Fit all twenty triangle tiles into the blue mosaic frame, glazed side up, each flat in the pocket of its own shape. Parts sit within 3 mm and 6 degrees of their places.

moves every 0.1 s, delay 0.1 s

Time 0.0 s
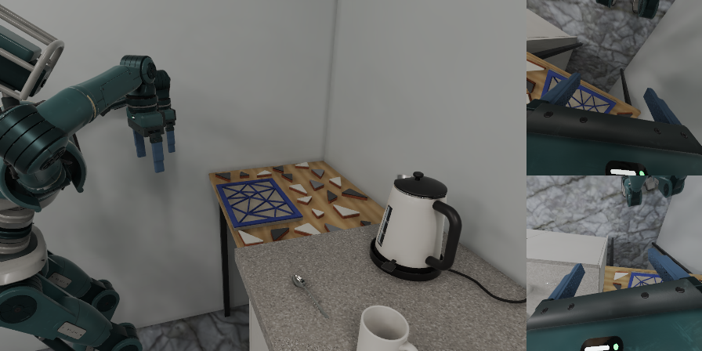C524 R432577450499600500440500580110e412540378 L418598529501600503440498580110e363564577

hold
R500498500 L500498500
R500493500e500493500 L500493500e500493500
R500485500e500485500 L500485500e500485500
R500479500e500479500 L500478500e500479500
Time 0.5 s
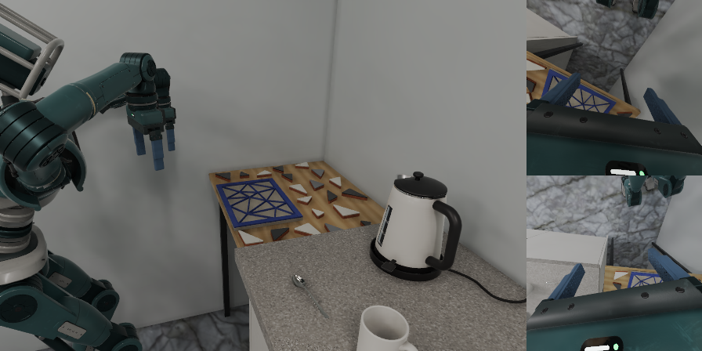C524 R432574450499600500440500580110e412539378 L418596529501600503440498580110e363563577

R500474500e499476501 L500474500e500476499
R500474500e499476501 L500475500e500476499
R500478500e500478500 L500478500e500479500
R500479500e500479500 L500479500e500479500
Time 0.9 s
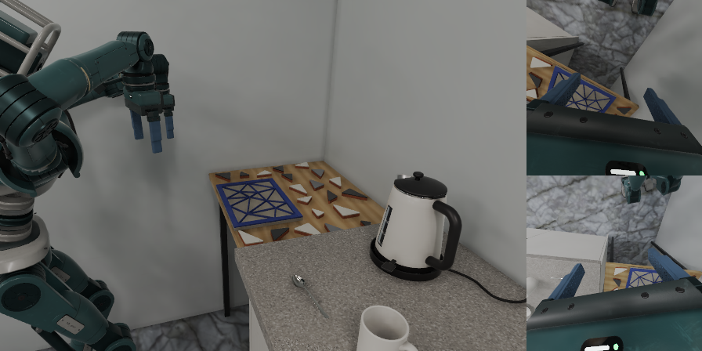C524 R432564450499600500440500580110e411529378 L418585529501600503440498580110e363553576

R500479500e500479500 L500479500e500479500
R500480500e500480500 L500480500e500480500
R500480500e500480500 L500480500e500480500
R500481500e500480500 L500481500e500480500
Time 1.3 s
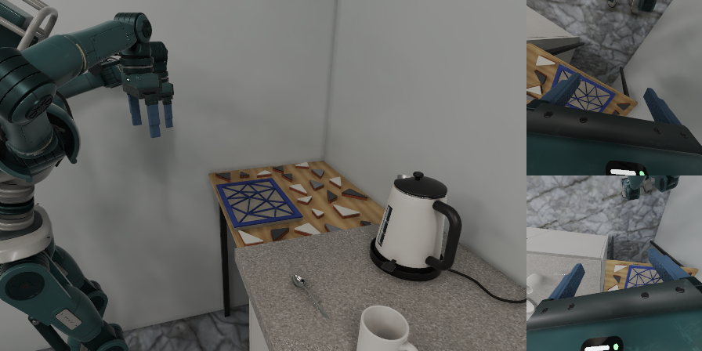C524 R432555450499600500440500580110e411520378 L418576529501600503440498580110e363544576

R500480500e500480500 L500480500e500480500
R500482500e501481500 L500482500e500481500
R500486500e502483499 L500486500e500483501
R500493500e502490499 L500493500e500490501
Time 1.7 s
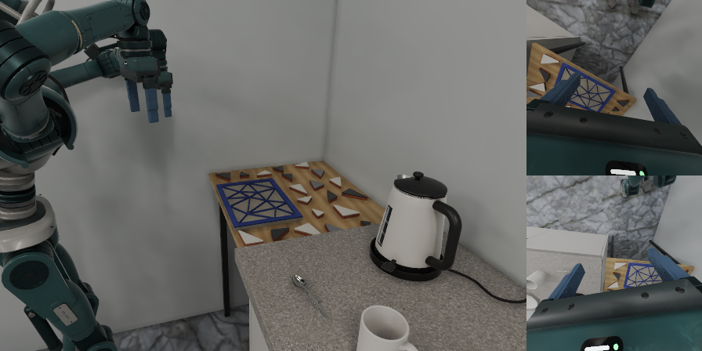C524 R432547450499600500440500580110e411512378 L418568529501600503440498580110e363535576

hold
hold
hold
hold
R504499495499508497500 L502493497504506495500e497484498
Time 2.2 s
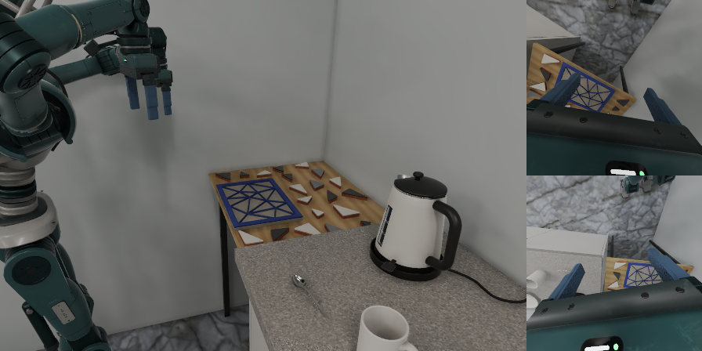C524 R432546450499600500440500580110e412509378 L418567529501600503440498580110e363533577

R510499489498518493500 L506485494509512489500e492466495
R516497480497530488500 L510474492518517481500e491457490
R520495471496539485500 L515466491525519475500e492460486
R522492463496543482500e464484494 L519461492529518472500e493463483
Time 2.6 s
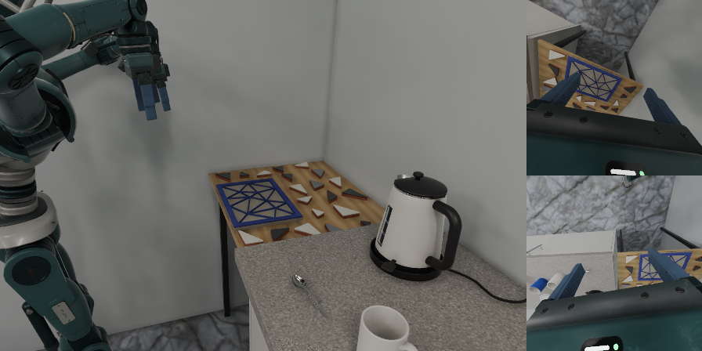C524 R437545445508600496463507592110e409509376 L421562528518597516452495588110e361521575

R522492456496543481500e456483494 L520457494530514470500
R517491448498543480500e457493490 L518453493530510468500
R515492442501543480500e458504486 L515449492531508467500
R514496439507541479500e461520480 L512445488530507466500
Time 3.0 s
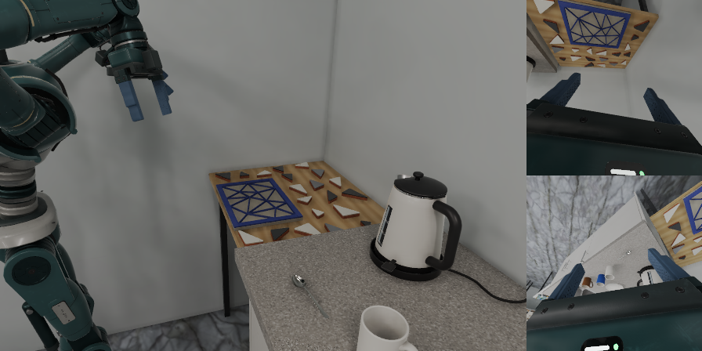C524 R446542427527594479528513595110e393505372 L429543526562565545464473589110e357506567

R515502442513536478500 L508441485529507465500
R520512454521527478500 L501440480528507464500
R526520468528518478500 L494441475527508464500e489475473
R533524487532508478500 L487444468526510465500e487476472
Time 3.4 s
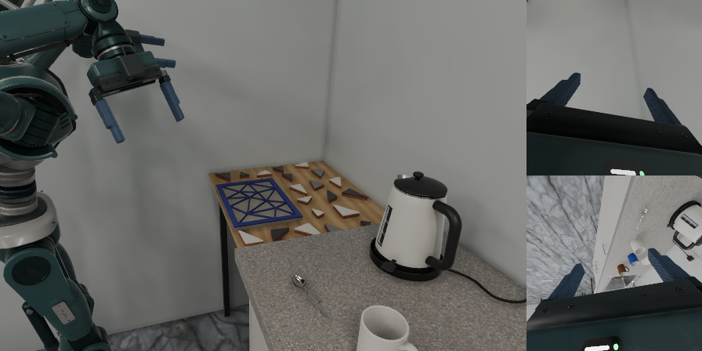C524 R453543402544588479572480567110e376517363 L433518519585503552454456577110e353494556

R539524502535500478500 L479447462527513464500e486478471
R543520516534494478500 L473456457526515466500e489484476
R545517526532490480500 L468464453526517468500
R543522535525487486500 L461473448528520470500
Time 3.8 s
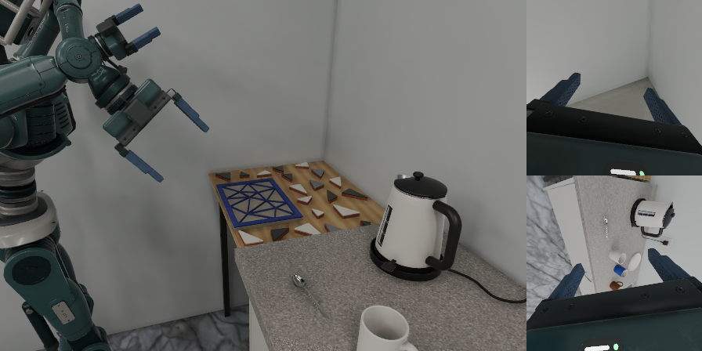C524 R468552400568571518560431541110e368541357 L425495503578444526444454569110e348485544

R537531537513484495500e532512499 L457484446529523473500e495495494
R525545534498482505500e542496501 L453499447530525476500e503504511
R513557528485480514500e549489504 L453510453529525479500e505508519
R498562517475479522500e551487508 L462515464524520485500e504509520
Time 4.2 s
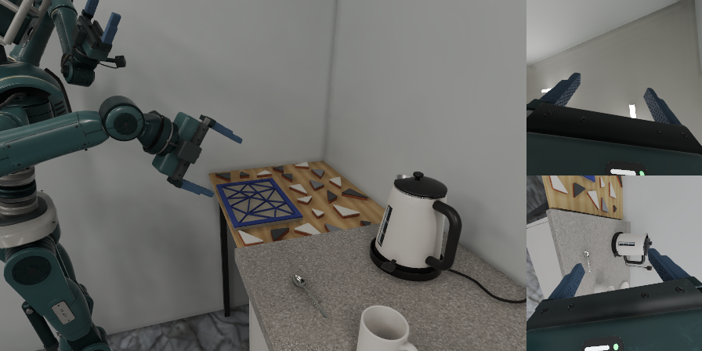C524 R483566413566559546547419536110e380548356 L407487480549417474447448567110e346483541

R485562504469479526500e550488511 L473515475518514491500e503508519
R475553489467481528500e543491513 L486509488510507496500e502505513
R470543478467483528500e537494513 L495503497504503498500
R474528475474487522500e527499511
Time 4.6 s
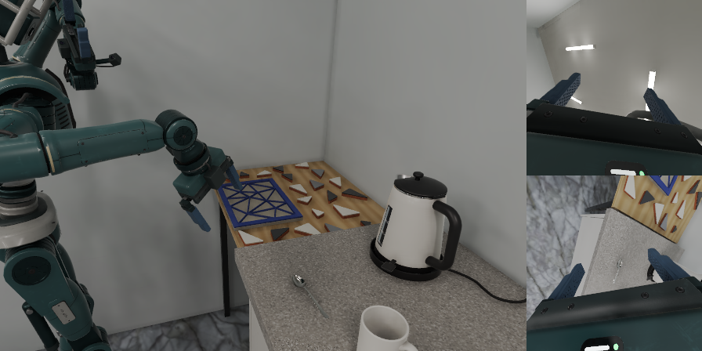C524 R479592417525593528552463577110e401543361 L394493468528422443453438562110e347486548

R481516479481492516500 L501499500
R489507488489496508500
R496502496
hold
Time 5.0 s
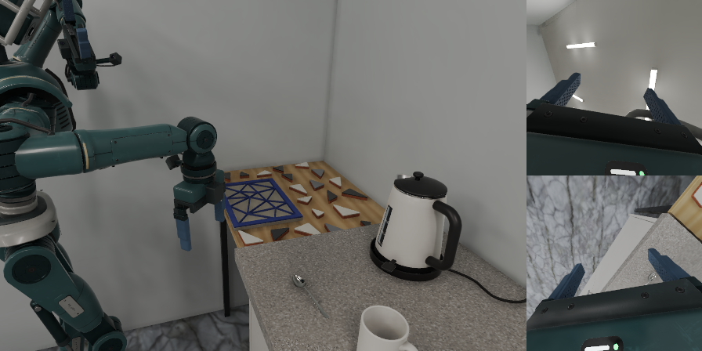C524 R471601409500600501545499589110e409543364 L394493468527423443453438562110e347486548

hold
B501500501
B506497509
B516493523
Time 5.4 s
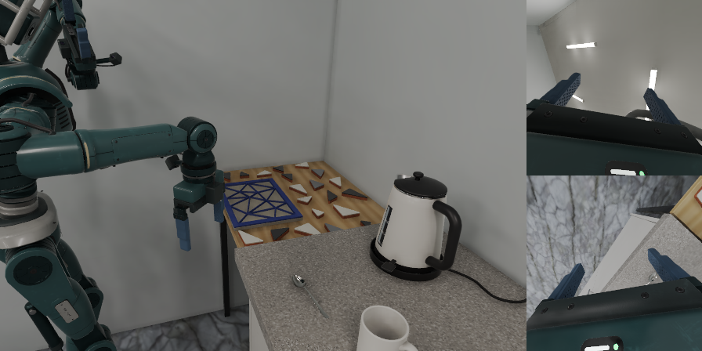C524 R472601411500600500544500590110e411543365 L394493468527423443452438562110e347486549

B527488540
B537485554
B543482563
B547481568
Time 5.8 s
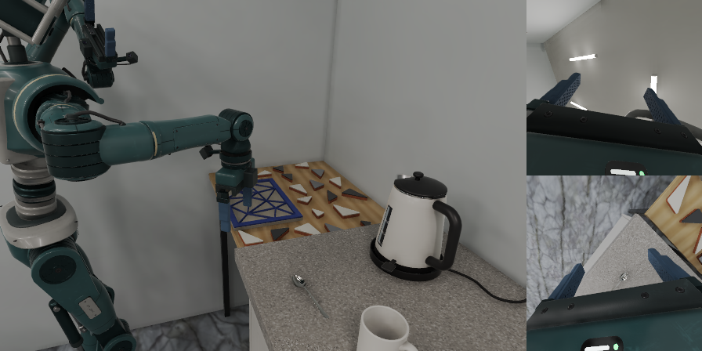C524 R492601432500600501532500595110e431543376 L407493480534423447445437556110e350486552

B547481568
B544483564
B539485556
B530488544
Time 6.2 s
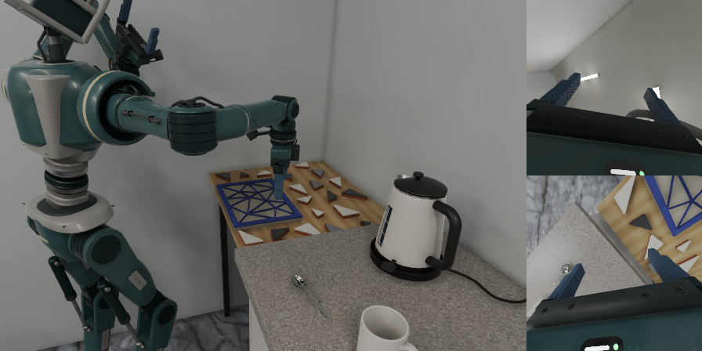C524 R517601471499600500513500599110e469543404 L425493501544423455435437544110e354486561

B519492528
B507496512
hold
B500500500
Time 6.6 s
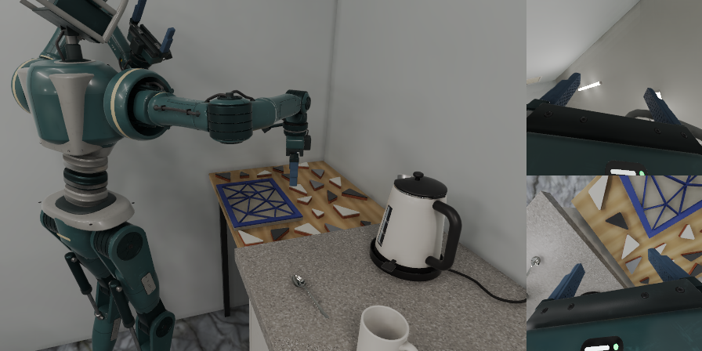C524 R524601486499600500506500600110e484543420 L430493510547423458432438539110e355486565

B502500503
B503499505
B504498506
B505497507
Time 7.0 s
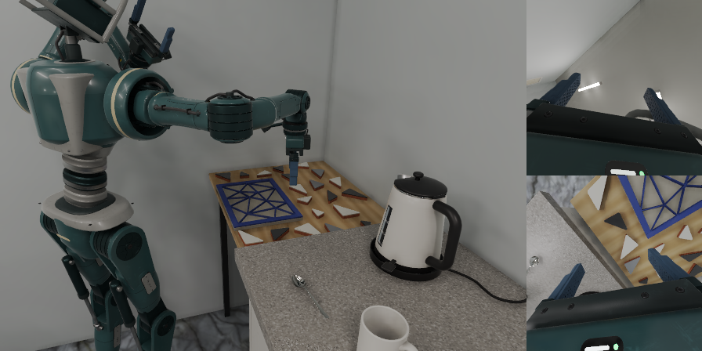C524 R524601488499600500505500600110e485543421 L430493511547423458432438538110e355486565

B506497508
B506497509
B507497510
B508497511
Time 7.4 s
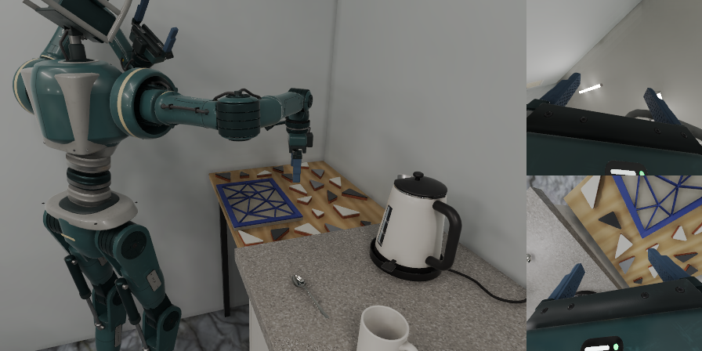C524 R527601493499600500503500600110e489543425 L432493514549423459431438537110e355486566

B508496512
B508496512
B508496513
B509496514
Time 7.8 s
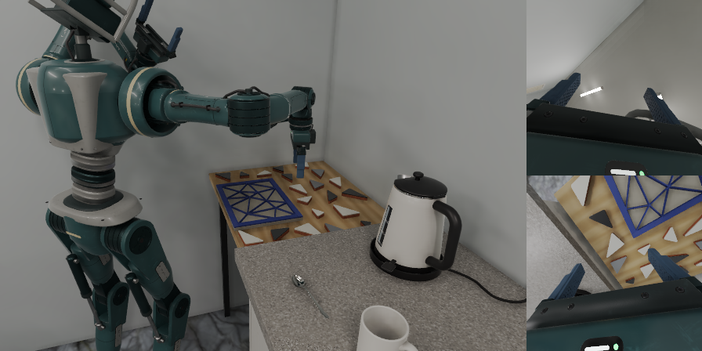C524 R530601502499600500499500600110e495543433 L434493518550423461430438534110e356486568

B510496514
B510496514
B510495515
B510495515
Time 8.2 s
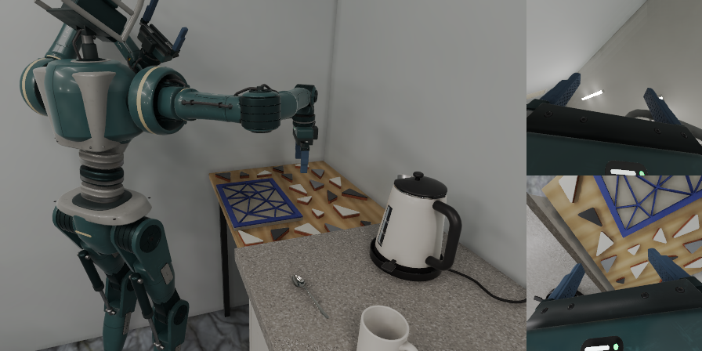C524 R532601510499600500495500600110e500543439 L436493523552423463428438531110e356486570

B510495515
B510496514
B510496514
B509496514
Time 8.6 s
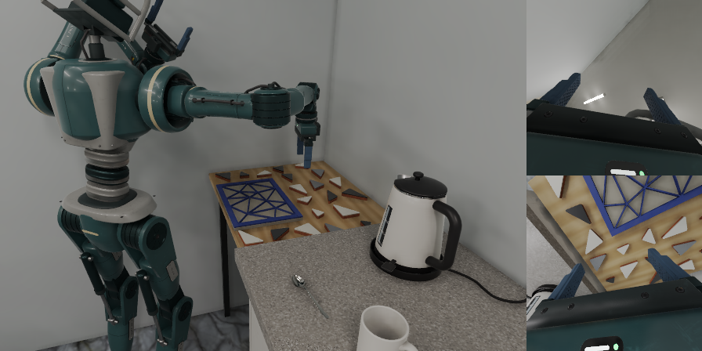C524 R535601520499600500491500600110e506543447 L439493529553423466427438528110e356486572

B509496514
B509496513
B508496512
B508496512
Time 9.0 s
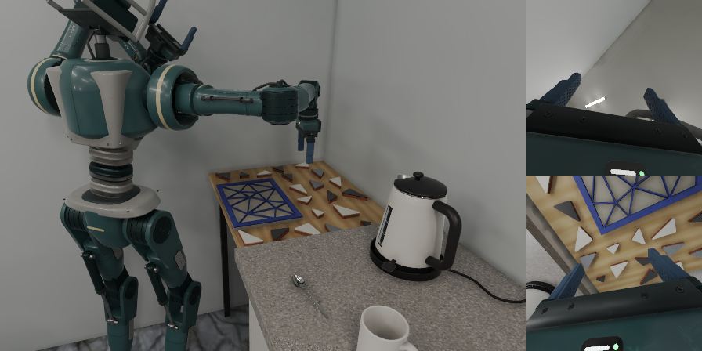C524 R538601530499600500486500599110e512543457 L441493535555423468426438525110e356486574

B507497511
B507497510
B506497509
B505497508
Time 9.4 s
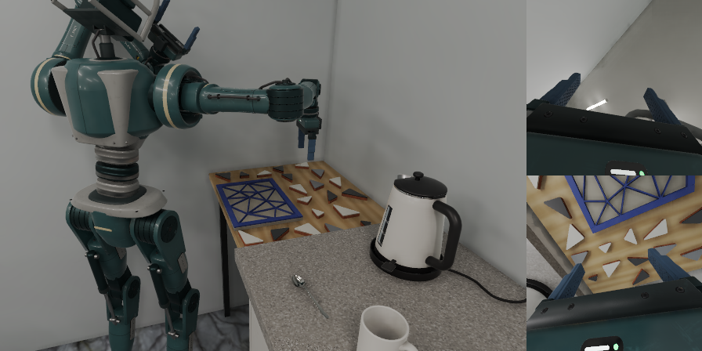C524 R539601537499600500483500599110e514543462 L442493538555423470425438523110e356486575

B504498506
B504499505
B503499504
B502499503
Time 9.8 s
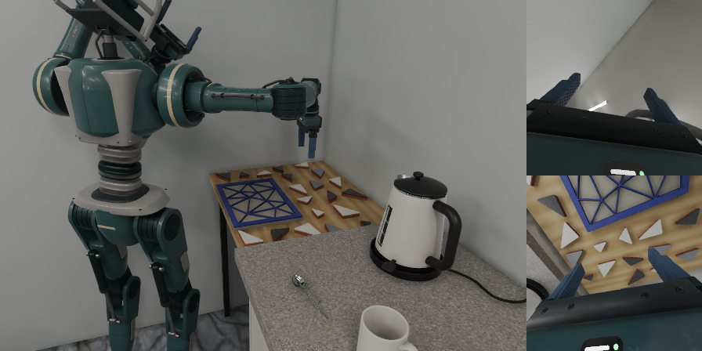C524 R539601541499600500481500598110e517543467 L442493541556423471425438521110e356486577

hold
hold
hold
hold
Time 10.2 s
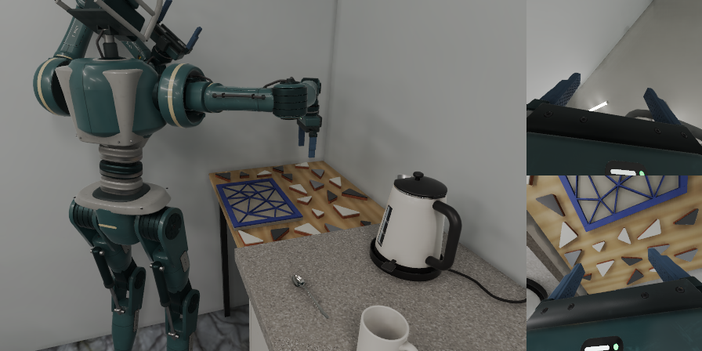C524 R540601542499600500481500598110e517543468 L442493541556423471425438521110e356486577

hold
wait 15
R500509502500499500460
R501520504500497500460
R503535507500495500460
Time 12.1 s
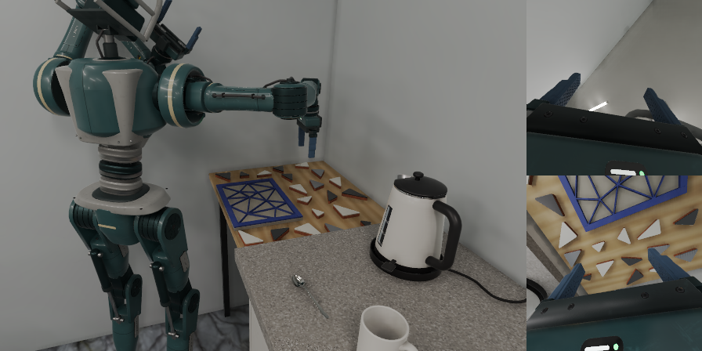C524 R539602542499600500481500598106e518543468 L442493541556423471425438521110e356486577

R504545510500493500460
R504551510500493500460
R504552509500493500500
R503552509500492500500
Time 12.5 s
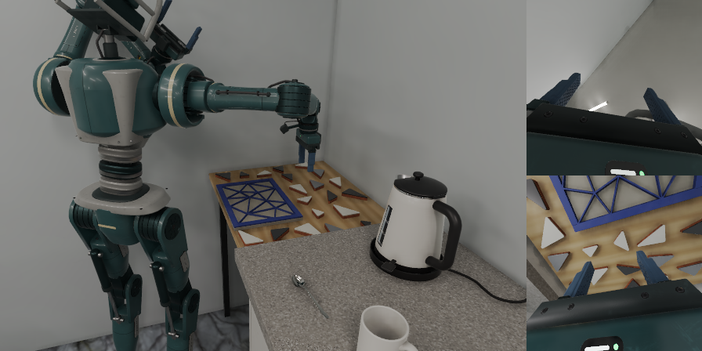C524 R541623546499600500471500596065e522546477 L442493541556423471425438521110e356486577

R504550509501493500500
R504543507501495500500
R503534504500496499500
R502519502
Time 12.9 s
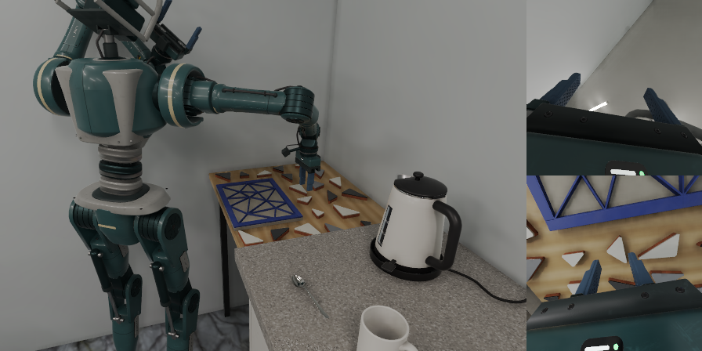C524 R542641549498600500463500593048e524550485 L443493541556423471425438521110e356486577

hold
hold
hold
R501509499
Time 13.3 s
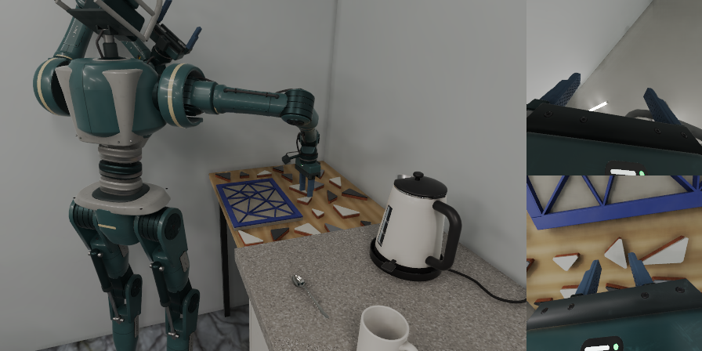C524 R543646550499600500461500592048e524552487 L442493541556423471425438521110e356486577

R501517499
R501518500
R500514500
R499509500
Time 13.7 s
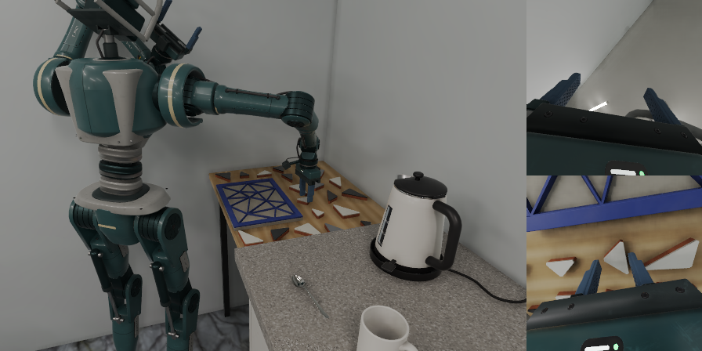C524 R543652549499600500461500592048e525554490 L443493541556423471425438521110e356486577

R499505500
hold
hold
R500500500500500500483
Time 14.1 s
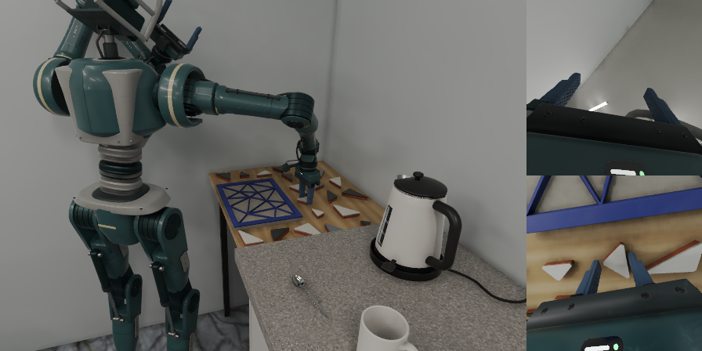C524 R543654549500600500461500592048e525555491 L442493541556423471425438521110e356486577

hold
hold
hold
R500496500
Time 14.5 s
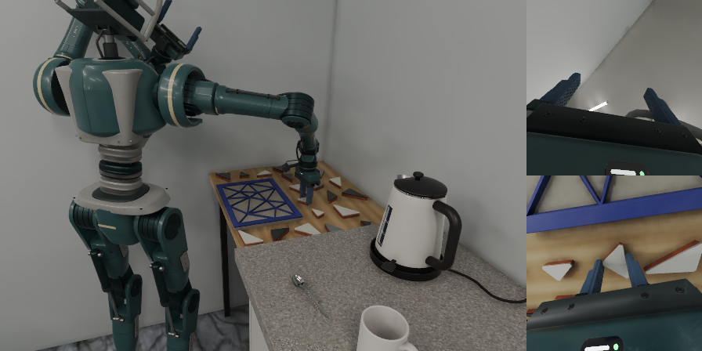C524 R543654549500600500461500592038e525555491 L442493541556423471425438521110e356486577

R499478500
R498461500501500500490
R499469500
hold
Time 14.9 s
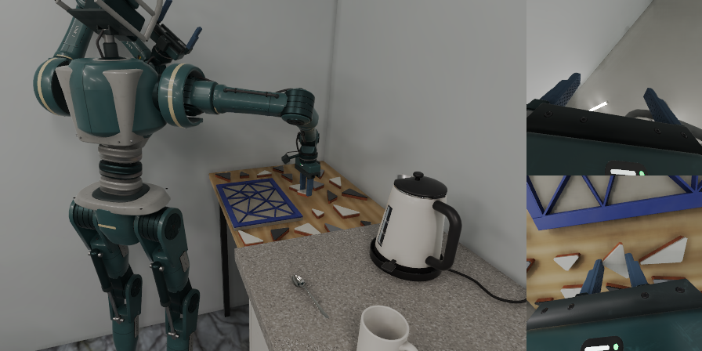C524 R542644549500600501461499592038e524552486 L442493541556423471425438521110e356486577

R500500501
hold
hold
hold
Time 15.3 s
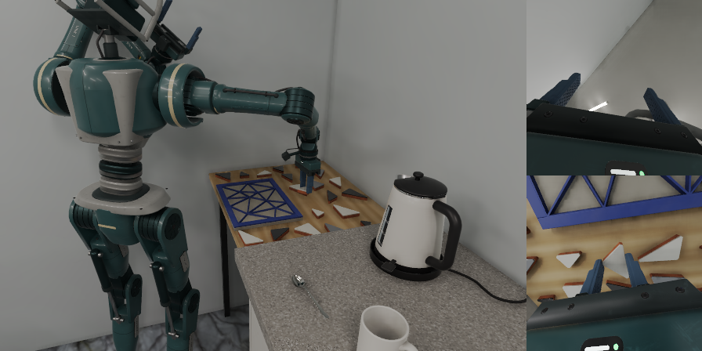C524 R542643549499600500461499592038e524551485 L442493541556423471425438521110e356486577

R493498500500510500500
R485496501500523501500
R476494502500538500500
R469494503500549500500
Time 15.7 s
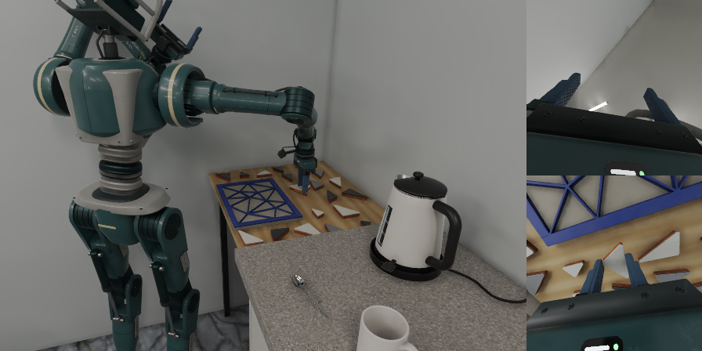C524 R537641550499600501492499600038e524550484 L443493541556423471425438521110e356486577

R466495504500552501500
R466496505500553501500
R466497505500552500500
R466497504500553500500
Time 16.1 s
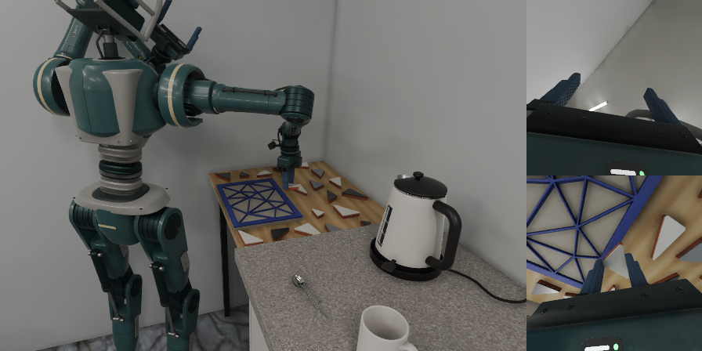C524 R525640550499600501556499583038e524549484 L442493541556423471425438521110e356486577

R466498504500553501500
R466499503500553501500
R466499503500553500500
R467499504500553500500
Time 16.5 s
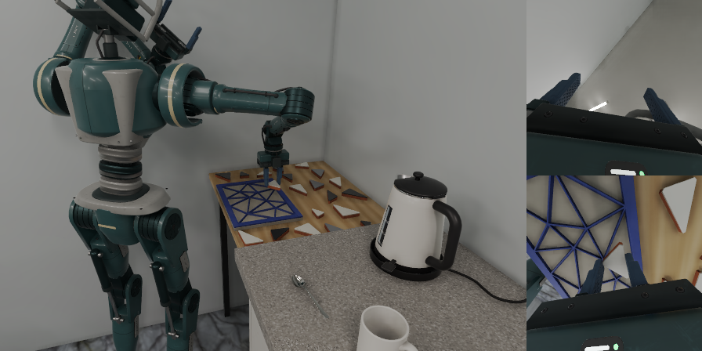C524 R511639550500600501598500519038e524551486 L442493541556423471425438521110e356486577

R466501506500552500500
R465503505500553501500e503510518
R464505504500552501500e502509521
R465505503500553500500
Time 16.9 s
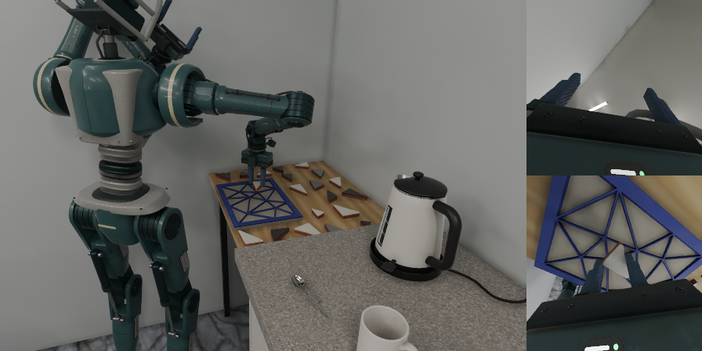C524 R495640551500600501584500445038e525554491 L443493541556423471425438521110e356486577

R465506501499553500500
R469508502500546500500
R477510502500534500500
R486508501500521501500
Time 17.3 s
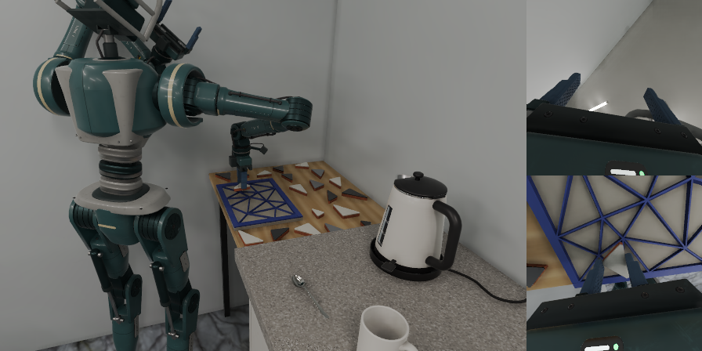C524 R480643552501600500529500404038e525560500 L442493541556423471425438521110e356486577

hold
R500500500500502500500
hold
R500500500
R501503501
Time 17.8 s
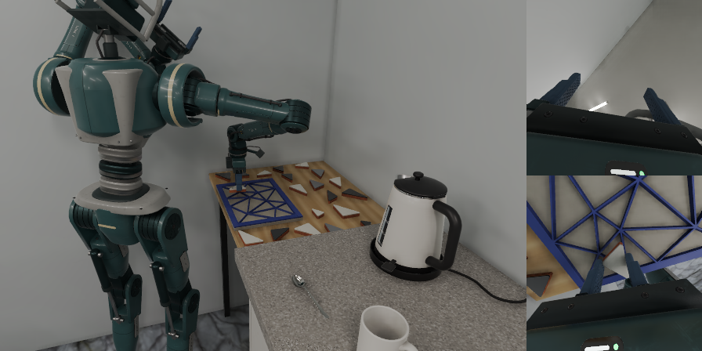C524 R477644552501600500516500401038e525562503 L442493541556423471425438521110e356486577

R502508501
R502510501
R501509501
R500507500
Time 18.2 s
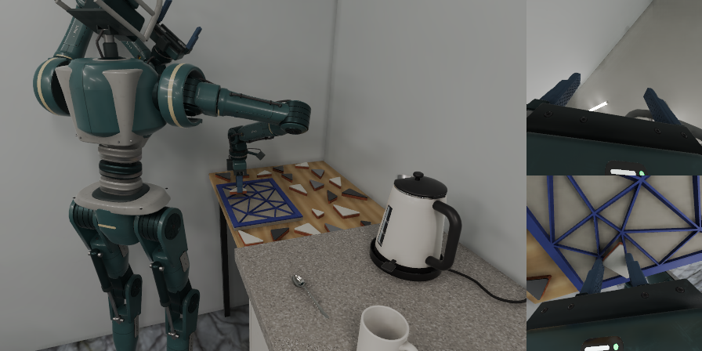C524 R478647553501600500516500401038e525563504 L442493541556423471425438521110e356486577

R500506500
R500506500
R500505500
R500503500
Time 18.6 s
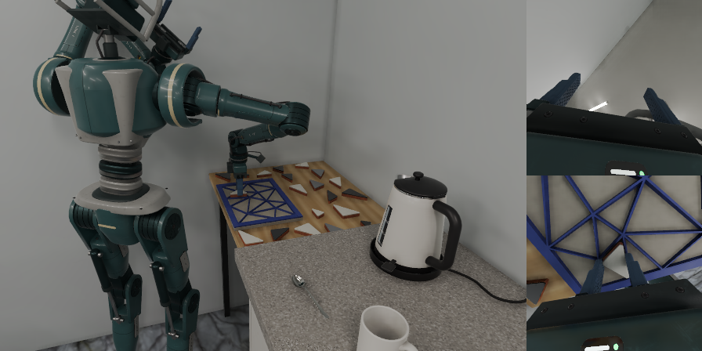C524 R478650553501600500516500401038e524565504 L442493541556423471425438521110e356486577

hold
hold
R500500500500500500514
R500500500500500500506
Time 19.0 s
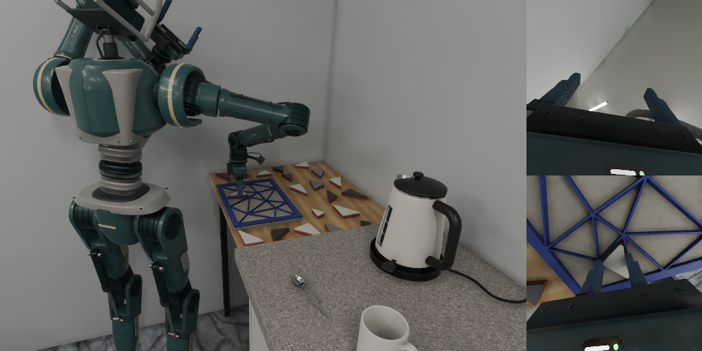C524 R478651553501600500516500401038e524565505 L442493541556423471425438521110e356486577

hold
R500494500
R500486500
R506482506
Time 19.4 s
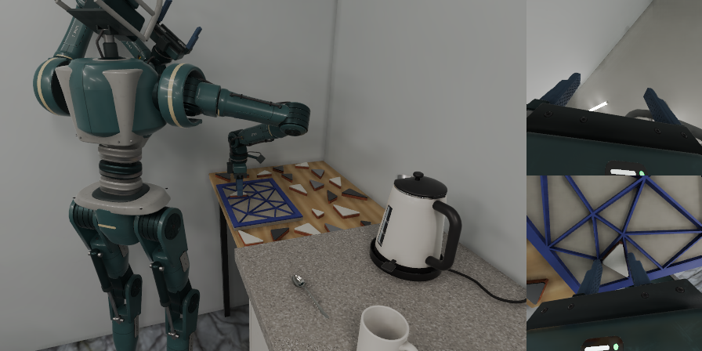C524 R478649553501600500516500401044e524565504 L442493541556423471425438521110e356486577

R515483514500501500534
R529486527
R541489537500502500500e501493509
R547492543500503500500
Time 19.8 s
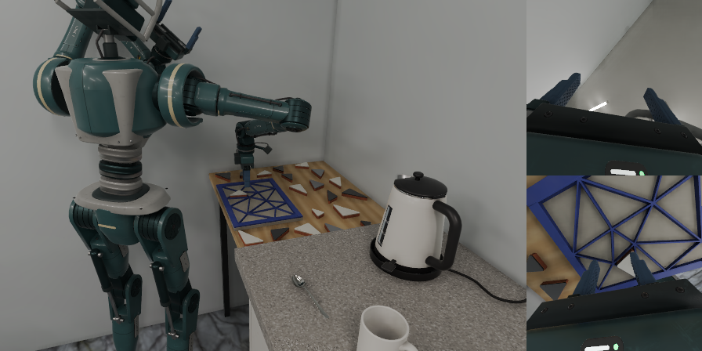C524 R489642563501600500515500401062e525561505 L442493541556423471425438521110e356486577

R548495544
R549499545500502499500
R551503544500503499500
R551506544
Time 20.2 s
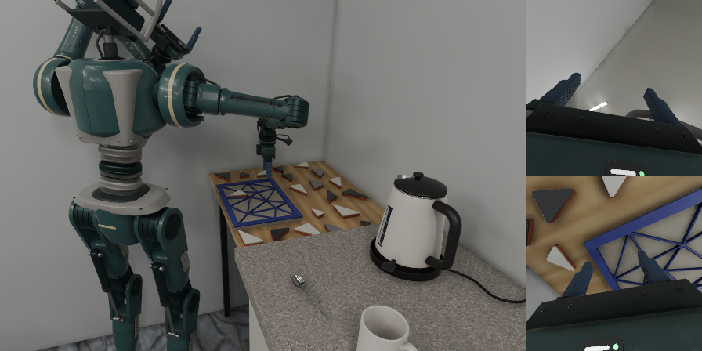C524 R508641580501600500511499401078e525562511 L442493541556423471425438521110e356486577

R549507543501502500500
R541509537501502499500
R530512528
R516510516500501499500
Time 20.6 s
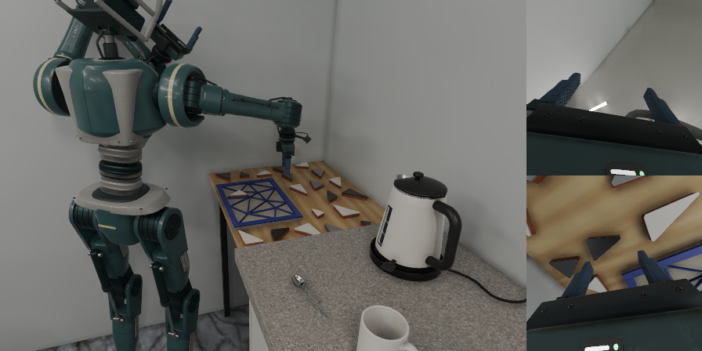C524 R528644598500600500508500400078e519567529 L443493541556423471425438521110e356486577

R506505506
hold
R500501499
hold
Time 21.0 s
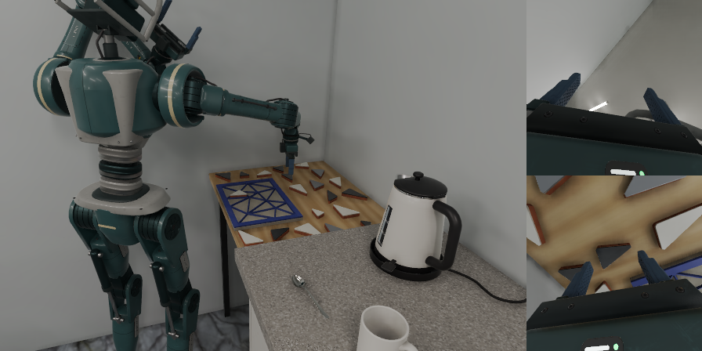C524 R529646599501600500508500400078e518568531 L442493541556423471425438521110e356486577

hold
R500509500
R500518500
R499518500
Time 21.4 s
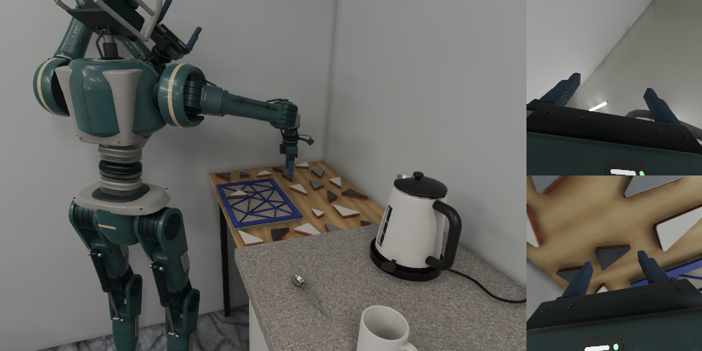C524 R529648599501600500508499400078e518569532 L442493541556423471425438521110e356486577

R499513501
R500509501
R501505500
R501502500
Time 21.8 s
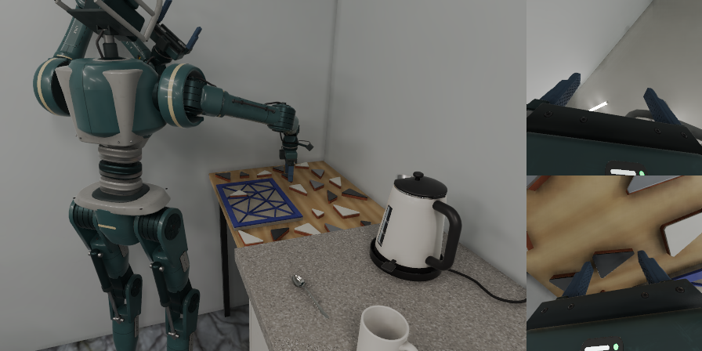C524 R529654600501600500508500400078e516572534 L442493541556423471425438521110e356486577

hold
hold
R500500500500499500483
hold
hold
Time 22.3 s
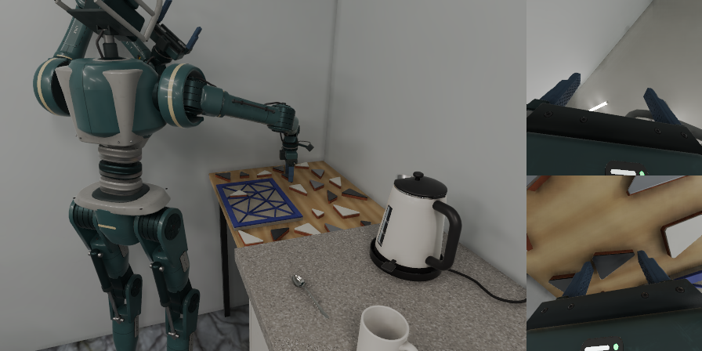C524 R530654600501600500508500400073e516572534 L442493541556423471425438521110e356486577

hold
R500496500
R501477500e506486494
R503460500e510478491
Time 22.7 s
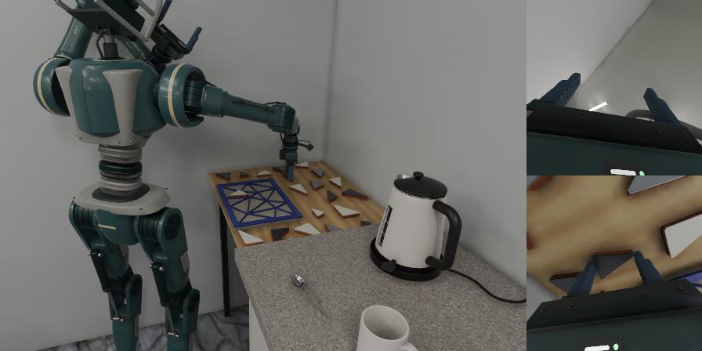C524 R530650600501600500509499400067e517570533 L443493541556423471425438521110e356486577

R503468500501500500490
hold
R500499500
hold
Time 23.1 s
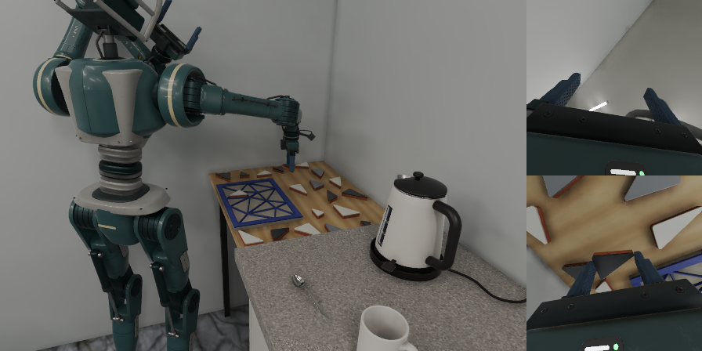C524 R530642599501600500509500400067e519566531 L442493541556423471425438521110e356486577

hold
hold
R492499491500493500500
R482497481500484500500
R471495468500473500500
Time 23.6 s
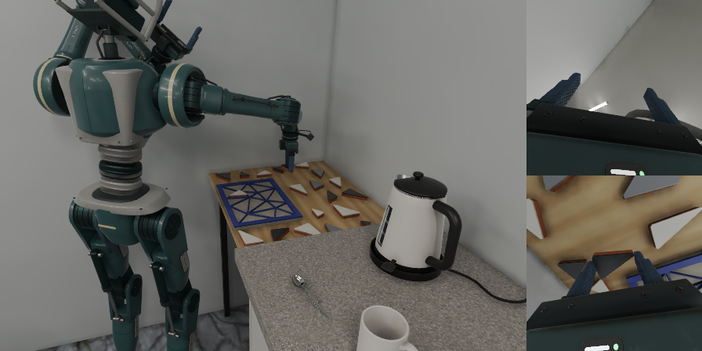C524 R528642597501600500516500401067e520565529 L443493542556423471425438521110e356486577

R462494459499464500500
R457494455499460500500
R457495455499459501500
R458497455499459501500
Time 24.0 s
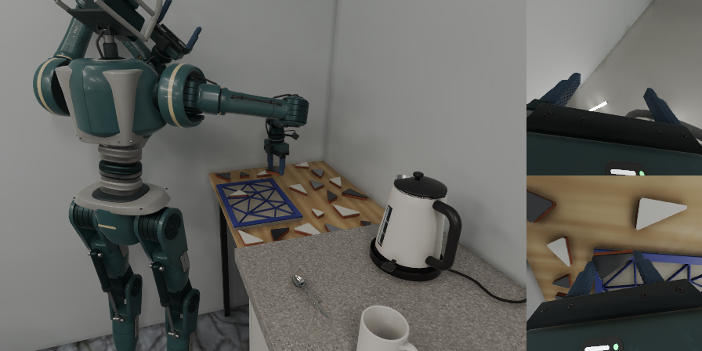C524 R511639577502600501569499428067e525560510 L442493541556423471425438521110e356486577

R459498455500459501500
R459501454500459501500
R458504453499459500500
R458505454499459500500
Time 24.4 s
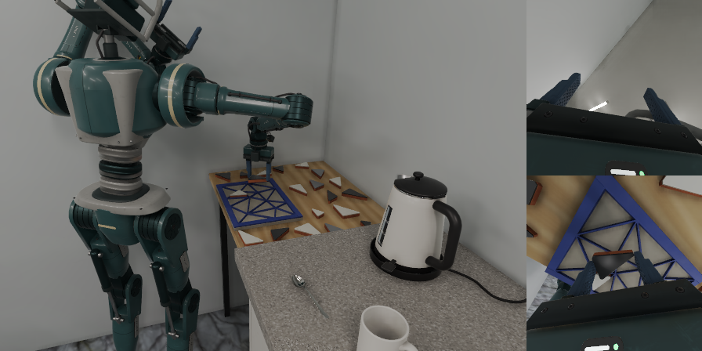C524 R496639561501600501596500473067e526558501 L442493541556423471425438521110e356486577

R459507456499461501500
R467510466500469501500
R477512477500479500500
R488508488500489500500
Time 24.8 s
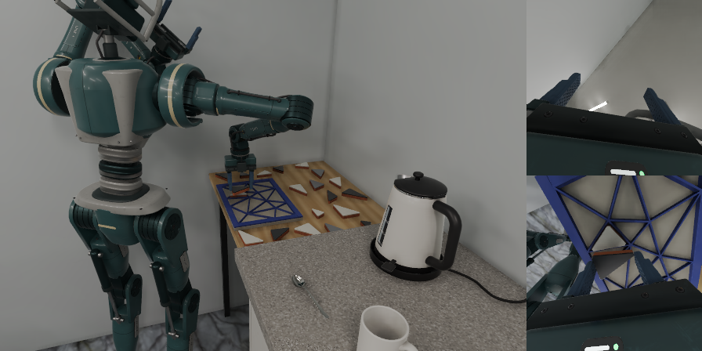C524 R481643545500600501597499524067e525558495 L442493541556423471425438521110e356486577

hold
hold
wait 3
R501500500
hold
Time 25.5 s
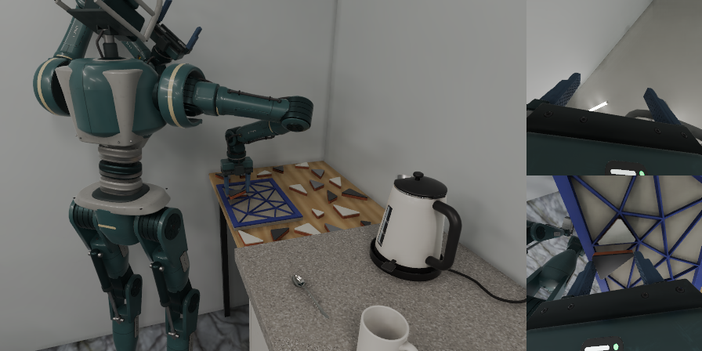C524 R480644544500600501595500530067e525559495 L442493541556423471425438521110e356486577

hold
hold
R499505500
R499510500
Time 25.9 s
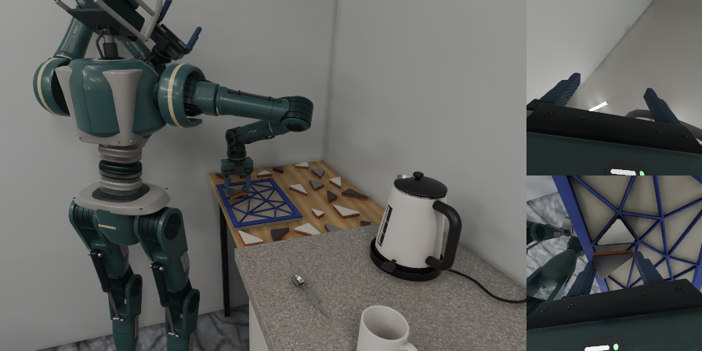C524 R480644544500600502595499530067e525558495 L442493541556423471425438521110e356486577

R499511500
R500509501
R500507501
R500506501e500501505
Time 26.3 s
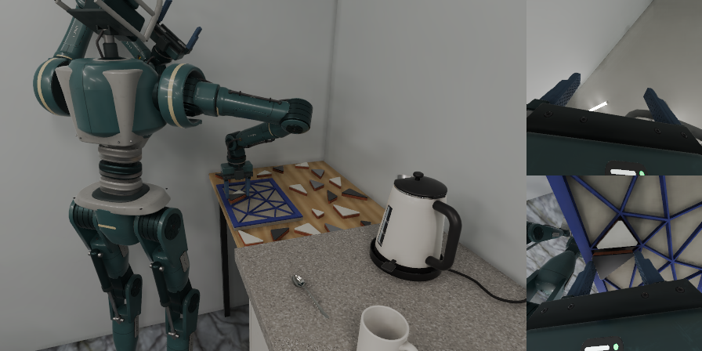C524 R479649544500600501595499530067e525561497 L442493541556423471425438521110e356486577

R500504500e500499505
R500503500
R500502500
hold
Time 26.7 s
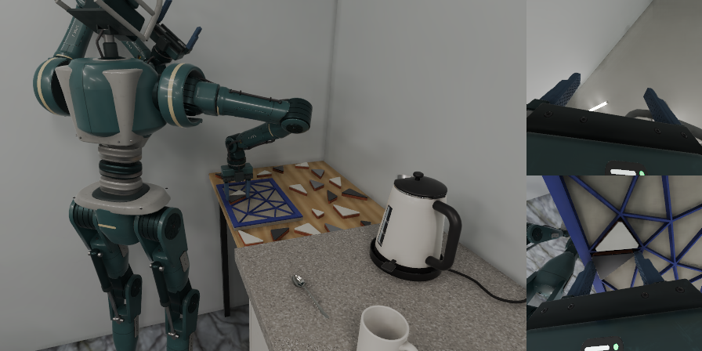C524 R479650544500600502595499530067e525561499 L442493541556423471425438521110e356486577

hold
R500500500500500500514
R500500500500500500506
hold
hold
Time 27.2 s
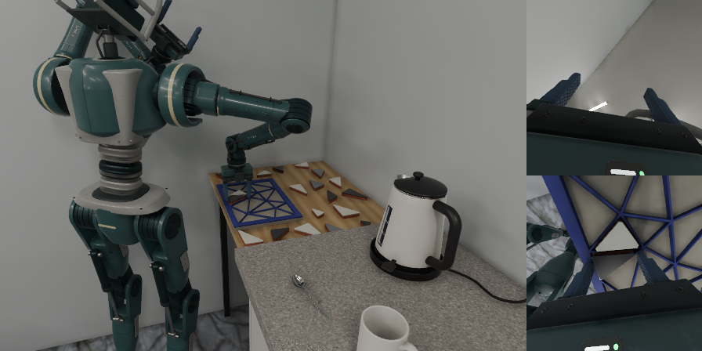C524 R479650544500600501595500530081e525561499 L442493541556423471425438521110e357486577

hold
hold
hold
hold
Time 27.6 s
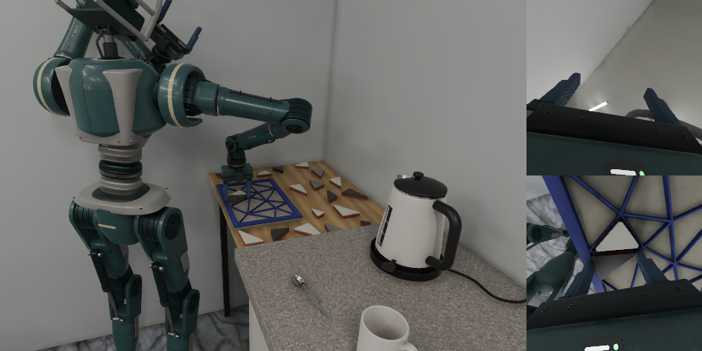C524 R479650544500600501595500530073e525561499 L442493541556423471425438521110e357486577

R500496500
R500489499
R502484505500503500500
R505483516500510500500
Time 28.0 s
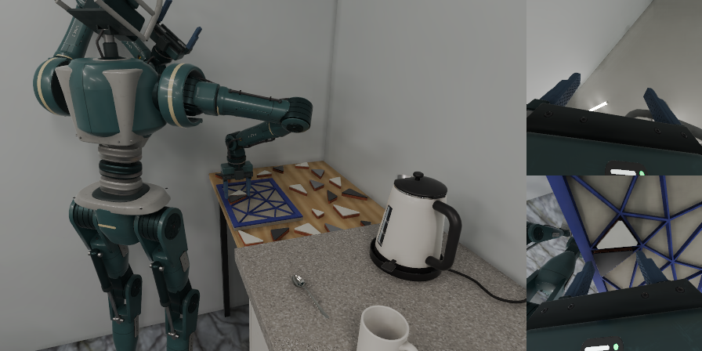C524 R479647544500600501596500530073e525560498 L442493541556423471425438521110e356486577

R511485531500519500478
R517490545499528500500
R521493553500534500500
R523495555500536500500
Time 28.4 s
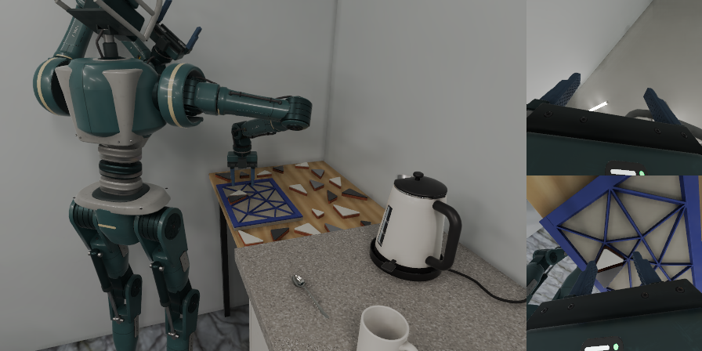C524 R485642558500600501600500497058e525560502 L442493541556423471425438521110e356486577

R523496553500535500500
R521497553500535500500e495506533
R521500553500535500500e492506537
R521503555501535499500
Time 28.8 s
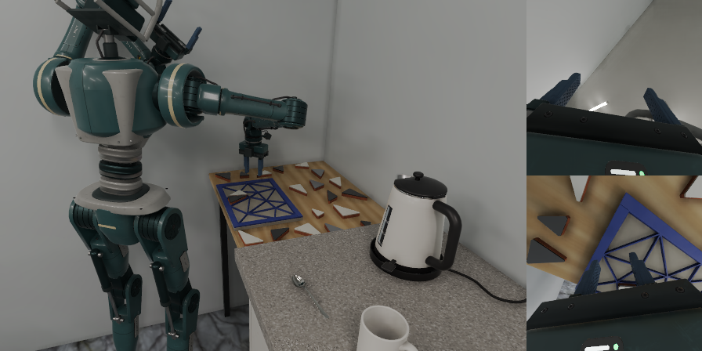C524 R494640581500600500584500446051e524563516 L442493541556423471425438521110e356486577

R521505555501535499500
R521507554500535500500
R519509547500531500500
R514511536501523499500
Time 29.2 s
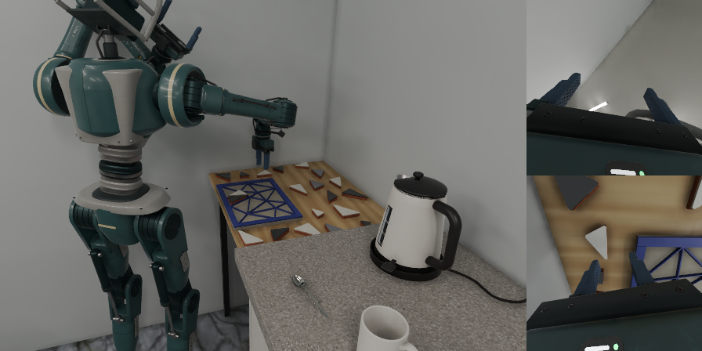C524 R502643604500600499546500411051e517568533 L442493541556423471425438521110e356486577

R509510522501514499500
R504506509501506499500
hold
hold
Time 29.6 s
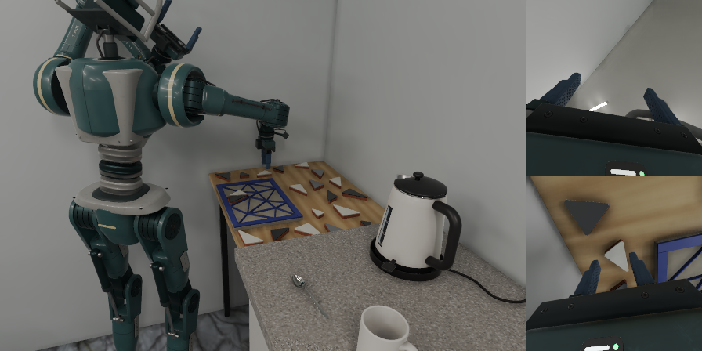C524 R504646612501600500530500404051e512571542 L442493541556423471425438521110e356486577

hold
hold
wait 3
R499509499
R499518499
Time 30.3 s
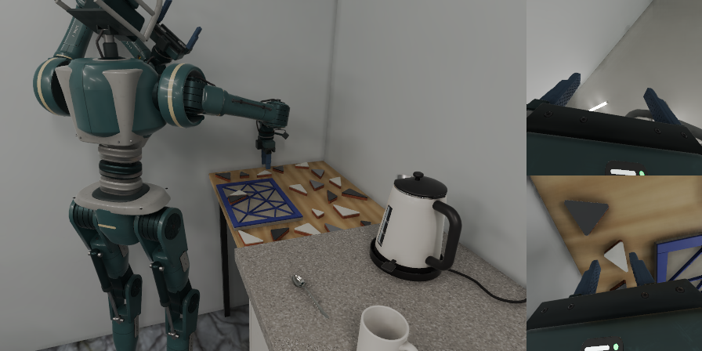C524 R504646611501600500530500405051e512572542 L442493541556423471425438521110e356486577

R499519499
R500513500
R500508500
R501505500
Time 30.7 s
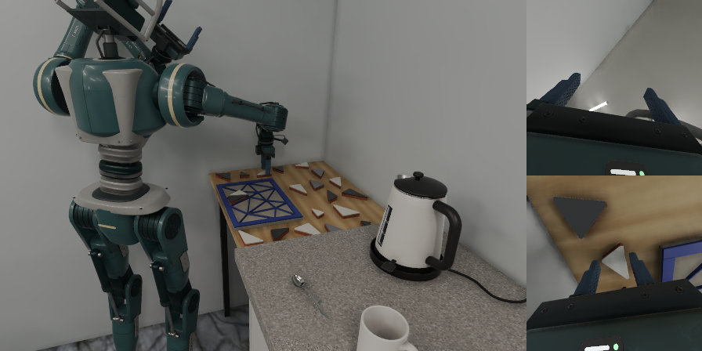C524 R504653611501600500530500405051e510574543 L442493541556423471425438521110e356486577

hold
hold
R500499501500500500483
hold
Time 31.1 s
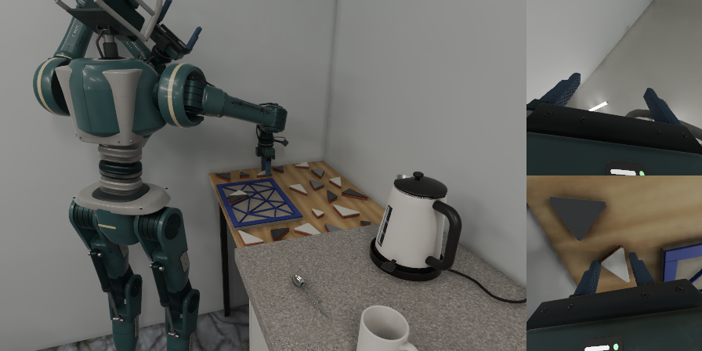C524 R504654611501600500530500405051e510575543 L442493541556423471425438521110e356486577

R500500500
hold
R500497500
R500478500
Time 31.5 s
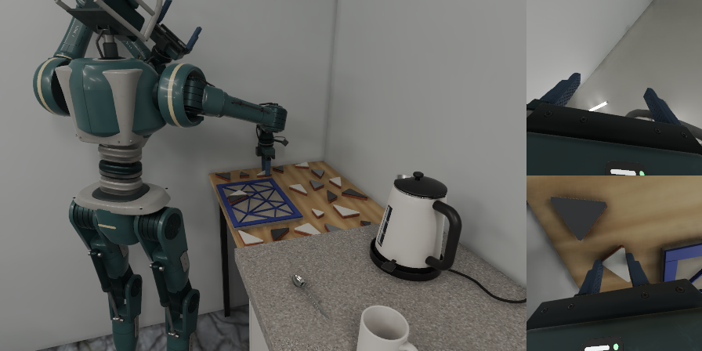C524 R504654611501600500530500405041e510575543 L442493541556423471425438521110e356486577

R500460502500500500490
R500468501
R499489500
hold
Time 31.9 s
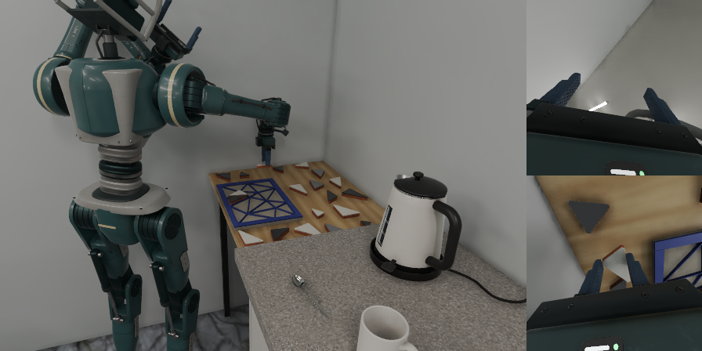C524 R504642611501600500530500405040e513570541 L442493541556423471425438521110e356486577

hold
hold
hold
R503498488500494500500
R506496473500486500500
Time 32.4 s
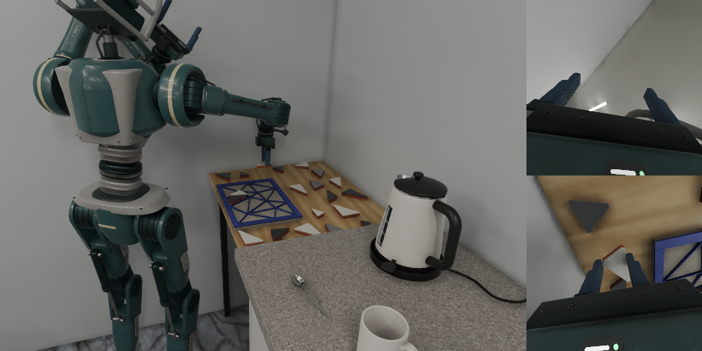C524 R504642610501600500533500406040e514569540 L442493542556423471425438521110e356486577

R509495455500476500500
R511494443500468500500
R512494437500465500500
R512495434499464501500
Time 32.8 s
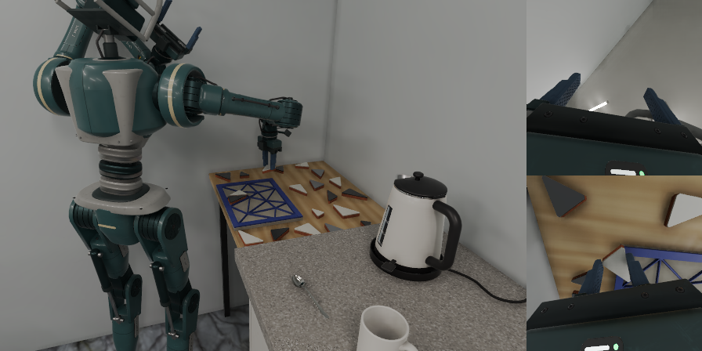C524 R509640591501600501565500424040e521566525 L442493541556423471425438521110e356486577

R512498434499464501500
R513501434499464500500
R514503435499465500500
R515504435499464500500
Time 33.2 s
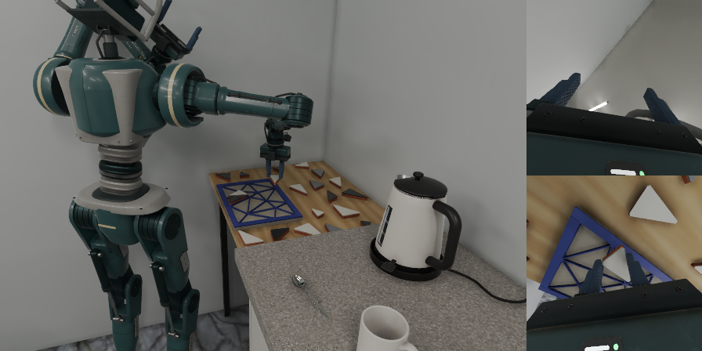C524 R515639563501600501594500467040e525558500 L442493541556423471425438521110e356486577

R513505435500464500500
R511506438500466500500e489476454
R508508449499472501500e489482468
R505510466500481501500
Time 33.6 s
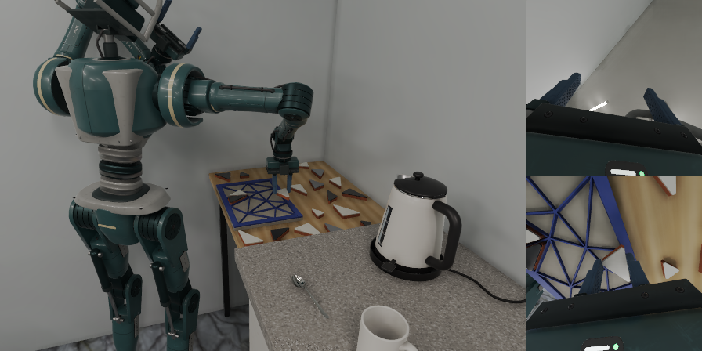C524 R521642537500600501599499517040e522546478 L442493541556423471425438521110e356486577

R503508481499490500500
hold
hold
R500500501500500500500
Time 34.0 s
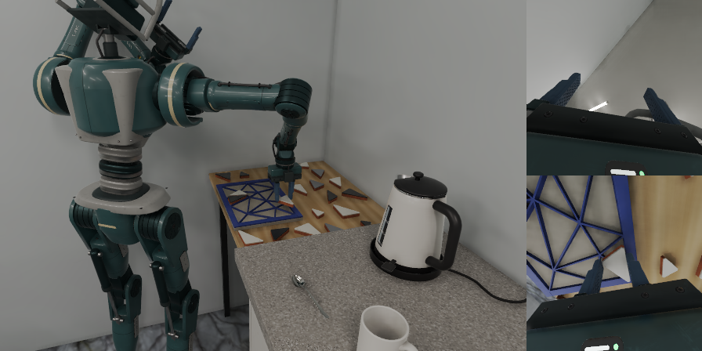C524 R522644531500600501595500530040e520543473 L442493541556423471425438521110e357486577

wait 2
R500504499
R500508499
R501510500
R501509501
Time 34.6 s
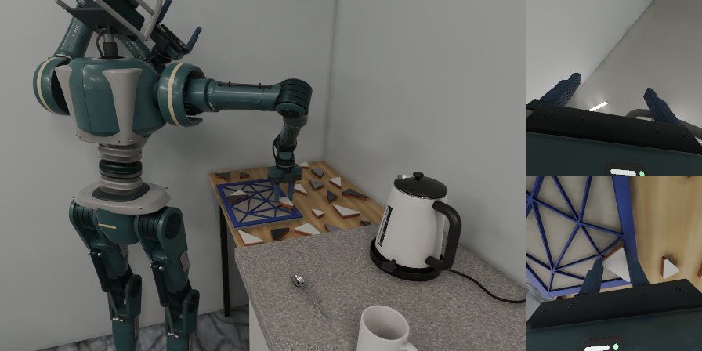C524 R522647531500600501595500530040e521544475 L442493541556423471425438521110e357486577

R500508500
R500507500
R500505500
R499504499
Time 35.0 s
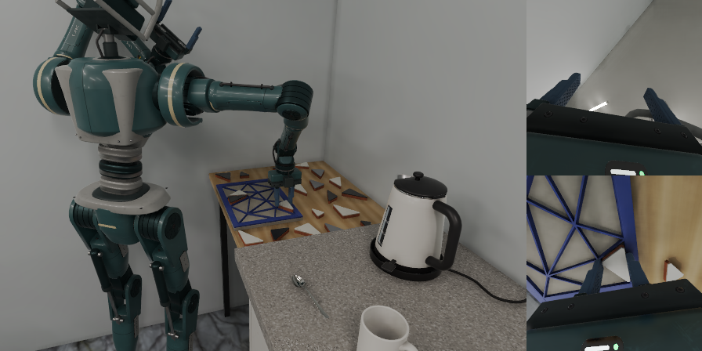C524 R522650531500600501595500530040e521545476 L442493541556423471425438521110e357486577

hold
hold
hold
R500502499500500500514
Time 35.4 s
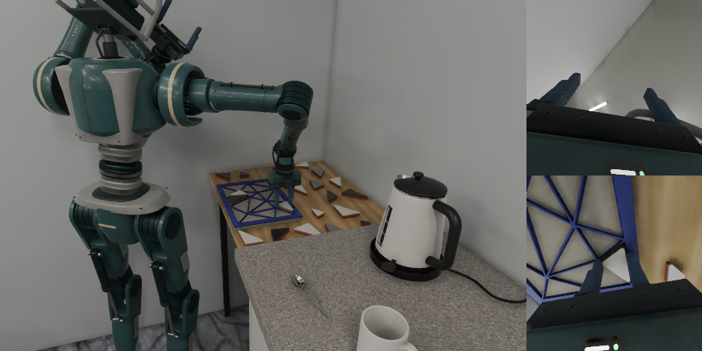C524 R522650531500600501595500530040e521546477 L442493541556423471425438521110e357486577

R500502499500500500506
hold
hold
R500498500
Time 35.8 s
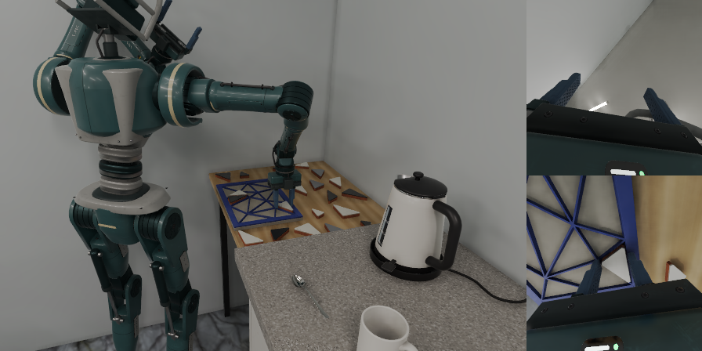C524 R522651531500600501595500530046e521546477 L443493541556423471425438521110e357486577

R500492500
R502485500500501500500
R512482496500507500500
R526482492500514500504
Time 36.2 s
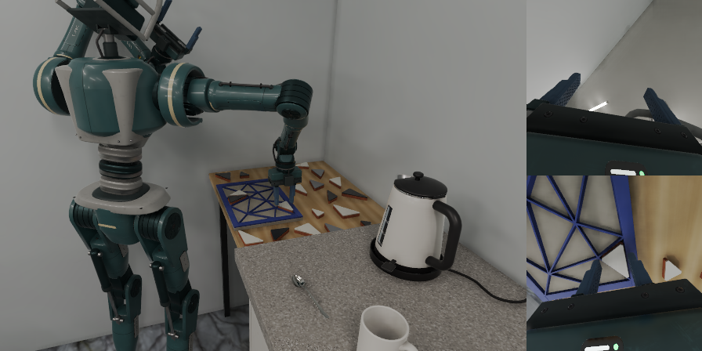C524 R523647530500600501596500529046e521544475 L442493541556423471425438521110e357486577

R544485485500523500500
R557489480500531500500
R565493477500535500500e497500494
R565497477500535500500e501507501
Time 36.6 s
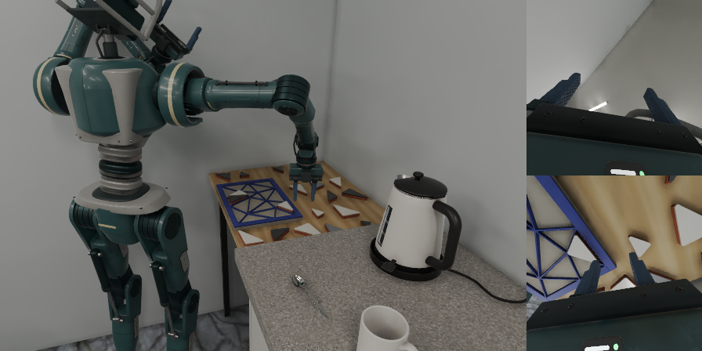C524 R543641522500600501600500491050e518541470 L442493541556423471425438521110e357486577

R565501477500535500500
R565504477500535500500
R561506478500532499500
R557506480499530499500
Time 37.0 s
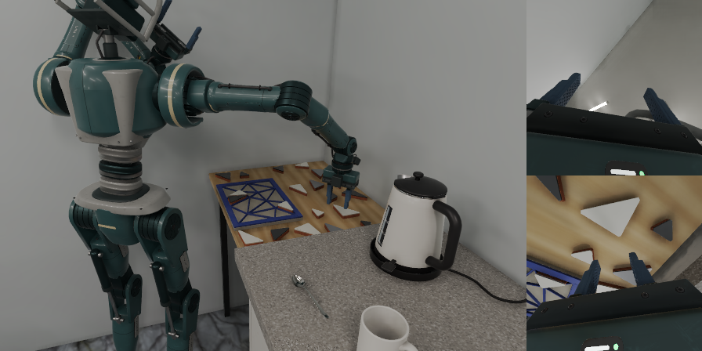C524 R570641512500600501582501443050e520545474 L442493541556423471425438521110e356486577

R548508484499526499500
R538512488499520499500
R524510493500512499500
R510506497
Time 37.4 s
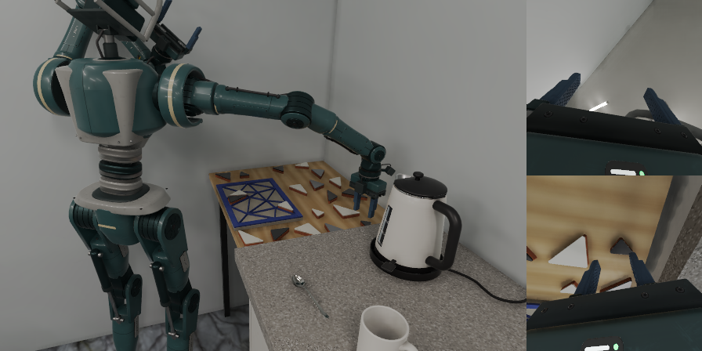C524 R588645506500600501557501418050e524554488 L443493541556423471425437521110e356486577

hold
hold
R500500500499499500489
R500496500499492500500
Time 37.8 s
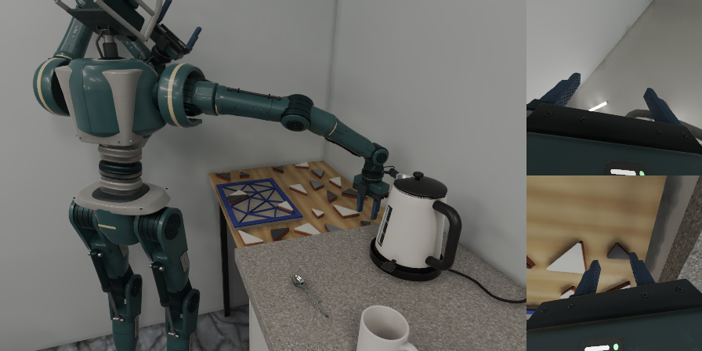C524 R589646505501600501556500417050e525557491 L442493541556423471425438521110e356486577

R500493500500482500500
R501494500500470500500
R501498500500460500500
R501501499500456500500
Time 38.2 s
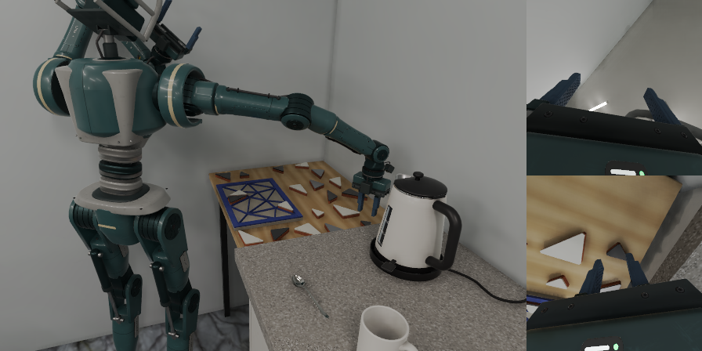C524 R590644505501600501580500440039e525556491 L442493541556423471425438521110e356486577

R501501499500456500500
R501500500500455500500
R501501500500456500500
R501504500500465500500
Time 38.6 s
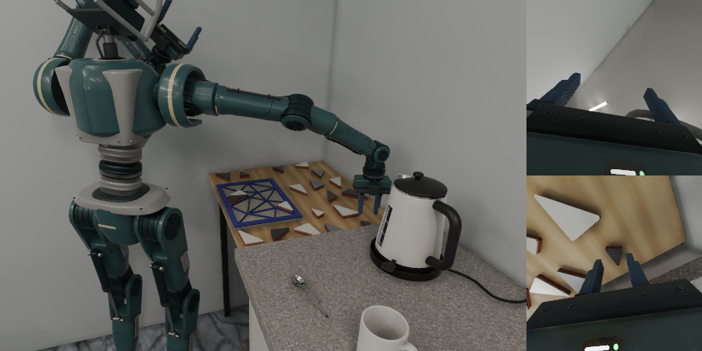C524 R592644506500600501600500502039e525556491 L442493541556423471425438521110e356486577

R501507499500476500500
R500505500500487500500
hold
hold
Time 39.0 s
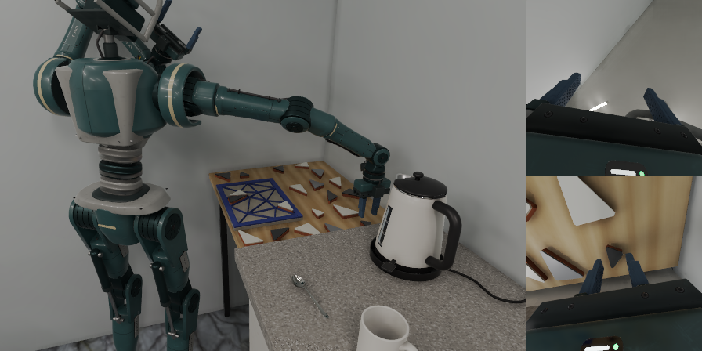C524 R592646507500600501595500532039e525558492 L443493541556423471425438521110e356486577

hold
R501509499500501500500
R501517499
R500519500500501500500
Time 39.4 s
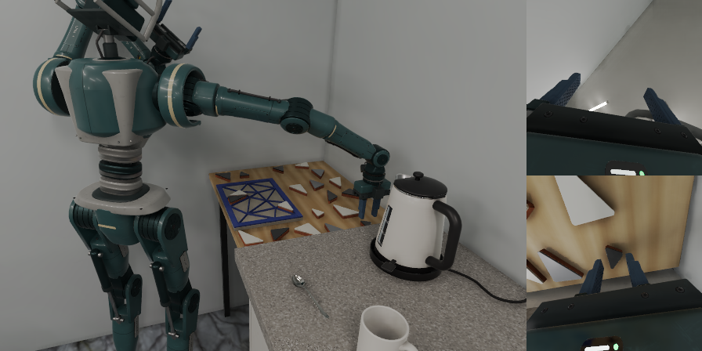C524 R592648506500600501595500531039e525559493 L442493541556423471425438521110e356486577

R501514500
R501509500
R500505500
R500502500
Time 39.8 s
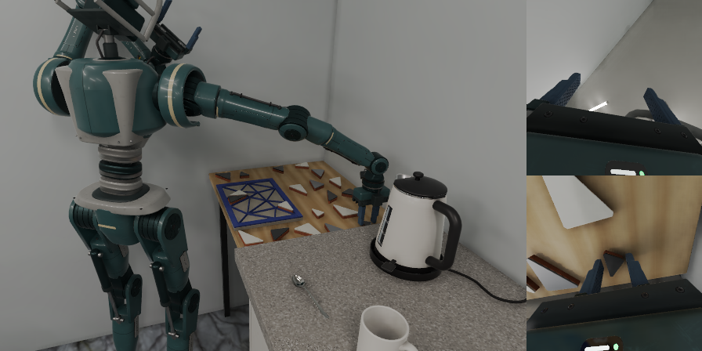C524 R592654506500600501595500531039e524566498 L442493541556423471425438521110e356486577

hold
hold
R500500500500500500483
hold
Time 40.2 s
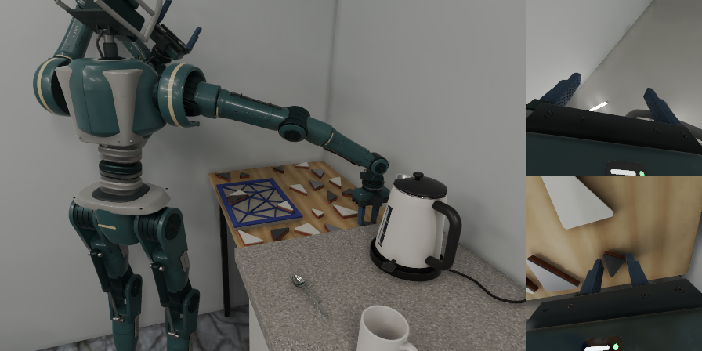C524 R592654506500600501595500531037e524567498 L442493541556423471425438521110e356486577

hold
hold
R500496500
R500477501
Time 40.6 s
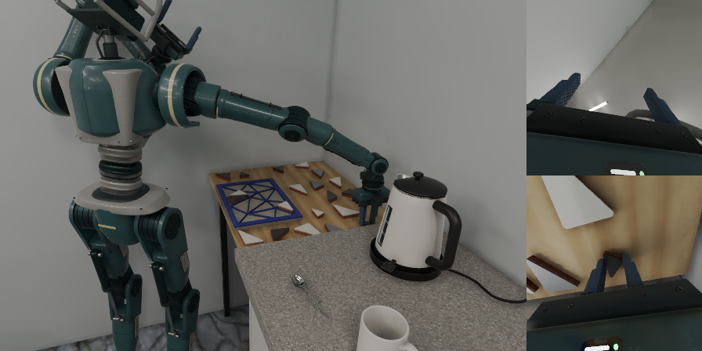C524 R592654506500600501595500531029e524567498 L442493541556423471425438521110e356486577

R499460501500500500490
R499468500
R499488500
hold
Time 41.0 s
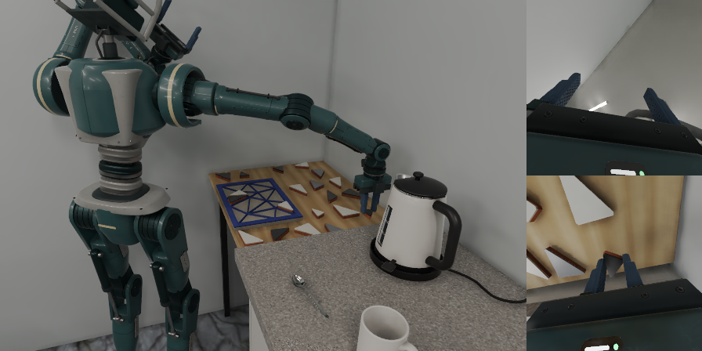C524 R592642507500600501595500531029e525556490 L442493541556422471425438521110e356486577

hold
hold
hold
hold
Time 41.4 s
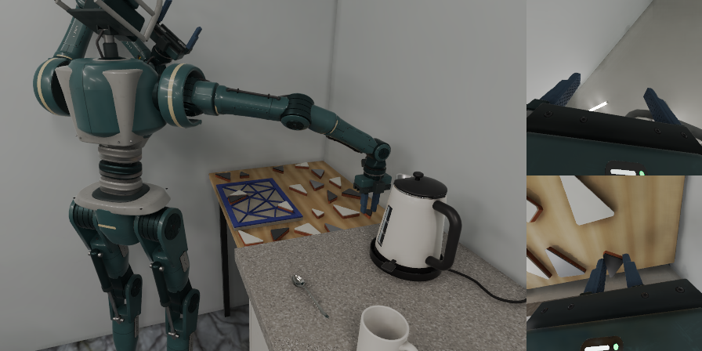C524 R592642507500600501595500531029e525556490 L442493541556423471425438521110e356486577

R489499505500506500500
R476498512500513500500
R463495518500520500500
R455494523500525500500
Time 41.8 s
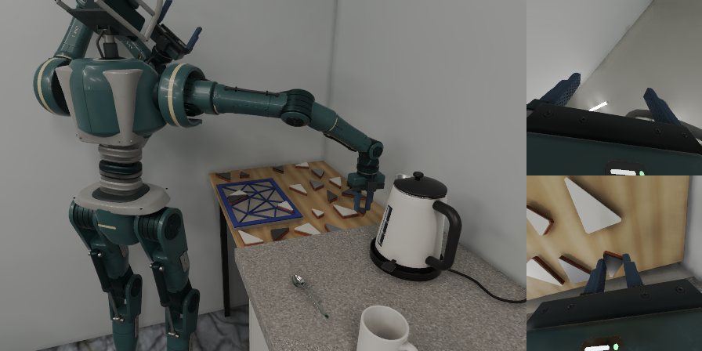C524 R585642510500600501598500518029e524552485 L443493541556423471425438521110e356486577

R447494527500529500500
R441495530501532501500
R438497530501533501500
R439498528500533501500
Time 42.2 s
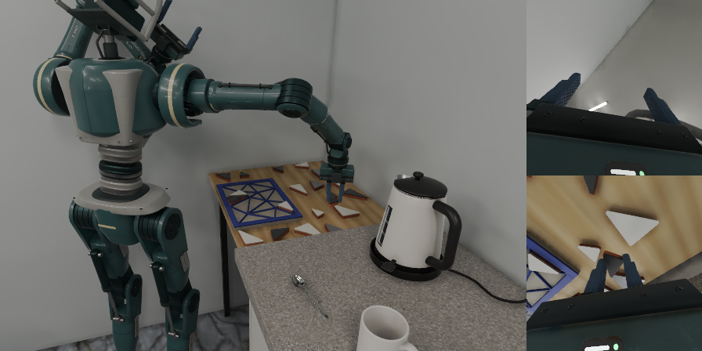C524 R562639521501600501597499475029e521543475 L442493541556423471425438521110e356486577

R439500528500533501500
R440501529500533501500e501503501
R440502530500533501500
R441502530500533501500
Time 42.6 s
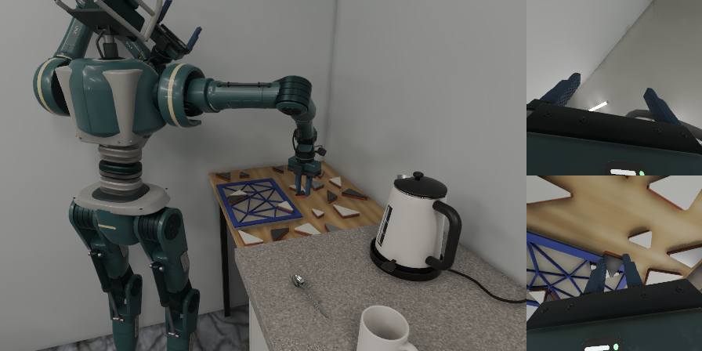C524 R535639532501600501574499433029e520542474 L442493541556423471425438521110e356486577

R441503530500533501500
R443503530500533500500
R442503529500533500500
R442504528500533500500
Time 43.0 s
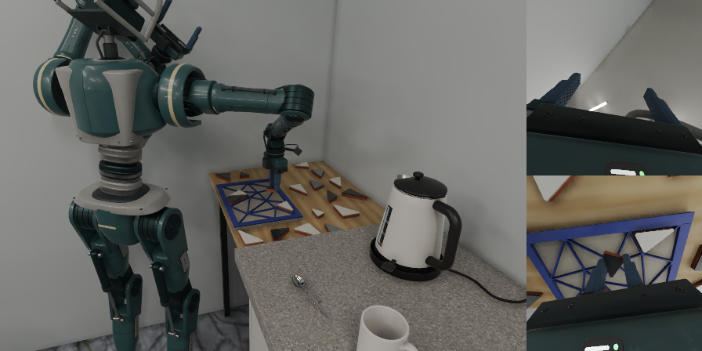C524 R509640545501600500535500406029e523548482 L442493541556423471425438521110e356486577

R450507523500528501500
R463511517500521501500
R479509510500512500500
hold
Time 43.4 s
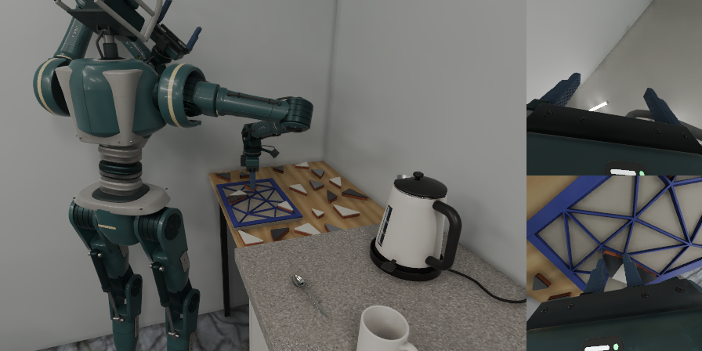C524 R489644554501600500499500400029e525559495 L442493541556423471425438521110e356486577

hold
hold
hold
R499505500e501498503
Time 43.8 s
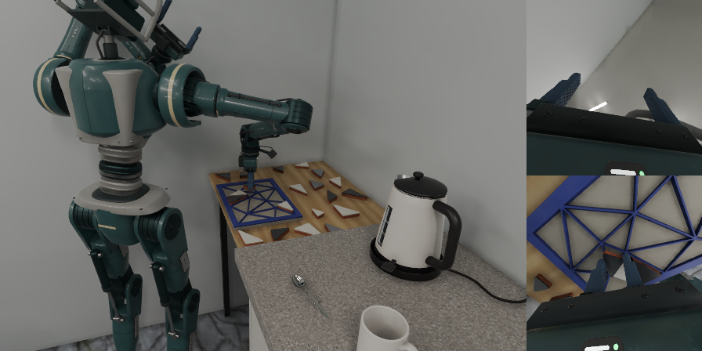C524 R489644555501600500498500400029e525561497 L442493541556423471425438521110e356486577

R499510500
R499511500
R499509499
R500508500
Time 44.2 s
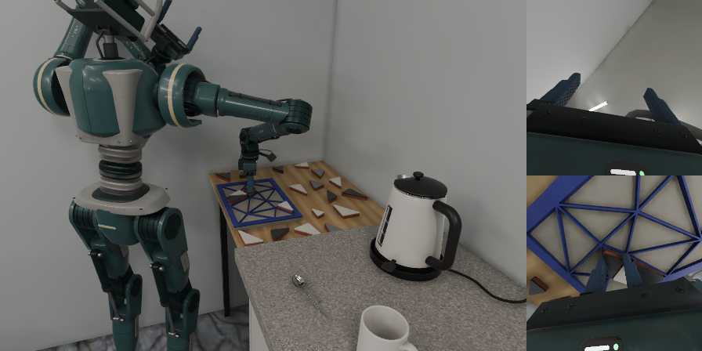C524 R488648555501600500498500400029e525561499 L442493541556423471425438521110e356486577

R500507501
R499505501
R499504500
R500502500500501500500
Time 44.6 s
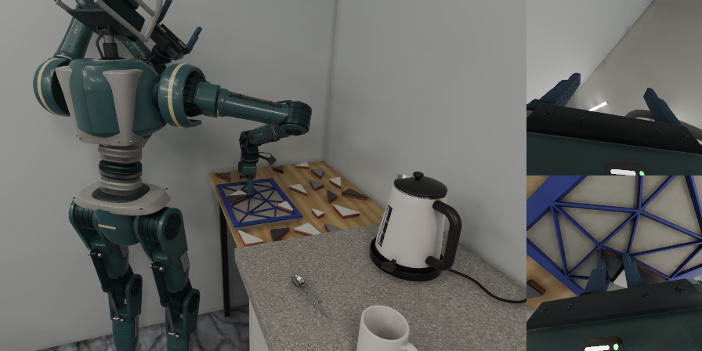C524 R488650555501600500498500400029e525563500 L442493541556423471425438521110e356486577

hold
hold
R500502500500500500515
R500502500500500500506
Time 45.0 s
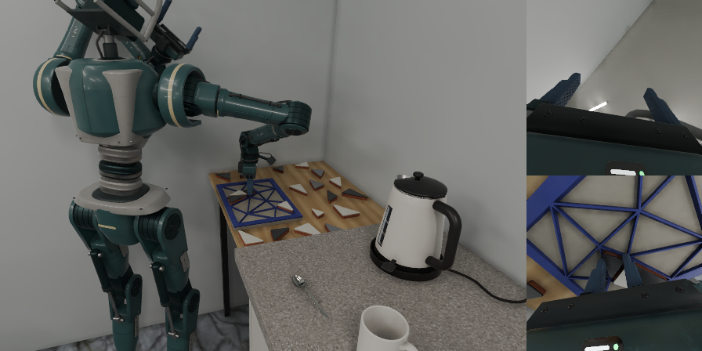C524 R488650555501600500497500400029e525563500 L442493541556423471425438521110e356486577

hold
hold
R500495499
R500488500
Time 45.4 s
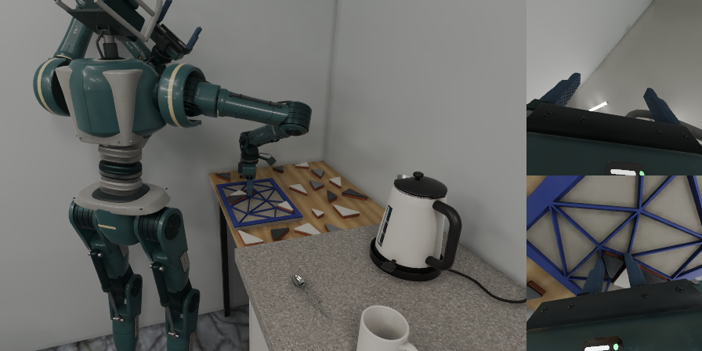C524 R488651555501600500497500400035e525563500 L442493541556423471425438521110e356486577

R506484497500503500500
R517483491500509500500
R533484483500518500507
R548488476500527500500
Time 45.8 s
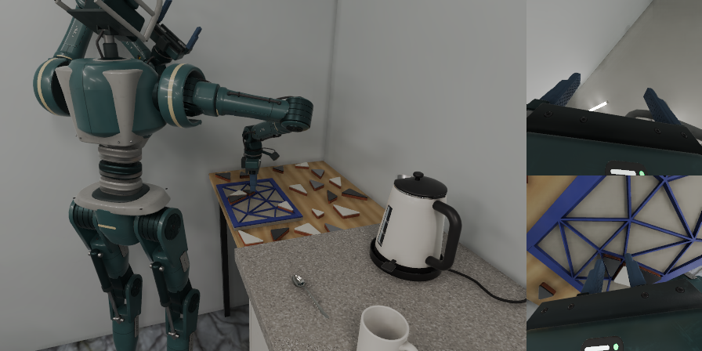C524 R493644552501600500488500401035e525559496 L442493541556423471425438521110e356486577

R557492472500533500500
R559495470500534500500
R560499470500534500500
R562503470500534500500
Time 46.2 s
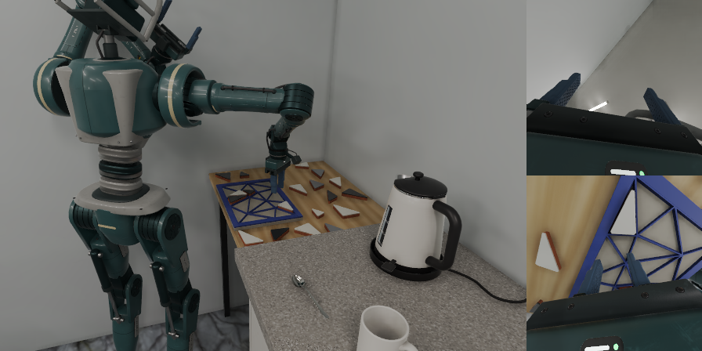C524 R520641539501600499438500422042e522545478 L442493541556423471425438521110e356486577

R561505470500534500500
R560506469500534500500
R552508472500529500500
R541511479500522499500
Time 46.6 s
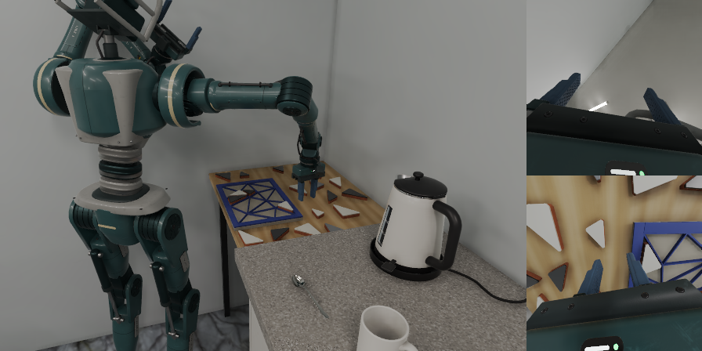C524 R545644527500600499408499460042e521542476 L442493541556423471425438521110e356486577

R525511488500513499500
R510506495
R502501499500501500500
hold
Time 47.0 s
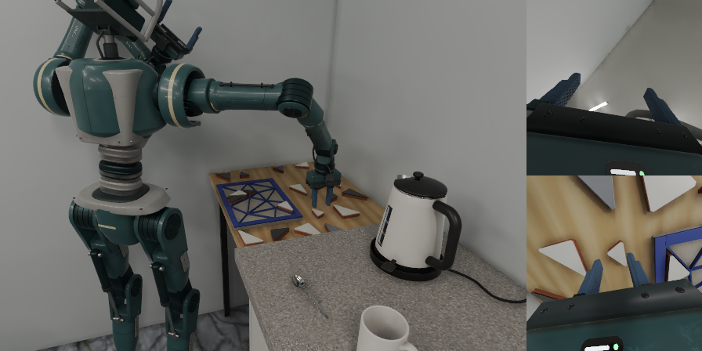C524 R551647524500600499404500471042e521544477 L443493541556423471425438521110e356486577

hold
R498509501
R497518501
R498518501
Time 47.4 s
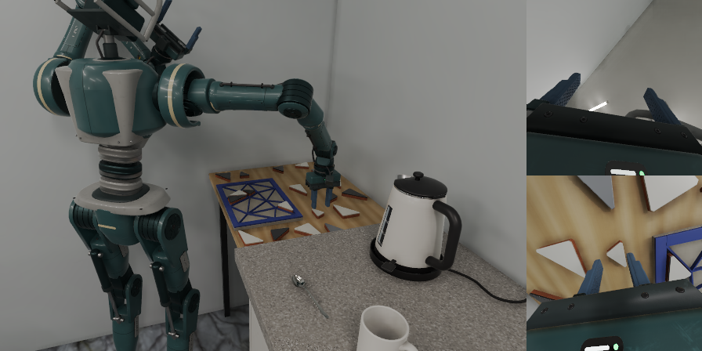C524 R551649525500600499404500471042e522544478 L442493541556423471425438521110e356486577

R499513500
R499508499
R499505499
hold
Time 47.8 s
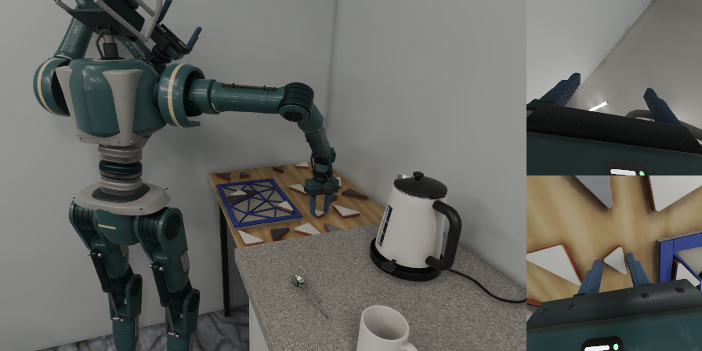C524 R550654525500600499404500471042e523547480 L442493541556423471425438521110e356486577

hold
R500500501500500500483
hold
hold
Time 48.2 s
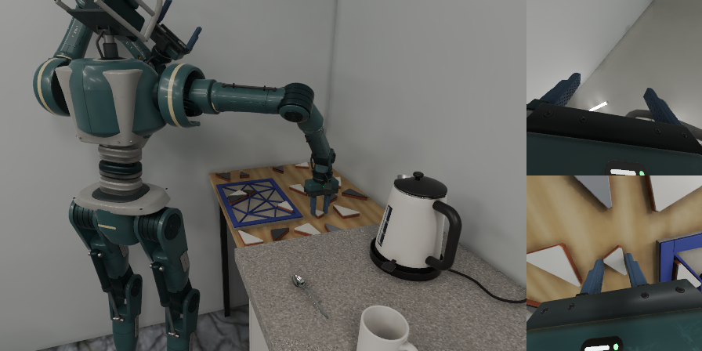C524 R550654525500600499404500471033e523547481 L442493541556423471425438521110e356486577

hold
R500496500
R500477500
R500459499500500500490e492483478
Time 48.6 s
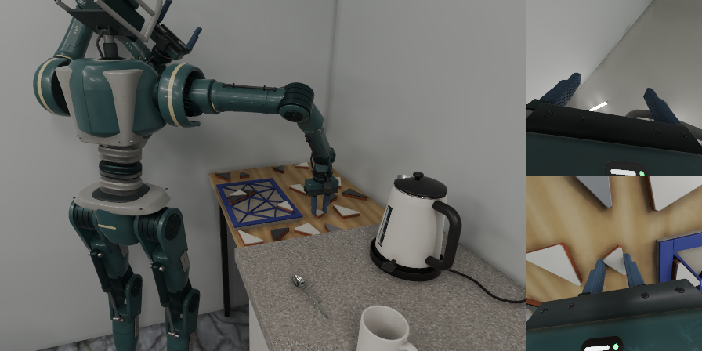C524 R550653525500600499404500471032e523547480 L443493541556423471425438521110e356486577

R500468499
R500489500
hold
R500501500
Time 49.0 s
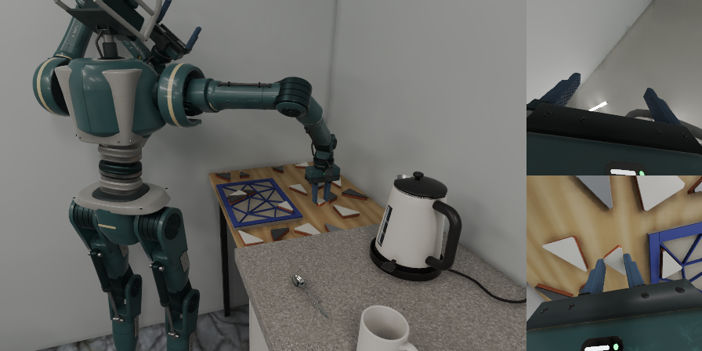C524 R550642525500600499404500471032e520543475 L442493541556423471425438521110e356486577

hold
hold
hold
hold
R494499503500489500500
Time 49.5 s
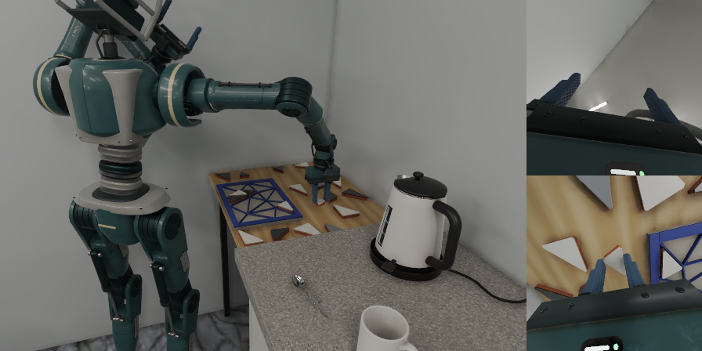C524 R550642525500600499404500471032e520543475 L442493541556423471425438521110e356486577

R486497506500477500500
R477495511500462500500
R471494514500450500500
R468494516500445500500
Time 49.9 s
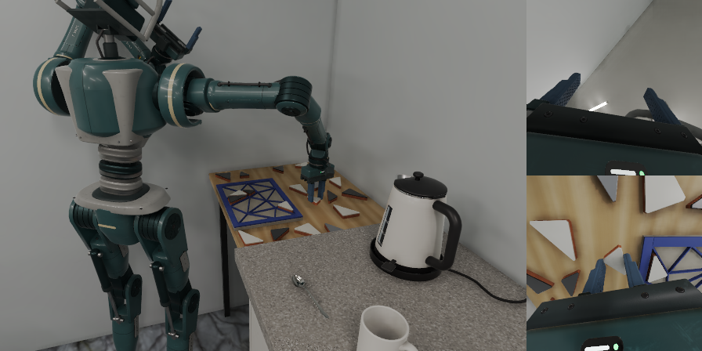C524 R545641527500600499419500442032e520542474 L442493541556423471425438521110e356486577

R467495516500444500500
R466497516500444500500
R466497516500443500500
R466498517500443500500
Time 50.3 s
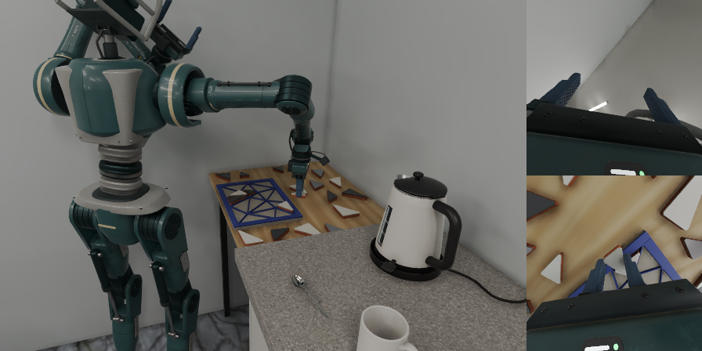C524 R531639532501600500487500401032e520541475 L442493541556423471425438521110e356486577

R466499517500445501500
R466501517500445501500
R466503517500444500500
R467504517500444500500
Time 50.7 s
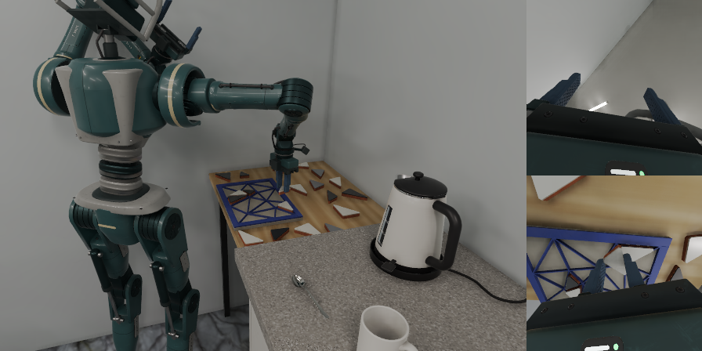C524 R518639539501600500566500425032e522544479 L442493541556423471425438521110e356486577

R467504516500443501500
R467504516501443501500
R469506514501446500500
R475509512500457500500
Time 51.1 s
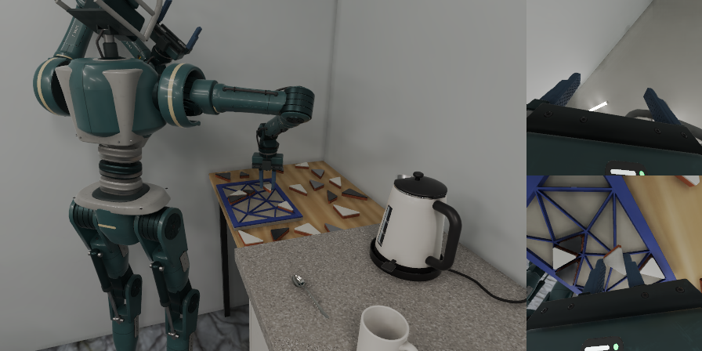C524 R504641548500600501600500509032e524553487 L442493541556423471425438521110e356486577

R484511508500471500500
R492508504500484500500
hold
hold
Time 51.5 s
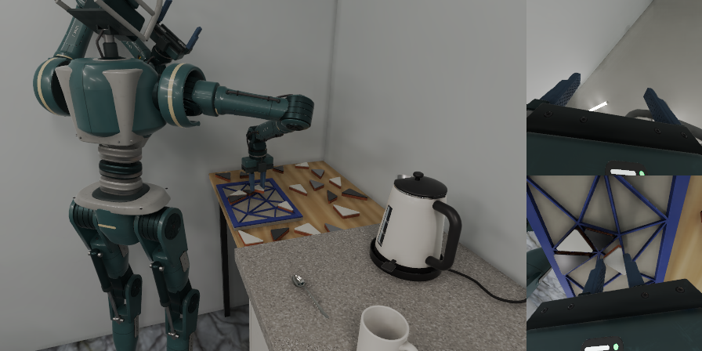C524 R498644552500600501589500545032e525557491 L443493541556423471425438521110e356486577

hold
R499504500500500500500
R499508500
R499509500
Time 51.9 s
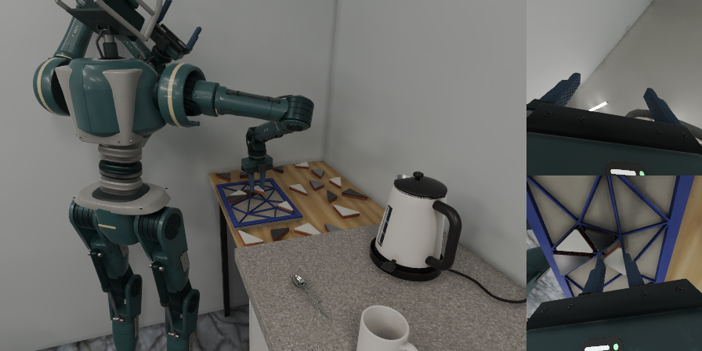C524 R498646552500600501589500546032e525557492 L442493541556423471425438521110e356486577

R500508499e500502505
R500508499e501499505
R500506501e500502503
R499505500e500502502
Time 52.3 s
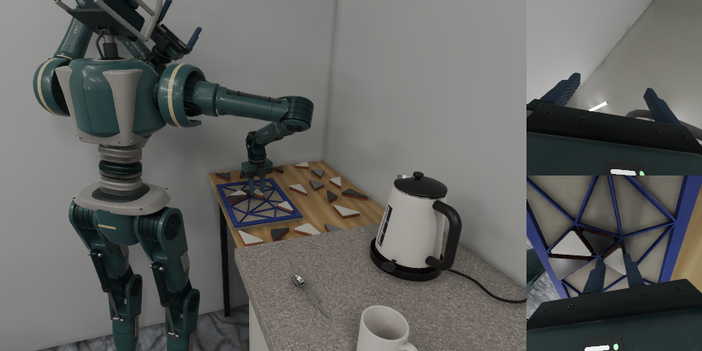C524 R498649551500600501589500546032e525558493 L442493541556423471425438521110e356486577

R500504499e500501502
Re500500501
R500501500
hold
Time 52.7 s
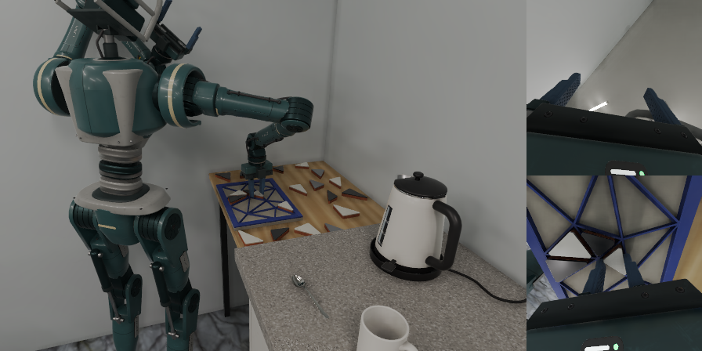C524 R498651551500600501589500546032e525559494 L442493541556423471425438521110e356486577

hold
R500500499500500500514
R500500499500500500505
hold
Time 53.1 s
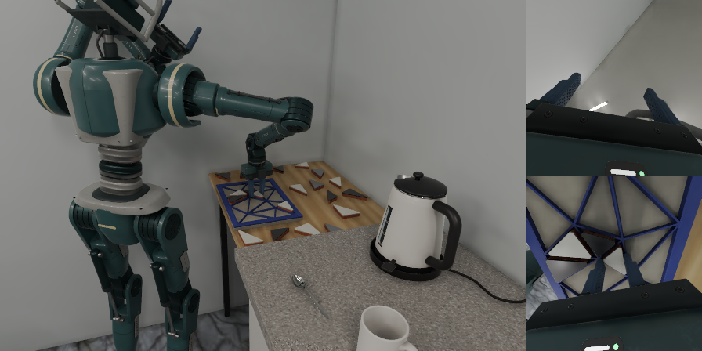C524 R498651551500600501589500546042e525559494 L442493541556423471425438521110e356486577

hold
R500498500
R500492501
R501485499500501500500
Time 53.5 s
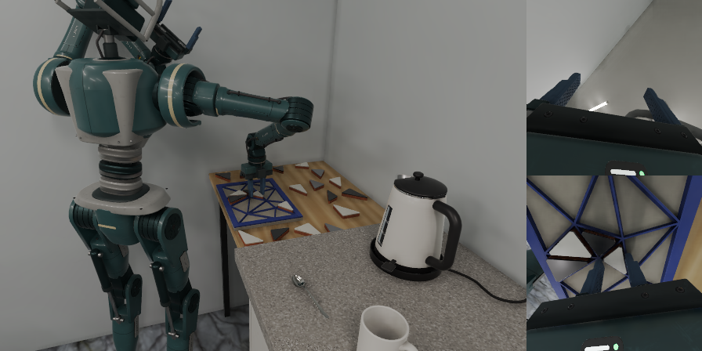C524 R498649551500600501589500546037e525558494 L442493541556423471425438521110e356486577

R503482490500506500500
R506483478500512500515
R511486461500520500500
R515489448500526500500
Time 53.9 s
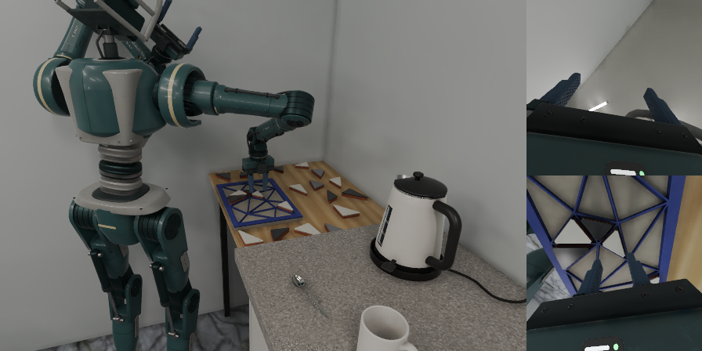C524 R499643545500600501594500534048e524553488 L442493541556423471425438521110e356486577

R518493442500529500500
R518497442500530500500
R517501443500529501500
R516504442500529501500e478470473
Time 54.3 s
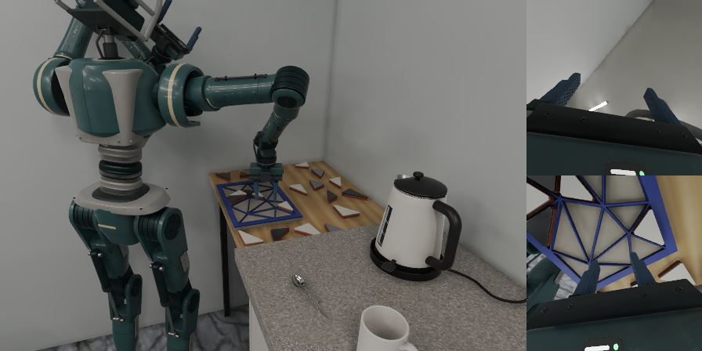C524 R507641516500600501599500486052e515532467 L442493541556423471425438521110e356486577

R516507441499530500500e479478476
R515509443499529500500e483483483
R513511455500523500500
R509511470500515500500
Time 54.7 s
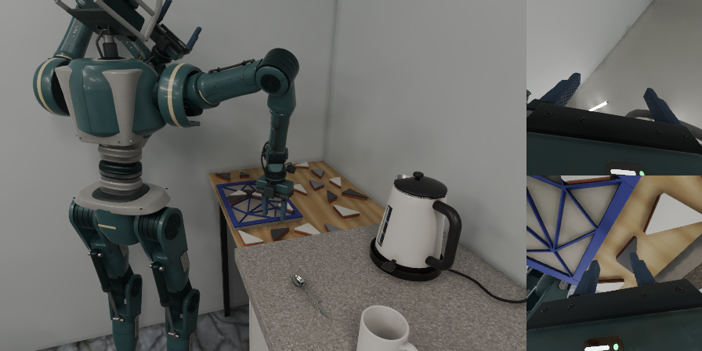C524 R513644494500600501587500451052e509525460 L442493541556423471425438521110e356486577

R504508485500508500500
R501503495
hold
hold
hold
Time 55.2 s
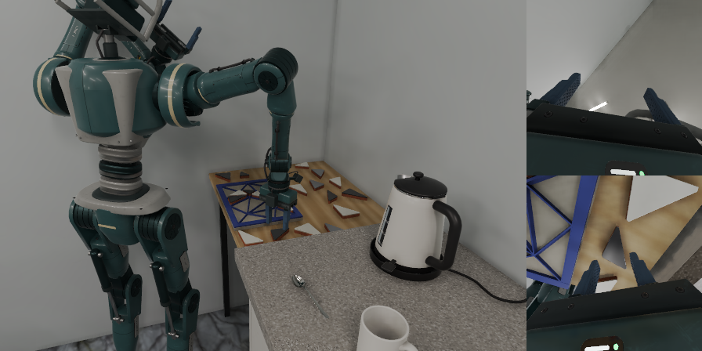C524 R514646488500600501581500442052e508525459 L442493541556423471425438521110e356486577

hold
R500500501
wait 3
R500508502
R500516503
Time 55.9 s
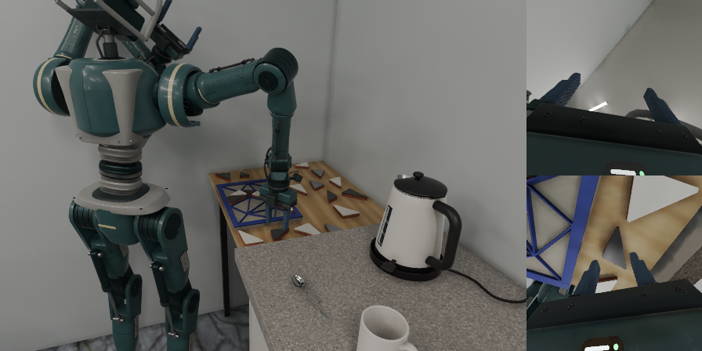C524 R514646489500600501582500442052e508525459 L442493541556423471425438521110e356486577

R500517502
R500513501
R500508500
R500505499
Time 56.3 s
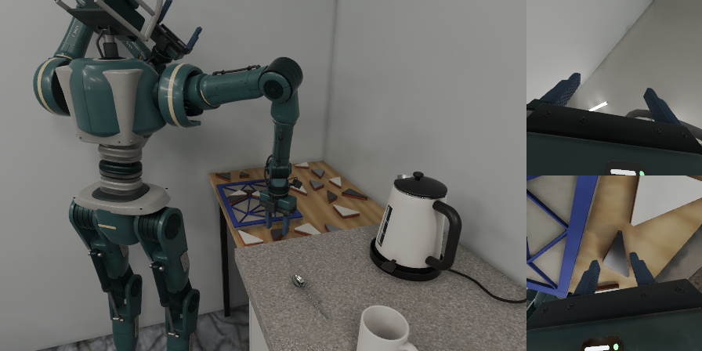C524 R514653490500600501582501442052e511530461 L443493541556423471425438521110e356486577

hold
hold
R500500500
R500500500500500500483
hold
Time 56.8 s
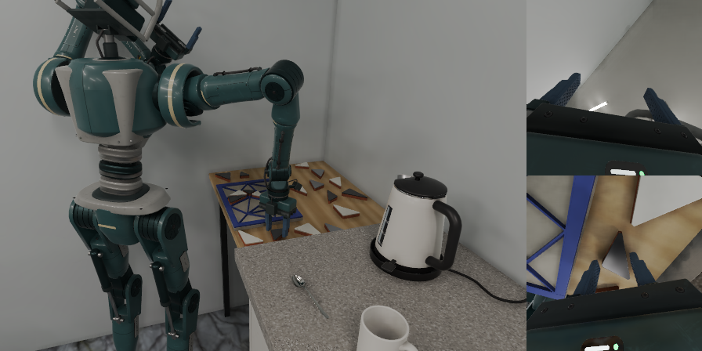C524 R514654489500600501582500442052e512532462 L442493541556423471425438521110e356486577

hold
hold
R500488500
R501466500
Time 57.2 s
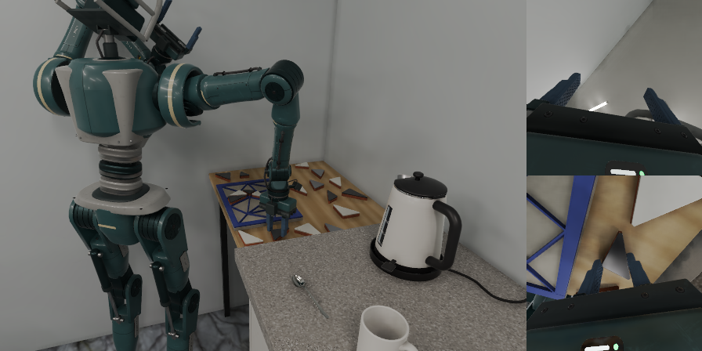C524 R514654489500600501582500442043e512532462 L442493541556423471425438521110e356486577

R501462500499500499490
R500479500
hold
hold
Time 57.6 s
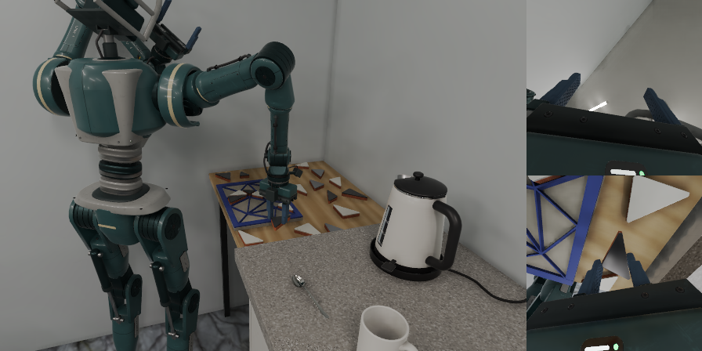C524 R514642489501600500581499442042e506522459 L442493541556422471425438521110e356486577

hold
hold
hold
hold
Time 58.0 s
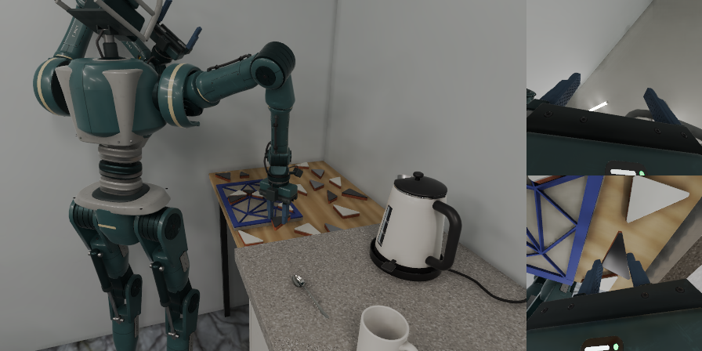C524 R514642489501600500582499442042e506522459 L442493541556423471425438521110e356486577

hold
hold
hold
R500500499
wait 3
R498498512500499500500
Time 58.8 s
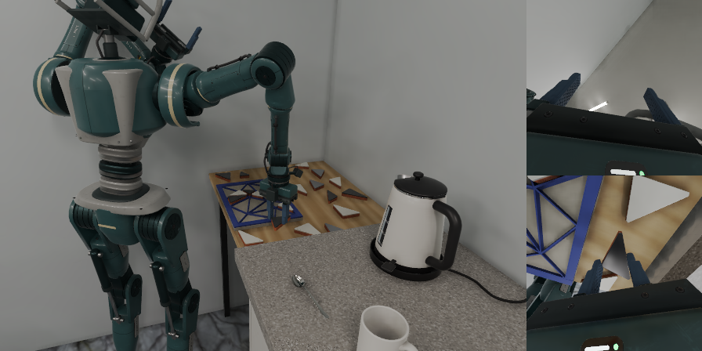C524 R514642489501600500582499442042e506522459 L442493541556423471425438521110e356486577

R496496527500497500500
R493493543500494500500
R490492554500493500500
R490494561500492500500
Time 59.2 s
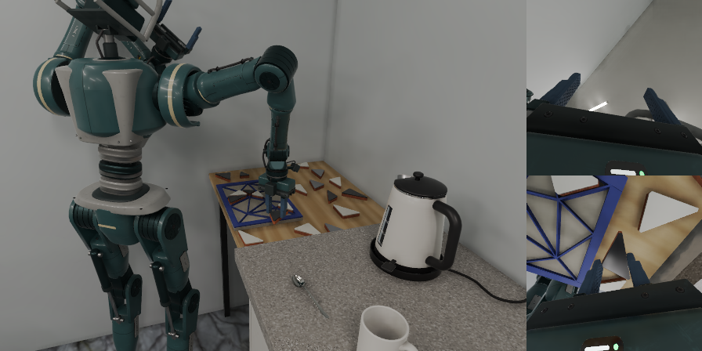C524 R513641500501600500584500446042e509525461 L442493541556423471425438521110e356486577

R491497564501492500500
R491500566501492500500
R491503568500492500500
R490505567500492500500
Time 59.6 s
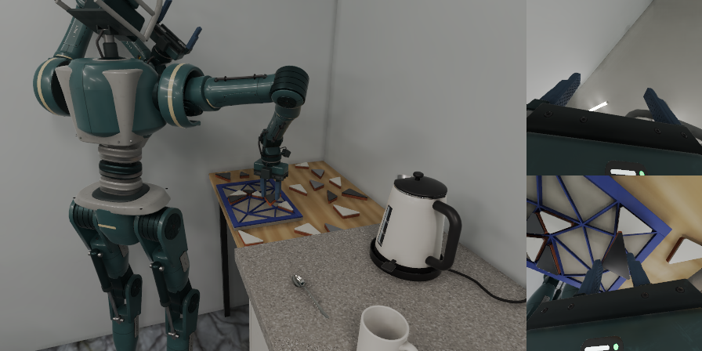C524 R509639527501600501590500456042e519538472 L443493541556423471425438521110e356486577

R490507561500493500500
R492510549501495500500
R495511535501496500500
R498507518
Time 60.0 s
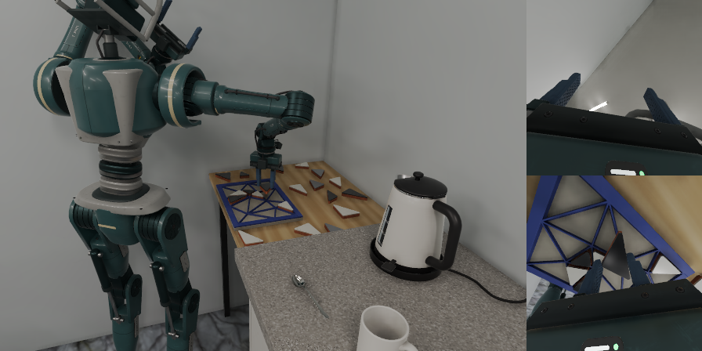C524 R505642553500600500594500465042e525555491 L443493541556423471425438521110e356486577

R499503506
R500500500
hold
R500501499
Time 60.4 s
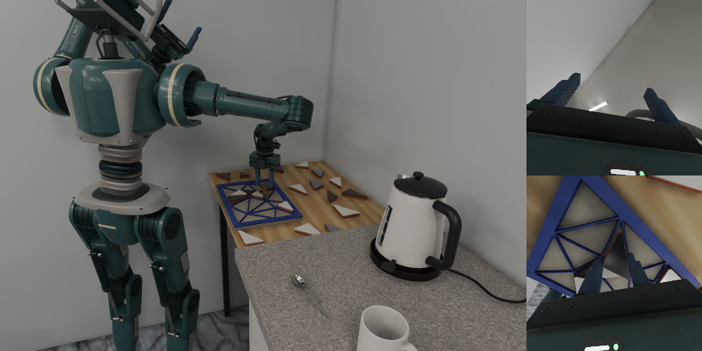C524 R504644558500600501594500467042e525558495 L442493541556423471425438521110e356486577

R501505500
R501508500
R501509500
R500508500
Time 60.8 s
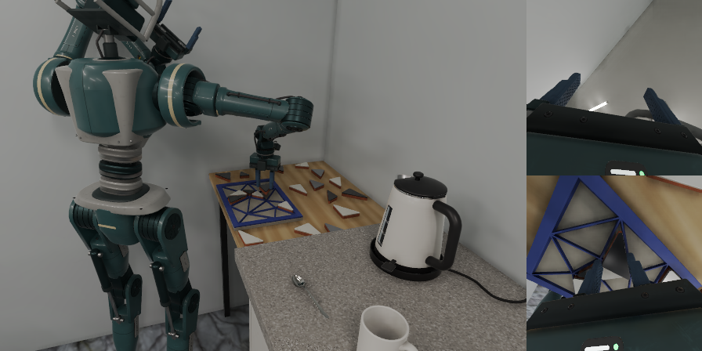C524 R505646557500600501594500467042e525559495 L442493541556423471425438521110e356486577

R500507500
R500507500
R500505500
R500504500
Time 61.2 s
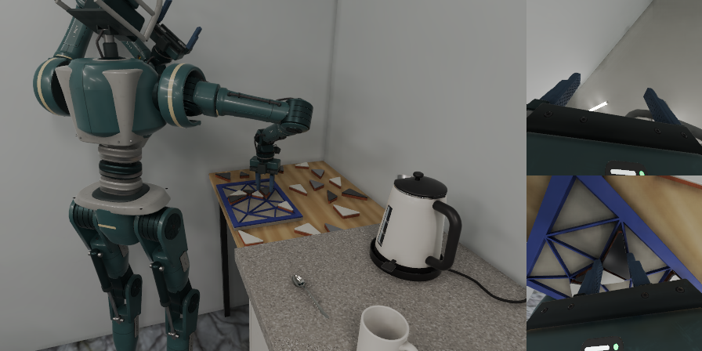C524 R505650557500600501594500467042e525561496 L442493541556423471425438521110e356486577

hold
hold
hold
R500500500500500500514
R500500500500500500506
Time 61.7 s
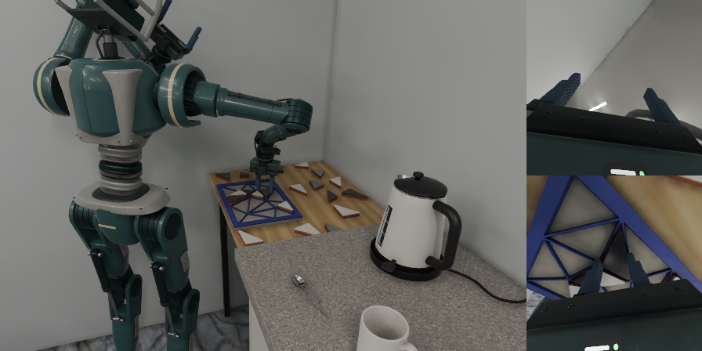C524 R505650557500600501594500467042e525561497 L442493541556423471425438521110e356486577

hold
hold
R500496500
R500489500
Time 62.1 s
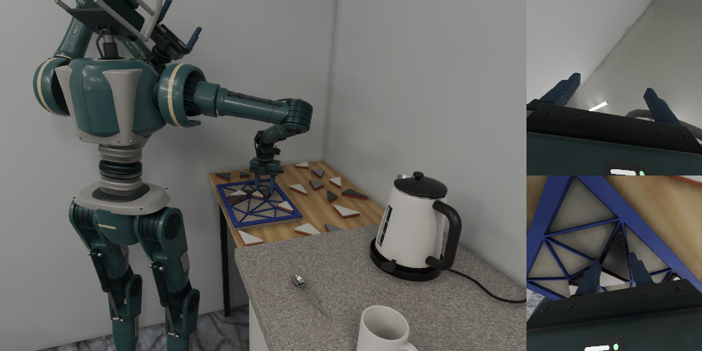C524 R505650557500600501594500467048e525561497 L442493541556423471425438521110e356486577

R506483503500494500500
R516481508500485500500
R529484515500473500509
R540490523500462500500
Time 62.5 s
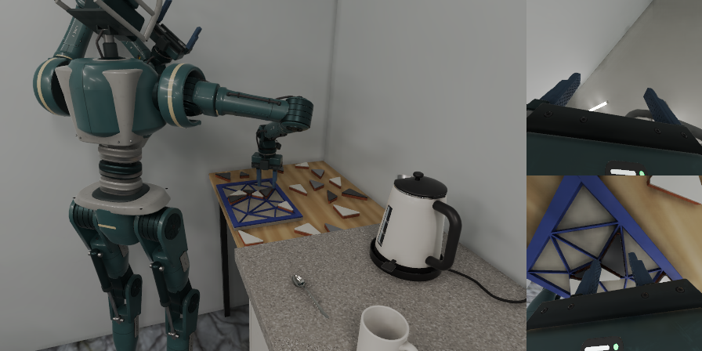C524 R508644559500600501597500477048e525558495 L442493541556423471425438521110e356486577

R546496526499455500500e501503518
R548500527500452500500
R546504525500454500500
R538509519500463499500
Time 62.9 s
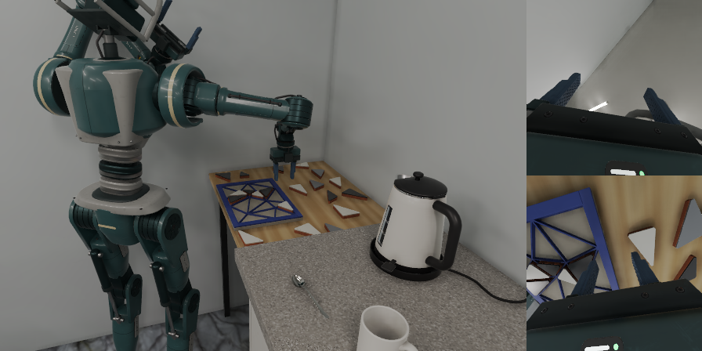C524 R530642572499600501589501546057e525561504 L442493541556423471425438521110e356486577

R527511514501473499500
R514508507501486499500
R504504502500495499500
hold
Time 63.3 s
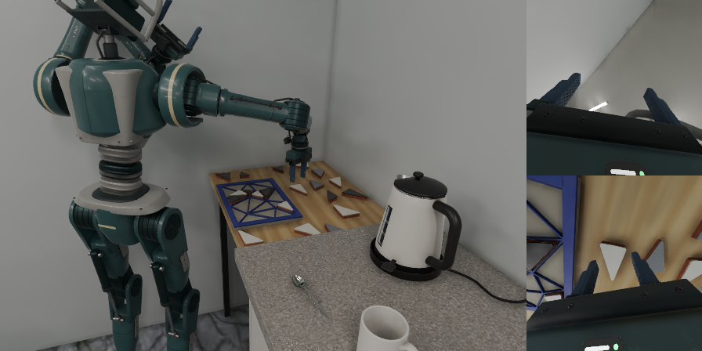C524 R539645578499600501569500572057e524563509 L443493541556423471425438521110e356486577

R500500499500500500500
hold
R500500500
R500502500
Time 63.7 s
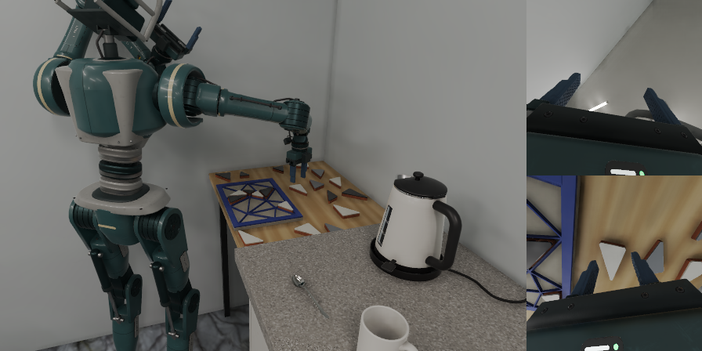C524 R539645578499600501569500572057e524563509 L442493541556423471425438521110e356486577

R500510500500501500500
R500518499
R500518499
R501514499
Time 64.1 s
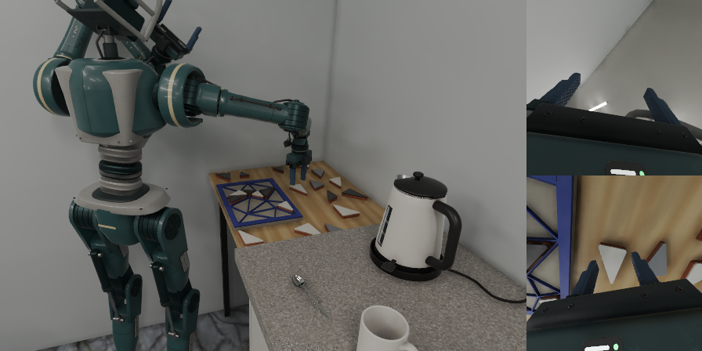C524 R539651577499600501570500572057e524566510 L442493541556423471425438521110e356486577

R501508500
R500505500
hold
hold
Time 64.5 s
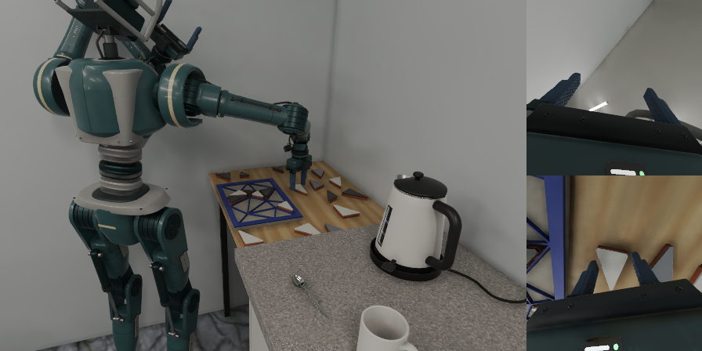C524 R540654577499600501570500572057e524567511 L442493541556423471425438521110e356486577

R500500500500500500483
hold
hold
hold
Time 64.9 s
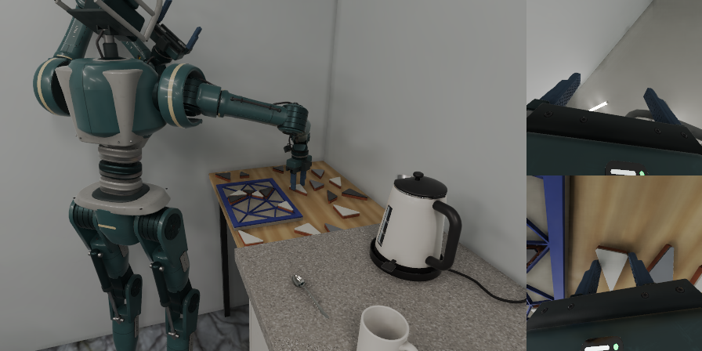C524 R540654577499600501570500572048e524567511 L442493541556423471425438521110e356486577

R500495500
R500475501
R501460501500500500490
R501470500
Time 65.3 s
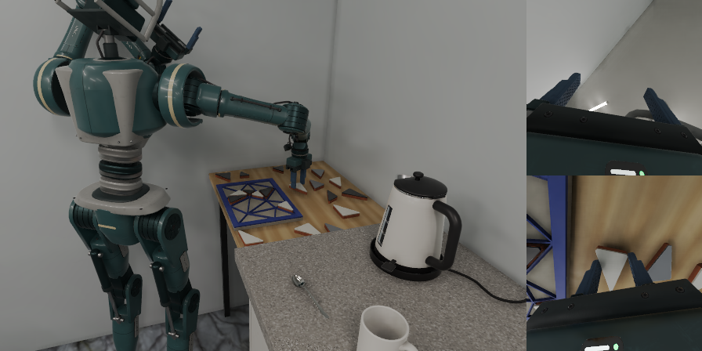C524 R539650577499600501570500572047e524565510 L443493541556423471425438521110e356486577

R500490500
hold
hold
hold
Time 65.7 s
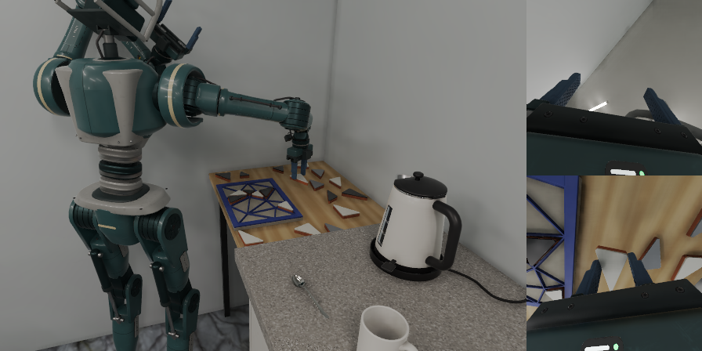C524 R540642578499600501570500572047e525562508 L443493541556423471425438521110e356486577

hold
hold
R499500498500502500500
R493497489500509500500
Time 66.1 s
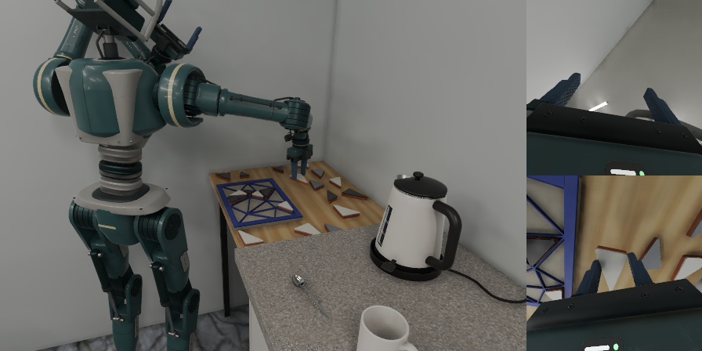C524 R540642578499600501570500571047e525562508 L443493541556423471425438521110e356486577

R484494478500519500500
R474493464500532500500
R465494453500542500500
R461496447500547500500
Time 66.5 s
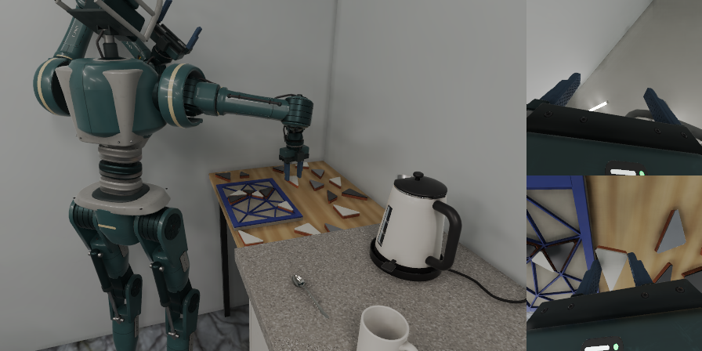C524 R531640565500600501591499542047e525558499 L443493541556423471425438521110e356486577

R461500447500547501500
R461505445499548501500
R464509447499546501500
R471511458500537501500
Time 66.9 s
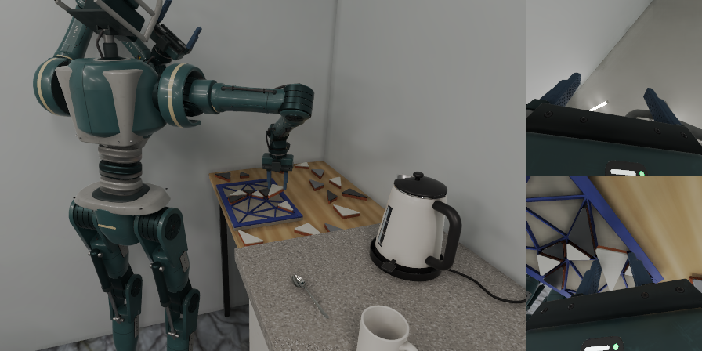C524 R514641541501600501597499474047e523548482 L442493541556423471425438521110e356486577

R479512471500527501500
R488509485500514500500
R496503495499504500500
hold
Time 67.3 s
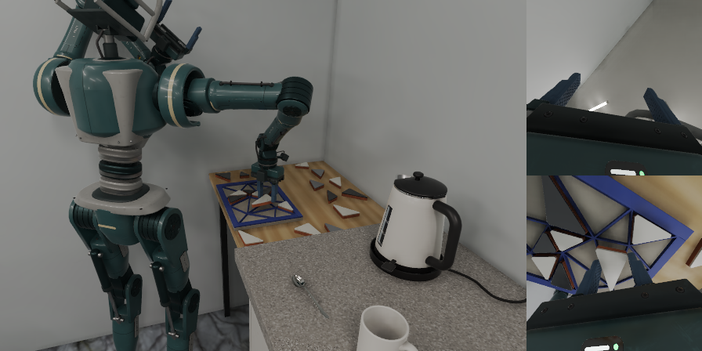C524 R506645530501600501583500445047e521543477 L443493541556423471425438521110e356486577

hold
R501504501
R500508501
R500509501
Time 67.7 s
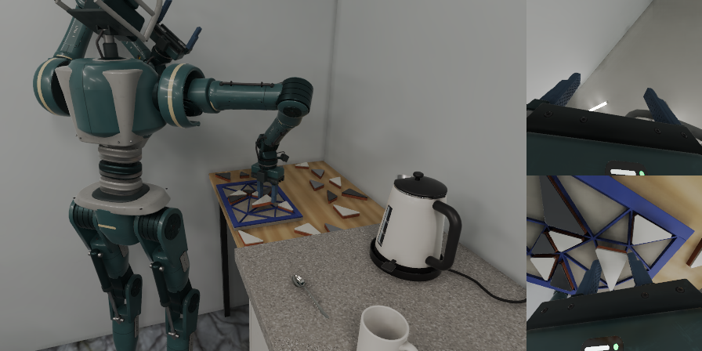C524 R506646530501600500583500444047e522543477 L442493541556423471425438521110e356486577

R500508501
R500507500
R499506500
R500505500
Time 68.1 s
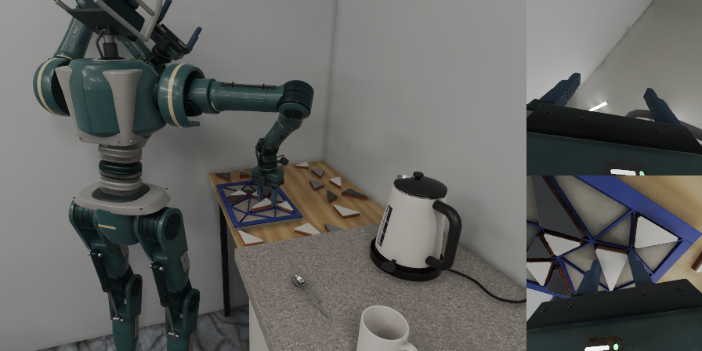C524 R506650530501600500583500444047e522546480 L442493541556423471425438521110e356486577

R500503500
R500502500
hold
hold
R500501500500500500514
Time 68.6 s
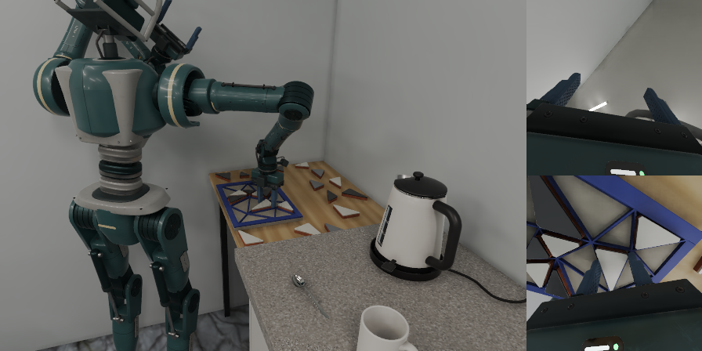C524 R506650530500600500583500444047e523546480 L442493541556423471425438521110e356486577

R500501500500500500505
hold
hold
R500496500
R500489500
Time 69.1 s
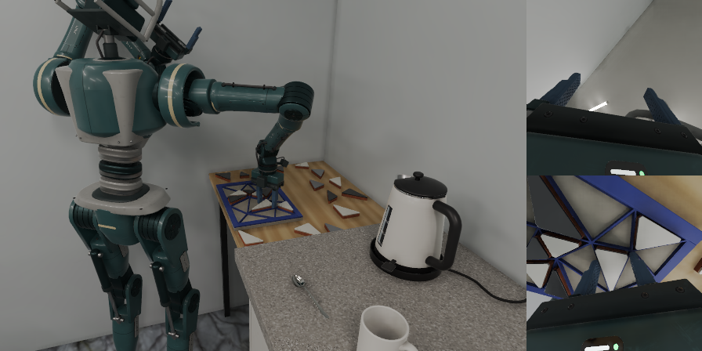C524 R506651530500600500583500444052e523547480 L442493541556423471425438521110e356486577

R504484504501499500500
R511483512500496500500
R523485522500491500508
R535488531500487500500
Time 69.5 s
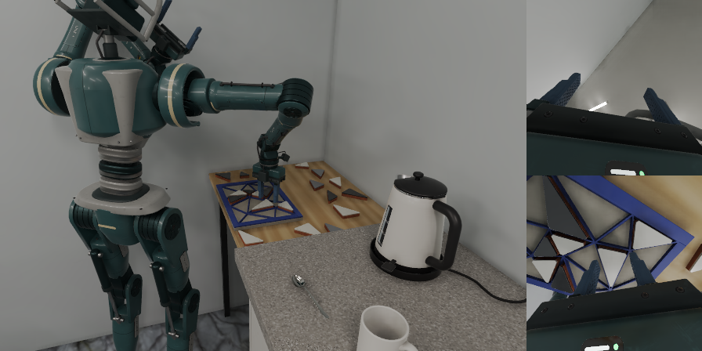C524 R508645533500600501585500447052e522544478 L442493541556423471425438521110e356486577

R542491537500485500500
R542493540500484500500
R542496542500484500500
R543499543500484499500
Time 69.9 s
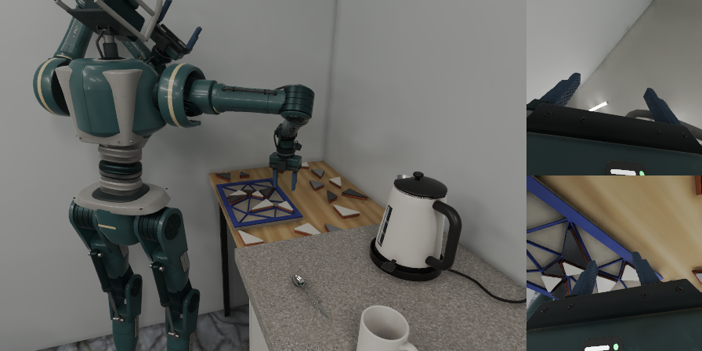C524 R525641548500600501594500466060e524550484 L443493541556423471425438521110e356486577

R543501541500484499500e504519537
R543503539500483499500
R543504539501483499500
R541508539500484499500
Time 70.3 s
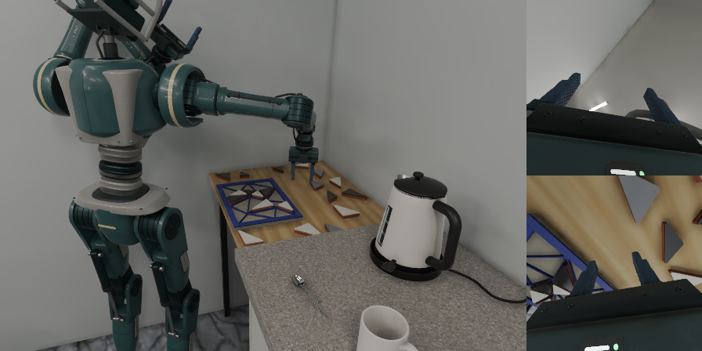C524 R544641566500600501599500489060e525559500 L442493541556423471425438521110e356486577

R538510536500486499500
R529512528500489499500
R518510516500493499500
R508505506
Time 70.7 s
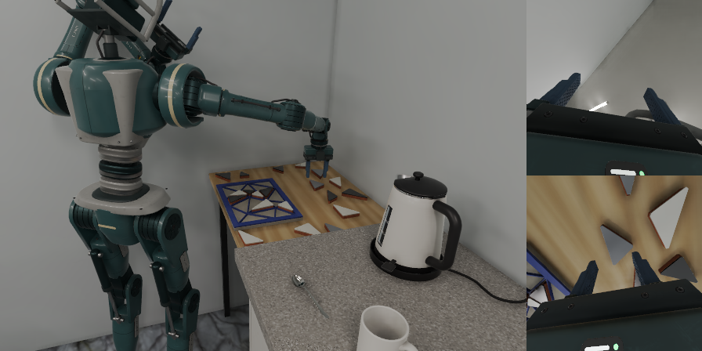C524 R559644581499600501600501509060e522567521 L443493542556423471425438521110e356486577

hold
R501501499
hold
hold
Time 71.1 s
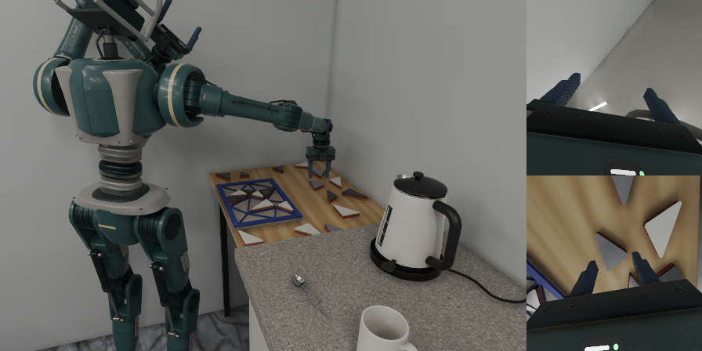C524 R561646583500600501599500512060e521568524 L442493541556423471425438521110e356486577

R500509500
R499518499
R499519500
R499514500
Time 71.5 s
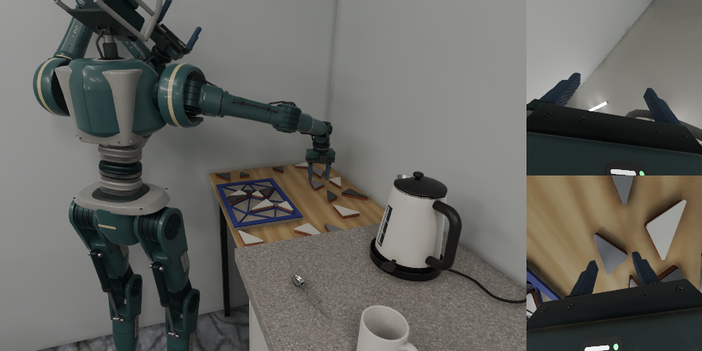C524 R561649583500600501599500512060e520570526 L442493541556423471425438521110e356486577

R500509500
R499505500
R500502500
hold
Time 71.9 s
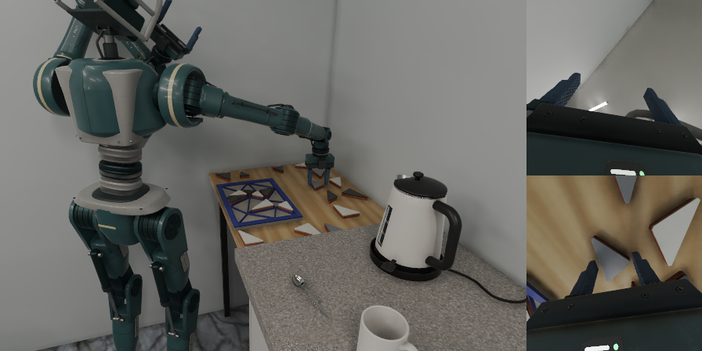C524 R561654583500600501599500512060e518572527 L442493541556423471425438521110e356486577

R500500500
R500500500500500500483
hold
R500500500
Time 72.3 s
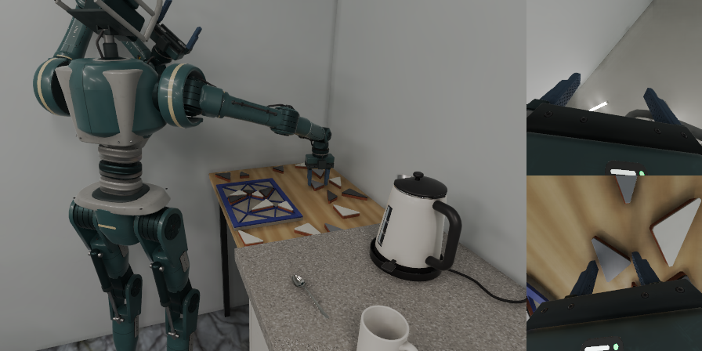C524 R561654583500600501599500512059e518572527 L442493541556423471425438521110e356486577

hold
R500496500
R501477500
R501459500500500500490
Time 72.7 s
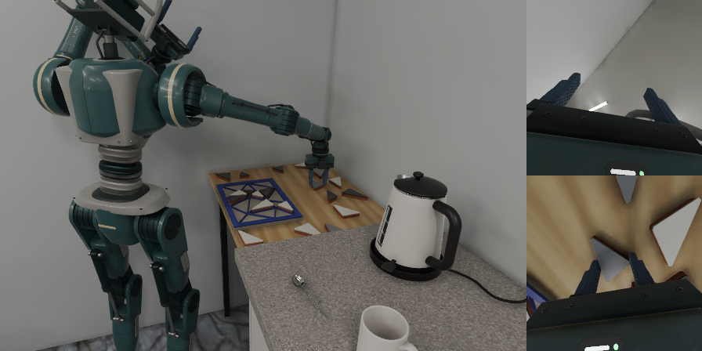C524 R561654583500600501599500512050e519572527 L442493541556423471425438521110e356486577

R501466500
hold
hold
hold
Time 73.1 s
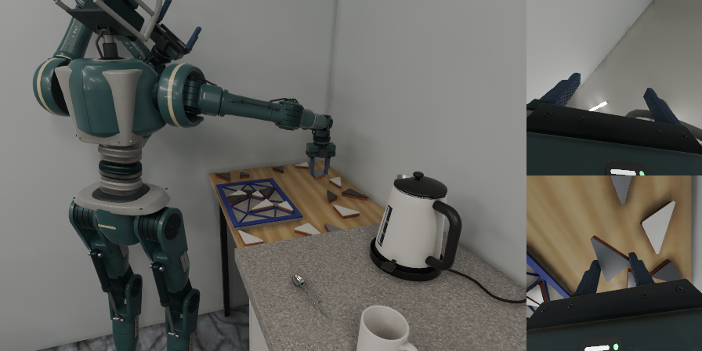C524 R561642583500600501599500512049e521566523 L442493541556423471425438521110e356486577

hold
R500499500
hold
hold
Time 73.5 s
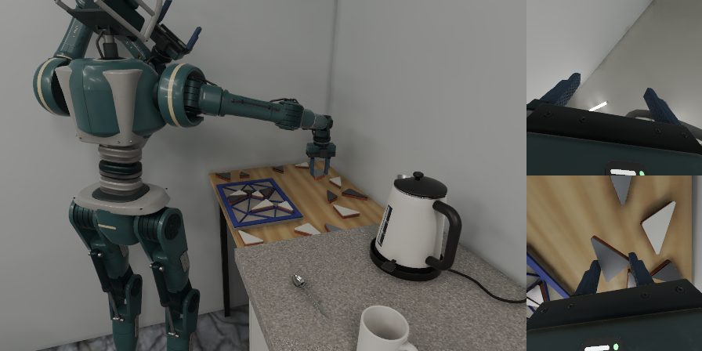C524 R561642583500600501599500512049e521567523 L442493541556423471425438521110e356486577

R488498498
R474497494500499500500
R459496489500497500500
R448496485500497500500
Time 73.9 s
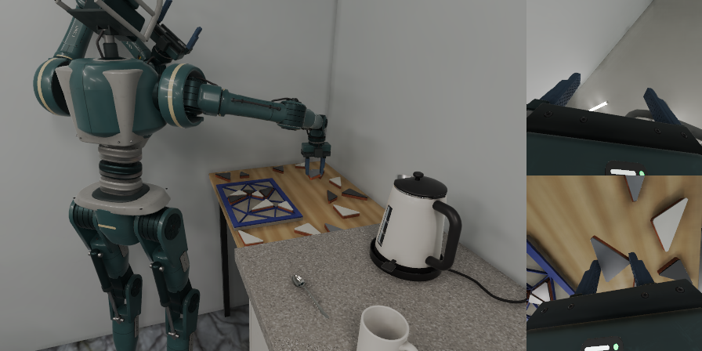C524 R554641581500600501599500513049e523565518 L443493541556423471425438521110e356486577

R441496484500497501500
R439495484500496501500
R439496484500496501500
R440497484500497501500
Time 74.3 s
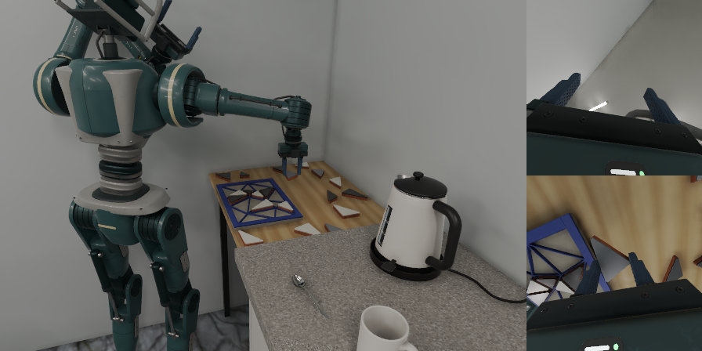C524 R530639575501600501598499519049e525561505 L442493541556423471425438521110e356486577

R439499484499497501500
R439500486499496500500
R440503486500496500500e499504506
R440506486500496501500e499506511
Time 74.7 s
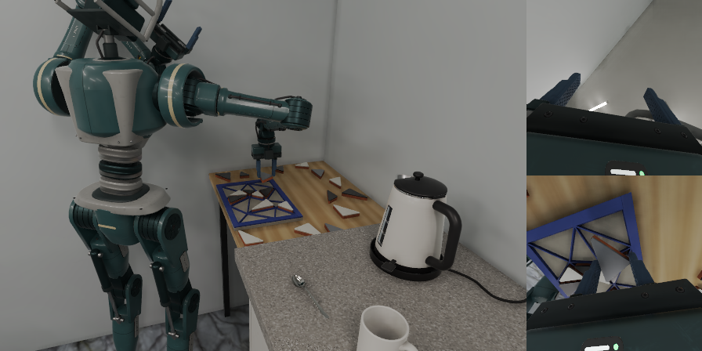C524 R503639568501600501597499524049e525560502 L442493541556423471425438521110e356486577

R440506486500496501500
R441506486
R452508488500498500500
R465511491500497500500
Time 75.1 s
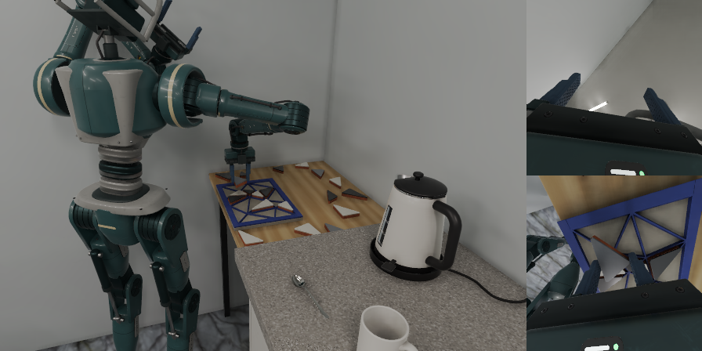C524 R478641562500600501596500528049e524565508 L442493541556423471425438521110e356486577

R481508495
hold
hold
hold
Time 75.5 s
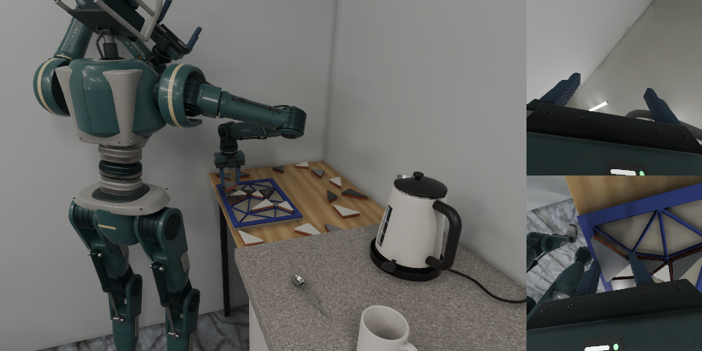C524 R471644561500600501595499530049e523570513 L442493541556423471425438521110e356486577

hold
R501505500
R501509500
R500510500
R500507500
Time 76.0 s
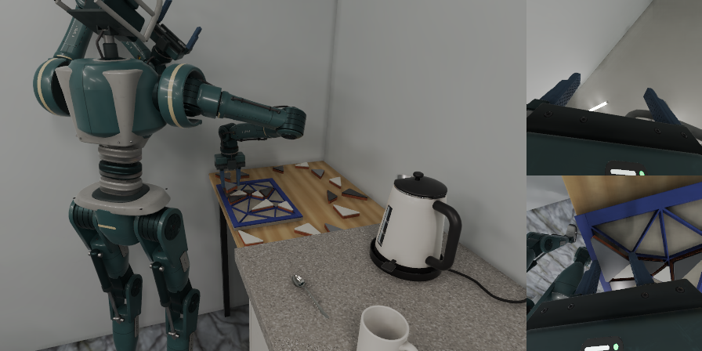C524 R472646561500600501595500530049e522570513 L442493541556423471425438521110e356486577

R501507500
R501507500
R500506500
R500503500
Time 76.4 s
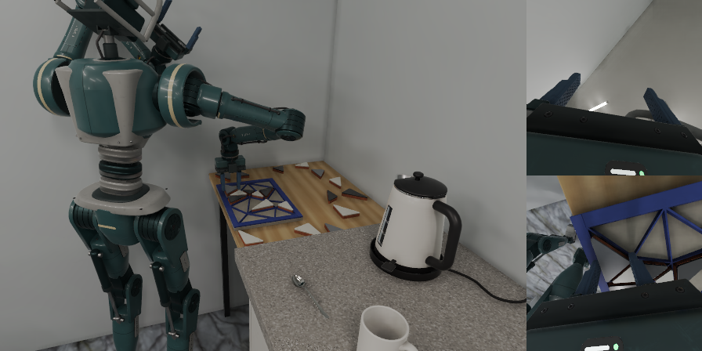C524 R472650561500600501595499530049e522572513 L442493541556423471425438521110e356486577

R500501500
hold
hold
R500500500500500500514
R500500500500500500506
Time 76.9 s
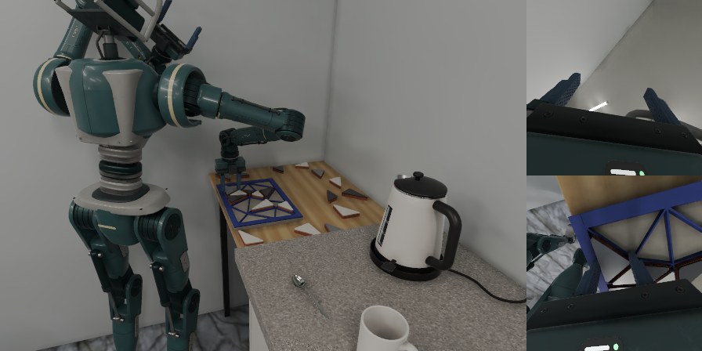C524 R472650561500600501595500530049e522572513 L442493541556423471425438521110e356486577

hold
hold
R500496500
R500490500
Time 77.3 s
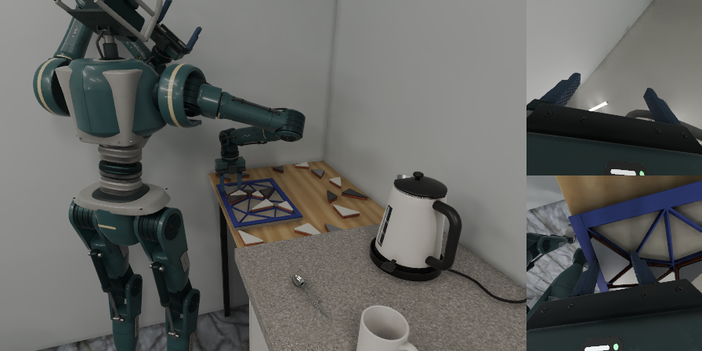C524 R472650561500600501595500530055e522572513 L442493541556423471425438521110e356486577

R499484504500495500500
R498483513499486500500
R495486526500473500527
R492490539500459500500e492500535
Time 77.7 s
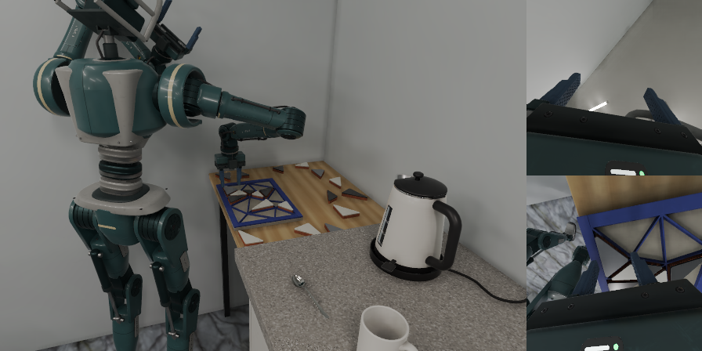C524 R472645563500600501592500539055e522570514 L442493541556423471425438521110e356486577

R491495546500451500500e488500542
R491499550500447500500e485500544
R491502549500447500500
R491504547500448500500
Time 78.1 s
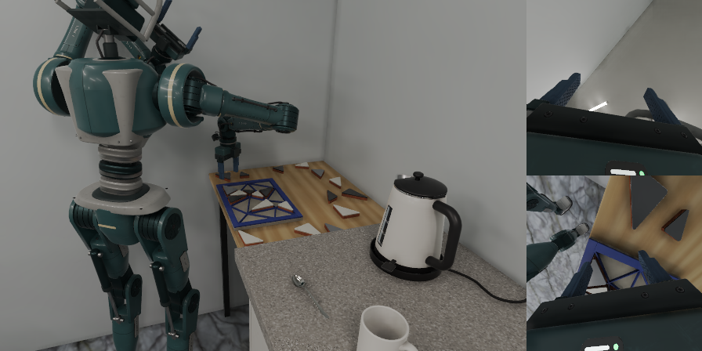C524 R468642583499600500547500588082e518571531 L442493541556423471425438521110e356486577

R492507542500454500500
R494510532500466500500
R496509520501479500500
R499504508501491500500
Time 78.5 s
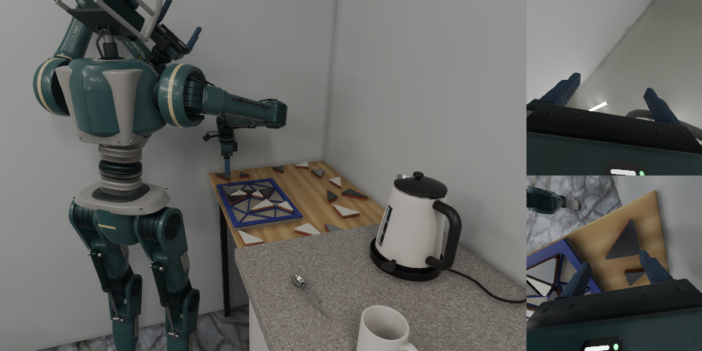C524 R463646603499600499480501598082e509572546 L442493541556422471425438521110e356486577

hold
hold
hold
R500509500
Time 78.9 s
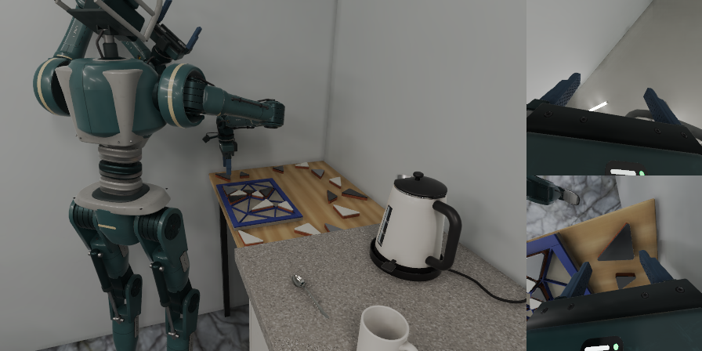C524 R463646604499600500476500597082e508572546 L442493541556423471425438521110e356486577

R501518501500499500500
R501518500
R501513500
R501508500
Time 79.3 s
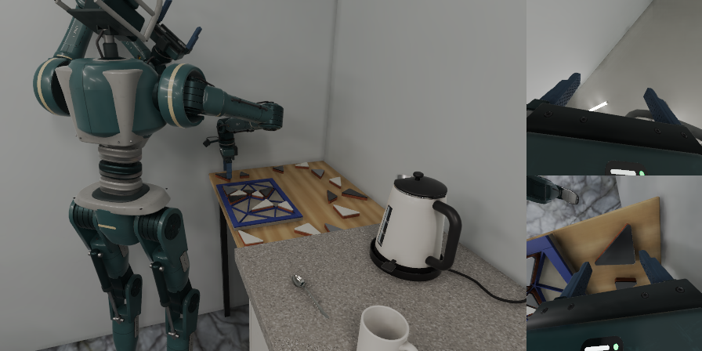C524 R463652604499600499475500597082e507575547 L443493541556423471425438521110e356486577

R500505500
R500502500
hold
R500500500500500500483
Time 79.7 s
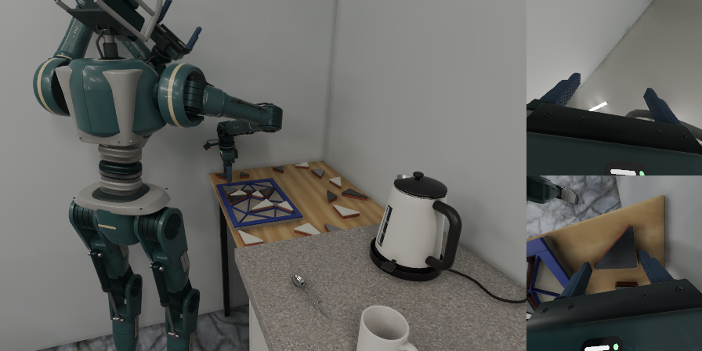C524 R463654604499600500475500597082e507576547 L442493541556423471425438521110e356486577

hold
R500500500
hold
R500496500
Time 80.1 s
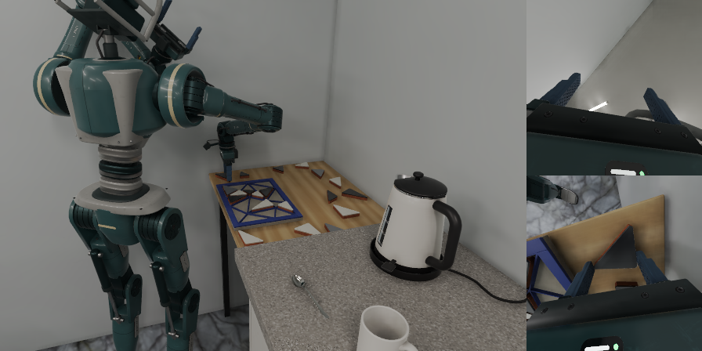C524 R463654604499600500475500597073e507576547 L442493541556423471425438521110e356486577

R500477501
R500459501500500500490
R500467501
hold
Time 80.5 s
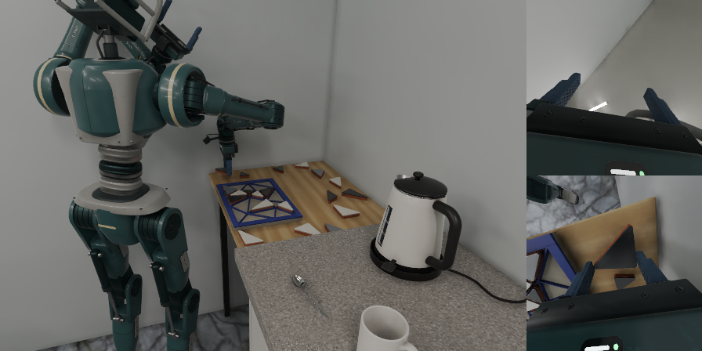C524 R463645604499600500475500597072e509572546 L443493541556423471425438521110e356486577

hold
hold
hold
hold
R501498494500511500500
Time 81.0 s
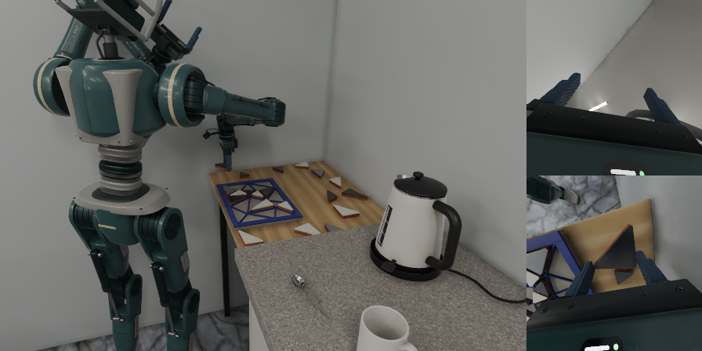C524 R463642604499600499475500597072e509570546 L442493541556423471425438521110e356486577

R503497487500525500500
R506496478500540500500
R507496472500552500500
R507497470500558500500
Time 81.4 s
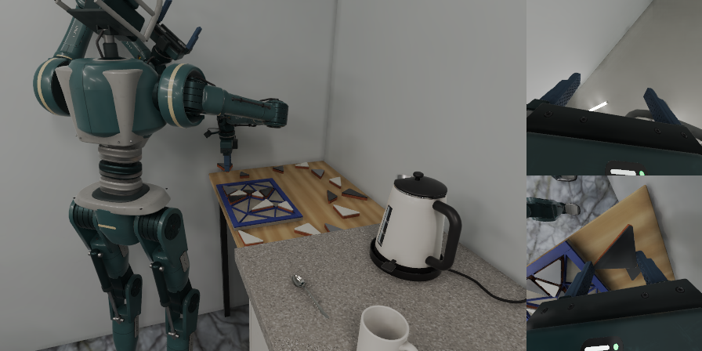C524 R465641599499600500509500600072e512571542 L442493541556423471425438521110e356486577

R507498470500560500500e513500474
R508500471500559500500e511499475
R507501470500559500500
R506503471500559500500
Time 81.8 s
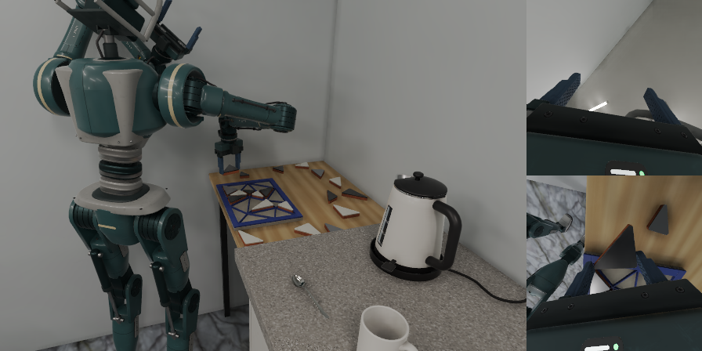C524 R469640584500600501582500557072e518571530 L442493541556423471425438521110e356486577

R506505472500557500500
R505508477500546500500
R504509484499532500500
R502506492499517500500
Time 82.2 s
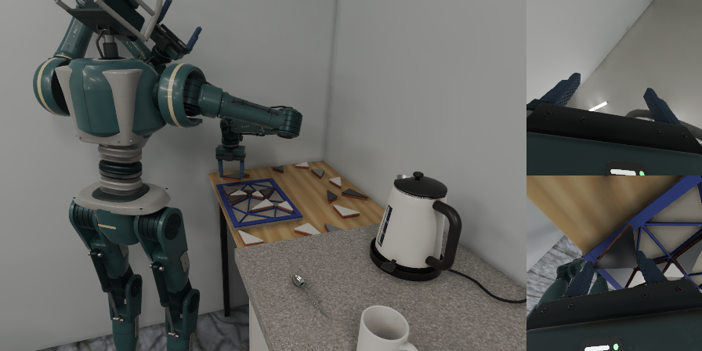C524 R471643570500600501597500476072e521573518 L442493541556423471425438521110e356486577

hold
R500500500
hold
R500501500
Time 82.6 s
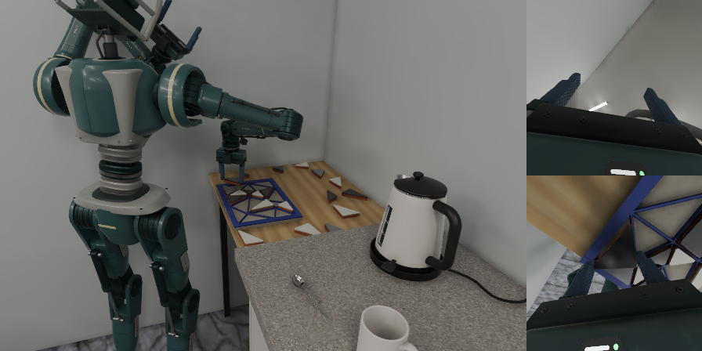C524 R472644569500600500594500467072e521573518 L442493541556423471425438521110e356486577

R501505500
R501508500
R501509500
R501508500
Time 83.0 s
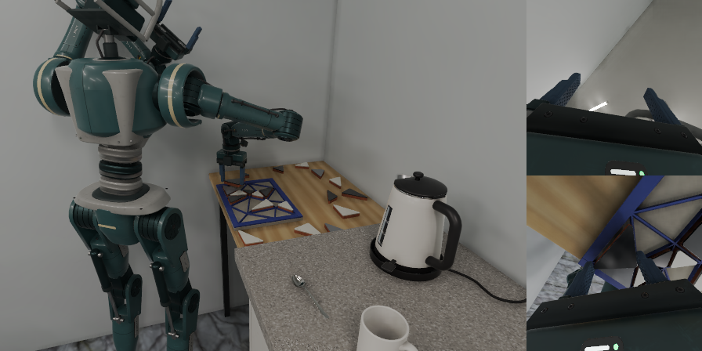C524 R472647569500600500594500467072e520574518 L442493541556423471425438521110e356486577

R501507500
R500506501
R500505501
R500504500
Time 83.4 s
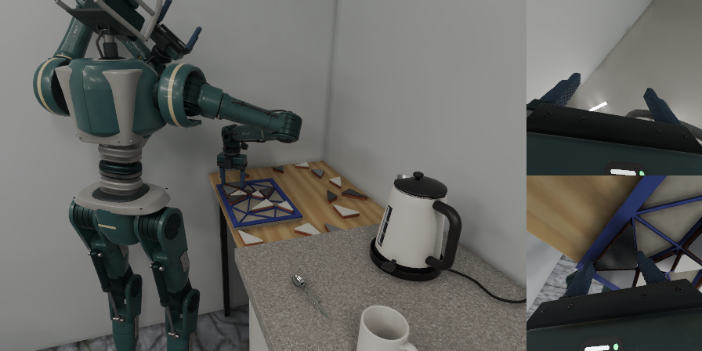C524 R472650569500600500594500467072e520575518 L442493541556423471425438521110e356486577

hold
hold
hold
R500500500500500500514
R500500500500500500506
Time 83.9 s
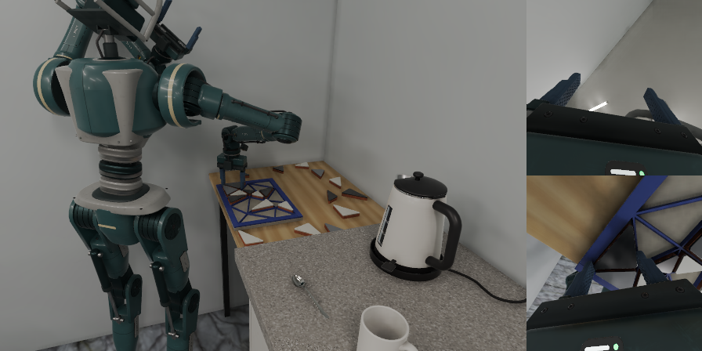C524 R472651569500600500594500467072e520575518 L442493541556423471425438521110e356486577

hold
hold
R500496500
R500489500
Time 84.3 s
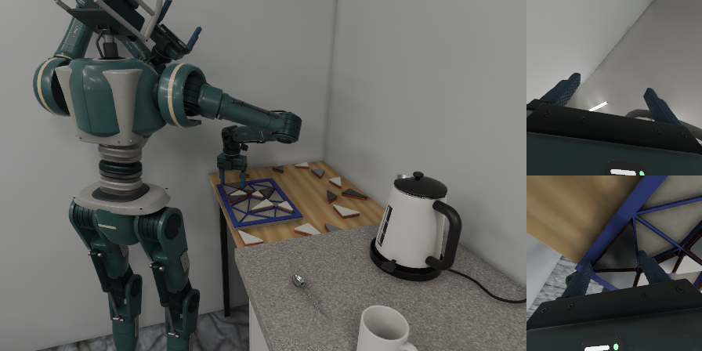C524 R472650569500600500595500467078e520575518 L442493541556423471425438521110e356486577

R506484497500497500500
R517483493500490500500
R533486486500480500514
R547490479500470500500
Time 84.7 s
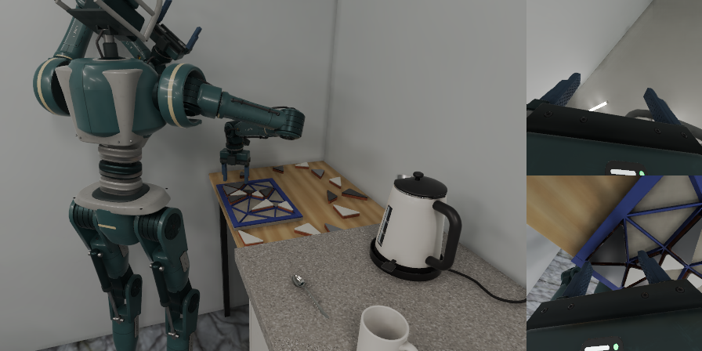C524 R477644567500600501597500477078e522571515 L442493541556423471425438521110e356486577

R556493474500464500500
R558495474500462500500
R558496475500462500500
R560496475500462500500
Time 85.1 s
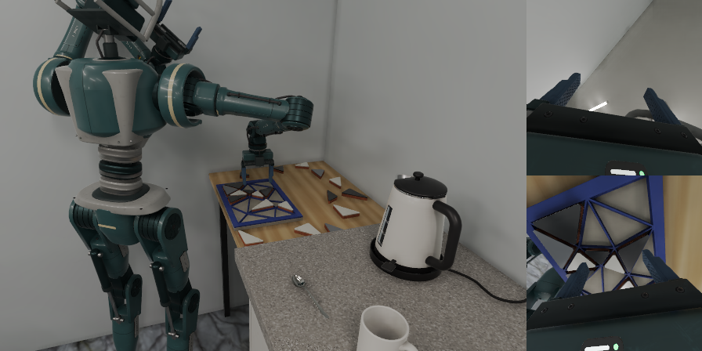C524 R501641557500600501596500529092e525559496 L442493541556423471425438521110e356486577

R559497476500462500500
R559499477500462500500
R560501478500462500500
R560503477500462500500
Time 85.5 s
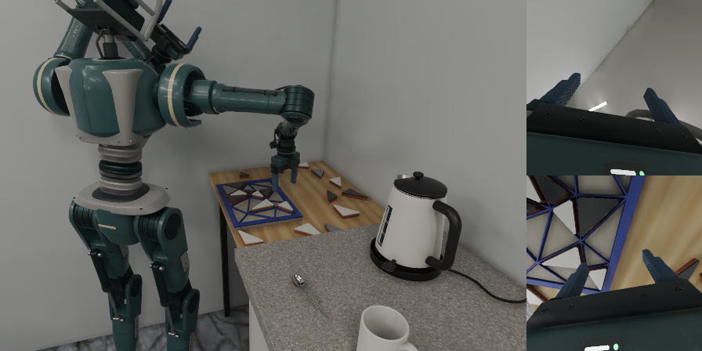C524 R527640548499600501566500575092e524549484 L442493541556423471425438521110e356486577

R560504476500461500500
R559503476500461499500
R560504476500461499500
R559506476500462500500
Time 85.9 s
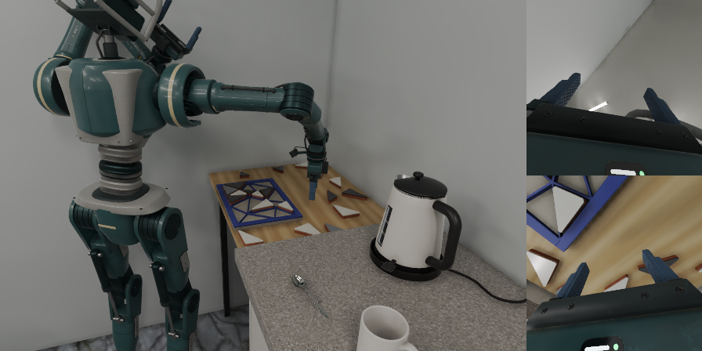C524 R552642539499600500515500599092e523547481 L442493541556423471425438521110e356486577

R552508479500466500500
R540510483500474499500
R523509490500484499500
hold
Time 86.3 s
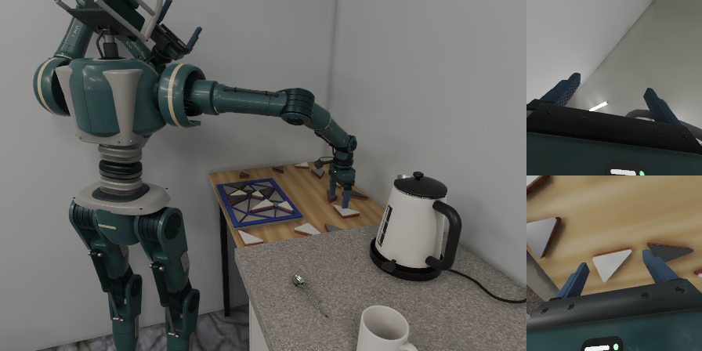C524 R571645531498600500472499596092e524551485 L443493541556423471425437521110e356486577

R502501500499498499500
hold
R500500500
R499505500
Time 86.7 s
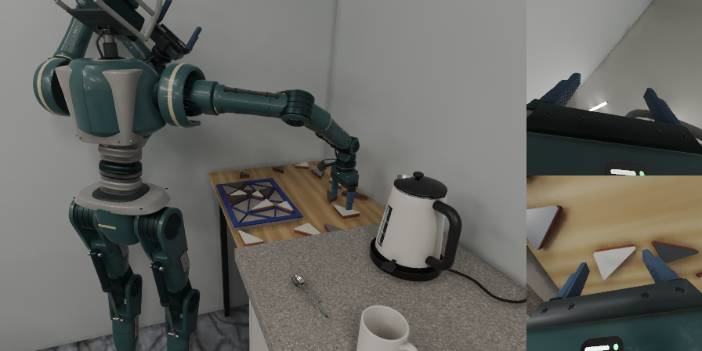C524 R572646531499600499469500595092e524552487 L442493541556423471425438521110e356486577

R499513499
R499518500500499500500
R499517500
R500511499
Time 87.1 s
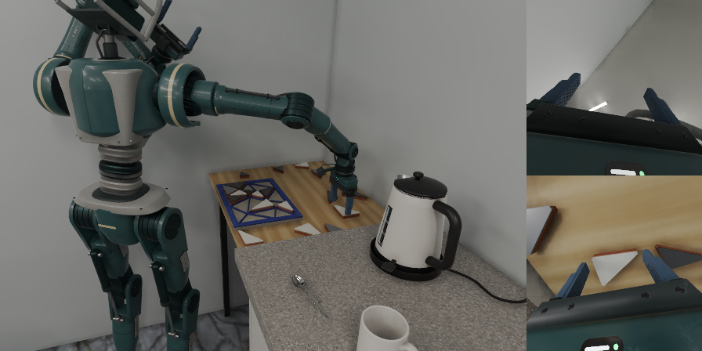C524 R572652530499600499468500595092e525555489 L443493541556423471425438521110e356486577

R499507499
R500504500
hold
hold
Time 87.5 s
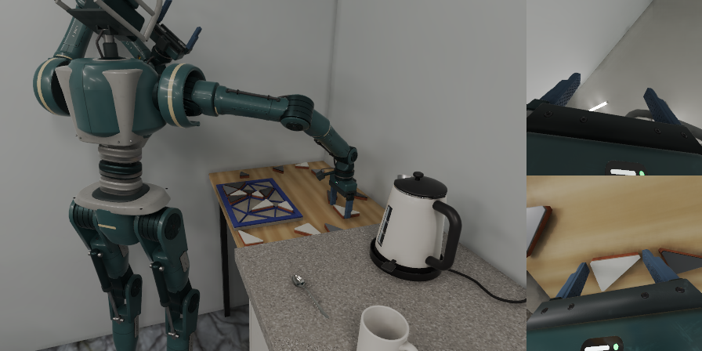C524 R572654530499600499468500595092e525556490 L442493541556423471425438521110e356486577

R500500500500500500483
hold
hold
hold
R500496500
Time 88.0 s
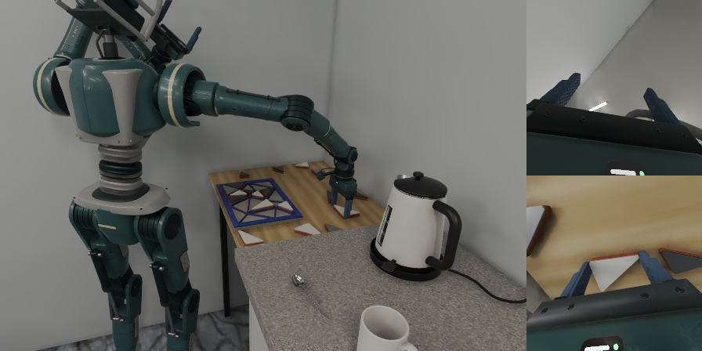C524 R572654530499600500468500595082e525557490 L442493541556423471425438521110e356486577

R499476500
R500458500500500500490
R500467500
R499488500
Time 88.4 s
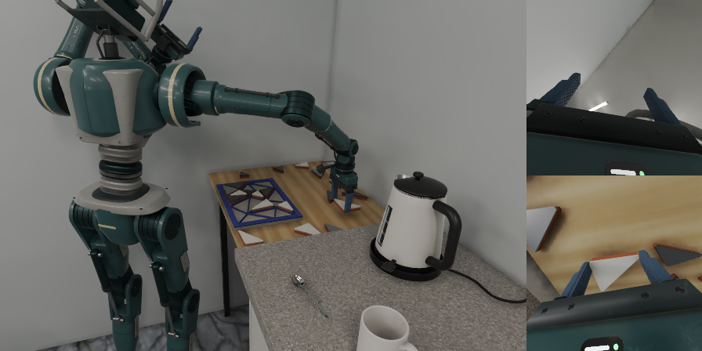C524 R572645530499600499468500595082e524552486 L443493541556423471425438521110e356486577

R500499501
hold
hold
hold
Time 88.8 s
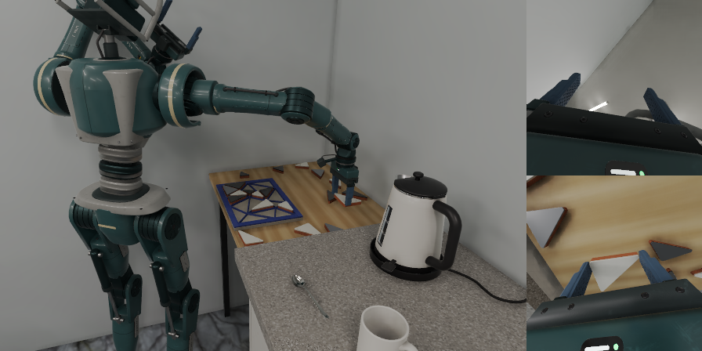C524 R572642530499600499468500595082e524550485 L443493541556423471425438521110e356486577

R489499501500504500500
R475498503500508500500
R458497504500513500500
R445496505500517500500
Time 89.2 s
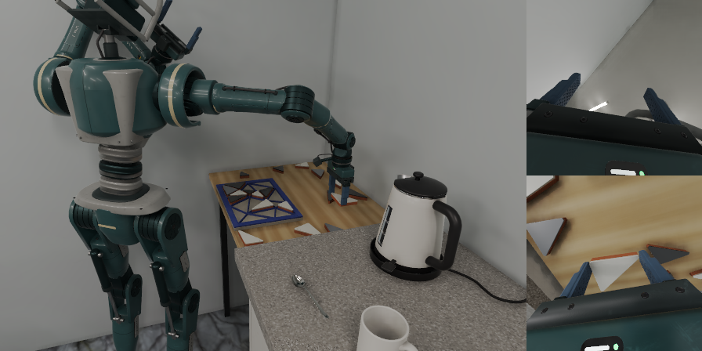C524 R567642531499600499473500596082e523548482 L443493541556423471425438521110e356486577

R440495506500519500500
R439495506500520500500
R440496506500520501500
R440497506501520501500e497496494
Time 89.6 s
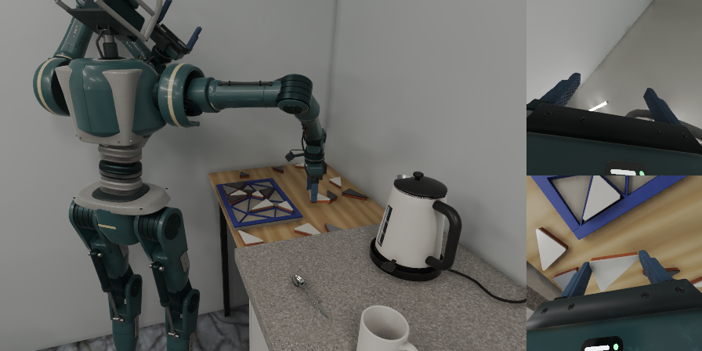C524 R543640533500600500500500600082e521540476 L442493541556422471425438521110e356486577

R439499506500520501500e499501497
R438501508500520500500
R438503508500520500500
R439503508500520501500
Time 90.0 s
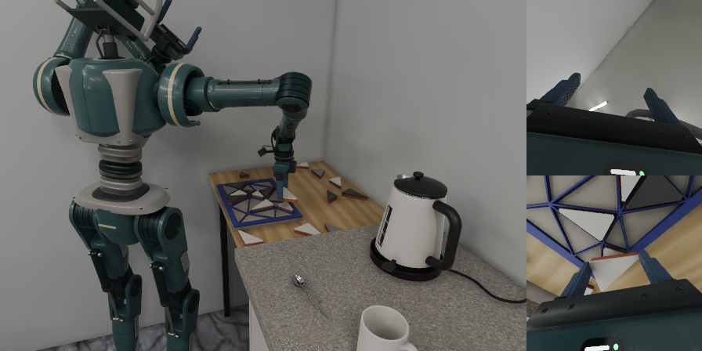C524 R517639536500600500529500596082e520540475 L442493541556423471425438521110e357486577

R439504507500520501500
R442506506500519500500
R454509505500516500500
R468511504500511501500
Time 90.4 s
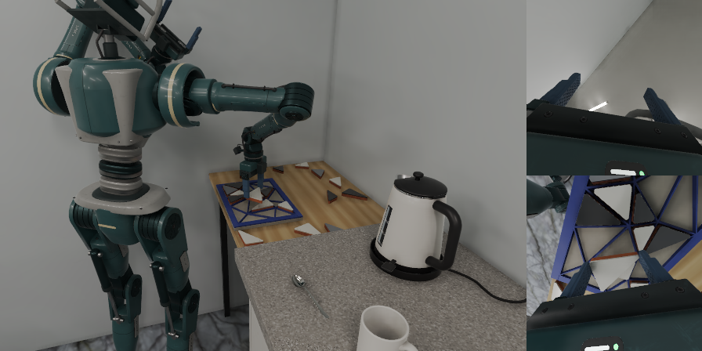C524 R492641538500600500554500584082e523549483 L442493541556423471425438521110e357486577

R484508502500506501500
hold
hold
hold
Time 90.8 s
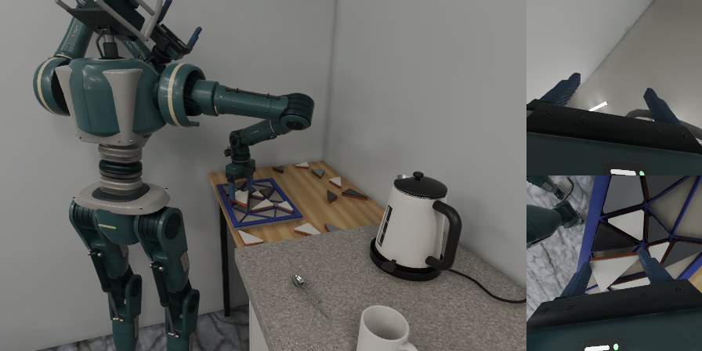C524 R483644539499600501563500578082e524555488 L442493541556423471425438521110e357486577

R500504500
R499509499
R499510499
R500508500
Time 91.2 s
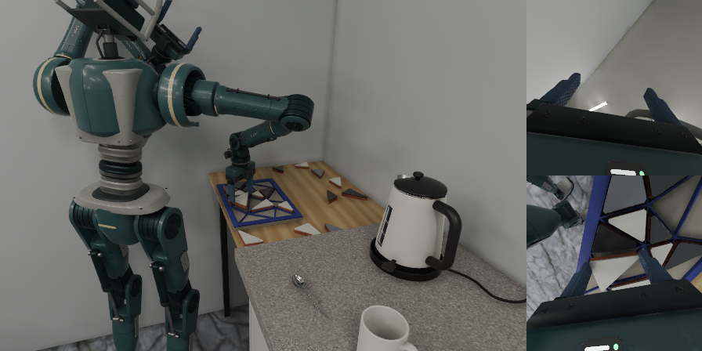C524 R483647539499600501563500578082e524556489 L442493541556423471425438521110e357486577

R500507501
R500507500
R500505500
R500504500
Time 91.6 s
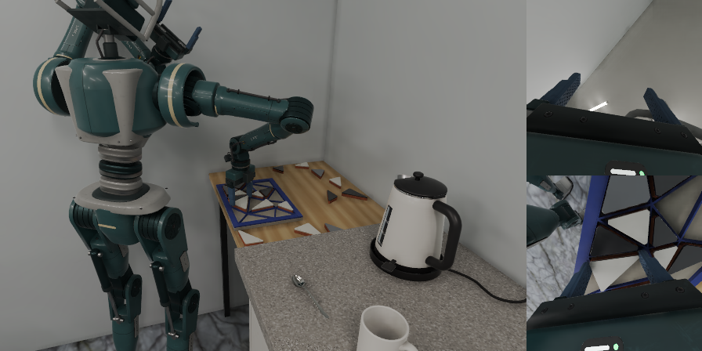C524 R483650539499600501563500578082e524558490 L442493541556423471425438521110e357486577

hold
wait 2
R500501500500500500514
R500501500500500500506
hold
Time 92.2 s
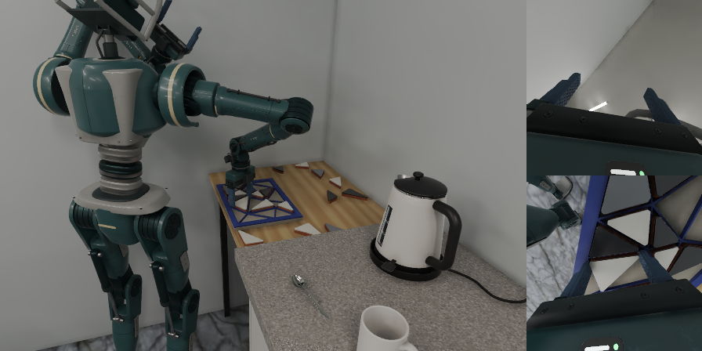C524 R483651539499600501563500578085e524559490 L442493541556423471425438521110e357486577

hold
R500496500
R500489500
R506484497
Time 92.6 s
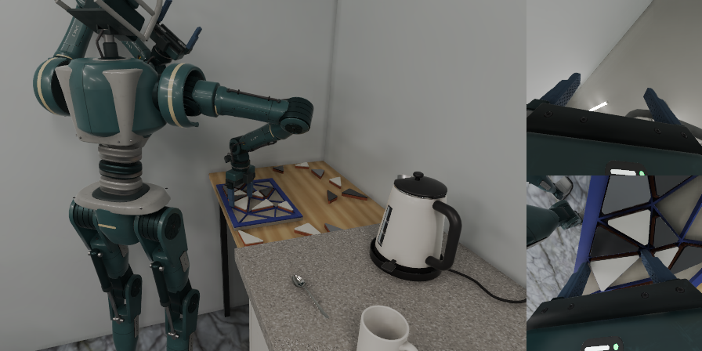C524 R483649539499600501563500578088e524558490 L443493541556423471425438521110e357486577

R516483492
R529487484500500500473
R543491475500499500500
R551494470e487458466
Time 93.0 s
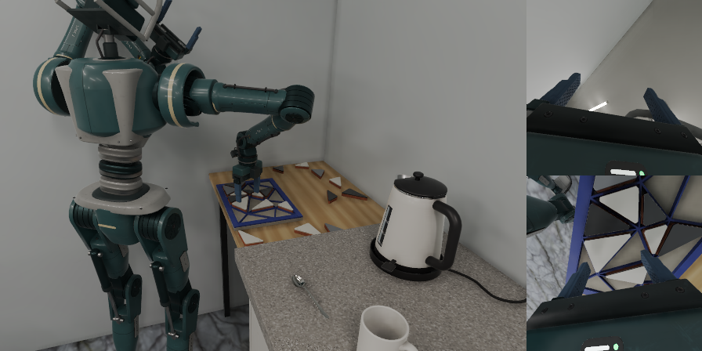C524 R492643534499600501563500578083e524549483 L442493541556423471425438521110e357486577

R552494469500499500500e484466471
R553495469
R554497468500499500500
R553500468
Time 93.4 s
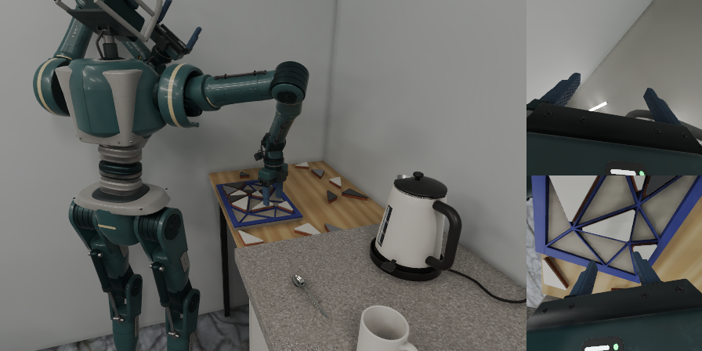C524 R515641521499600501562500578061e517533471 L442493541556423471425438521110e356486577

R553502469
R554503470500498499500e497499495
R553504470e499505495
R552505471e501510496
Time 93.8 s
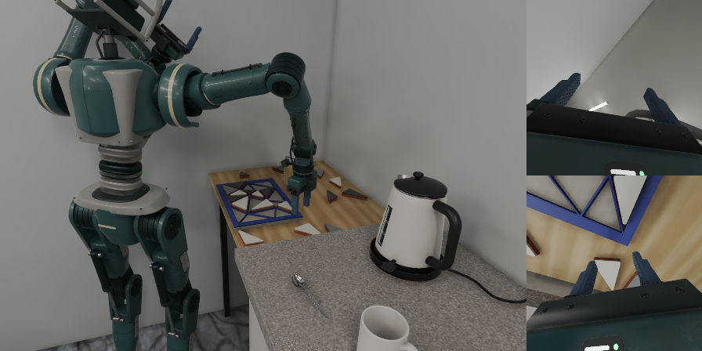C524 R538642507499600501561499579061e514528467 L442493541556423471425438521110e356486577

R554506471499499500500
R548507475
R537509480500498500500
R522507488
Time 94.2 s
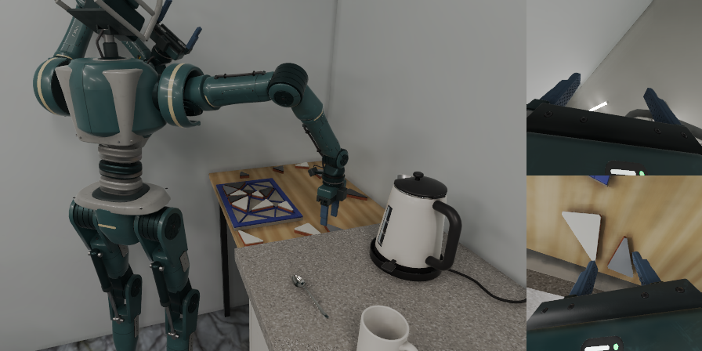C524 R559645496499600501560500580061e516534467 L443493541556423471425437521110e356486577

R509503495
hold
hold
hold
R498509501
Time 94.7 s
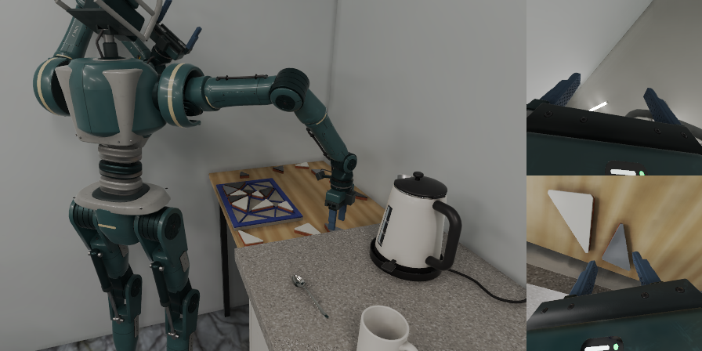C524 R563646494499600501559500581061e517537469 L442493541556423471425438521110e356486577

R497517502500501500500
R498518502
R500513501
R500508499
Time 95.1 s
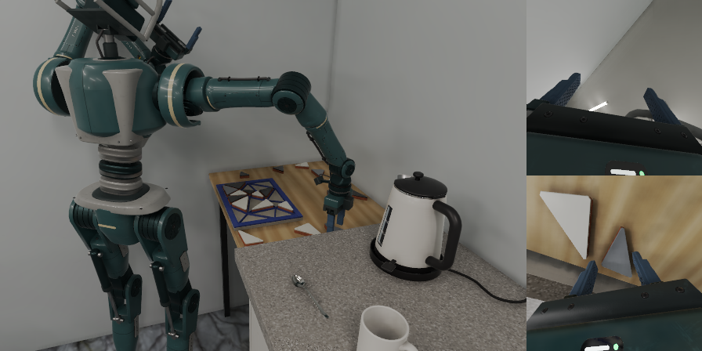C524 R562652494499600501560500580061e519540471 L443493541556423471425438521110e356486577

R500504499
hold
hold
R500500500500500500483
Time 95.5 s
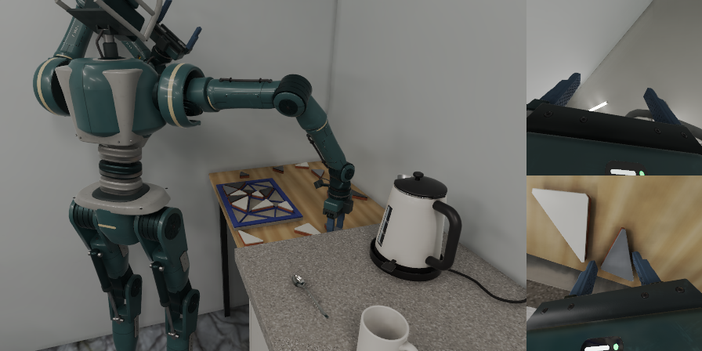C524 R562654494499600501560500580061e519541472 L442493541556423471425438521110e356486577

hold
hold
hold
R500496500
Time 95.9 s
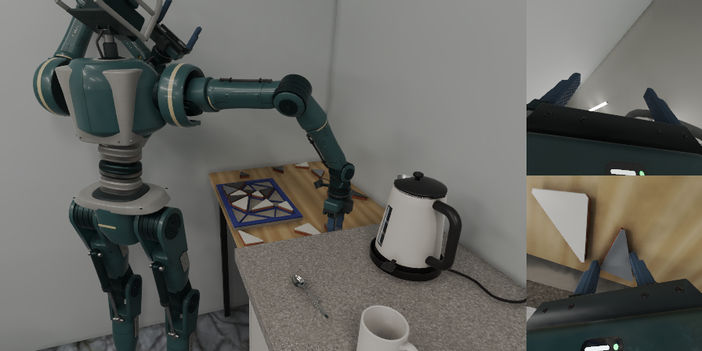C524 R562654494499600501560500580052e519541472 L442493541556423471425438521110e356486577

R499477500
R499460500500500500490
R500468500
hold
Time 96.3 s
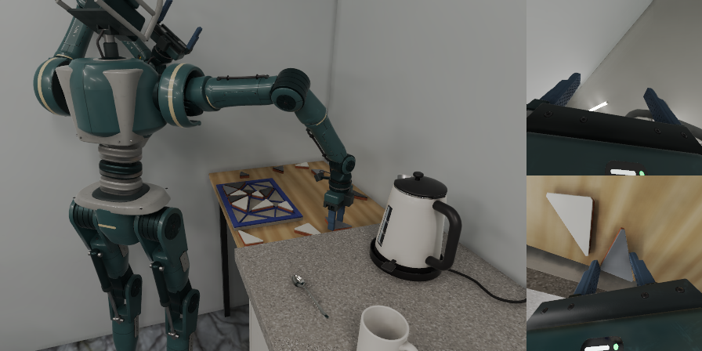C524 R562645494499600501560500580051e517536468 L443493541556423471425438521110e357486577

R500500501
hold
hold
hold
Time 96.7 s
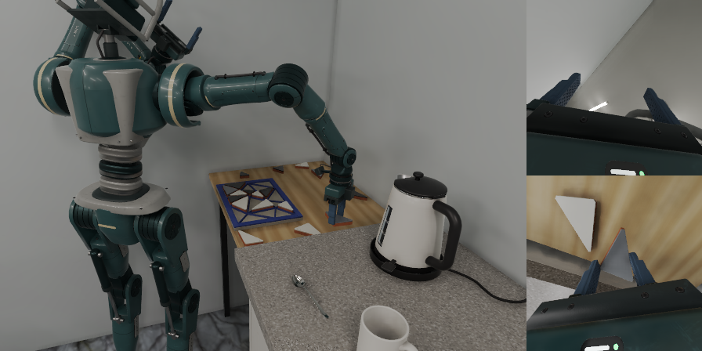C524 R562642494499600501560500580051e516534467 L443493541556423471425438521110e357486577

R492498510500499500500
R482496522500498500500
R471494535500496500500e499495500
R463493545500495500500e500497502
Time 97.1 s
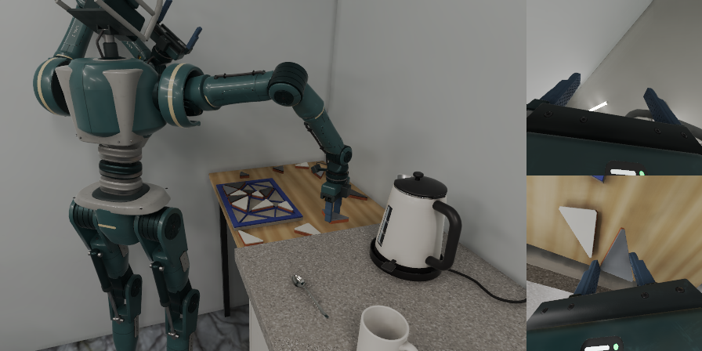C524 R558641499499600501558500581051e516533468 L443493541556423471425438521110e356486577

R459493551500494500500e503500506
R459496551500495500500e506506509
R457498553500495500500
R456500553500495501500
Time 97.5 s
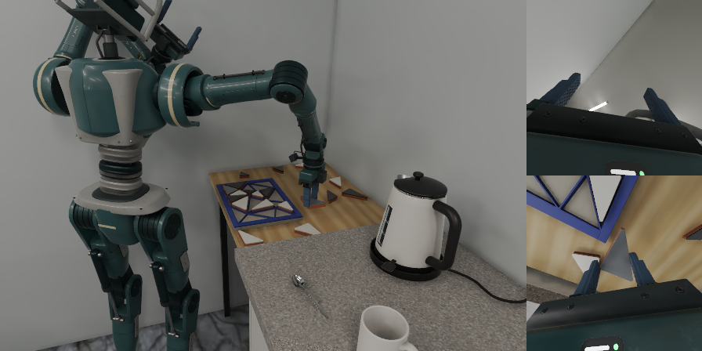C524 R542639519500600500552500586051e517533470 L442493541556422471425438521110e356486577

R457500552500494501500
R458501550500494500500
R458503548501495500500
R458504548501495500500
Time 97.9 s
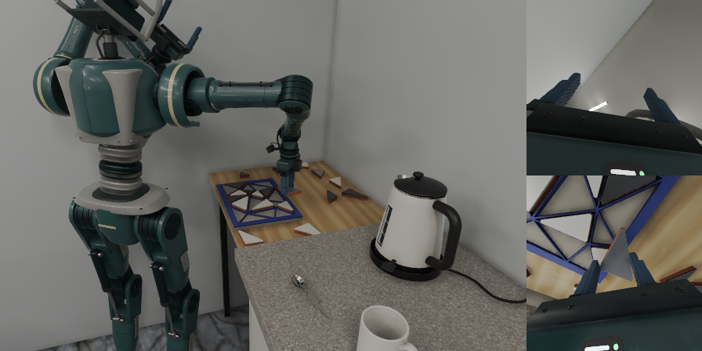C524 R523639542499600500544501590051e522543479 L442493541556423471425438521110e356486577

R459506549500495500500
R461507548500495500500
R468509539501496500500
R476510528501497500500
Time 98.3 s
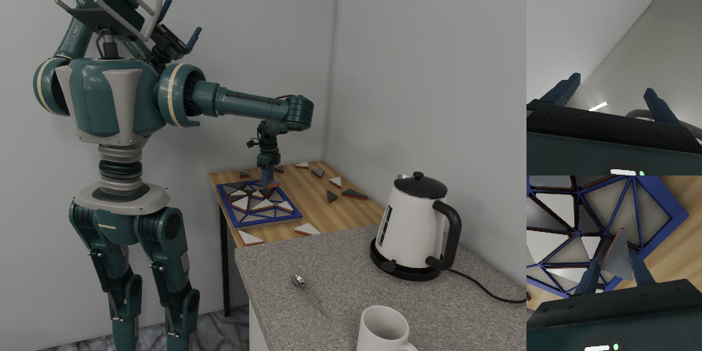C524 R506642563499600500538500593051e525560495 L443493541556423471425438521110e356486577

R488506514
R496502504500499500500
hold
hold
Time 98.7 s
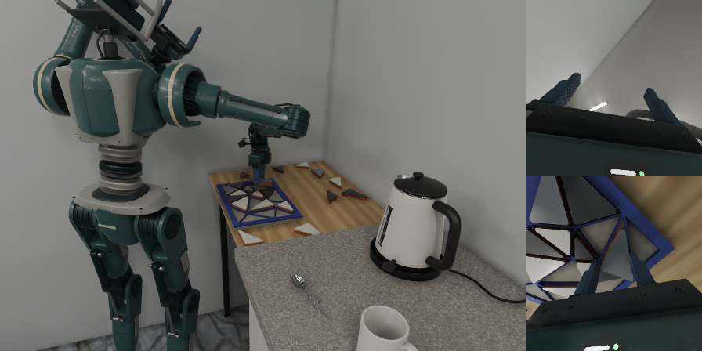C524 R499644570499600501535500594051e524566503 L442493541556423471425438521110e356486577

R500505501
R499509502
R500510501
R500509500
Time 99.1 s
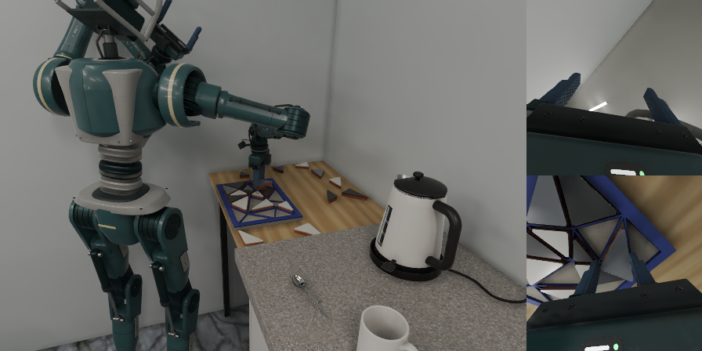C524 R499646571499600500535500594051e524568504 L442493541556423471425438521110e356486577

R500508500
R500507500
R500505500
R499503500
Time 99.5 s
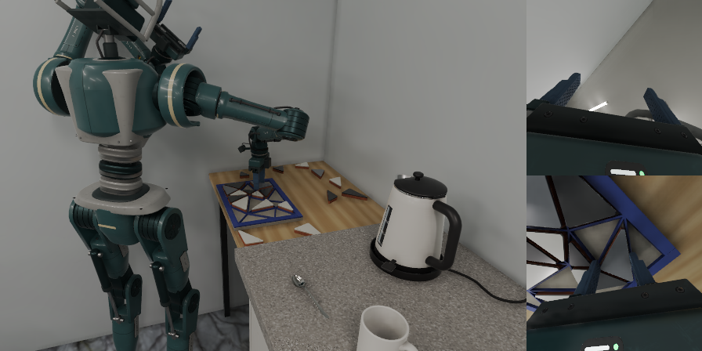C524 R499650571499600501535500594051e523569504 L442493541556423471425438521110e356486577

hold
hold
R499502500500500500514
R499502500500500500505
R500501500
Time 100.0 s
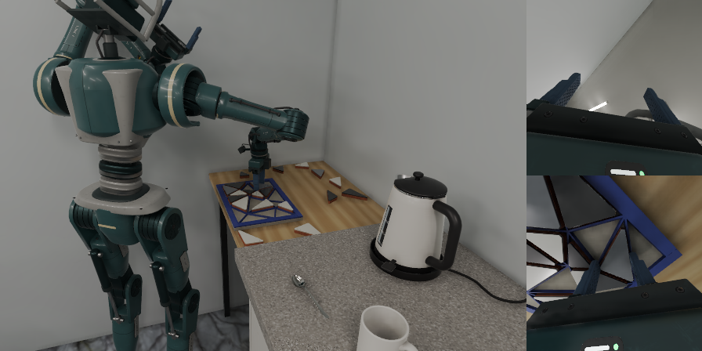C524 R499651571499600501535500594056e523570505 L442493541556423471425438521110e356486577

hold
R500498500
R500492500
R501485499500501500500
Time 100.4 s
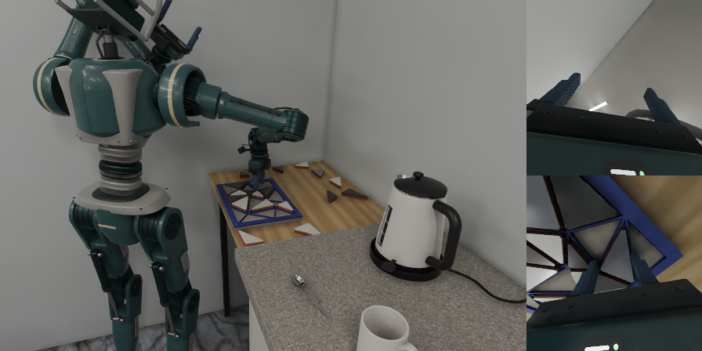C524 R499651571499600501535500594056e523570505 L442493541556423471425438521110e356486577

R506482491500508500500
R513483480500517500540
R521487465500528500540
R527491453500537501540
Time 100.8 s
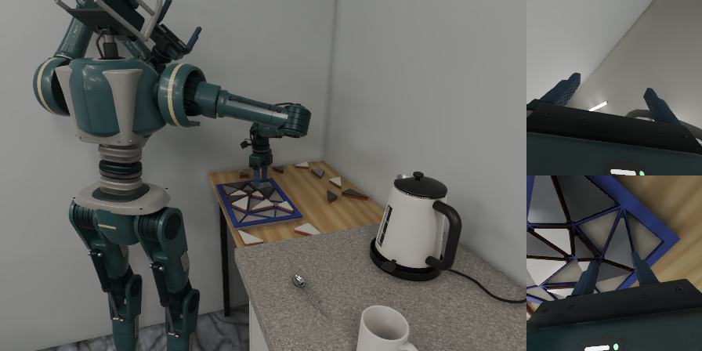C524 R502644566500600501546499589061e524564499 L442493541556423471425438521110e356486577

R530493449500541501500
R531494449500542500500
R531497450499542500500e490462467
R530500450500541500500e487468470
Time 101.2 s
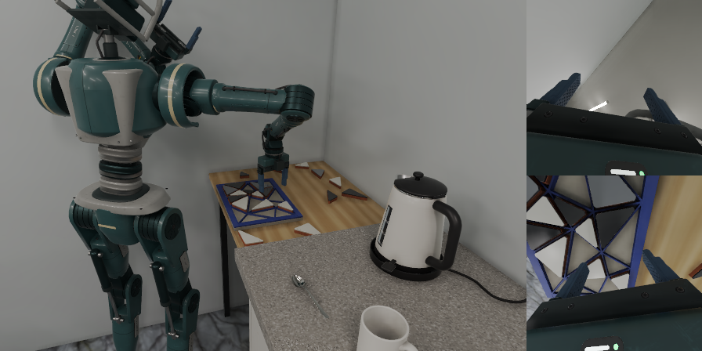C524 R515641544500600501588500548097e523546482 L442493541556423471425438521110e356486577

R531501448500542500500e486469474
R531501447500542500500
R531502448500542500500
R530504448500542500500
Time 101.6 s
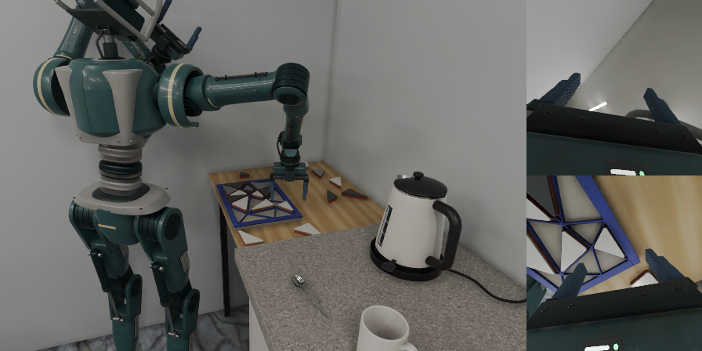C524 R527641521500600501599500488101e517533471 L442493541556423471425438521110e356486577

R529505448499541500500
R528506450499539500500
R522509460500532500500e496501492
R515510472500522500500
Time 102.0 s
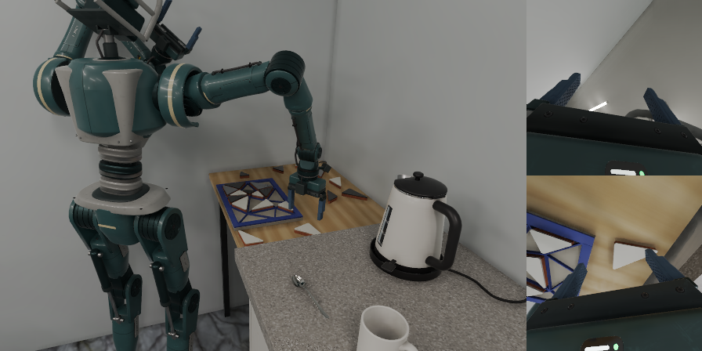C524 R539643498500600500574500432101e514527467 L442493541556423471425438521110e356486577

R507507486500511500500
R503503496
hold
hold
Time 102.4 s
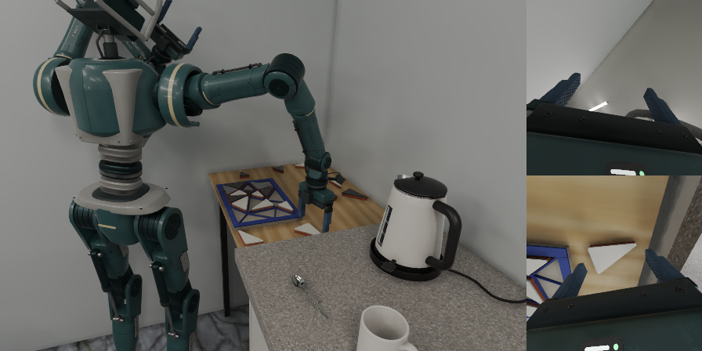C524 R543646490501600501558500418101e513529465 L442493541556423471425438521110e356486577

R500510501
R500519501
R500519501
R500514501
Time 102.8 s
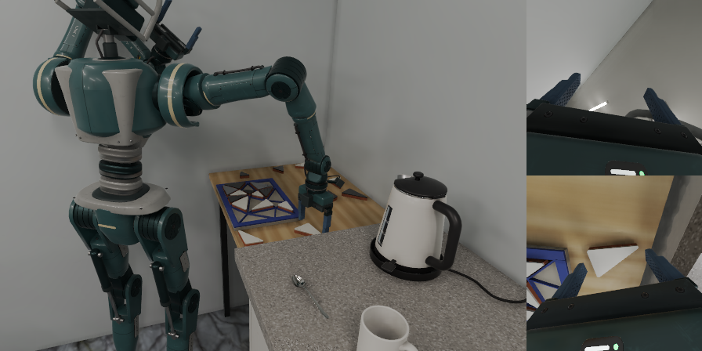C524 R543650491501600501558500419101e515531467 L442493541556423471425438521110e356486577

R500509500
R500505500
hold
hold
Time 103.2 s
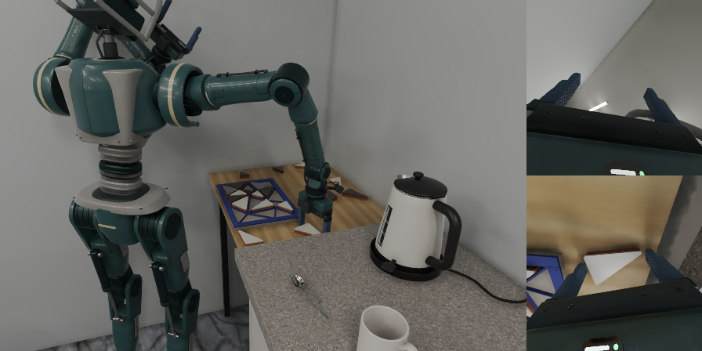C524 R543654491501600501558500419101e517534469 L442493541556423471425438521110e356486577

R500500500
R500500500500500500483
hold
hold
hold
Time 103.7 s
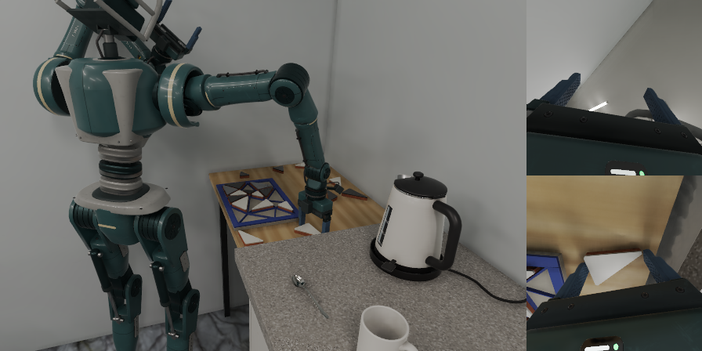C524 R543654491501600501558500419092e517534469 L442493541556423471425438521110e356486577

hold
hold
R500488500500500500490
R501466501
R501461500
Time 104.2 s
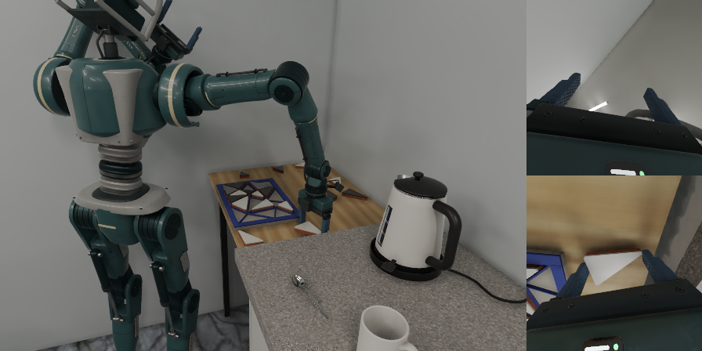C524 R543651491501600501558500419091e516533469 L443493541556423471425438521110e356486577

R500478500
hold
hold
R500500500
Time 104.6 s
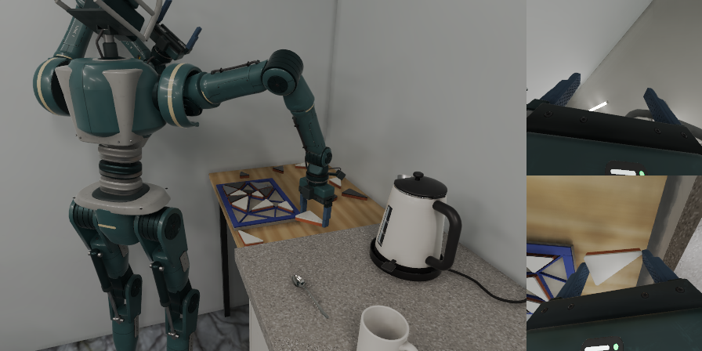C524 R543642491501600501558500419091e512526465 L443493541556423471425438521110e356486577

hold
hold
hold
R496499509500490500500
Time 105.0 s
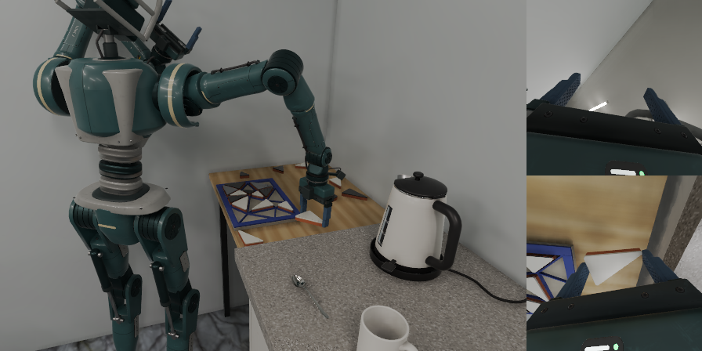C524 R543642491501600501558500419091e512526465 L443493541556423471425438521110e356486577

R490497520500478500500e501502501
R484494534500464500500e503505503
R481492544500453500500e505506505
R478493548500448500500e508509509
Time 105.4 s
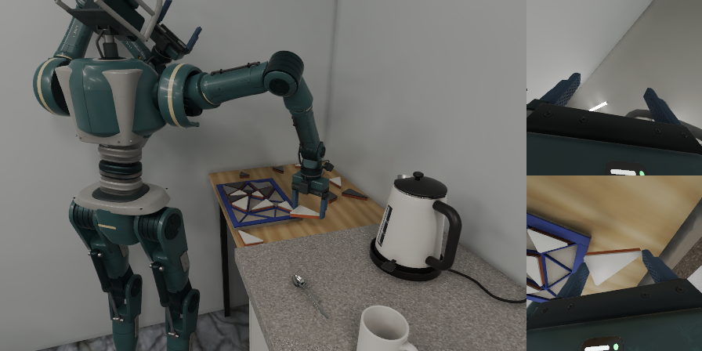C524 R539640502501600501585500448091e513527465 L442493541556423471425438521110e356486577

R477495548500448500500e510512513
R477498548500449501500e512518515
R477499550500448501500e513524517
R477502549501448500500
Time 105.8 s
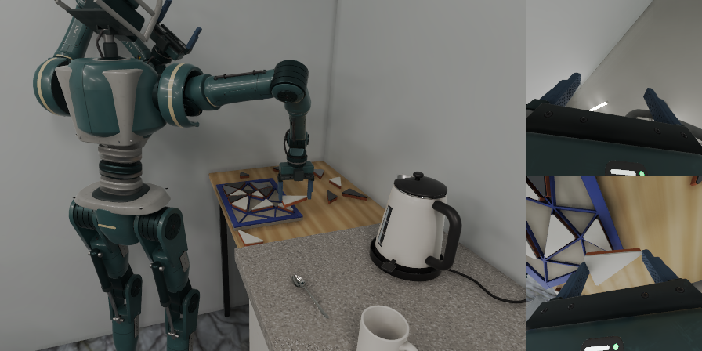C524 R530639524500600500597500523091e517532471 L442493541556423471425438521110e356486577

R477505547501448500500
R477507547500447500500
R477508547500449500500
R481510538500459500500
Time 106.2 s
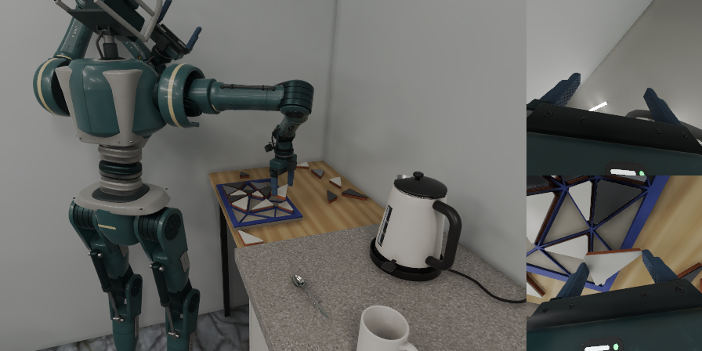C524 R519642549499600500545500590091e524549484 L443493541556423471425438521110e356486577

R488510526500472500500
R494506513501486500500
R498502505501495500500
hold
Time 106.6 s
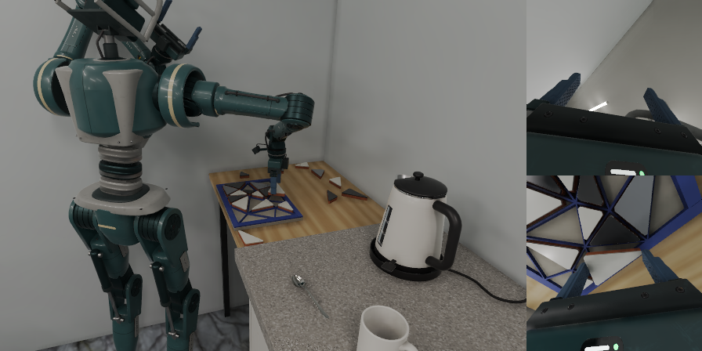C524 R515644557499600501519499598091e525555490 L443493541556423471425438521110e356486577

hold
R500504499
R500509499
R499510499
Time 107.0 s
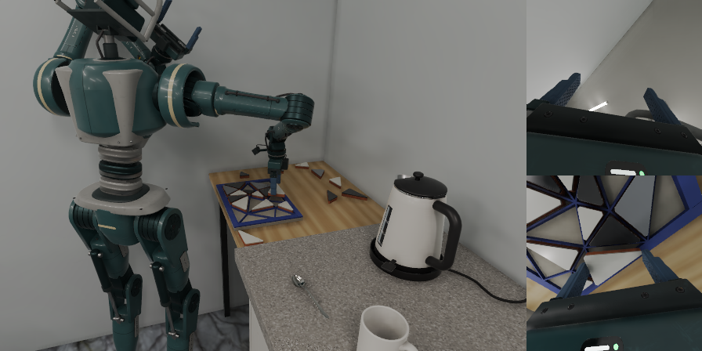C524 R515646556499600501519499598091e525556490 L442493541556423471425438521110e356486577

R499508499
R500507500
R500507500
R500505500
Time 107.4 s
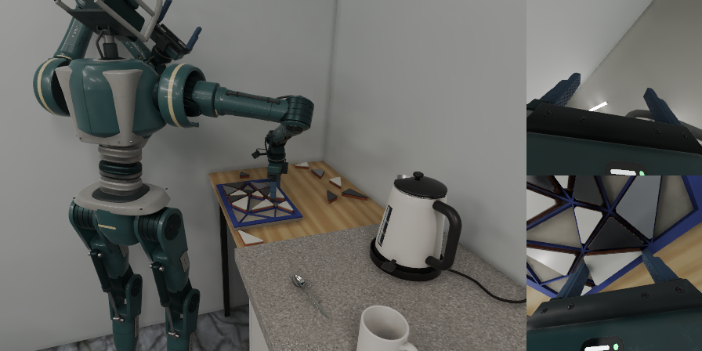C524 R515649556499600501520500598091e525557491 L442493541556423471425438521110e356486577

R500503501
hold
R499501500
R499500500500500500500
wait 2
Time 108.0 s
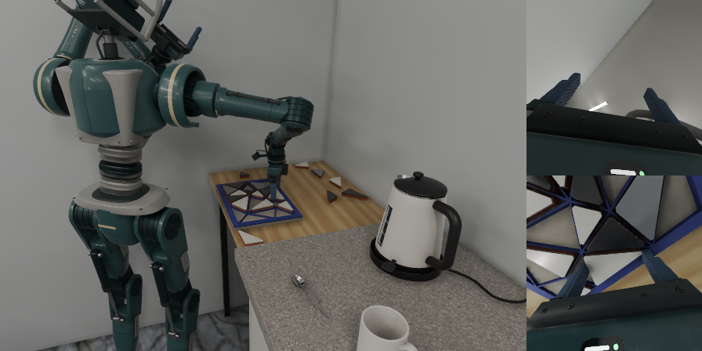C524 R515651556500600500519500598091e525558491 L443493541556423471425438521110e356486577

R499501500500500501514
R499501500500500501505
hold
hold
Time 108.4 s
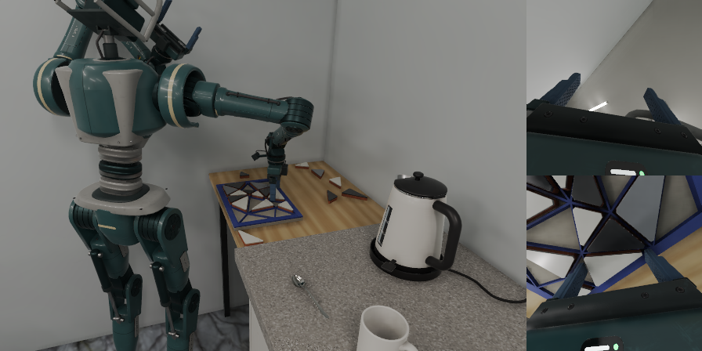C524 R515651556499600500519500598097e525559492 L442493541556423471425438521110e356486577

R501498500
R501492500
R500485502500502499500
R496483507500510499500
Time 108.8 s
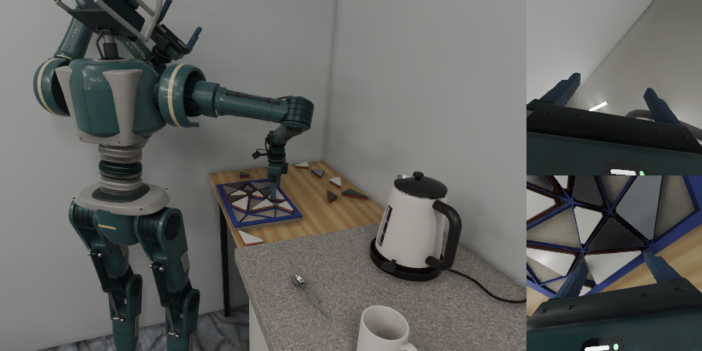C524 R515649556499600500519500598096e525558491 L443493541556423471425438521110e356486577

R490485514500521500460
R484489525500535501460
R479492533500546500462e500518526
R476494536500552500500e498521532
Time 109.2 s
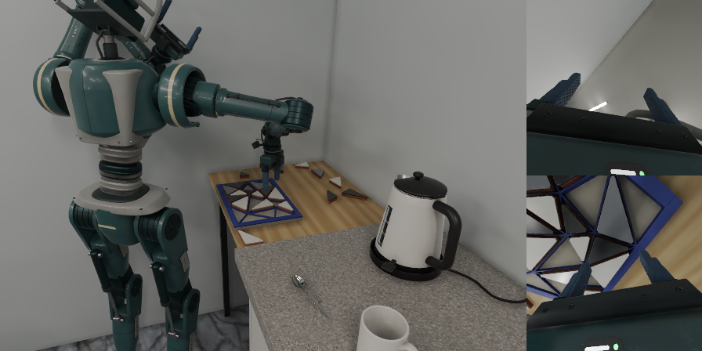C524 R510643564499600501555500583080e525559494 L442493541556423471425438521110e356486577

R475494536500553500500e496521533
R475497536500554500500
R476498537500554500500
R476500537500553500500
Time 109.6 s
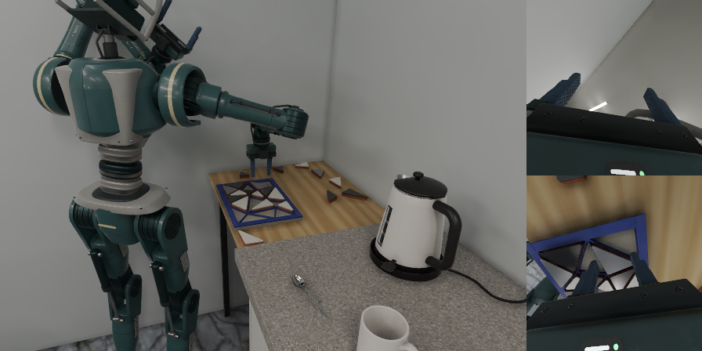C524 R499641579500600501600500510055e522571511 L442493541556423471425438521110e357486577

R476500538500553500500
R476502537500553500500
R476504537500554499500
R476506535500553499500
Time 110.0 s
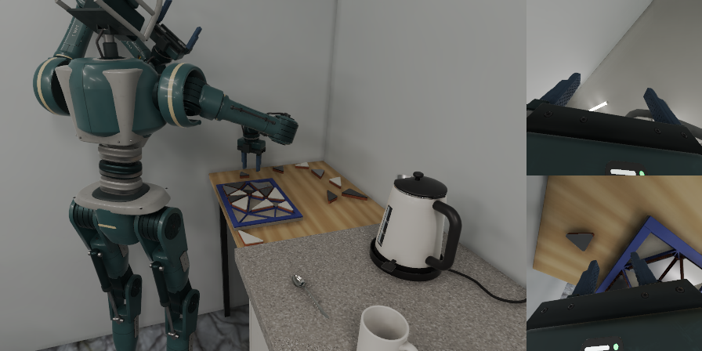C524 R489641593500600500583500444055e517579523 L442493541556423471425438521110e357486577

R477507534501551500500
R482510528501541500500
R488511519500528500500
R494507510500515500500
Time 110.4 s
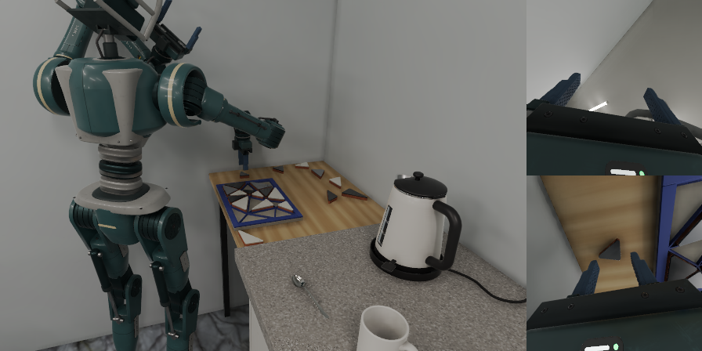C524 R478646606501600500527500404055e506587538 L442493541556423471425438521110e357486577

hold
R500501500
hold
hold
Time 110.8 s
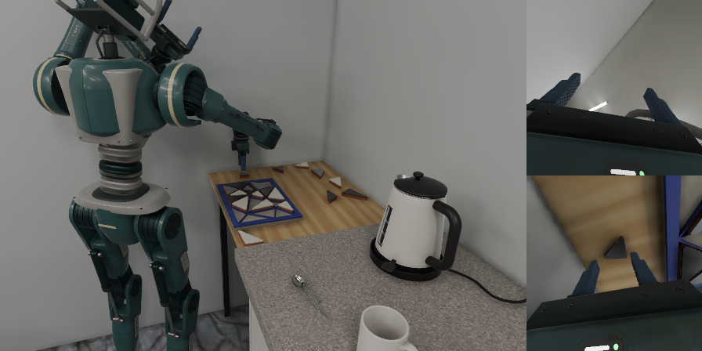C524 R478646607501600500522500402055e505588539 L442493541556423471425438521110e357486577

hold
R500508500
R499515500
R499516500
R500512500
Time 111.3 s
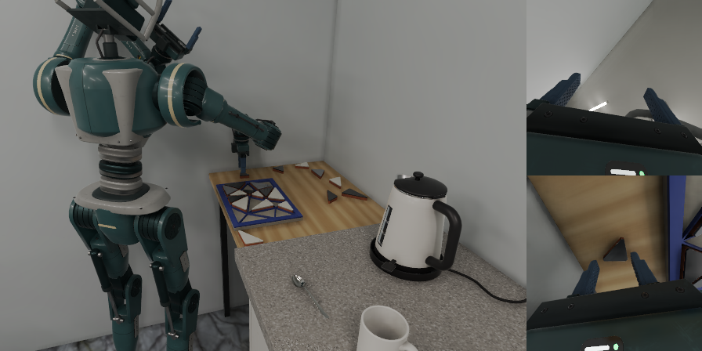C524 R477650607501600500523500403055e504589539 L442493541556423471425438521110e357486577

R500508499
R500505499
hold
hold
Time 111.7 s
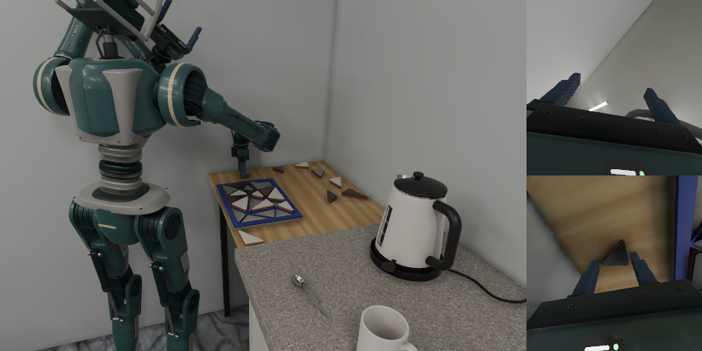C524 R477654607501600500523500403055e503590539 L442493541556423471425438521110e357486577

R500500500500500500483
hold
hold
hold
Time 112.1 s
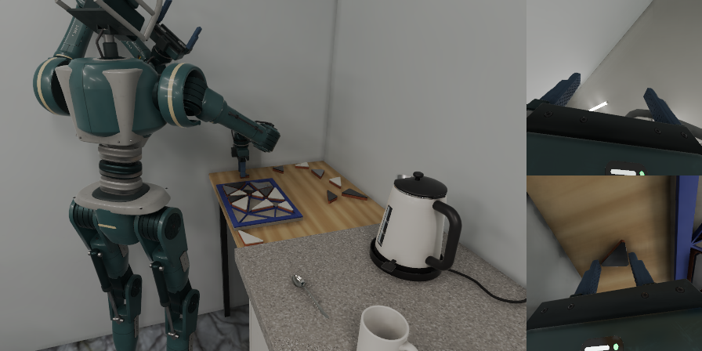C524 R477654607501600500523500403045e503590539 L442493541556423471425438521110e357486577

R500496500
R501476500
R502458499500500500490
R502468499
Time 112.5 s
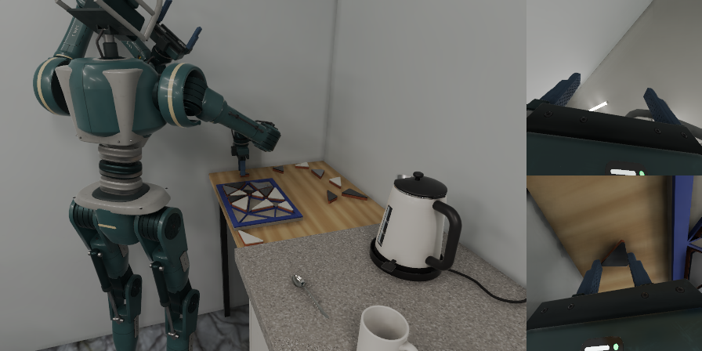C524 R478647607501600500522500403045e505587539 L443493541556423471425438521110e357486577

R501488499
hold
hold
hold
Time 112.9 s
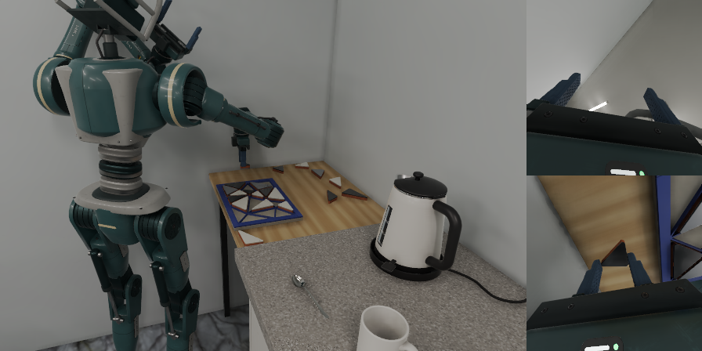C524 R478641607501600500523500403045e506586539 L442493541556423471425438521110e357486577

hold
R504498490500497500500
R509496477500495500500
R517494461500492500500e525487464
R523493449500489500500
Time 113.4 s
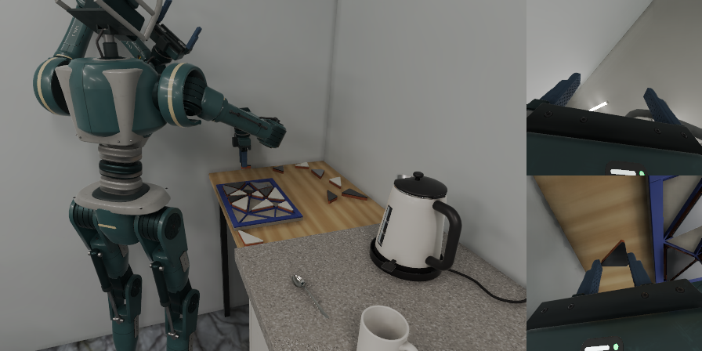C524 R480641602501600500526500404045e509585534 L442493542556423471425438521110e357486577

R526494444500488500500
R526495444499488500500
R526498446499488500500
R527501446499488500500
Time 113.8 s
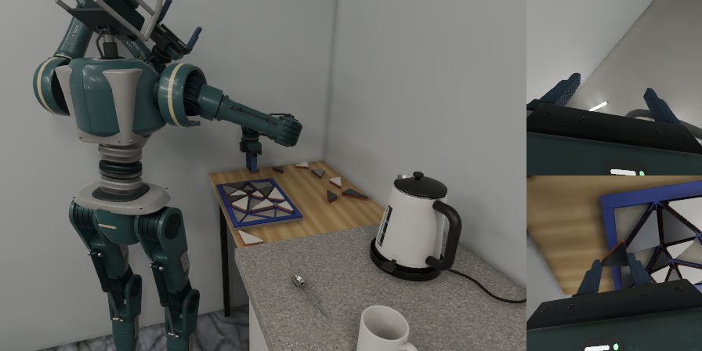C524 R490638579501600501542500409045e520576513 L443493541556423471425438521110e357486577

R528503445500488500500
R529504445500488500500
R528505445499488500500
R526507447499489501500
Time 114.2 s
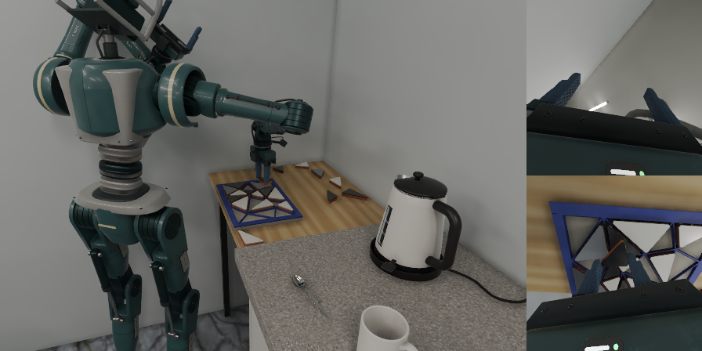C524 R503639556501600501558500418045e525558491 L443493541556423471425438521110e357486577

R520510457500491500500
R513511470500494500500
R507507484
R503502495500499500500
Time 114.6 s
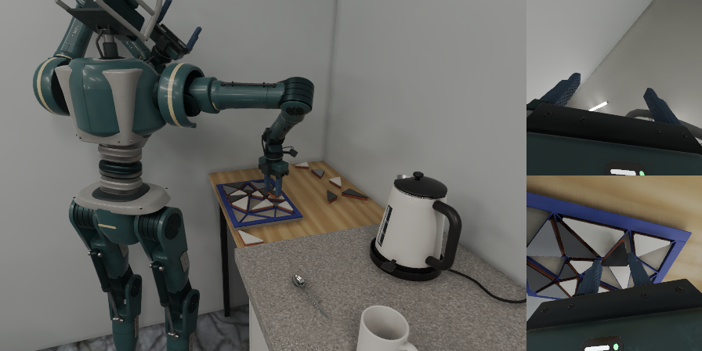C524 R512643537501600501568500427045e523543482 L442493541556423471425438521110e357486577

hold
R500500500
R500501500
R500505500
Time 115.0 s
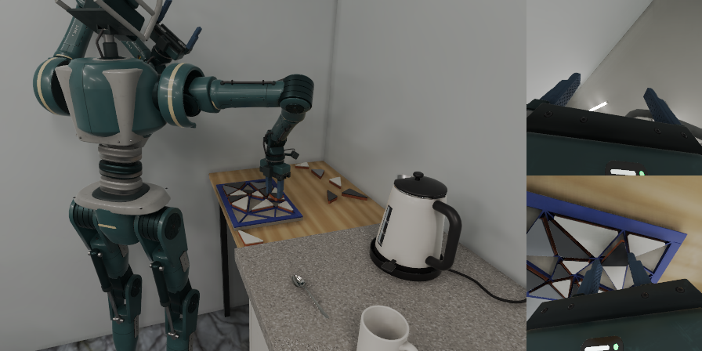C524 R512644536501600501569500428045e523542481 L442493541556423471425438521110e357486577

R500509500
R500510500
R500509501
R500507500
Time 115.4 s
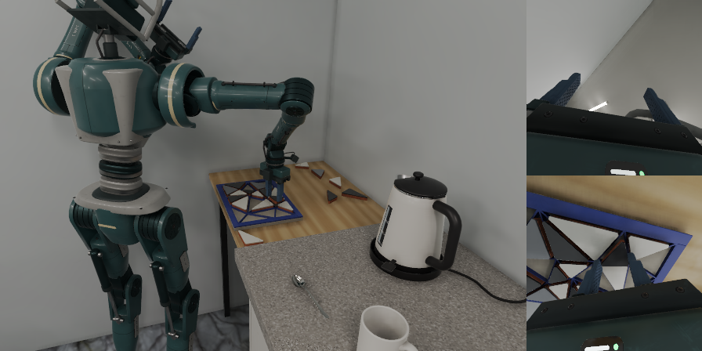C524 R512647536501600501569500428045e523544482 L443493541556423471425438521110e357486577

R500505500
R500503500
hold
hold
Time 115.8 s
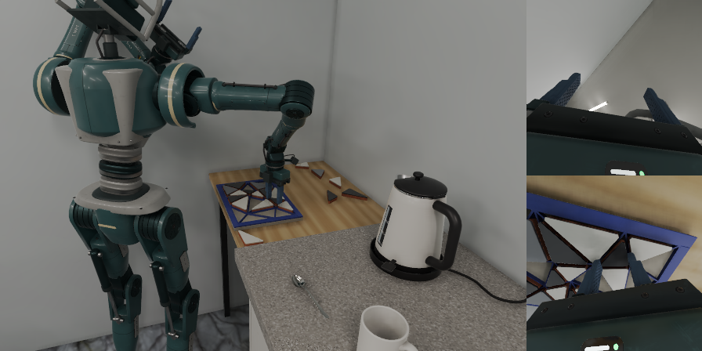C524 R512649536501600501569500428045e523546483 L442493541556423471425438521110e357486577

hold
hold
R500499500500500500514
R500499500500500500504
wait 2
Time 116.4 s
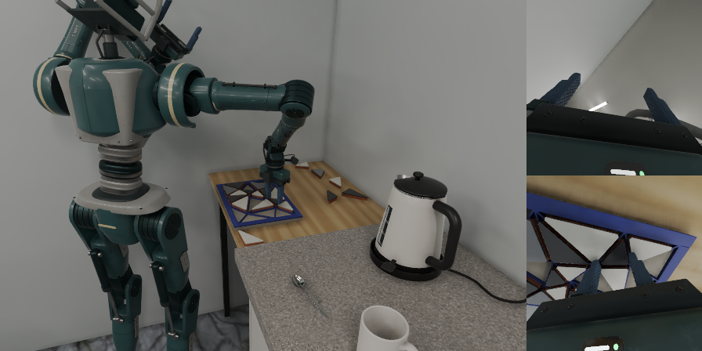C524 R512649536501600501569500428049e523546483 L442493541556423471425438521110e357486577

hold
R500496500
R501491501500499500500
R510486504500496500500
R522484507500493500503
R537487510500488500500
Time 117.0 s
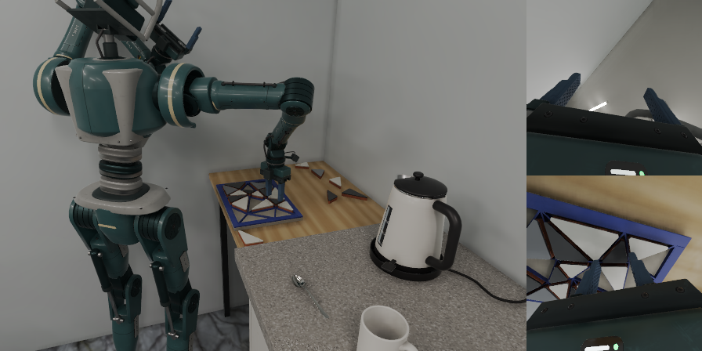C524 R514645537501600501571500429049e523544482 L442493541556423471425438521110e357486577

R549491514500483500495
R554495516500480500500
R555497516500480500500
R555499516500480500500
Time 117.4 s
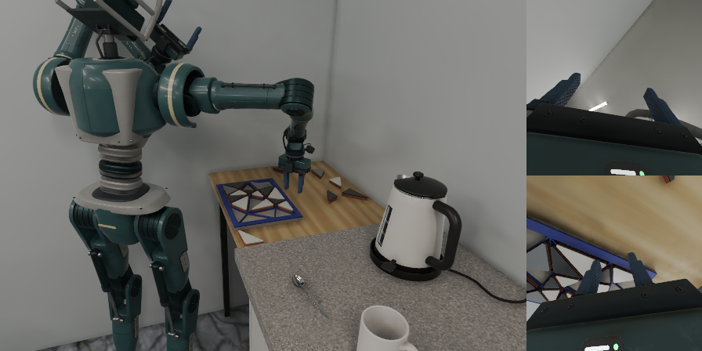C524 R534641542500600501585500447047e523545483 L442493541556423471425438521110e357486577

R556501517500480499500
R556505517500480499500
R553508516500481499500
R542511513500485499500
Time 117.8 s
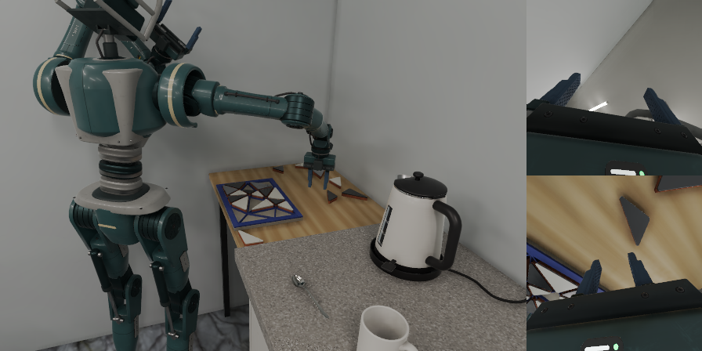C524 R558642550500600501596501474047e525557491 L442493541556423471425438521110e357486577

R529512509500489499500
R516508505
hold
hold
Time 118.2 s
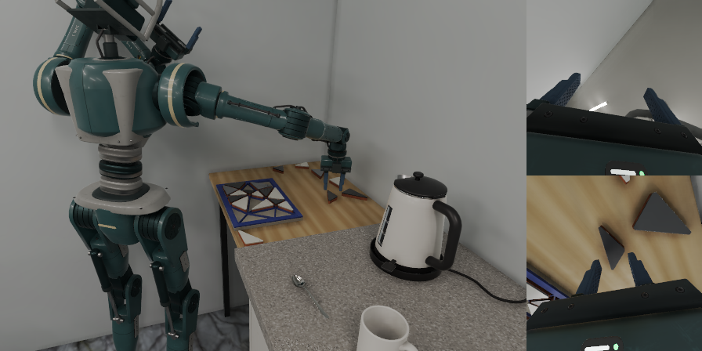C524 R571646554499600501599501490047e524568502 L443493541556423471425438521110e357486577

hold
R500509499
R499517499
R499519500
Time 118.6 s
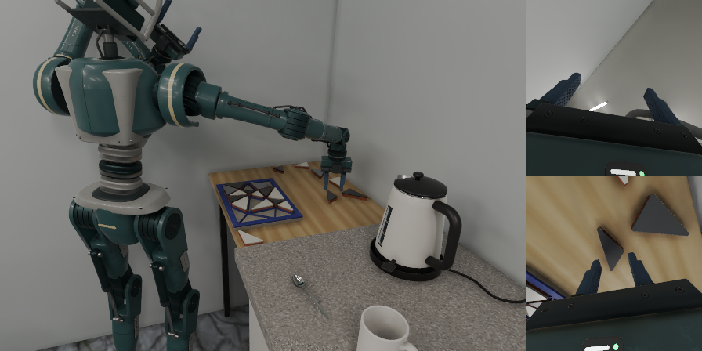C524 R572648554500600501599500490047e523569502 L442493541556423471425438521110e357486577

R500514500
R501509500
R500506501
Re501498503
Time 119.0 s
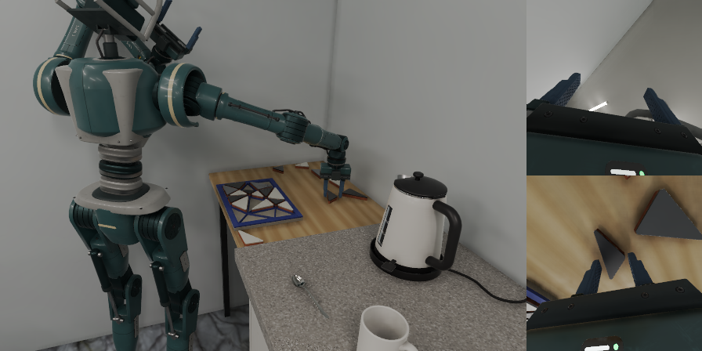C524 R572654554500600501599500490047e522572504 L442493541556423471425438521110e357486577

hold
hold
R500500499500500500483
hold
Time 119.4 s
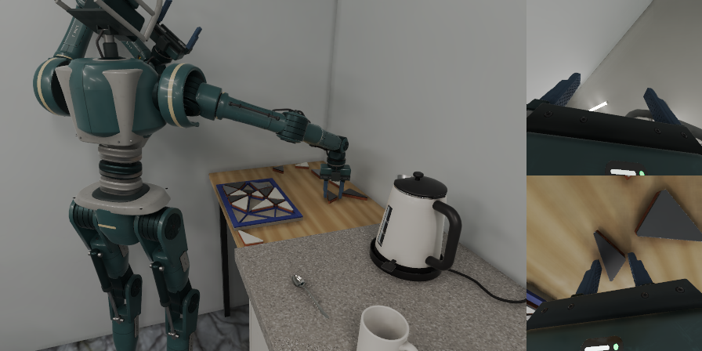C524 R571654554500600501599500490047e523571505 L442493541556423471425438521110e356486577

R500500500
hold
R500497501
R500484500
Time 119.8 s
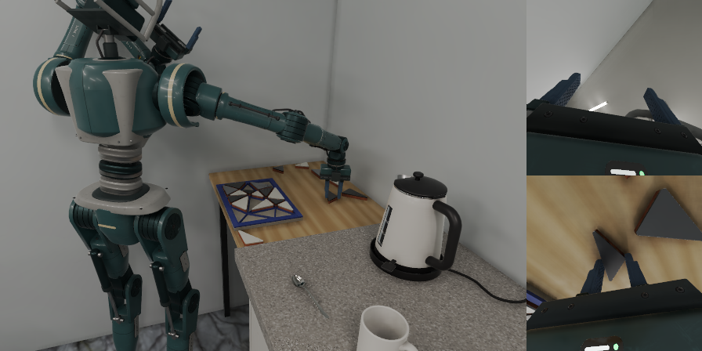C524 R572654554500600501599500490037e523571505 L442493541556423471425438521110e356486577

R500469500500500500490
R499458500
R498457501
R499471500
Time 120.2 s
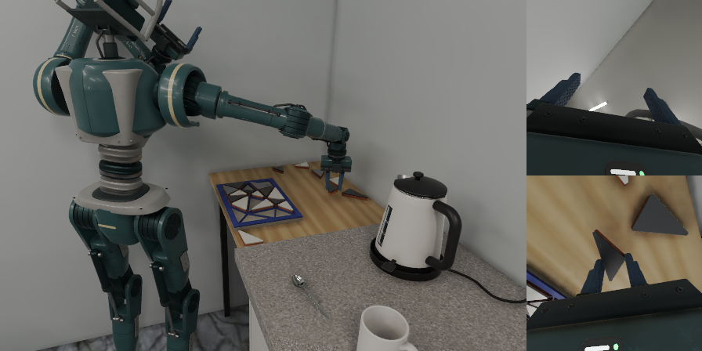C524 R571643554500600501599500490036e524565500 L442493541556423471425438521110e356486577

hold
hold
hold
B499500499
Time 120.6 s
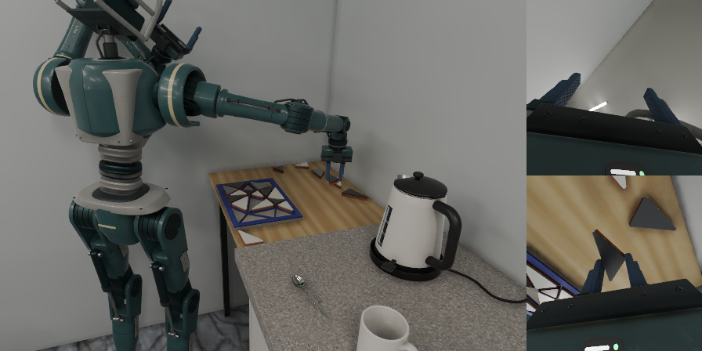C524 R571636554500600501599500490036e525562498 L443493541556423471425438521110e356486577

B491502491
B480505478
B473507470
B476506474
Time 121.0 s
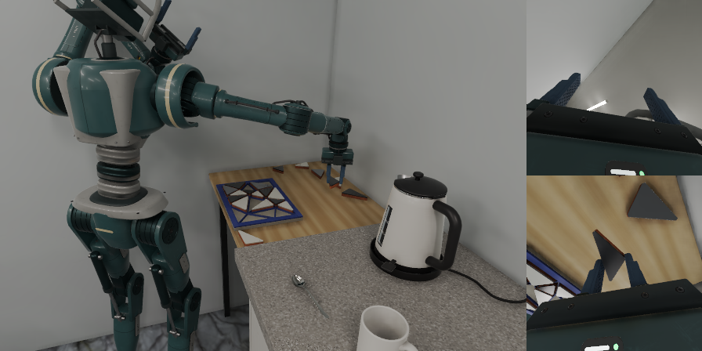C524 R571636546500600500599500487036e523562491 L442493537555423469426438523110e357486574

B488503487
R500501504
hold
hold
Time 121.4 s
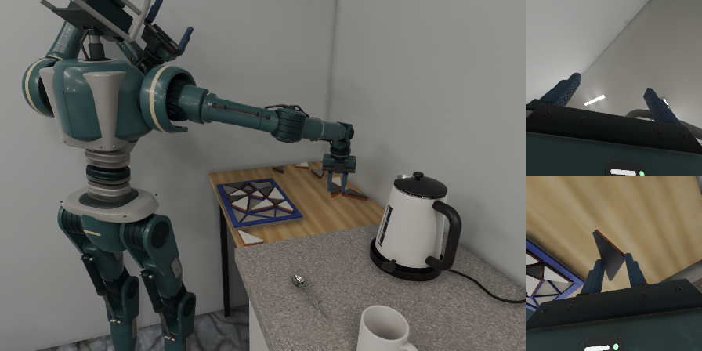C524 R569635531500600501598500482036e518562479 L439493528554423466427438527110e357486570

hold
hold
hold
hold
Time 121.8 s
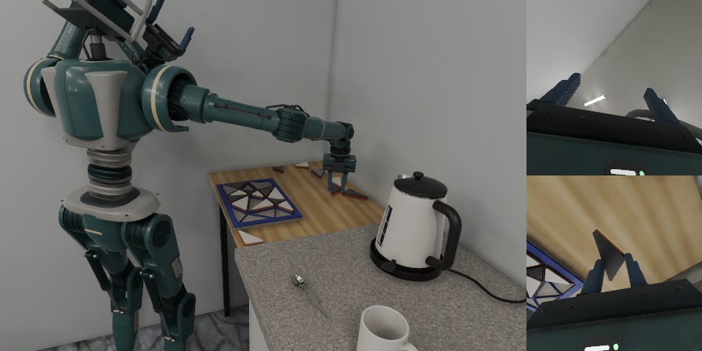C524 R569635531500600501598500482036e519562479 L440493528554423466427438527110e357486570

hold
R498499499
R488499497500498500500
R474499494500496500500
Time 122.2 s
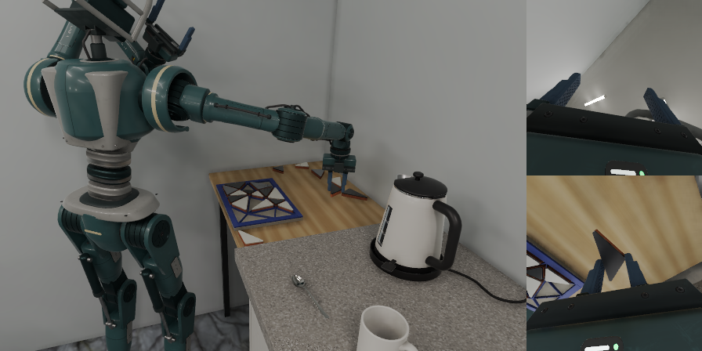C524 R569635531500600501598500482036e518562479 L440493528554423466427438527110e357486570

R456498491500493500500
R441498488500490500500
R433500486500489501500
R431502485500489501500
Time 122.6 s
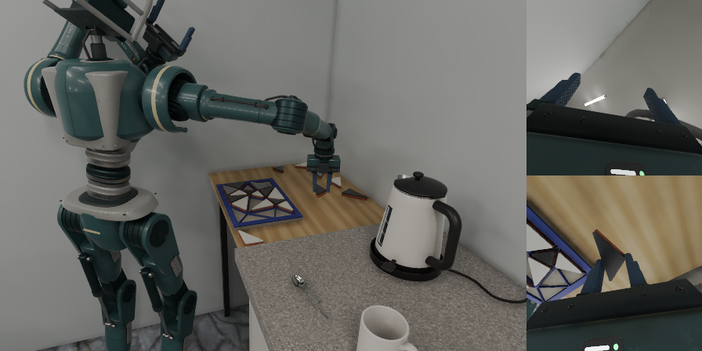C524 R552635528501600501600499492036e517552468 L440493528554423466427438527110e357486570

R432504486500489501500
R432505487500489501500
R434506488500490501500
R433508486500489501500
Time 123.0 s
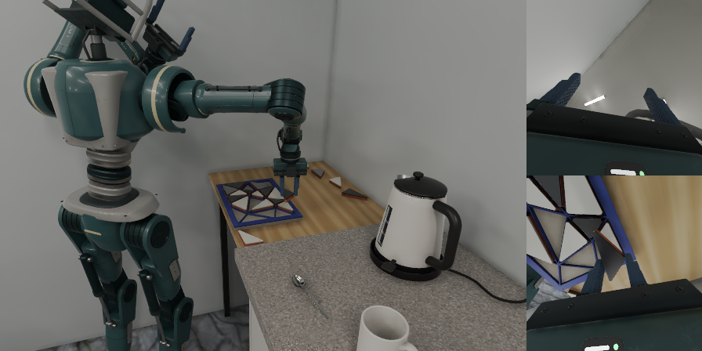C524 R519637522501600501599499511036e514540461 L440493528554422466427438527110e357486570

R434510486500489501500
R435511487500490500500
R448513490500492500500
R464512494500494501500
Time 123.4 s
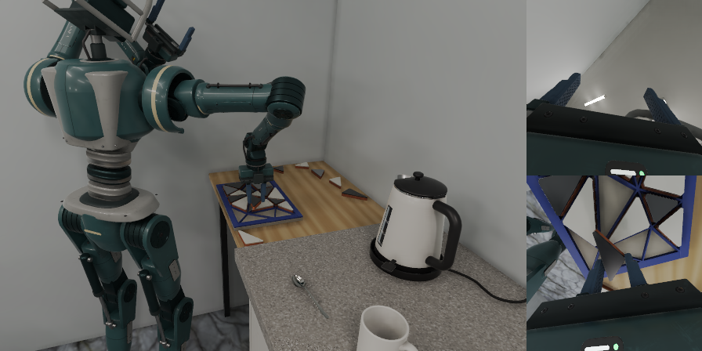C524 R494641517500600501597499524036e515542462 L440493528554423466427438527110e357486570

R481508497
R494503499
hold
hold
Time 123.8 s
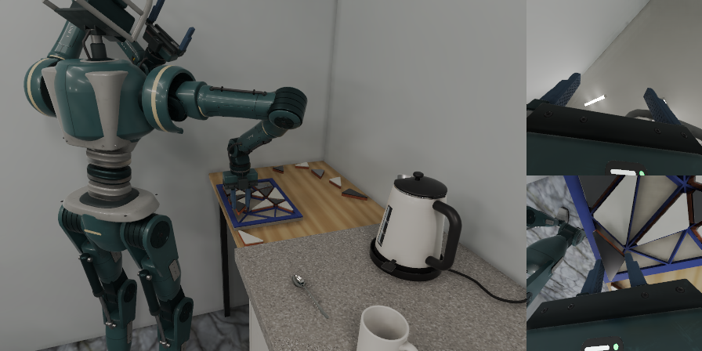C524 R484644515500600501596500529036e516547464 L440493528554423467427438527110e357486570

R500505500
R500510500
R500510501
R500507501
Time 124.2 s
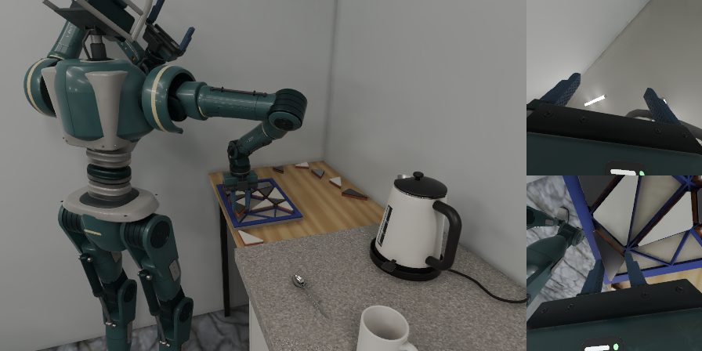C524 R484646515499600501596500529036e516549465 L440493528554423466427438527110e357486570

hold
R500501500
hold
hold
R500503500500500499500
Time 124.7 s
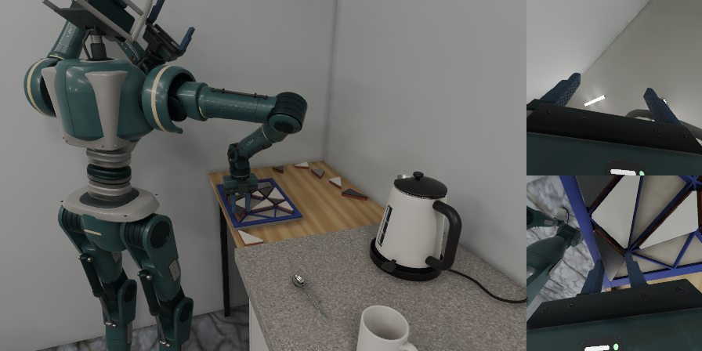C524 R484648516499600501596500529036e516551465 L440493528554423466427438527110e357486570

R500505500
R500506500
R500504500
hold
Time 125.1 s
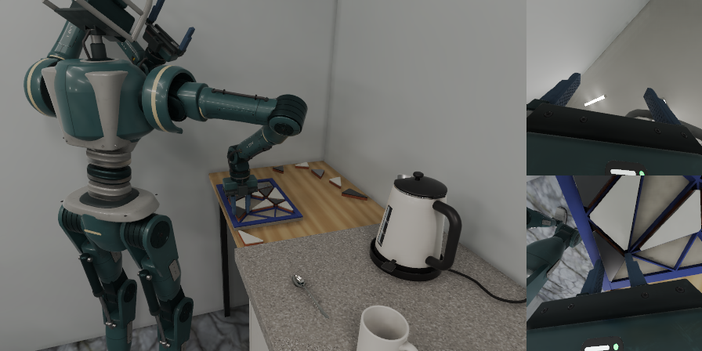C524 R484650516500600501596499529036e517552466 L440493528554423467427438527110e357486570

R500501500
hold
hold
R500500500499500500514
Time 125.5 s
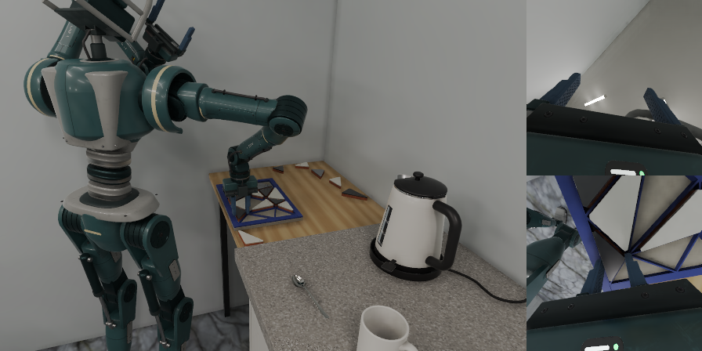C524 R484651516500600501596499529036e517553466 L440493528554423467427438527110e357486570

R500500500499500500506
R500500500
hold
R500498500
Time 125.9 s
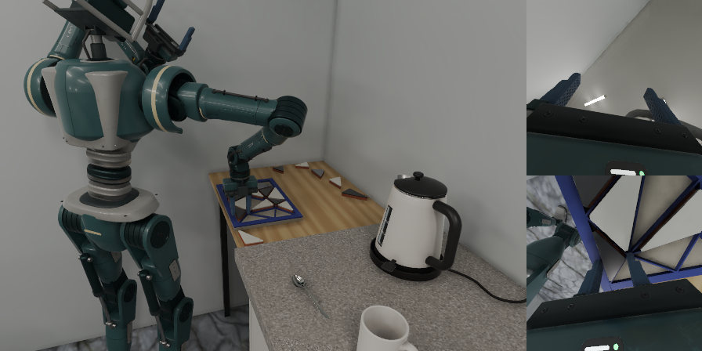C524 R484651516500600500596500529042e517553466 L440493528554423467427438527110e357486570

R500492500
R501486498500499500500
R502483489500494500500
R505483478500488500513
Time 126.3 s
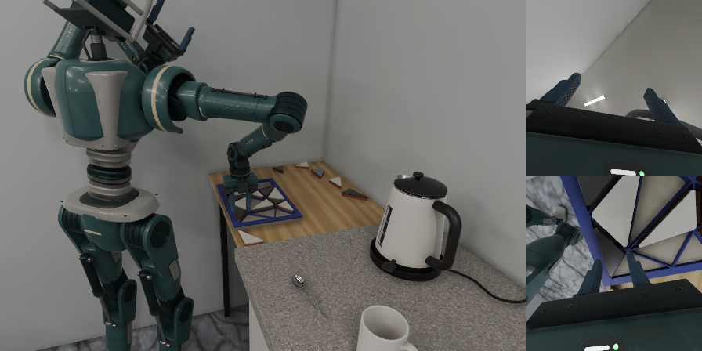C524 R485646515500600500595500531042e516550465 L440493528554423467427438527110e357486570

R509487462500480500500e490452483
R513493450500473500500e485449484
R513499443500470501500
R511505446500471501500
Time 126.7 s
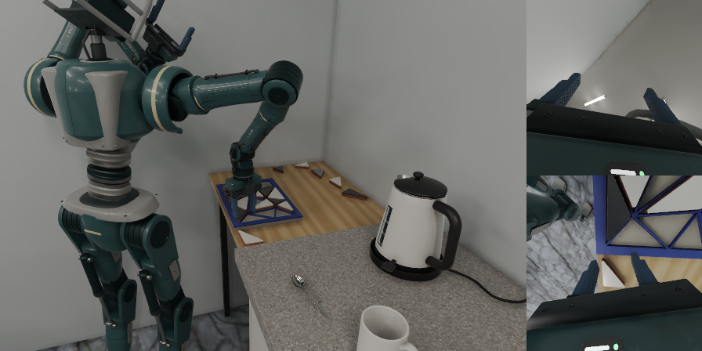C524 R489642498500600501580499560055e512532459 L440493528554423466427438527110e357486570

R510510456500477500500
R507512468500484500500
R504508483499492500500
hold
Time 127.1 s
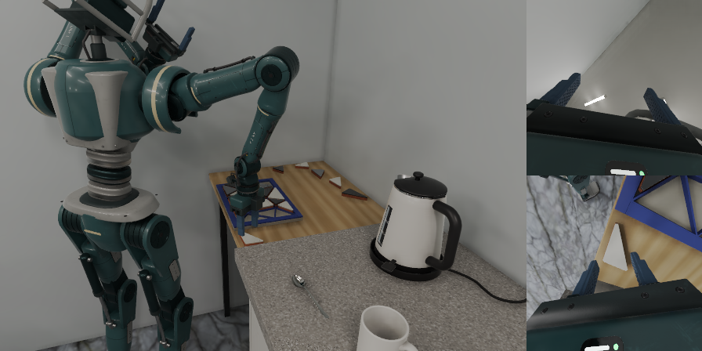C524 R492646481500600501558499581055e509523458 L440493528554423466427438527110e357486570

hold
R499500501500500500500
hold
R500500500
R500502500
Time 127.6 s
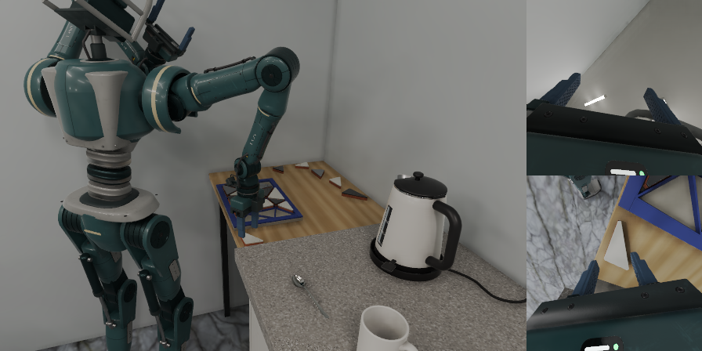C524 R492646481500600500557500582055e509524458 L440493528554423466427438527110e357486570

R500509501500501500500
R500517501
R501518500
R500514501
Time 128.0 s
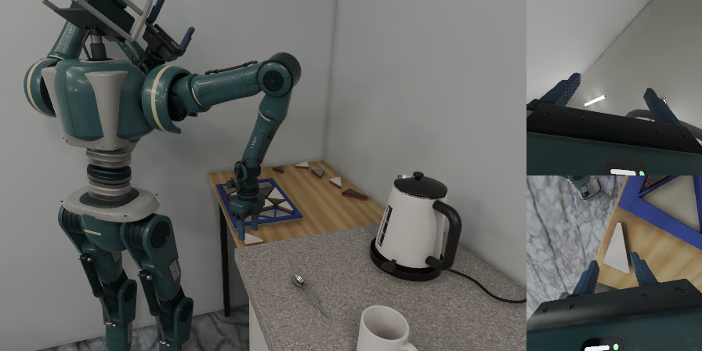C524 R492650481500600500558500581055e511528458 L440493528554423466427438527110e357486570

R499508500
R499504500
hold
hold
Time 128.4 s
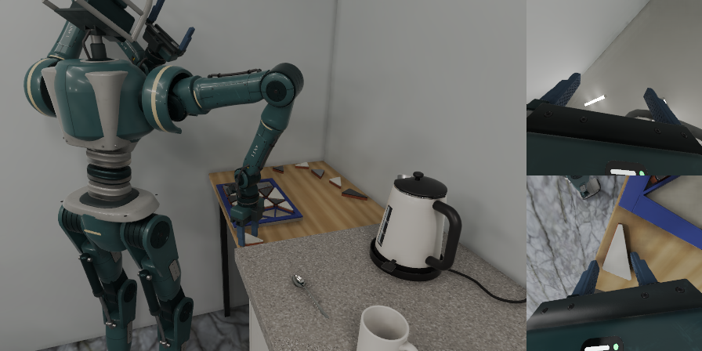C524 R492654482500600501558500581055e512533459 L440493528554423466427438527110e357486570

R500500500500500500483
hold
hold
hold
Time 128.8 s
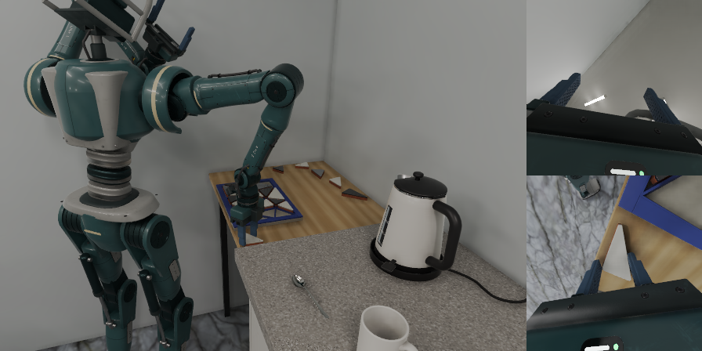C524 R492654482500600501558500581046e512533459 L440493528554423467427438527110e357486570

R500496500
R500477500
R499460501500500500490
R498468501
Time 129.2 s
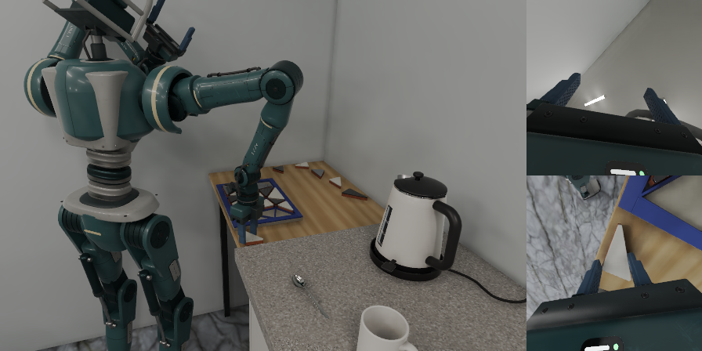C524 R492650482500600500558500581045e511528458 L440493528554423466427438527110e357486570

hold
hold
hold
hold
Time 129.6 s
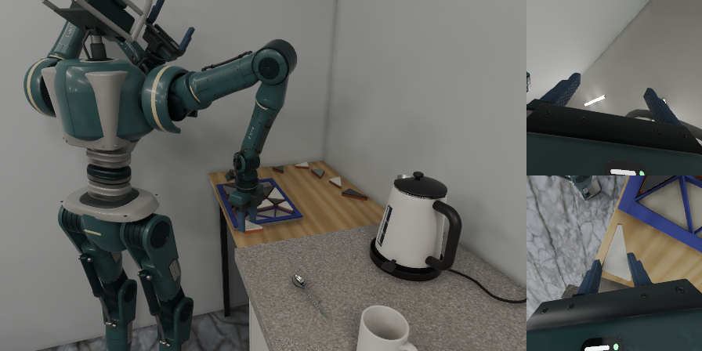C524 R492642482500600500558500581045e508520458 L440493528554423467427438527110e357486570

R500499500
hold
hold
hold
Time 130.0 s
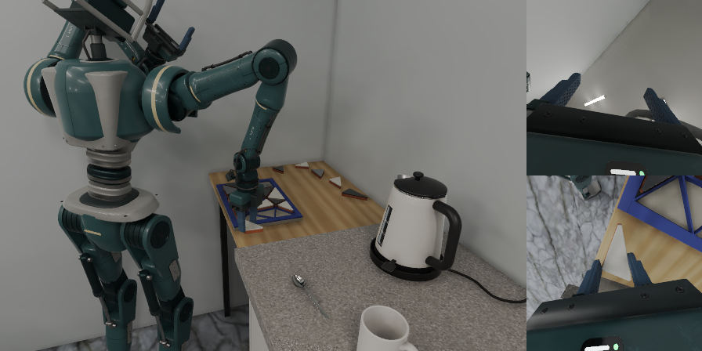C524 R492642482500600500558500581045e508520458 L440493528554423466427438527110e357486570

R500499504500510500500
R501498509500521500500
R502497516500534500500
R502496521500544500500
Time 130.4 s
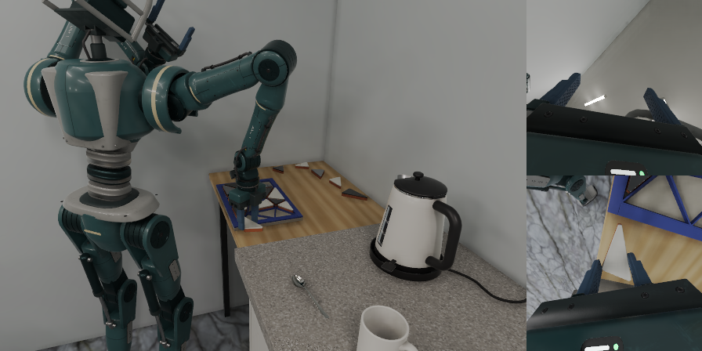C524 R492642484500600500574500567045e507520457 L440493528554423466427438527110e357486570

R502496524500549500500
R501497525500550500500
R501499525500550500500
R502500524501549499500
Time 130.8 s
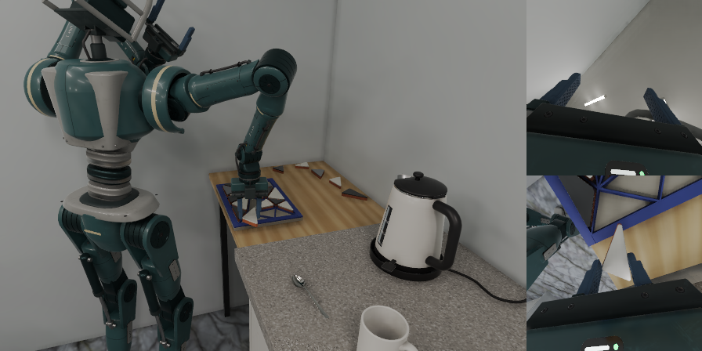C524 R493640493500600500600500501045e507525454 L440493528554423466427438527110e357486570

R502501524500550499500
R501502525500551500500
R501503525500550500500
R501504524500548500500
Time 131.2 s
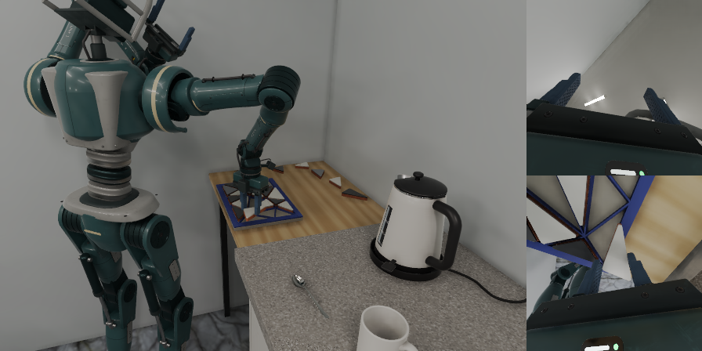C524 R492641502500600500574500433045e510534454 L440493528554423467427438527110e357486570

R501506520500539500500
R501508514500527500500
R501506507501514500500
R501503502500505499500
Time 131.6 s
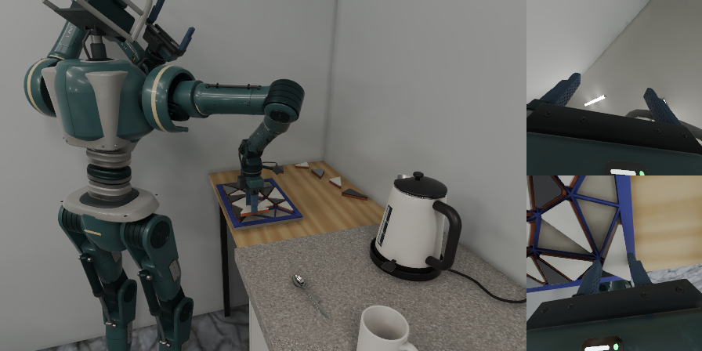C524 R492644510500600500532500405045e513542458 L440493528554423467427438527110e357486570

hold
R499500500500500500500
hold
hold
R500504500
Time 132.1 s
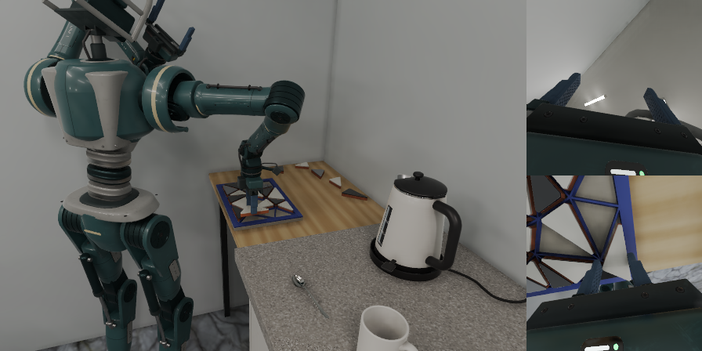C524 R492644510501600500530500405045e514543459 L440493528554423467427438527110e357486570

R501508500
R501509501
R501508501
R501507500
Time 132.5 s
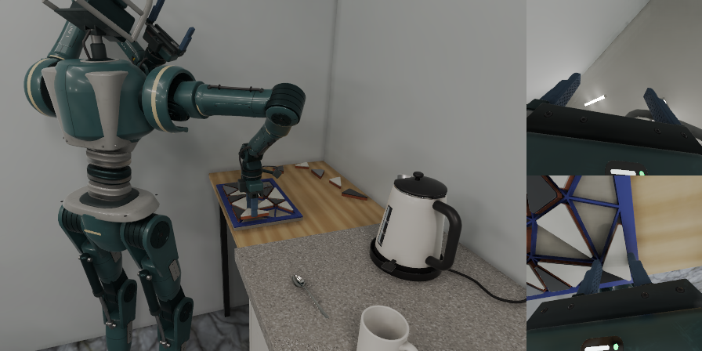C524 R492647510501600500530500405045e514544460 L440493528554423467427438527110e357486570

R500506500
R500505500
R500505500
hold
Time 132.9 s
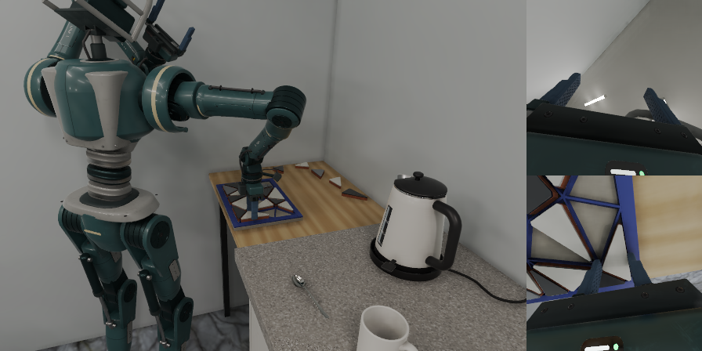C524 R492650510501600500531500405045e515546461 L440493528554423466427438527110e357486570

hold
hold
R499500500500500500514
R500500500500500500506
hold
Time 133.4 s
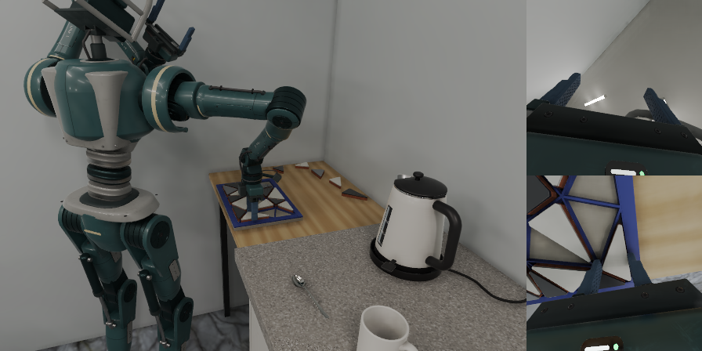C524 R492651510501600500530500405045e515547462 L440493528554423466427438527110e357486570

hold
R500487500
R499465500
R499462500
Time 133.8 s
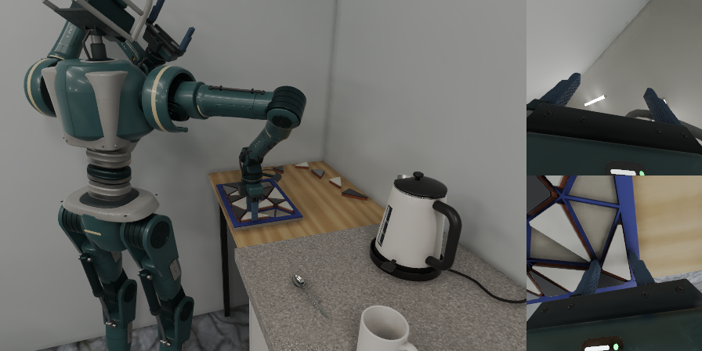C524 R492649510501600500530500405051e515546461 L440493528554423467427438527110e357486570

R499479500
R500495500
hold
hold
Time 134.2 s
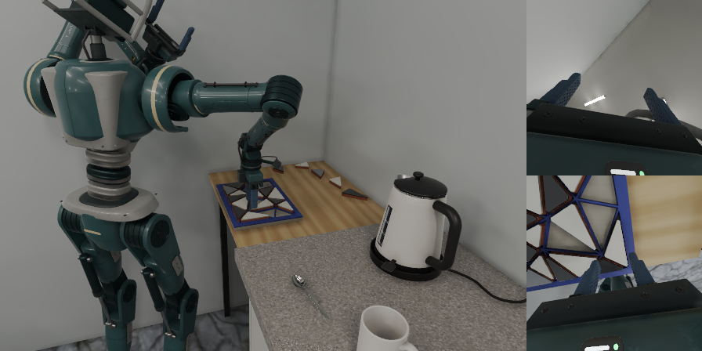C524 R492639510501600500531500405051e512539456 L440493528554423466427438527110e357486570

B501499504
B505494516
B510488532
B515483547
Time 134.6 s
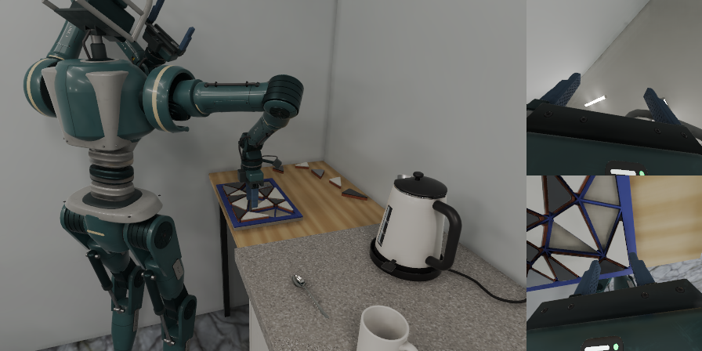C524 R493638514501600500533500406051e517539463 L440493530555422468426438524110e356486570

B519479559
B522476566
B523475569
B522476567
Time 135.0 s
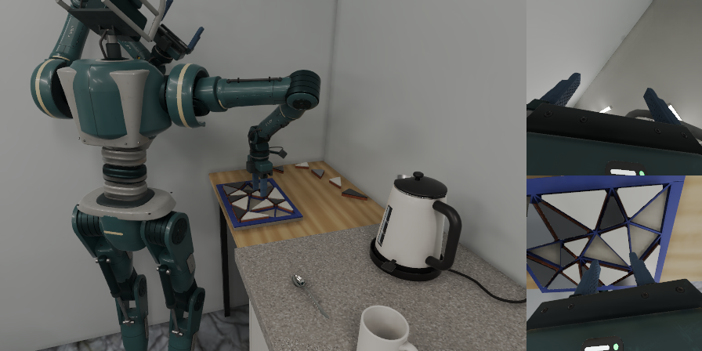C524 R499639534501600500547500412051e529539485 L445493543559423477423438513110e355486569

B520479560
B516483549
B511488535
B505494518
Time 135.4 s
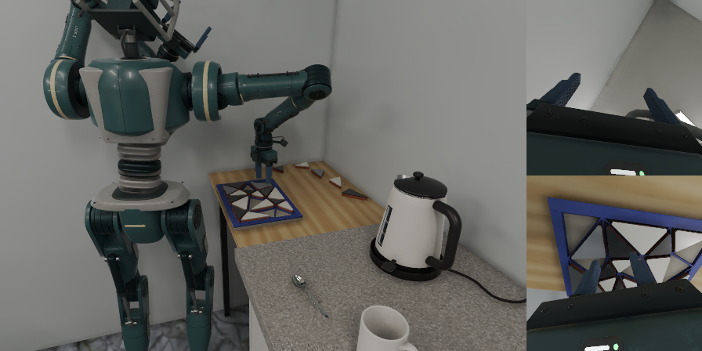C524 R502639560501600500562500422051e541539517 L447493559562423488422438499110e354486568

hold
hold
hold
hold
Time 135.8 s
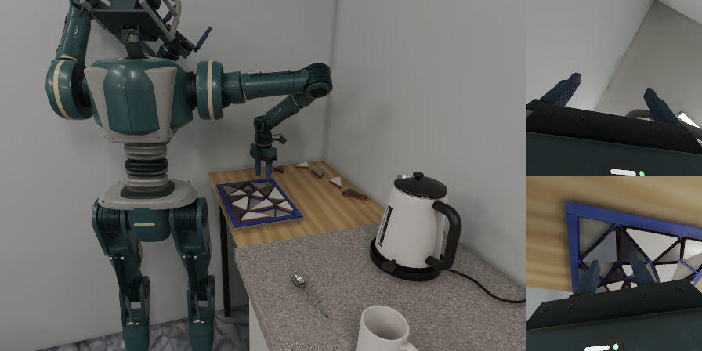C524 R502639564501600500565500424051e542539522 L447493561562423490422438496110e354486568

R501500502500502500522
R507499510500509500500
R515498522500519500500
R526499538500533500500
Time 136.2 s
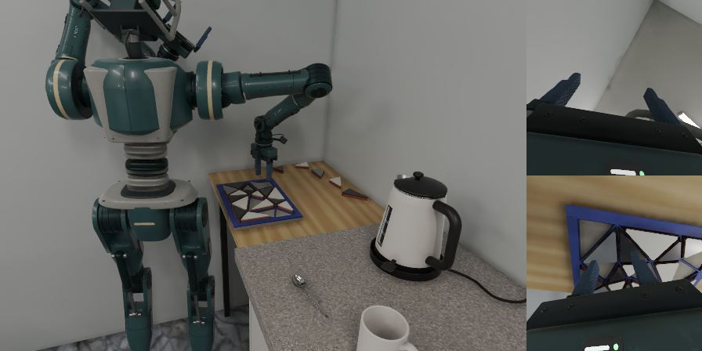C524 R503638566501600500560500420060e542540523 L447493561562423490422438496110e354486568

R533499551500544500500
R536499556500548500500
R537500557500550500500
R537501555500550500500
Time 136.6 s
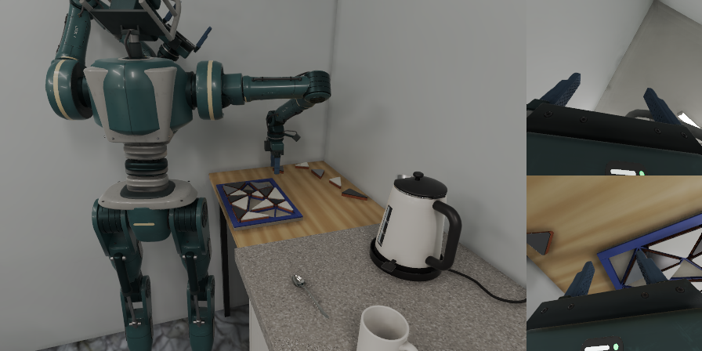C524 R515638586501600500506500400073e542546529 L447493561562423490422438496110e354486568

R536502555500550499500
R536504557501550499500
R534507556501548499500
R533509554500547499500e482526545
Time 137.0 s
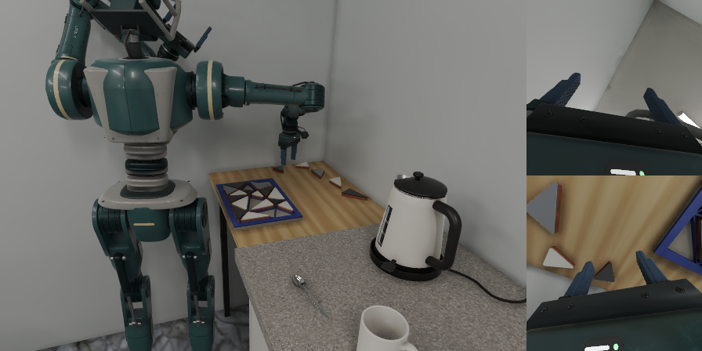C524 R531639614500600499429499429073e539561547 L447493561562423490422438496110e354486568

R531511549500544499500e478522547
R527513541500537499500
R520515531500528498500
R512511518501517498500
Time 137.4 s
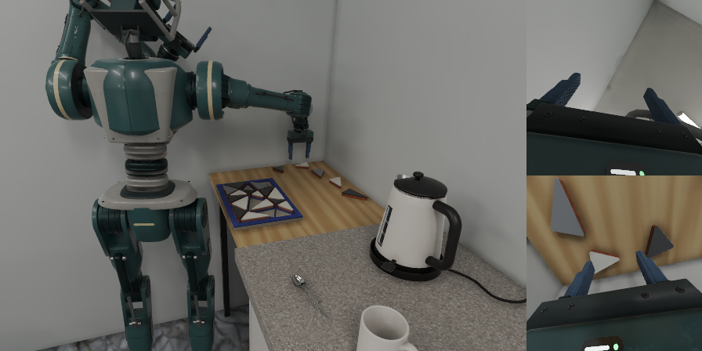C524 R542643633499600499403498477073e531568562 L447493561562423490422438496110e354486567

R506505507
hold
hold
hold
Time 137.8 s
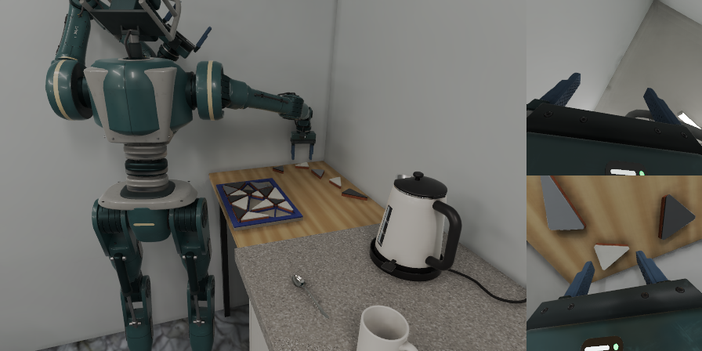C524 R545646638500600499400500492073e527570568 L447493561562423490422438496110e354486567

hold
R501508498
R501516497500499500500
R500516498
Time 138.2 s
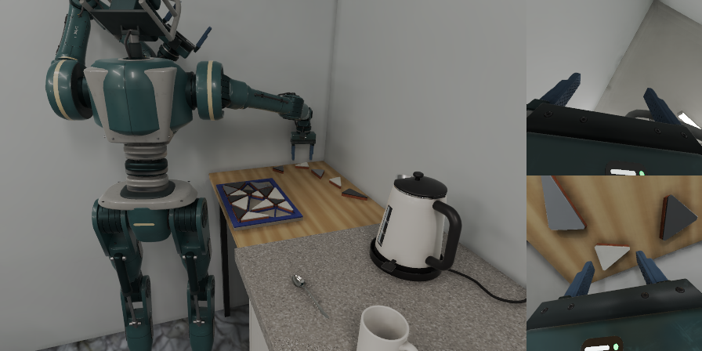C524 R546647638500600500400500492073e526571568 L447493561562423490422438496110e354486567

R499512499
R500508500
R500505500
hold
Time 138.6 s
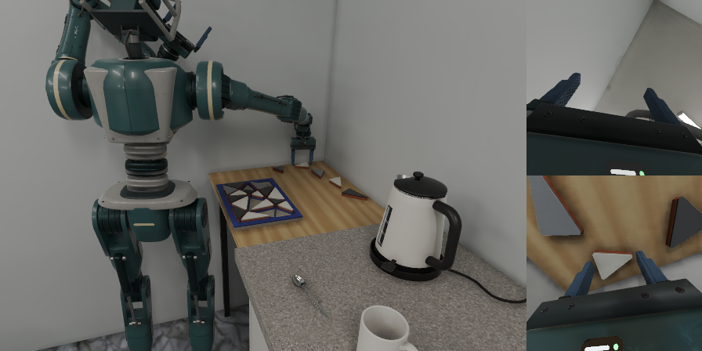C524 R546653637500600499400500491073e525573569 L447493561562423490422438496110e354486567

hold
R500500500500500500483
hold
hold
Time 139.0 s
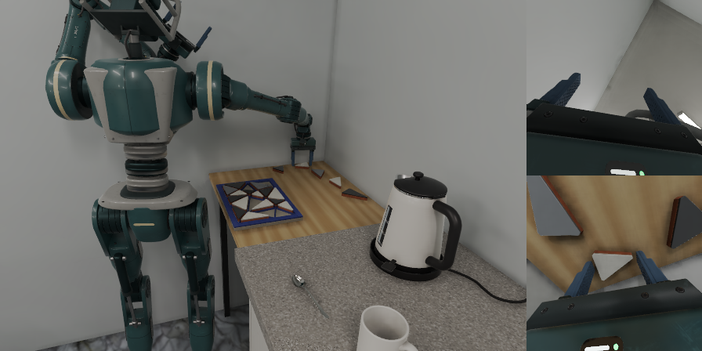C524 R546654637500600499400500491067e524574570 L447493561562423490422438496110e354486567

hold
R500496500
R500477499
R502460498500500500490
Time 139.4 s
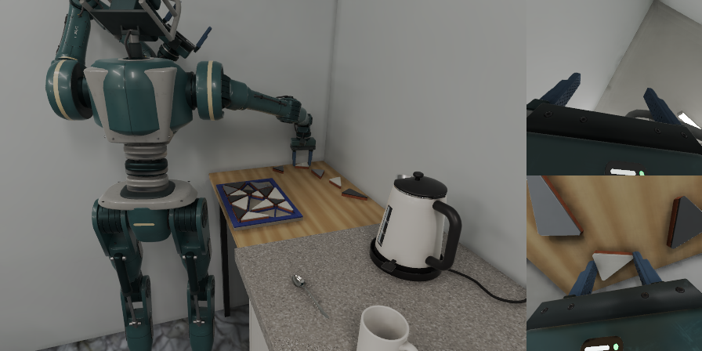C524 R546653637500600499400500491063e525573569 L447493561562423490422438496110e354486567

R502468498
R500488499
hold
hold
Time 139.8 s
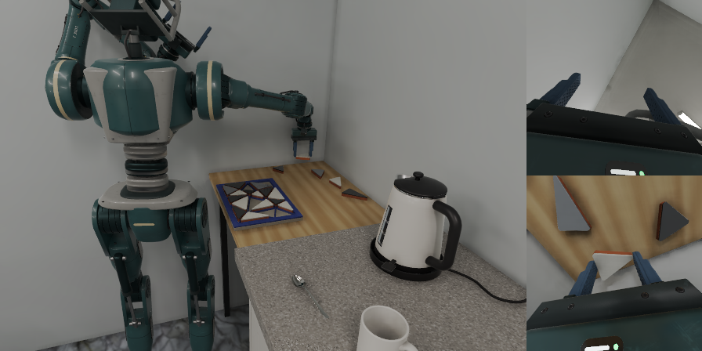C524 R546642636500600500400500491062e529568566 L447493561562423490422438496110e354486567

hold
hold
R495499495500490500500
R488498489500477500500
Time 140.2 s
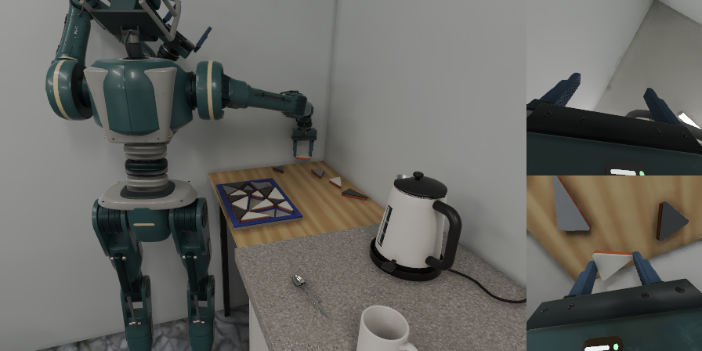C524 R546642636500600499400500491062e529568566 L447493561562423490422438496110e354486567

R482497482500462500500
R476496476499450500500
R474496473499445500500
R474495472500444500500
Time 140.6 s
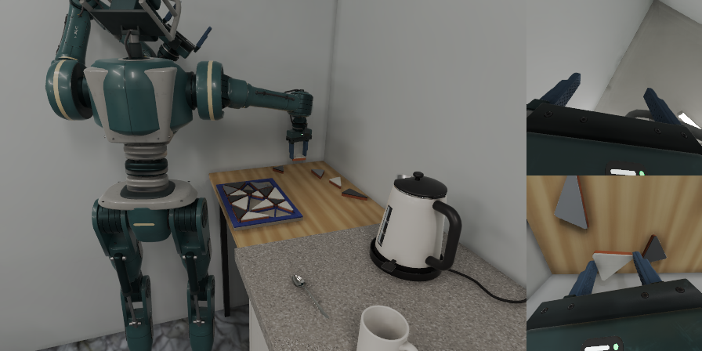C524 R538641628501600499418500442062e534565557 L447493561562423490422438496110e354486567

R474496471500444501500
R474496471499444501500
R474498472499444500500
R474499472500444500500
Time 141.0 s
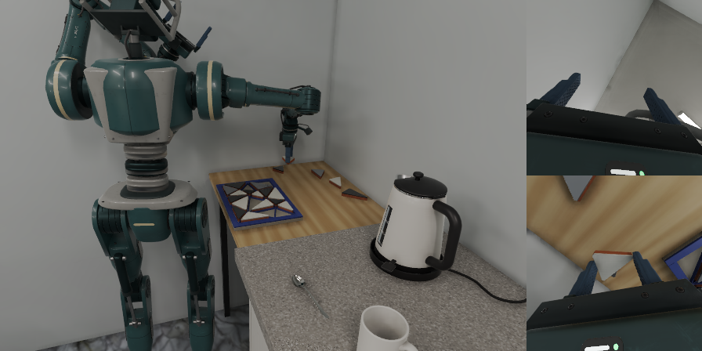C524 R528639615501600500488500401062e539560546 L447493561562423490422438496110e354486567

R474499472500443500500
R474498472500443500500
R473499472499444500500
R473500472499444500500
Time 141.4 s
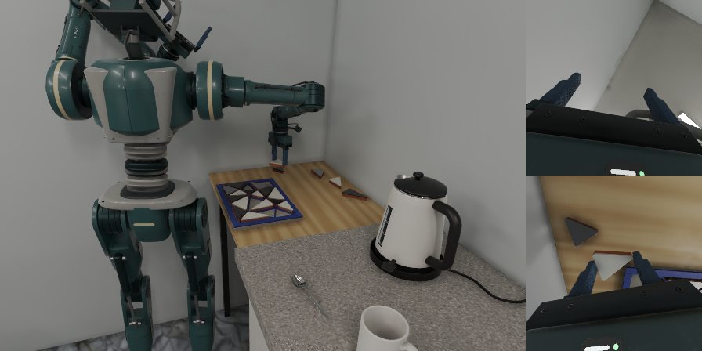C524 R517638601501600501574500432062e541554538 L447493561562423490422438496110e354486567

R473501472500444501500
R473501472500443501500
R474502473500445500500
R474503472499444500500
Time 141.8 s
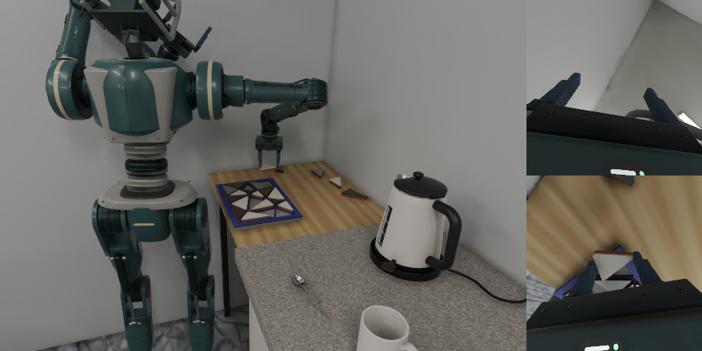C524 R508639591500600502600500499062e542552535 L447493561562423490422438496110e354486567

R474504472499443500500
R474504471500443500500
R474504472500444501500
R475505474499446501500
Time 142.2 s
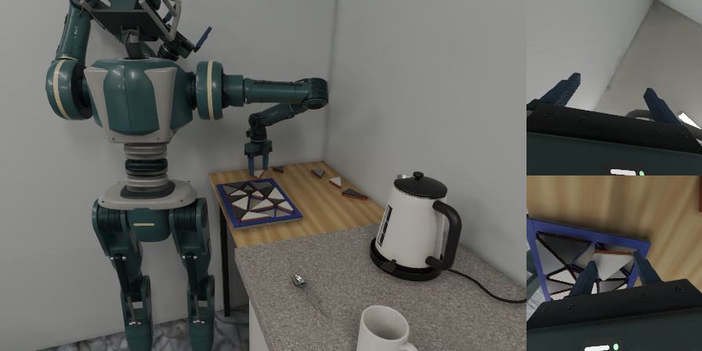C524 R497640581500600501568499574062e542551533 L447493561562423490422438496110e354486567

R480507478499456500500
R486509484500470500500
R493506492500485500500
hold
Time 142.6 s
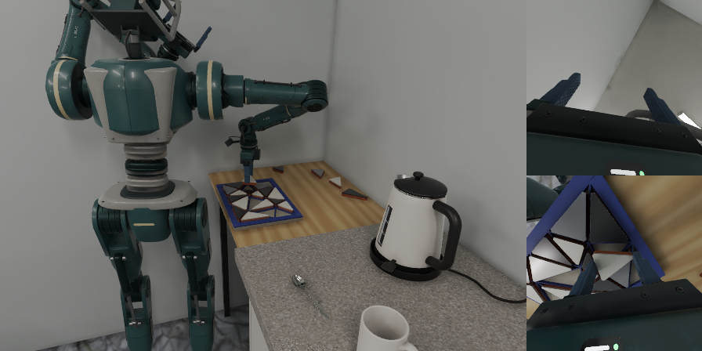C524 R488643573499600500510500600062e542554535 L447493561562423490422438496110e354486567

hold
R500500500500500500500
R500501500
R500505500
R500509500
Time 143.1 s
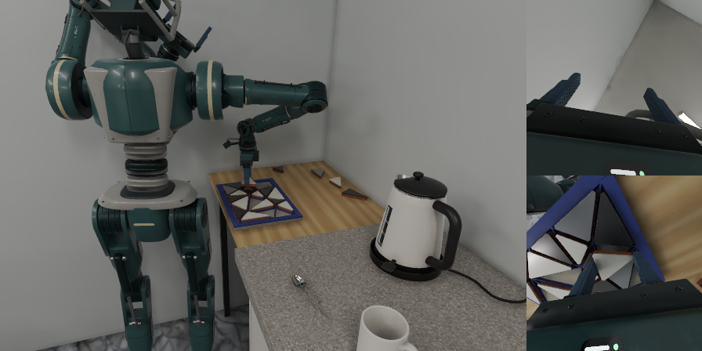C524 R487644572499600500505500600062e542554535 L447493561562423490422438496110e354486567

R500510500
R500509500
R500507500
R500505500
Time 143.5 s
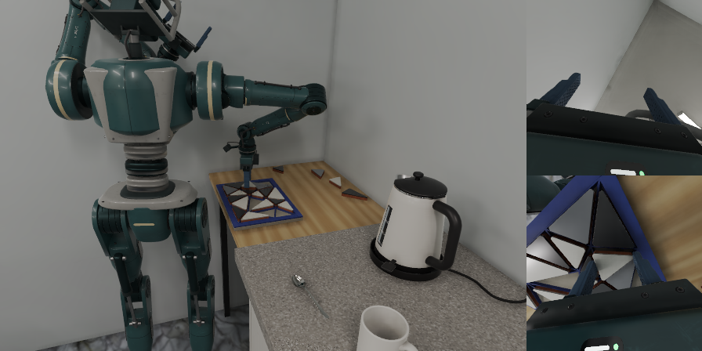C524 R487648572499600500505500600062e541557536 L447493561562423490422438496110e354486567

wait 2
R500500500
hold
R500500500500500500515
R500500500500500500504
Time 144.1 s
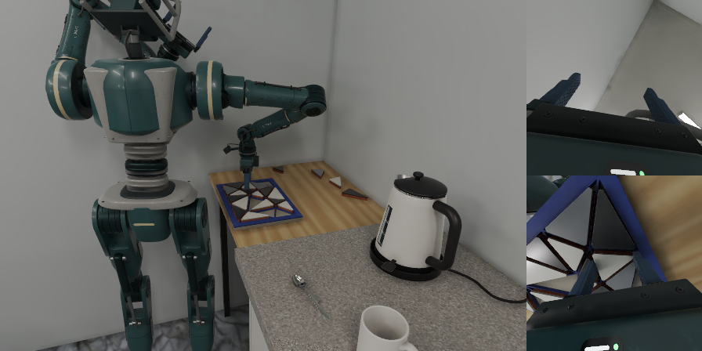C524 R487649572499600500505500600062e541558537 L447493561562423490422438496110e354486567

hold
hold
hold
hold
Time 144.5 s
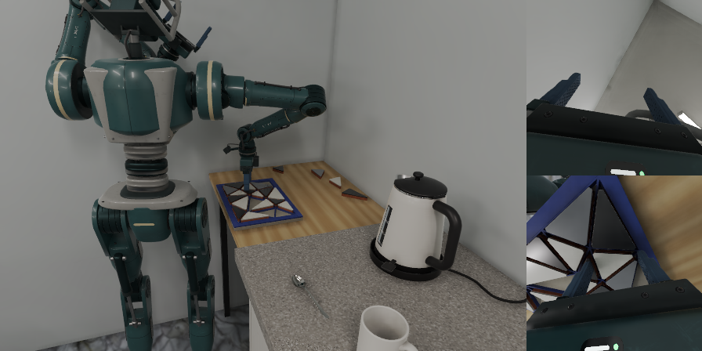C524 R487649572499600500505500600077e541558537 L447493561562423490422438496110e354486567

hold
hold
R500499500
R500495500
R501491501500502500500
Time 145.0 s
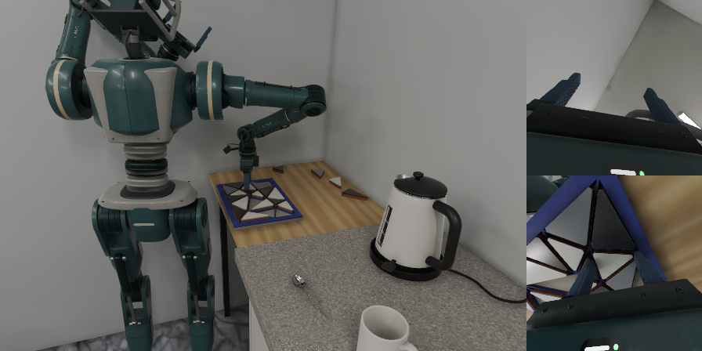C524 R487649572499600500505500600066e541558537 L447493561562423490422438496110e354486567

R507488502500511500500
R516487504500523500491
R527489506500539500500
R535493509500552500500
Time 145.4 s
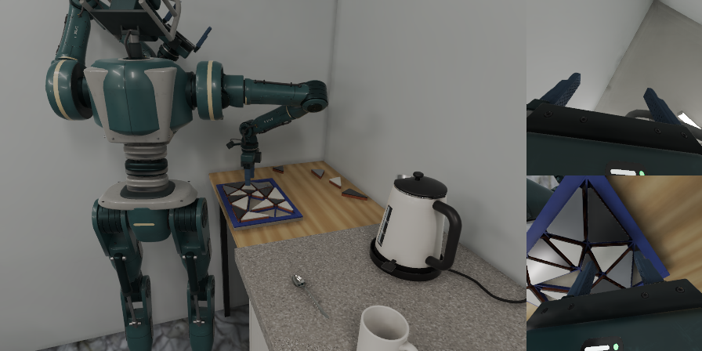C524 R491644573499600500522500597065e542553534 L447493561562423490422438496110e354486567

R539495510500558500500
R539496511500559500500
R539496510500560500500
R539498510500559500500
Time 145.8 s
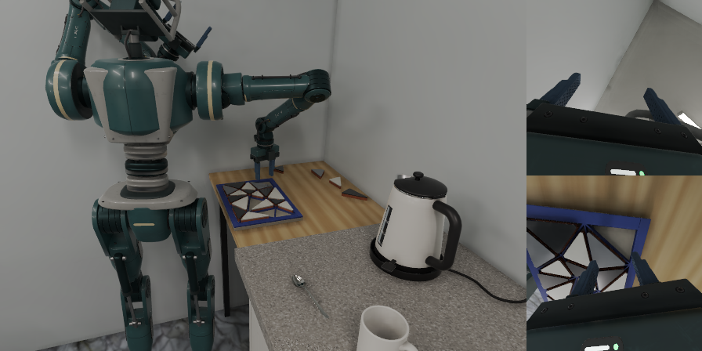C524 R507642575499600501587500550057e542544528 L447493561562423490422438496110e354486567

R540499510500558499500
R540499511500559499500
R540499511500559499500e500502496
R540499511500559500500
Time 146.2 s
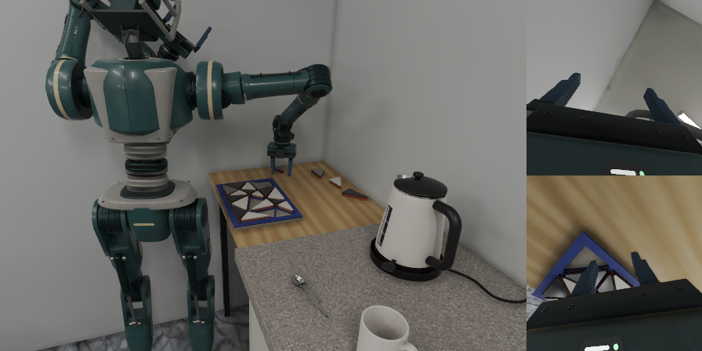C524 R524641578500600501594500465057e542540525 L447493561562423490422438496110e354486567

R540500510500560500500
R540501509500559499500
R539502510500559499500
R540502510500559500500
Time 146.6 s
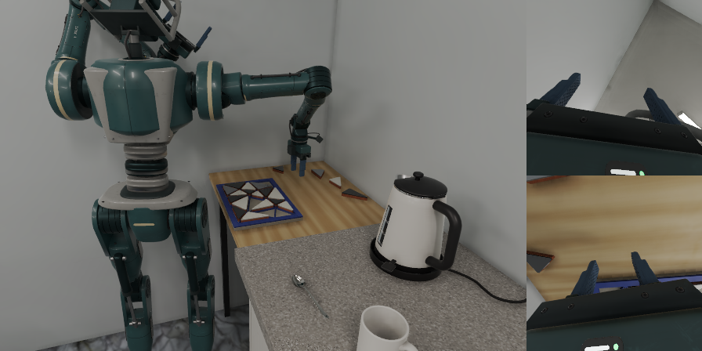C524 R539641582501600500532500405057e542542525 L447493561562423490422438496110e354486567

R541502510500559500500
R540503509500559499500
R540503509500559499500
R539503510500559500500
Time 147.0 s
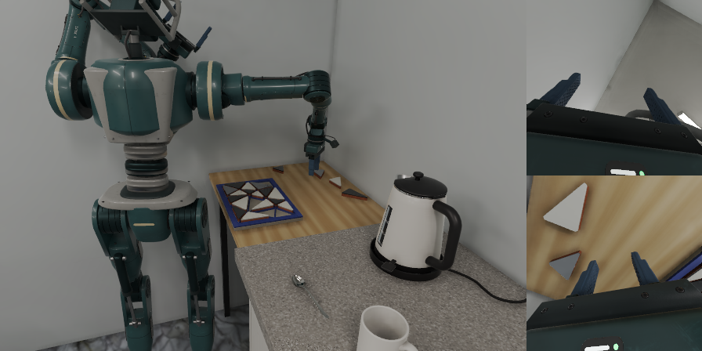C524 R555642587500600499447499415057e542545529 L447493561562423490422438496110e354486567

R539504511500560500500
R536505510500556499500
R530508508500545499500
R521509506500532499500
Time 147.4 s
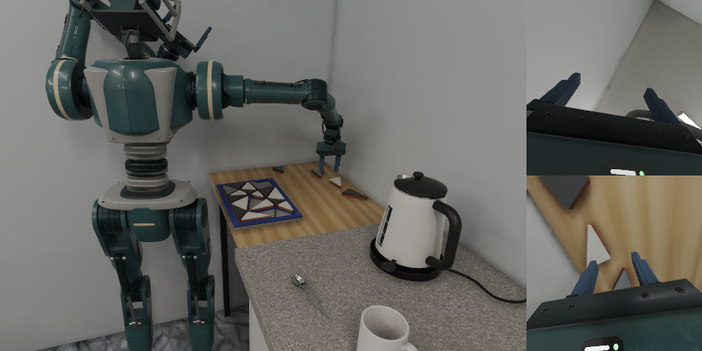C524 R571644593499600499401499486057e542553535 L447493561562423490422438496110e354486567

R511507503500517499500
R504502501
hold
hold
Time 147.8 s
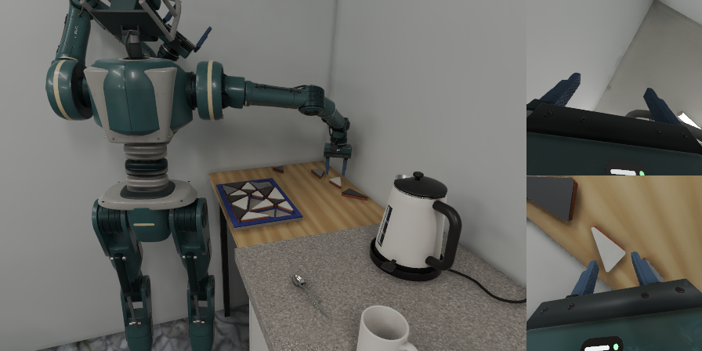C524 R577646595500600499401500516057e541558540 L447493561562423490422438496110e354486567

R501508500
R501516499
R500518499
R500513500
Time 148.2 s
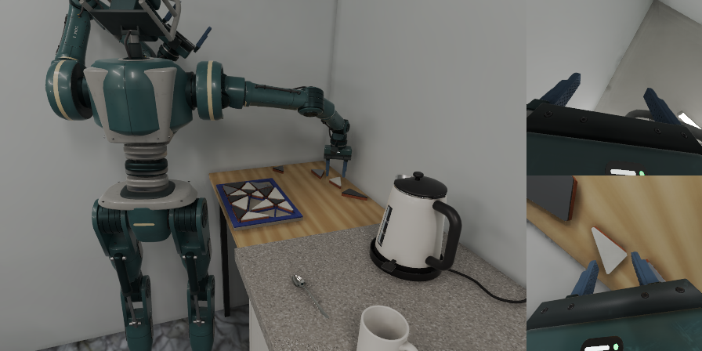C524 R577649595500600499401500516057e540560541 L447493561562423490422438496110e354486567

R500508501
R500504500
R500502500
hold
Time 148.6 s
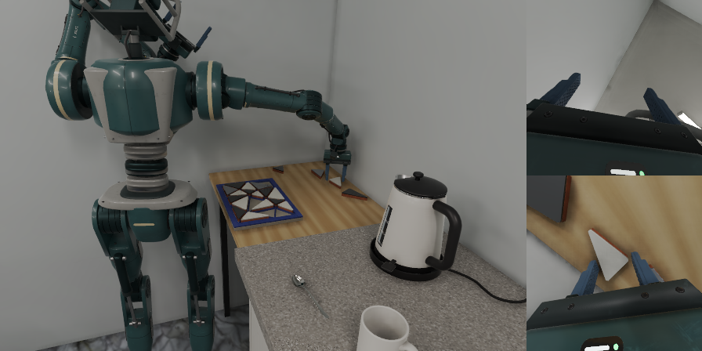C524 R578654595500600499401500516057e539563543 L447493561562423490422438496110e354486567

R500500500500500500483
hold
hold
hold
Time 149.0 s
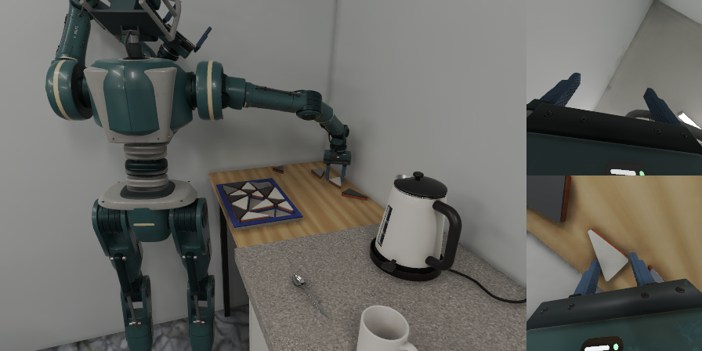C524 R578654595500600499401500516048e539563543 L447493561562423490422438496110e354486567

R500496500
R500477500
R499459500500500500490
R499467500
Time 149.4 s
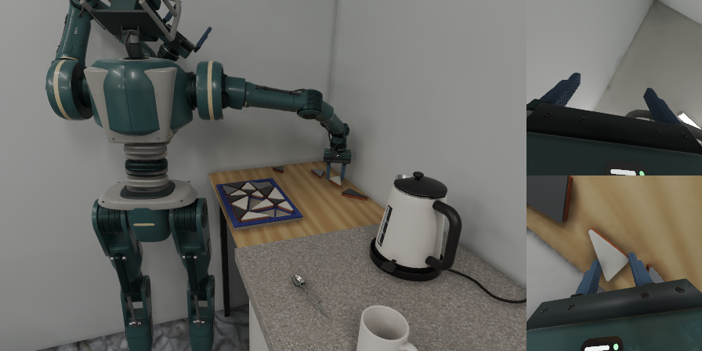C524 R578650595500600499401500516048e540560541 L447493561562423490422438496110e354486567

R499488500
hold
hold
hold
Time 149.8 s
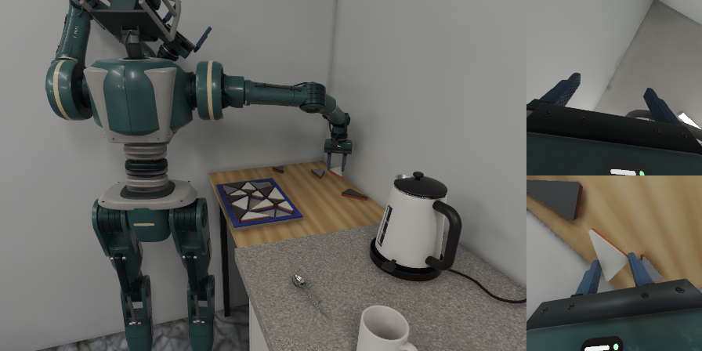C524 R577642595500600499401500516048e541556538 L447493561562423490422438496110e354486567

hold
hold
R495499499500490500500
R487498497500477500500
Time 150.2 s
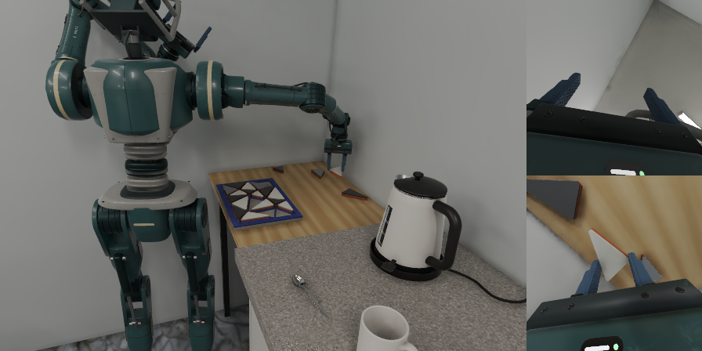C524 R577642595500600499401500514048e541555537 L447493561562423490422438496110e354486567

R479496496500463500500
R472495495500451500500
R469495495500446501500
R468496495500445501500
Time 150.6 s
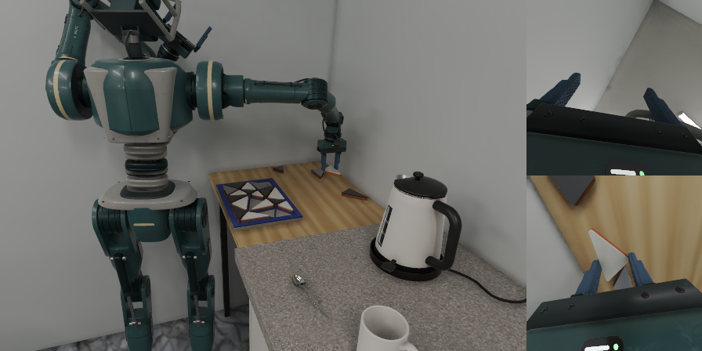C524 R568640593501600499407500464048e542550533 L447493561562423490422438496110e354486567

R468496495500445500500
R468496495500445500500e501492490
R469497495500445500500e500494492
R469498496500445500500e500495494
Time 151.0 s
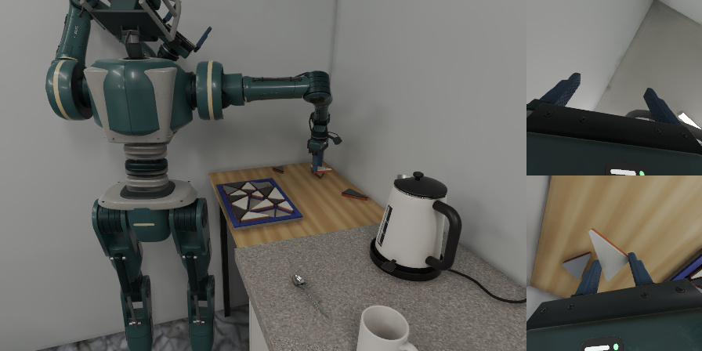C524 R555639589501600500463500407048e542545529 L447493561562423490422438496110e354486567

R469499495499445500500e500496494
R469499495500445500500
R469499494500445500500
R468500494500444500500
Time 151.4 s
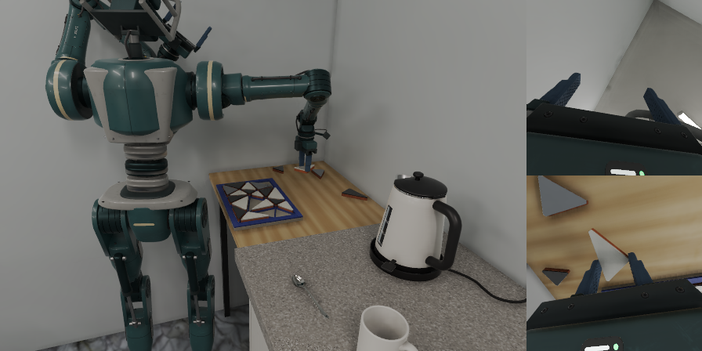C524 R542638586501600501552500414048e542543525 L447493561562423490422438496110e354486567

R468501495500444501500
R469502495499445501500
R469503496500446500500
R468504496500444500500
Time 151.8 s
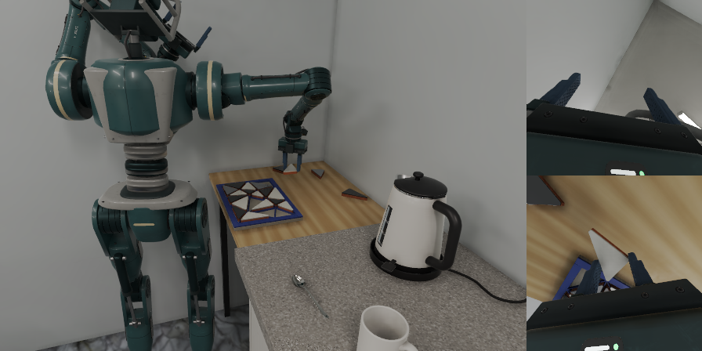C524 R531638585500600501595500470048e542542526 L447493561562423490422438496110e354486567

R469504495500445500500
R470504494500445500500
R470504493500446501500
R470504494500446501500
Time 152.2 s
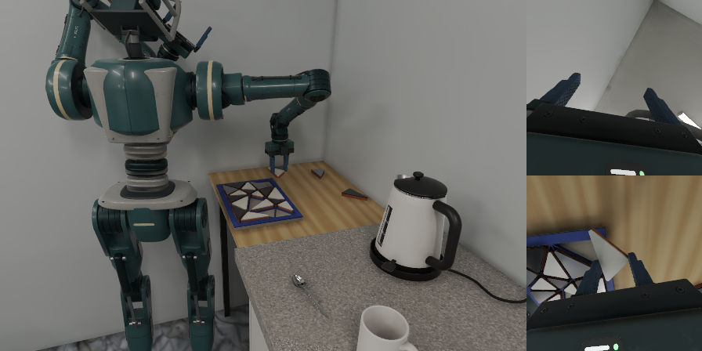C524 R519640584500600501587499550048e542544528 L447493561562423490422438496110e354486567

R476507496500456500500
R483509498500470500500
R491506499500485500500
hold
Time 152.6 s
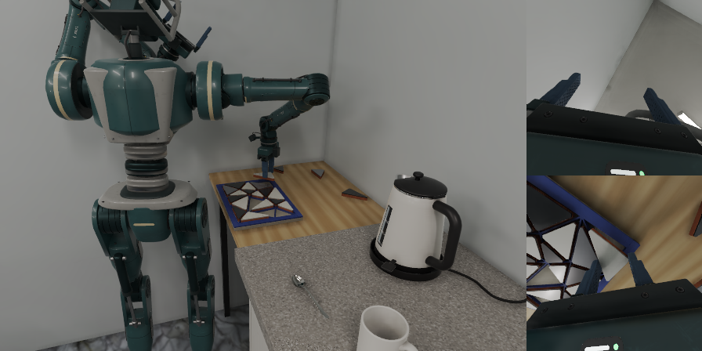C524 R507644583499600501536500593048e542549531 L447493561562423490422438496110e354486567

hold
R500500500500500500500
R500501500
R500505500
R500508499
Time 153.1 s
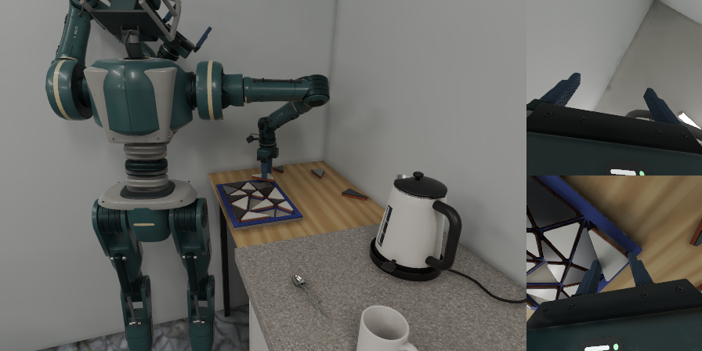C524 R507644583499600501535499594048e542549531 L447493561562423490422438496110e354486567

R500509499
R500509500
R499507500
R499505500
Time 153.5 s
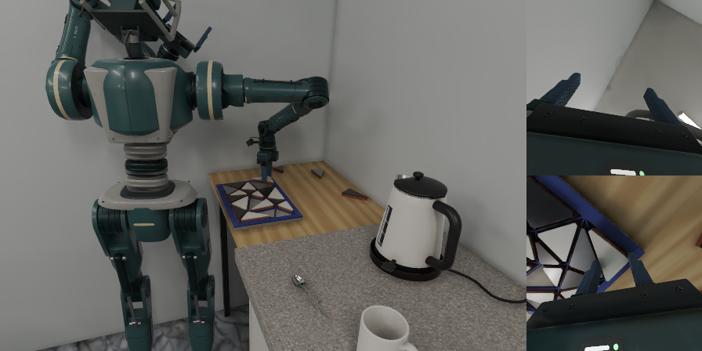C524 R507648583499600501535499594048e542551533 L447493561562423490422438496110e354486567

hold
hold
hold
R500500501500500500514
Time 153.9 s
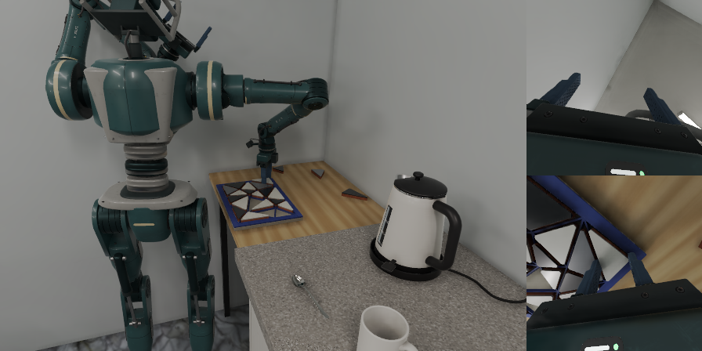C524 R507649583499600501535499594048e542552533 L447493561562423490422438496110e354486567

R500500501500500500504
hold
hold
R500497499
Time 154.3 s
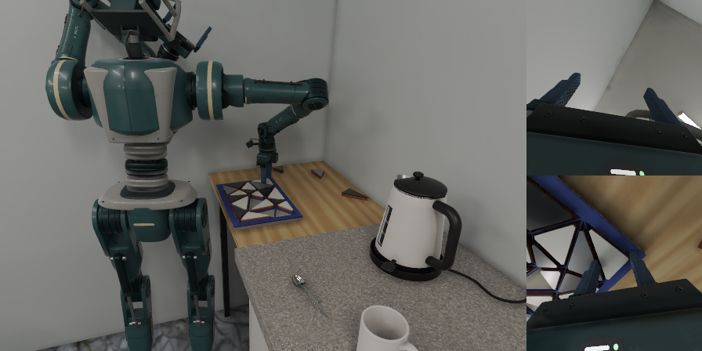C524 R507649583499600501535499594052e542552533 L447493561562423490422438496110e354486567

R500493499
R506488503500502500500
R516485510500506500500
R531486519499512500511
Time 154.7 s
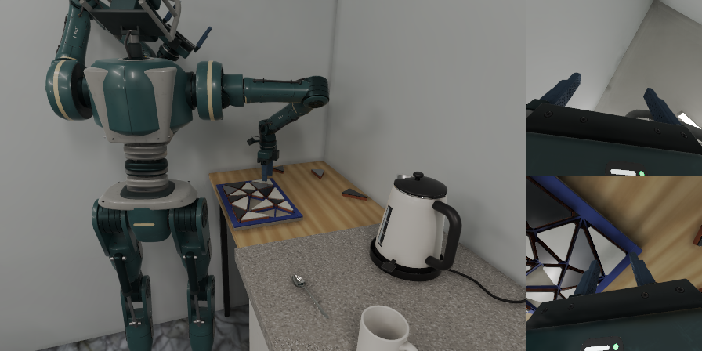C524 R508645584499600501537499593052e542550532 L447493561562423490422438496110e354486567

R547489528499518500500
R555493533500521500500
R556496535501522500500
R557498535500522500500
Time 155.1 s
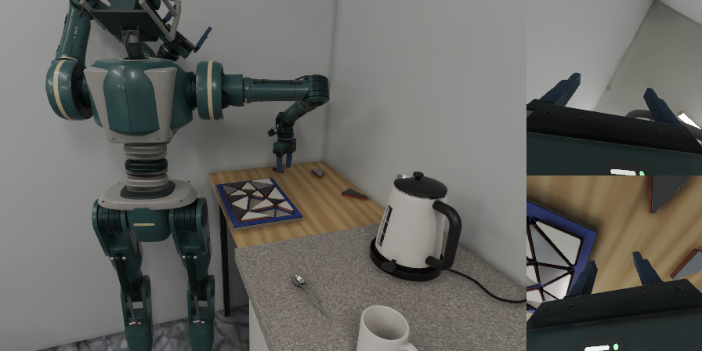C524 R529641596499600501561500580063e542549532 L447493561562423490422438496110e354486567

R557499535500522500500
R555502534500522499500e495520527
R553505533500521499500e491523531
R548507531501519499500e488525534
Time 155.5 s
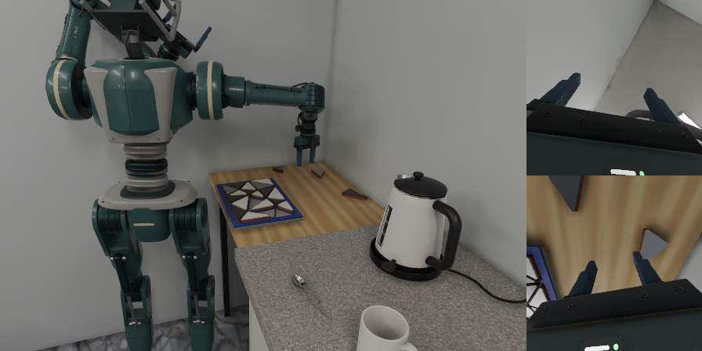C524 R553641610499600500583501555063e541556540 L447493561562423490422438496110e354486567

R537513522500515499500e486524533
R524512516500510499500
R512508508
hold
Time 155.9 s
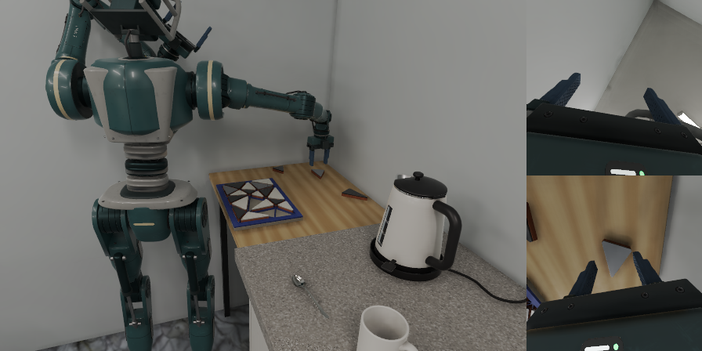C524 R567645618498600501593501538063e535566554 L447493561562423490422438496110e354486568

hold
R500500500
R501503500500501499500
R501512500500502499500
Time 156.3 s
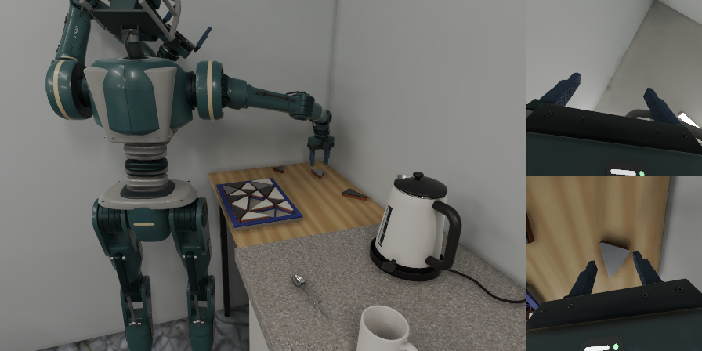C524 R567646619499600501593500538063e535567555 L447493561562423490422438496110e354486568

R502518499500503500500
R502516500
R501512500
R500507500
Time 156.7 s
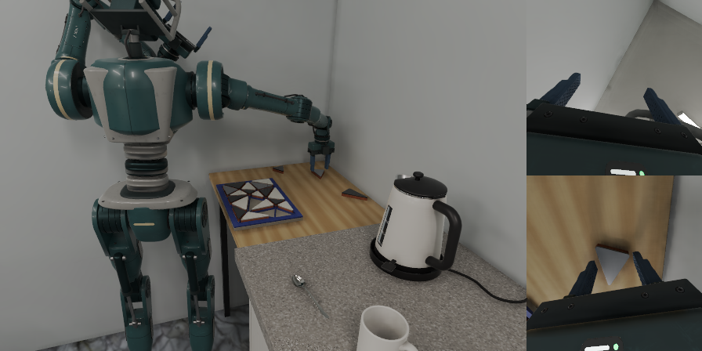C524 R568652618500600501594500535063e533570557 L447493561562423490422438496110e354486568

R501504500
hold
hold
R500500500500500500483
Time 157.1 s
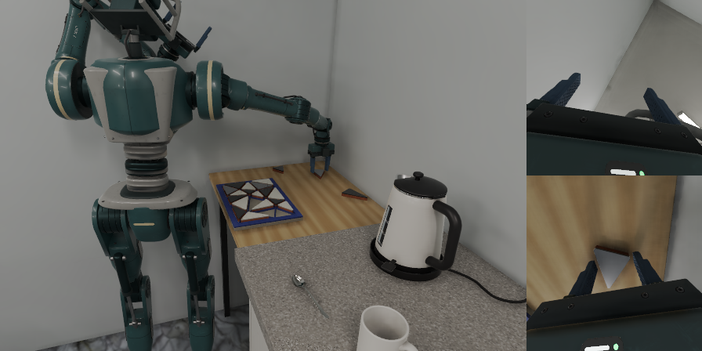C524 R568654618500600501594500535063e532571558 L447493561562423490422438496110e354486568

hold
hold
hold
R500499500
R500487500
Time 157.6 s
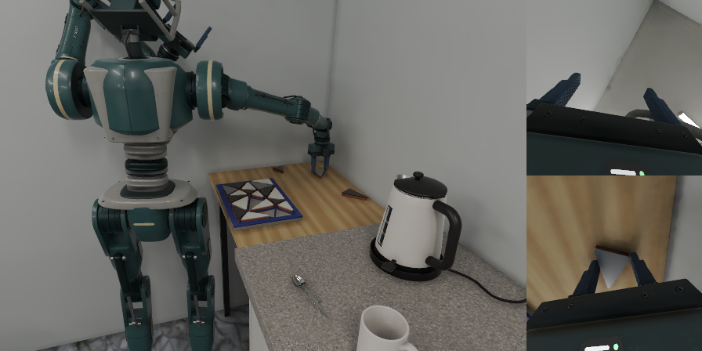C524 R568654618500600501594500535053e532571558 L447493561562423490422438496110e354486568

R500471500500500500490
R500458499
R500454499
R500468500
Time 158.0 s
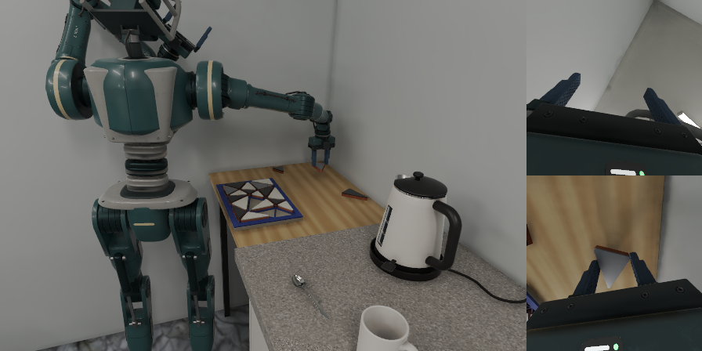C524 R568640618500600501594500535053e536563553 L447493561562423490422438496110e354486568

R500487500
hold
hold
hold
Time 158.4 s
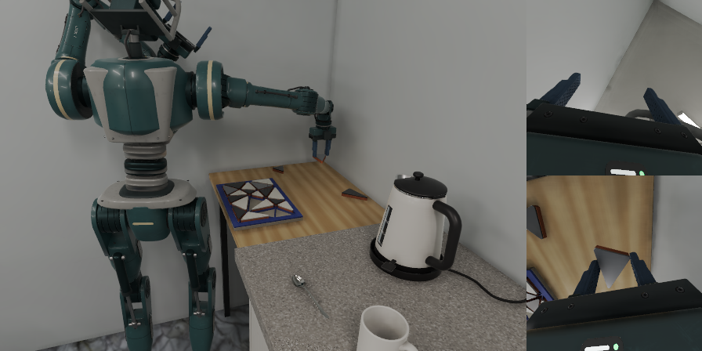C524 R568635618500600501594500535053e537562552 L447493561562423490422438496110e354486568

hold
B497501496
B488503484
B476507468
B468509456
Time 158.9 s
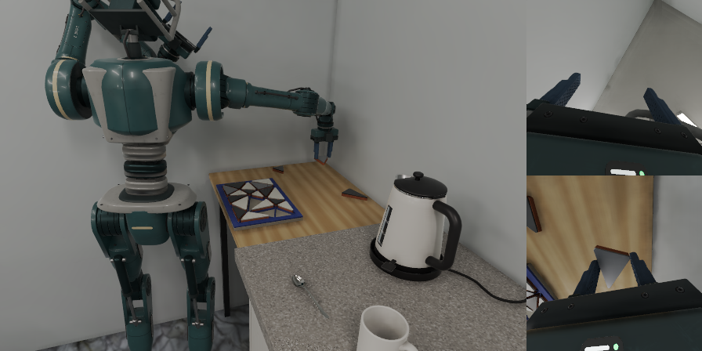C524 R572635606500600500595500531053e537562541 L448493555562423487422438500110e356486565

B468509457
B478506469
hold
hold
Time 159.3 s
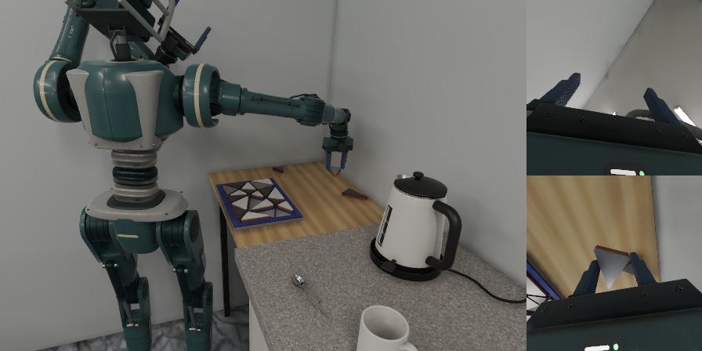C524 R577634579500600502598500522053e537562518 L449493539560423481422438507110e359486560

hold
hold
hold
hold
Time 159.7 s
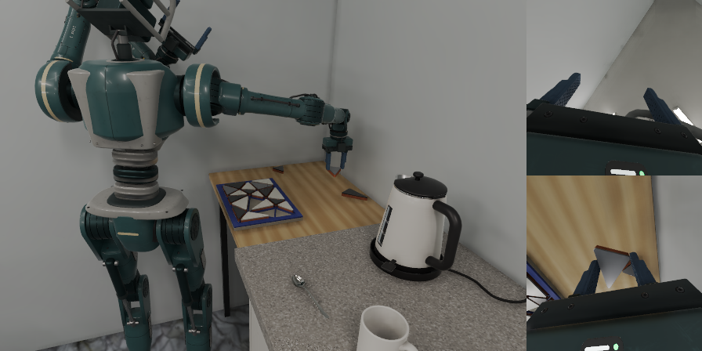C524 R577635581500600501598500522053e537562520 L450493541560423481422438507110e359486560

hold
hold
hold
hold
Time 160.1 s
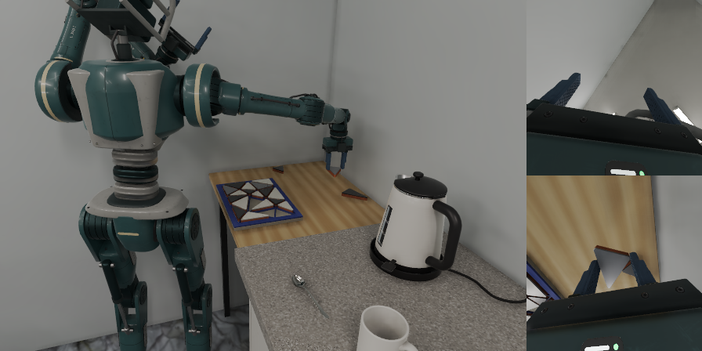C524 R577635581500600501598500522053e537562520 L450493541560423481422438507110e359486560

R492499493500505500500
R481498483500511500500
R469498470500518500500
R458500461500523500500
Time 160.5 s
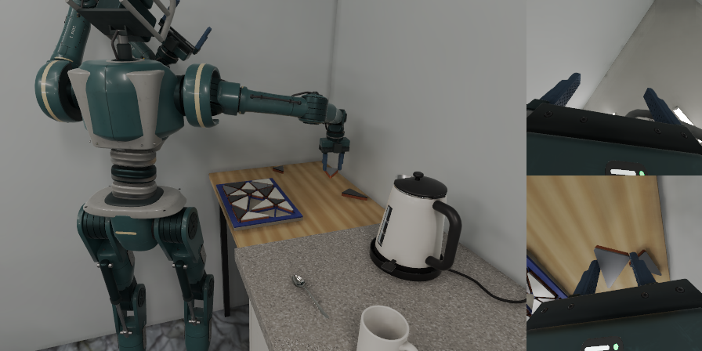C524 R572634576500600501599499511053e539559514 L450493541560423481422438507110e359486560

R454501458500526501500
R453501457500527501500
R454501457500527501500
R453503456500527501500
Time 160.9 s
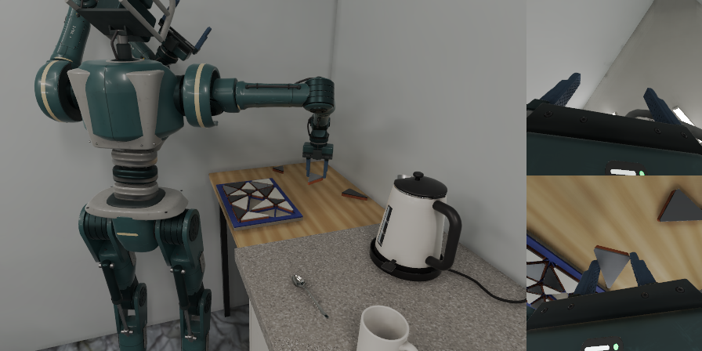C524 R550635555501600501595499468053e539542493 L450493541560423481422438507110e359486560

R454504457500527501500
R454505458499527501500e492479480
R453507457499527501500
R453508457500526501500
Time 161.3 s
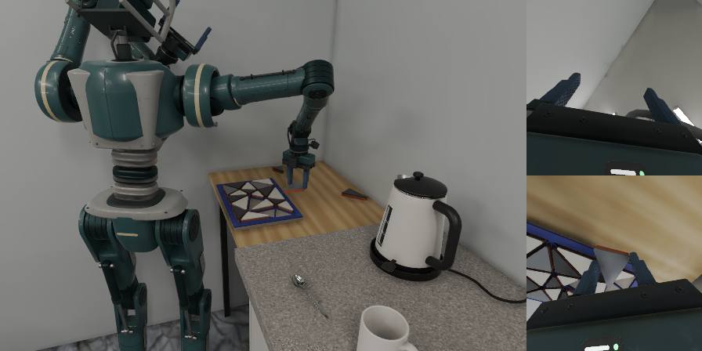C524 R532637539501600501578500438053e536533486 L450493541560423481422438507110e358486560

R455509458500526500500
R457510461500526500500
R465511469500521501500
R475511478500515501500
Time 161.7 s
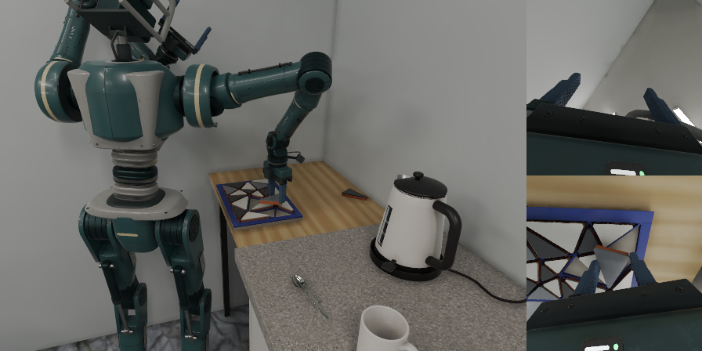C524 R512641521501600501550500413053e534529482 L450493541560423481422438507110e358486560

R486508489499508500500
R495503496499503500500
hold
hold
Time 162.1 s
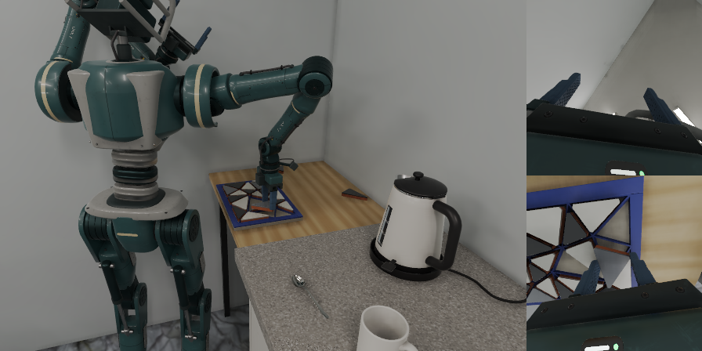C524 R507644517501600500541500409053e535531482 L450493541560423481422438507110e358486560

R501505501
R501510501
R500510501
R500507501
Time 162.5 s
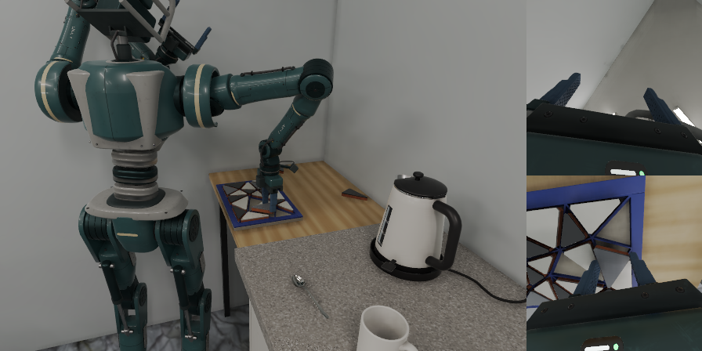C524 R507647517500600500541500409053e536534484 L450493541560423481422438507110e358486560

R500504500
hold
hold
hold
R500502500
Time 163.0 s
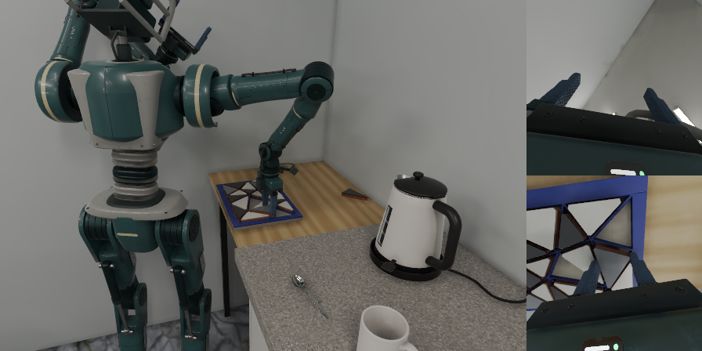C524 R507648517501600500541500409053e536535485 L450493541560423481422438507110e358486560

R500504500
hold
hold
hold
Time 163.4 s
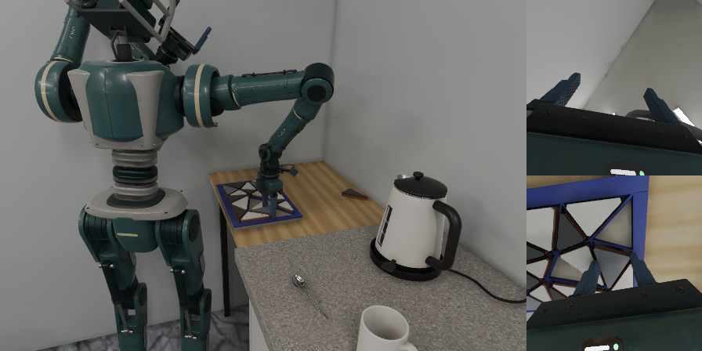C524 R507649517500600500541500409053e536536485 L450493541560423481422438507110e358486560

R500500500501500499514
R500500500501500499504
R500500500500500500500
hold
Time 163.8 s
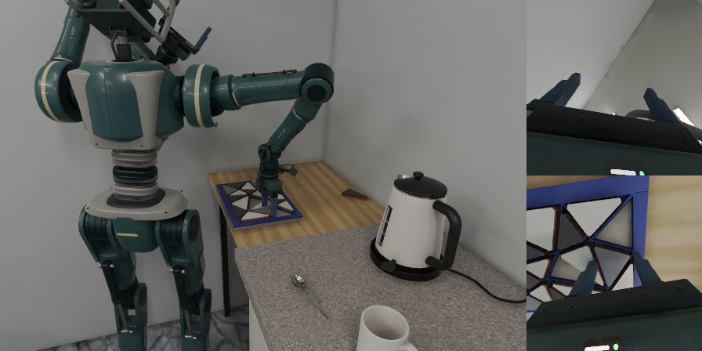C524 R507649517501600501541500409057e536536485 L450493541560423481422438507110e358486560

hold
hold
R500498500
R500494500
R506489503500496500500
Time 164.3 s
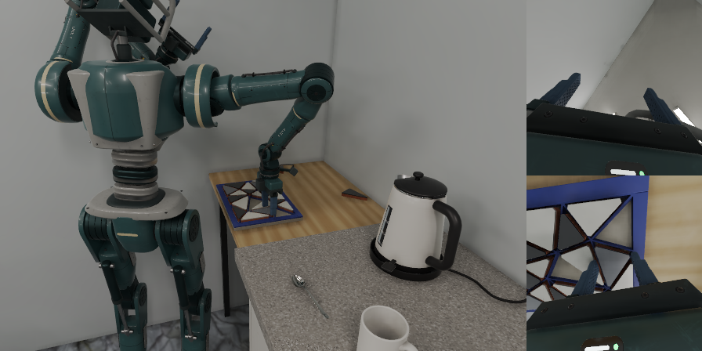C524 R507648517501600501541500409057e536535485 L450493541560423481422438507110e358486560

R516486509500488500500
R529487515500478500506
R541491522500468500500e499483514
R548494527500463500500e502483525
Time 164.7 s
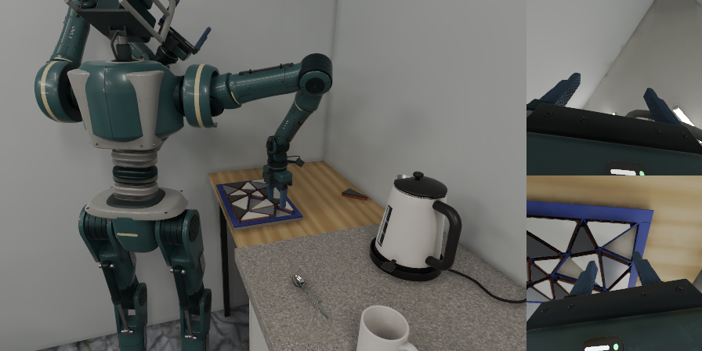C524 R516643522501600501561500421063e535530483 L449493541560423481422438507110e358486560

R547496527500462500500e502488527
R545496527500463500500e502496518
R545496526500462500500
R546496527501461500500
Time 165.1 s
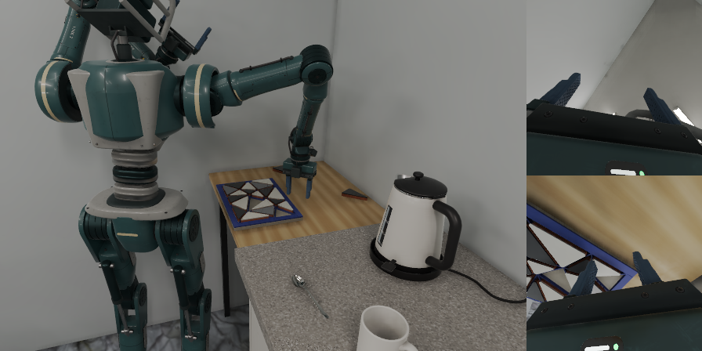C524 R537641534501600501593500464063e535525493 L450493541560423481422438507110e358486560

R549498528501459500500
R550501531500457500500
R552503534500455500500
R553505534500455499500
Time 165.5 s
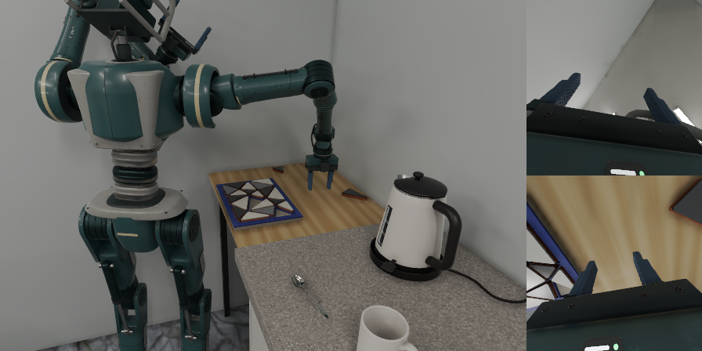C524 R559641548499600501597501525063e538535495 L450493541560423481422438507110e358486560

R552506532500456499500
R550505530500458499500
R545505526500463499500
R537508521500469499500
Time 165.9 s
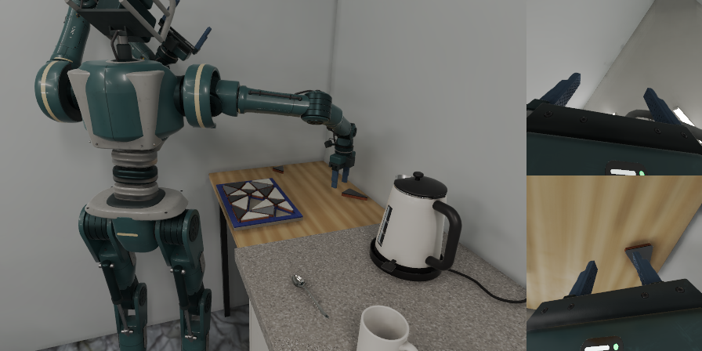C524 R581643562498600501564501577063e540556504 L450493541561423481422437507110e358486560

R527510515500477499500
R515507508500487498500
hold
hold
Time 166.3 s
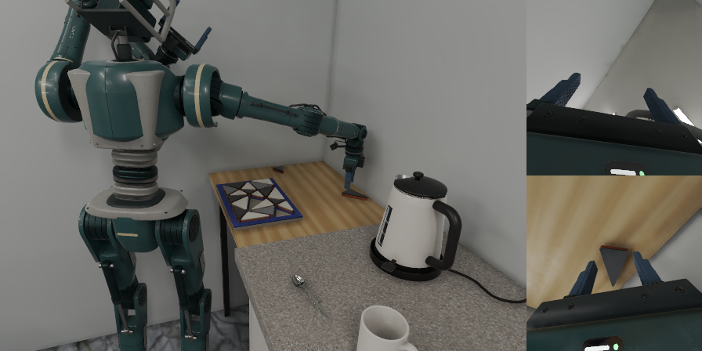C524 R589646568498600501541500591063e536570518 L450493541560423481422438507110e358486560

hold
R501509500
R501517501
R500517501
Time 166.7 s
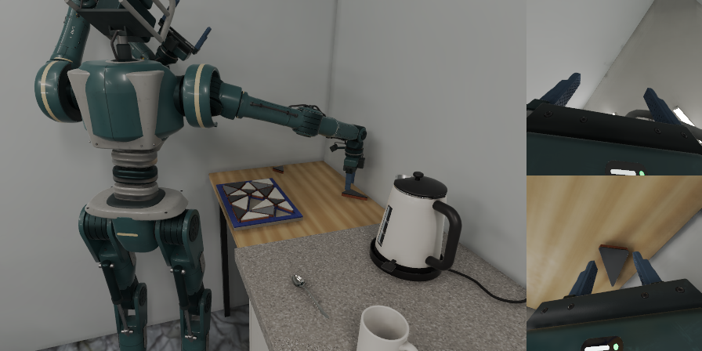C524 R590650568499600501541500591063e535572520 L450493541560423481422438507110e358486560

R501512500
R501508500
R501505501
hold
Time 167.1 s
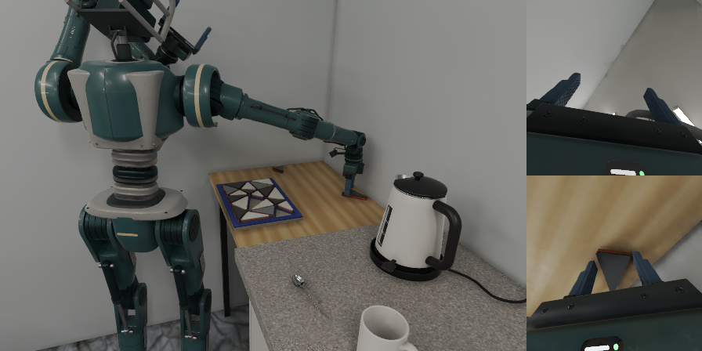C524 R590653568499600501541500591063e534574522 L450493541560423481422438507110e358486560

hold
R500500499
R500500499500500500483
hold
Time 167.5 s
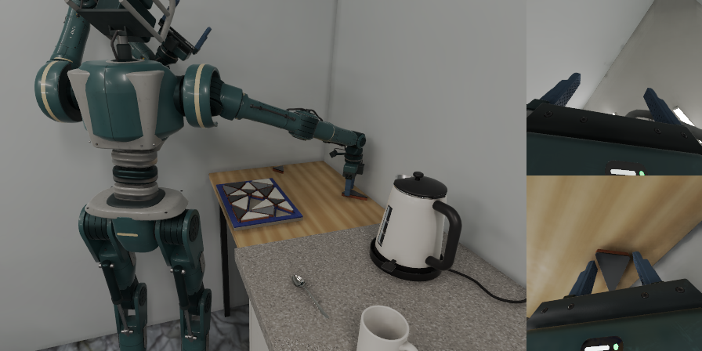C524 R590654568499600501541500591063e533574523 L450493541560423481422438507110e358486560

hold
hold
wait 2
R501488500500500500490
R501466500
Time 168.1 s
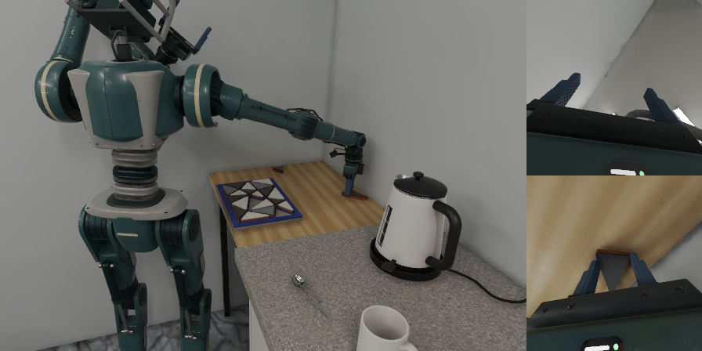C524 R590654568499600501541500591053e533574523 L450493541560423481422438507110e358486560

R501461500
R500477500
hold
hold
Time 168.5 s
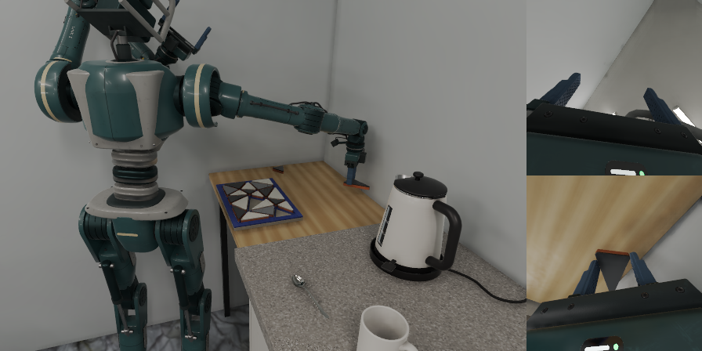C524 R590641568499600501541500591053e537568517 L449493541560422481422438507110e358486560

hold
hold
hold
hold
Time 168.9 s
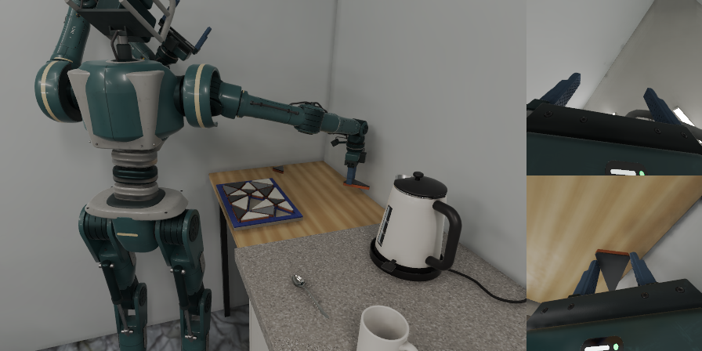C524 R590642568499600501541500591053e537568517 L450493541560423481422438507110e358486560

hold
hold
R488499497500504500500
R475497494500509500500
R462494489500514500500
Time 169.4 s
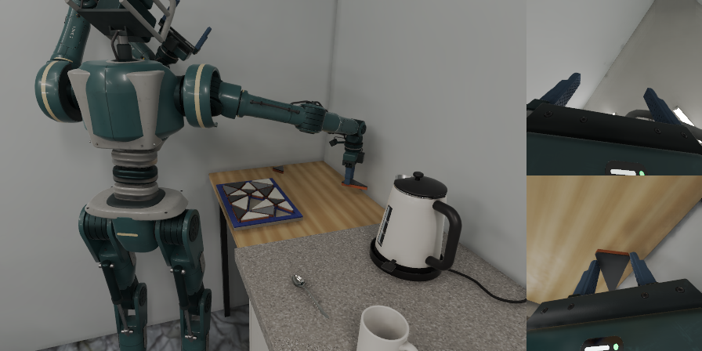C524 R587642568499600501545500589053e537567515 L450493541560423481422438507110e358486560

R452492487500517500500
R445493485499520501500
R442495483500522501500
R439496482500524501500
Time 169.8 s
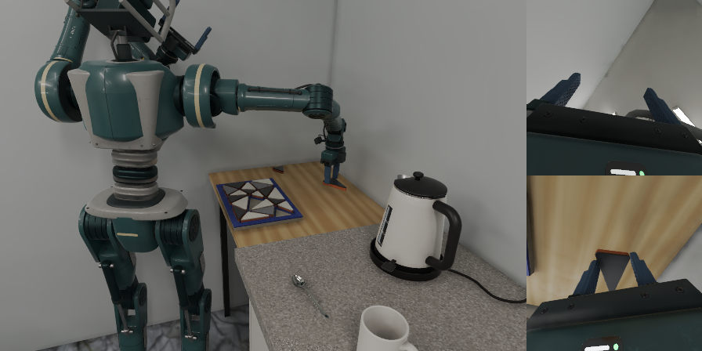C524 R567639562500600501566500575053e540551501 L450493541560422481422438507110e358486560

R436498481500524501500
R435499481500524501500e497480490
R435500483500523501500e497487494
R436502485500523501500e499493497
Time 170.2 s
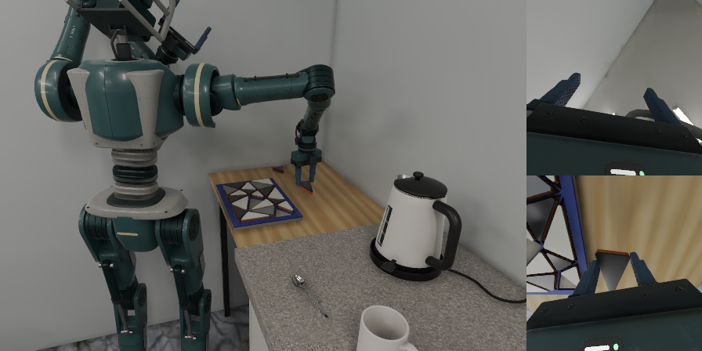C524 R540638553500600502588499547053e539537496 L450493541560422481422438507110e359486560

R437505484499523501500
R439505486500523500500
R439508483500524500500
R448508486500521500500
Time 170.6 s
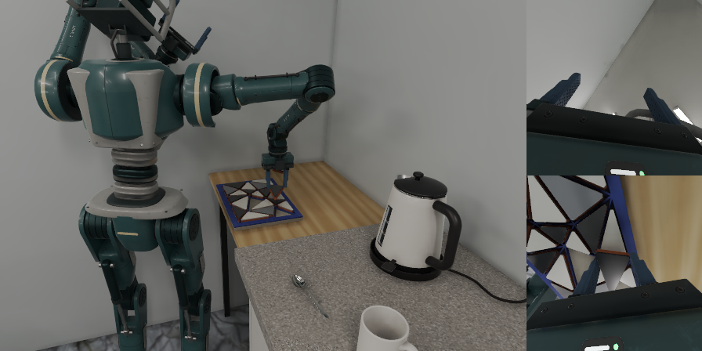C524 R510641545500600501599499512053e539540497 L450493541560423481422438507110e359486560

R459511490500515501500
R476509495500509501500
hold
R498501499
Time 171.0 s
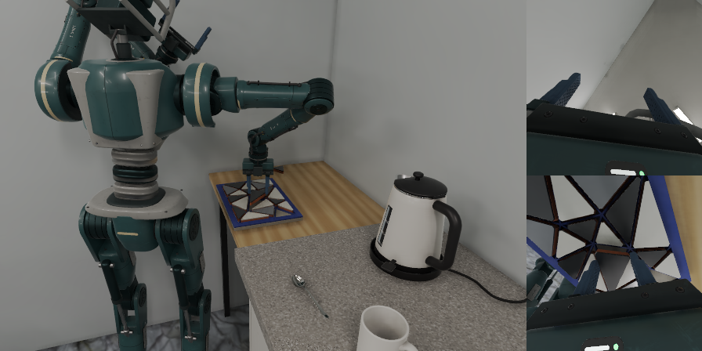C524 R498644542500600502600500497053e540547499 L450493541560423481422438507110e359486560

R500500499
hold
R500502500
R499507500
R499510500
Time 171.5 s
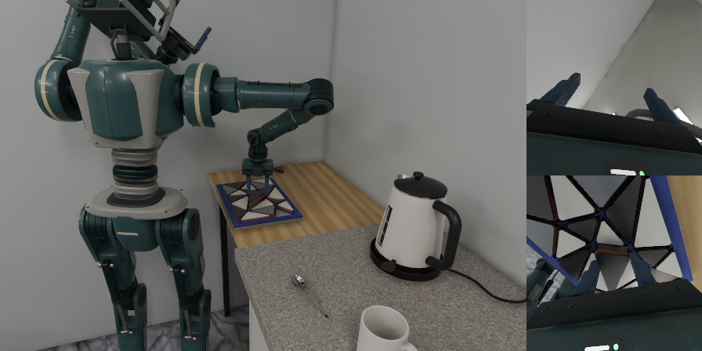C524 R498645542500600502600500496053e540547499 L450493541560423481422438507110e359486560

R500509500
R500507500
R500505499
hold
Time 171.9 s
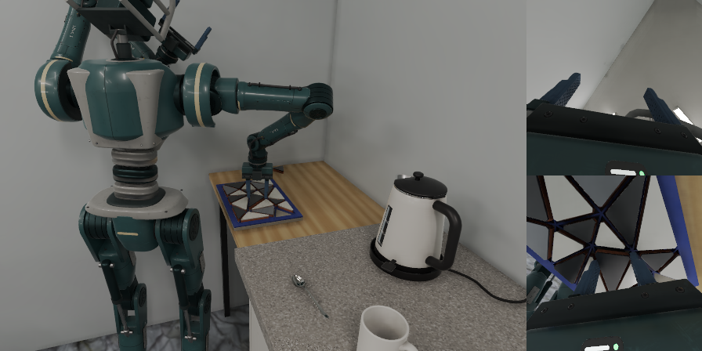C524 R498648542500600501600500497053e540551500 L450493541560423481422438507110e359486560

R500501500
hold
hold
R501498501500501500500
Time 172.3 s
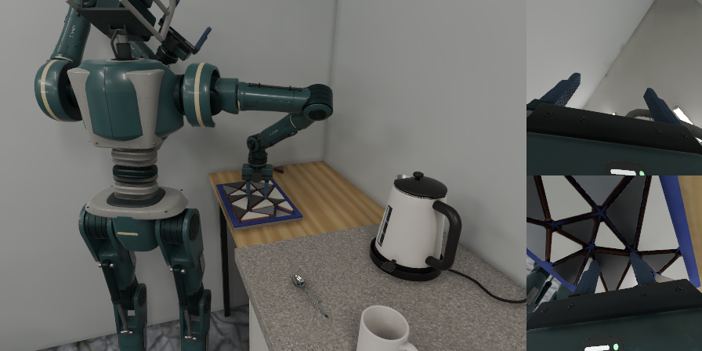C524 R498649541500600501600500496053e540551500 L450493541560423481422438507110e359486560

R501496502
R501498502499501500500
R500502501
R500503500500500500500
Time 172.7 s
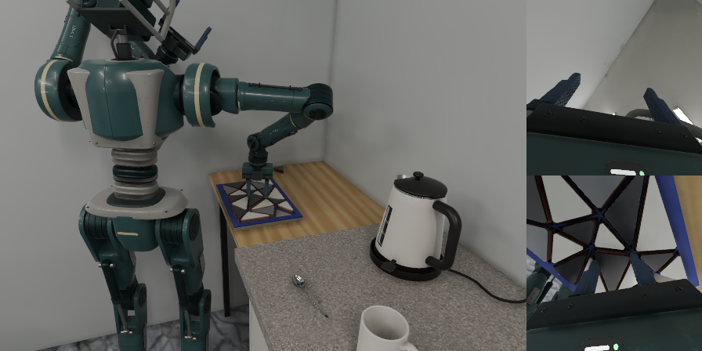C524 R498648542500600501600500495053e540551500 L450493541560423481422438507110e359486560

hold
hold
hold
R500499500500500500515
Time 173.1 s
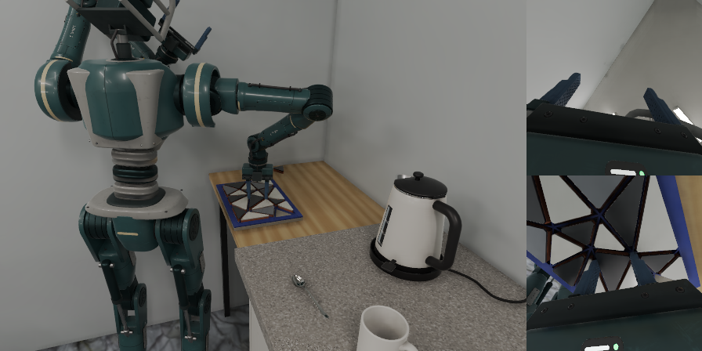C524 R498649542500600501600500495053e540552500 L450493541560423481422438507110e359486560

R500499500500500500504
hold
R500495500
R501491502500501500500
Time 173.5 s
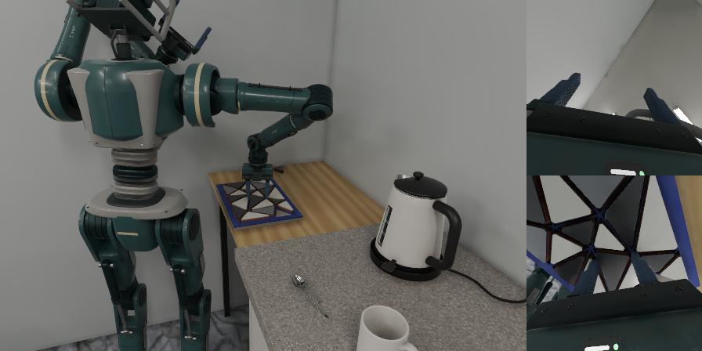C524 R498649542500600501600500495057e540551500 L450493541560423481422438507110e359486560

R504487512500504500500
R508486525500509500510
R513489543500515500500
R517492557500520500500
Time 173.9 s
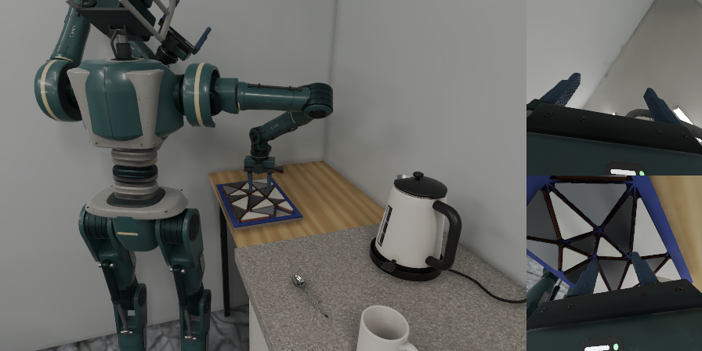C524 R501643549500600501599500486062e540550500 L449493541560423481422438507110e359486560

R519493563500522500500
R520494564500522500500
R520497564500522500500
R519499563500522499500
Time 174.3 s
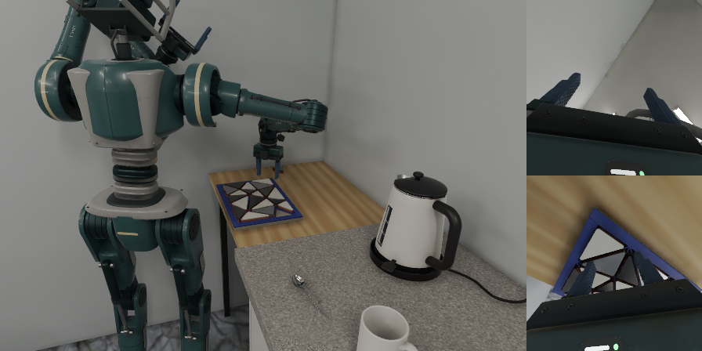C524 R509641576500600501589500455067e538564510 L450493541560423481422438507110e359486560

R519501562500522499500
R519502564501523499500
R519505563501522499500
R519507561501521499500
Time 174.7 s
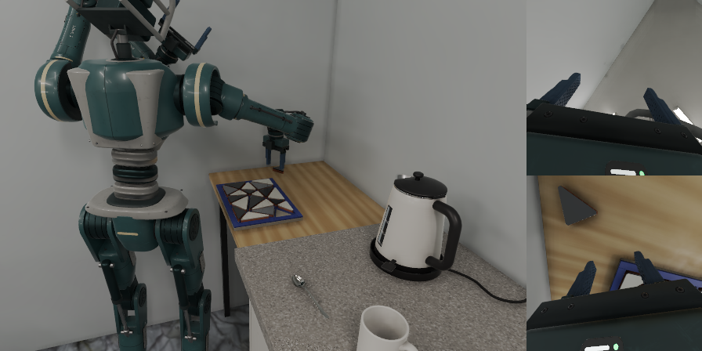C524 R516641602500600500569500428067e530578528 L450493541560423481422438507110e359486560

R515510549501517499500
R511512536501512498500
R508509519501506498500
R504503507
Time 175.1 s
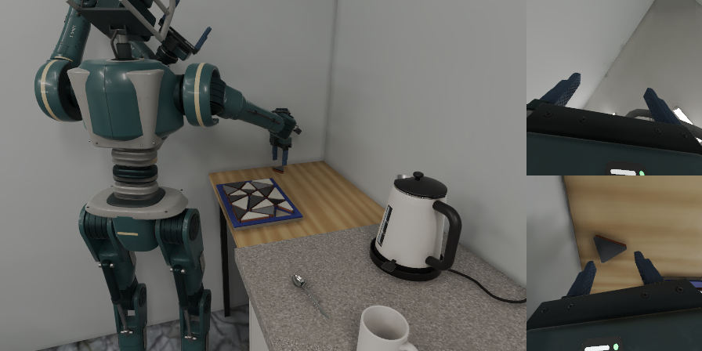C524 R521645622500600500551500414067e516582550 L450493541560423481422438507110e359486560

hold
R501500500500500499500
hold
hold
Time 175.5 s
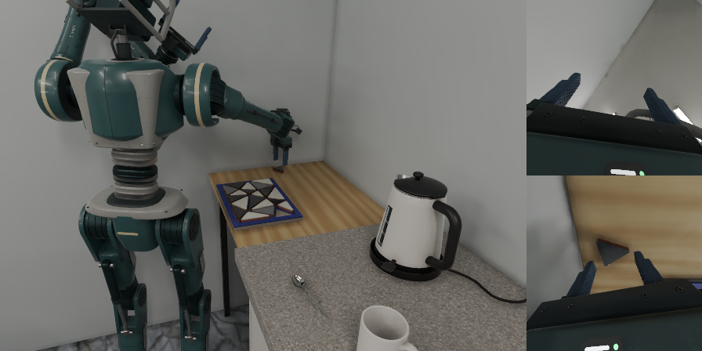C524 R521645622501600500551500414067e516582550 L450493541560423481422438507110e359486560

R501509500
R501518500
R500519500500501500500
R500513500
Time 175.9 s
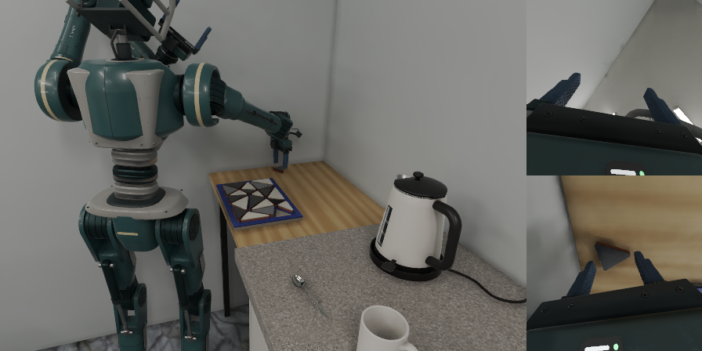C524 R521650622501600500551500414067e514583550 L450493541560423481422438507110e359486560

R500509499
R500506499
hold
hold
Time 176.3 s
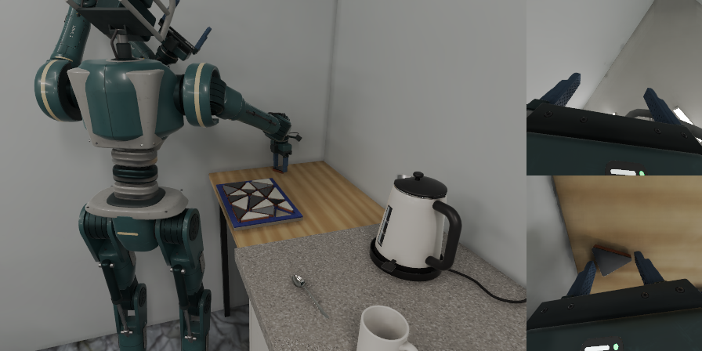C524 R521654622501600500550500414067e513584551 L450493541560423481422438507110e359486560

R500500501500500500483
hold
hold
hold
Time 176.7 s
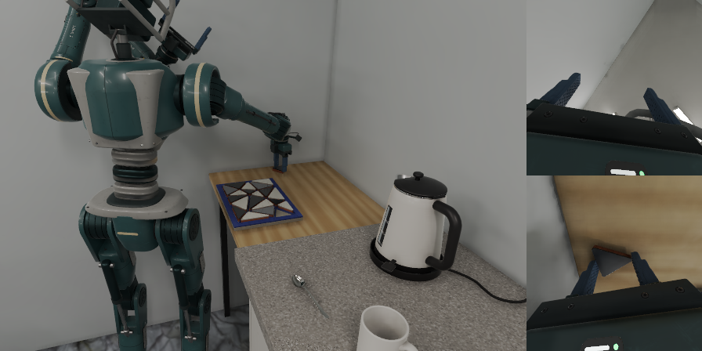C524 R521654622501600500550500414057e513584551 L450493541560423481422438507110e359486560

R500496499
R499477500
R498460500500500500490
R499468500
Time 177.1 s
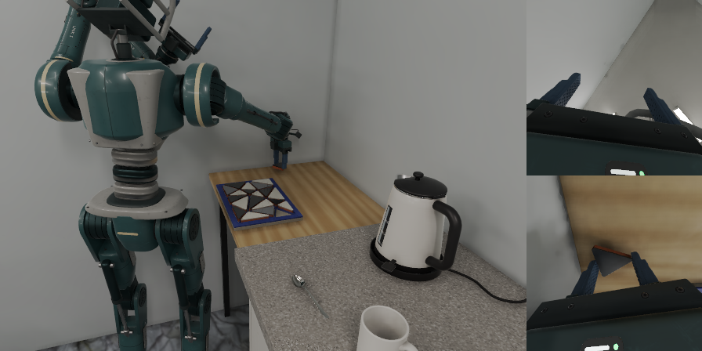C524 R521647622501600500550500414057e514583550 L450493541560423481422438507110e359486560

R500488500
hold
hold
hold
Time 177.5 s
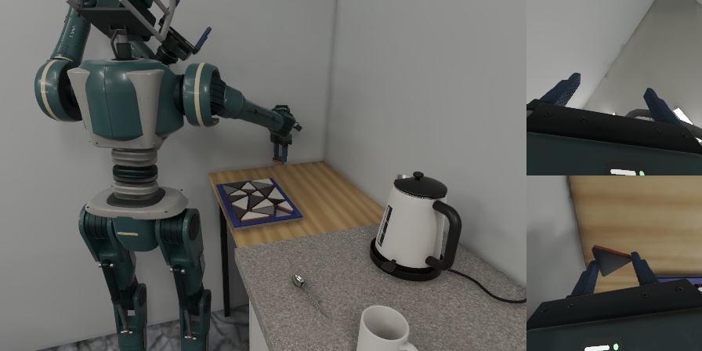C524 R521642622501600500550500414057e517580549 L450493541560423481422438507110e359486560

hold
R500499488501497500500
R501497475501493500500
R502496458500489500500
R501495445499485500500
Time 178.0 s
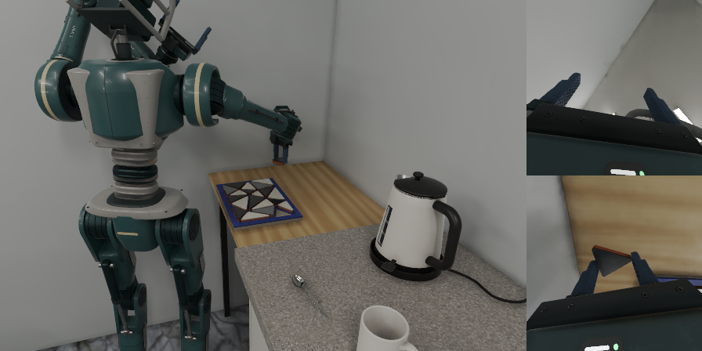C524 R521641615501600501556500417057e521580544 L450493541560423481422438507110e359486560

R501495438499484501500
R501495437499484501500
R500497437500484501500
R499499437500483501500
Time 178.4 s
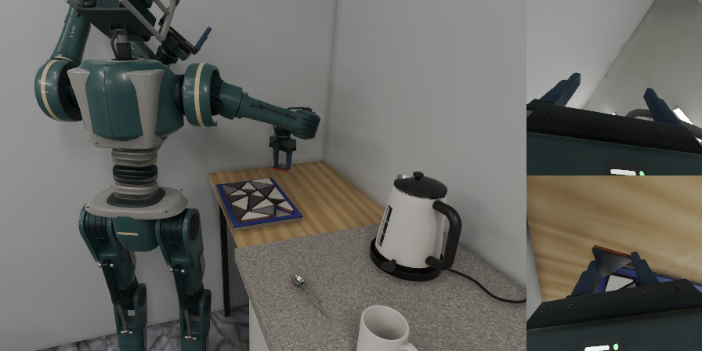C524 R522639589501600501574500433057e534573521 L450493541560423481422438507110e359486560

R500500436499483500500
R501500437499484500500
R501501438499484501500
R501501439499484501500e496447477
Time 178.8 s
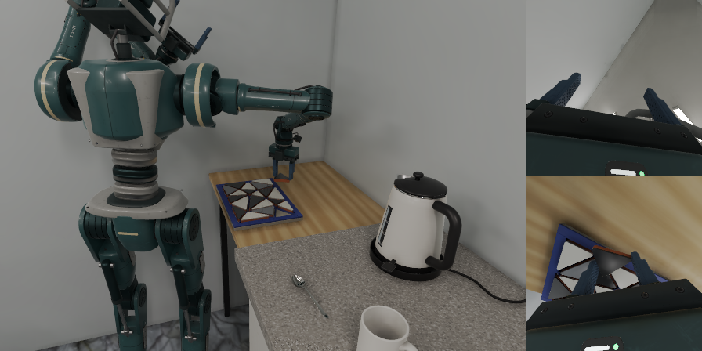C524 R523639562501600501588500453057e540552502 L450493541560423481422438507110e359486560

R499502439500484500500
R499502439500484500500
R499502439499484500500
R499504442499484500500
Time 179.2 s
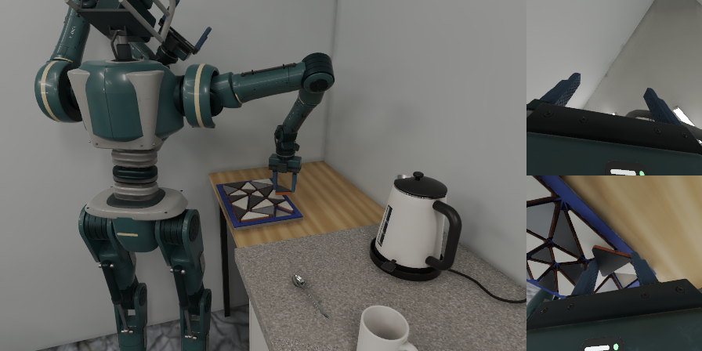C524 R523640536501600501597500475057e537530494 L450493541560423481422438507110e358486560

R499507453500487501500
R499510466500491501500
R499507483
hold
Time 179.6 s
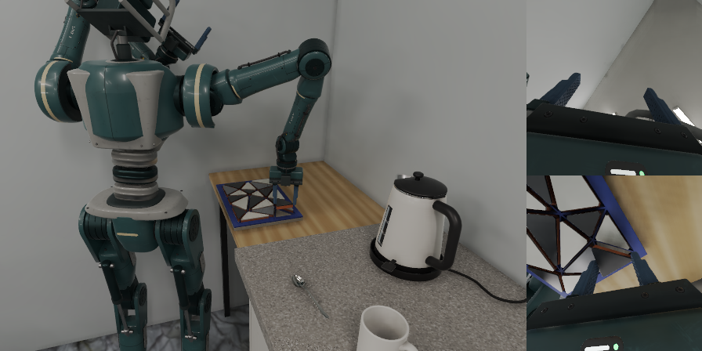C524 R522643518500600501600501492057e534521492 L450493541560423481422438507110e358486560

hold
hold
hold
R501505500
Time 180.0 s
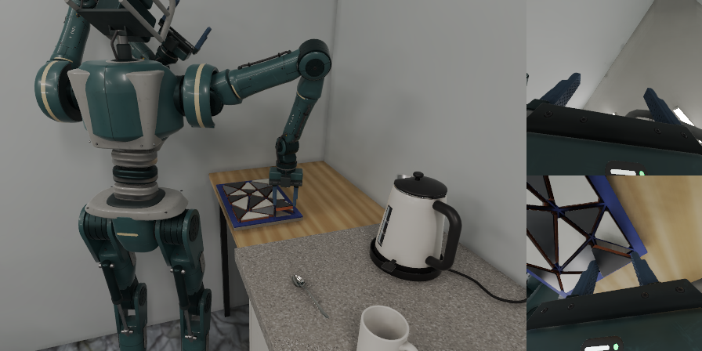C524 R522643518500600501600500492057e534521492 L450493541560423481422438507110e358486560

R500510500
R500511500
R500510501
R500507500
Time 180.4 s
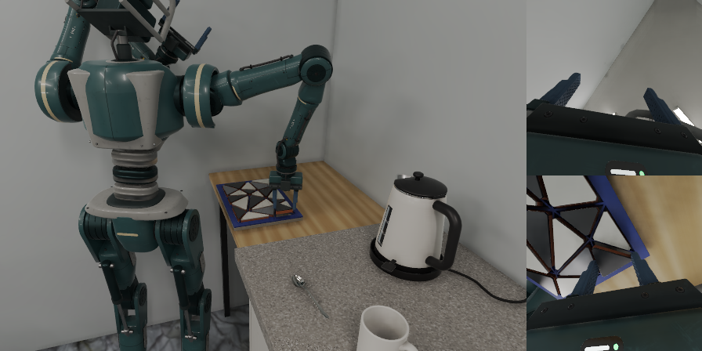C524 R522647518500600501600500492057e535525492 L450493541560423481422438507110e358486560

R500505500
hold
R500501500
hold
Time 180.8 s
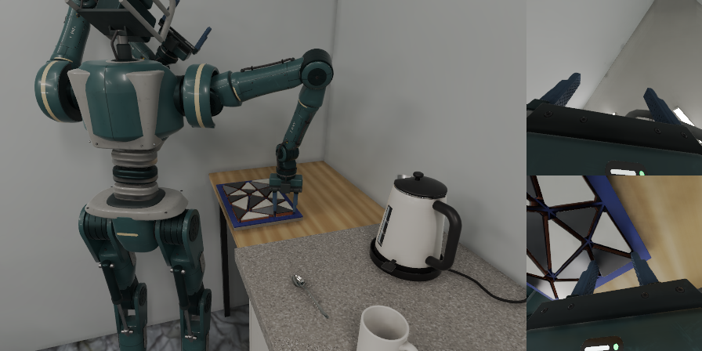C524 R522649518500600501600500492057e536527492 L450493541560423481422438507110e358486560

hold
R500500500500499500515
R500500500500499500504
hold
hold
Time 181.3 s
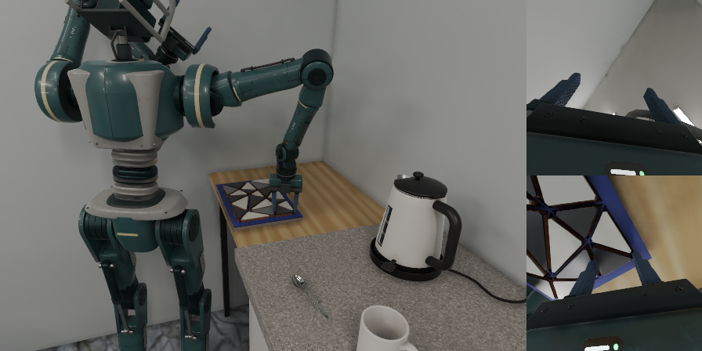C524 R522649518500600501600500493061e536527492 L450493541560423481422438507110e358486560

R500499500
R500495500
R499489501500504500500
R498474509500524500500
R497460518500545500540
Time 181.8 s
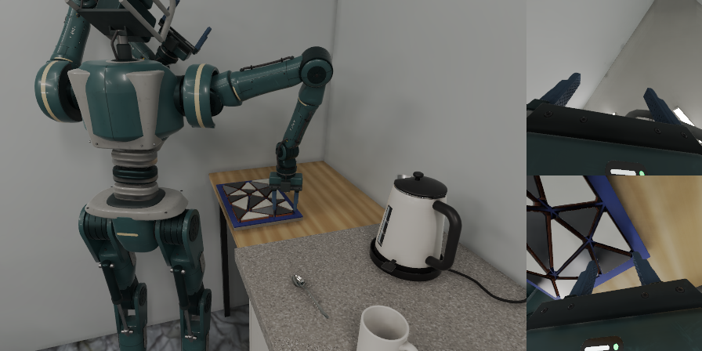C524 R522647518500600501600500490061e535525492 L450493541560423481422438507110e358486560

R497453522500555500540
R496456519499553500540
R497473511499534500535
R499491504500513500500
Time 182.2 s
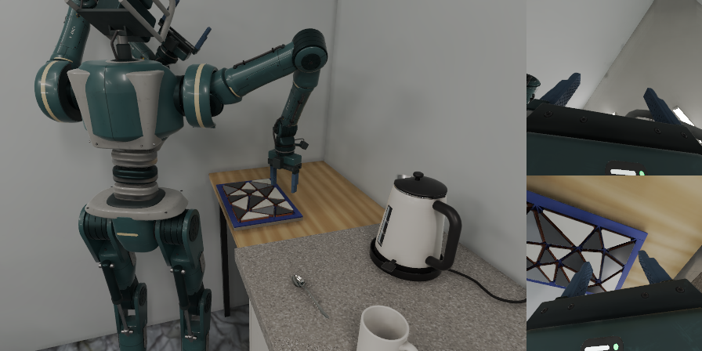C524 R520629526501600501568500427084e529514485 L449493541560422481422438507110e358486560

hold
hold
R500500500
hold
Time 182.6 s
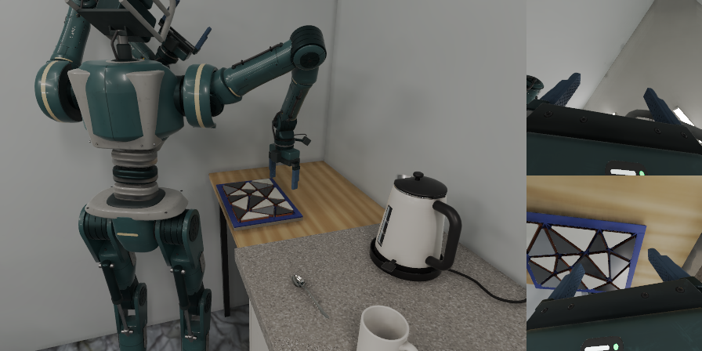C524 R519626527501600501560500420110e528513484 L450493541560423481422438507110e358486560

hold
hold
hold
hold
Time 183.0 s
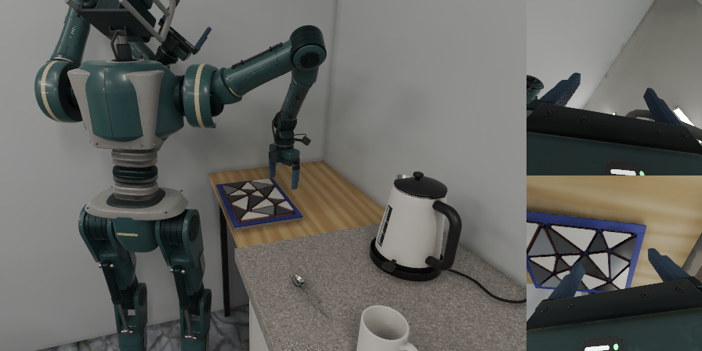C524 R519626527501600501560500420110e528513484 L450493541560423481422438507110e358486560

hold
hold
hold
hold
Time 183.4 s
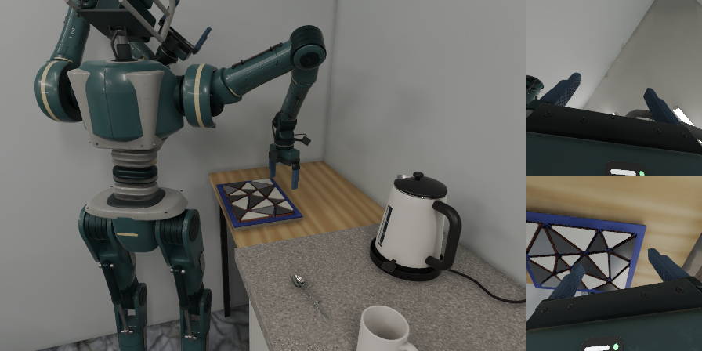C524 R519626527501600501560500420110e528513484 L450493541560423481422438507110e358486560

done
